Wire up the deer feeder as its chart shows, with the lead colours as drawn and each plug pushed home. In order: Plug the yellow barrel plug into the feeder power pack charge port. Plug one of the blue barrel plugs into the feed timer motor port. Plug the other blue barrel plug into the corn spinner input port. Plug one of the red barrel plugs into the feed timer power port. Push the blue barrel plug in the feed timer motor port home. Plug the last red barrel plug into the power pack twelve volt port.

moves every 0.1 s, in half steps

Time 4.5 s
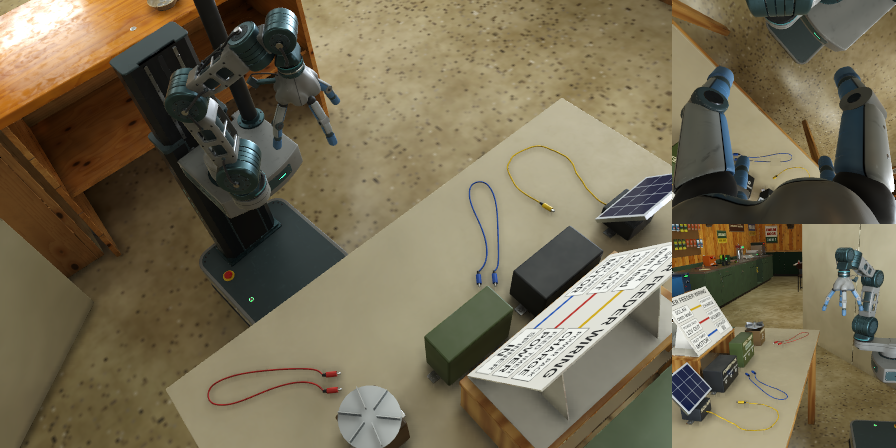C555 R445748499500600500574500568160t500407658i593500658m500593658r407500658e381718499

hold
B505500500
B516500500
B531500500
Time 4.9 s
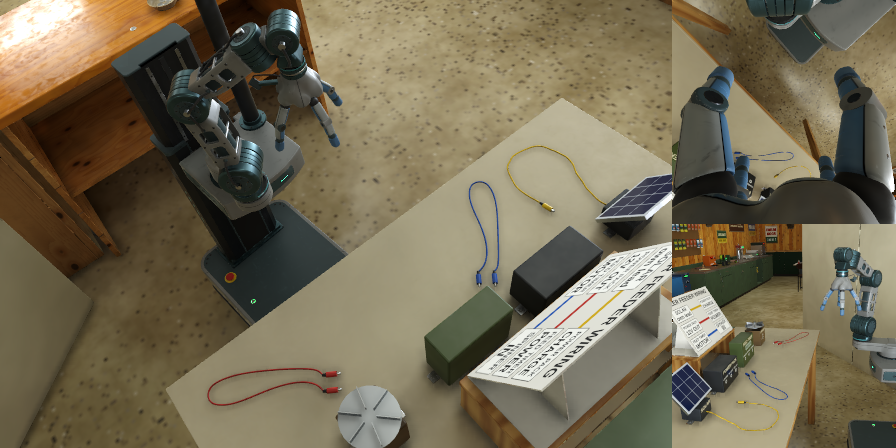C555 R447748495500600499574500568160t500407658i593500658m500593658r407500658e383718497

B544500499
B552500499
B555500499
B553500499
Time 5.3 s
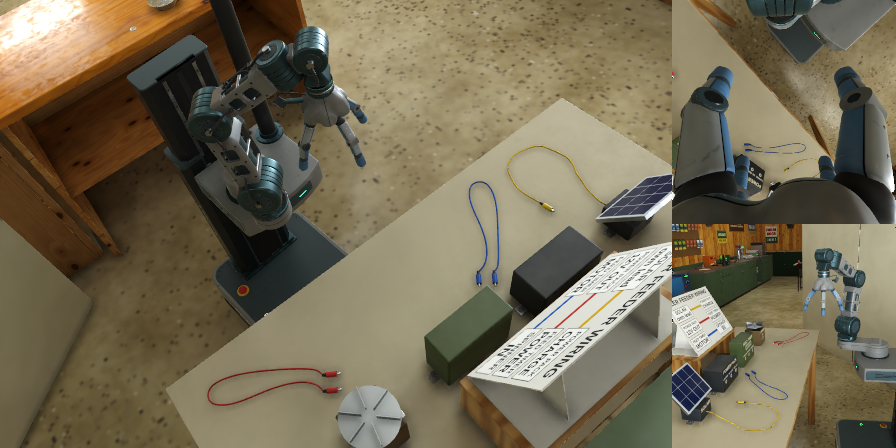C555 R463749478500600500574500568160t500407658i593500658m500593658r407500658e398718481

B546500499
B535500500
B521500500
hold
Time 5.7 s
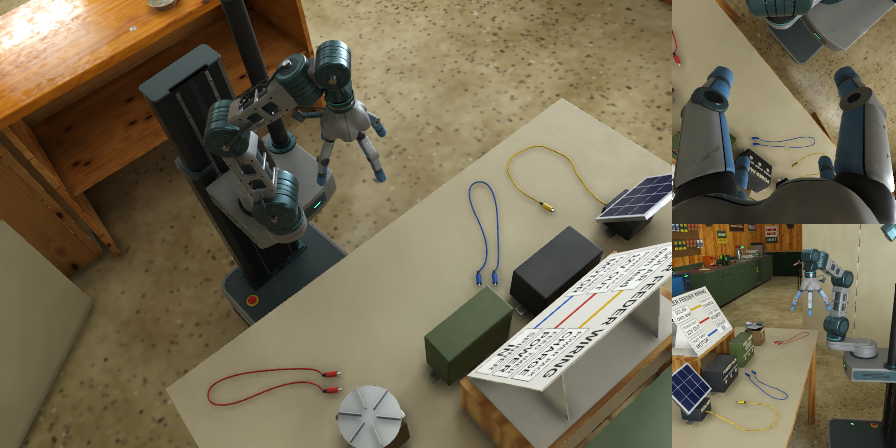C555 R472749468499600500574500567160t500407658i593500658m500593658r407500658e409718469

hold
hold
hold
R518510500498504496500t500504500i496500500m500496500r504500500
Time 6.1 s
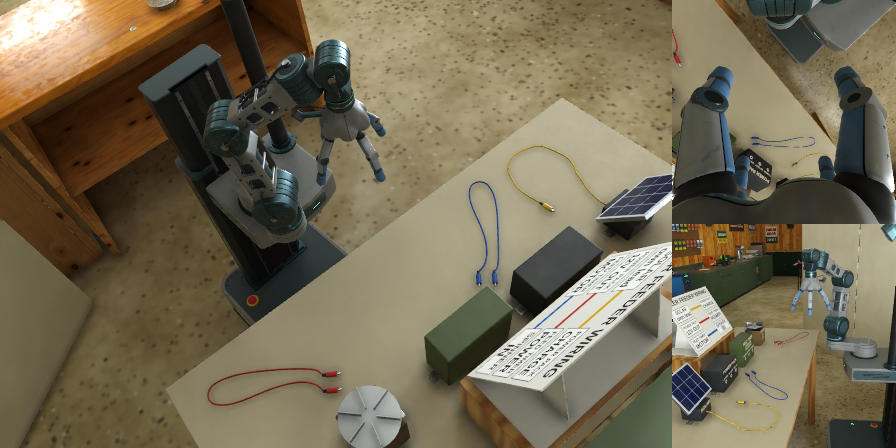C555 R472749468500600500574500567160t500407658i593500658m500593658r407500658e409718469

R537520503498508490500t500512500i488500500m500488500r512500500
R563536504496512483500t500512500
R578544505494514479500t500511499i489500499m500489499r511500499
R563536507496512483500t500511499i489500499m500490499r511500499
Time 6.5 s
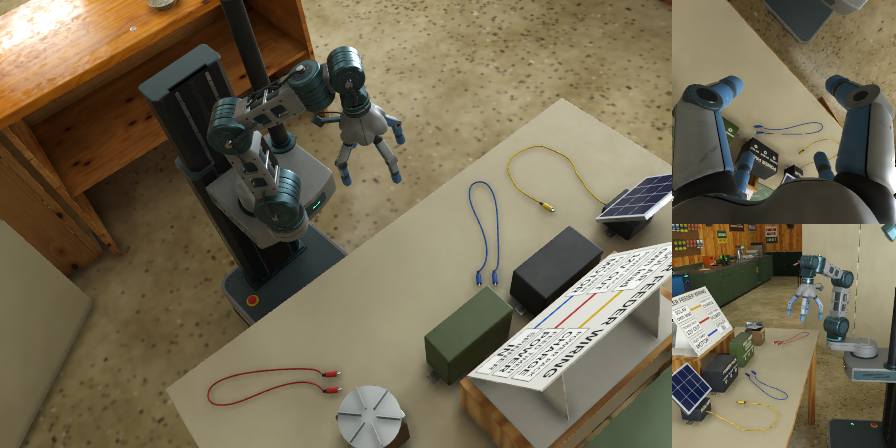C555 R485756469511599496579494561138t500422657i579500658m500579658r421500658e411718470

R537522506499508489500t500512500i489500500m500489500r511500500
R523512501499504492500t500513500i488500500m500488500r512500500
R520512502501504493500t500513500i488500500m500488500r512500500
R523512501500504494500t500512500i488500500m500488500r512500500
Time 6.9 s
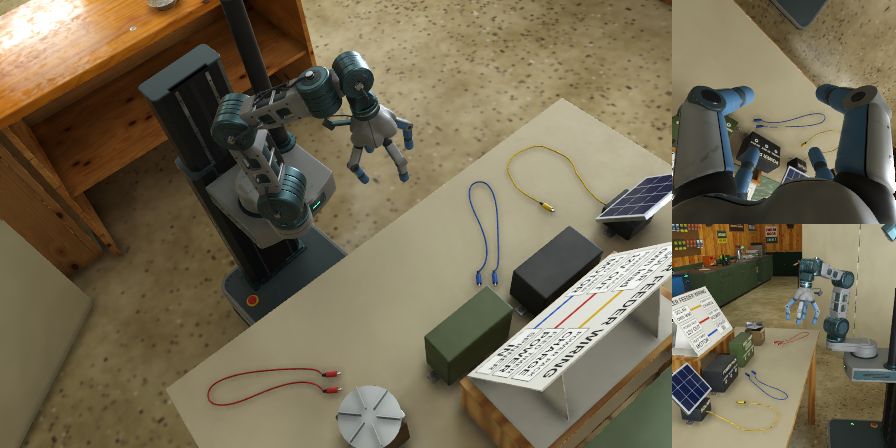C555 R491759470516599495581490558107t500439657i565500657m500565657r435500657e413718473

R523512501500504494500t500512500i488500500m500488500r512500500
R523512501500504494500t500512500i488500500m500488500r512500500
R520512502500504494500t500512500i488500500m500488500r512500500
R520510502498504496500t500512500i488500500m500488500r512500500
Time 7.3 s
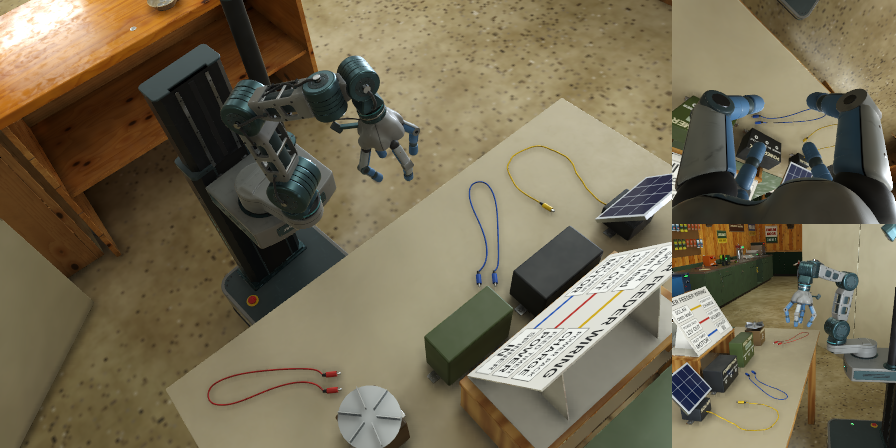C555 R496762470520598495582486555078t500454657i551500658m500551658r449500658e418719483

R520510504497504495500t500512500i488500500m500488500r512500500e539504604
R526514504498506493500t500512500i488500500m500488500r512500500e540504618
R533516505498508490500t500512500i488500500m500488500r512500500e530502611
R534518503496508489500t500510500i488500500m500488500r512500500
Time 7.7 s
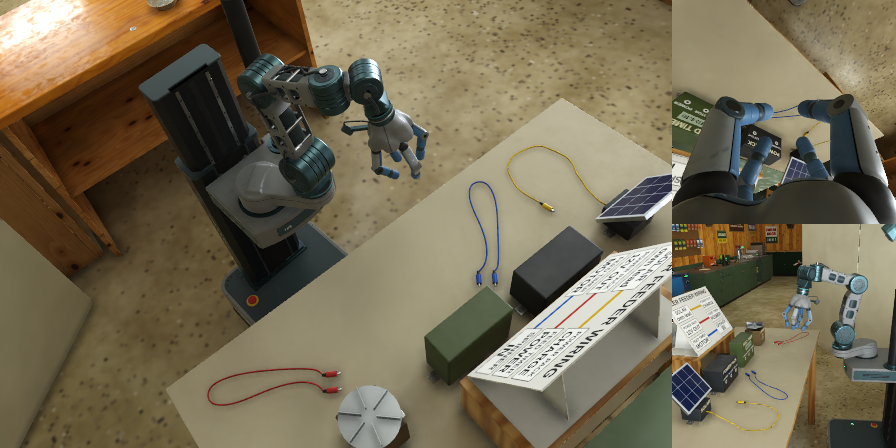C555 R502766471525597494583482552048t500469657i536500658m500537658r464500658e426719504

R534518501496508489500t500505500i488500500m500488500r512500500
R537518500496510489500t500503499i495500498m500495498r505500498
R550528501496512486500t500501500i497500500m500497500r503500500
R575546505497516479500t500505498i493500497m500493497r507500497
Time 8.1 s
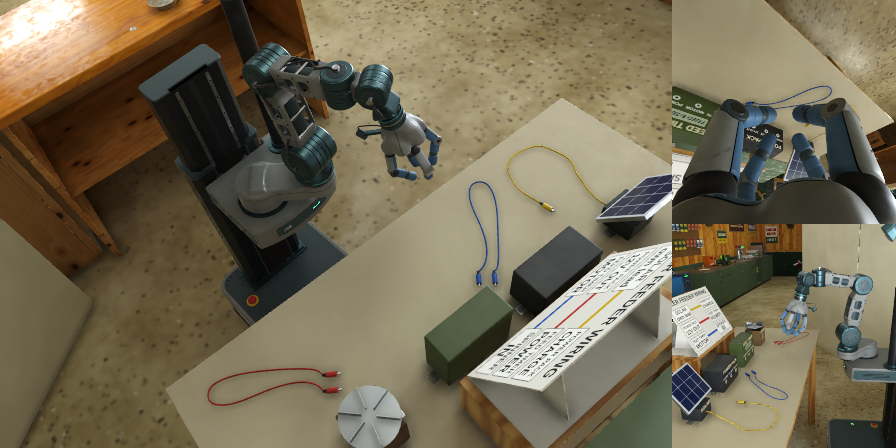C555 R510770472532594491585476548037t500473657i529500657m500529657r471500657e428719512

R598560506497518476500t500511496i483500494m500483494r517500494
R607564506497520476500t500499500i500500501m500500501r500500501
R610564509496522480500t500502500i497500499m500496499r503500499
R611566510495524488500t500494503i508500504m500507504r493500504
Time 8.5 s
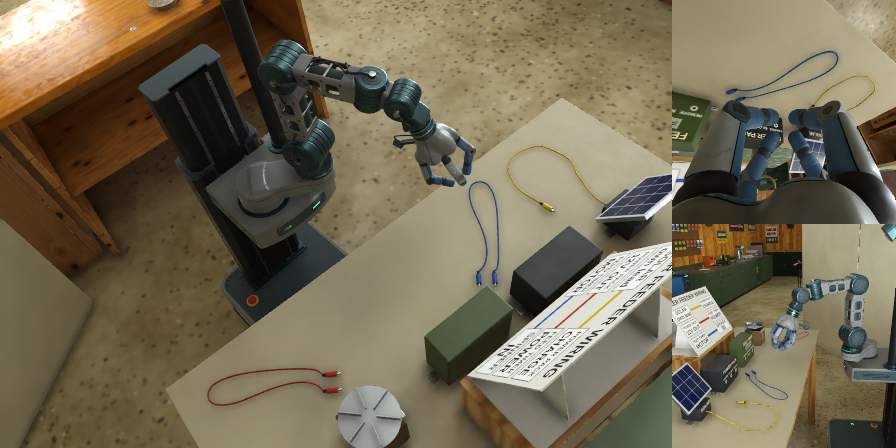C555 R535785474544588484586463534024t500478656i521500655m500521655r479500655e438717512

R614566510492522493500i505500502r495500502
R614564510493522496500m500505502
R613564511494524498500
R614566512494524498500
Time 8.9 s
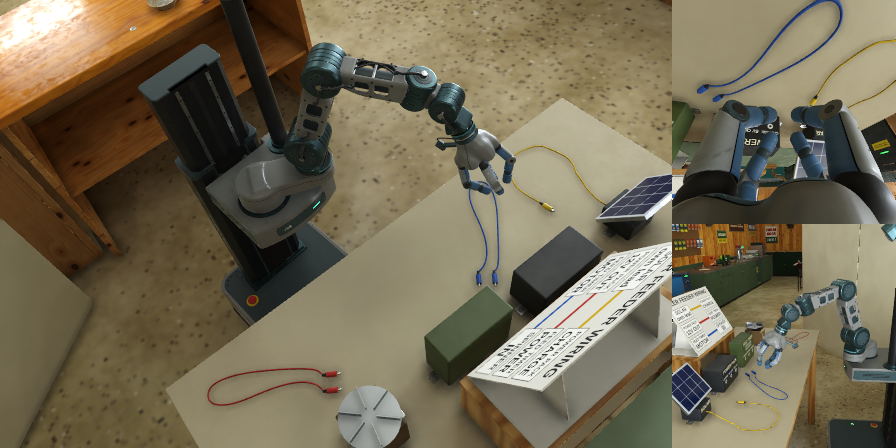C555 R558798475542587474590463521033t500474658i526500657m500526658r474500657e460722510

R615566511491522498500
R613564511491522498500
R603560510493520496500
R587554507493518496500
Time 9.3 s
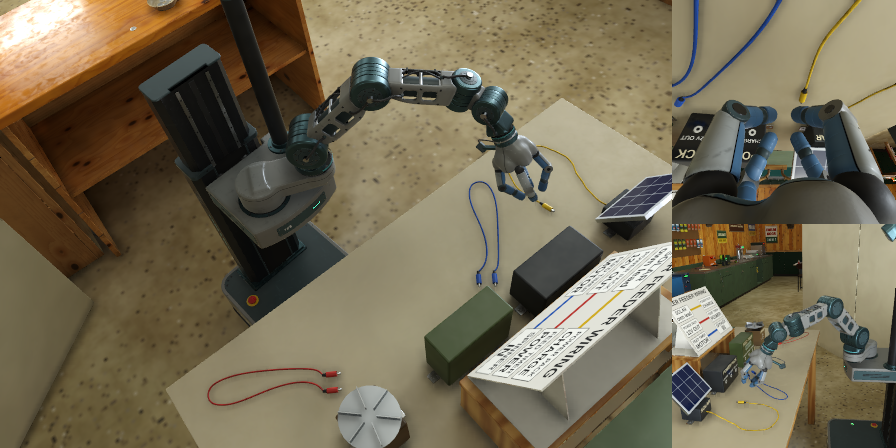C555 R580811477538586464592463509033t500474658i526500657m500526658r474500657e485737512

R568542504494514498500
R549528505495510496500
R530516502
R514508502
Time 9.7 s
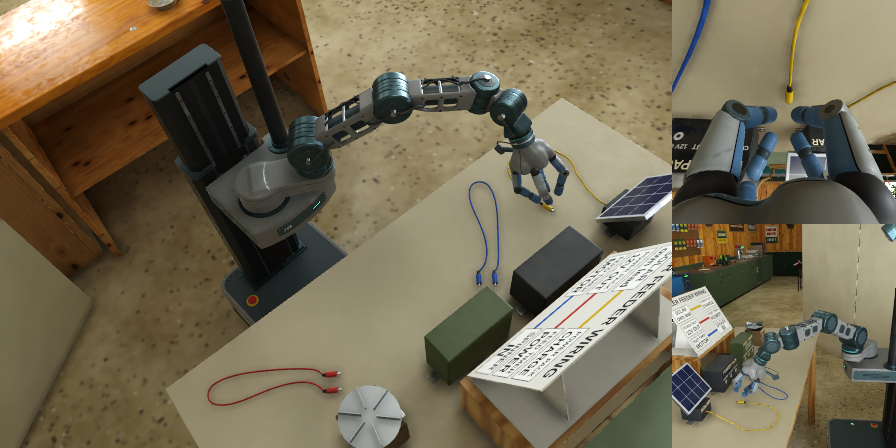C555 R589816478537584460592462505033t500474658i526500657m500526658r474500657e496752513

R506504500498502499500
hold
hold
hold
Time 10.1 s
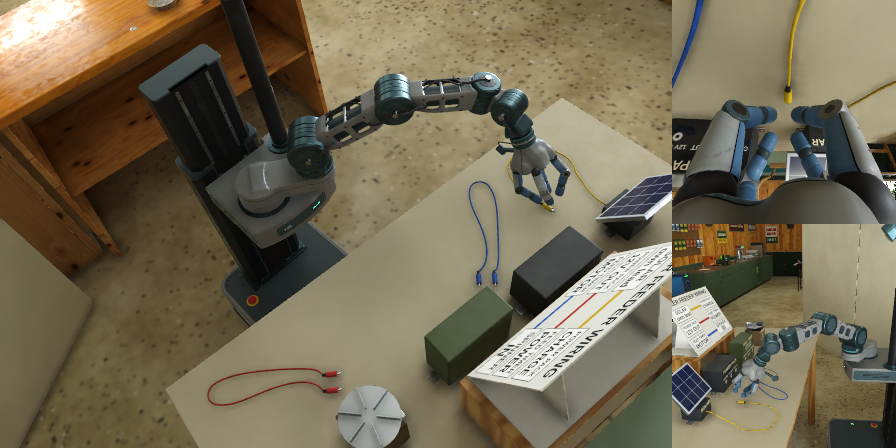C555 R590817478537584459592462504033t500474658i526500657m500526658r474500657e497754514

R504512501497496497500
R509528502495494493500
R509538502494494492500
R507538501494496495500
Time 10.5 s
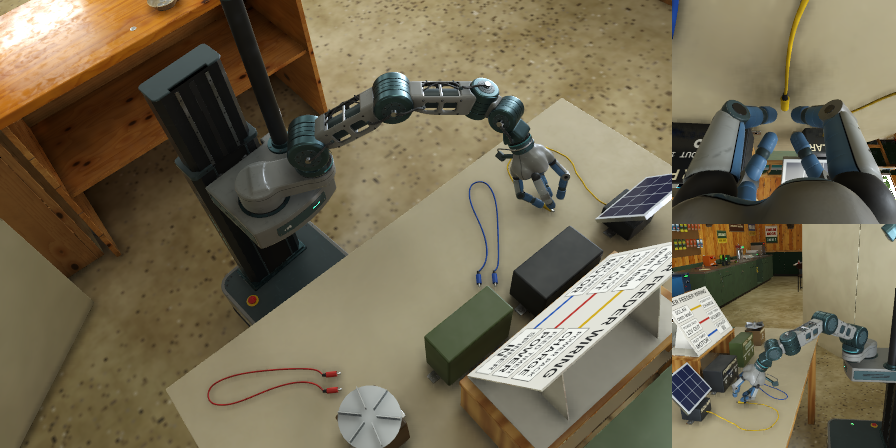C555 R591823478541581458591458509033t500474658i526500657m500526658r474500657e497753514

R504532501497498497500
R503522500
hold
R498504499
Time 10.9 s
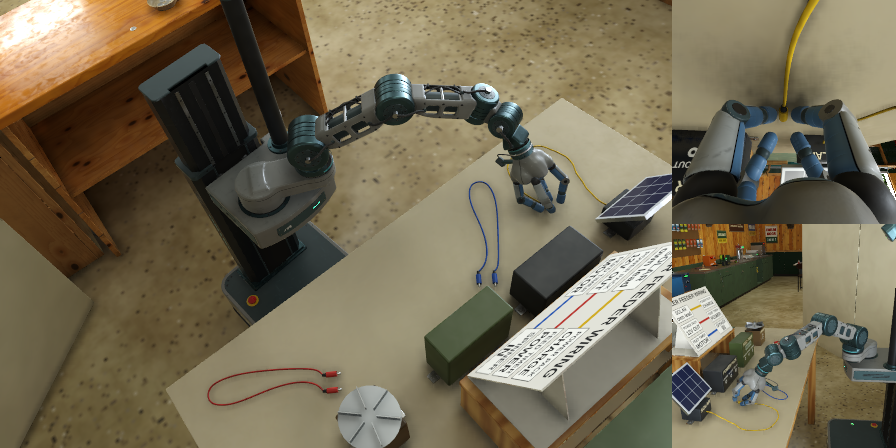C555 R592826478542580457590458509033t500474658i526500657m500526658r474500657e497755514

hold
R500500500
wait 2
R500508500t500505500i490500500m500490500r510500500
R500516500
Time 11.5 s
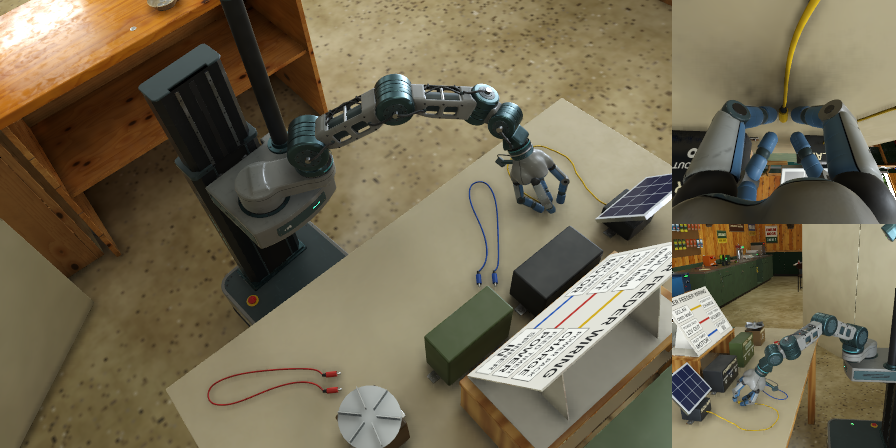C555 R592827478542580457590458509030t500476658i525500657m500525658r475500657e498755514

R499516502t500505500i495500500m500495500r505500500
R499512502t500499501i499500500m500498500r502500500
Rt500507496i488500493m500487493r512500493
Rt500514492i476500486m500475485r524500485
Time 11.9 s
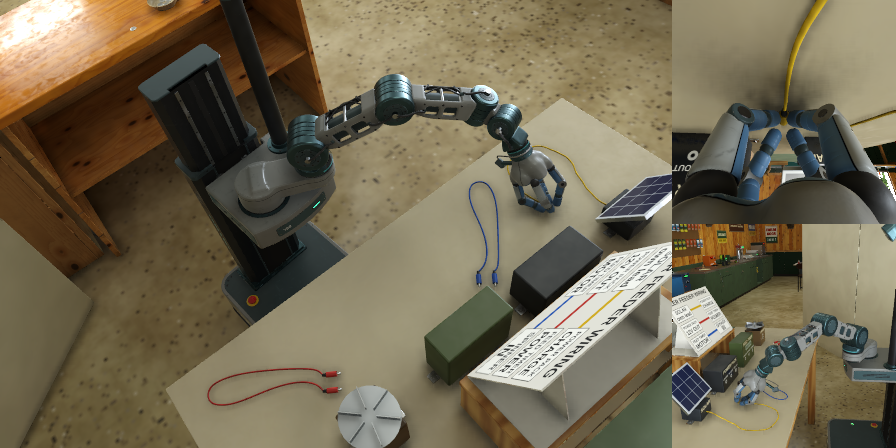C555 R592828478542580457590457509015t500482656i518500657m500516656r484500656e498755514

Rt500517490i471500482m500473482r527500482
Ri473500483m500480486r520500487
Rt500517491i472500482m500480486r520500486
Rm500479486r521500486
hold
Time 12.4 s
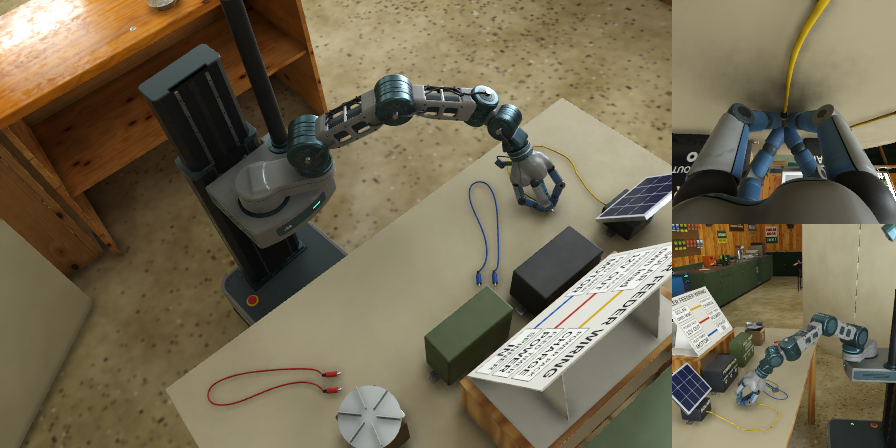C555 R592828478542580457590458509006t500484655i515500655m500509653r491500652e498755514

Rt500515493m500491497r508500498
Rt500515492i472500481
Rr509500496
Rt500516492i473500482m500488494r511500495
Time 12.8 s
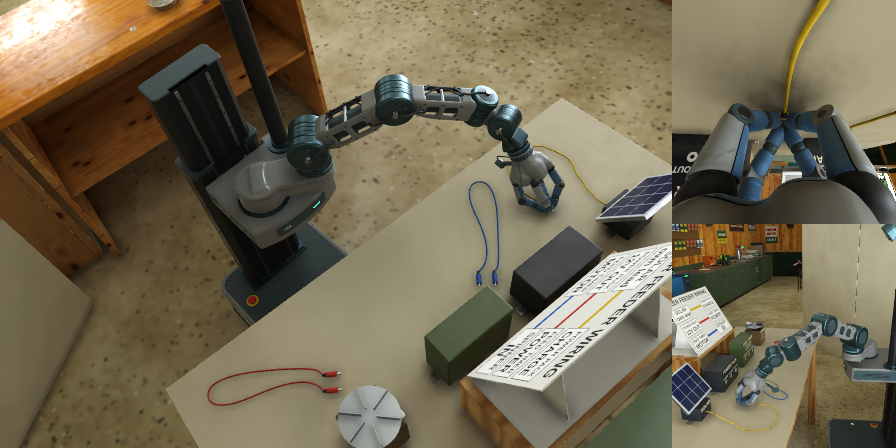C555 R592828478542580457590458509007t500483655i515500655m500509655r490500655e498755514

Rr512500494
hold
hold
hold
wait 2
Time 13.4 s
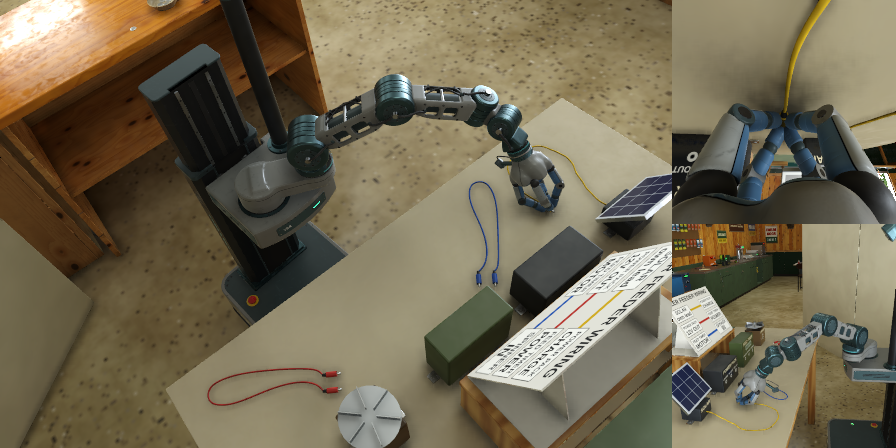C555 R591828478542580457590458509007t500483655i515500655m500509655r490500655e498755514

R500488497
R496466489
R489438467500506500500
R482420444500510500500
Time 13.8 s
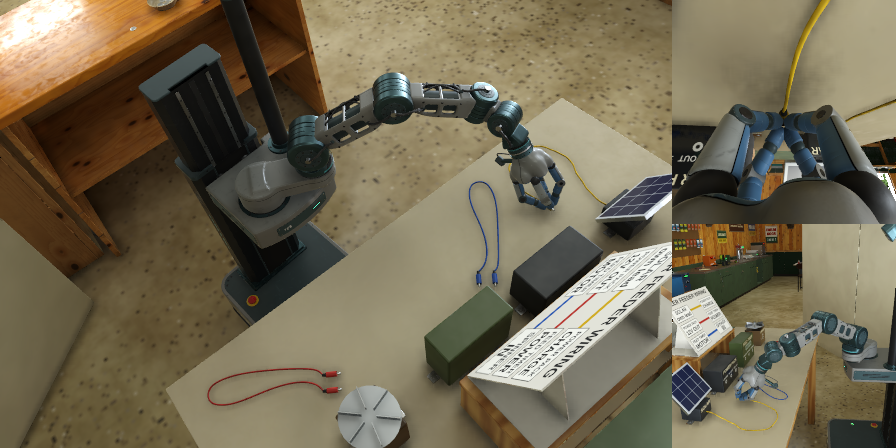C555 R591822476541580457590458508006t500485655i513500655m500509655r490500655e496752513

R478422428500512500500
R477434424500512500500e490484472
R480448432500510500500
R482460447500508500500
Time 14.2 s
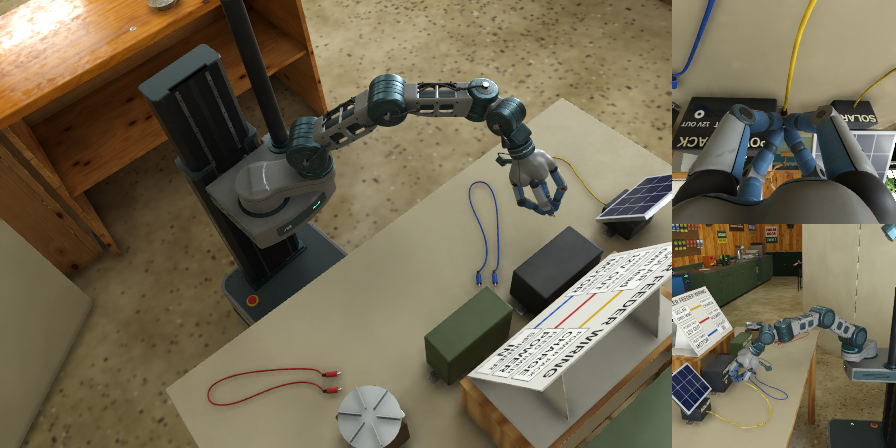C555 R586807461538580454591458501006t500485655i513500655m500509655r490500655e494748507

R487472460500508500500
R494482473
R498492490
R498496496
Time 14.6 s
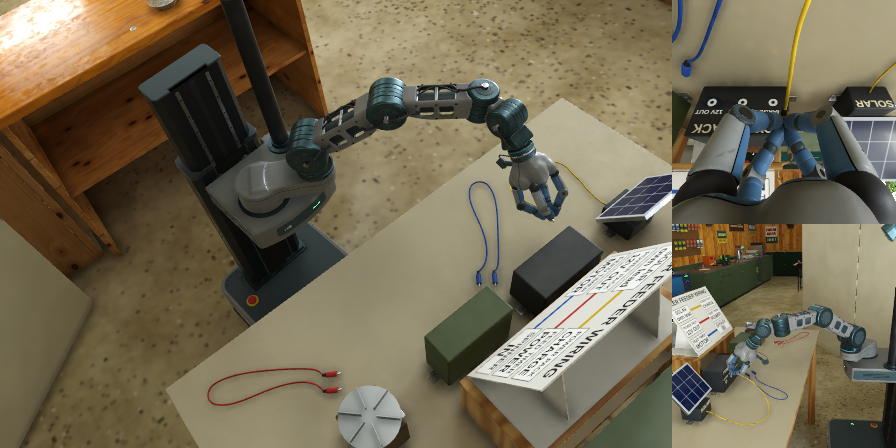C555 R584803455536580453591458498006t500485655i513500655m500509655r490500655e494748504

hold
hold
hold
hold
R495516496
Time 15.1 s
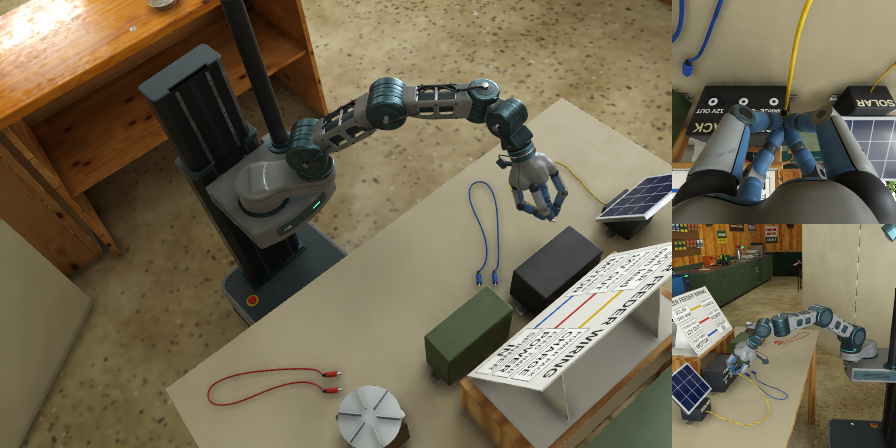C555 R584803455536580453591458498006t500485655i513500655m500509655r490500655e494748504

R492534491
R489550485
R489558485500500500500
R492556482
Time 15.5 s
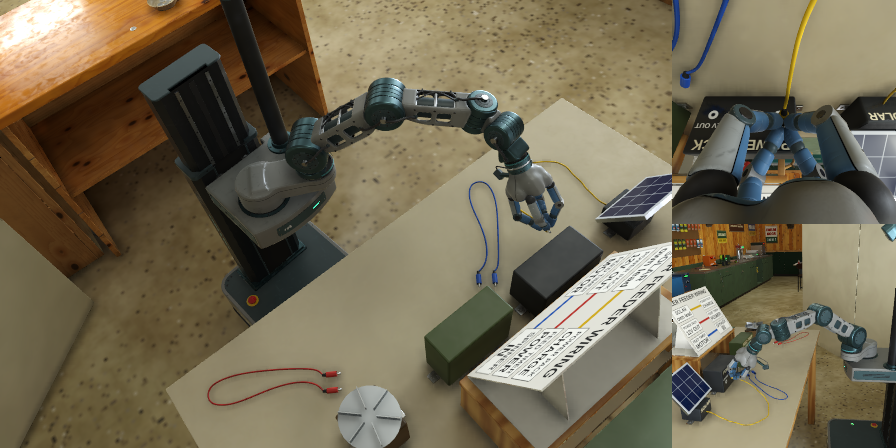C555 R582813452536580452591458498006t500485655i513500655m500509655r490500655e493747503

R499544480
R506526478
R509512481
R509502489
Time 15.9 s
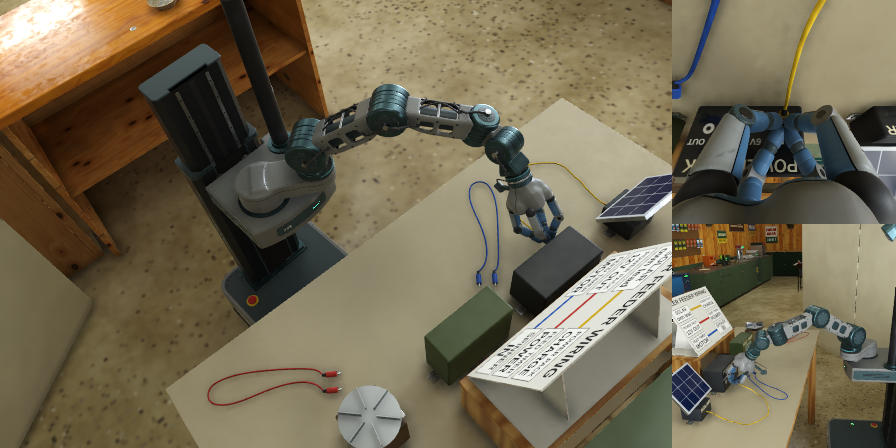C555 R583819448536580452591458498006t500485655i513500655m500509655r490500655e494750500

R505500494
R502498494
R502498494
R506498490
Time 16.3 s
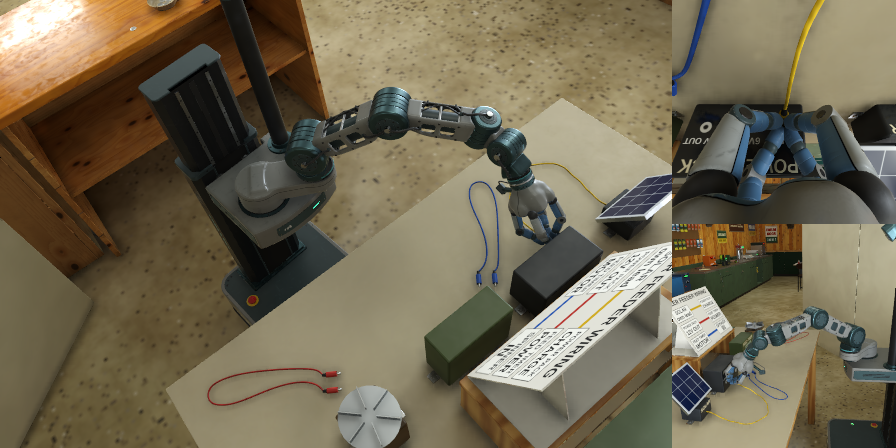C555 R584819447536580452591458498006t500485655i513500655m500509655r490500655e495751499

R510498485
R509496484
R506494484
R505494486
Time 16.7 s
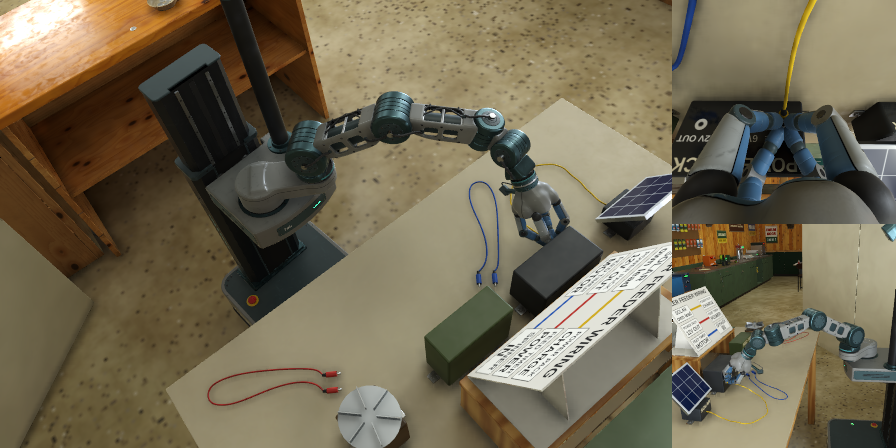C555 R586819445536581453591458498006t500485655i514500655m500509655r490500655e497753497

R505494486
R502494486
R502494486497502497500
hold
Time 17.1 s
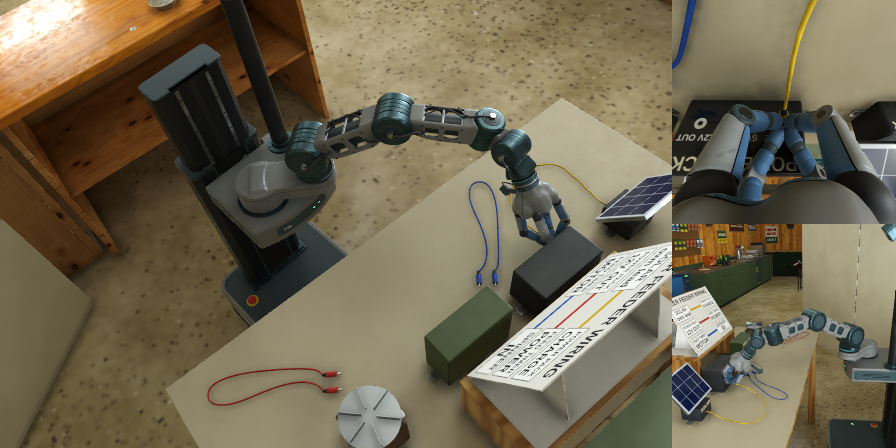C555 R586818445536581453591459498006t500485655i514500655m500509655r491500655e497753497

hold
R499498489491502492500t500511494i480500487m500491495r509500495
R494502495483502485500t500504498i493500496m500497498r503500498
R489506504473502479500t500499500i501500500m500501500r499500500
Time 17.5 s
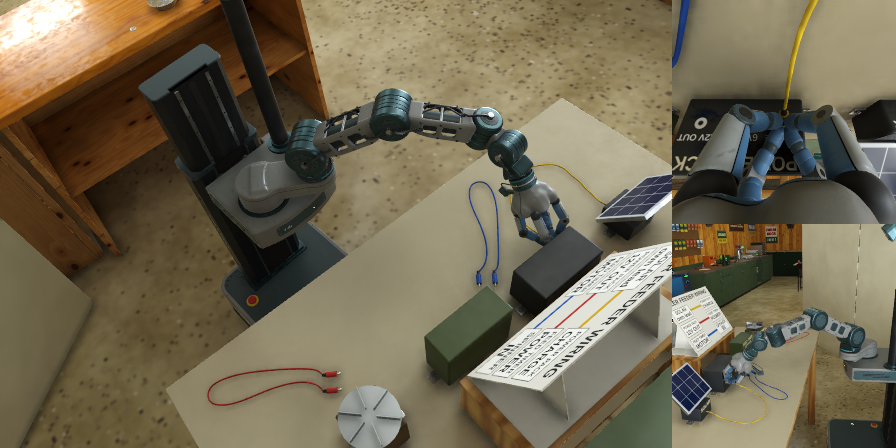C555 R586818445539576449589454500006t500485655i514500655m500510655r490500655e495751500

R484510512467500477500t500496500i503500500m500503500r497500500
R484514518470500479500t500494501i504500500m500504500r496500500
R485514517479500484500t500490502i508500501m500510501r490500501
R491508508488500492500t500490502i511500502m500510501r490500501
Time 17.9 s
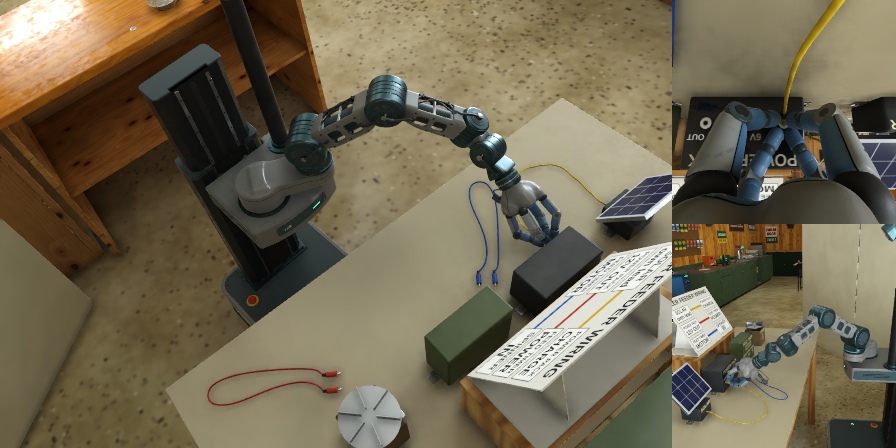C555 R583820447549558436581442510018t500479656i518500655m500515656r484500656e493748508

R495502503t500495501i511500502m500509501r492500501
R500500503498500499500t500501501i504500502m500505501r495500501
R500500503i499500501
hold
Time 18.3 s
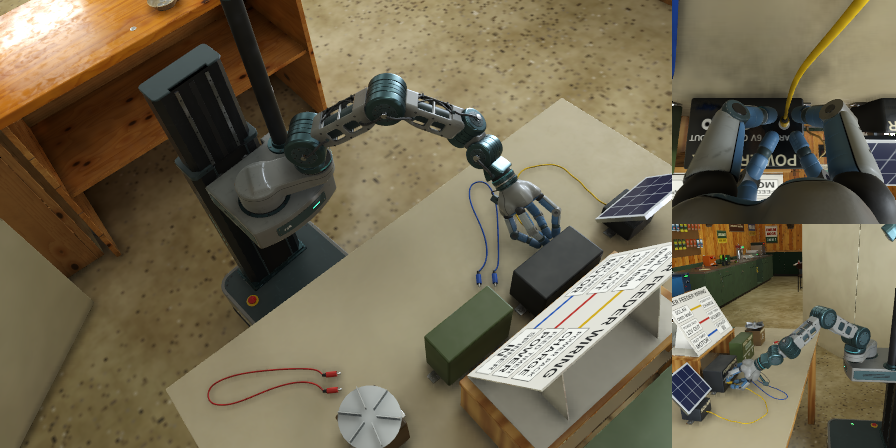C555 R583820448550556434580441512030t500475657i526500657m500524657r476500657e493748509

R498498499
R500498497t500505500i495500500m500495500r504500500
R500500497i495500500
Rt500505500i495500500m500495500r504500500
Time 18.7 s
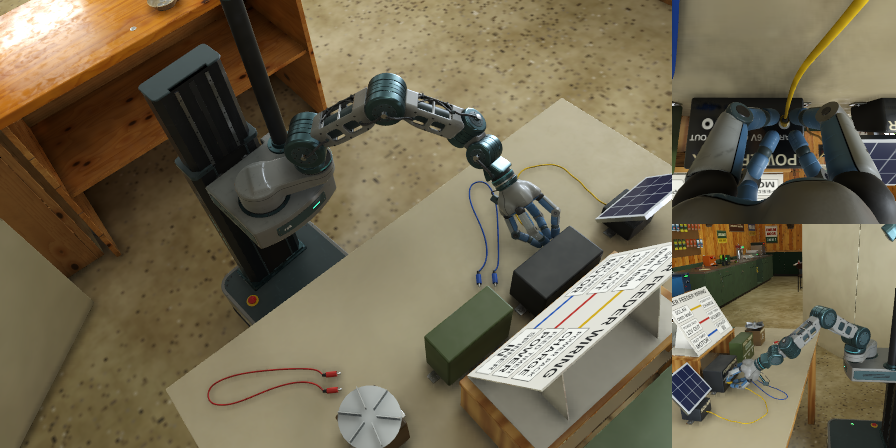C555 R583820448550556434580441512023t500479658i522500658m500521657r478500657e493748509

Rt500505500i495500500m500495500r504500500
Rt500501500i498500500m500499500r502500500
Rt500504498i494500497m500494497r506500497
Rt500506496i490500494m500490495r509500495
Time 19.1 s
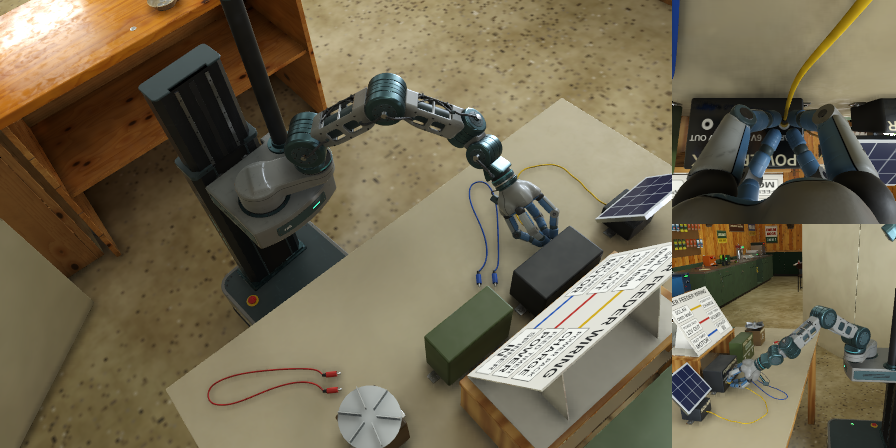C555 R583820448550556434580441512015t500482657i518500657m500517657r482500657e493748509

Rt500504497i493500496m500494497r505500497
Rt500504499m500497499r503500499
Rt500504499i493500498m500497499r503500500
Rt500505498i492500497m500496498r504500499
Ri493500497
R501500496m500497499
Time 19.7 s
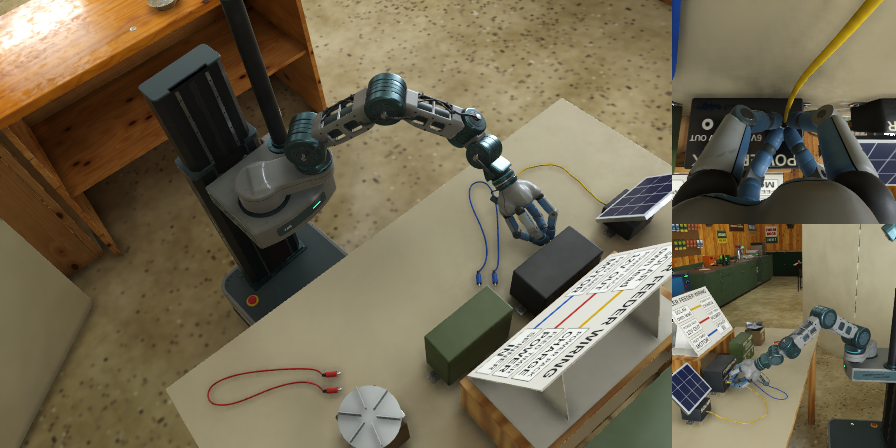C555 R583820448550556434580442512007t500485656i516500656m500510654r488500654e493748509

R505498491t500504498i494500497m500499499r501500499
R508498485i493500497m500498499r502500499
R509498478t500505498i491500496m500496498r504500498
R508498475t500504498i494500497m500498499r501500499
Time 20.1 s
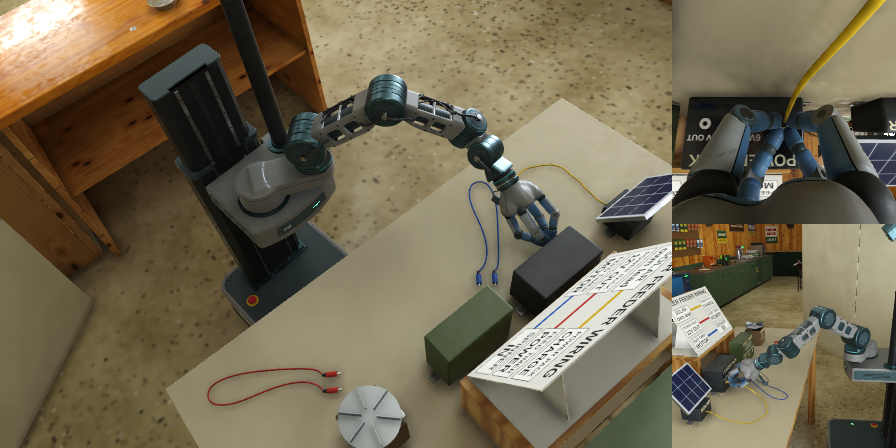C555 R584820447550556435580442512007t500484656i516500656m500510654r488500654e493749508

R510496477t500504499i494500498m500499500
R509494478498502499500
R508494475t500504499i494500498r501500500
R507494474
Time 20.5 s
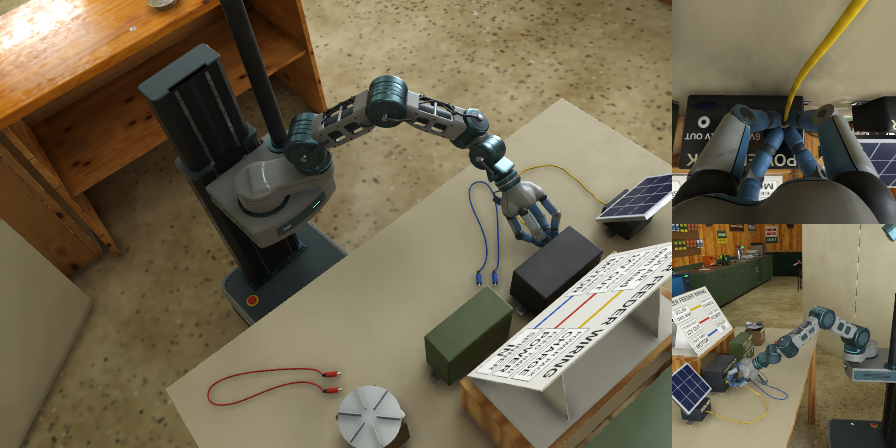C555 R584819446550557435581442511009t500483657i518500657m500511655r487500654e494749507

R507496474
R504500477t500507497i490500495m500497498r503500498
Ri486500494m500496498r503500499
Rt500507497i485500493m500495497r504500498
R501500490i484500493m500494497r505500498
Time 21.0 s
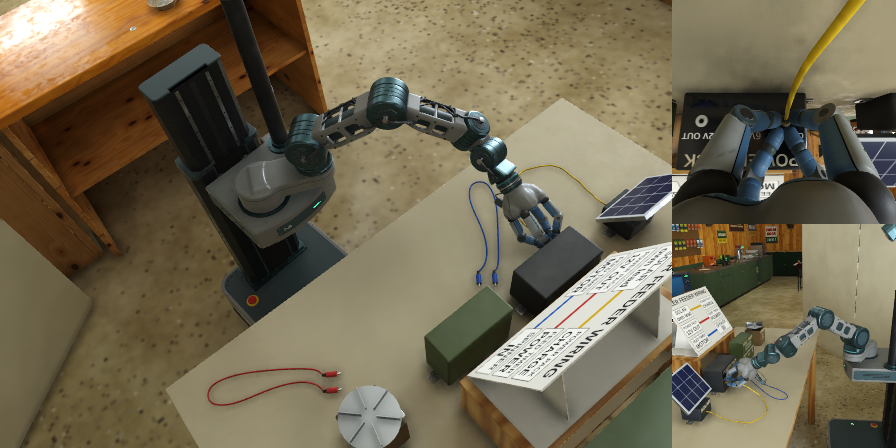C555 R585819444550556434580442511007t500484657i521500658m500510654r489500654e494750506

Rt500508497i483501492r506500497
Ri483501492m500494497
Rt500505498i487501495m500496498r504500498
R499500492t500502499i496500498m500499499r501500499
R498502496t500499500i501500500m500501500r499500500e500504503
R495504503t500497500i503500500m500503500r497500500e496504510
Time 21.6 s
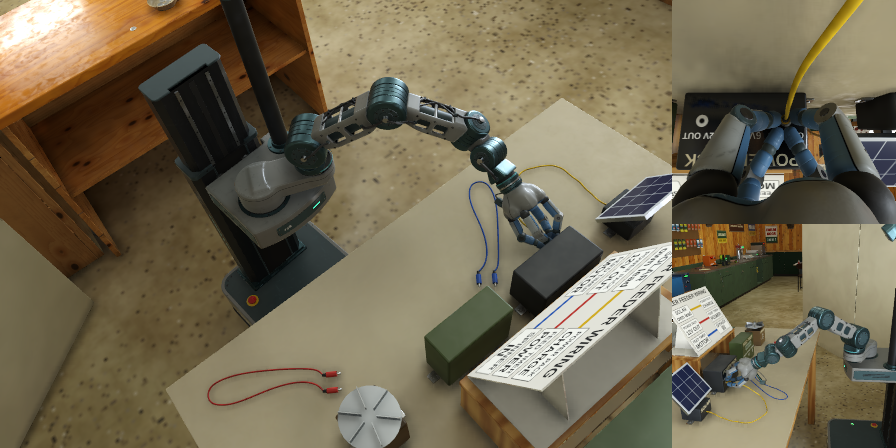C555 R585819444550556434580441511010t500482657i523500659m500511654r488500654e494750507

R491506513t500495499i504500499m500505500r495500500
R488506519t500493500i504500499m500509502r492500502
R490502518i502500499m500510502r492500502
R492502512i499500500r493500503
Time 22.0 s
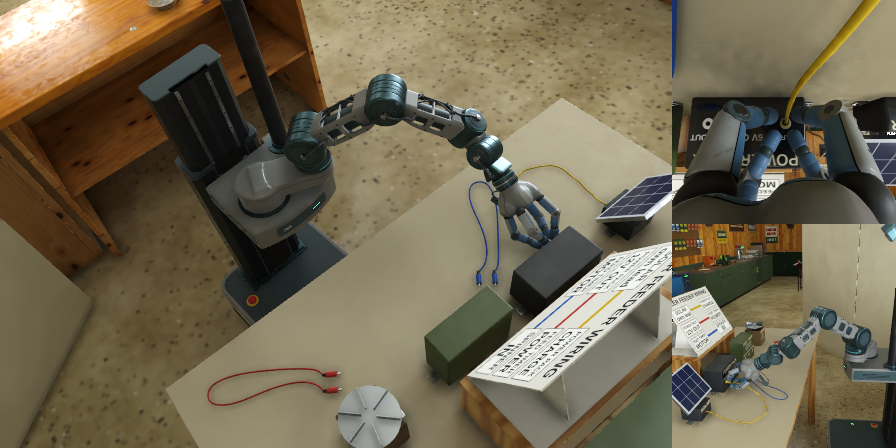C555 R583820447550556434580441511026t500476657i526500658m500520656r480500656e493749509

Rm500505502r495500502
Rm500503501
hold
hold
R500500497t500505500i494500499m500496500r504500500
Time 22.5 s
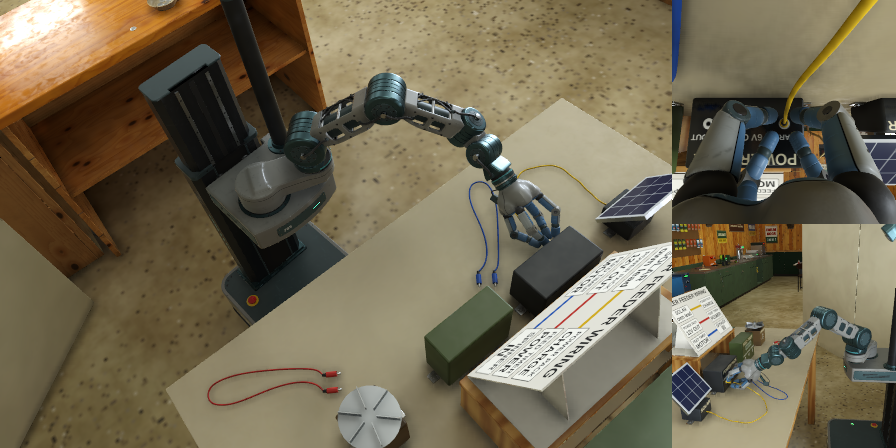C555 R583820448550556434580441511030t500475657i524500658m500524657r476500657e493749510

hold
Rt500505500i495500500m500496500r505500500
Rt500505500i496500500m500496500r505500500
Rt500501500i499500500m500499500r501500500
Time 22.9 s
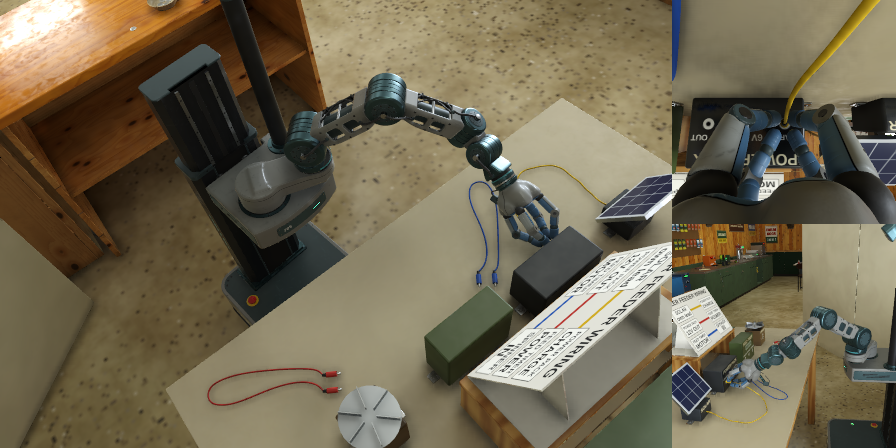C555 R583820448550556434580441511018t500482657i518500657m500519657r482500657e493749510

R501500498t500505497i492500496m500491496r508500496
R504498493t500501500i498500500m500497500r502500500
R505498488t500504499i494500498m500494498r506500498
R506498484t500507497i489500494m500491495r510500495
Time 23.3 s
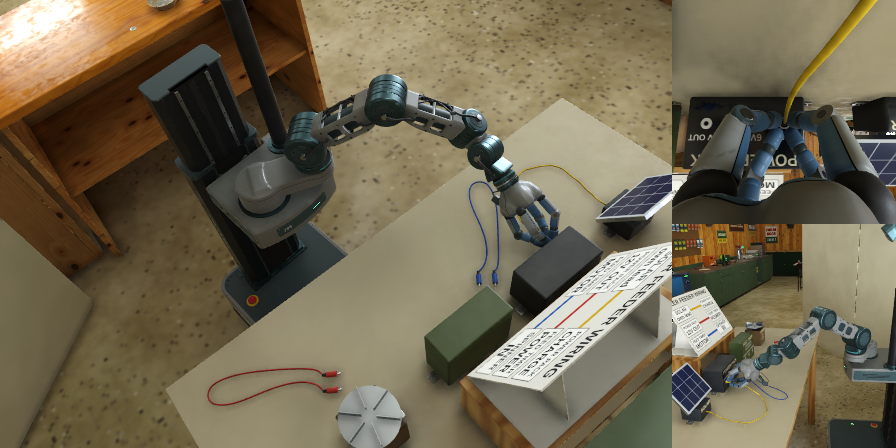C555 R584820447550556434580442511010t500484657i516500657m500513655r487500656e493749509

R506498481t500505498i492500496m500496497r505500497
R509496481i492500496m500497498r504500498
R510492480t500505498m500497499
R508492475
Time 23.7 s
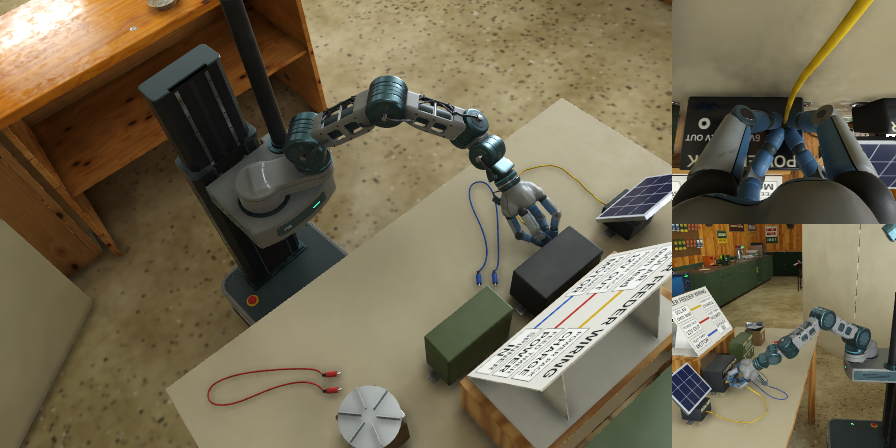C555 R584820447550557435581443511008t500484656i515500656m500511654r489500654e494750508

R508490473t500504499i494500498m500499500r501500500
R508492473
R507494474
Rr502500499
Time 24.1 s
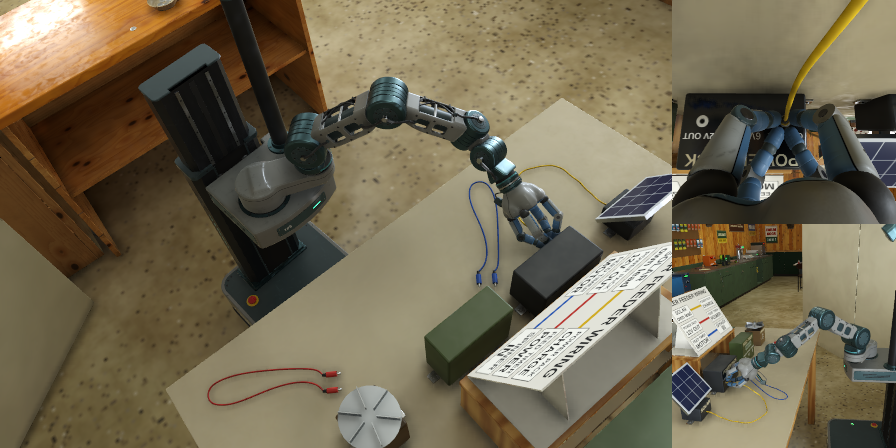C555 R585819444550557435581442511009t500483658i520500658m500512654r489500655e494750507

Rt500506497i487500494m500497498r504500498
Rt500506497i486500493m500496498r504500498
R501498490i487500494m500498499r503500498
Rt500505498r502500499
hold
Rt500503499i493500498m500499500
R499498492t500501500i501500500m500499500r501500500
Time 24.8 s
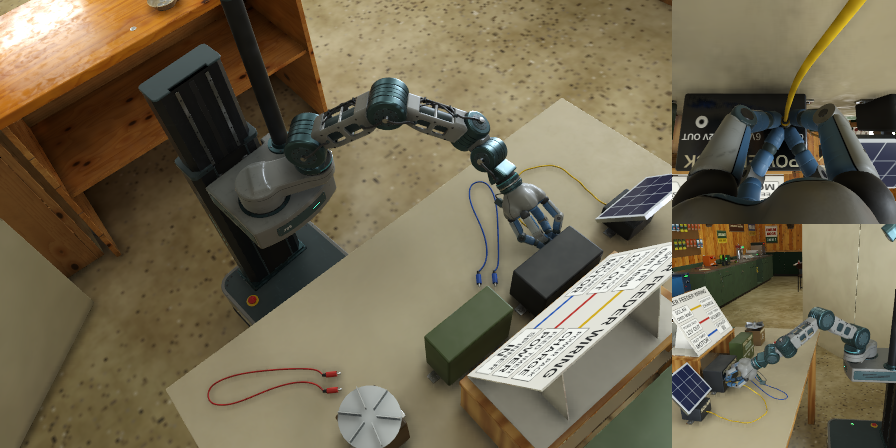C555 R585819444550556434580442511009t500483658i521500659m500511654r489500654e494750507

R497498495t500498500i502500500m500502500r498500500
R493498499t500496499i504500499m500505500r496500500
R490498505t500491499i506500499m500510501r489500501
R488494511t500492500i505500498m500511502r488500502
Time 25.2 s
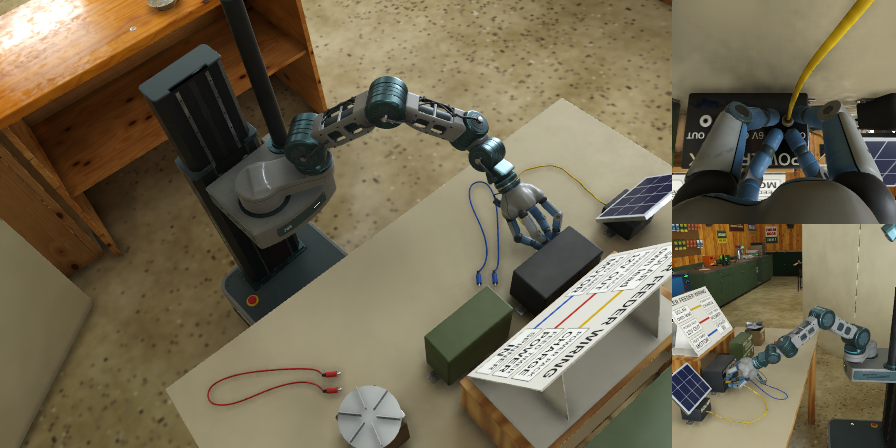C555 R584819445550556434580441511022t500476657i527500658m500518655r483500655e493749507

R485482517m500509502r490500502
R484466518502500501500i499500500m500506502r494500502
R465456512509508502500i498500500
R436452500520520504500m500502501r498500501
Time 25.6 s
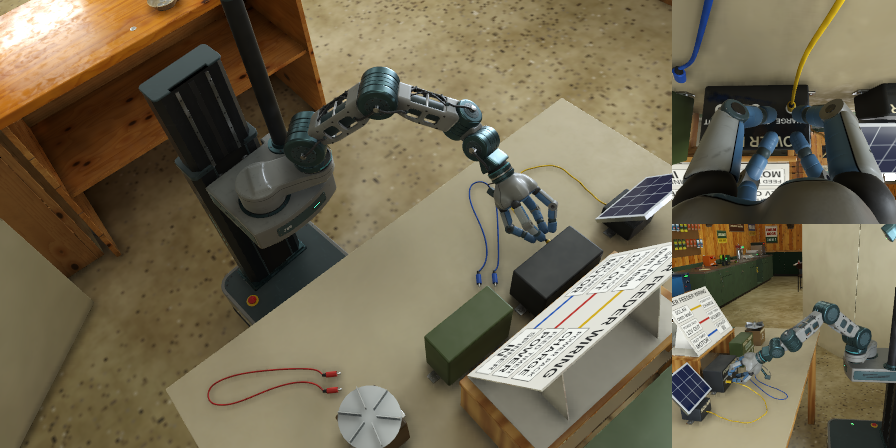C555 R578812448547559434581442506033t500473657i527500657m500525657r475500657e489744510

R412466479527534508500
R401494455533544511500i499500500
R401518443533550511500
R403524441530552511500
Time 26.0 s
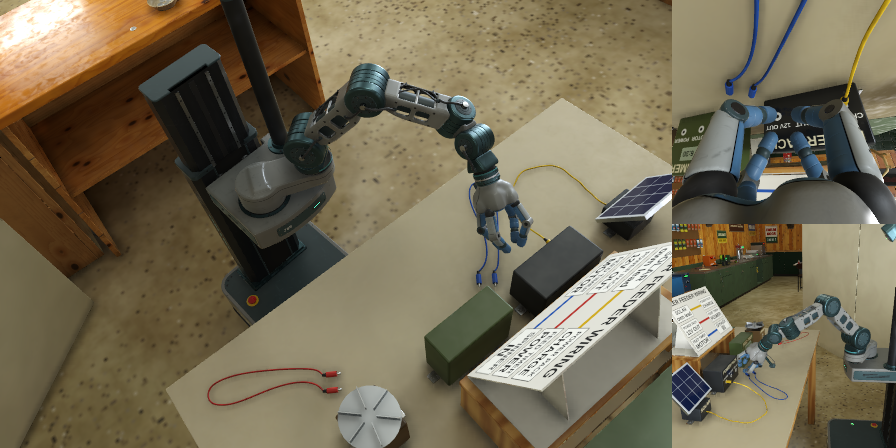C555 R557812439523575438580449468033t500473657i527500657m500526657r474500657e483737506

R412522446525548511500
R426520454519542512500
R444518464512534511500
R462512477508522507500
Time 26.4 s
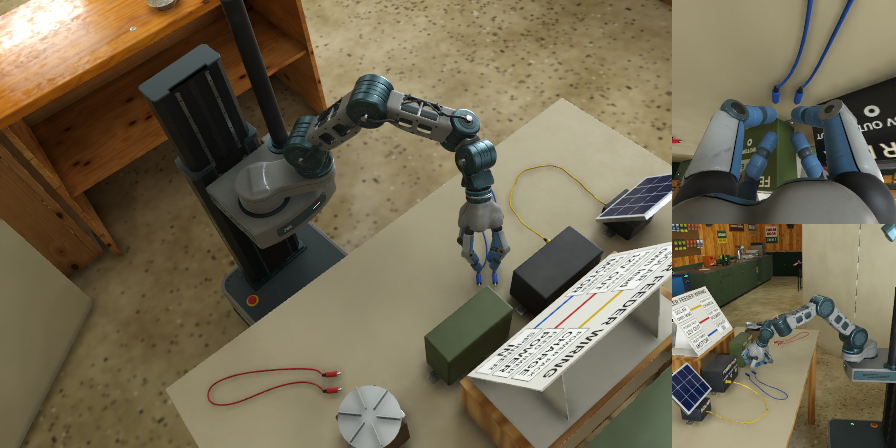C555 R543816431502583445571460442033t500473657i526500657m500526657r474500657e484739499

R478506489505514504500
R488502492
hold
R498502499
hold
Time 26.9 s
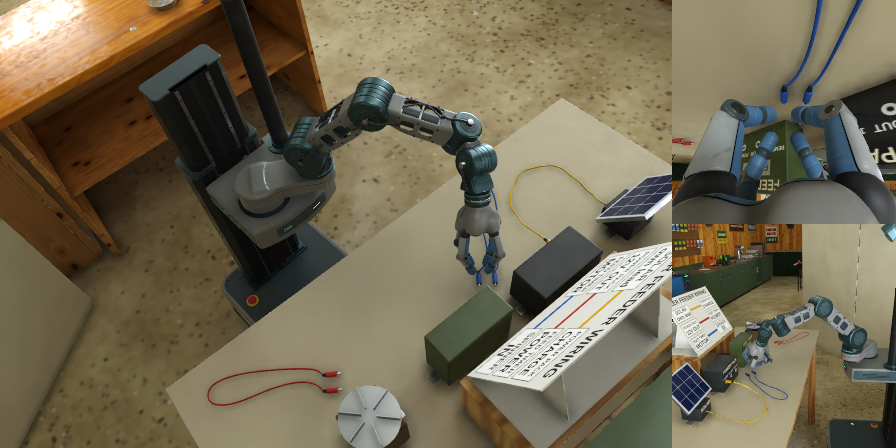C555 R540816430498584446569462439033t500473657i526500657m500526657r474500657e485740497

hold
hold
R500514497494502500500e511514509
R500530494492504501500
R501540496490504502500
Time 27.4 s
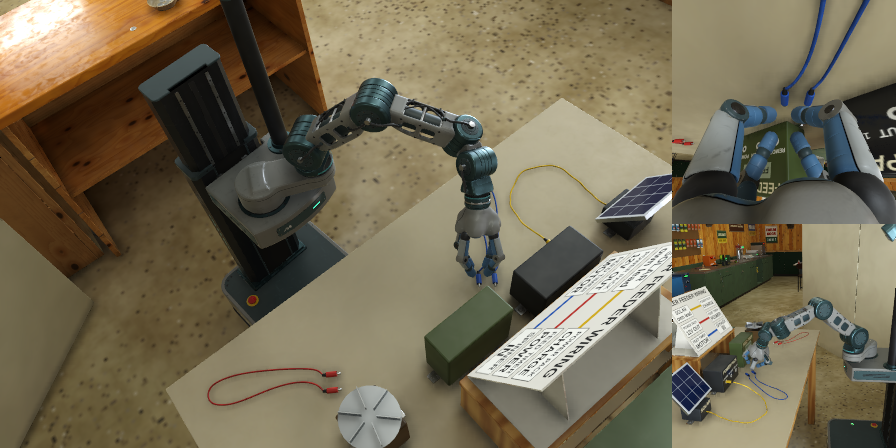C555 R540819429497582443568460439033t500473657i526500657m500526657r474500657e487742498

R500540494492502501500
R498532496
R498522499497500500500
hold
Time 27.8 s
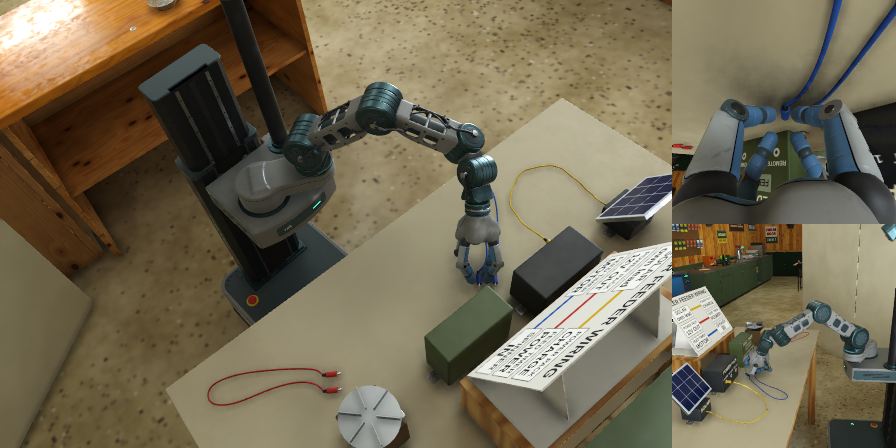C555 R540826428496580440568458440033t500473657i526500657m500526657r474500657e489745498

hold
hold
R500500500
hold
R500506500t500510500i490500500m500490500r505500500
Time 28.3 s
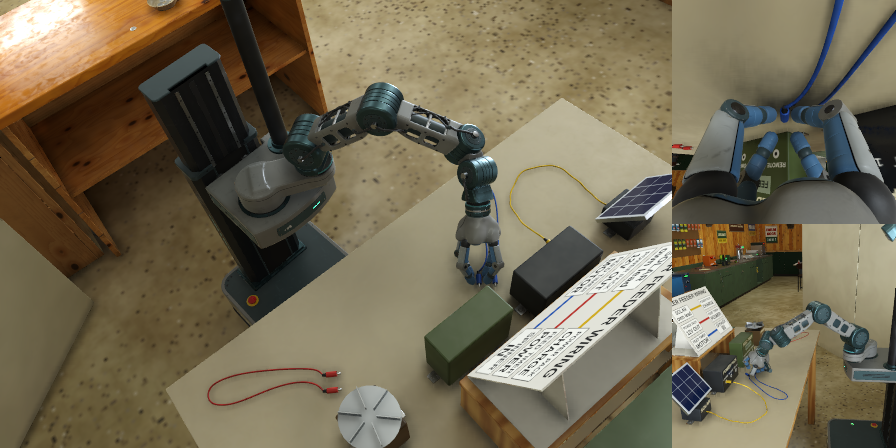C555 R540827428496580440568458440033t500473657i526500657m500526657r474500657e489745498

R500514500
R498516499t500505500i495500500m500495500r505500500
R498512499t500499500i497500500m500497500r505500500
Rt500500501i499500500m500499500r503500500
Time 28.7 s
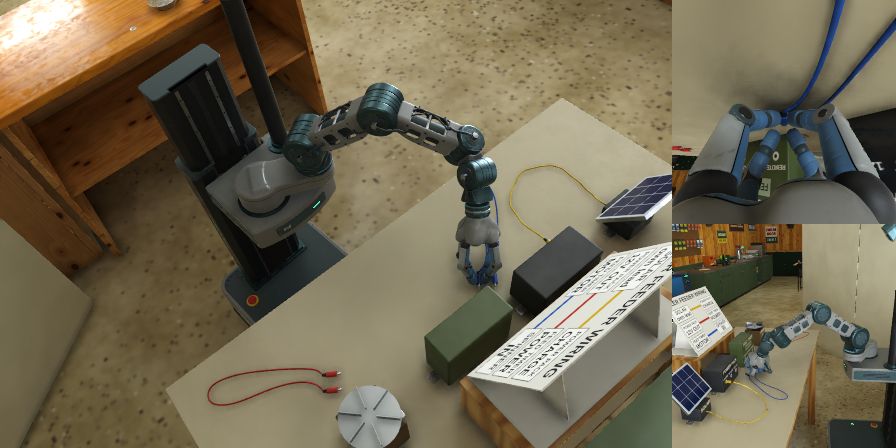C555 R540828428497580440568457440017t500482657i518500657m500518657r480500658e490746498

Rt500508496i488500494m500488494r511500494
Rt500515492i478500487m500478487r521500487
R498510499t500516491i475500485m500477486r522500486
Rt500514493i478500488m500485491r514500492
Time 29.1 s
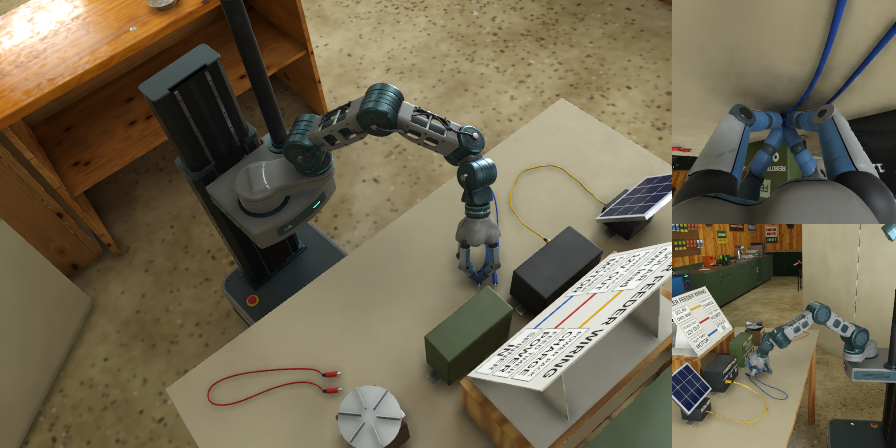C555 R540828428497580440568457440005t500484656i516500656m500508653r489500653e490746498

Ri478500488m500487492
Rr513500492
Rt500512495m500490496r508500498
hold
Rt500512494r509500497
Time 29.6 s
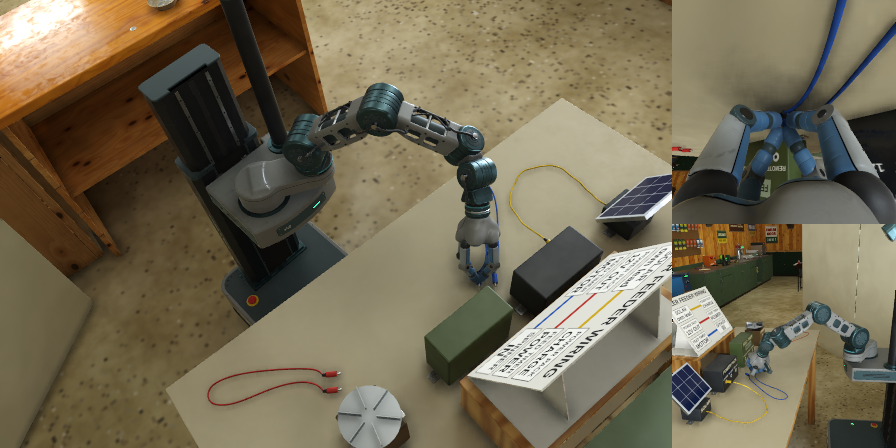C555 R540828428497580440568457440005t500484656i516500656m500508655r489500655e490746498

Rr511500495
hold
Rr512500494
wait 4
R497492497
R492472493502496501500
R479448476503484500500
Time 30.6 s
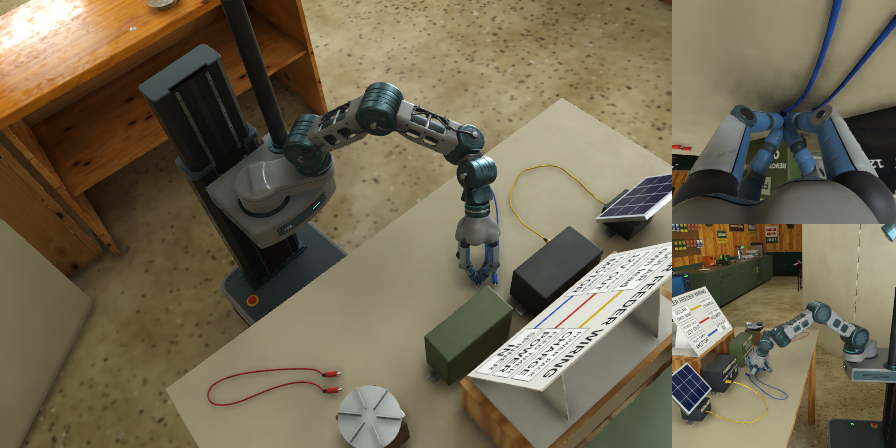C555 R540826428497580440569458440004t500486655i514500656m500508655r489500655e488744498

R462432459506468500500
R445432438506454500500
R437440429504444501500
R436450430503444500500
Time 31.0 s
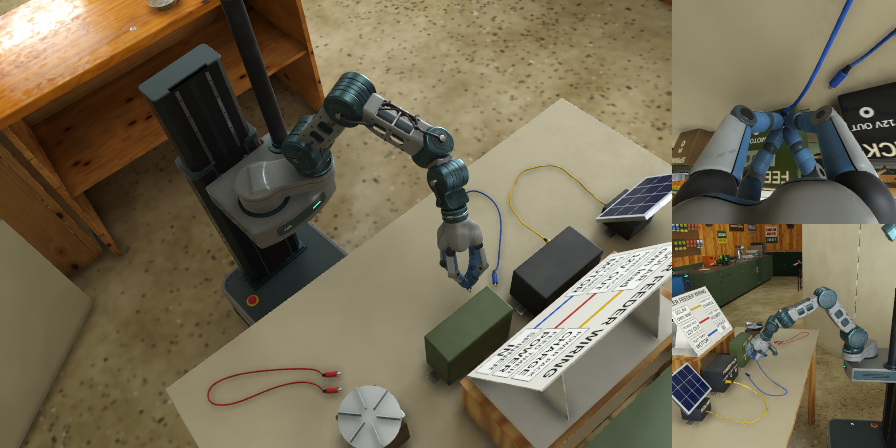C555 R530813417514582444584460463004t500486655i514500656m500508655r489500655e471729493

R441456440500450497500
R452464452497458497500
R462470461497466497500
R473480471498478499500
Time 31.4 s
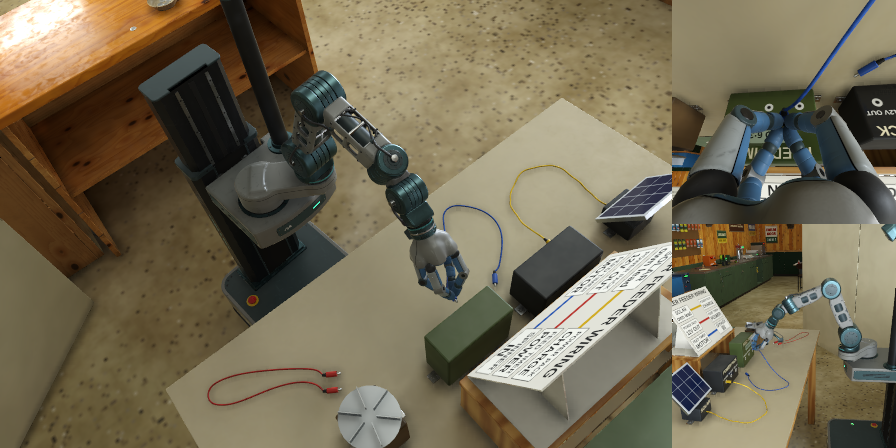C555 R520805407532581450590458491004t500486655i514500656m500508655r489500655e456722488

R480488480498486499500
R491494489498492499500
hold
hold
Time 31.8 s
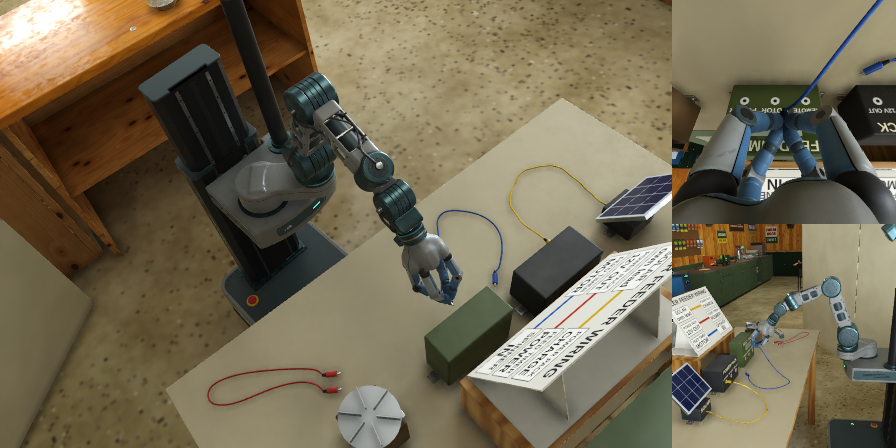C555 R518803404536580452591458498004t500485656i514500656m500508655r489500655e453721487

hold
R495516496
R492534491
R491552486500498500500e513514479
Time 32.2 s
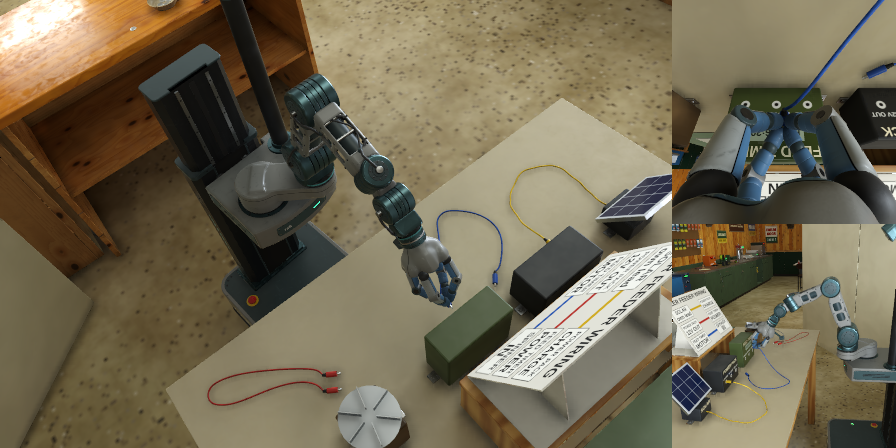C555 R517806403536580452591458498004t500485656i514500656m500508655r489500655e454722485

R489560485
R493554483
R499542480
R506526481
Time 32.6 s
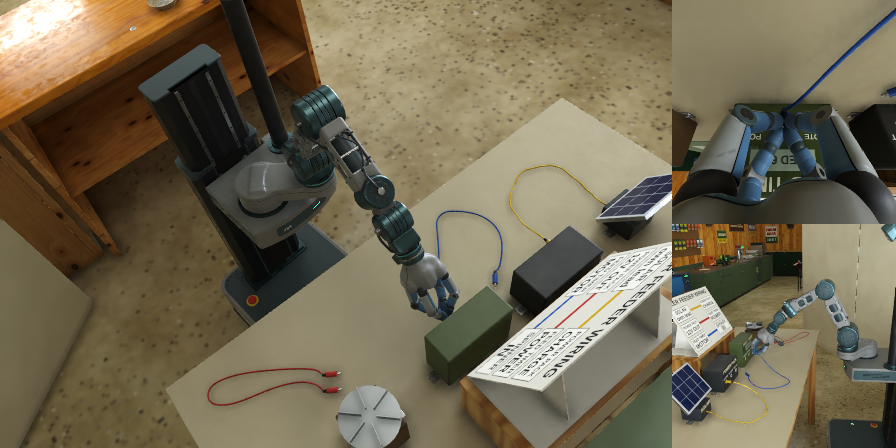C555 R516817399536580452591458498004t500485656i514500656m500508655r489500655e457725479

R508512485
R508502488
R507500492
R504500495
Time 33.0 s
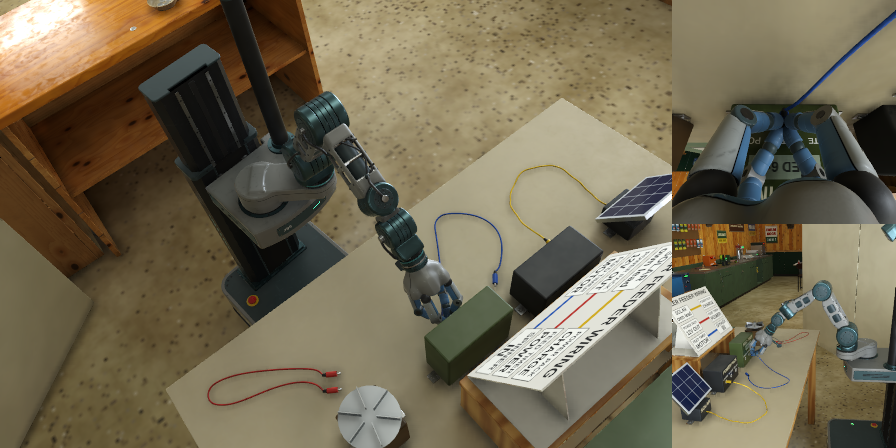C555 R518819397536580452591458498004t500485656i514500656m500508655r489500655e459727476

R503500497
R506500490
R510498485
R509496484
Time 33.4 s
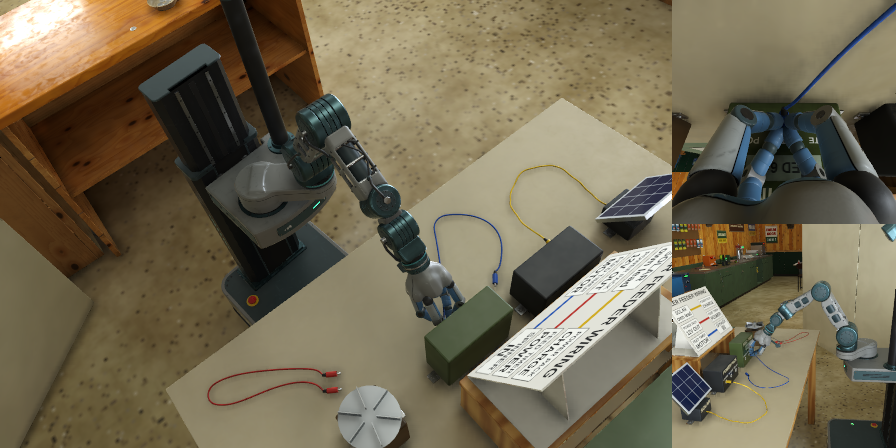C555 R519819395536580452591458498004t500486655i514500656m500508655r489500655e459727475

R509492484
R509492484
R508492485
hold
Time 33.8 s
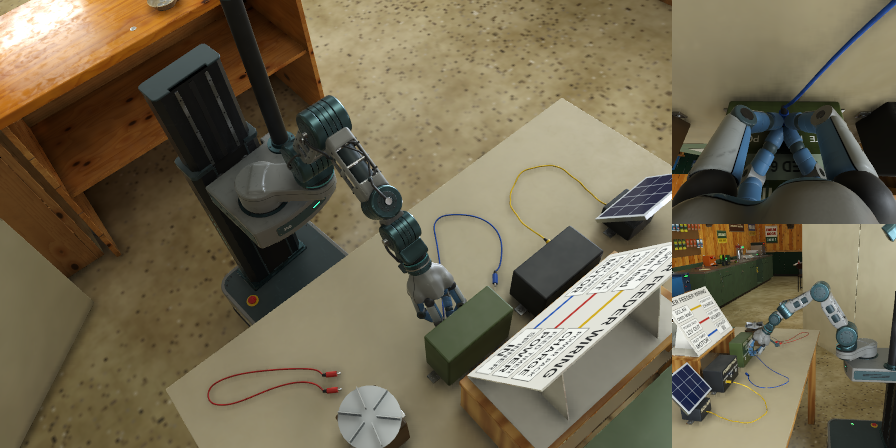C555 R519819395536581453591459498004t500486655i514500656m500508655r490500655e460728474

hold
R504496493489500491500t500508496i485500492m500492495r509500495
R500500497481500486500t500503499i495500498m500497499r503500499
R493504505473500479500t500499500i501500500m500501500r499500500
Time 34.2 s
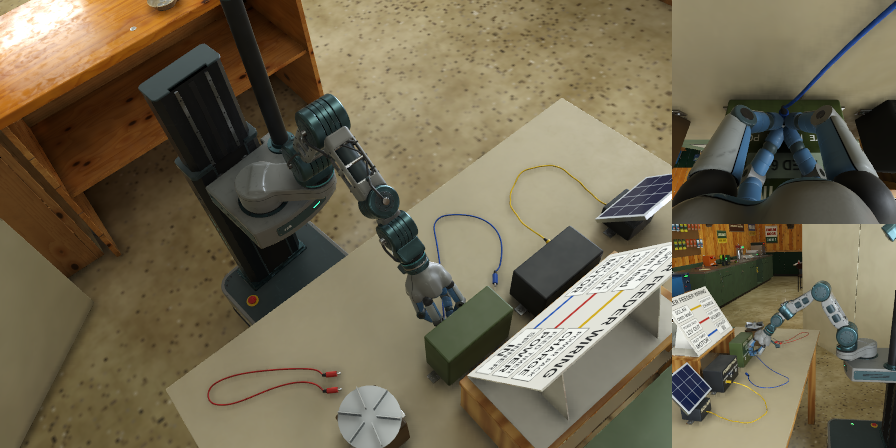C555 R519819395539576449589454500004t500485656i515500656m500509655r489500655e459727476

R488510514467500477500t500497500i503500500m500503500r497500500
R485514517472500478500t500494500i505500500m500505499r496500499
R485512517478500483500t500490501i509500500m500511500r491500500
R491508508t500489502i511500502m500511502r491500502
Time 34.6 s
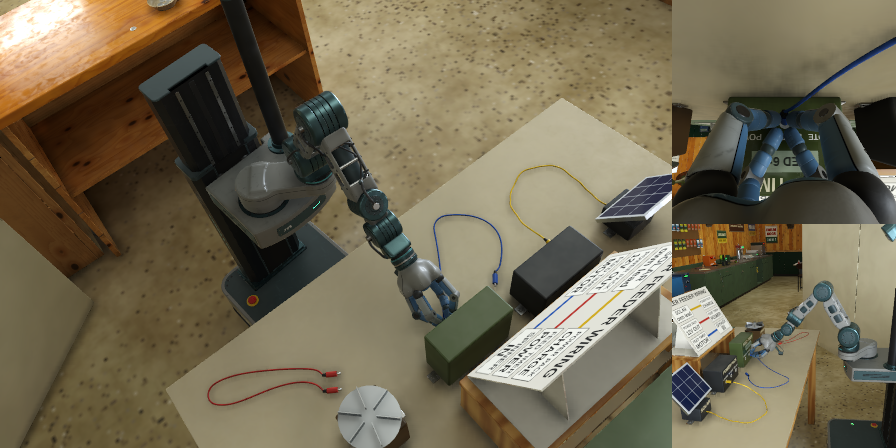C555 R517820397550558436581443511016t500479656i519500656m500515655r484500655e458727478

R496504505t500494502i510500502m500509502r492500502
R499502502498500499500t500500501i503500501
R500500500i499500500
Rm500502501
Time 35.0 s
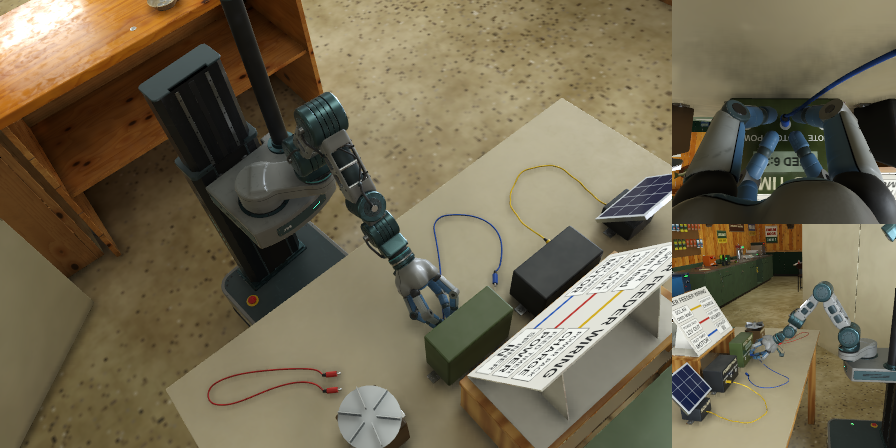C555 R517820397550556434580442512030t500475658i526500657m500523657r476500657e458728477

Rr499500500
hold
R500502500
R501504498
R503504497
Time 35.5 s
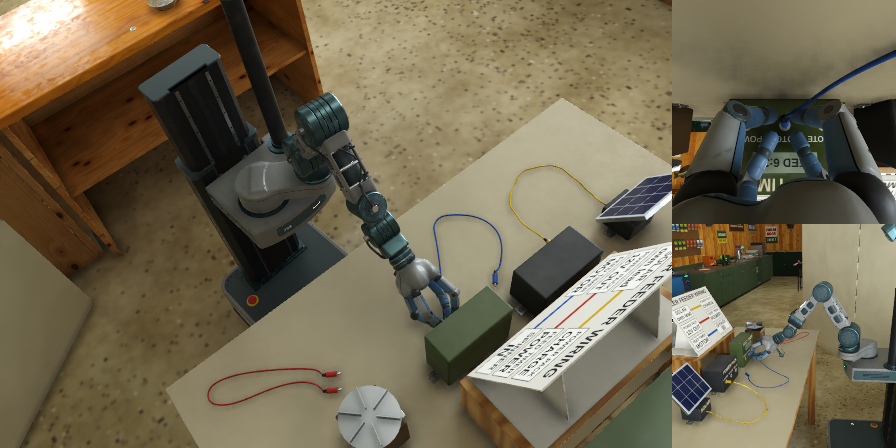C555 R517821397550556434580442512030t500475657i525500657m500524658r476500657e458728477

hold
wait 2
Rt500505500i490500500m500494500r505500500
hold
Rt500505500i495500500m500494500r505500500
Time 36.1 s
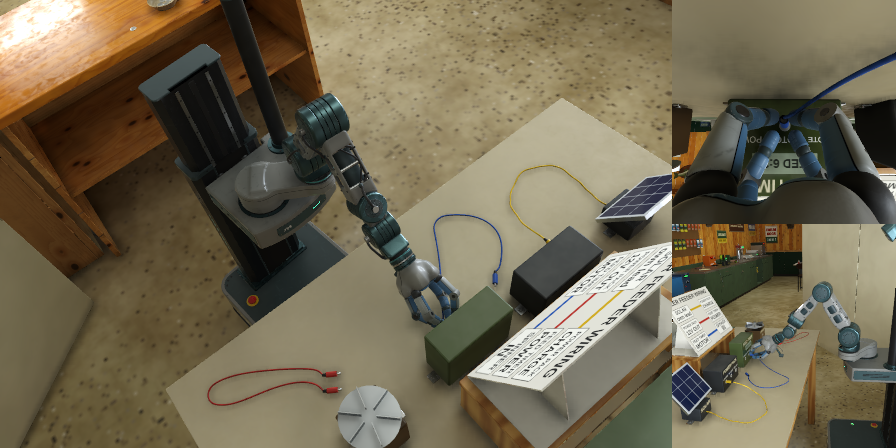C555 R517821397550556434580442512023t500479658i519500658m500521658r479500657e458728477

Rt500501500i501500500m500494500r505500500
Ri499500500m500498500r503500500
Rt500510496i484500493m500486493r513500494
Rt500519490i472500484m500476484r524500485
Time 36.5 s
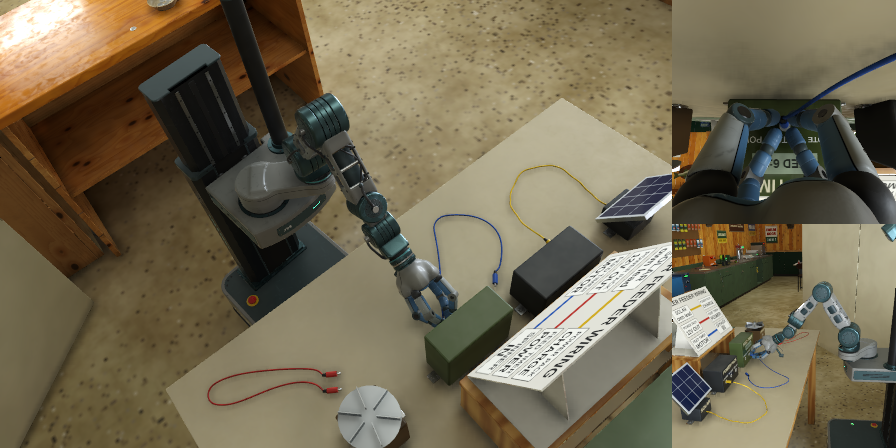C555 R517821397550556434580442512015t500480658i518500658m500514657r485500656e458728477

Rt500522488i468500480m500473481r526500482
Rt500519490i472500483m500481487r519500487
R501496498t500517491i475500485m500483489r517500489
R503494497
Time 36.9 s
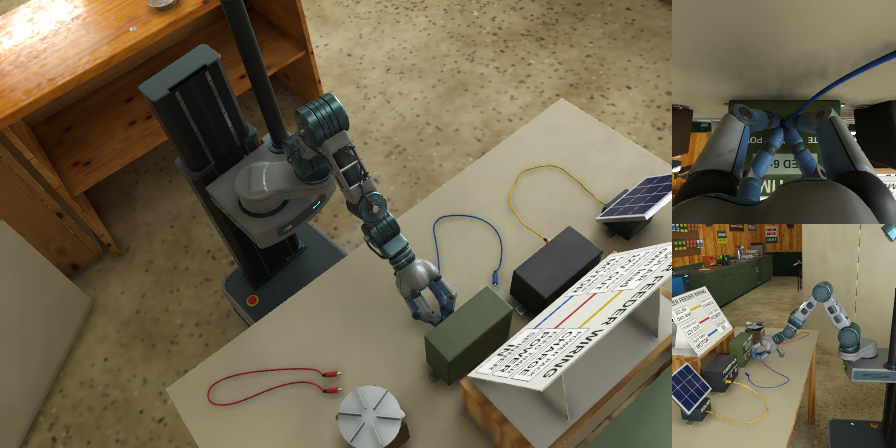C555 R517821397550556434580442512007t500483656i514500656m500508653r490500653e458728477

R503492497t500516492i476500486m500484490r516500490
R505492494
R508496488i477500486r515500490
R510498485m500485491r515500491
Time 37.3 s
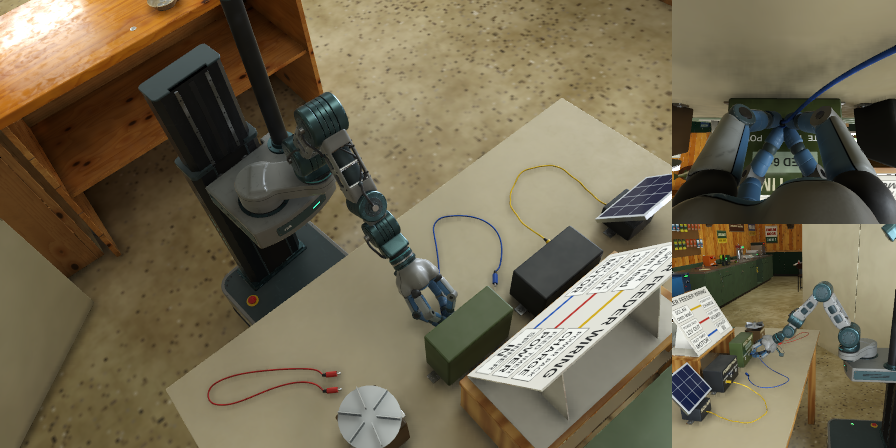C555 R517820397550557435581442511007t500482657i514500657m500508653r490500653e458728477

R512496481t500515492
R514494478
R518492479
R520490477
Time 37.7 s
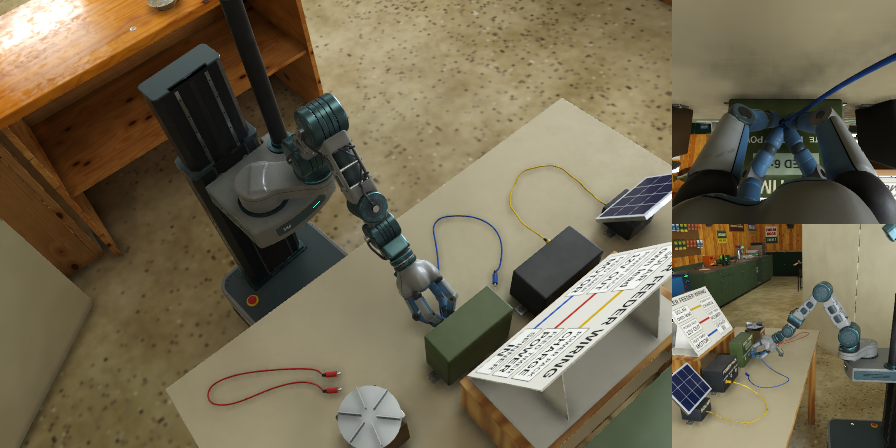C555 R517821396550558435581443511008t500482657i514500656m500509653r490500653e458728477

R520488477t500517492m500484490r516500490
R518488476t500517491i476500485m500483489r517500489
R517492478
R517494478
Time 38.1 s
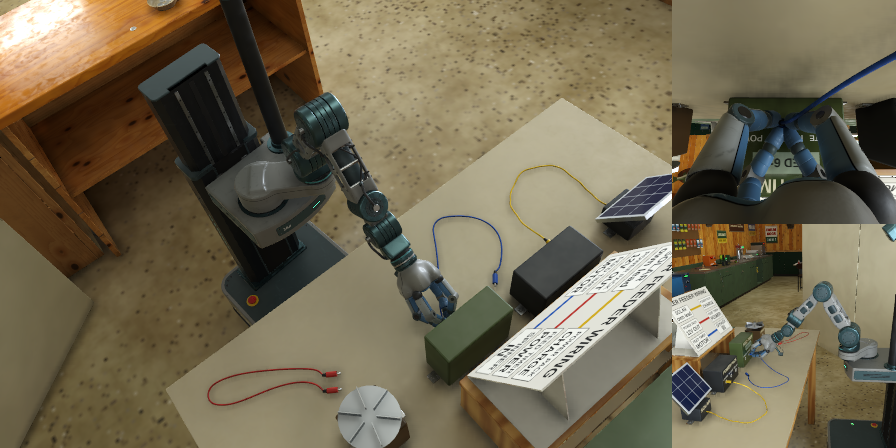C555 R517820396549558435581443510008t500482656i514500656m500508653r490500653e458728477

Rt500518491i475500484m500482488r518500488
Rt500519490i474500483m500481487
Rr519500487
hold
R516494479i473500483m500480487
R509496489
R500498500
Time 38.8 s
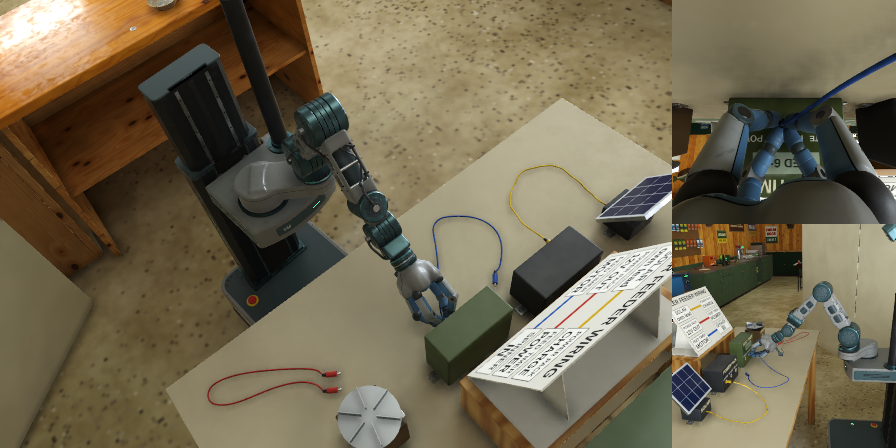C555 R517820396550558435581442511007t500482656i514500656m500508653r490500653e458728477

R499498502
hold
hold
R498498499i475500484m500482488r518500488
R497498500t500512494i483500490m500489493r511500493
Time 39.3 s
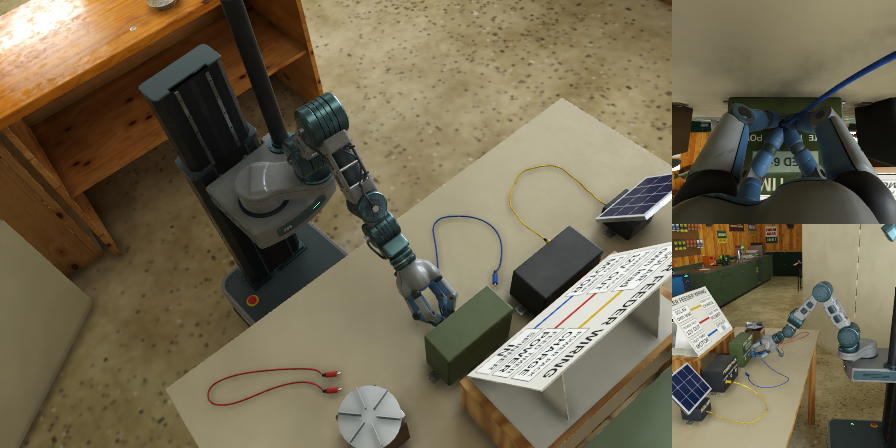C555 R517820397550556434580442512007t500482656i514500656m500508653r490500653e458728477

R493498505t500501498i499500497m500505500r496500500
R489498509t500493501i511500501m500517504r485500504
R487494512t500491502i513500502m500517504r485500504
R485490517i513500502
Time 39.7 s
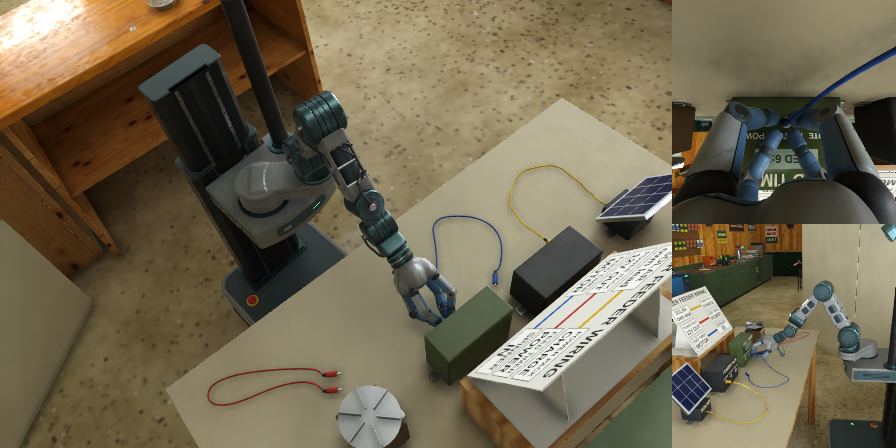C555 R515819398550556434580441512025t500477657i522500657m500521656r479500656e457727478

R484474521i509500501
R490460526504504501500
R517454544516516503500
R550460565529530507500t500500499i499500500
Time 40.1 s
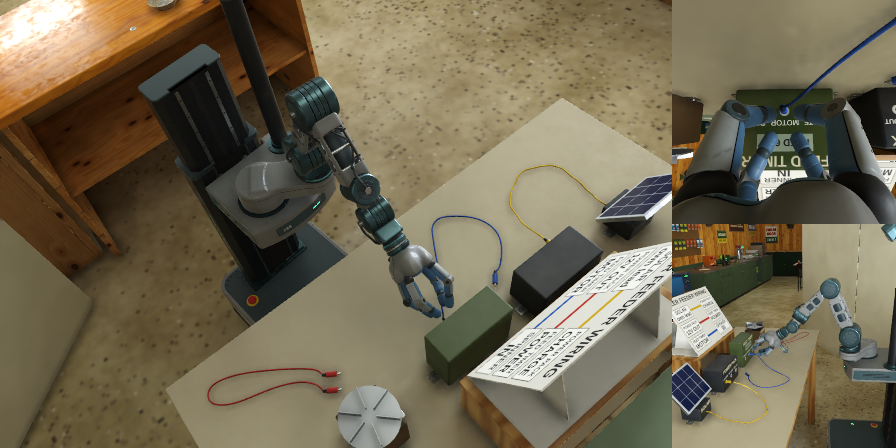C555 R514813404547559435581442506034t500473658i531500658m500526657r474500657e454723488

R582480570535544509500i496500500
R599504566533554511500
R607520563530560511500
R605524563525560511500
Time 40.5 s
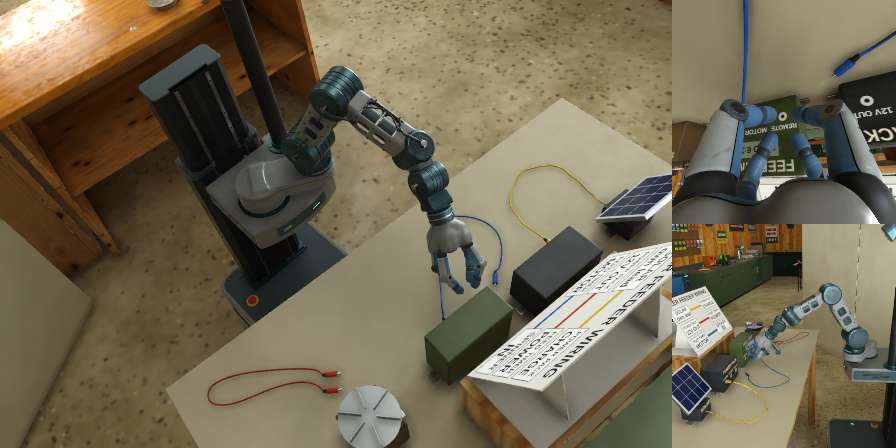C555 R532812417520577439579451464034t500473657i527500658m500526658r474500657e470729496

R592522556518552510500
R577518546513542509500
R554514532508530507500
R533512523505518504500
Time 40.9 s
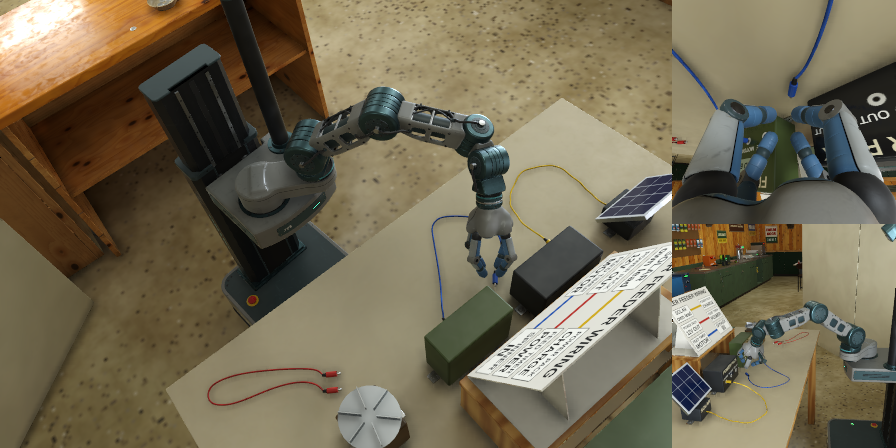C555 R548816427497584445566461436034t500473657i527500658m500526658r474500657e492747494

R515508513502510501500
R506504505
R503502500
hold
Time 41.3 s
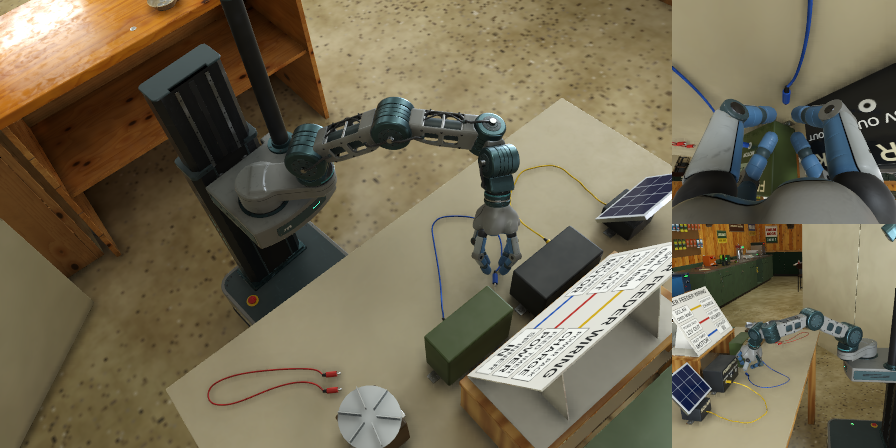C555 R550817429494584446563462433034t500473657i527500658m500526658r474500657e496753493

hold
R500500500
hold
R501508498497500500500
R504522495493502502500
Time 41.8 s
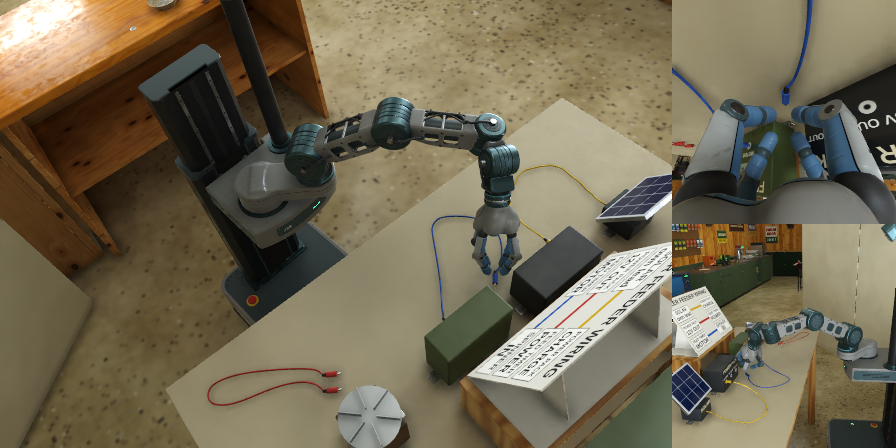C555 R550818429494583445563461433034t500473657i527500658m500526658r474500657e497754493

R504534495490502502500
R505538494490502502500
R503534497
R501528498497502500500
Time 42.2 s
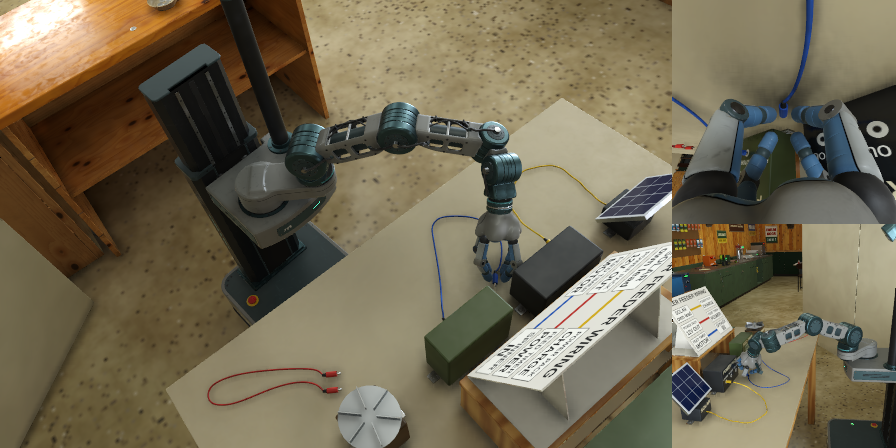C555 R551825428492580441563458434034t500473657i527500658m500526658r474500657e499759494

R500518500
hold
hold
hold
R500508500t500511501i495500500m500490500r505500500
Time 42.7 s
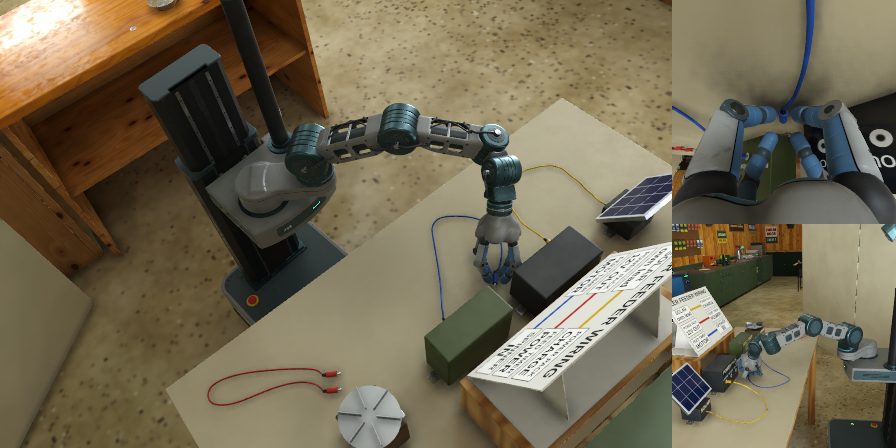C555 R551827428492580440563458434033t500474657i526500658m500526658r474500657e499760494

R500516500
R497516500t500505500i496500500m500495500r505500500
R497514497i502500501m500496500r505500500
Rt500499500r505500500
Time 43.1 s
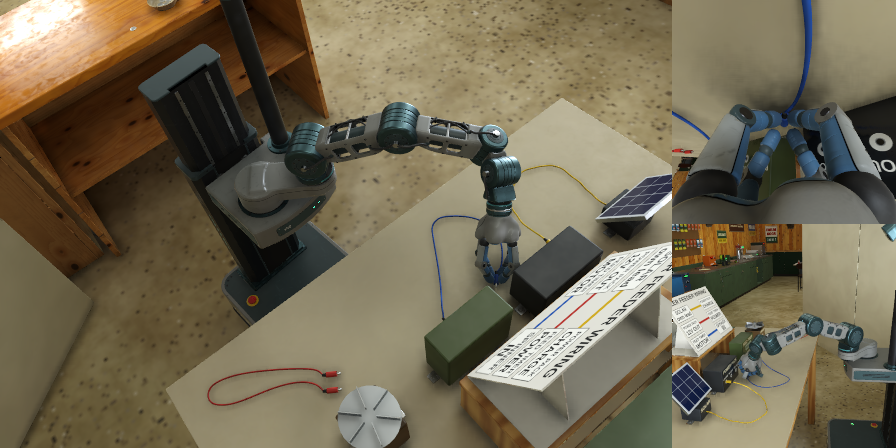C555 R551828428492580440562457435016t500483657i520500656m500518658r481500658e499759495

Rt500508497i492500497m500489495r510500495
Rt500514493i482500491m500480488r518500489
Rt500517491i477500487m500478485r521500486
Rt500514493i481500490m500486491r513500492
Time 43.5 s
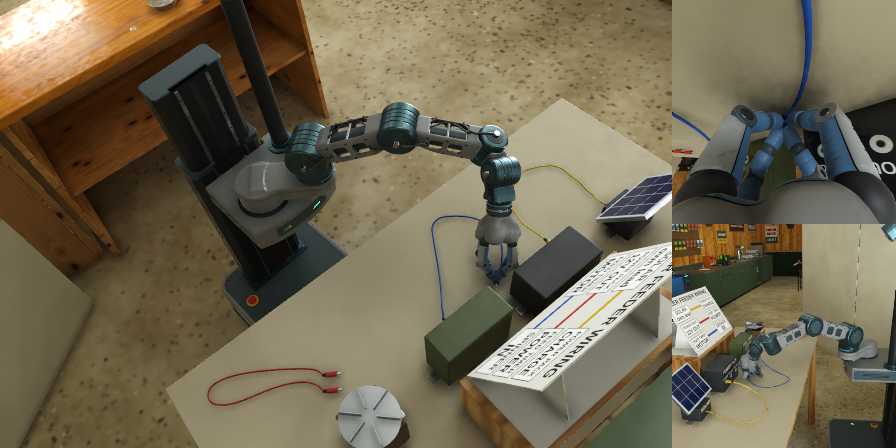C555 R551828429492580440562457435004t500485656i518500655m500508653r489500653e499760495

Rt500511495i485500493m500491495r508500495
Rt500506497i491500496m500497498r502500498
Rm500490496r508500498
Rm500490496r508500498
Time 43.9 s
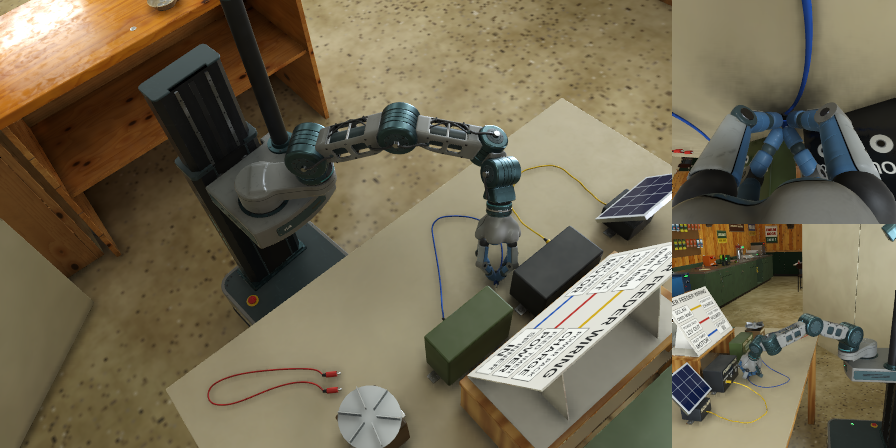C555 R551828428492580440562457435004t500485656i518500655m500508654r489500654e499760495

Rt500507497
Rm500490494r510500495
Rr511500495
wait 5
R494490495e493494502
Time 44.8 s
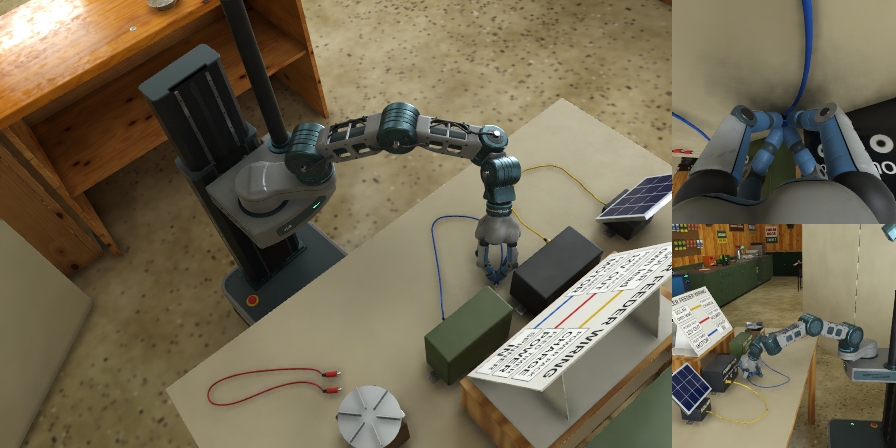C555 R551828428492580441563458435005t500485656i518500655m500508654r489500655e499760495

R486470488502496501500e486474501
R461452466502490501500r512500494e459436496
R433448446503484500500e431408487
R502502501500500500500
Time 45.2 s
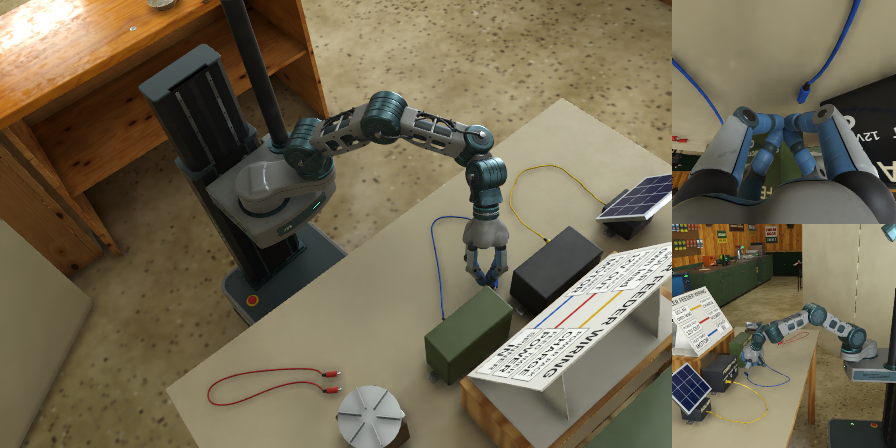C555 R543820422495581441567459438001t500489655i513500653m500508654r489500655e491748493

hold
Rr512500493
hold
hold
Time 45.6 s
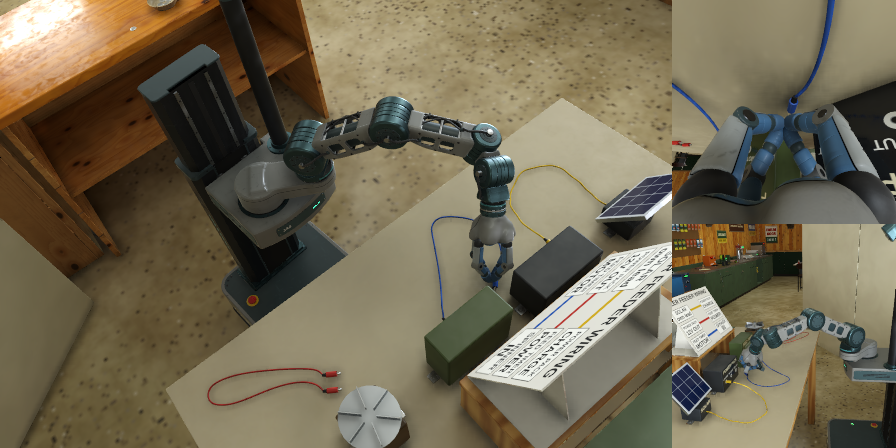C555 R547823425493580441565458436001t500489655i513500653m500508654r489500655e496754494

R497486513t500495502i506500504m500498498r503500498
R487468523503500500500t500485502i513500504m500518503r484500502
R479460521504500498500t500486502
R485472514506500500500
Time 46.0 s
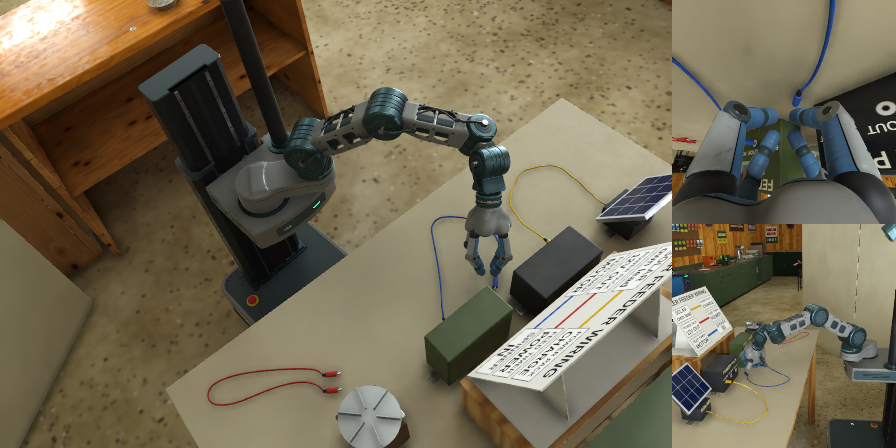C555 R545817429494581442565459436029t500475657i524500657m500523657r477500657e493749497

R495484509
R497492503
hold
hold
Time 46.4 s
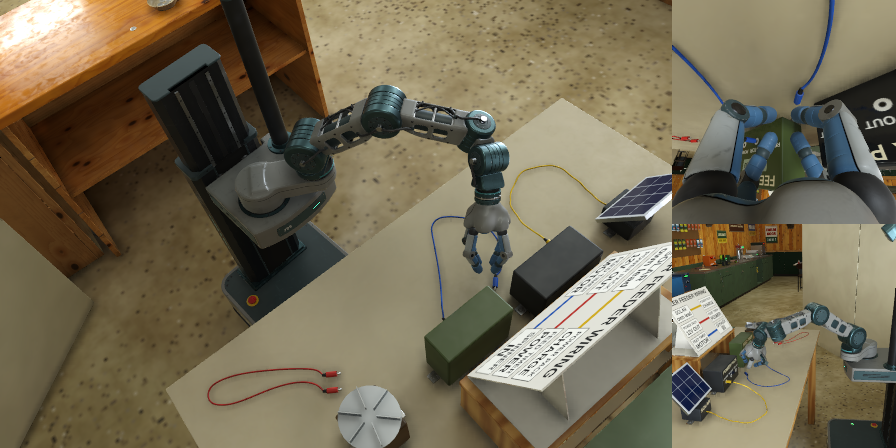C555 R544816430494582443565460435034t500474657i526500657m500526658r474500657e492747497

R507510492497494500500
R515520483493488499500
R522528474490480499500
R527532473487476499500
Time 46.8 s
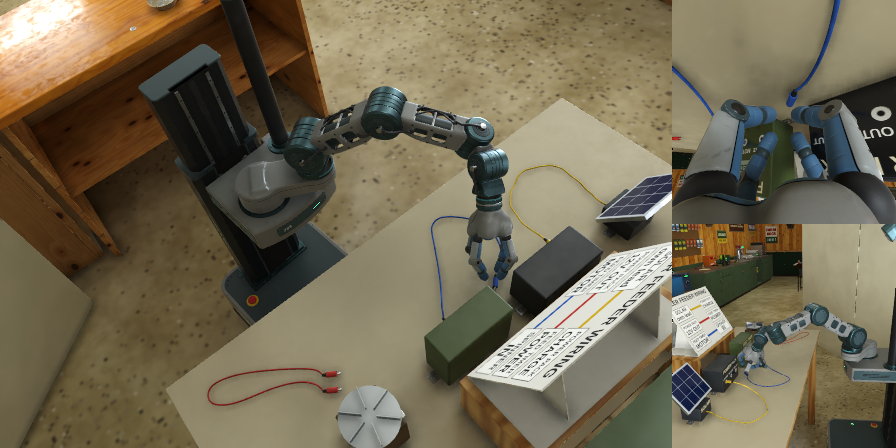C555 R548820426500579438571457445034t500474657i526500657m500526658r474500657e492747497

R523536477490480499500
R515536486493486499500
R509528492496492499500
R504522495
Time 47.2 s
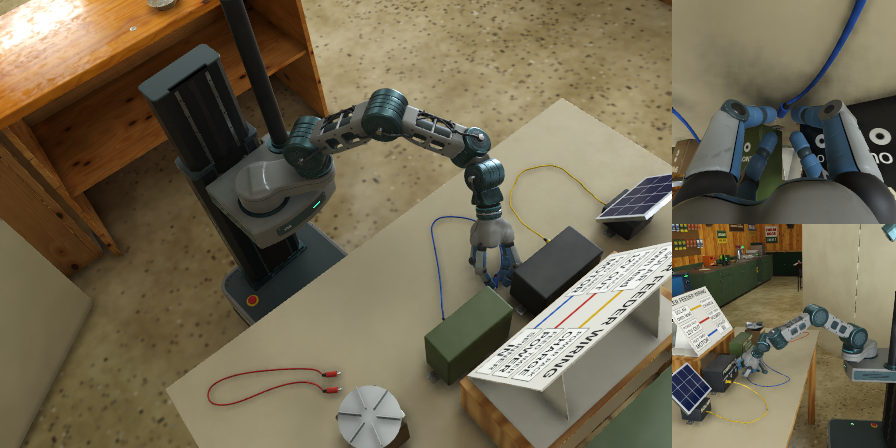C555 R551826424506575434575453454032t500474657i526500657m500524657r474500657e492749496

R502514501
R499508510m500503500
R498504517
R498504520m500501500
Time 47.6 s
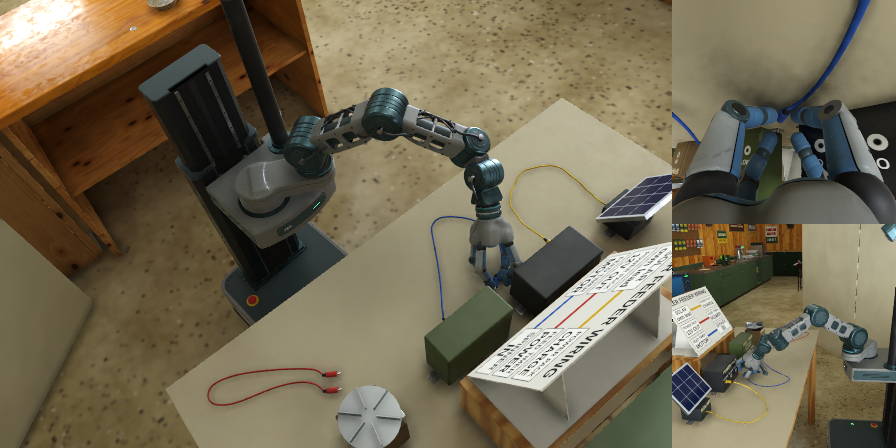C555 R551827426506575435575454453033t500475657i525500657m500527657r474500657e492749497

R499500507t500498501i502500501
R500498494m500499500
R501498490
R499498492t500498501i502500501
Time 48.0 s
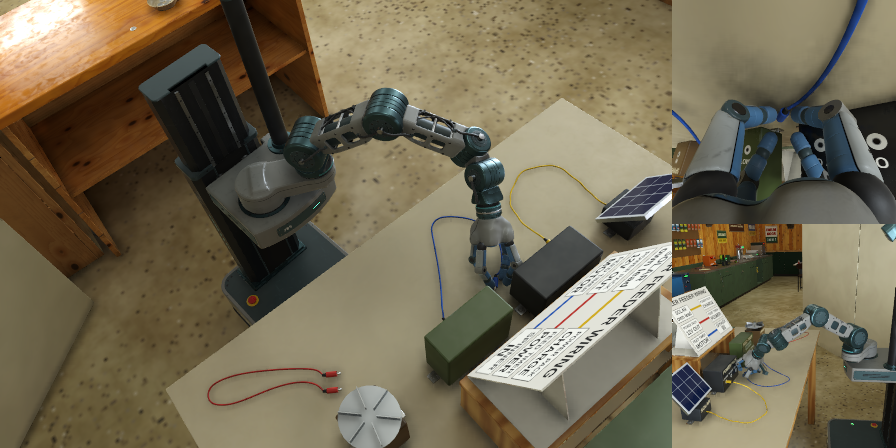C555 R551827425506576435575454453034t500474658i526500658m500526657r474500657e492749497

hold
Ri501500500
Ri500500499
hold
Ri499500500
R500506500t500506499i490500500m500490500r510500500
R500514500
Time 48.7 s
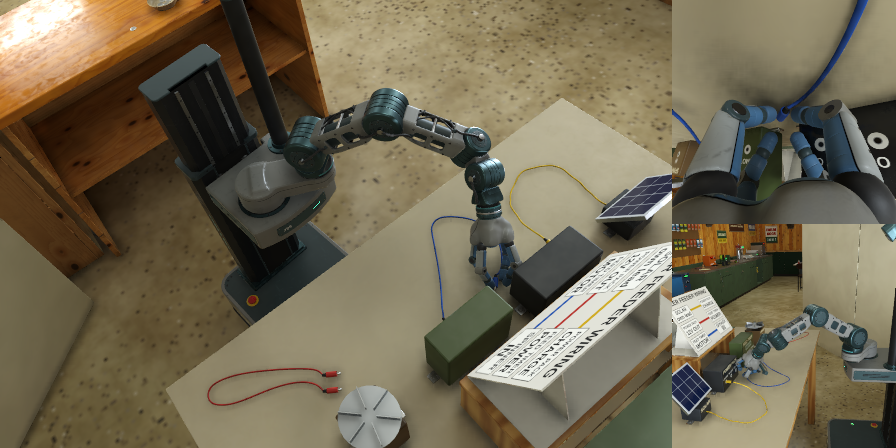C555 R551827425506576435575454453031t500475658i524500657m500524657r475500657e492749497

R500518500t500505500i495500500m500495500r505500500
Rt500499501i499500500m500499500r502500500
R500512500t500506497i488500494m500488494r512500494
Rt500514492i475500485m500475485r525500485
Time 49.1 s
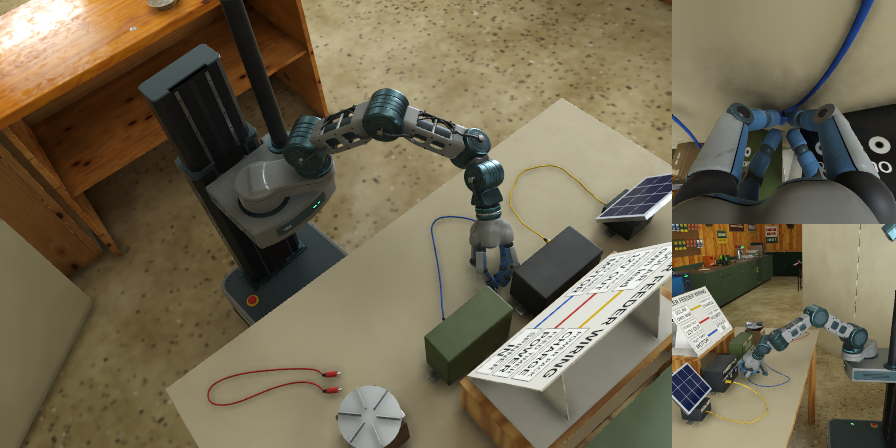C555 R550828425506576435575454453016t500481656i518500657m500516656r484500656e493749497

Rt500519489i469500479m500470480r529500480
Rt500517490m500478484r522500484
Rt500517490
Ri471500480m500478484r522500484
Rt500518489i470500479m500477483r523500483
Rt500517491m500491497r509500497
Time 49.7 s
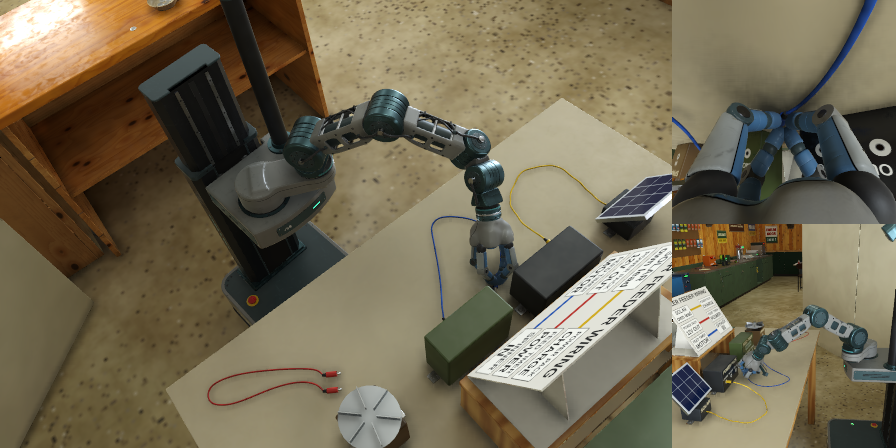C555 R550828425506576435575454453007t500483654i515500655m500509653r491500653e493750497

hold
hold
Rm500489494r511500494
Rm500488494r512500494
hold
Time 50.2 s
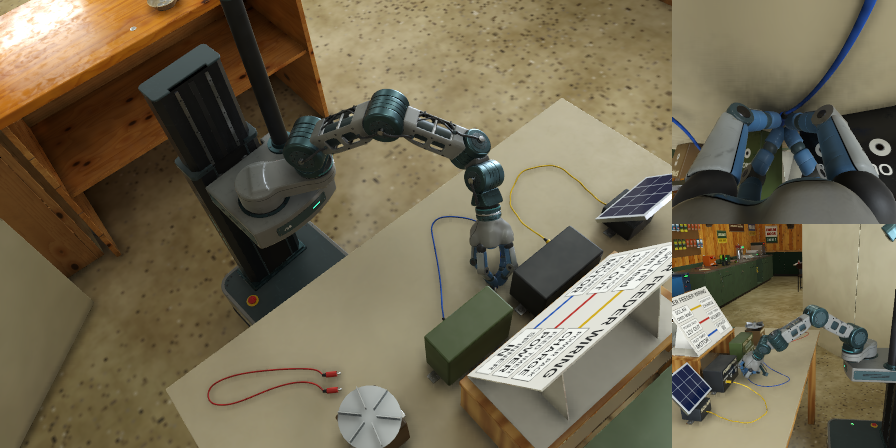C555 R550828425506576435575454453008t500483655i512500654m500510655r490500655e493750497

hold
hold
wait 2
R495488496500498500500
R488468489
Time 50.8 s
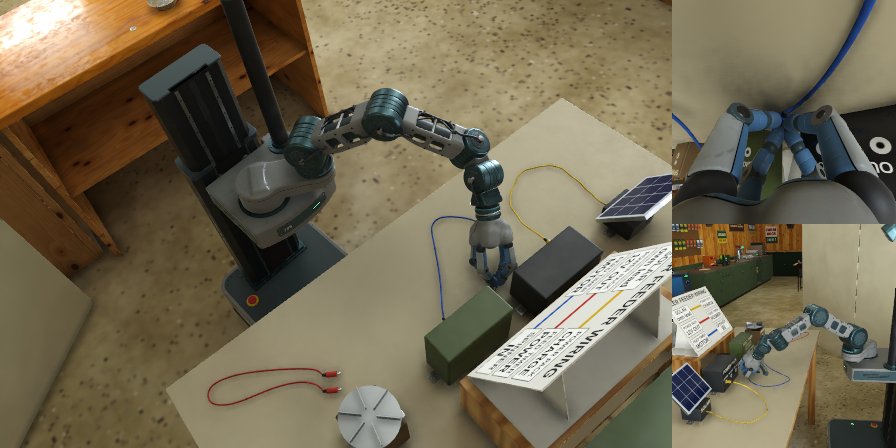C555 R550827425506576435576454453008t500483655i512500654m500510655r490500655e492749497

R463450470500494500500
R434450450502488501500
R412458433503484500500e423434475
R403470428504482501500
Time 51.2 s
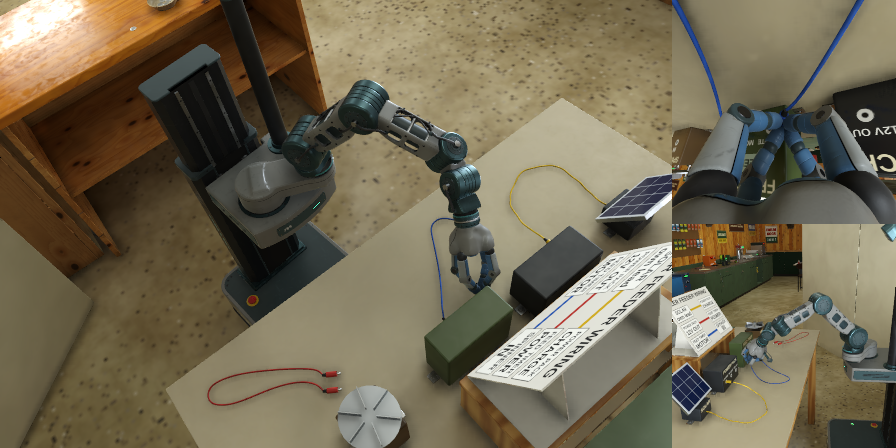C555 R536818414512576437580455460007t500484654i512500654m500510655r490500655e481737493

R399478427504482501500
R397482423503482500500
R396482422501482498500
R396480425501482498500
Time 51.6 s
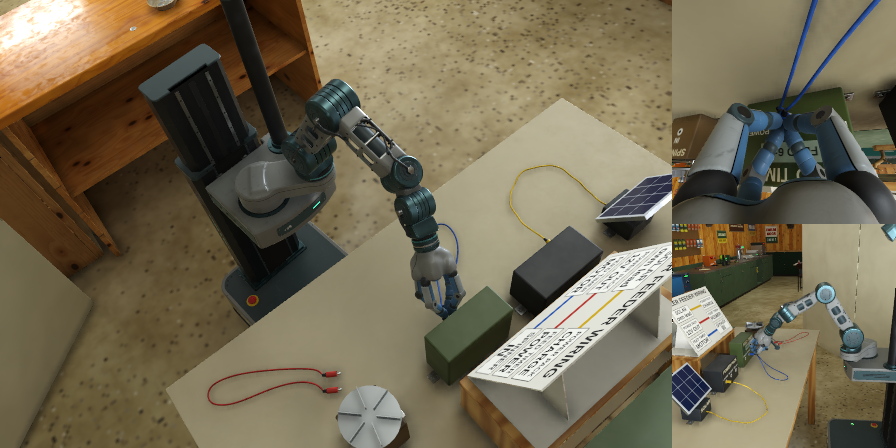C555 R515814398520577440584455470007t500484654i512500654m500510655r490500655e464727486

R395480426502482501500
R395480426502482501500
R395478426500482500500
R394478423501482498500
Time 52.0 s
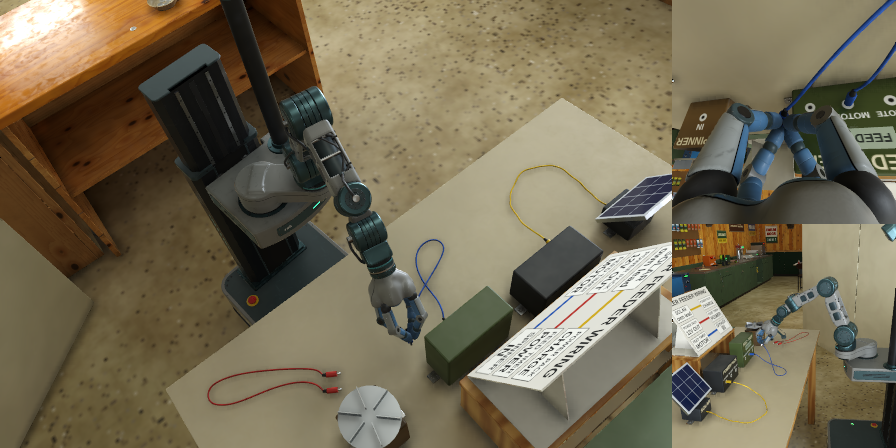C555 R496810385526577442587456480007t500484654i512500654m500510655r490500655e451723478

R396480425500480497500
R399482424498480499500e450504445
R403482431498482499500
R414484438498486499500
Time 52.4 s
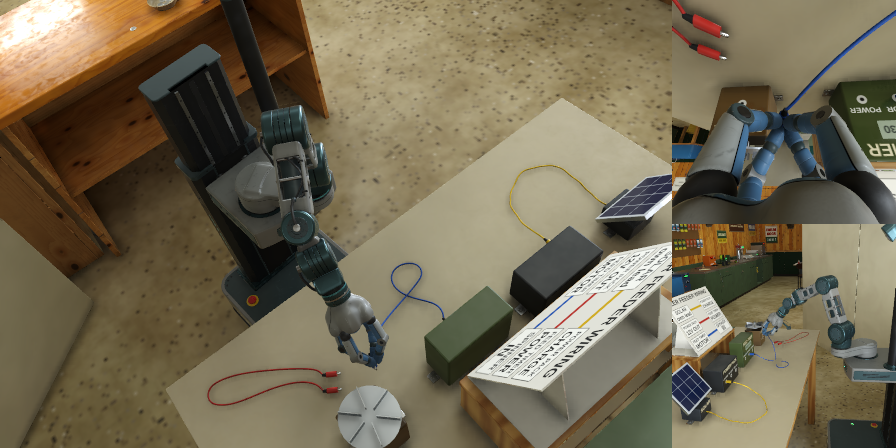C555 R472805368535576446589455494007t500484654i512500654m500510655r490500655e440723467

R427486447498488499500
R442490457498490499500
R460492473498492499500
R473496482
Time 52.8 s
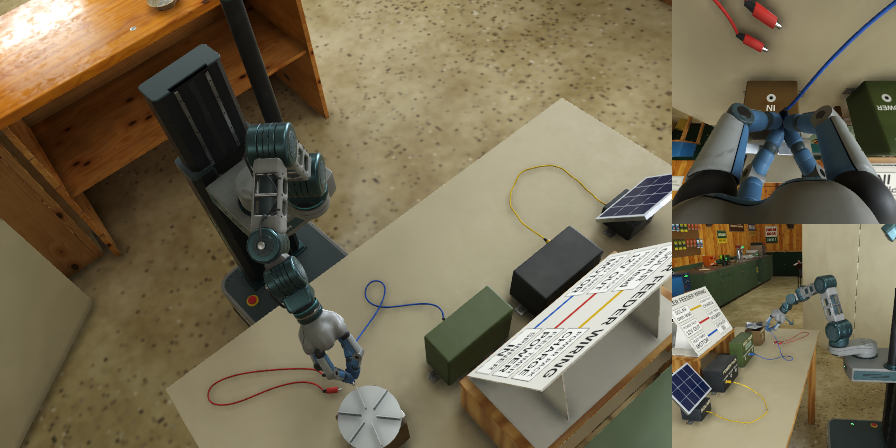C555 R461803360539576448589454500007t500484654i512500654m500510655r490500655e433724458

R487498491
R495500496
hold
hold
R497516497
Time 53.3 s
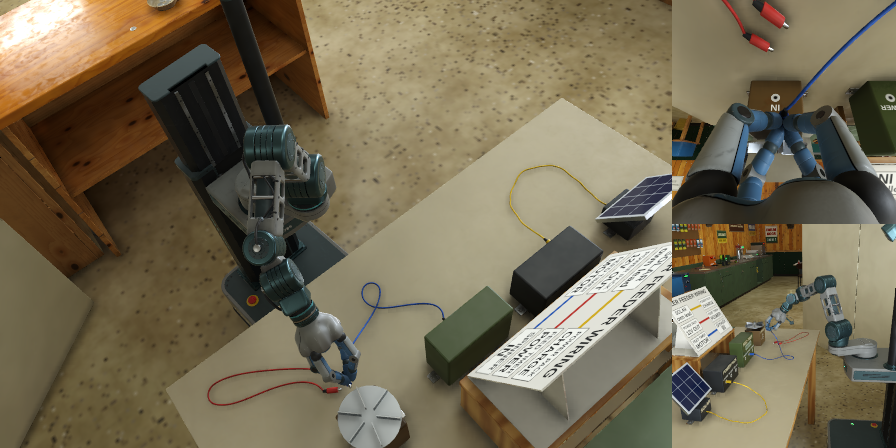C555 R460803359539576448589454500007t500484654i512500654m500510655r490500655e431724457

R495534496
R491554492
R491562489
R493556486
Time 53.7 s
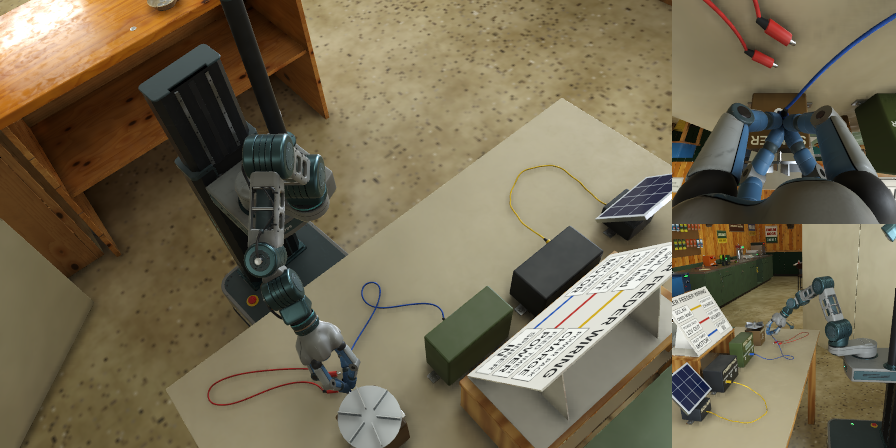C555 R459811358539576448589454500007t500484654i512500654m500510655r490500655e430727452

R500544484
R506526484
R510512485
R508502488
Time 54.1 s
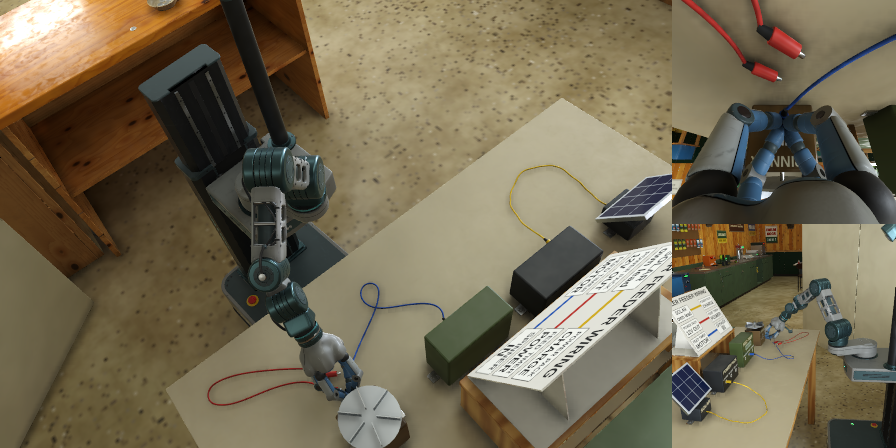C555 R460819354540576448589454500007t500484654i512500654m500510655r490500655e430730446

R505500491
hold
R504498495
R508498491
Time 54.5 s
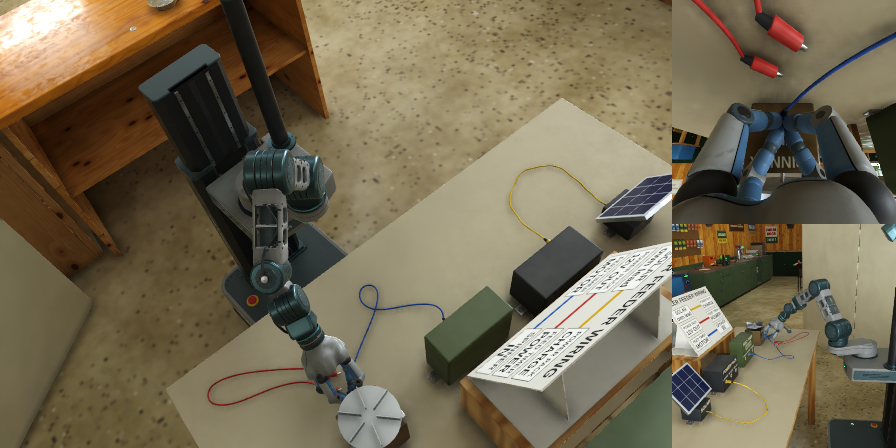C555 R461819353539576448589454500007t500484654i512500654m500510655r490500655e431730445

R513498485
R510498485
R510494482
R510492482
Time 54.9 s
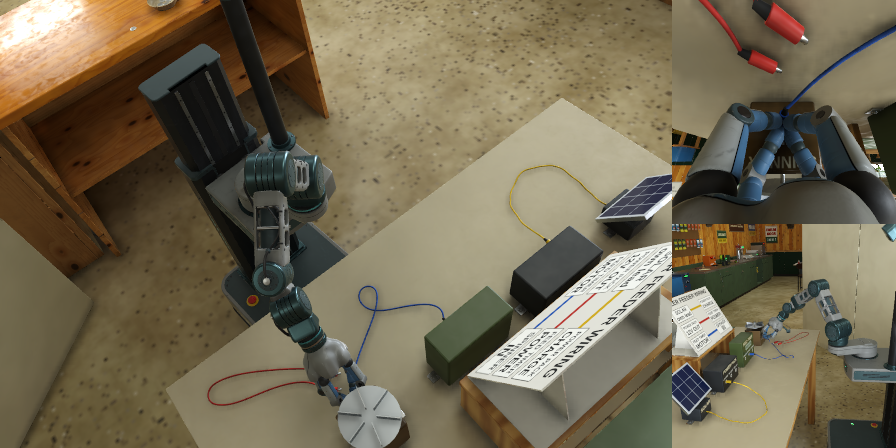C555 R462819352539577449589454499007t500484654i512500654m500510655r491500655e431731444

R509492484
hold
hold
hold
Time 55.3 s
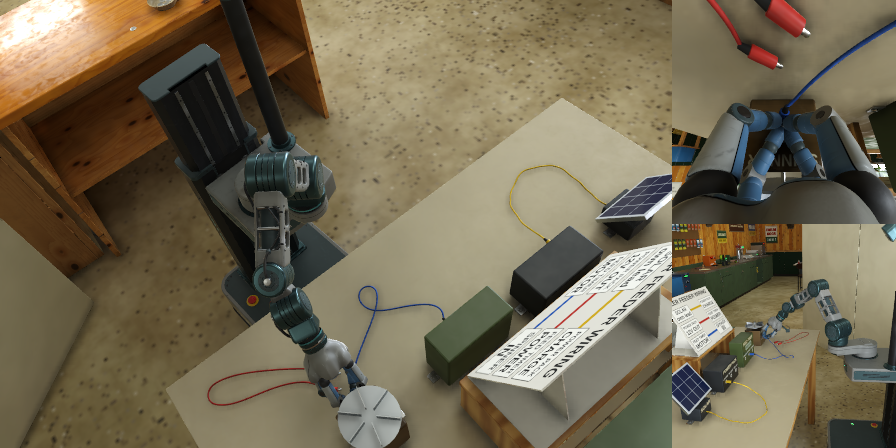C555 R462819351539577449589454499007t500483655i512500654m500510655r491500655e431731444

R504498493490498494500t500508496i486500491m500494497r506500497
R498502499484498488500t500501500i499500500m500499500r499500500
R493506505478500483500t500498500i502500500m500502500r498500500
R488510514476500482500t500496500i504500500m500504500r496500500
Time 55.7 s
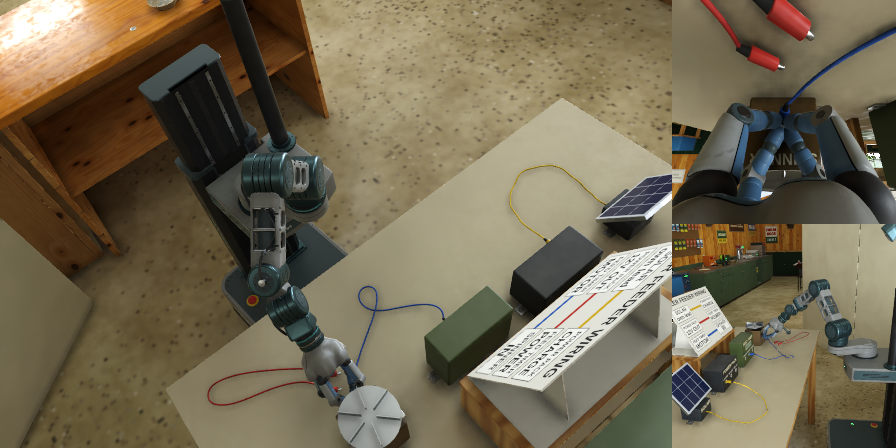C555 R461819351544569442586449504009t500483655i513500655m500511656r488500656e429731444

R485510517478500483500t500495501i505500500m500505500r495500500
R487506512482500487500i507500501m500510500r490500500
R493504508491500492500t500498502i507500502m500510501r491500501
Rt500498501i506500502r493500501
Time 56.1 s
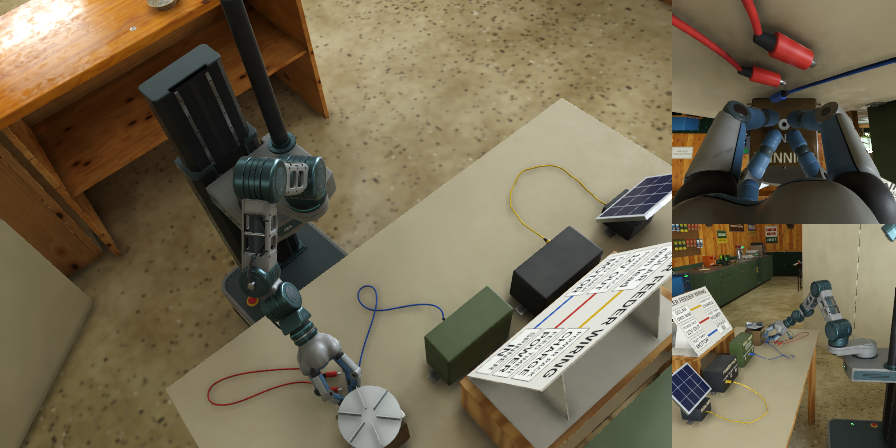C555 R459820354550557434581442511023t500478656i520500655m500520656r480500656e425733443

Rt500498501i504500502m500504501r496500501
hold
Ri502500501
R495498506502500501500t500497501i503500501m500503501r497500501
R487492515505500504500m500503500
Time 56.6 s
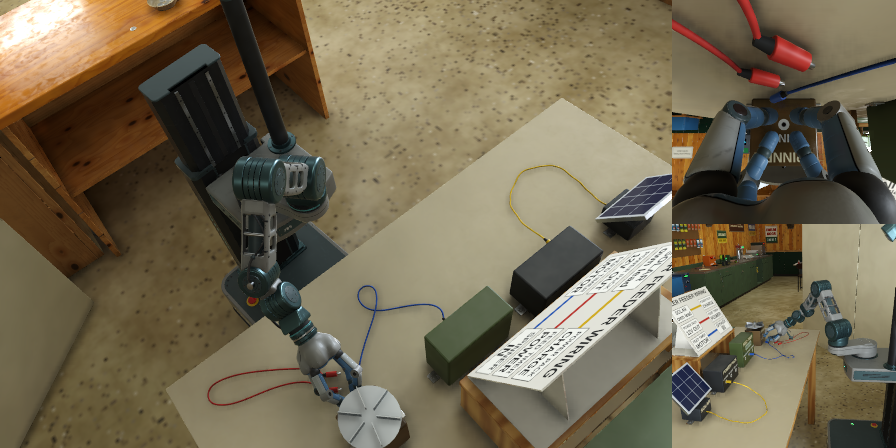C555 R459820354550557435581442511030t500475657i524500657m500524657r476500657e425733444

R482484521514500512500i502500500m500502500
R483482522525500520500r499500500
R487482518531500522500
R489484512530500521500
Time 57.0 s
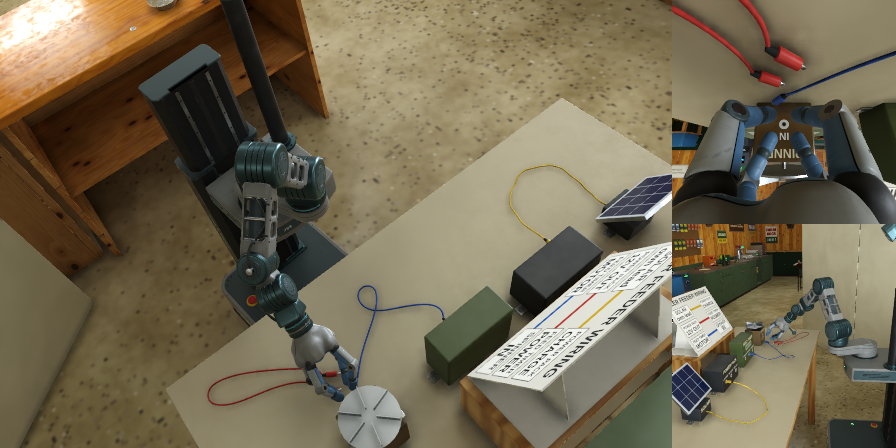C555 R455817359543571444587450503034t500473658i526500657m500526657r474500658e427727450

R492488509524500518500
R498492506517500515500
R499494504509500508500
R499498502505500504500
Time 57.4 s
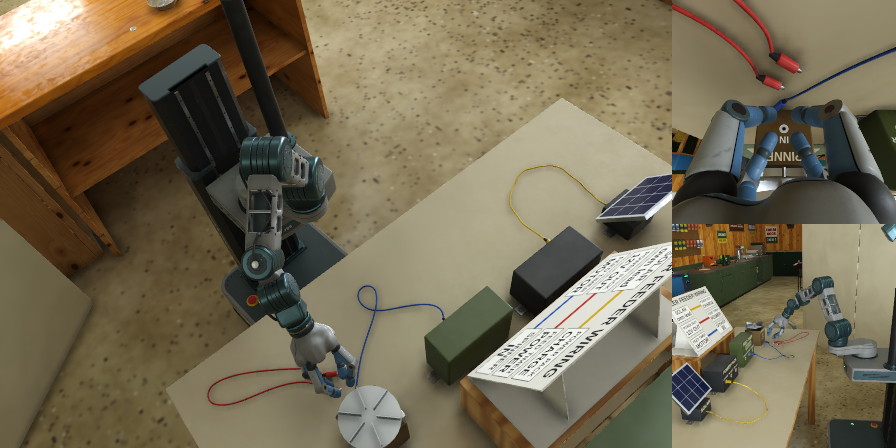C555 R454816361535581454591459497034t500473658i526500657m500526657r474500658e430726451

hold
hold
hold
R503500497497512500500
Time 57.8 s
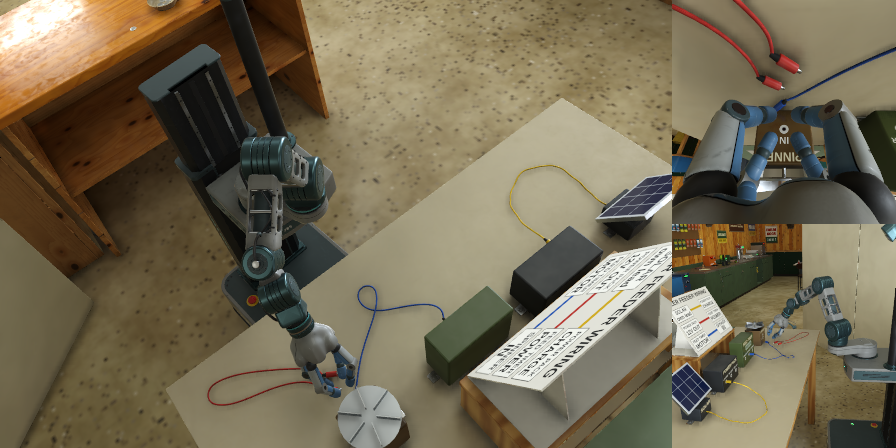C555 R454816361535582454591460497034t500473658i526500657m500526657r474500658e430726451

R507502492494528500500
R515502489490544499500
R518502486484556497500
R518502486481558494500
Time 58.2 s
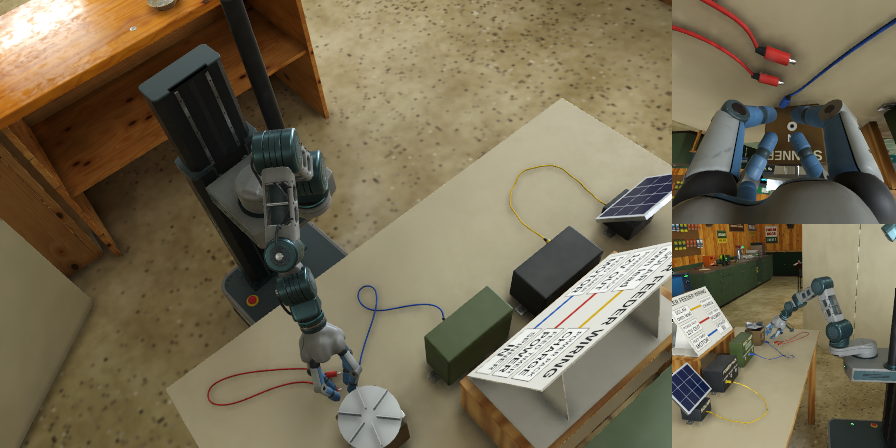C555 R456816358521578441587457474034t500473658i526500657m500526657r474500658e437726456

R516502488481550494500
R511502491486536495500
R508500494490524496500
R504500498493514499500
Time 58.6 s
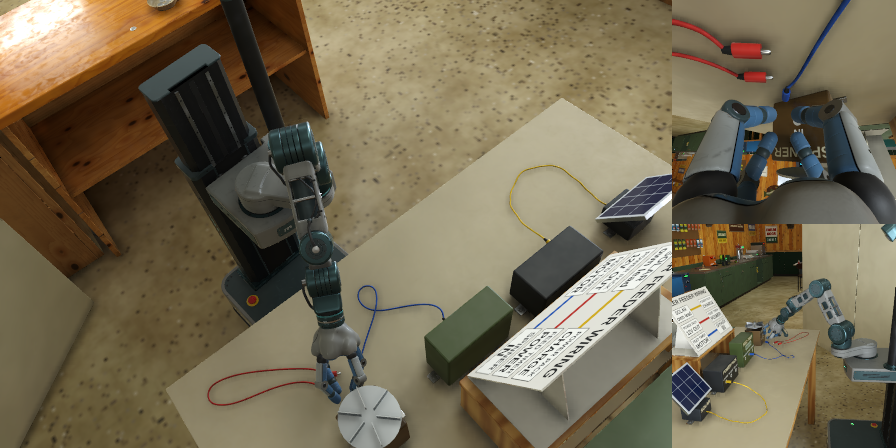C555 R458816356506571430575450456034t500473658i526500657m500526657r474500658e444728459

R503500500
hold
hold
hold
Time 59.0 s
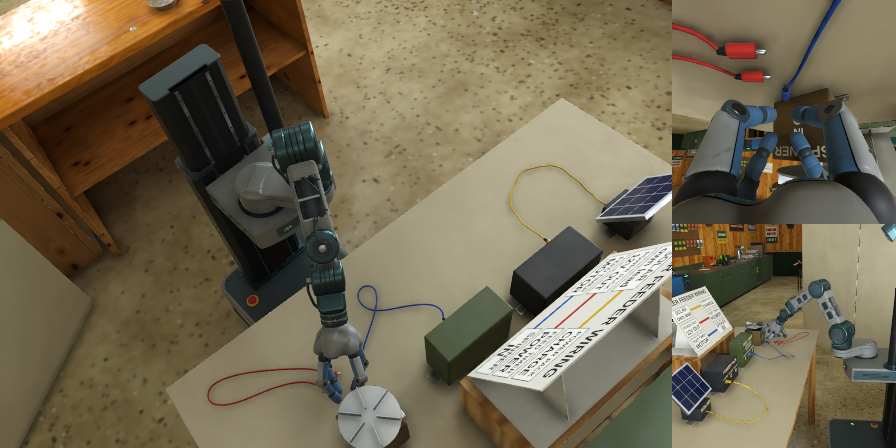C555 R458816356504570429574450455034t500473658i526500657m500526657r474500658e445728459

R498502499498490499500t500503499i497500499m500497499r504500499e492504501
R496504499500478497500t500506498i492500497m500492497r508500497
R491508498500462497500t500502499i498500499m500498499r503500499
R491512495497452497500t500499501i501500501m500501501r498500501
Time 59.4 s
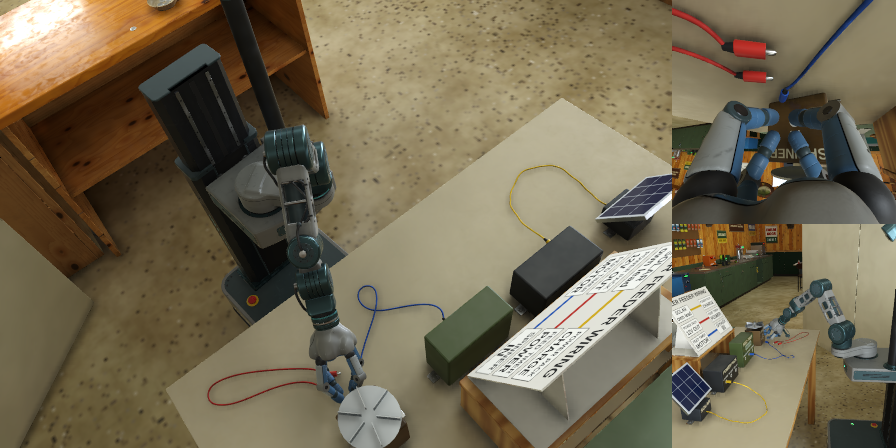C555 R458818355518569430581449470026t500477656i522500656m500522656r479500656e441728458

R491516495493450496500
R494520495490454496500
R501530490493468496500
R506536487495484496500
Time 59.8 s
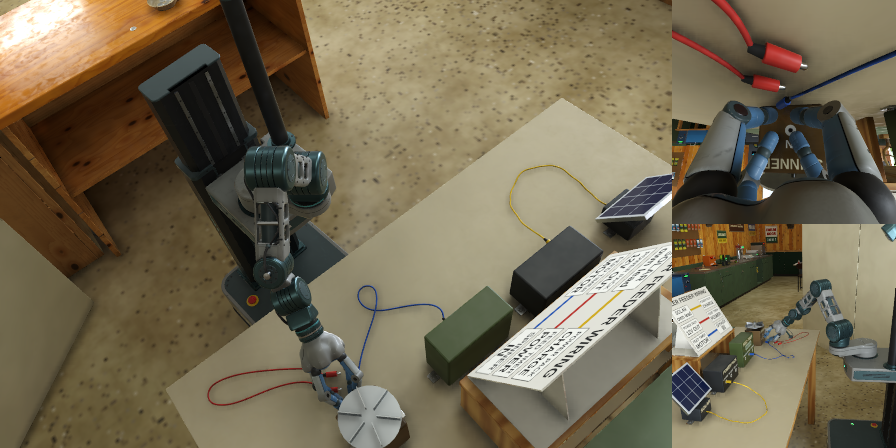C555 R458823353538565434584446496030t500475658i524500657m500524657r475500657e431731448

R509534489497494497500
R507522492
R501510496500498500500
R500504497
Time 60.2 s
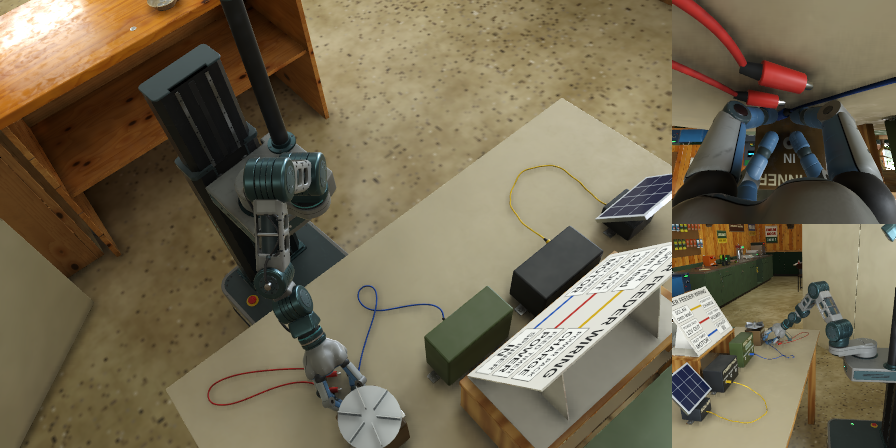C555 R459827352540564435584446498030t500475658i524500657m500524657r475500657e430734444

R500502500500500500500
hold
hold
R500500500
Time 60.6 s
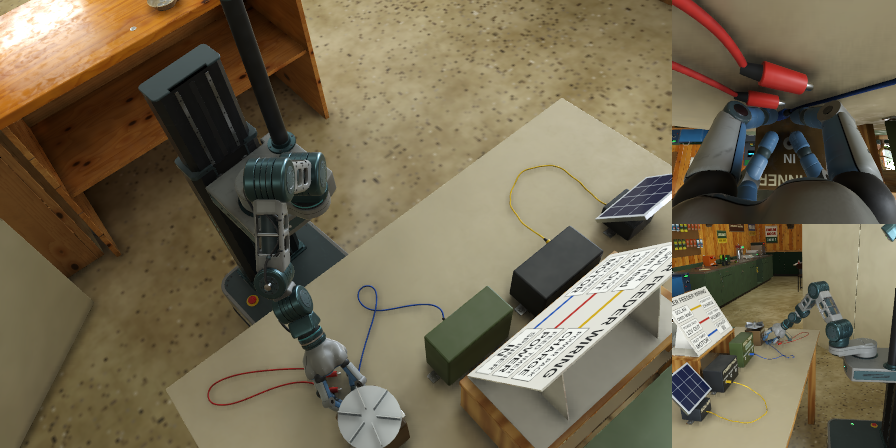C555 R459827352540564434584446498029t500476658i524500657m500524657r475500657e430734443

R500504500t500505500i490500500m500490500r510500500
R500510500
R500512500t500505500i495500500m500495500r505500500
R500510500t500504498i493500497m500494497r506500497
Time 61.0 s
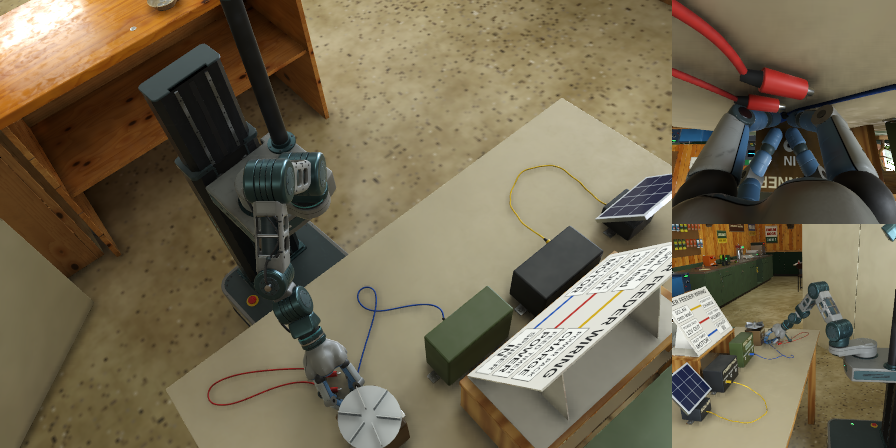C555 R459828352540564434584446498016t500481657i518500658m500516657r483500658e430734443

Rt500506498i491500496m500493496r508500496
Rm500493497
hold
hold
hold
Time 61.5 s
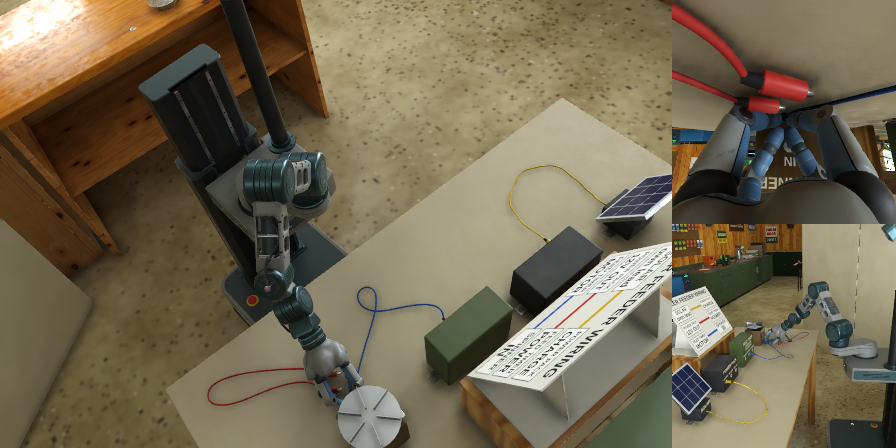C555 R459828352540564434584446498010t500482657i517500657m500511655r489500655e430735443

R492504512
R480502525504500501500
R471500536509500505500
R470500540512500508500
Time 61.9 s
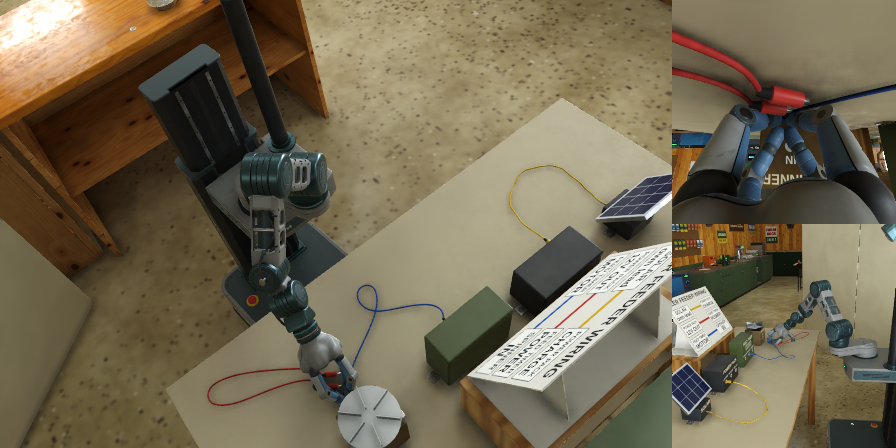C555 R455828358538567437585448496010t500482657i517500658m500511655r489500655e428732446

R475500534512500508500i491500496
R480500525510500506500
R488500514506500502500
hold
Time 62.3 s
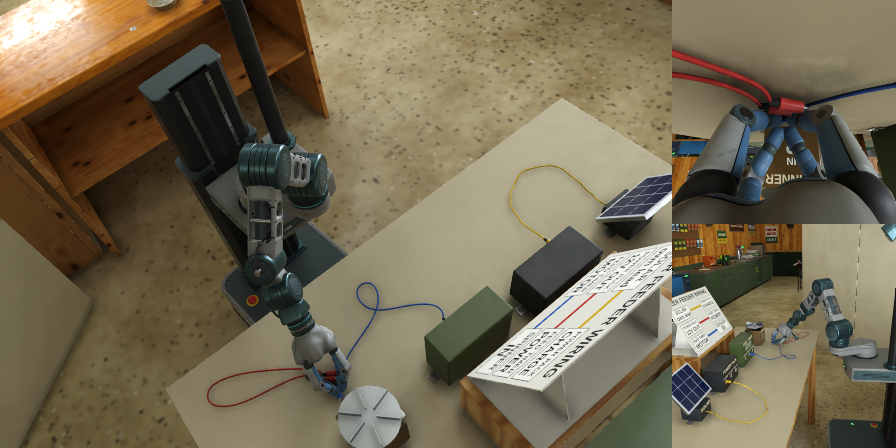C555 R451828362536572440587451493010t500482657i517500658m500511655r489500655e428729449

R500500500
hold
hold
hold
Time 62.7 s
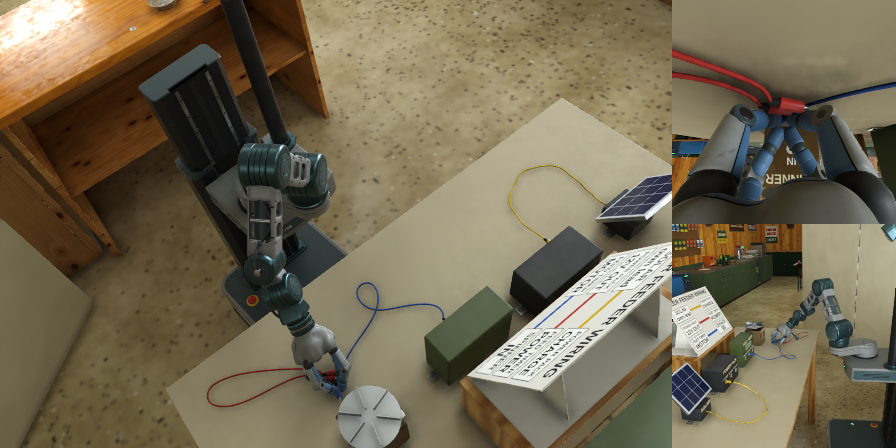C555 R451828362536572441587451493010t500482657i517500658m500511655r489500655e428729449

hold
Rt500504498i493500496m500499499r501500499
Rt500499499i499500498m500505501r495500501
Rt500493500i507500500m500513502r488500502
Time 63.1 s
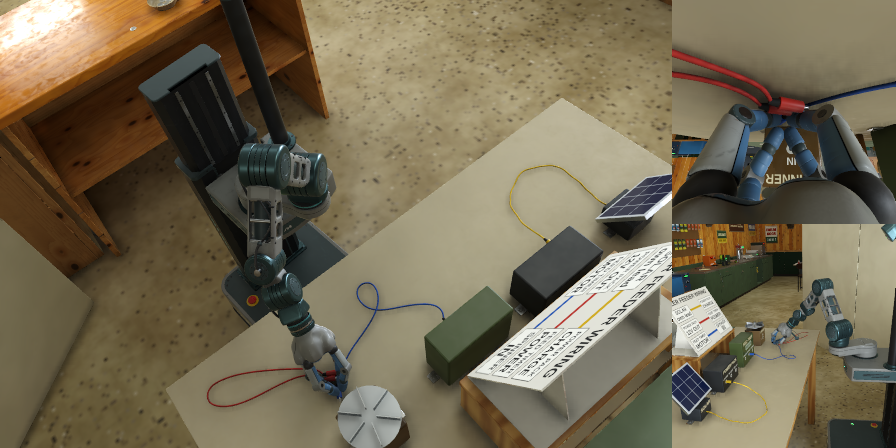C555 R451828362536572440587451493013t500481657i518500657m500514655r486500655e428729449

Rt500492500i509500500m500514502r486500502
Rt500492501i509500501
Rt500493501i508500501r495500501
Rt500493502i507500502
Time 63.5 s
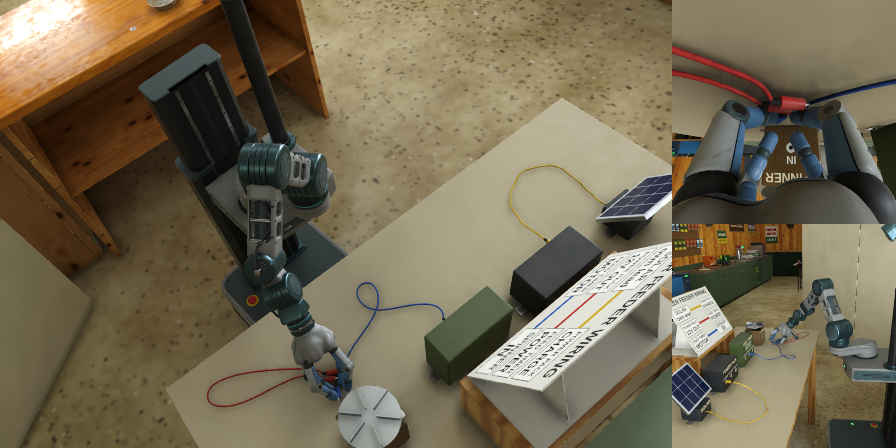C555 R451827362536572440587451493031t500476656i524500656m500526657r474500657e428729450

Ri507500502
Rt500494502i507500502
Rt500494502
R499498502504500501500t500494502i507500502
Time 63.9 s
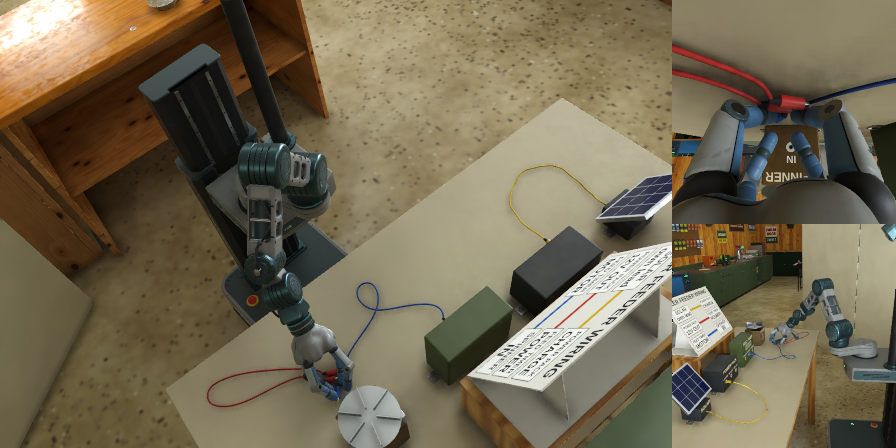C555 R451827362536572440587451493033t500475657i525500657m500526657r474500658e428729450

R500486500510500506500
R501470498515500510500t500495502
R503454497519500512500t500502499i497500499m500497499r504500499
R501454498518500510500t500508497i489500496m500492497r508500497
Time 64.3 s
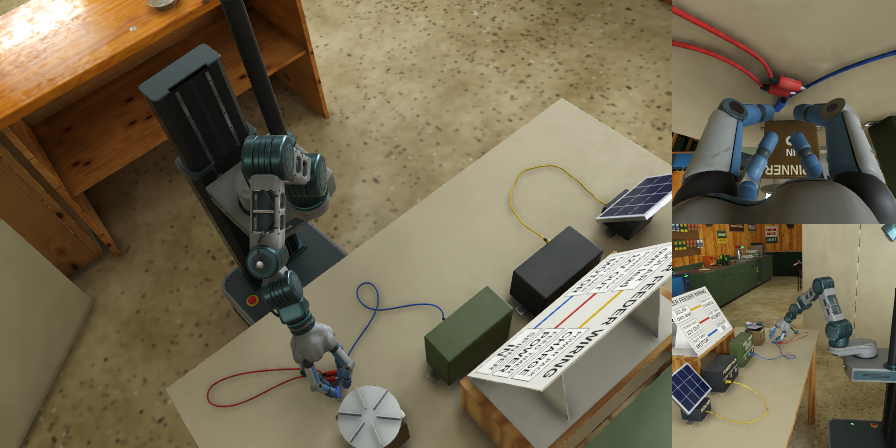C555 R451820362531580449590458488034t500471658i529500658m500525657r476500657e430727453

R500466497513500509500t500502499i498500499m500501500r499500500
R501480498509500505500t500503499i497500499m500498499r502500499
R500490500t500499501i502500502m500504502r495500502
R500498500502500501500i501500501r497500501
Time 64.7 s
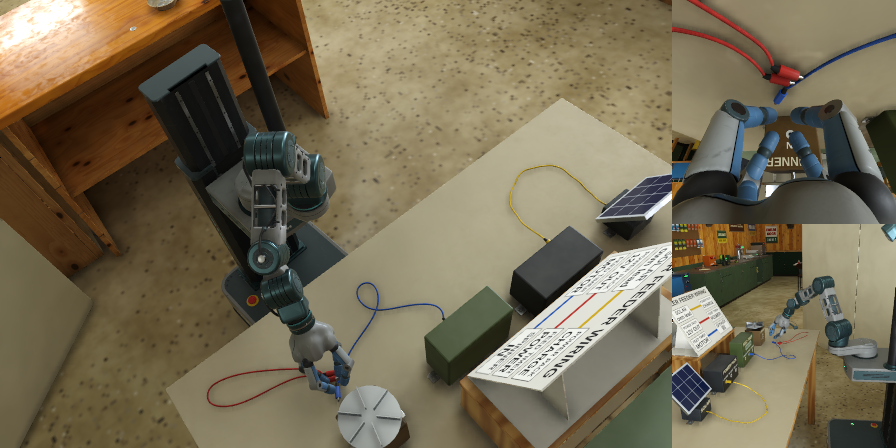C555 R451817362528584454591461486031t500474657i526500657m500524657r476500657e431725454

R500500500
hold
Rm500501500
hold
R500500500500502500500
R500506497498512499500
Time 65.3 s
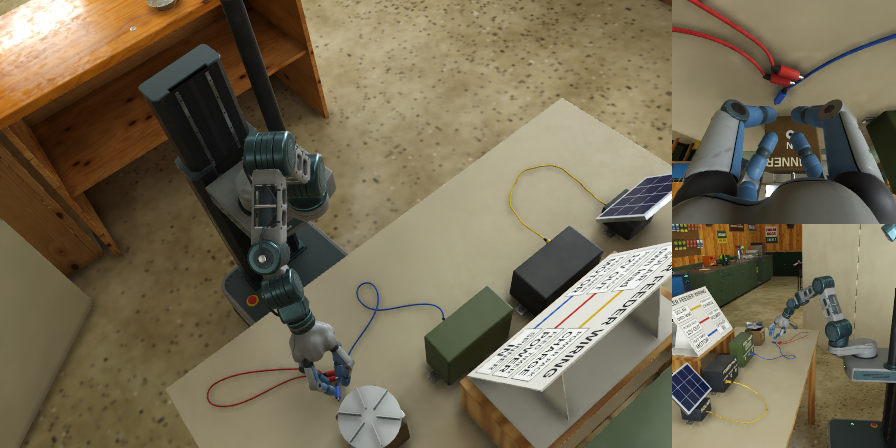C555 R451817362528584454591462485033t500474657i526500657m500526657r474500657e432725454

R501512496497524500500
R501520496496538499500
R501524496493546499500
R500526494491544498500
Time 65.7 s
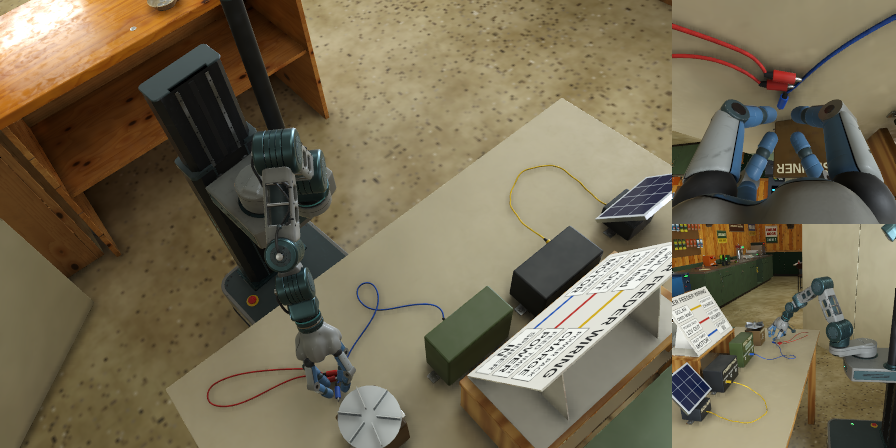C555 R451821361516582446585460465033t500474657i526500657m500526657r474500657e436726456

R501528496491536498500
R500528497496522499500
R500524500497510500500
R498514499
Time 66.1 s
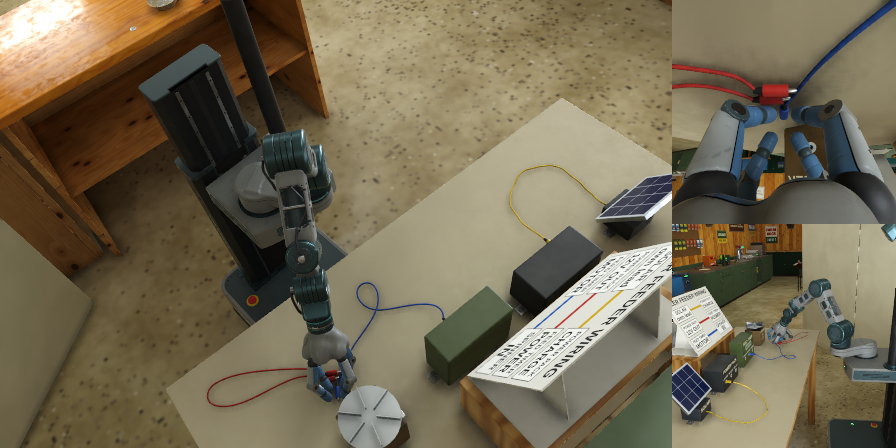C555 R451826360507580440577457452033t500474657i526500657m500526657r474500657e440728455

hold
hold
hold
R500510500t500509500i490500500m500490500r505500500
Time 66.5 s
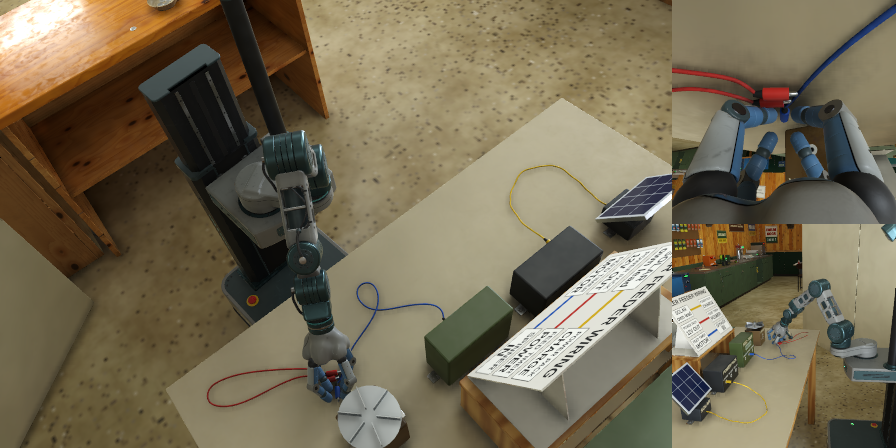C555 R451826360507580440577458452033t500474657i526500657m500526657r474500657e440729455

R500518500
R502518501t500504501i495500500m500495500r505500500
Rt500501501m500496500r505500500
R503512503m500498500r505500500
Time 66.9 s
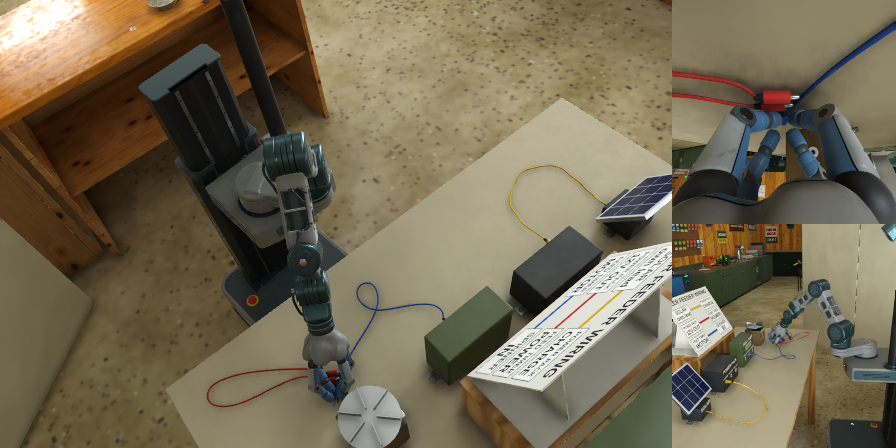C555 R451828360507580440577457452015t500484657i519500657m500518658r480500657e440729454

Rt500503499i493500497m500493497r506500497
Rt500510495i482500491m500483491r515500491
Rt500513492i476500487m500479487r519500488
Rt500511494i479500489m500486492r513500493
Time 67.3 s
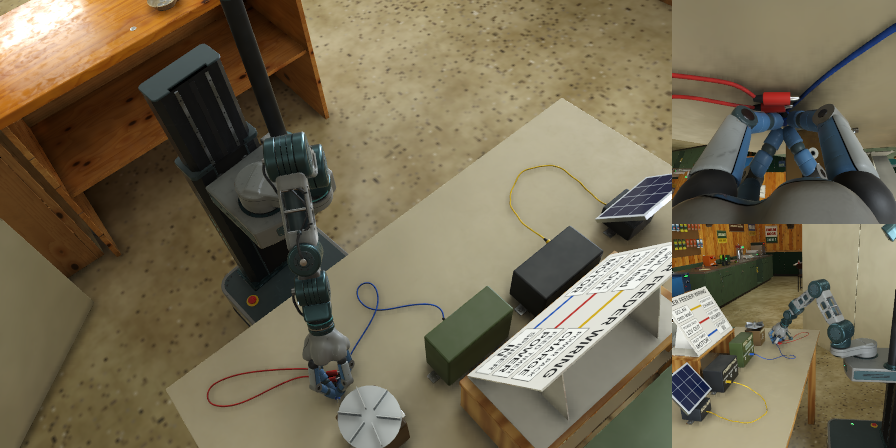C555 R451828360507580440577457452003t500486656i517500657m500508653r489500653e440729454

R502510501t500509496i482500491m500491495r509500496
Rt500508496i483500491m500492495r508500496
Rt500507497m500490495r509500497
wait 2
Rr510500495
Rr511500495
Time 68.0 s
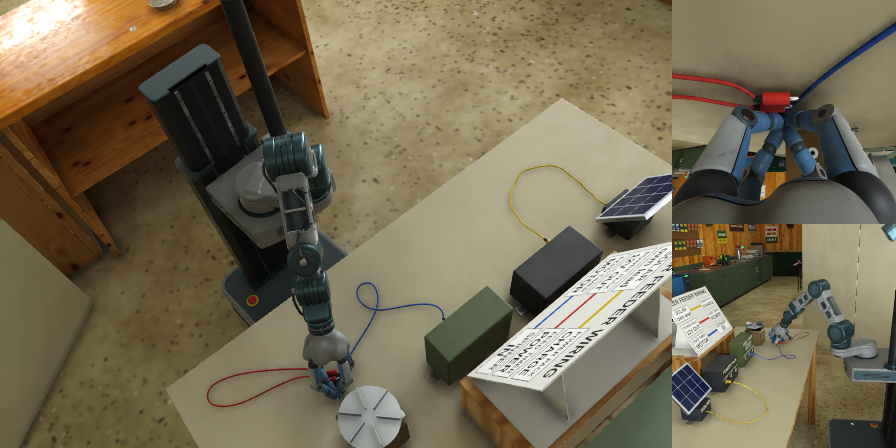C555 R451828360507580440577457452003t500486656i517500657m500508654r489500655e440729454

hold
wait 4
R503494500503498500500
R503474500503494500500
R502444491503482500500r512500494
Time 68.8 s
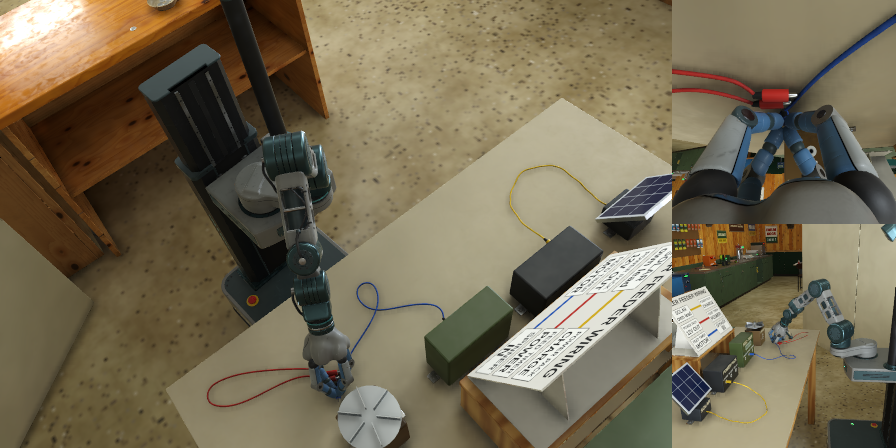C555 R451826360508580441578458453003t500486656i515500656m500508654r489500655e440728455

R500422484503468500500
R501420477503454500500
R504430477500448500500
R504444480498454499500
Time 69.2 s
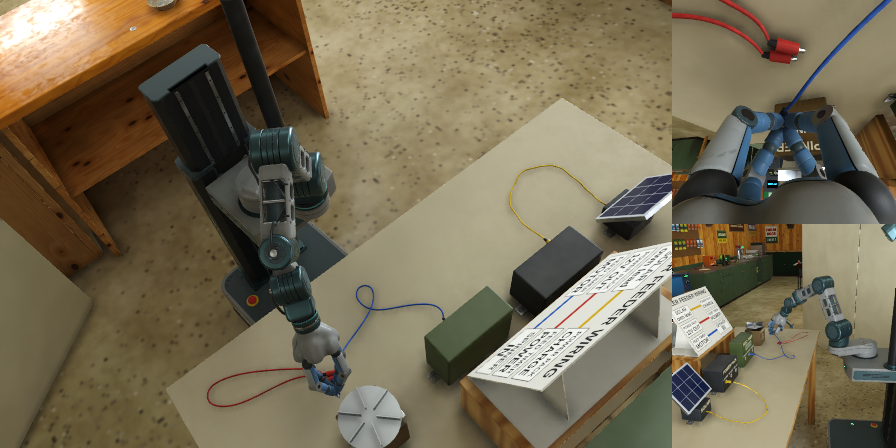C555 R452811357524581447588459476003t500486656i515500656m500508654r489500655e433725455

R503456484497462497500
R501470490497472497500
R500482494498482499500e488506489
R500490497498490499500e495508493
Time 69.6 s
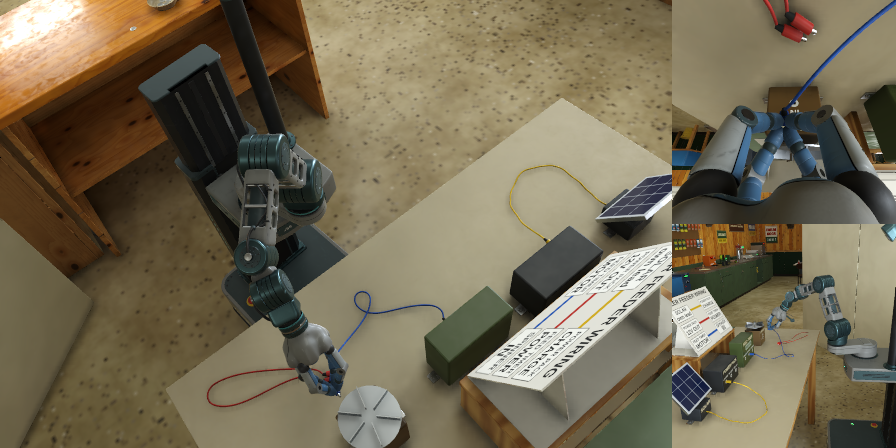C555 R453804355534580451591458495003t500486656i515500656m500508654r489500655e429725452

R501496498
hold
hold
hold
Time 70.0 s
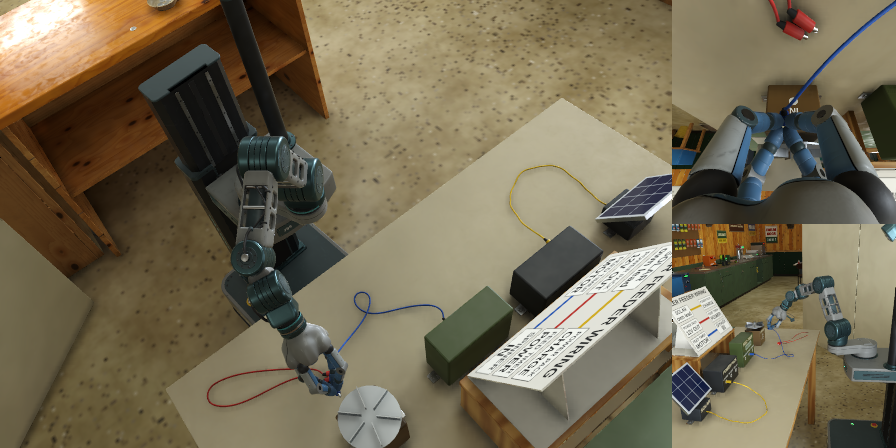C555 R453803354536580452590457498003t500486656i515500656m500508654r489500655e429726451

R504516501
R509532505
R515550508
R517558507
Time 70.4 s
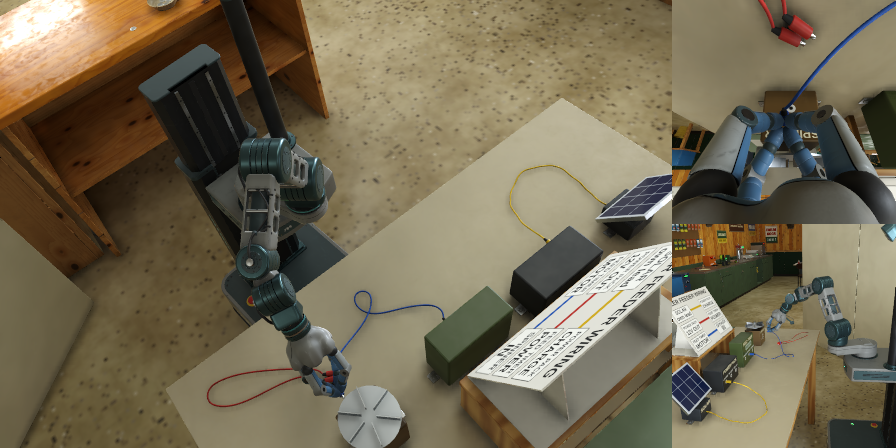C555 R455809355536580452590457498003t500486656i515500656m500508654r489500655e429727450

R517554502
R517542496
R516524490
R515512486
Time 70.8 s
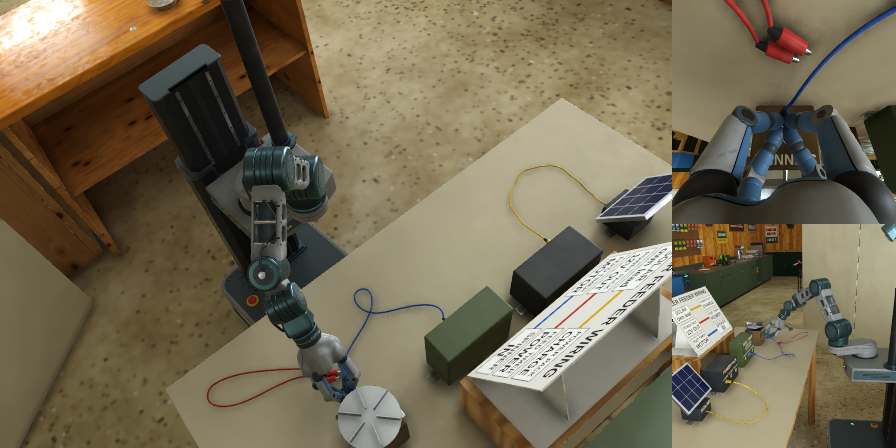C555 R458818354536580452590457498003t500486656i515500656m500508654r489500655e431730446

R509504489
R505502494
R504498495
R504498495
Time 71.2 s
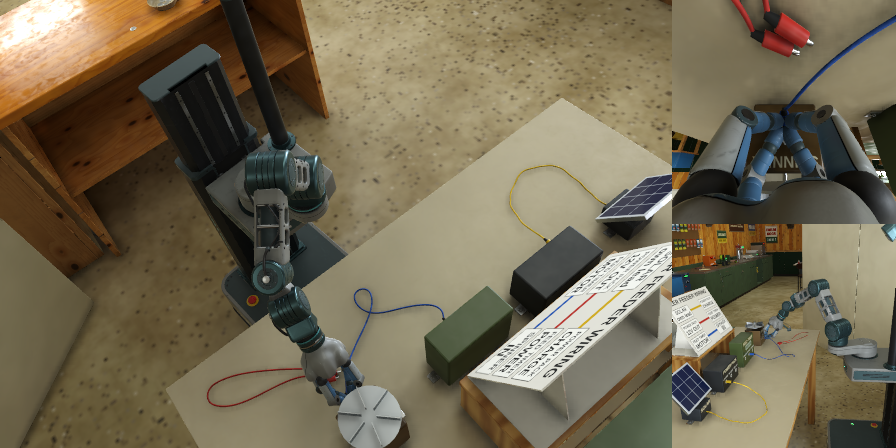C555 R460819353536580452590457497003t500486656i515500656m500508654r489500655e431730445

R508500488
R512500484
R512498486
R512492486
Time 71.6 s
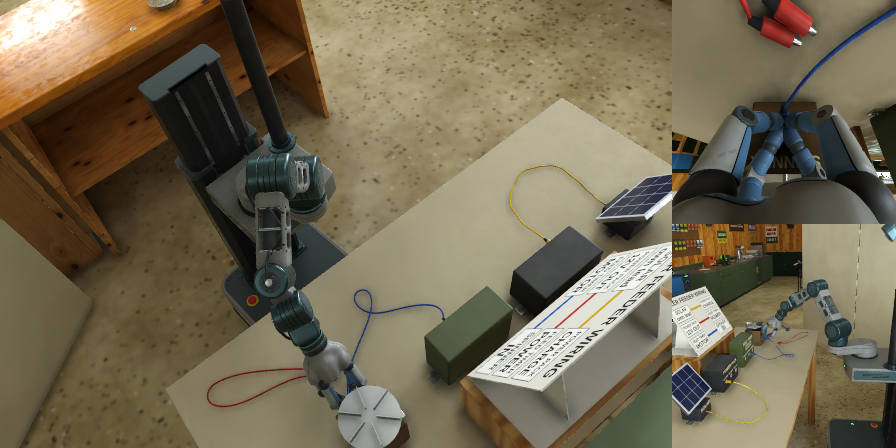C555 R461819351536580452591458497003t500486656i515500656m500508654r490500655e432731443

R511492488
R511492488
hold
hold
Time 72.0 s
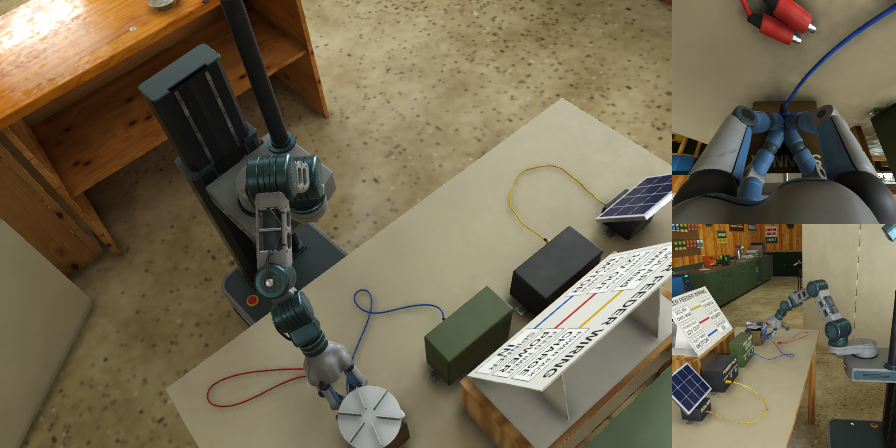C555 R461819350535581453591458496004t500486656i515500656m500509655r490500655e432732443

R505494494490498494500t500504498i492500496m500495497r506500497
R503498500479498487500t500501500i499500500m500499500r499500500
R496506507472498481500t500498500i502500500m500502500r498500500
R490512515469498475500t500496500i504500500m500504500r496500500
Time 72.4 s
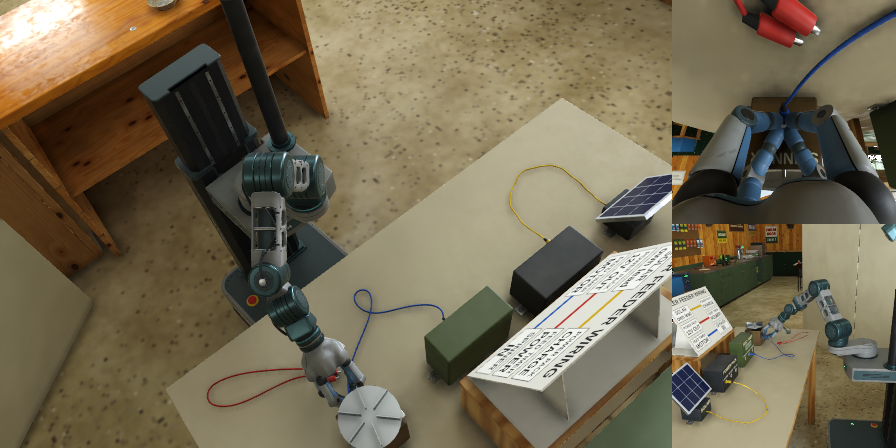C555 R461819351544569443586449504007t500485656i516500656m500511655r488500656e430731444

R487514518472500478500t500491500i509500500m500510500r491500500
R484508515478502483500t500491501i507500501m500511501r490500501
R492504509488500489500t500495501m500509502r491500502
R497502503495500496500t500498501m500506502
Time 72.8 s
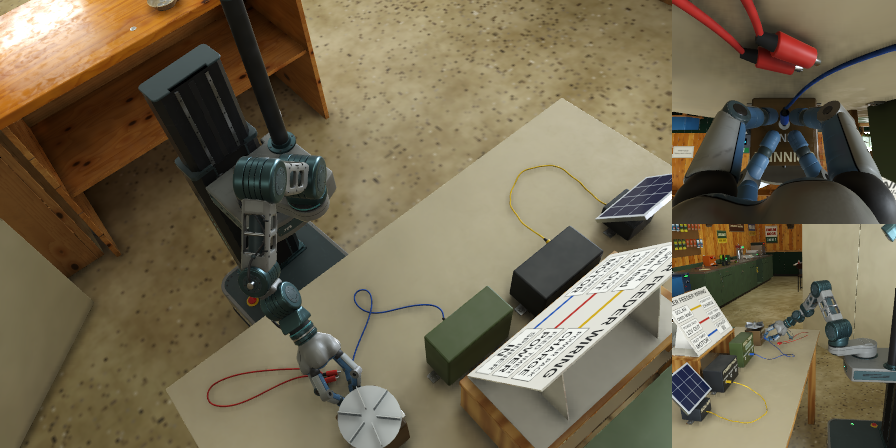C555 R459820354550556434580441511027t500476657i523500656m500522656r478500657e425733443

Ri502500501r497500501
hold
hold
R503510497m500501500
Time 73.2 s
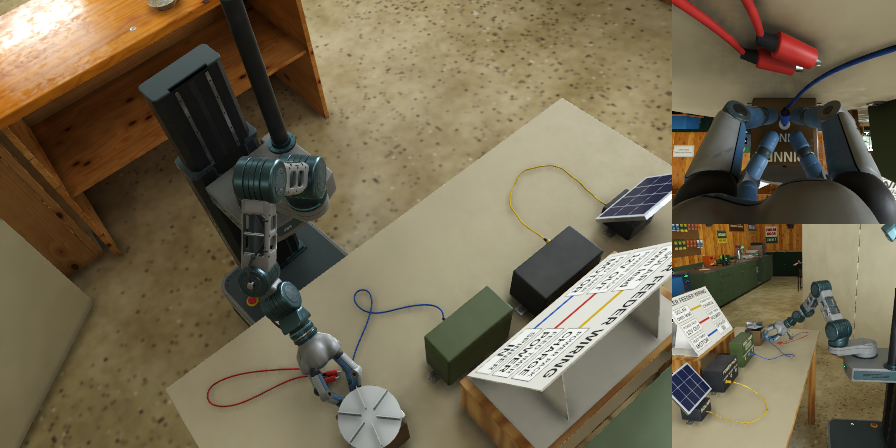C555 R459820354550556434580441511029t500475657i524500657m500524657r476500657e425733443

R504516495
R504514495
hold
hold
hold
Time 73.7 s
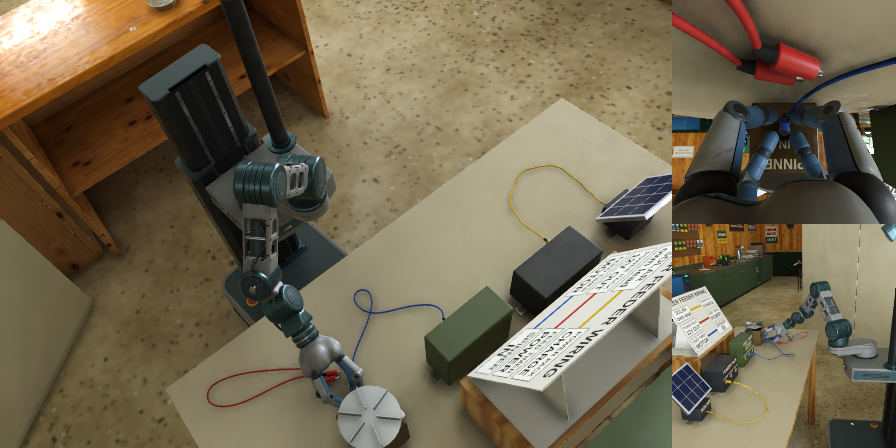C555 R460823353550556434580442511030t500475657i524500657m500525657r476500657e425734442

hold
Rt500505500i495500500m500495500r505500500
hold
Rt500505500i495500500m500495500r505500500
Rt500505500i498500500m500495500r505500500
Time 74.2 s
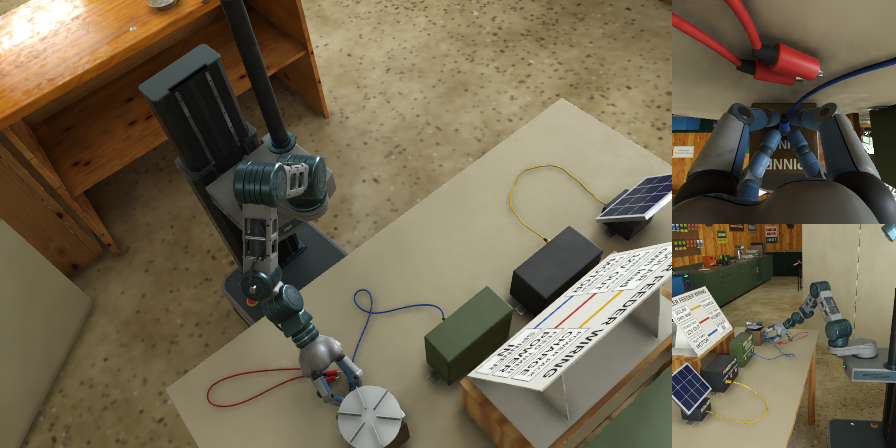C555 R460823353550556434580442511020t500480658i521500658m500520657r481500657e425734442

Rt500504498i495500498m500495498r505500498
Rt500511494i483500491m500485492r515500492
Rt500513492i477500487m500481488r519500488
Rt500511494i480500489m500487492r513500492
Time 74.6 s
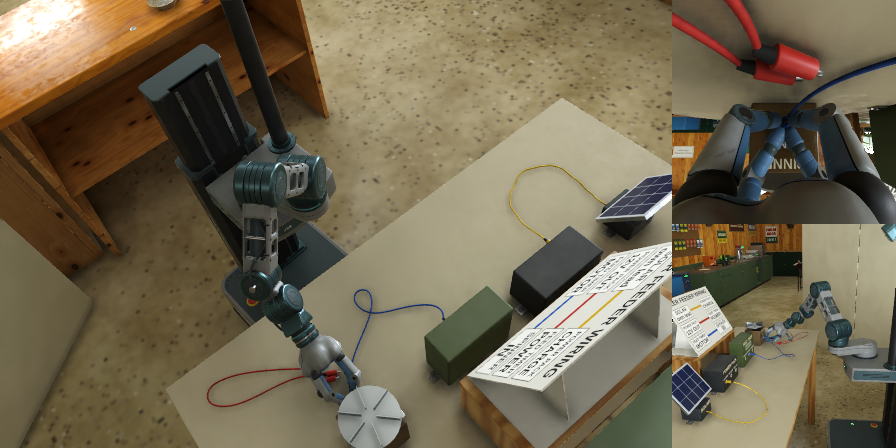C555 R460822353550556434580442511007t500483656i519500657m500510652r492500652e425734442

Rt500512494i478500488m500488493r511500493
Rt500511495i480500489m500490495r509500495
Rt500513493i476500486m500487492r512500492
Rt500515492i474500484m500484489r515500490
R500498500t500516490i472500482m500481487r517500488
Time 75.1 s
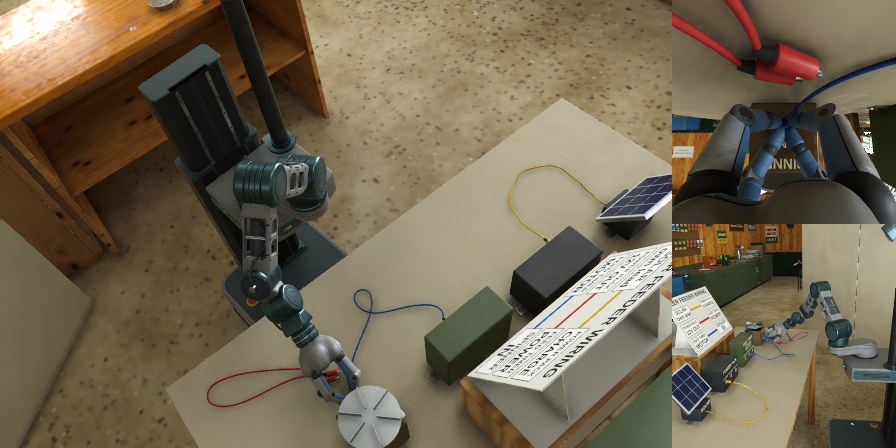C555 R460822353550556434580442511007t500484656i518500656m500510653r491500652e425734442

R500494500t500516491m500482488
R500488500
R498484499t500517490i471500482m500480487r518500488
R501488496i470500481r519500487
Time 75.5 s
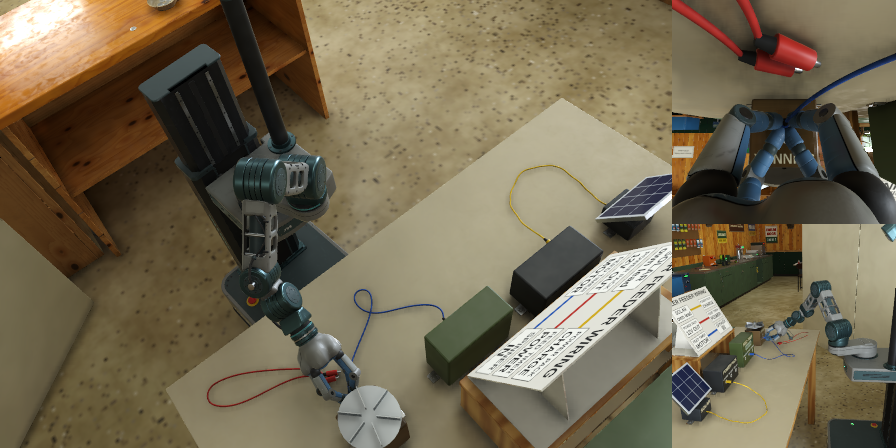C555 R459820354550557434581442511004t500487654i516500655m500510653r492500652e425733443

R506494490
R512500486t500513492i476500484m500481487r518500488
R515500483
R516498482
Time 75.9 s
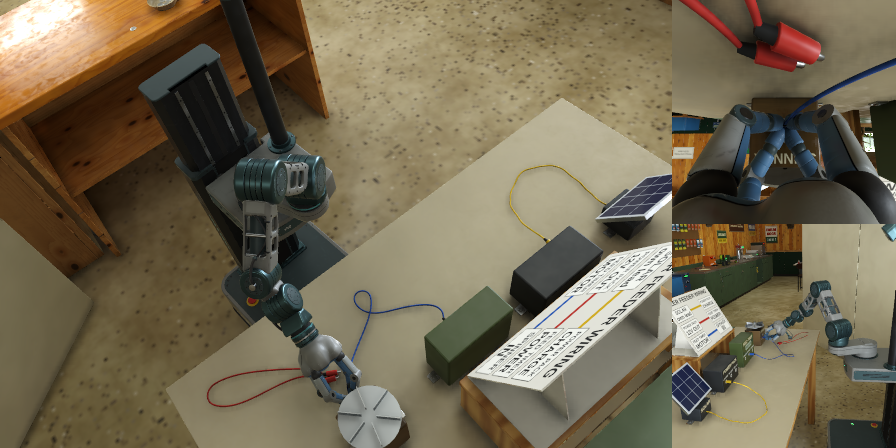C555 R460820352550557434581442510004t500487654i515500655m500510653r492500652e425733443

R517494483t500515492i474500483m500480486r519500487
R519492482i473500482m500479485r520500486
R517490480t500516491i472500481m500478485
Rt500514492i474500483m500480486r519500487
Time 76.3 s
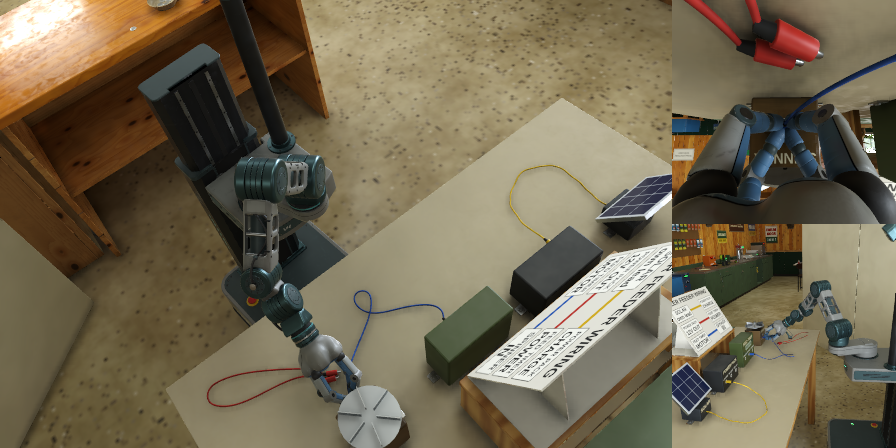C555 R460820352549558435581442509004t500487654i515500655m500509652r492500652e426733443

R517492480t500511495i479500488m500485491r514500492
R517494480t500507497i484500492m500491495r508500496
Rt500504499i490500495m500496498r503500498
Rt500500501i495500498m500501501r498500501
Rt500500501i496500499m500502501r497500502
hold
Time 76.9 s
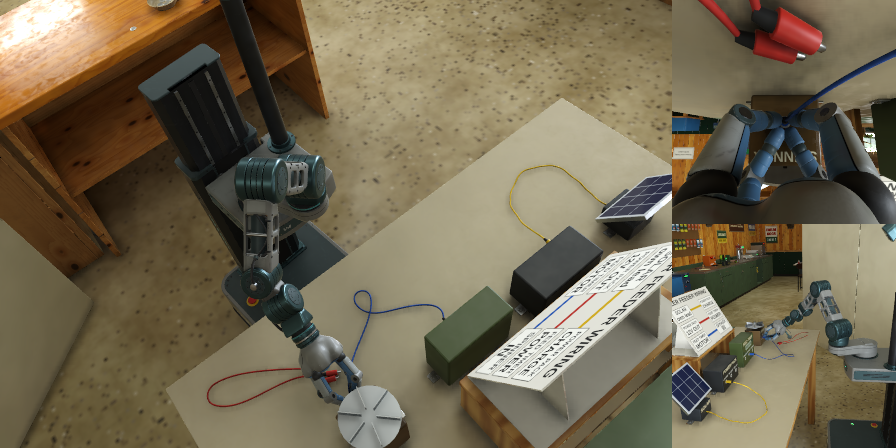C555 R461819351549557434581442510011t500482657i520500657m500512654r489500654e426733443

Rt500504498i491500496m500499499r501500500
Rt500505497i490500495m500499499r501500499
R507500495t500506497i488500495m500498499r502500499
R497500503t500507497i487500494m500497498r503500498
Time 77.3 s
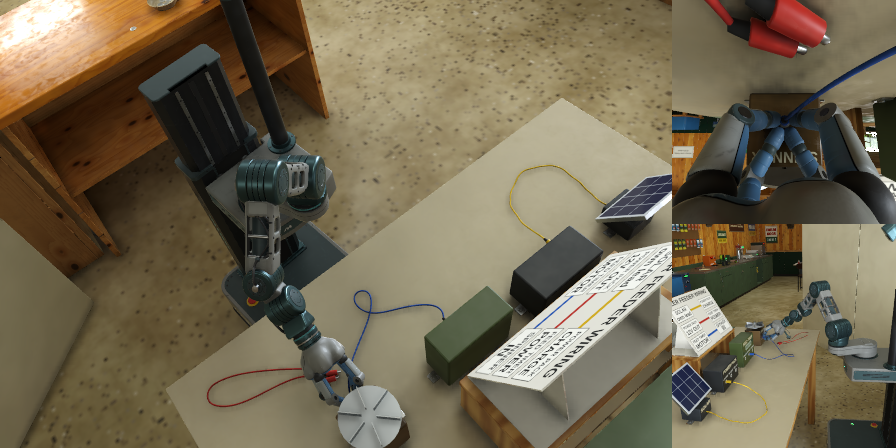C555 R462819350550557434581442511010t500482656i520500657m500511653r489500653e426734442

R489500512t500508497i486500494m500496498r504500498
R489502512i485500493m500494497r506500497
Rt500509496i484500493m500493497r507500497
Rt500510495i483500491m500492496r507500496
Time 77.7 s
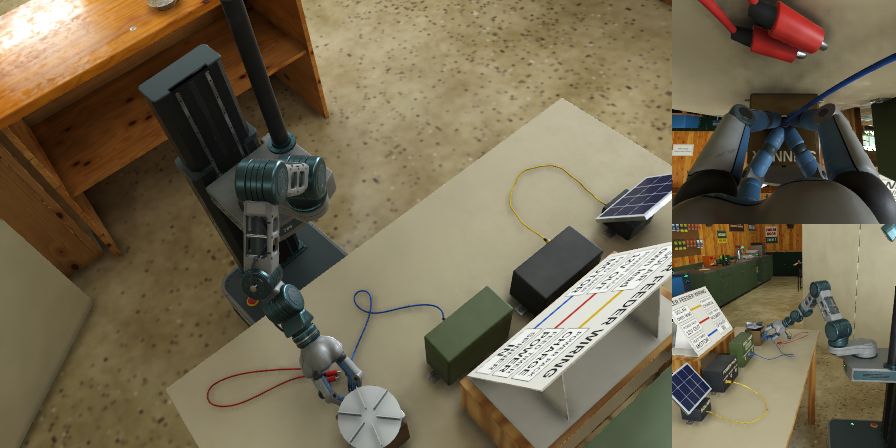C555 R461819351550556434580441512009t500483657i519500657m500511653r490500653e426733443

R492500506i482500490m500491495r508500495
Rt500511494r509500494
R494502500t500512494i480500489m500490494r510500494
R501502493t500512493i479500488m500489493r511500493
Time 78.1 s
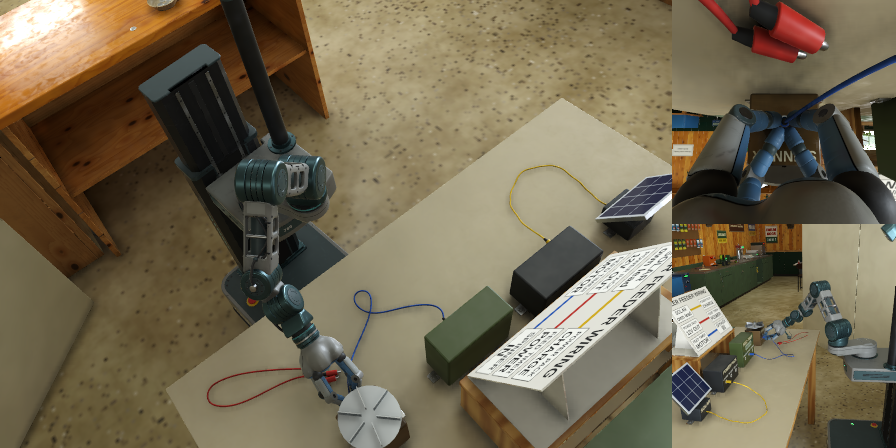C555 R461819351550556434580441512008t500483656i519500657m500510653r491500653e425734442

R506500490t500513493i478500487m500488493r512500493
Ri477500486m500487492r513500492
R504500495t500513493i476500486m500486491r514500491
R498500499t500514492i475500485m500485490r515500490
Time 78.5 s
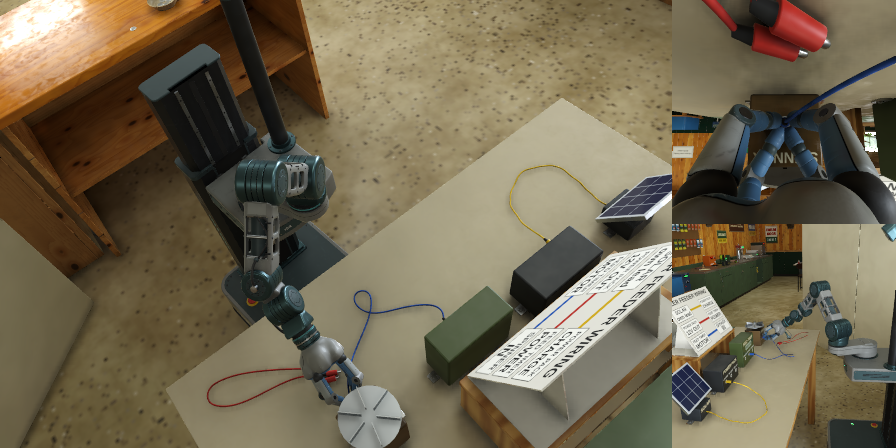C555 R461820351550556434580442511007t500484656i519500657m500510653r491500653e426734442

R497500500t500515492i474500485m500484490r516500490
Ri473500483m500483489r516500489
Rt500516491i472500482m500482488r517500488
Rt500511495i479500489m500489494r511500494
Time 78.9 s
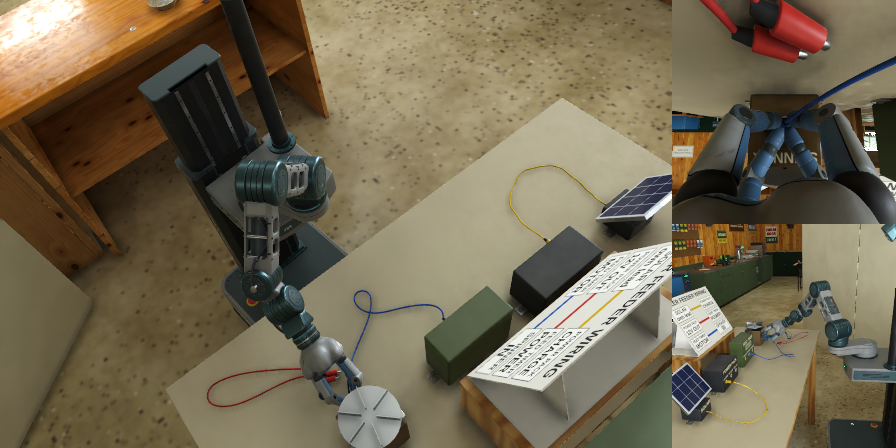C555 R461820351550556434580441511006t500484656i519500657m500509652r491500652e426734442

Rt500505498i487500494m500497499r502500499
Rt500504498i490500496m500498499
R499500502t500502499i496500498m500499499r501500499
R497500503t500500499i500500499m500500499r500500499
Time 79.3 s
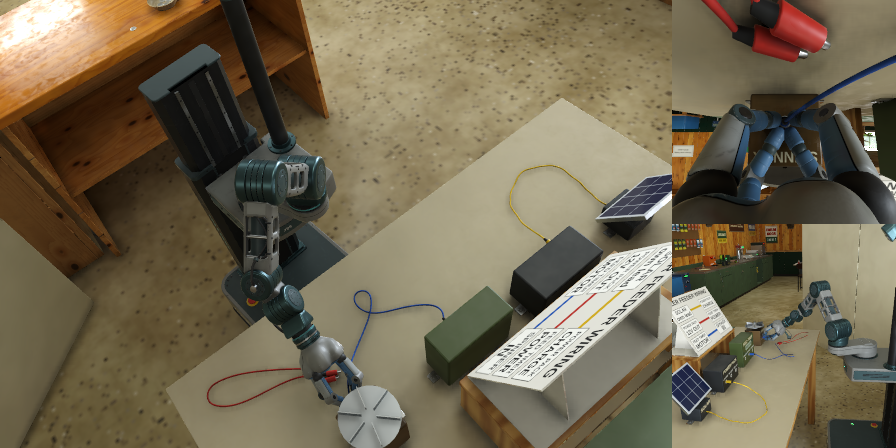C555 R461819351550556434580442511010t500482656i520500657m500511654r489500653e426734442

R495500506t500498499i502500499m500502499r498500499
R492500512t500496499i504500499m500504499r496500499
R490496515t500493501i505500500m500509502r491500502
R488492516m500510503r489500503
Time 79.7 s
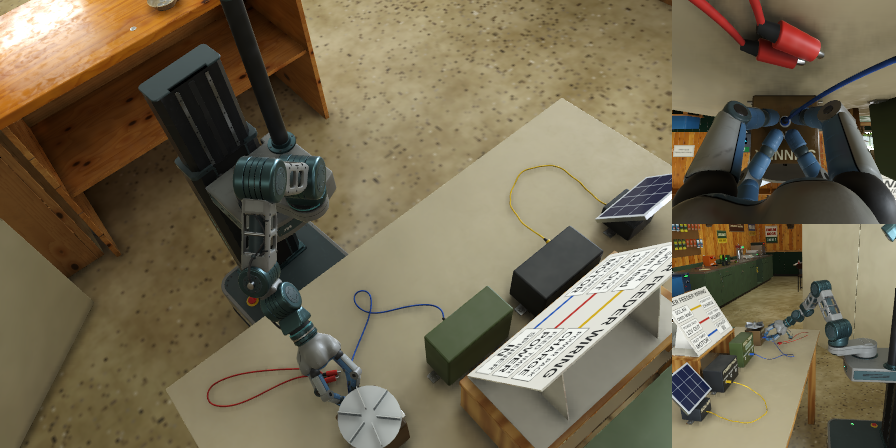C555 R459819353550556434580442511022t500477656i525500657m500518654r483500654e425733443

R483480522502498501500m500509504r490500504
R474472533503496503500t500498501m500506503
R451472547509488508500m500504502r496500502
R434484559515480513500
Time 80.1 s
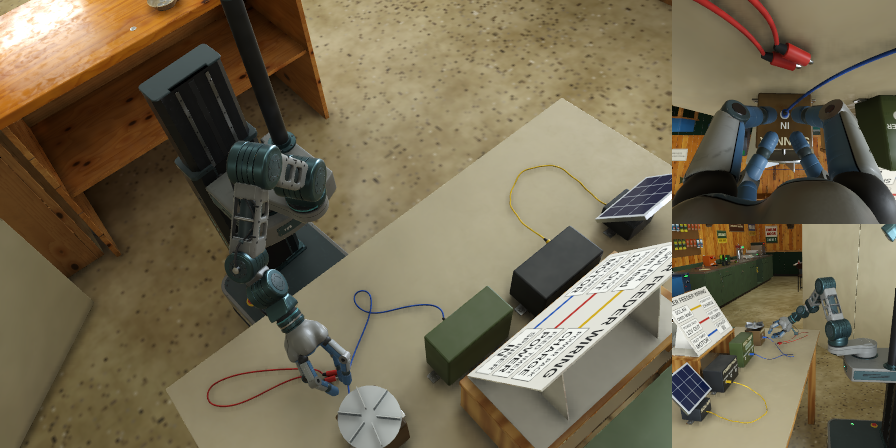C555 R452814362551561439582444513032t500474657i527500657m500525657r475500657e423728450

R432500560517474515500
R442512550517474515500
R460514534514480512500m500501500
R474510520509486508500
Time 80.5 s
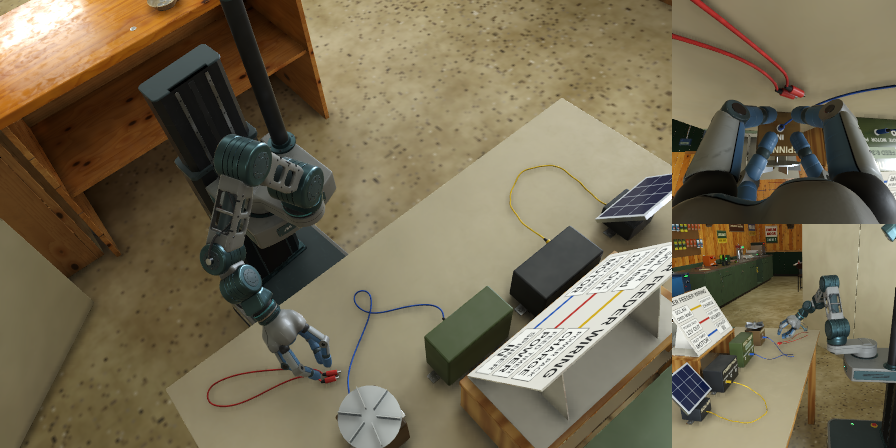C555 R441816371553571453584451521033t500474658i527500657m500526658r474500657e417726452

R488506511505492504500
R493504505
hold
hold
hold
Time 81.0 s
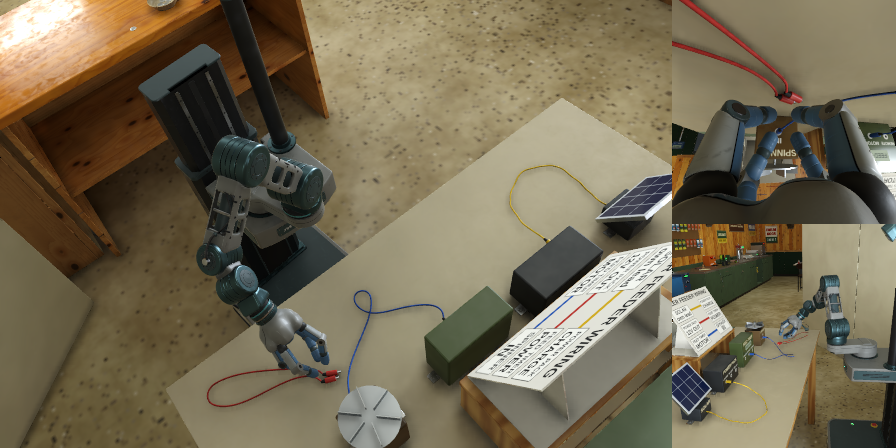C555 R440817372553572455584451522033t500474658i527500657m500526658r474500657e416726451

R498514506497496495500t500502499i498500499m500497499r503500499
R497528513494494489500t500507497i490500496m500489496r510500496e473522482
R495538514492494488500t500502499i497500499m500496499r503500499
R498540514492496491500t500506498i490500496m500490496r510500496
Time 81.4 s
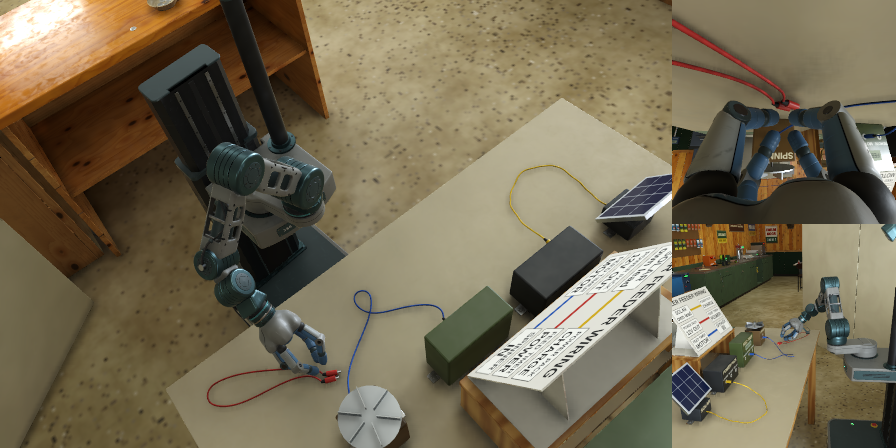C555 R439822374559567455581447527022t500478656i521500655m500520655r480500655e411729448

R498534509t500499502i502500502m500503502r497500502
R497524503497500497500t500502500i497500499m500496499r503500499
R499512502t500496502i506500503m500505503r495500503
R499504502500500500500t500498501i503500502m500504502r496500502
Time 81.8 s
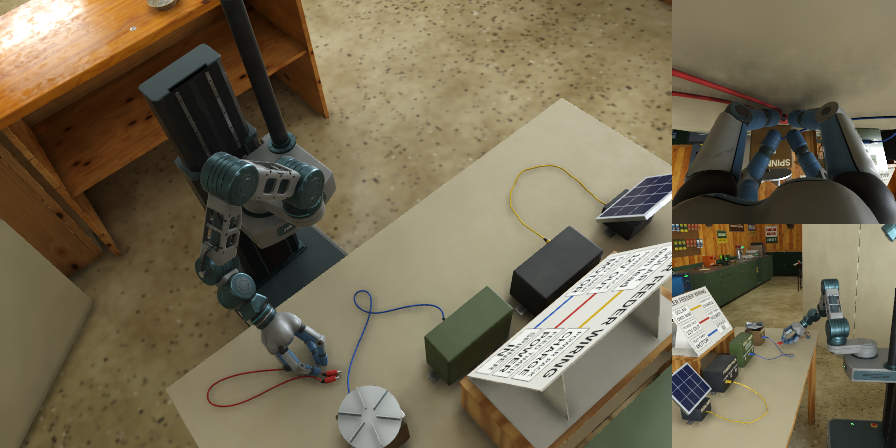C555 R439827375561564453579446529020t500479656i520500655m500518656r481500655e408732446

hold
Ri501500501
hold
R500504500t500505500i496500500m500495500r504500500
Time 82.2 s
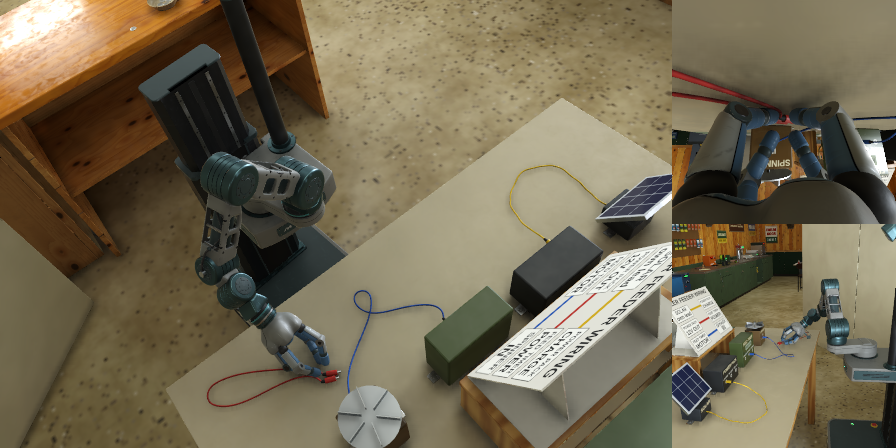C555 R439827376561564454579446529026t500477657i523500657m500522657r478500657e408732446

R500508500i495500500
R500510500t500505500i495500500m500495500r505500500
R498508499t500505500i496500500m500495500r504500500
R501506498t500500501i500500501m500499500r501500500
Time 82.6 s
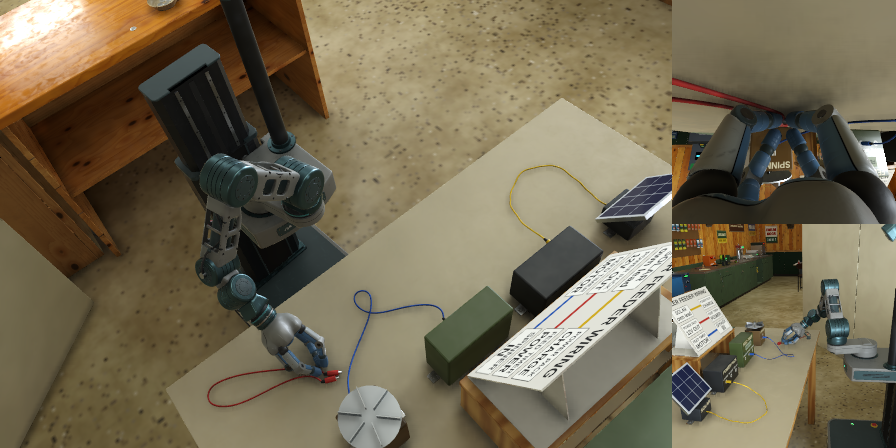C555 R439828375561564453579446529013t500485657i516500657m500517658r483500657e407733445

Rt500508496i487500494m500486493r514500493
Rt500515491i477500486m500475485r525500485
Rr522500487
R499500502t500509495i485500491m500484490r515500491
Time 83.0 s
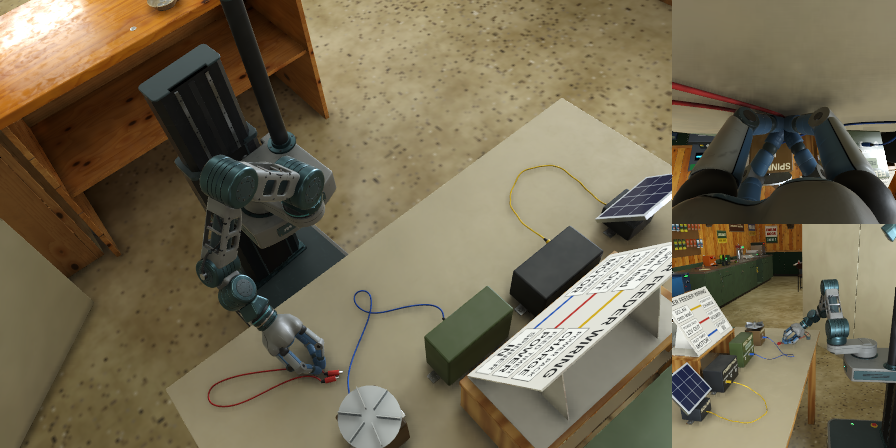C555 R439829375561565454579446529001t500490654i510500654m500510655r490500654e407733445

R500500500t500494503i506500503m500505503r494500503
Rt500499501i499500500m500498499r501500500
Rt500505497i491500495m500490494r509500495
Rt500509495i484500491m500484490r516500491
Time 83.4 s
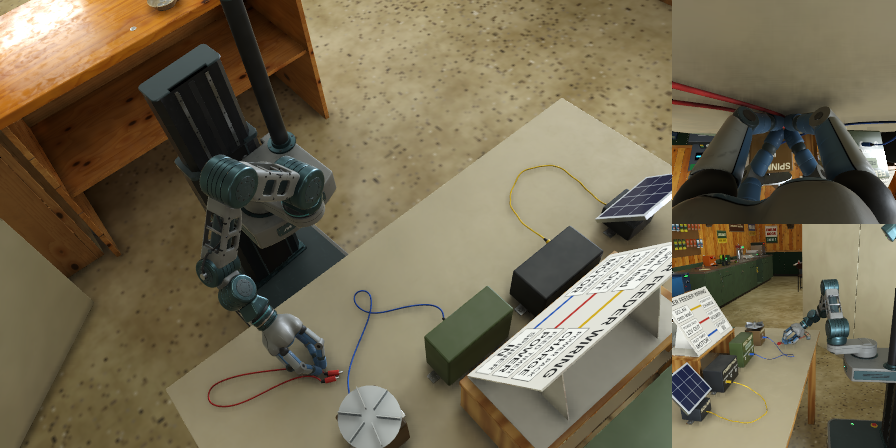C555 R439829375561564454579446529004t500488655i511500655m500511655r489500655e407733445

Rm500485491
Rt500507497i488500493m500487493r512500494
R499498513500502500500t500506497i489500494m500488494r510500494
R500496530500506500500t500505498i490500495m500489495r509500495
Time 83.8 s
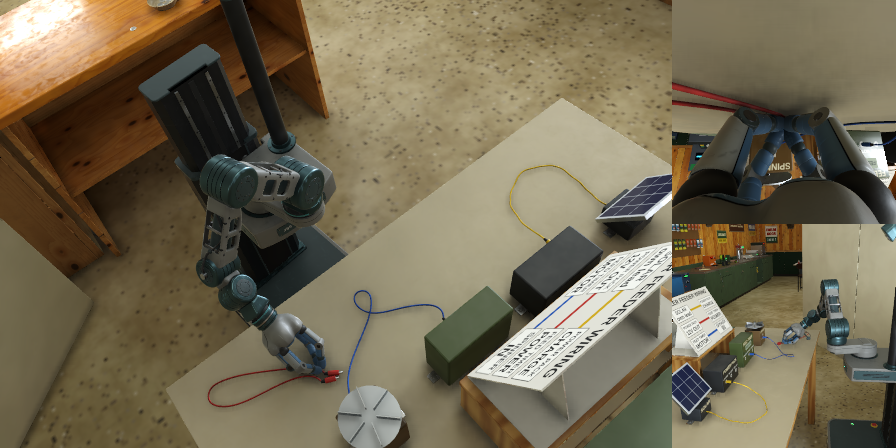C555 R439829376560565453579446528002t500489655i510500655m500510655r490500655e408733445

R500496545500508500500t500496502i503500502m500503502r497500502
R500500551500510500500t500500501i498500500m500498499r502500500
R500502545500510500500t500497502i503500502m500504502r497500502
R501502538500506500500
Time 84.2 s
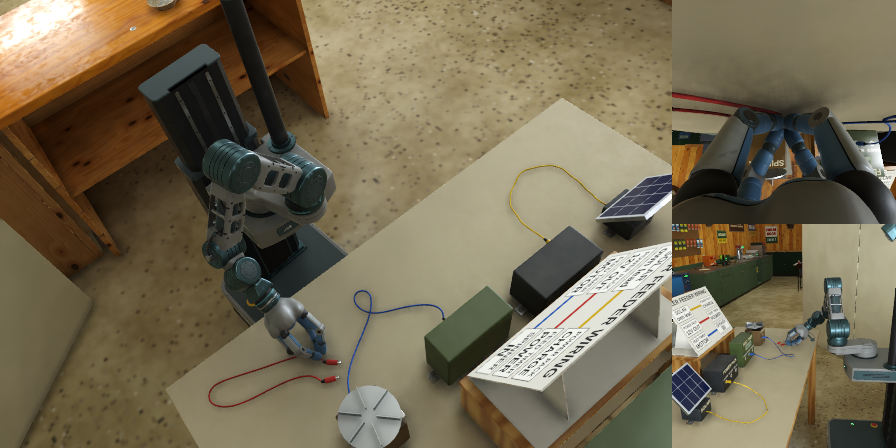C555 R439828385557564449581446523006t500488656i512500656m500512656r488500656e409729453

R500502524502504501500t500497502
Rt500497502
Rt500496501i501500500
Rt500496501
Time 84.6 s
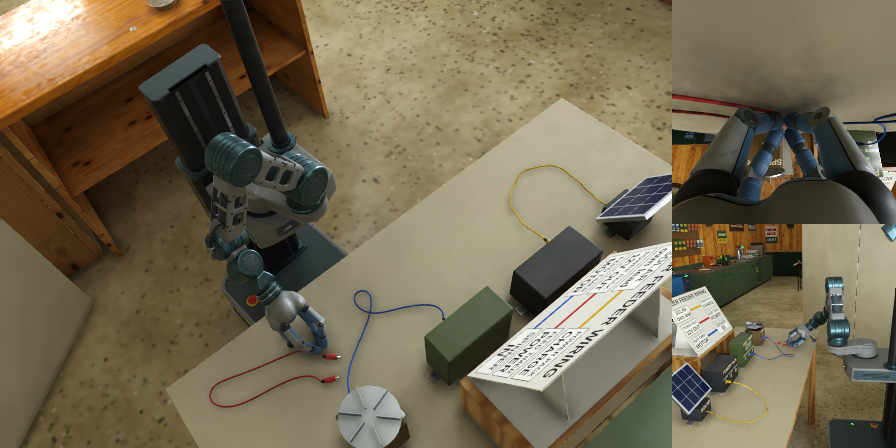C555 R439828388556564448582447521009t500487657i514500657m500515658r486500657e410728455

hold
Rt500496502
R500500500500500500500t500496502
hold
Rt500496502
Rt500496502
R500500500
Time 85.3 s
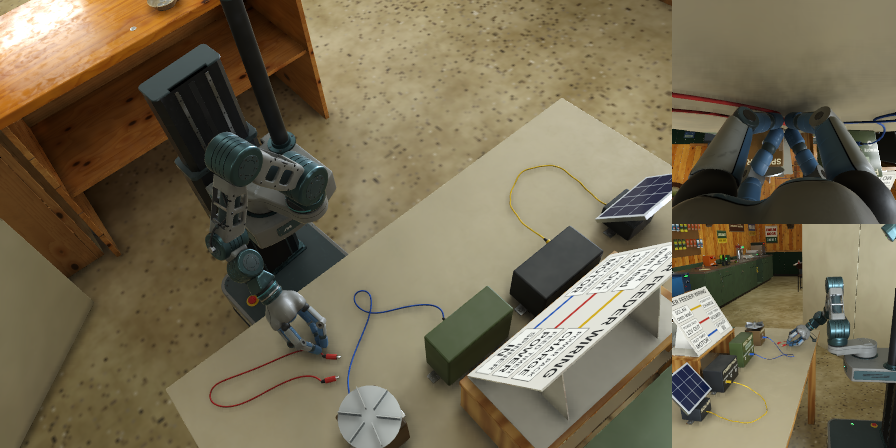C555 R439828389556564447582447522010t500486657i514500657m500515658r486500657e410728456

hold
hold
hold
Rt500493501i504500500m500503500r496500500
Rt500483500i512500500m500512499r487500500
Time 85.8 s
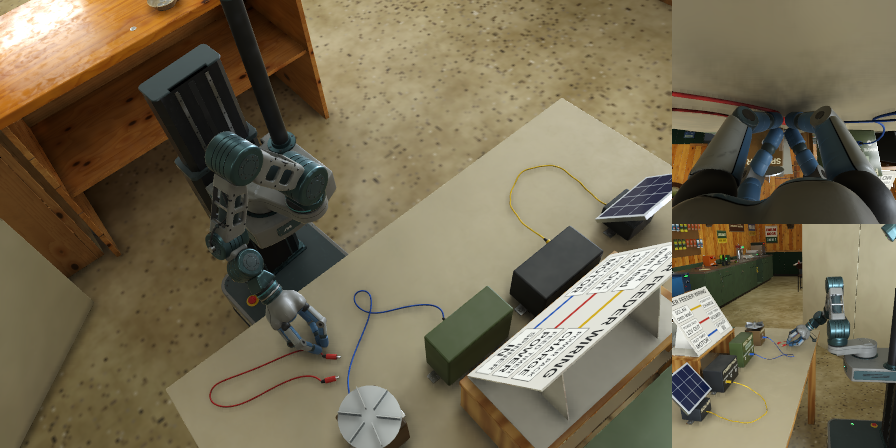C555 R439827389556564448582447522013t500484657i516500657m500516658r484500657e411728456

Rt500481500m500511499
Rt500482501m500508500
Rt500485503i505500501
Rt500486504i504500501
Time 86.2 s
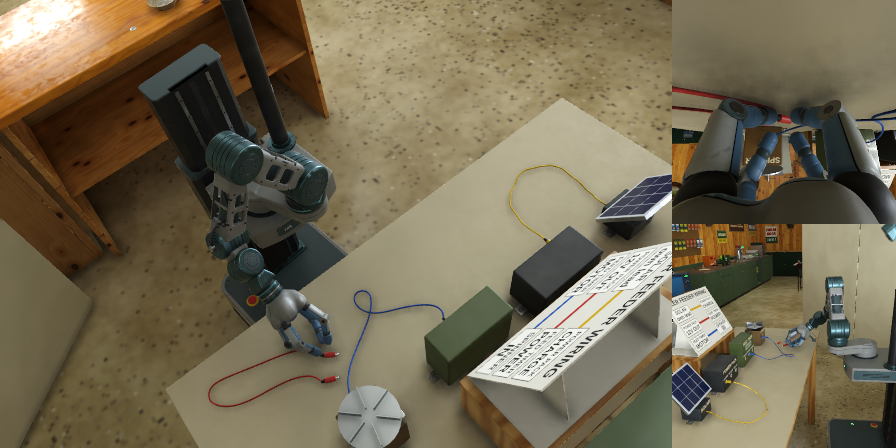C555 R440827389556564448581446522032t500475655i524500657m500526657r473500657e411728456

Ri504500501
hold
Rt500487505i504500501
Rt500486505
Rt500487505
Rt500487505i504500501
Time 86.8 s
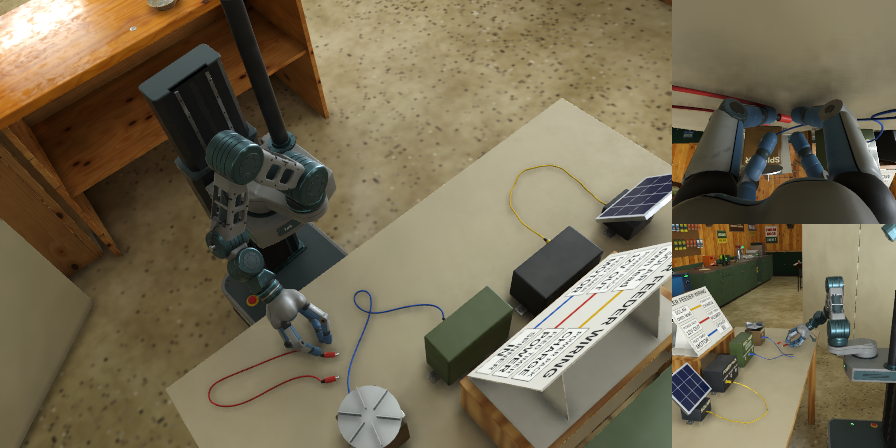C555 R440827389556564448582446522033t500474657i526500657m500526657r473500657e411728456

Ri504500502
Rt500487505
hold
R495498496
R497486495503500503500
R508472488511494512500i501500500
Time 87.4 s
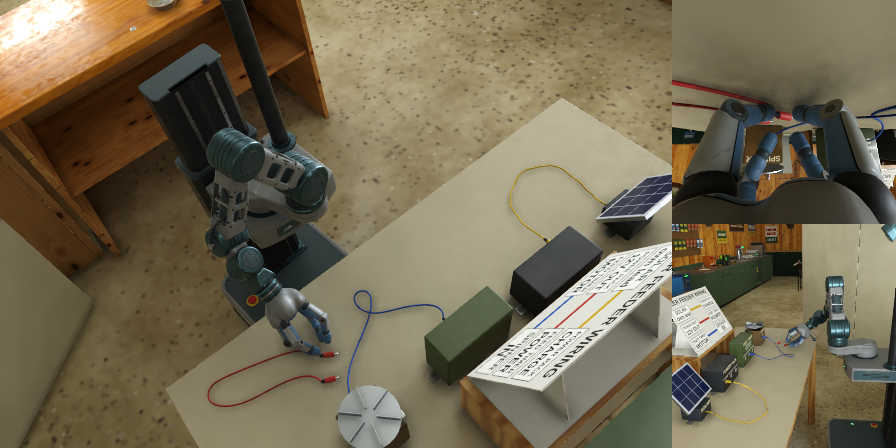C555 R439825389556565448582447521039t500468660i529500659m500526657r473500657e412727458

R520462480518488521500i498500499
R527462478520486526500t500504499
R524470481519488524500t500510497i498500499
R519478485515490519500t500511496
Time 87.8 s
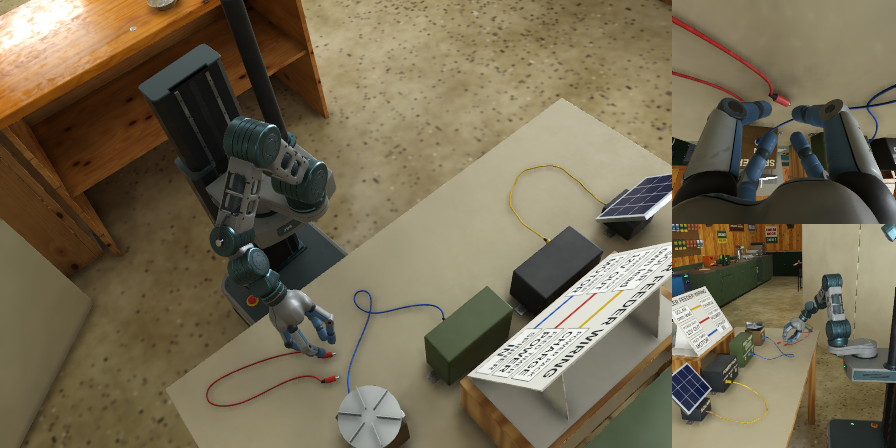C555 R443819385548579462588458522040t500467660i527500658m500526657r473500657e423722461

R514486491511494512500
R505492494506496505500t500503499
R503496497
hold
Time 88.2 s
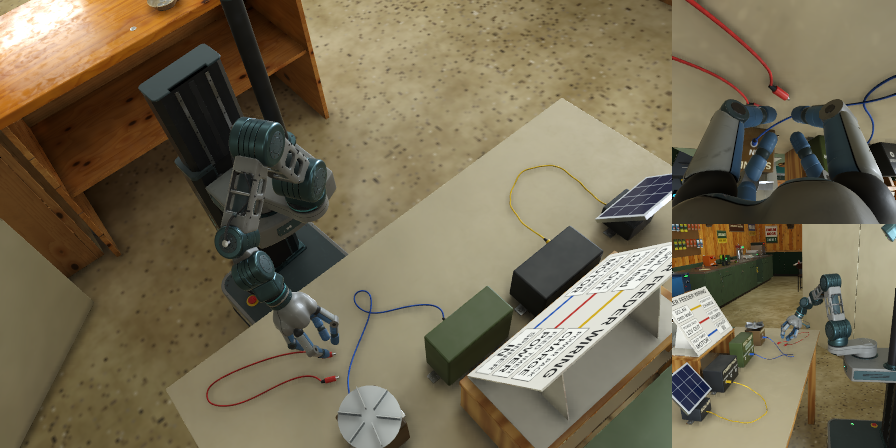C555 R445817384544584468589461523033t500473657i527500657m500526657r473500657e425722461

R503500500499500502500
hold
R500500500
hold
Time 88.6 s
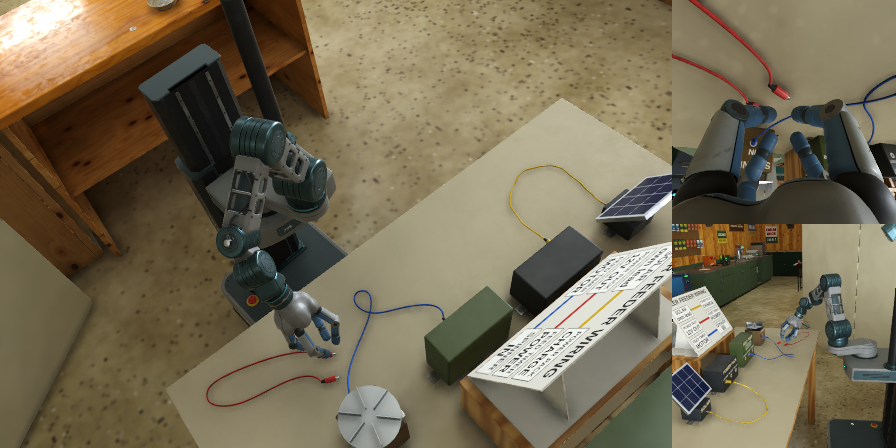C555 R446817384544584468590462523033t500473658i527500657m500526657r473500657e425722461

hold
R498500499502490501500
R497500497503478503500
R494502495503460505500
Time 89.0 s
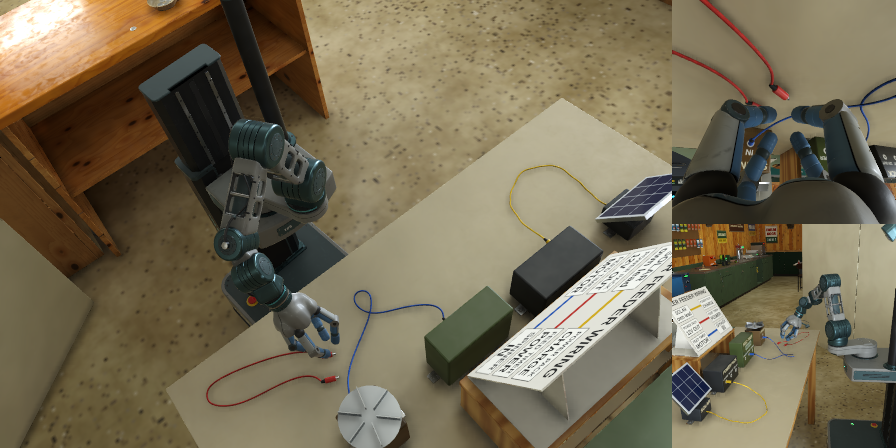C555 R445817384545584471589463527033t500474658i527500657m500526657r473500657e424723459

R494502495503446505500
R492500493502438501500
R491500492501436498500
R490500494501444496500
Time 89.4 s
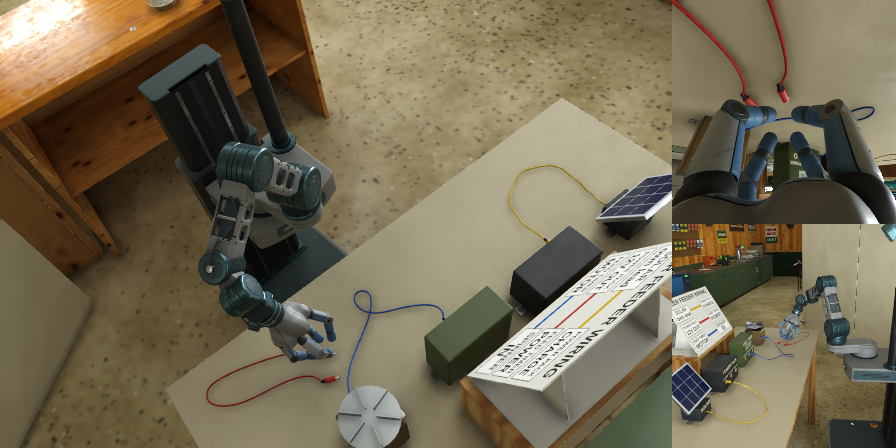C555 R444817383550586494569464563033t500474658i527500657m500526657r473500657e417727446

R493502496500454494500
R494502498500468494500
R498500499501480496500
R498500499500490497500
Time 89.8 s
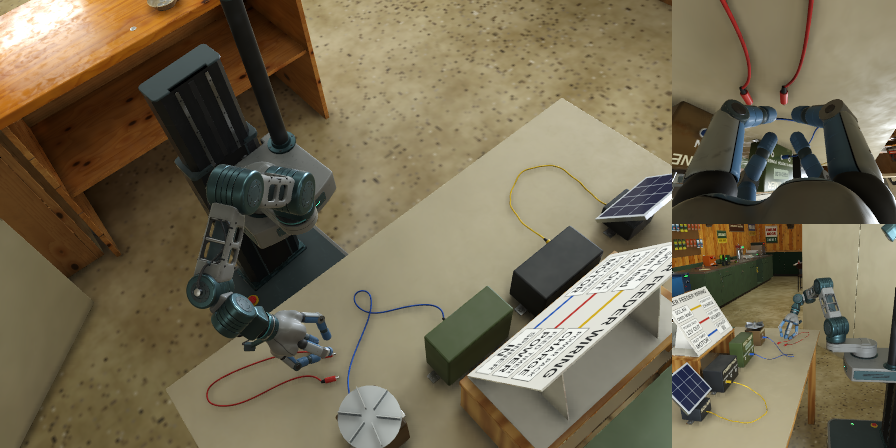C555 R443817383553585507550462578033t500474658i527500657m500526657r473500657e412731436

R500500500500496497500
hold
hold
hold
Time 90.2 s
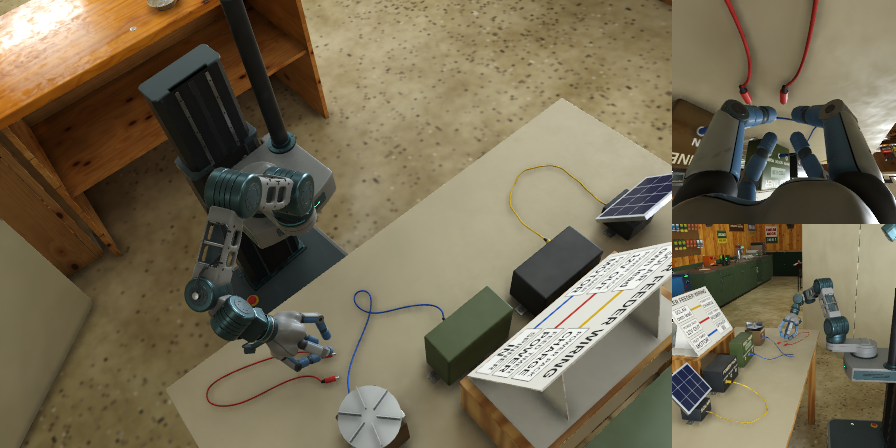C555 R443817383554584508548462579033t500474658i527500657m500526657r473500657e411732435

R503514500501502496500
R507530498502506491500
R508538499502506491500
R508538499501504493500
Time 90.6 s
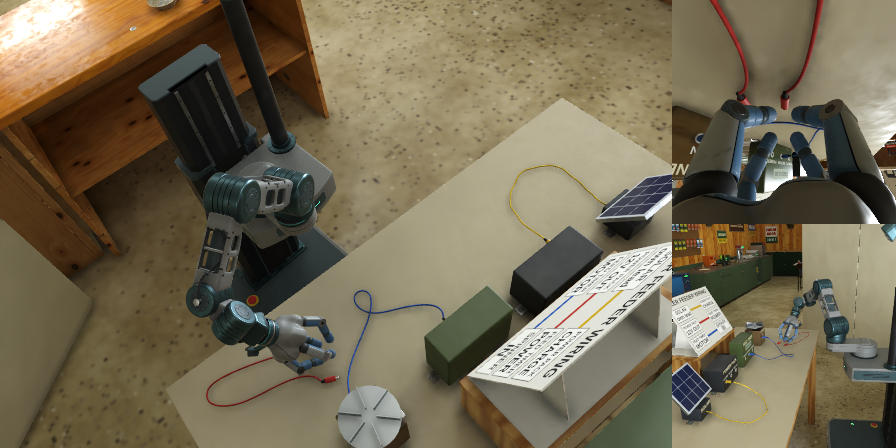C555 R444821383557582508548459578033t500474658i527500657m500526657r473500657e410734433

R503532500
R500522500498502499500
R500510500
hold
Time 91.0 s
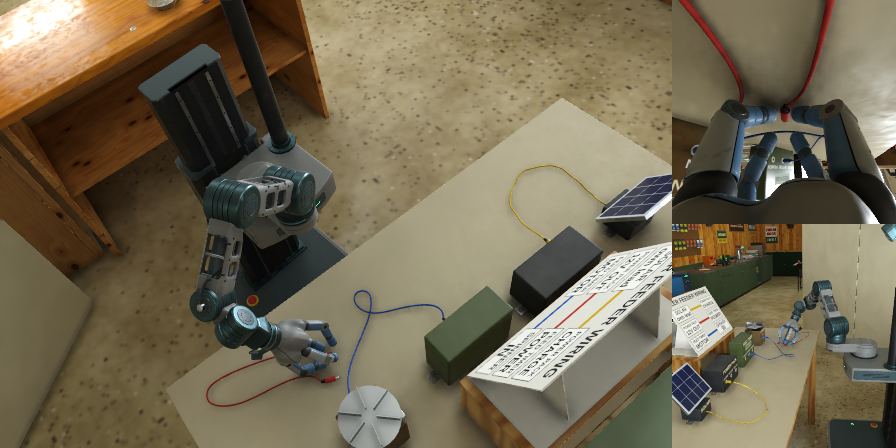C555 R445826383559580507548458577033t500474658i527500657m500526657r473500657e410736432

hold
hold
hold
R500510500t500510500i489500500m500495500r511500500
R500518500
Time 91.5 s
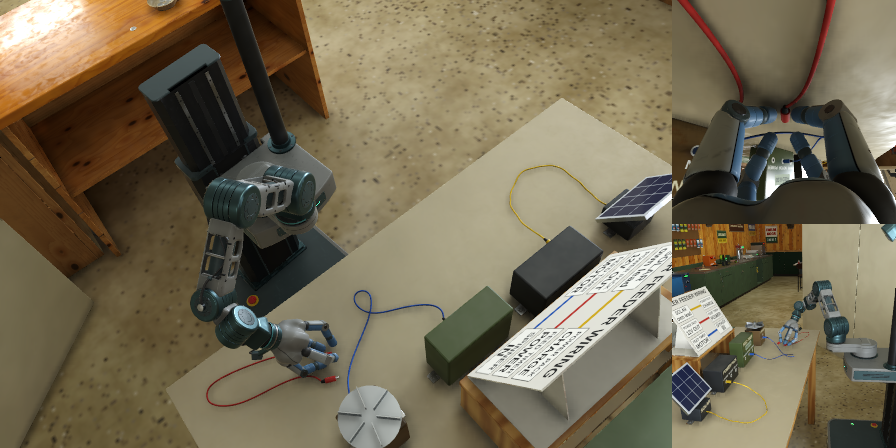C555 R445827383559580506548458577030t500476657i524500657m500525657r475500657e410736432

R500516500t500505500i496500500m500495500r504500500
Rt500499500i503500500m500495500r503500500
R503512500m500495500
Rt500504499i494500498m500494497r507500497
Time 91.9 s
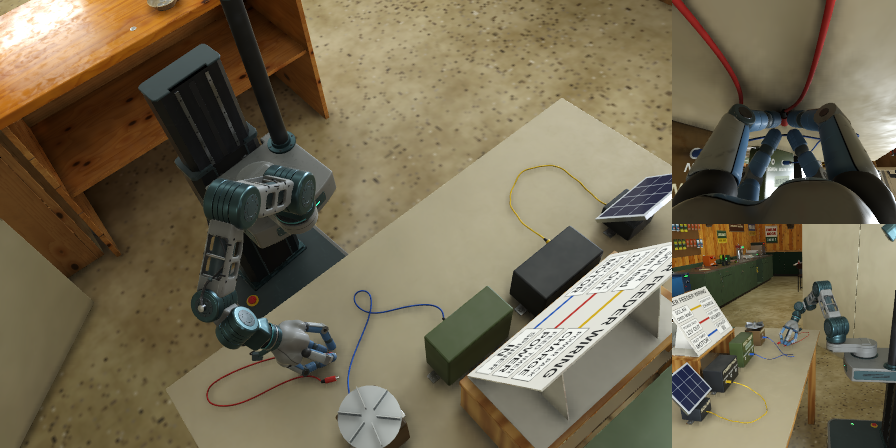C555 R444828383559580506548459577017t500482656i519500656m500519658r482500657e410736432

Rt500511495i482500492m500484490r518500490
Rt500518490i473500484m500476483r526500483
Rt500517491i474500485m500481487r520500487
Rt500516492i476500487m500485491r515500490
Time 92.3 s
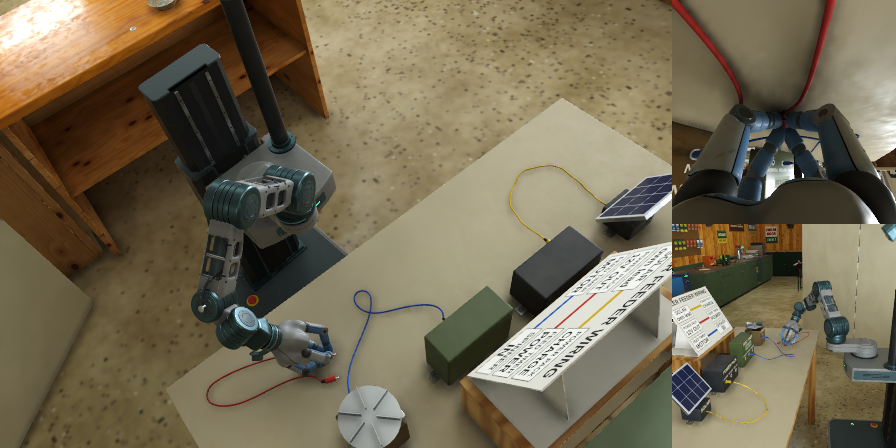C555 R444828383559580506548459577007t500484656i516500656m500510652r492500652e410737432

Rt500515492
Rt500514493m500493499r509500497
hold
Rm500491497
Rm500489495r510500494
Ri477500486
Rm500488494
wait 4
R507488501503502500500
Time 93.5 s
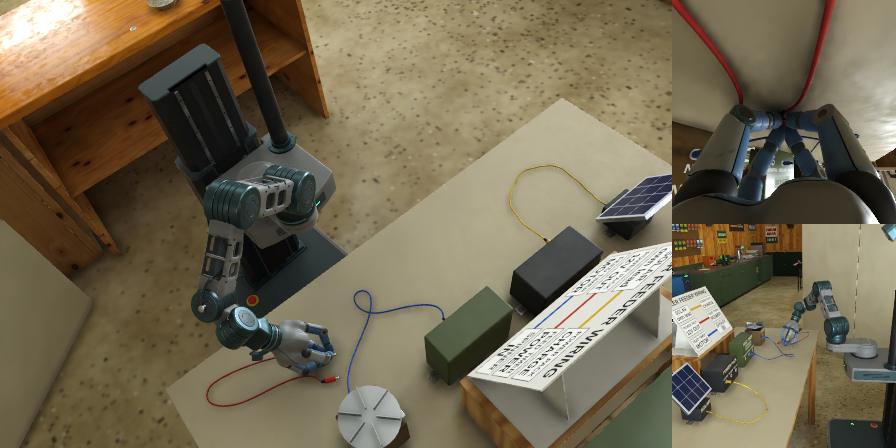C555 R444828383559580506548458577008t500484656i516500656m500511655r492500654e410737432

R514468502502506501500
R544448504502522504500
R574438509501538508500
R603446513501552511500
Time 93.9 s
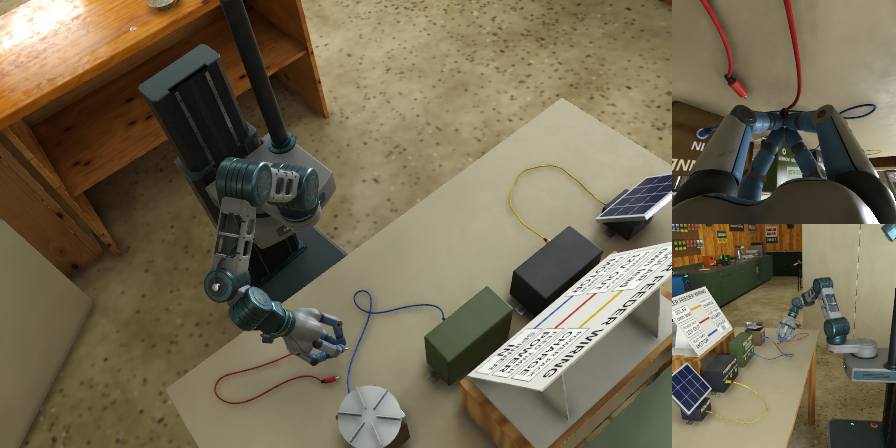C555 R456818384556583496564460565006t500486655i514500655m500511655r492500654e417730440

R616456517502562510500
R622462516500566506500
R619462516496566502500
R612462515494562498500
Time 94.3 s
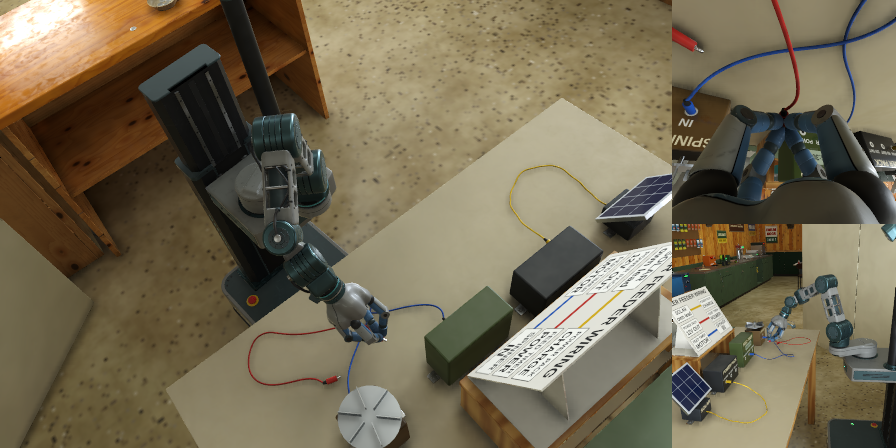C555 R480810386546584472588462529006t500486655i514500655m500511655r491500654e435722463

R599464515493556496500
R581472510494548495500
R566478510494538495500
R546486506494526495500
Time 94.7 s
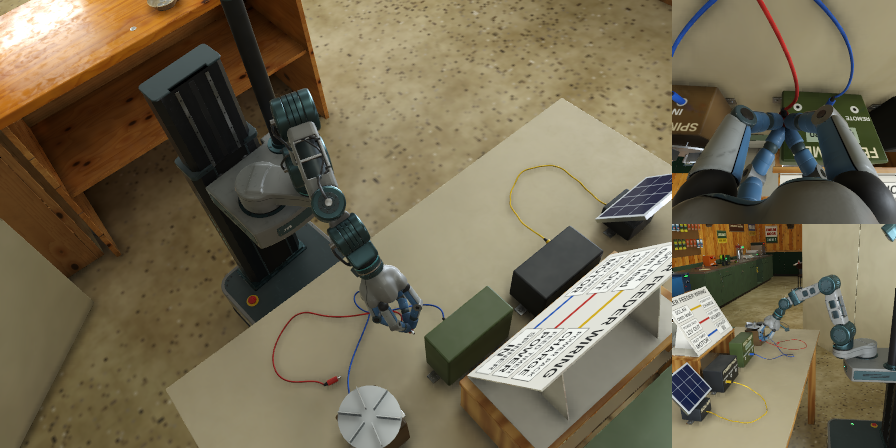C555 R496804388538581455591459502006t500486655i514500655m500511655r491500654e445721476

R530490502495516496500
R514494502498508499500
R506498500500504500500
hold
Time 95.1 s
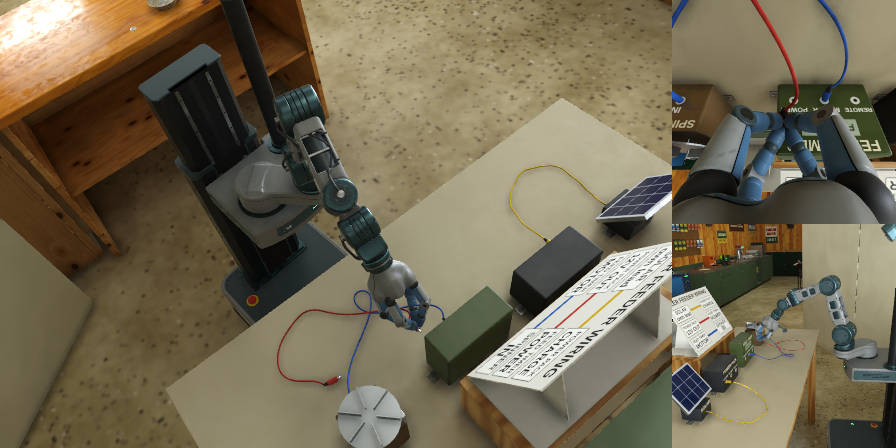C555 R499803388536580452591458497006t500486655i514500655m500511655r491500654e447721479

hold
hold
R505516504
R510534506
R513552509
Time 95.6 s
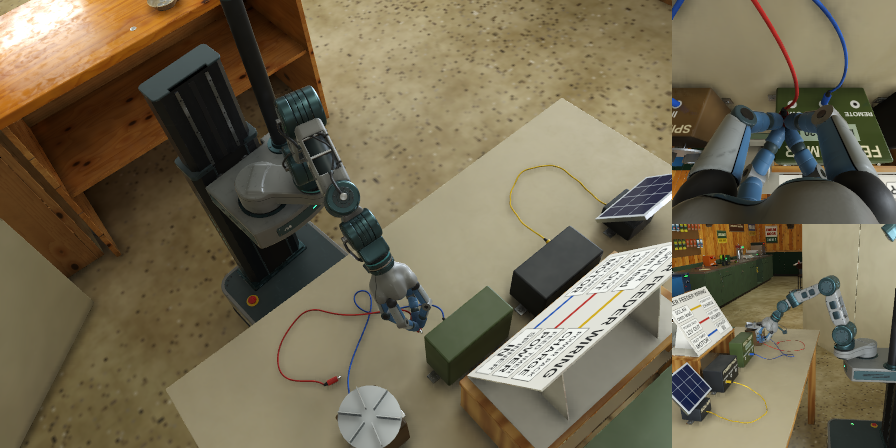C555 R500806389536580452591458497006t500486655i514500655m500511655r491500654e448722478

R516558509498500499500
R517554505
R518544497e522520484
R516528490e518518486
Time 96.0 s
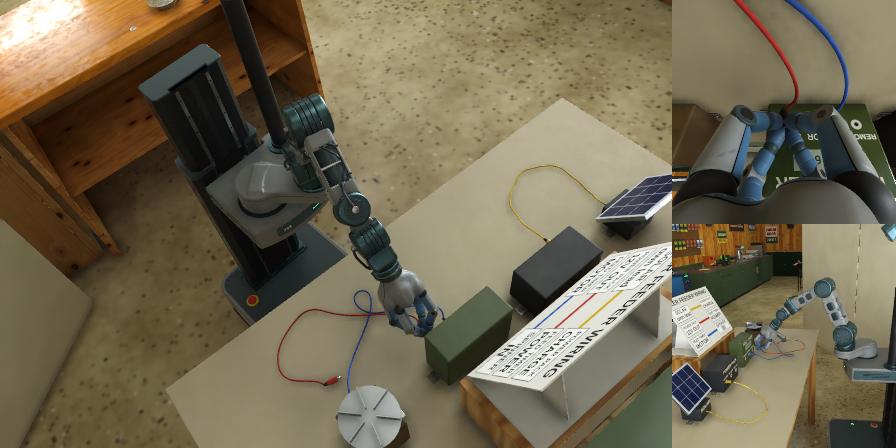C555 R503817389536580452591458498006t500486655i514500655m500511655r491500654e452725474

R512512489
R508502488
R505500491
R504500495
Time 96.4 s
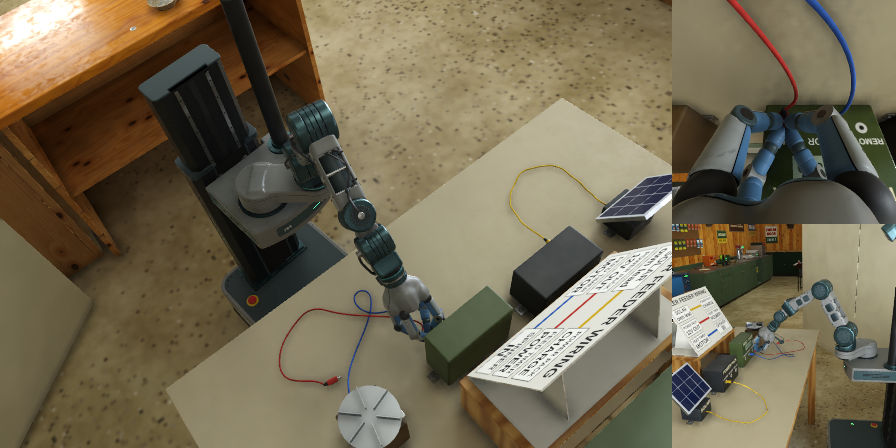C555 R505819387536580452591458498006t500486655i514500655m500511655r491500654e454727471

R504500495
R506500490
R512498484
R512496484
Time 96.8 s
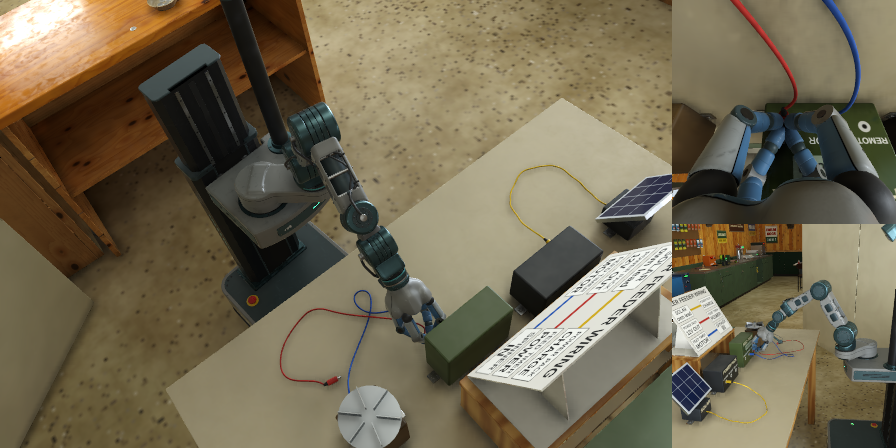C555 R507819386536580452591458497006t500486655i514500655m500511655r491500654e454727470

R510494485
R510492485
R509492487
hold
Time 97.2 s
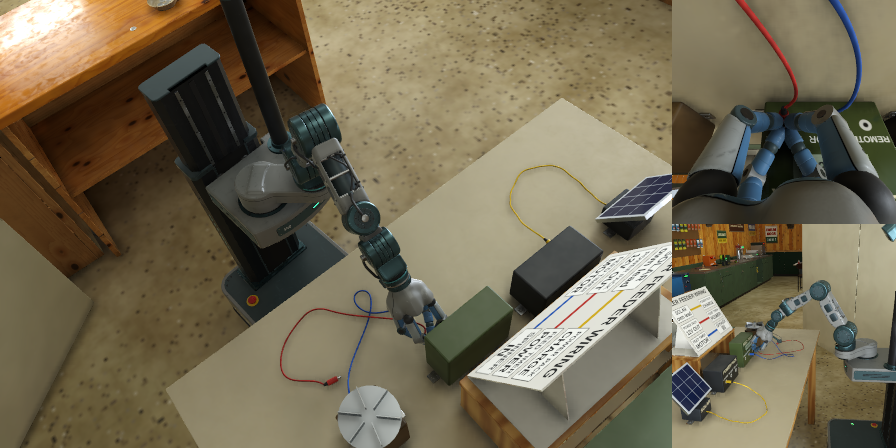C555 R507819385535581453591459497006t500485655i514500655m500510655r491500654e455728469

R509494487
hold
hold
R505498491488500492500t500507497i489500494m500494497r506500497
R500500497481500486500t500501500i499500500m500501500r501500500
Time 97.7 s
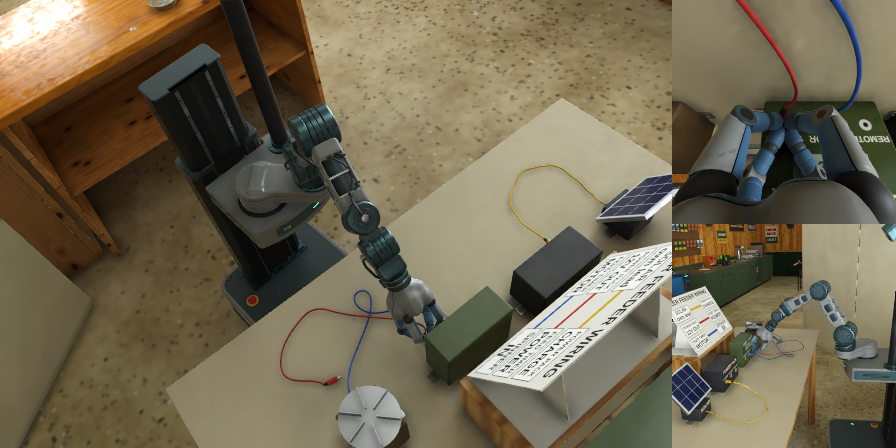C555 R507819385536580452590457498006t500485656i514500655m500510655r491500655e454728470

R493506505473500479500t500498500i502500500m500502500r498500500
R489512512469500475500t500495500i504500500m500504500r496500500
R485514517472500478500t500492500i508500500m500509500r490500500
R485512517478502483500t500490501i511500502m500509501r489500501
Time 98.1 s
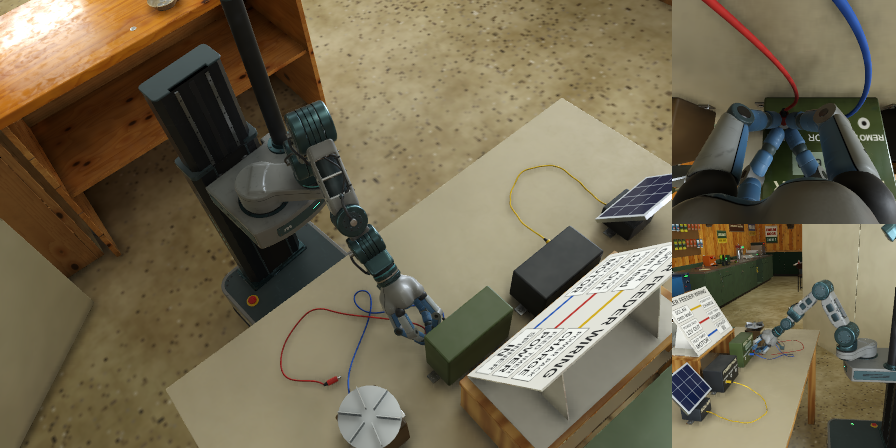C555 R506820387547562437583444508015t500481656i518500655m500515655r486500655e452727472

R492508509487502491500t500491502i512500503m500508502r491500502
Rt500497502i507500503m500505502r494500502
Rt500501501i501500501m500503501
Ri497500500
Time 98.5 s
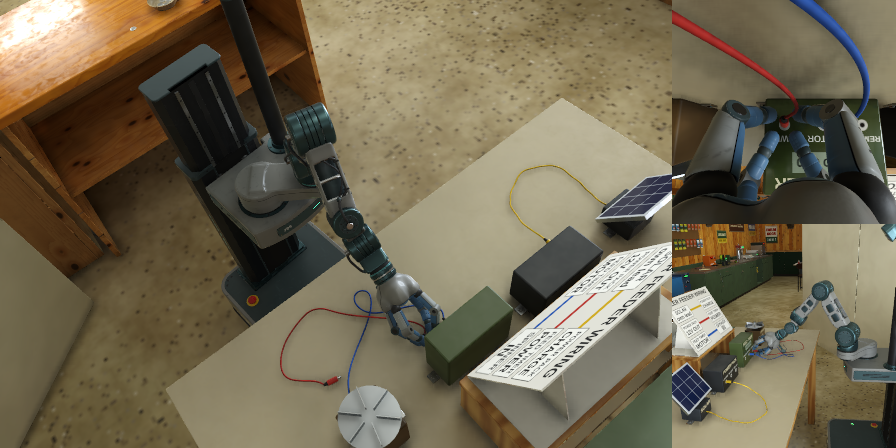C555 R505821388549556434581442511030t500475658i527500658m500524657r477500657e452728471

hold
Rt500505500i489500500m500495500r504500500
R500500500t500505500i495500500m500495500
Rt500505500i495500500m500495500r505500500
Rt500505500i496500500m500495500r505500500
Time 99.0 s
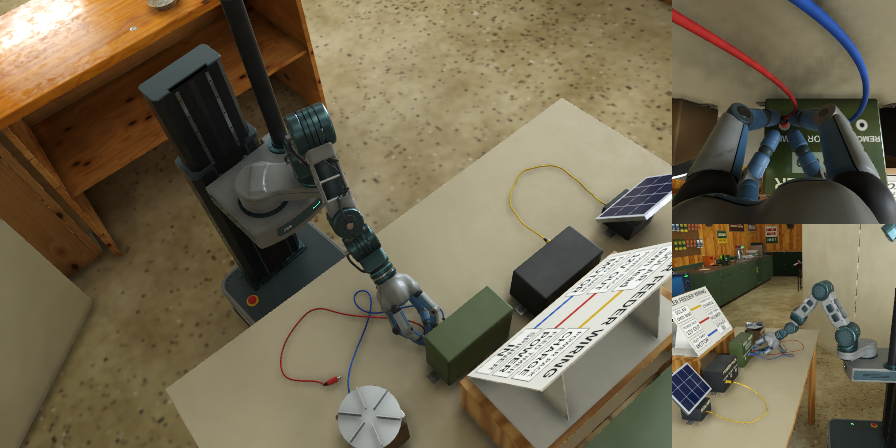C555 R505821388549556434581442511021t500480658i520500658m500519657r480500657e452728471

Rt500504498i493500497m500494498r505500498
Rt500513493i480500489m500481490r518500490
R503500497t500520489i470500482m500473483r527500484
R507498492t500517491i474500485m500480487r520500488
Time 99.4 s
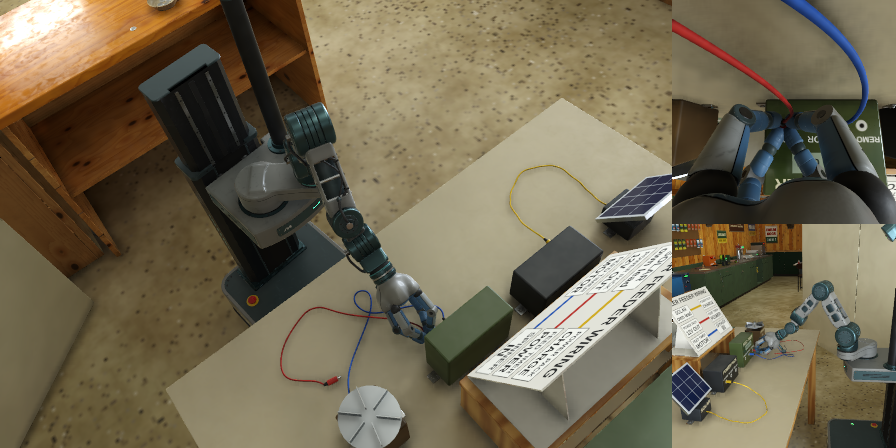C555 R505821388549557434581442510006t500484656i514500656m500509653r490500653e452728471

R510496485t500515492i477500487m500484490r516500490
R512496481t500514493i479500488m500485491r515500491
R514496478m500486492r514500492
R516494482t500513494i480500489r513500492
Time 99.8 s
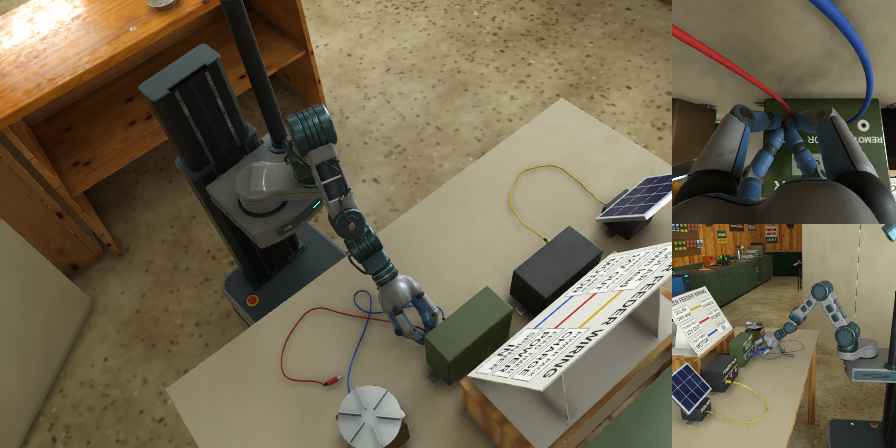C555 R506821387549557434581442510006t500484656i514500656m500509654r490500653e453728471

R517492480m500487492
R516492479t500511495i483500491m500490494r510500494
R514492478t500507497i489500495m500496498r504500498
R514494478t500504499i494500498m500501500r499500501
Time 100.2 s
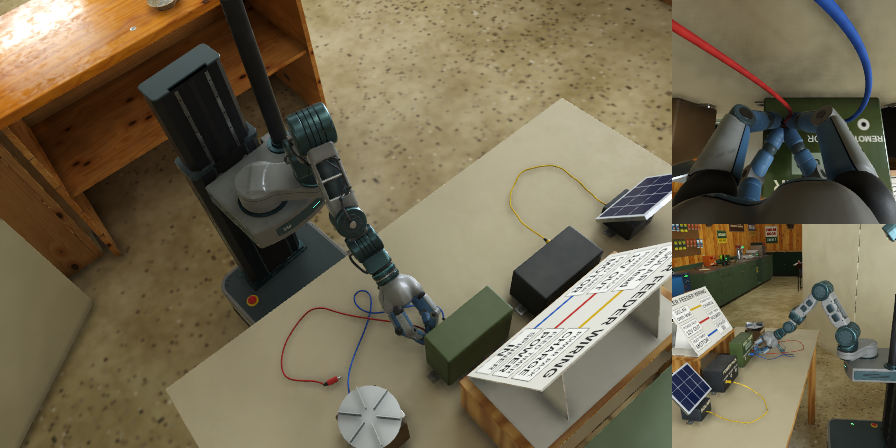C555 R506820387548558435581443509006t500484656i515500656m500509654r490500654e453728471

R514496478
Ri492500497m500498499r502500499
Rt500508497i489500495m500496498r504500498
Rt500508496i487500494m500496498
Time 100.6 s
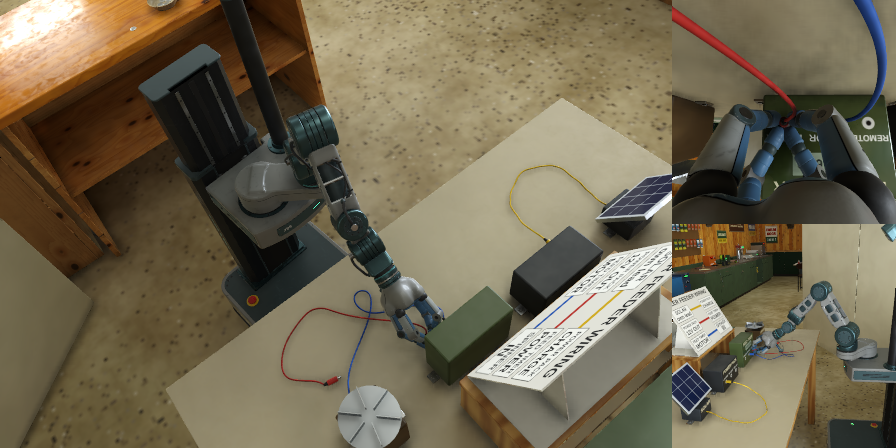C555 R507820385549557434581442510009t500482658i518500658m500510654r489500654e453729470

Rt500509496i486500493m500495498r504500498
Rr505500498
R502498494t500505497i490500495m500499499r500500499
R500500497t500498499i500500498m500508502r492500502
R495500503t500494500i506500499m500514503r487500503
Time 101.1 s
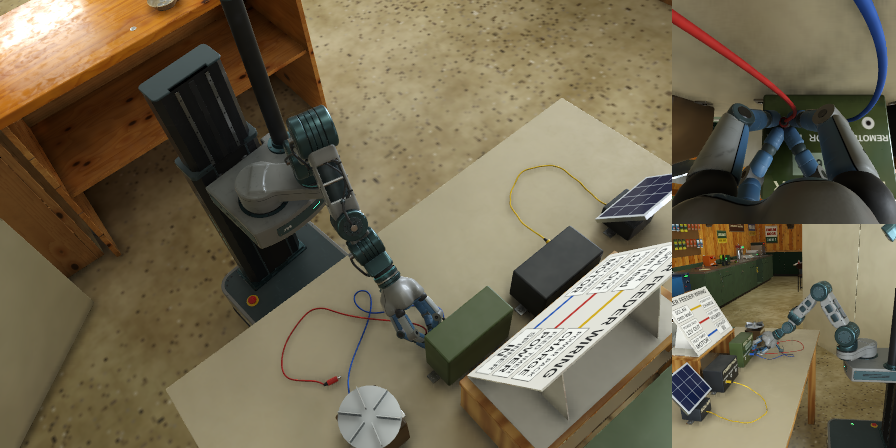C555 R507820385549557434581442510011t500481657i519500658m500511654r488500654e453729470

R489502512t500494501i507500500m500514504r486500504
R487502515t500495501i506500500m500513504r487500504
R490504515t500498500i503500500r493500502
R492502509i500500501m500502501r498500501
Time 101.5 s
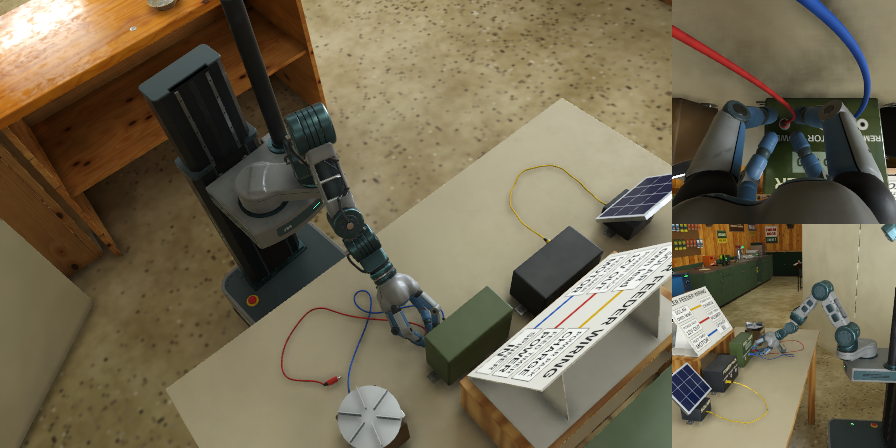C555 R505820388549556434581442511032t500475657i526500657m500526658r474500658e452728471

Ri499500501m500499500r501500500
Ri499500500
hold
Ri499500499
R499490502
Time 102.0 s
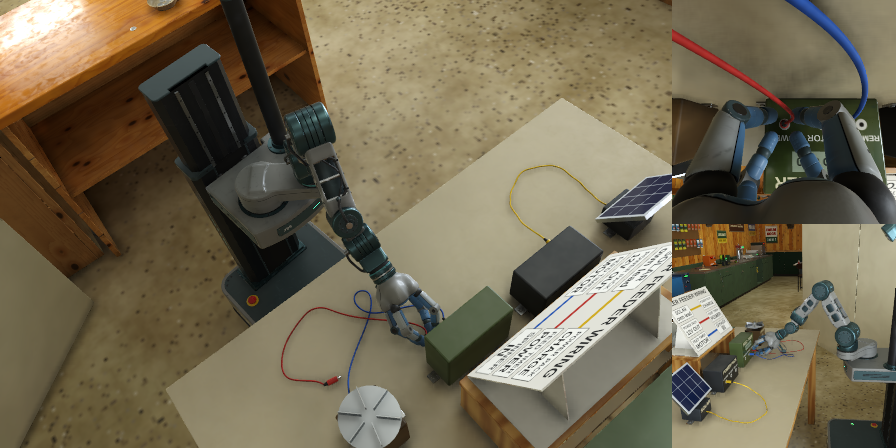C555 R504820388549556434581442511031t500475657i525500658m500525658r475500658e452728471

R496474505
R505458518
R524450537
R544464547
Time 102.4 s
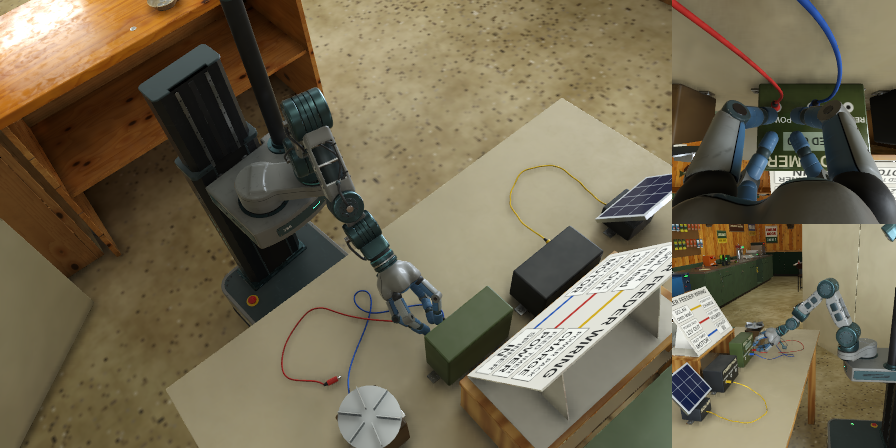C555 R507812393550556434580442511031t500475657i525500657m500525658r475500658e451724479

R557492545
R551520529
R533540511
R517542499
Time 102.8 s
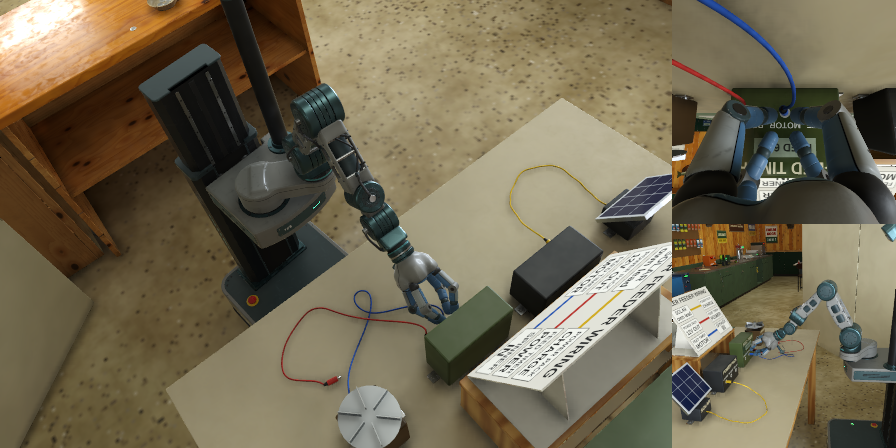C555 R516817398549556434581442510031t500475657i525500657m500525658r475500658e456726482

R507532495
R503518497
hold
R501502498
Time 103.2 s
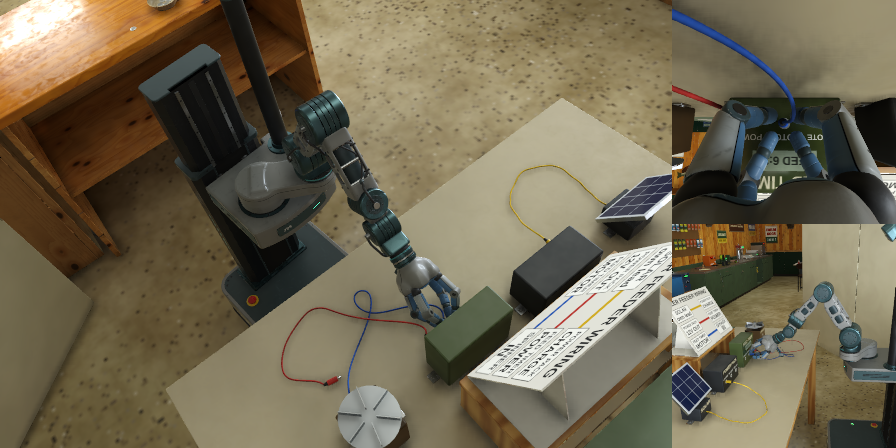C555 R517820398549556434581442511031t500475657i525500657m500525658r475500658e458728479

R500500500
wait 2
R500498500t500505500i496500500m500494499r506500499
R500496500r506500499
R500496500t500505500i496500500m500494500r505500500
Rt500505500i495500500m500495500r504500500
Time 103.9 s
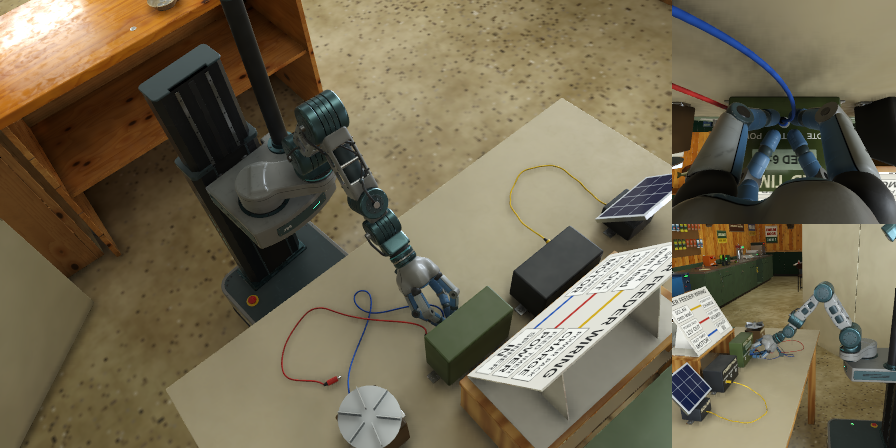C555 R517820398549556434581442511021t500480657i521500657m500519657r480500657e458728479

R500498500t500505500r504500500
Rt500501500i499500500m500499500r501500500
R507500495t500505498i494500497m500493497r506500497
R511502491t500507497i490500496m500490496r509500496
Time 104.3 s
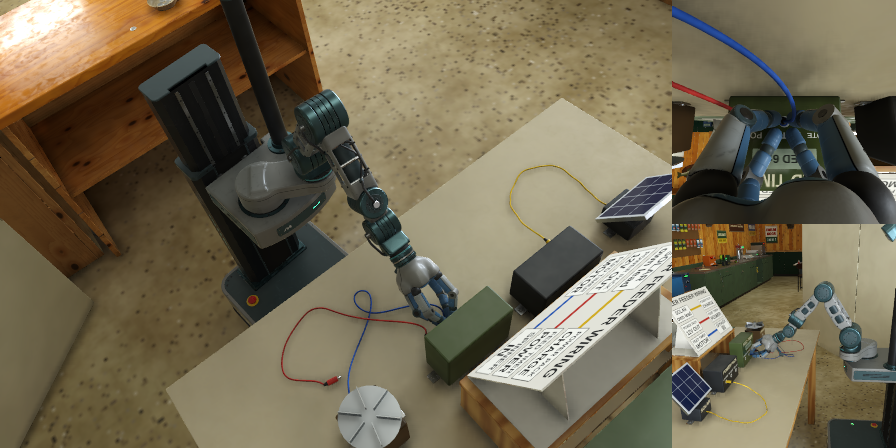C555 R517819398549556434581442510014t500482658i518500657m500515657r484500657e458728479

R510502485t500506497i492500497m500492497r507500497
R513498479i493500497
R516496479t500506497i492500496m500496497r504500498
R516496485t500507497i491500496m500495497r505500498
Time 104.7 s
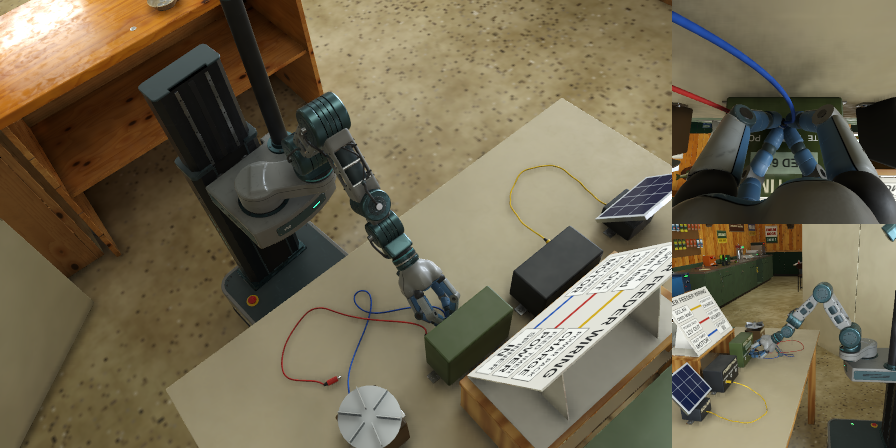C555 R518820396549557434581442510008t500483657i517500656m500510655r488500655e459729478

R515492483t500508497i489500495m500494496r507500497
R514492481t500509496i488500494m500493496r507500496
R513494479t500510496i487500494m500492496r508500496
Rt500511495i486500493m500491495r509500495
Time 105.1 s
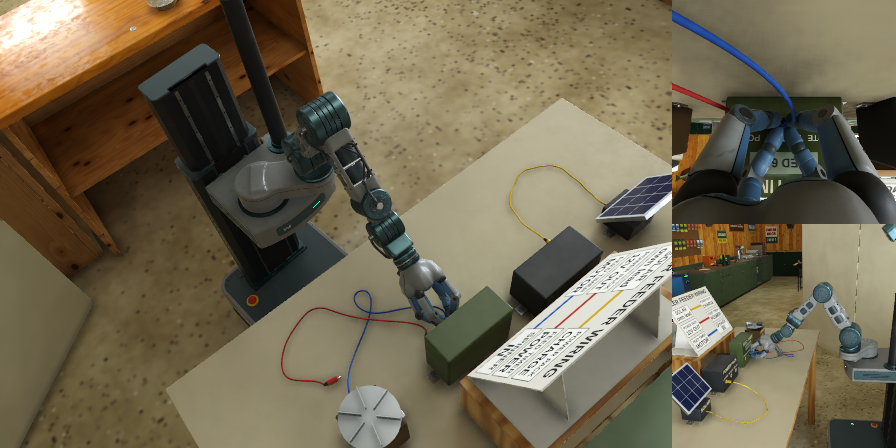C555 R518820396548558435581443510008t500483657i517500656m500509654r489500654e459729478

R512496481i484500492m500490494r510500494
Rt500512495i483500492m500489494r511500494
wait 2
R504496493
R496498502
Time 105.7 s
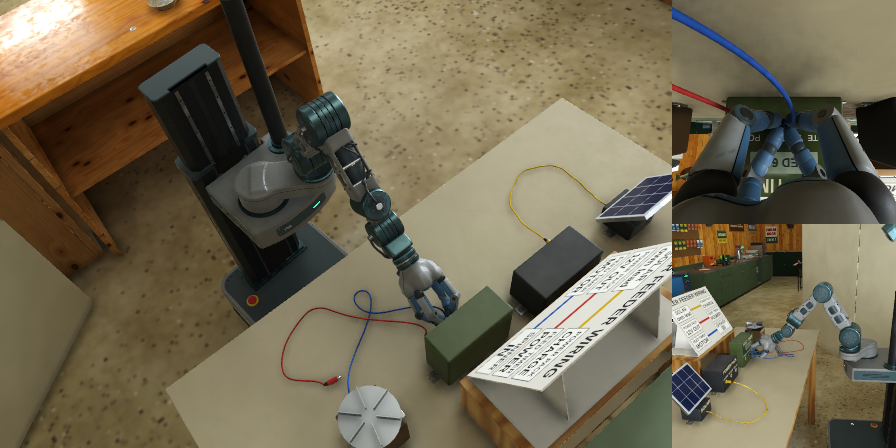C555 R518820396549558434581443510007t500483657i516500656m500509654r490500654e459729478

R496500502
Rt500509496i487500494m500492496r508500496
Rt500505498i493500497m500498499r502500499
R498498499i494500497r501500499
Rr502500499
Rt500504498i495500497m500499499r501500499
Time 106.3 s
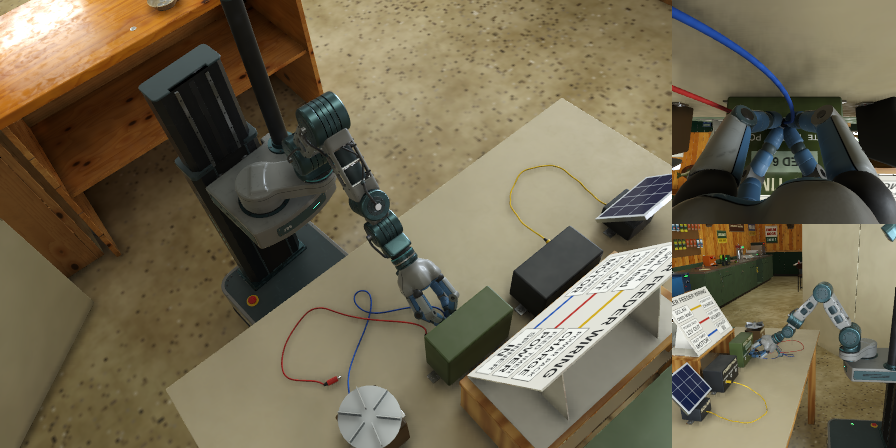C555 R518820397549556434581442510007t500484657i516500657m500510655r488500655e459728478

R496500502t500498499i501500499m500506501r495500501
R495500503t500492500i507500500m500513502r488500502
R492500509t500490500i509500500m500515502r487500502
R489498512t500493501i509500501
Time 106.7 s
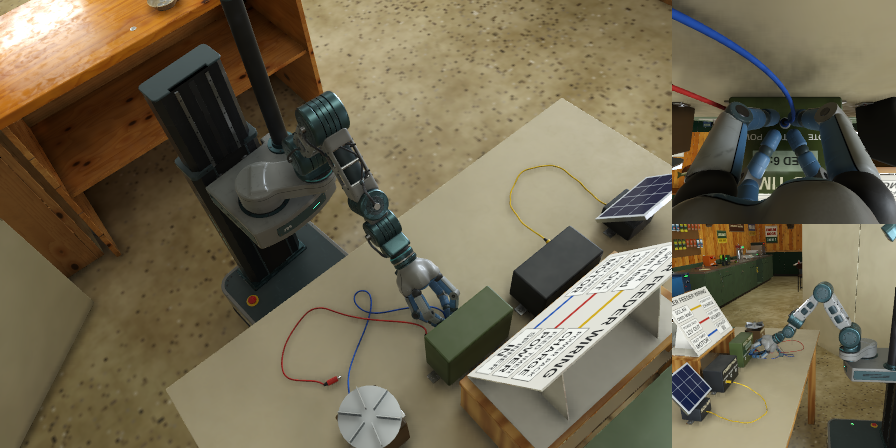C555 R517820397549556434581442511025t500477657i522500657m500521657r479500657e458728479

R490494515i507500501r495500501
R485482517500498500500i502500500
R482466521
R461452511503490508500i498500500
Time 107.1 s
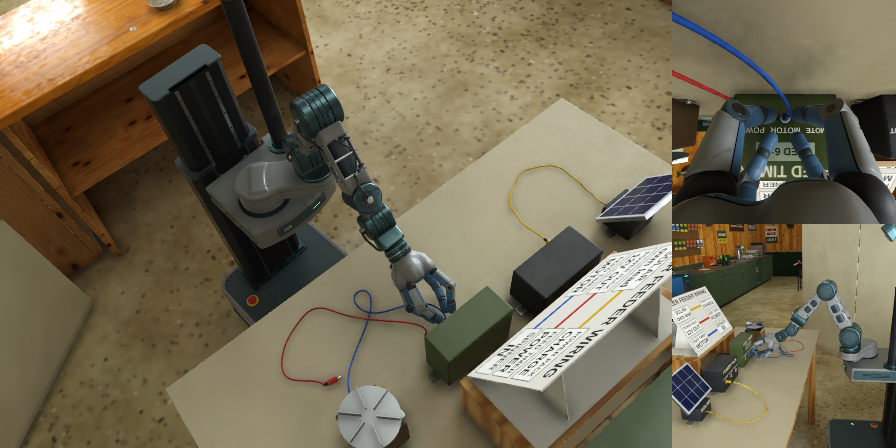C555 R514816401550556434580442511033t500474658i528500658m500526657r474500657e455725483

R430448492507476522500
R404464466509462532500
R396488443514448536500e450496442
R393508430515440534500e455510399
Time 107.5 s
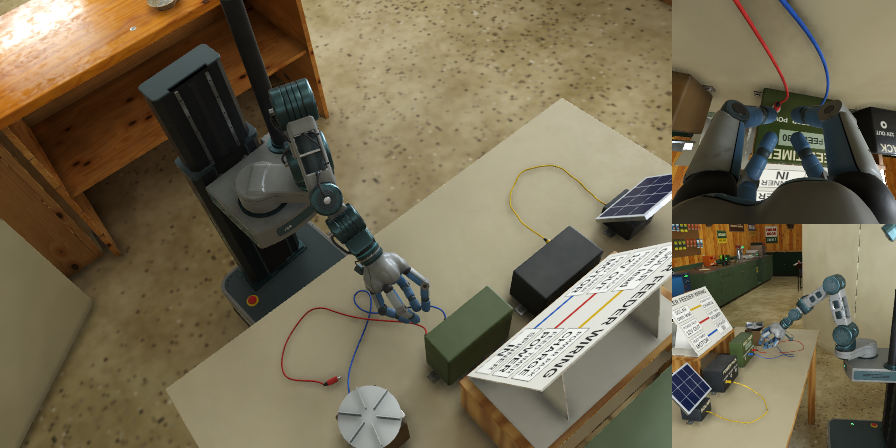C555 R497809396551570450586457528034t500474658i526500658m500527657r474500658e443720481

R388516428513436530500
R385516428513432525500
R385516428514430520500
R385518428514432515500
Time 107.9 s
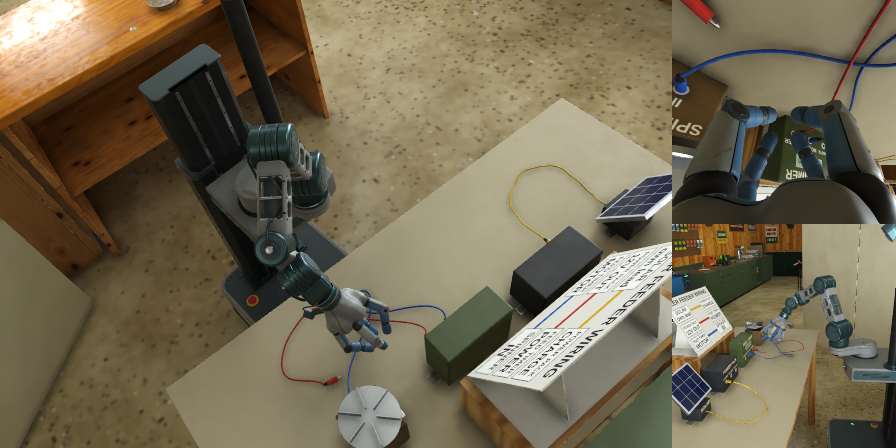C555 R474813383552583482571469563034t500474658i526500658m500527657r474500658e432725454

R388518428513432506500
R397516436511438502500
R412514446510448498500
R435512462508460497500
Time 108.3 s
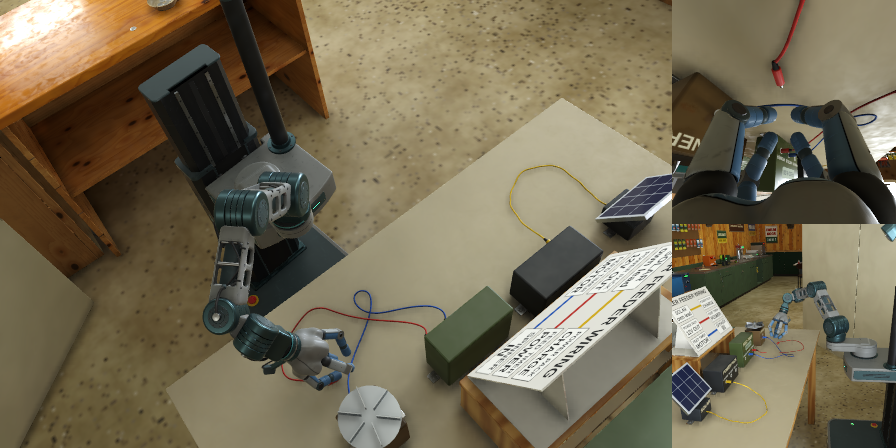C555 R453815370551585511540465585034t500474658i526500658m500527657r474500658e413739423

R453510475505474497500
R472506486504486495500
R487502497503492497500
hold
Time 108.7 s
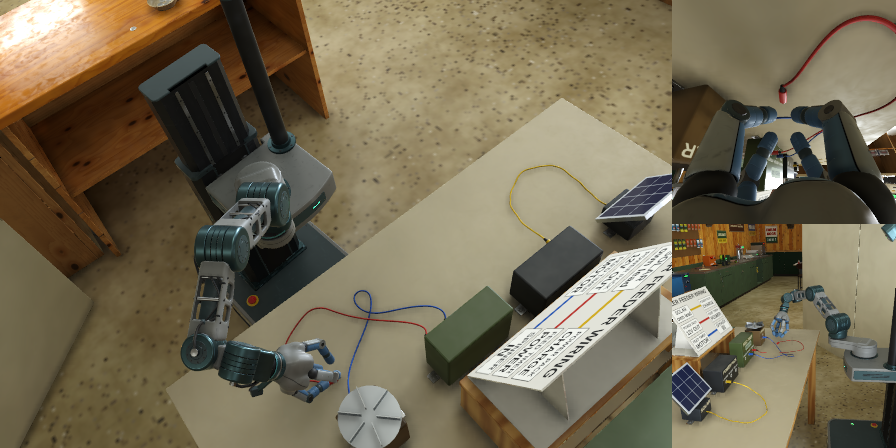C555 R446817367550584521527462588034t500474658i526500658m500527657r474500658e403747411

R498500499
R500500500
hold
hold
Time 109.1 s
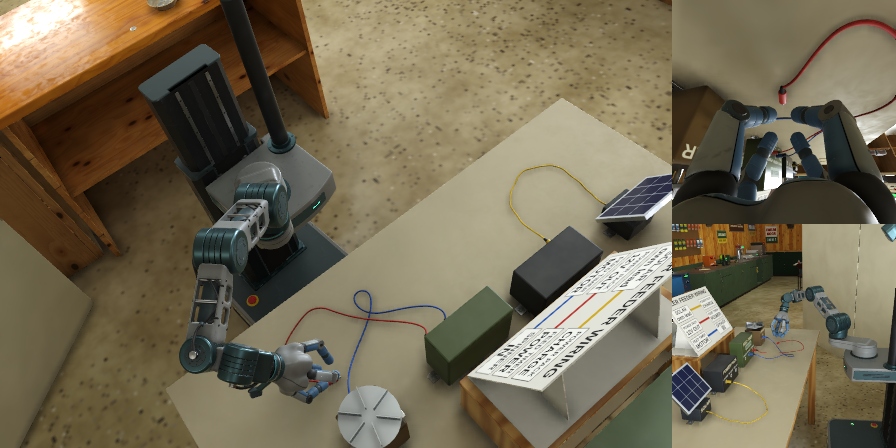C555 R446817367550584521527462588034t500474658i526500658m500527657r474500658e402748410

hold
hold
R504514501501502496500e496492502
R510528501504504493500e493494499
R508538499504504493500
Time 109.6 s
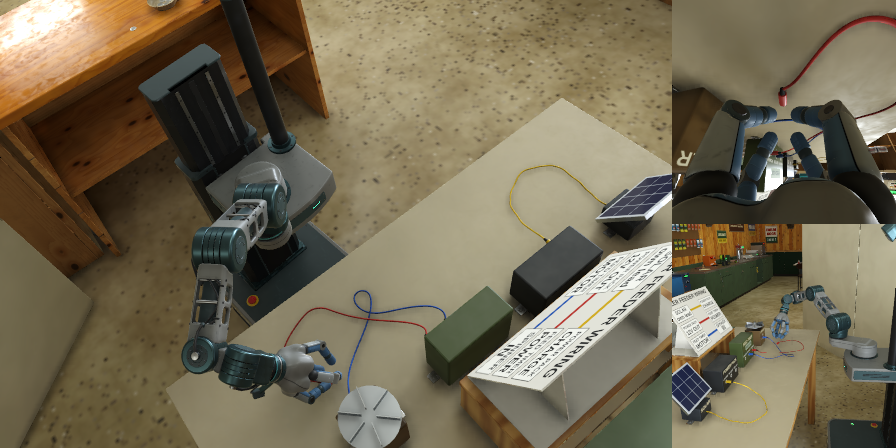C555 R447820367553582522527460588034t500474658i526500658m500527657r474500658e402747410

R506538500502504491500
R504532501
R500522500
hold
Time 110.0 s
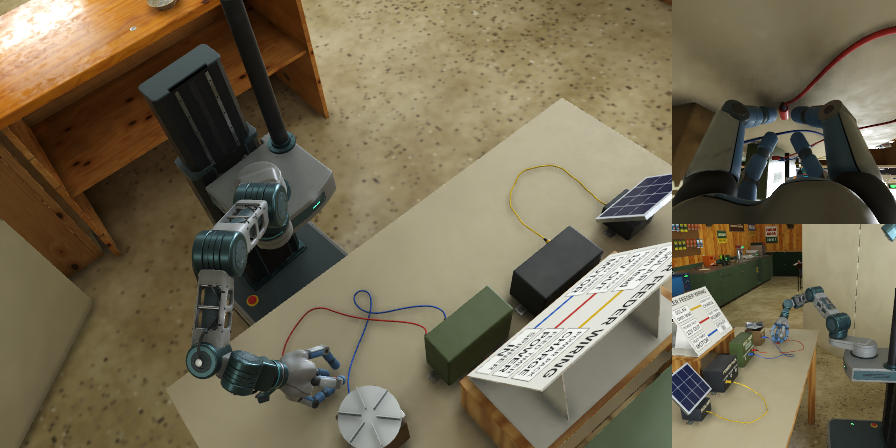C555 R448826367556580522527458587034t500474658i526500658m500527657r474500658e402749409

R501502498
hold
R500500500
hold
R500504500t500505500i495500500m500490500r505500500
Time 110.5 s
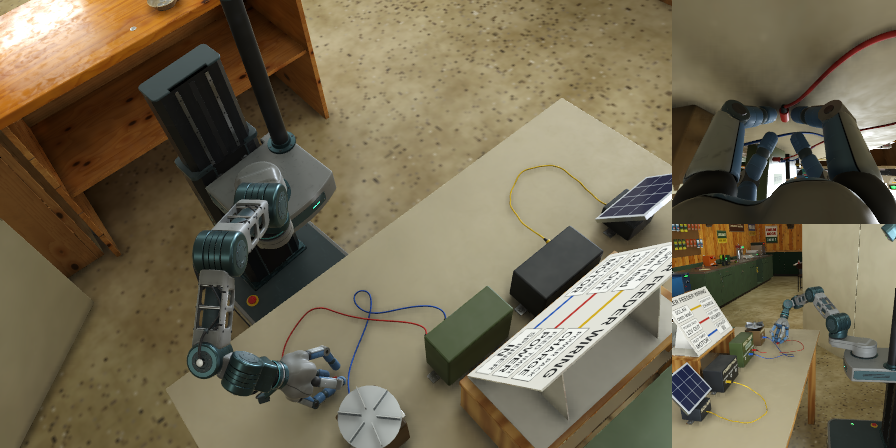C555 R448827367556580521527458587033t500474658i526500658m500526657r474500658e402749409

R500514500
R500516500t500505500i495500500m500495500r505500500
R502514501t500504500i496500500m500496500r505500500
Rt500498501i502500501r505500500
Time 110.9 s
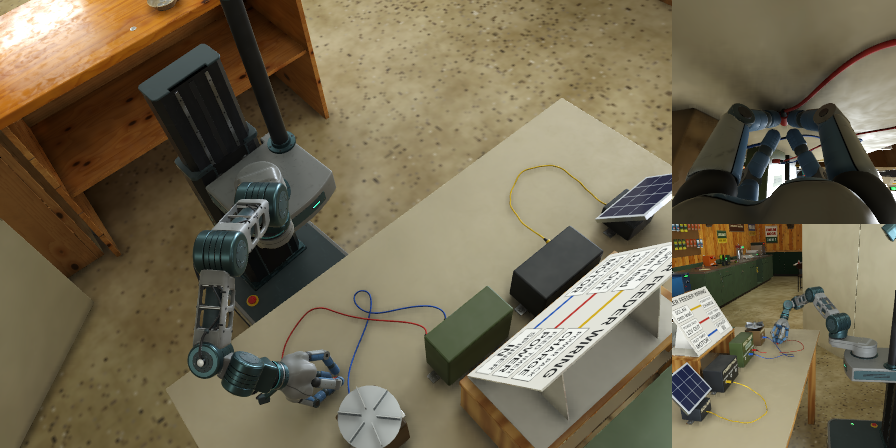C555 R448828367556580521527459587017t500482657i518500656m500518657r480500658e402749409

R502510501t500506497i490500495m500487494r512500494
Rt500514492i478500487m500476485r523500485
Rt500518490i473500483m500474482r526500482
Rt500516491i475500485m500481487r519500487
Ri474500484m500481487r519500487
Rt500516491
Rt500515492i474500483m500491496r508500498
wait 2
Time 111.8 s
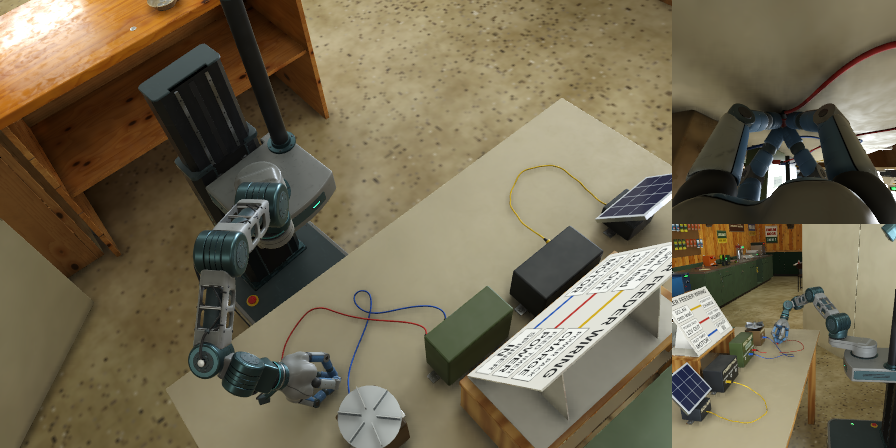C555 R448828367556580521527458587006t500484655i516500655m500509654r489500655e402749409

Rr511500495
Rm500489494
Rr512500494
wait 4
R505488504502502501500
R513468509502504501500
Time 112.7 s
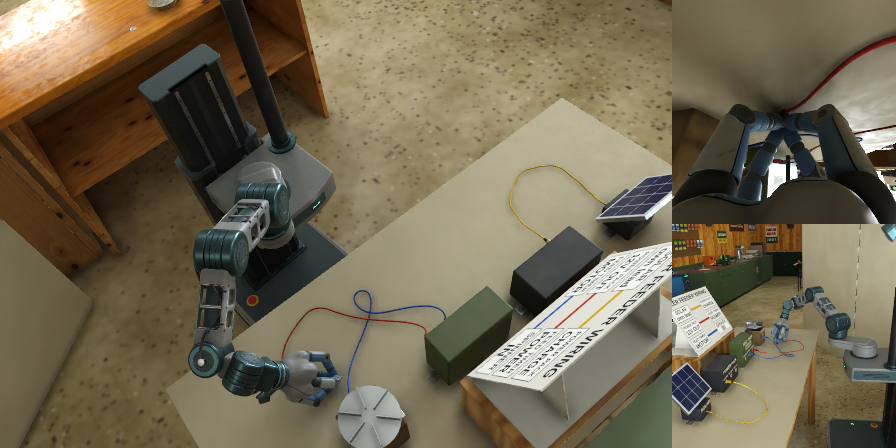C555 R449827367556580521528458586004t500486654i514500654m500509654r489500655e402749410

R538454523502512504500
R566452540501522508500
R593462555499530510500
R605472563499534510500
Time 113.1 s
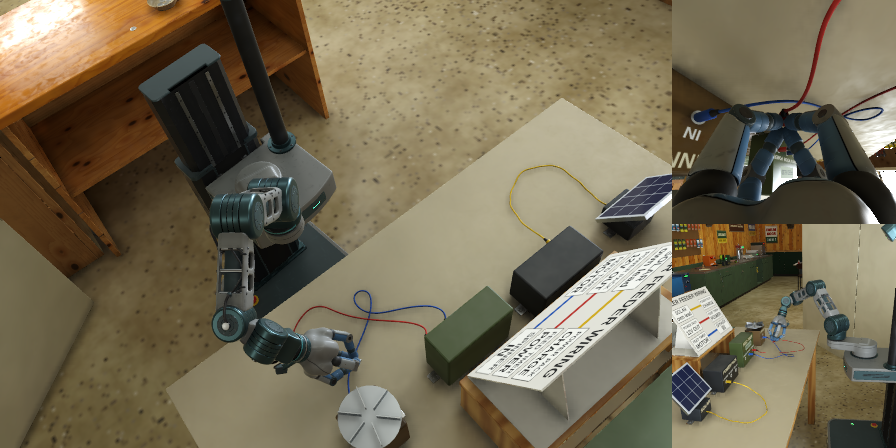C555 R464818376554583512544460580004t500485654i514500654m500509654r489500655e414736423

R603480564499538510500
R603480564499538510500
R606480564499538510500
R607482563499538507500
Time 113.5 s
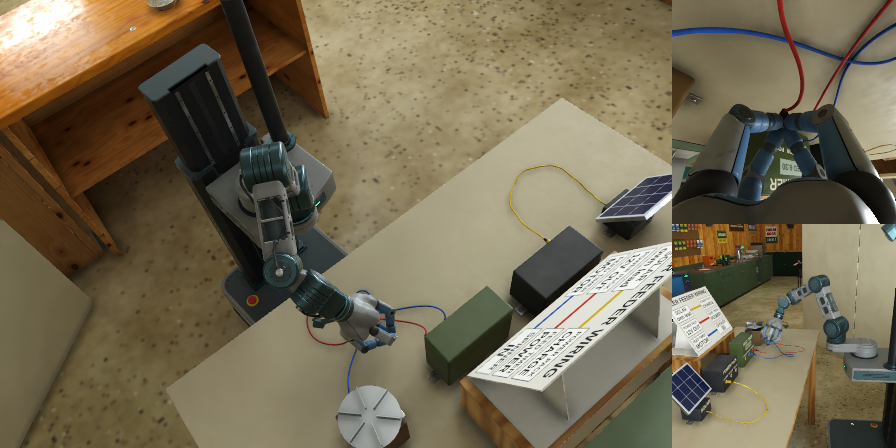C555 R486814389550586497567463564004t500485654i514500654m500509654r489500655e430725444

R608482565498538506500
R608480568497538503500
R608480568496538502500
R608482568496538499500
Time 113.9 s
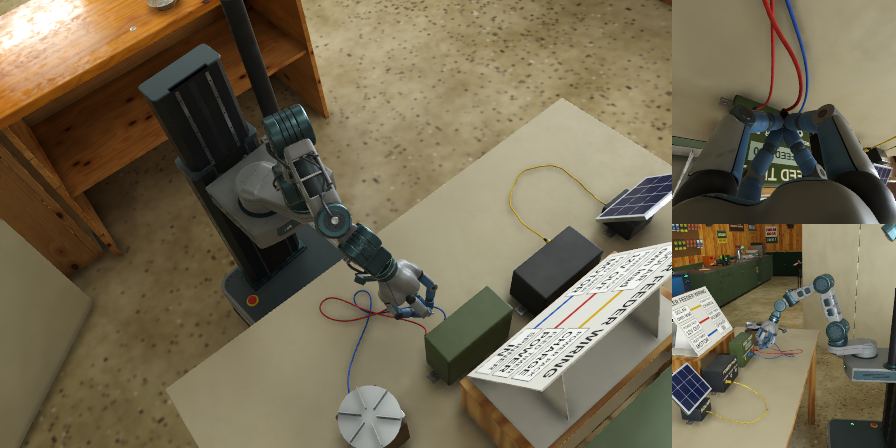C555 R508811402546587482583466544004t500485654i514500654m500509654r489500655e442721464

R608482568494540498500
R608482568494540498500
R608482568494538495500
R605484566494538495500
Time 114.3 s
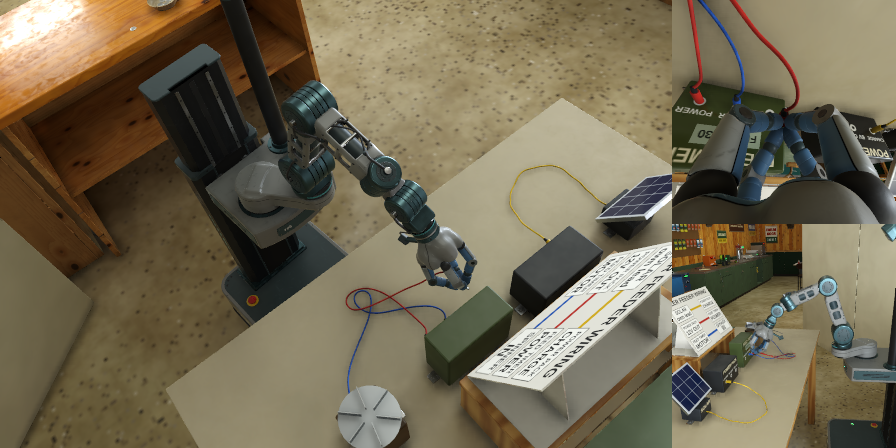C555 R530807416541585467591464520004t500485654i514500654m500509654r489500655e453721479

R598484562494534492500
R589486557494530492500
R574488546495526493500
R559492536495520493500
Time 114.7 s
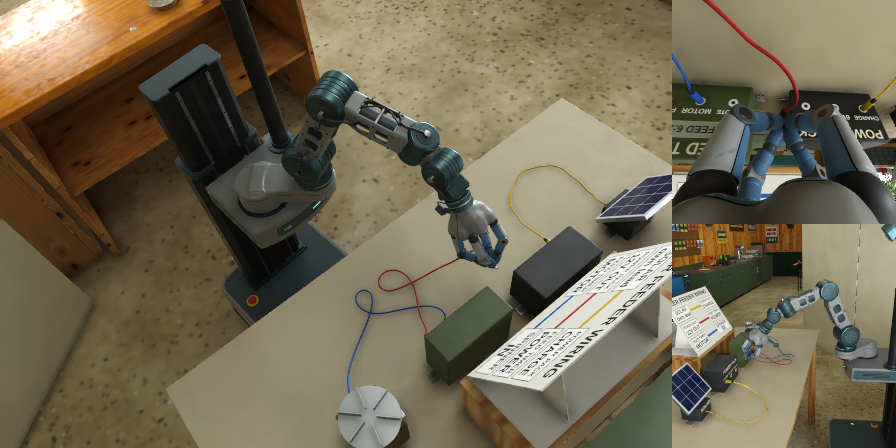C555 R547804427537582456591460502004t500485654i514500654m500509654r489500655e464724489

R540494524495514496500
R526496515497508497500
R513498506498506499500
R506498502498502499500
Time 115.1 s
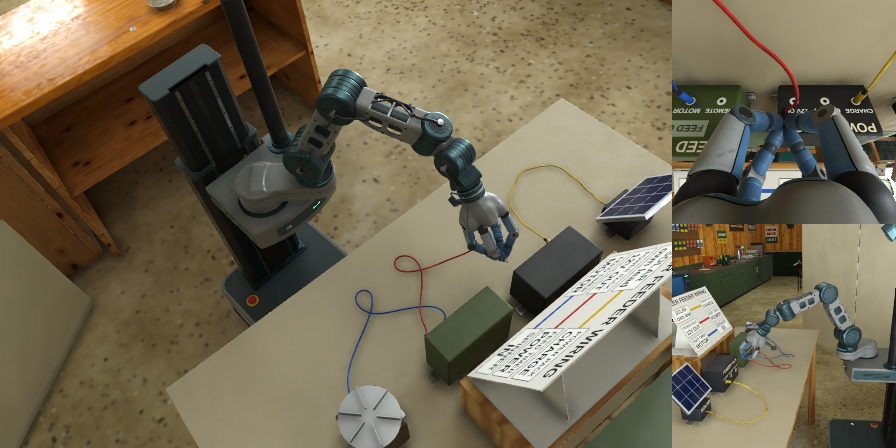C555 R552803429536580452591458497004t500485654i514500654m500509654r489500655e470726492

hold
hold
hold
R506516502
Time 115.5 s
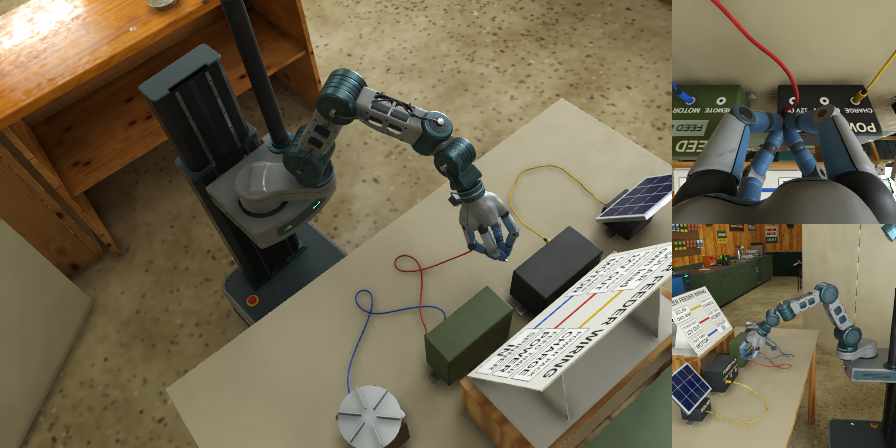C555 R552803429536580452591458498004t500485654i514500654m500509654r489500655e470726492

R510534506e519514503
R516552509e527520503
R517556507
R518552500
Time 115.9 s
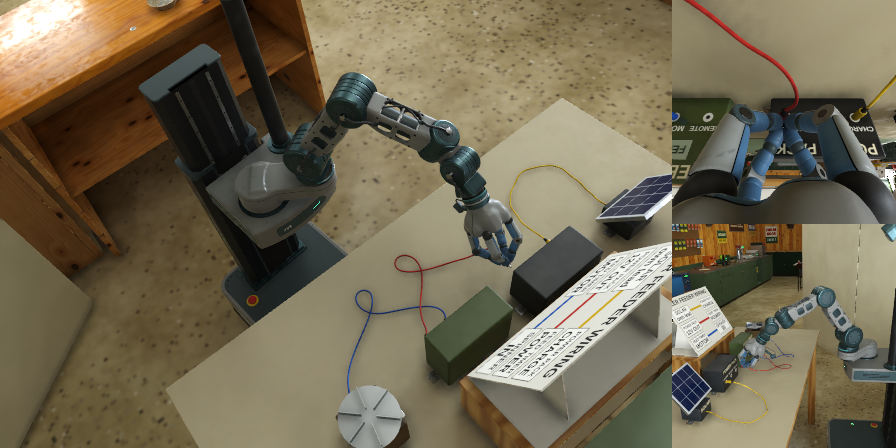C555 R556814431536580452591458498004t500485654i514500654m500509654r489500655e475730492

R518540495
R516524490
R513512488
R508502488
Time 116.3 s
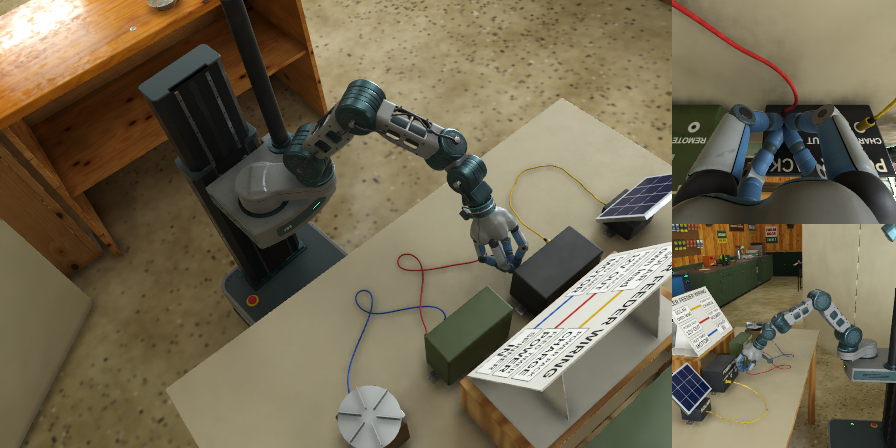C555 R559819429536580452591458497004t500485654i514500654m500509654r489500655e479734489

R504500493
R504500495
R504500495
R506500490
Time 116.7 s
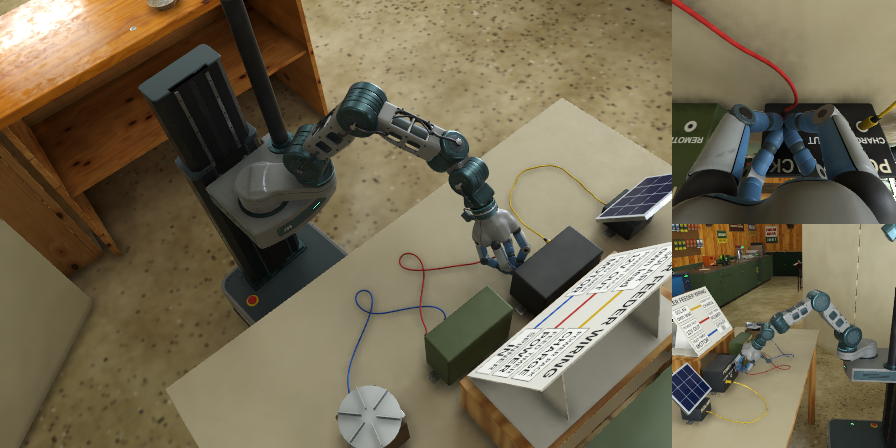C555 R560819427536580452591458498004t500485654i514500654m500509654r489500655e480734488

R509498484
R509496484
R508492485
R508492485
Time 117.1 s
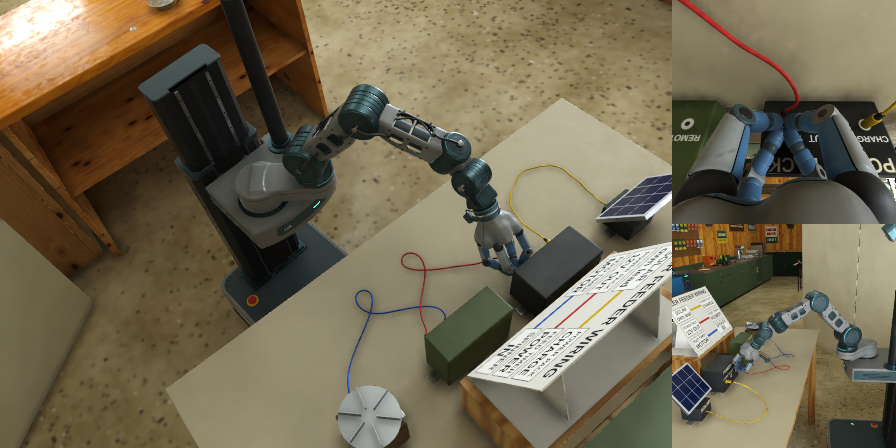C555 R561819426535581453591459498004t500486654i514500654m500509654r490500655e481735487

R508492485
hold
hold
hold
R505496491491500492500t500510495i482500489m500492496r509500496
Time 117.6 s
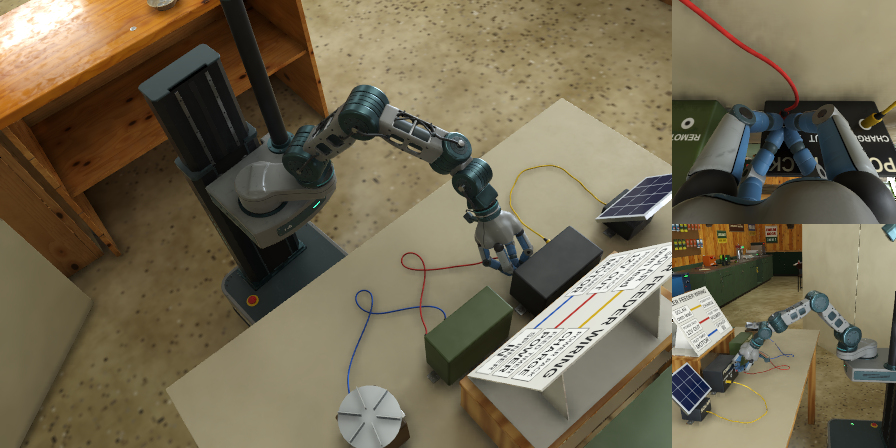C555 R561818426535581453591459497004t500486654i514500654m500509654r490500655e481736487

R500500497482500484500t500503499i493500497m500497499r503500499
R495506506472502478500t500499500i501500500m500501500r499500500
R489510512469502475500t500497500i503500500m500503500r497500500
R487512515472500478500t500495500i505500500m500504499r496500499
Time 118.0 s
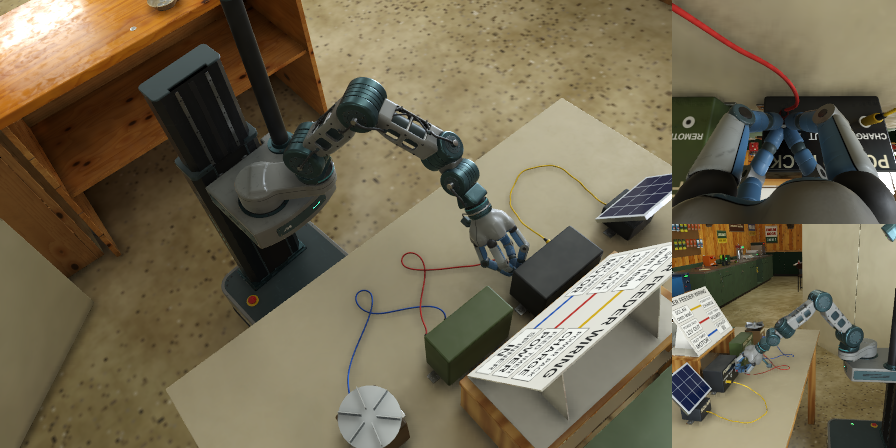C555 R560819427545566440585447505008t500484654i515500654m500511655r487500656e480734492

R485512517479500484500
R491510511488500492500
R498506506494500498500i503500500
Rt500502500
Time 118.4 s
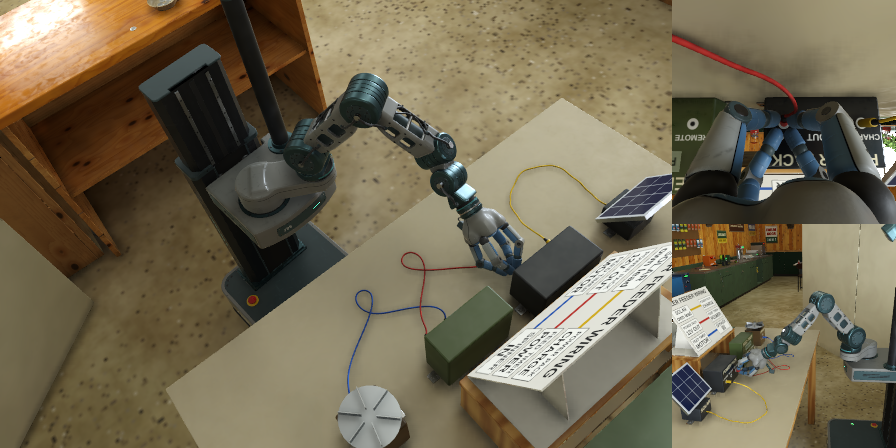C555 R559820429550556434580441511015t500480655i519500654m500514654r485500655e481735496

hold
Rt500499501i503500502m500507501r494500501
R498500499i503500503m500507502
Rt500497501r495500501
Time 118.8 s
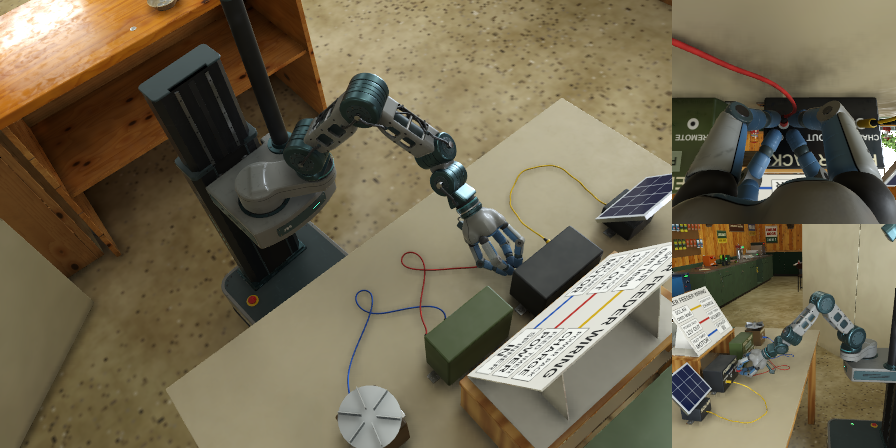C555 R559820429550556434580442511019t500480655i521500655m500519655r481500656e481735496

Ri503500502m500503501r497500501
R500500500t500497501i504500502m500503501r497500501
Ri505500502m500503501r497500501
Rt500498501i504500502m500503501
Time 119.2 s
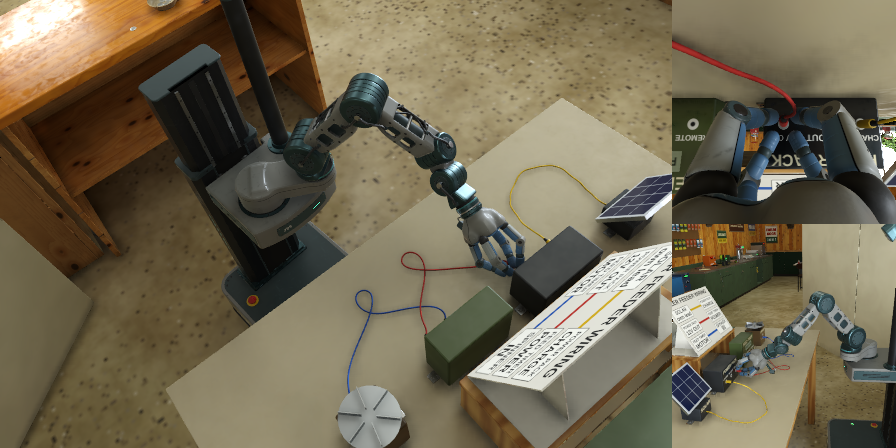C555 R559820429550556434580442511027t500477656i525500658m500523657r477500657e481735496

Ri501500501r498500501
Rt500499501i499500500
Rt500504500i493500499m500496500r504500500
R498500499t500504500i493500499r505500500
Rt500505500i494500499m500495500r505500500
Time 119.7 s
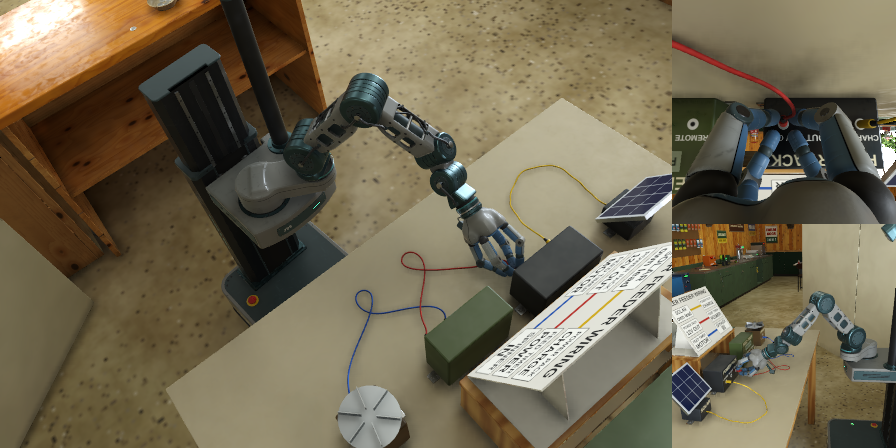C555 R559820429550556434580442511022t500480657i521500658m500520657r480500657e481735496

Rt500504500i494500500m500496500r505500500
Rt500499500i498500500m500498500r502500500
Rt500505497i491500496m500492496r508500496
Rt500506498
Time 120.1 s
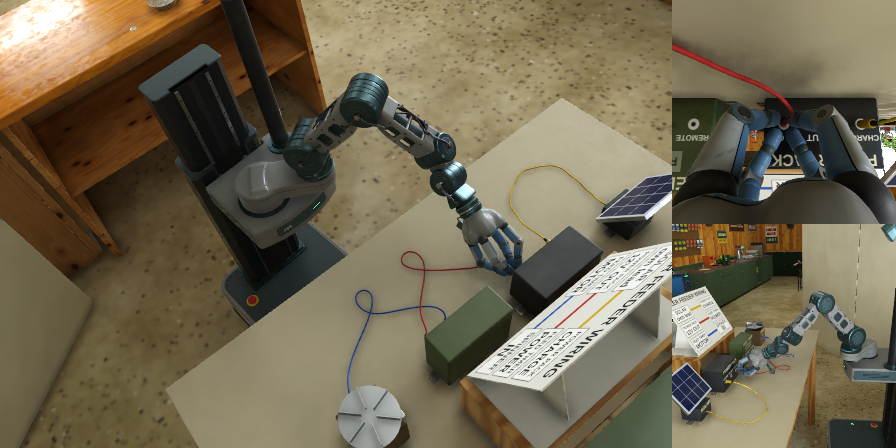C555 R559820429550556434580442511014t500482657i517500657m500515655r486500656e481735496

Rt500507498i491500496m500493497r507500497
Rt500506498i491500496m500495498r505500498
Rt500506497i490500495m500495498r505500498
Rt500507497i489500495m500495498r506500498
R504498493t500508496i488500494m500494497r506500497
R508496488i487500493m500493496r507500496
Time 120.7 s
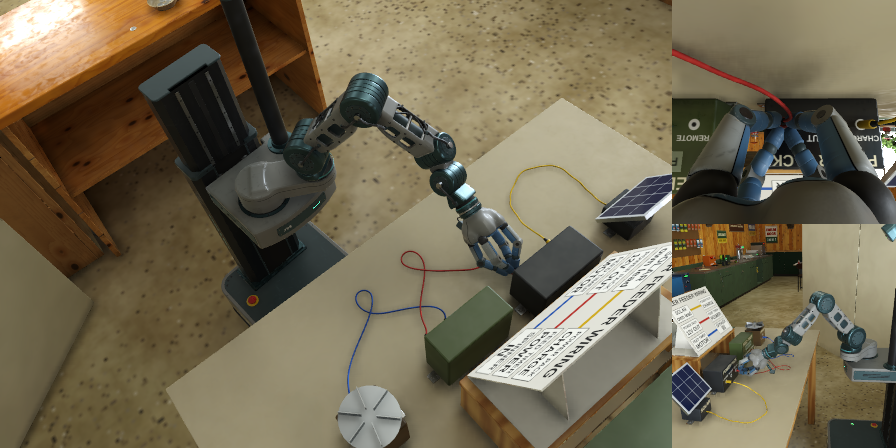C555 R558820429549557434581442511009t500483657i516500656m500511654r490500654e481735496

R510496482t500509496i486500493m500492496r508500495
R511496478m500492495r509500495
R513494477t500505498i492500497m500498499r502500499
R513492479t500504499i494500498m500500501r499500500
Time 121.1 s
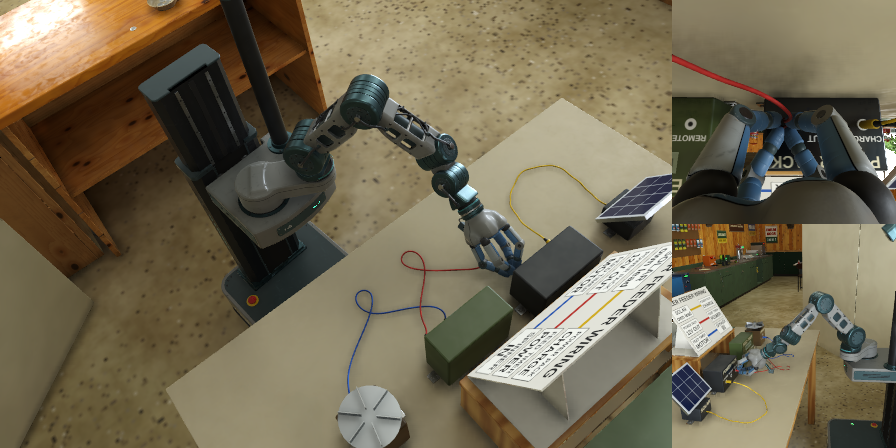C555 R559820428549557434581442511008t500483656i515500656m500510654r490500654e482735495

R514492478
R511492475
R510494474t500506497i492500496m500497498r503500498
R504500480t500509496i489500495m500496497r505500498
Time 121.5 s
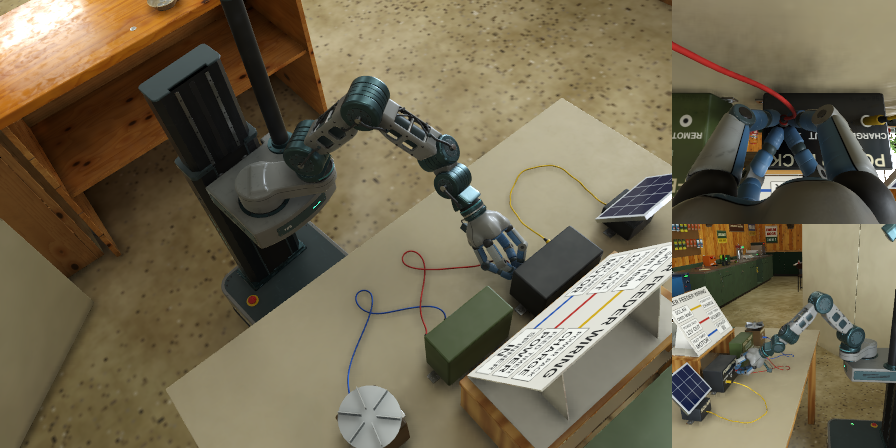C555 R561819426549557434581442511011t500481658i518500658m500510654r489500654e482736494

R502500489t500509496i487500494m500496498r505500498
Ri486500493m500495497r506500497
Rt500510496i485500493m500494497r507500497
Rt500511495i484500492m500493496r508500496
Rt500512494i483500491m500492495r509500495
Rt500506497i491500496m500496498r504500498
R501500493t500499500i501500500m500501500r499500500
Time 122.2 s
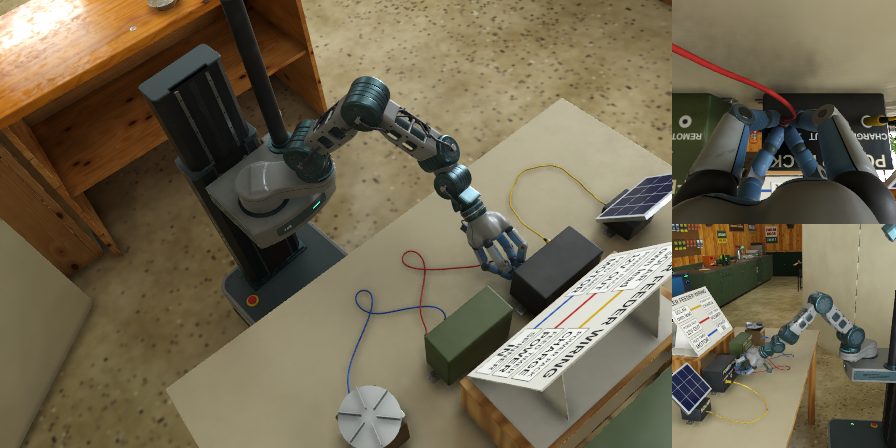C555 R561819426550557434581442511010t500481657i518500657m500510654r490500654e482736494

R497500500t500498500i502500500m500503500r497500500
R493502508500500500500t500496500i504500500m500504500r495500500
R490504515t500495500i505500500m500508501r492500501
R488502516i505500499m500509502r491500502
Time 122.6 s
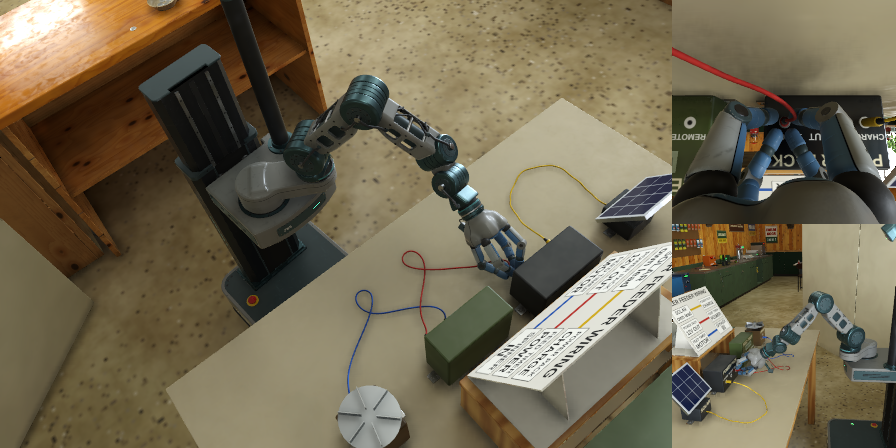C555 R559820428550557434581442511022t500476658i523500658m500517655r483500655e481735495

R491502513t500498500i503500500m500508503r492500503
R496502507i501500500m500506502r494500502
Rt500501500
Ri499500500
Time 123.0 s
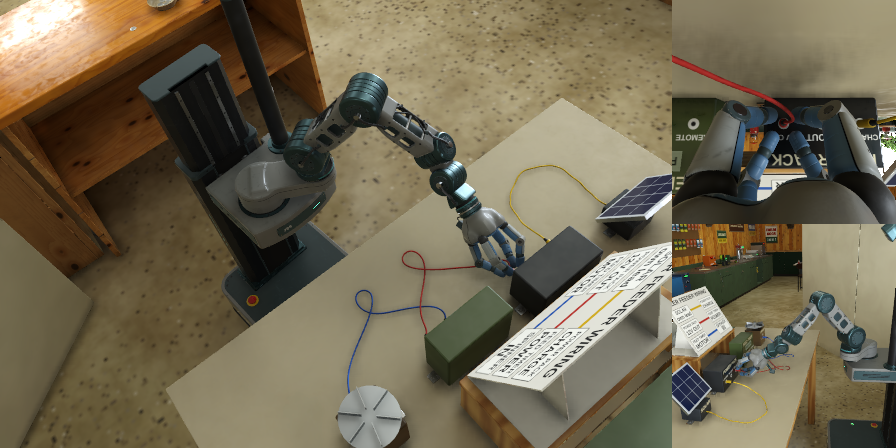C555 R559820429550557434581442511029t500475658i525500657m500524657r476500657e481735496

R500498497
Rt500498500i501500500m500503500r498500500
R497500500
R496500505
R495500509
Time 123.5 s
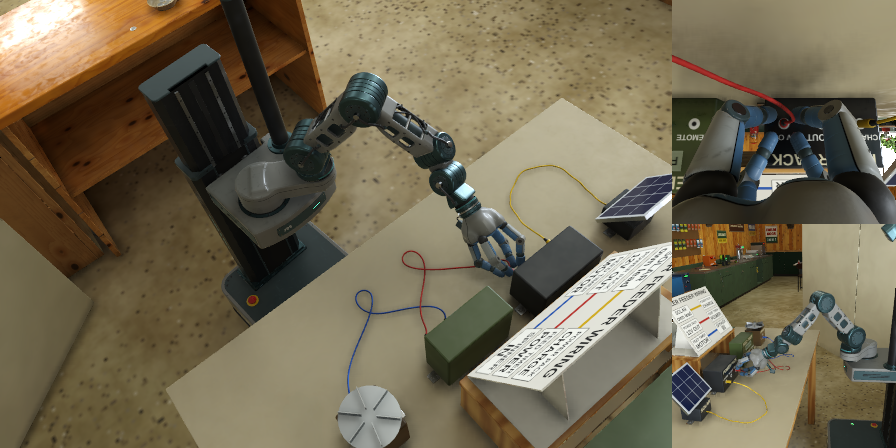C555 R558820430550557434581442511034t500474658i526500657m500526657r475500657e481734496

R492500509
R489496512
R487490515
R486474519
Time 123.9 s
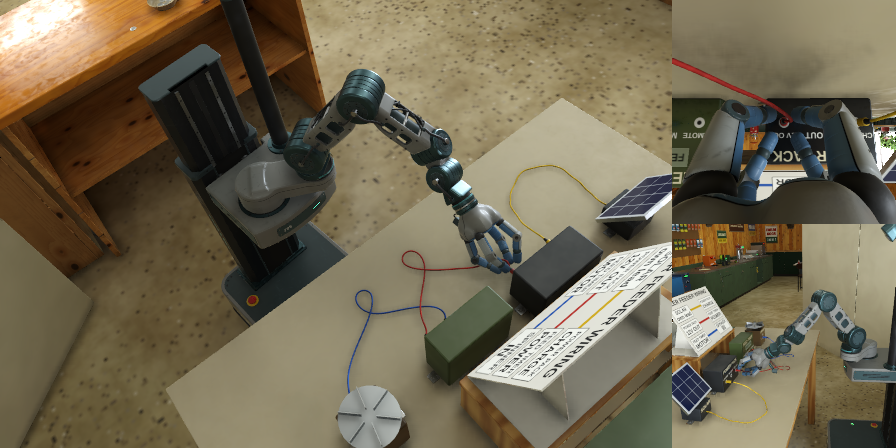C555 R556819432550556434580442511034t500474658i526500658m500527657r474500657e479733498

R477456520
R454432519506502505500
R430416516512502511500
R411414507519500514500e387448523
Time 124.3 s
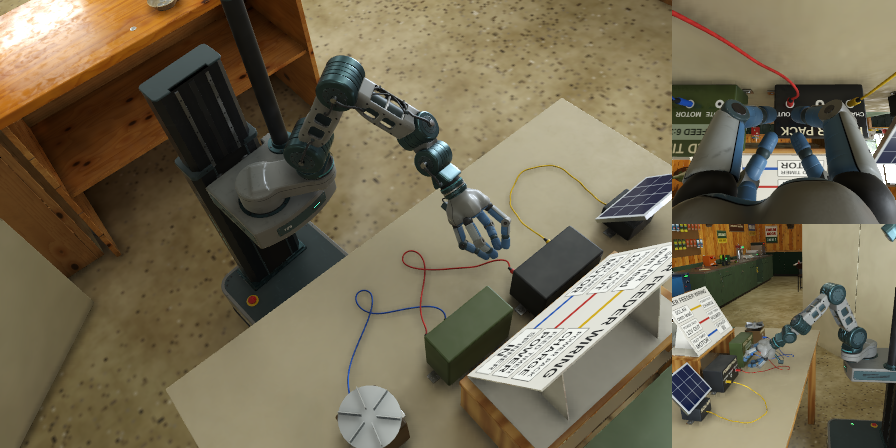C555 R547806436548560436582444508034t500473658i526500658m500527657r474500657e466724503

R405422499522500517500
R415434497521500516500
R429448496518500513500
R449464495515500510500
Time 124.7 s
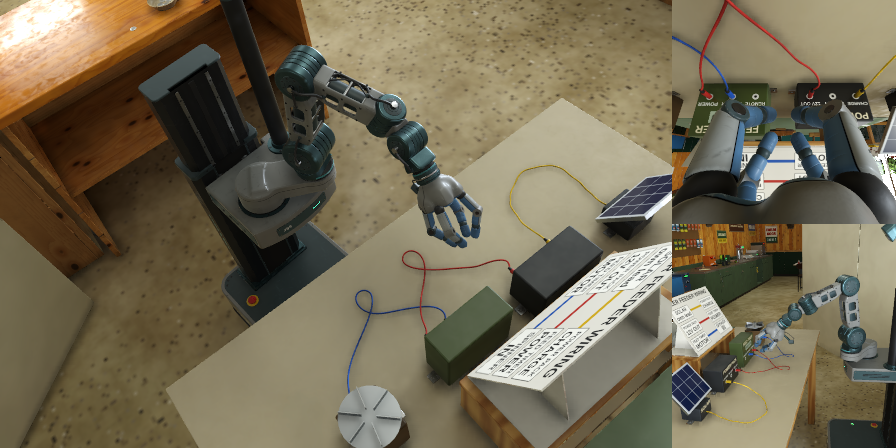C555 R529793436541573446588452501034t500473658i526500658m500527657r474500657e446718506

R467476495509500508500
R486488495
R496496499
hold
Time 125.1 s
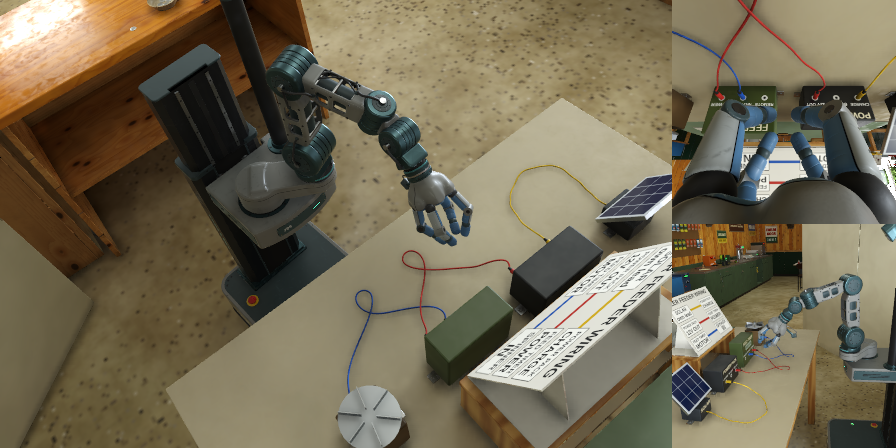C555 R525790436539576449589455499034t500473658i526500658m500527657r474500657e443718507

hold
hold
hold
hold
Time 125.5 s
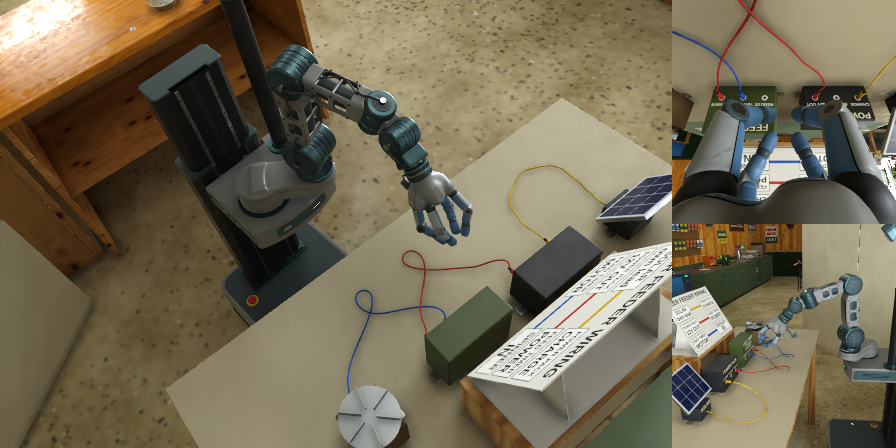C555 R525789436539577449589455499034t500473658i526500658m500527657r474500657e443718507

hold
hold
hold
hold
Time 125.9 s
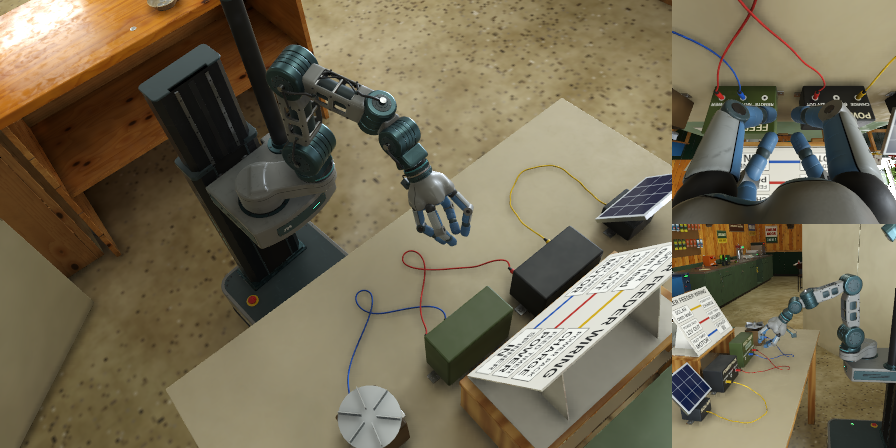C555 R525789436539577448589455499034t500473658i526500658m500527657r474500657e443718507

done
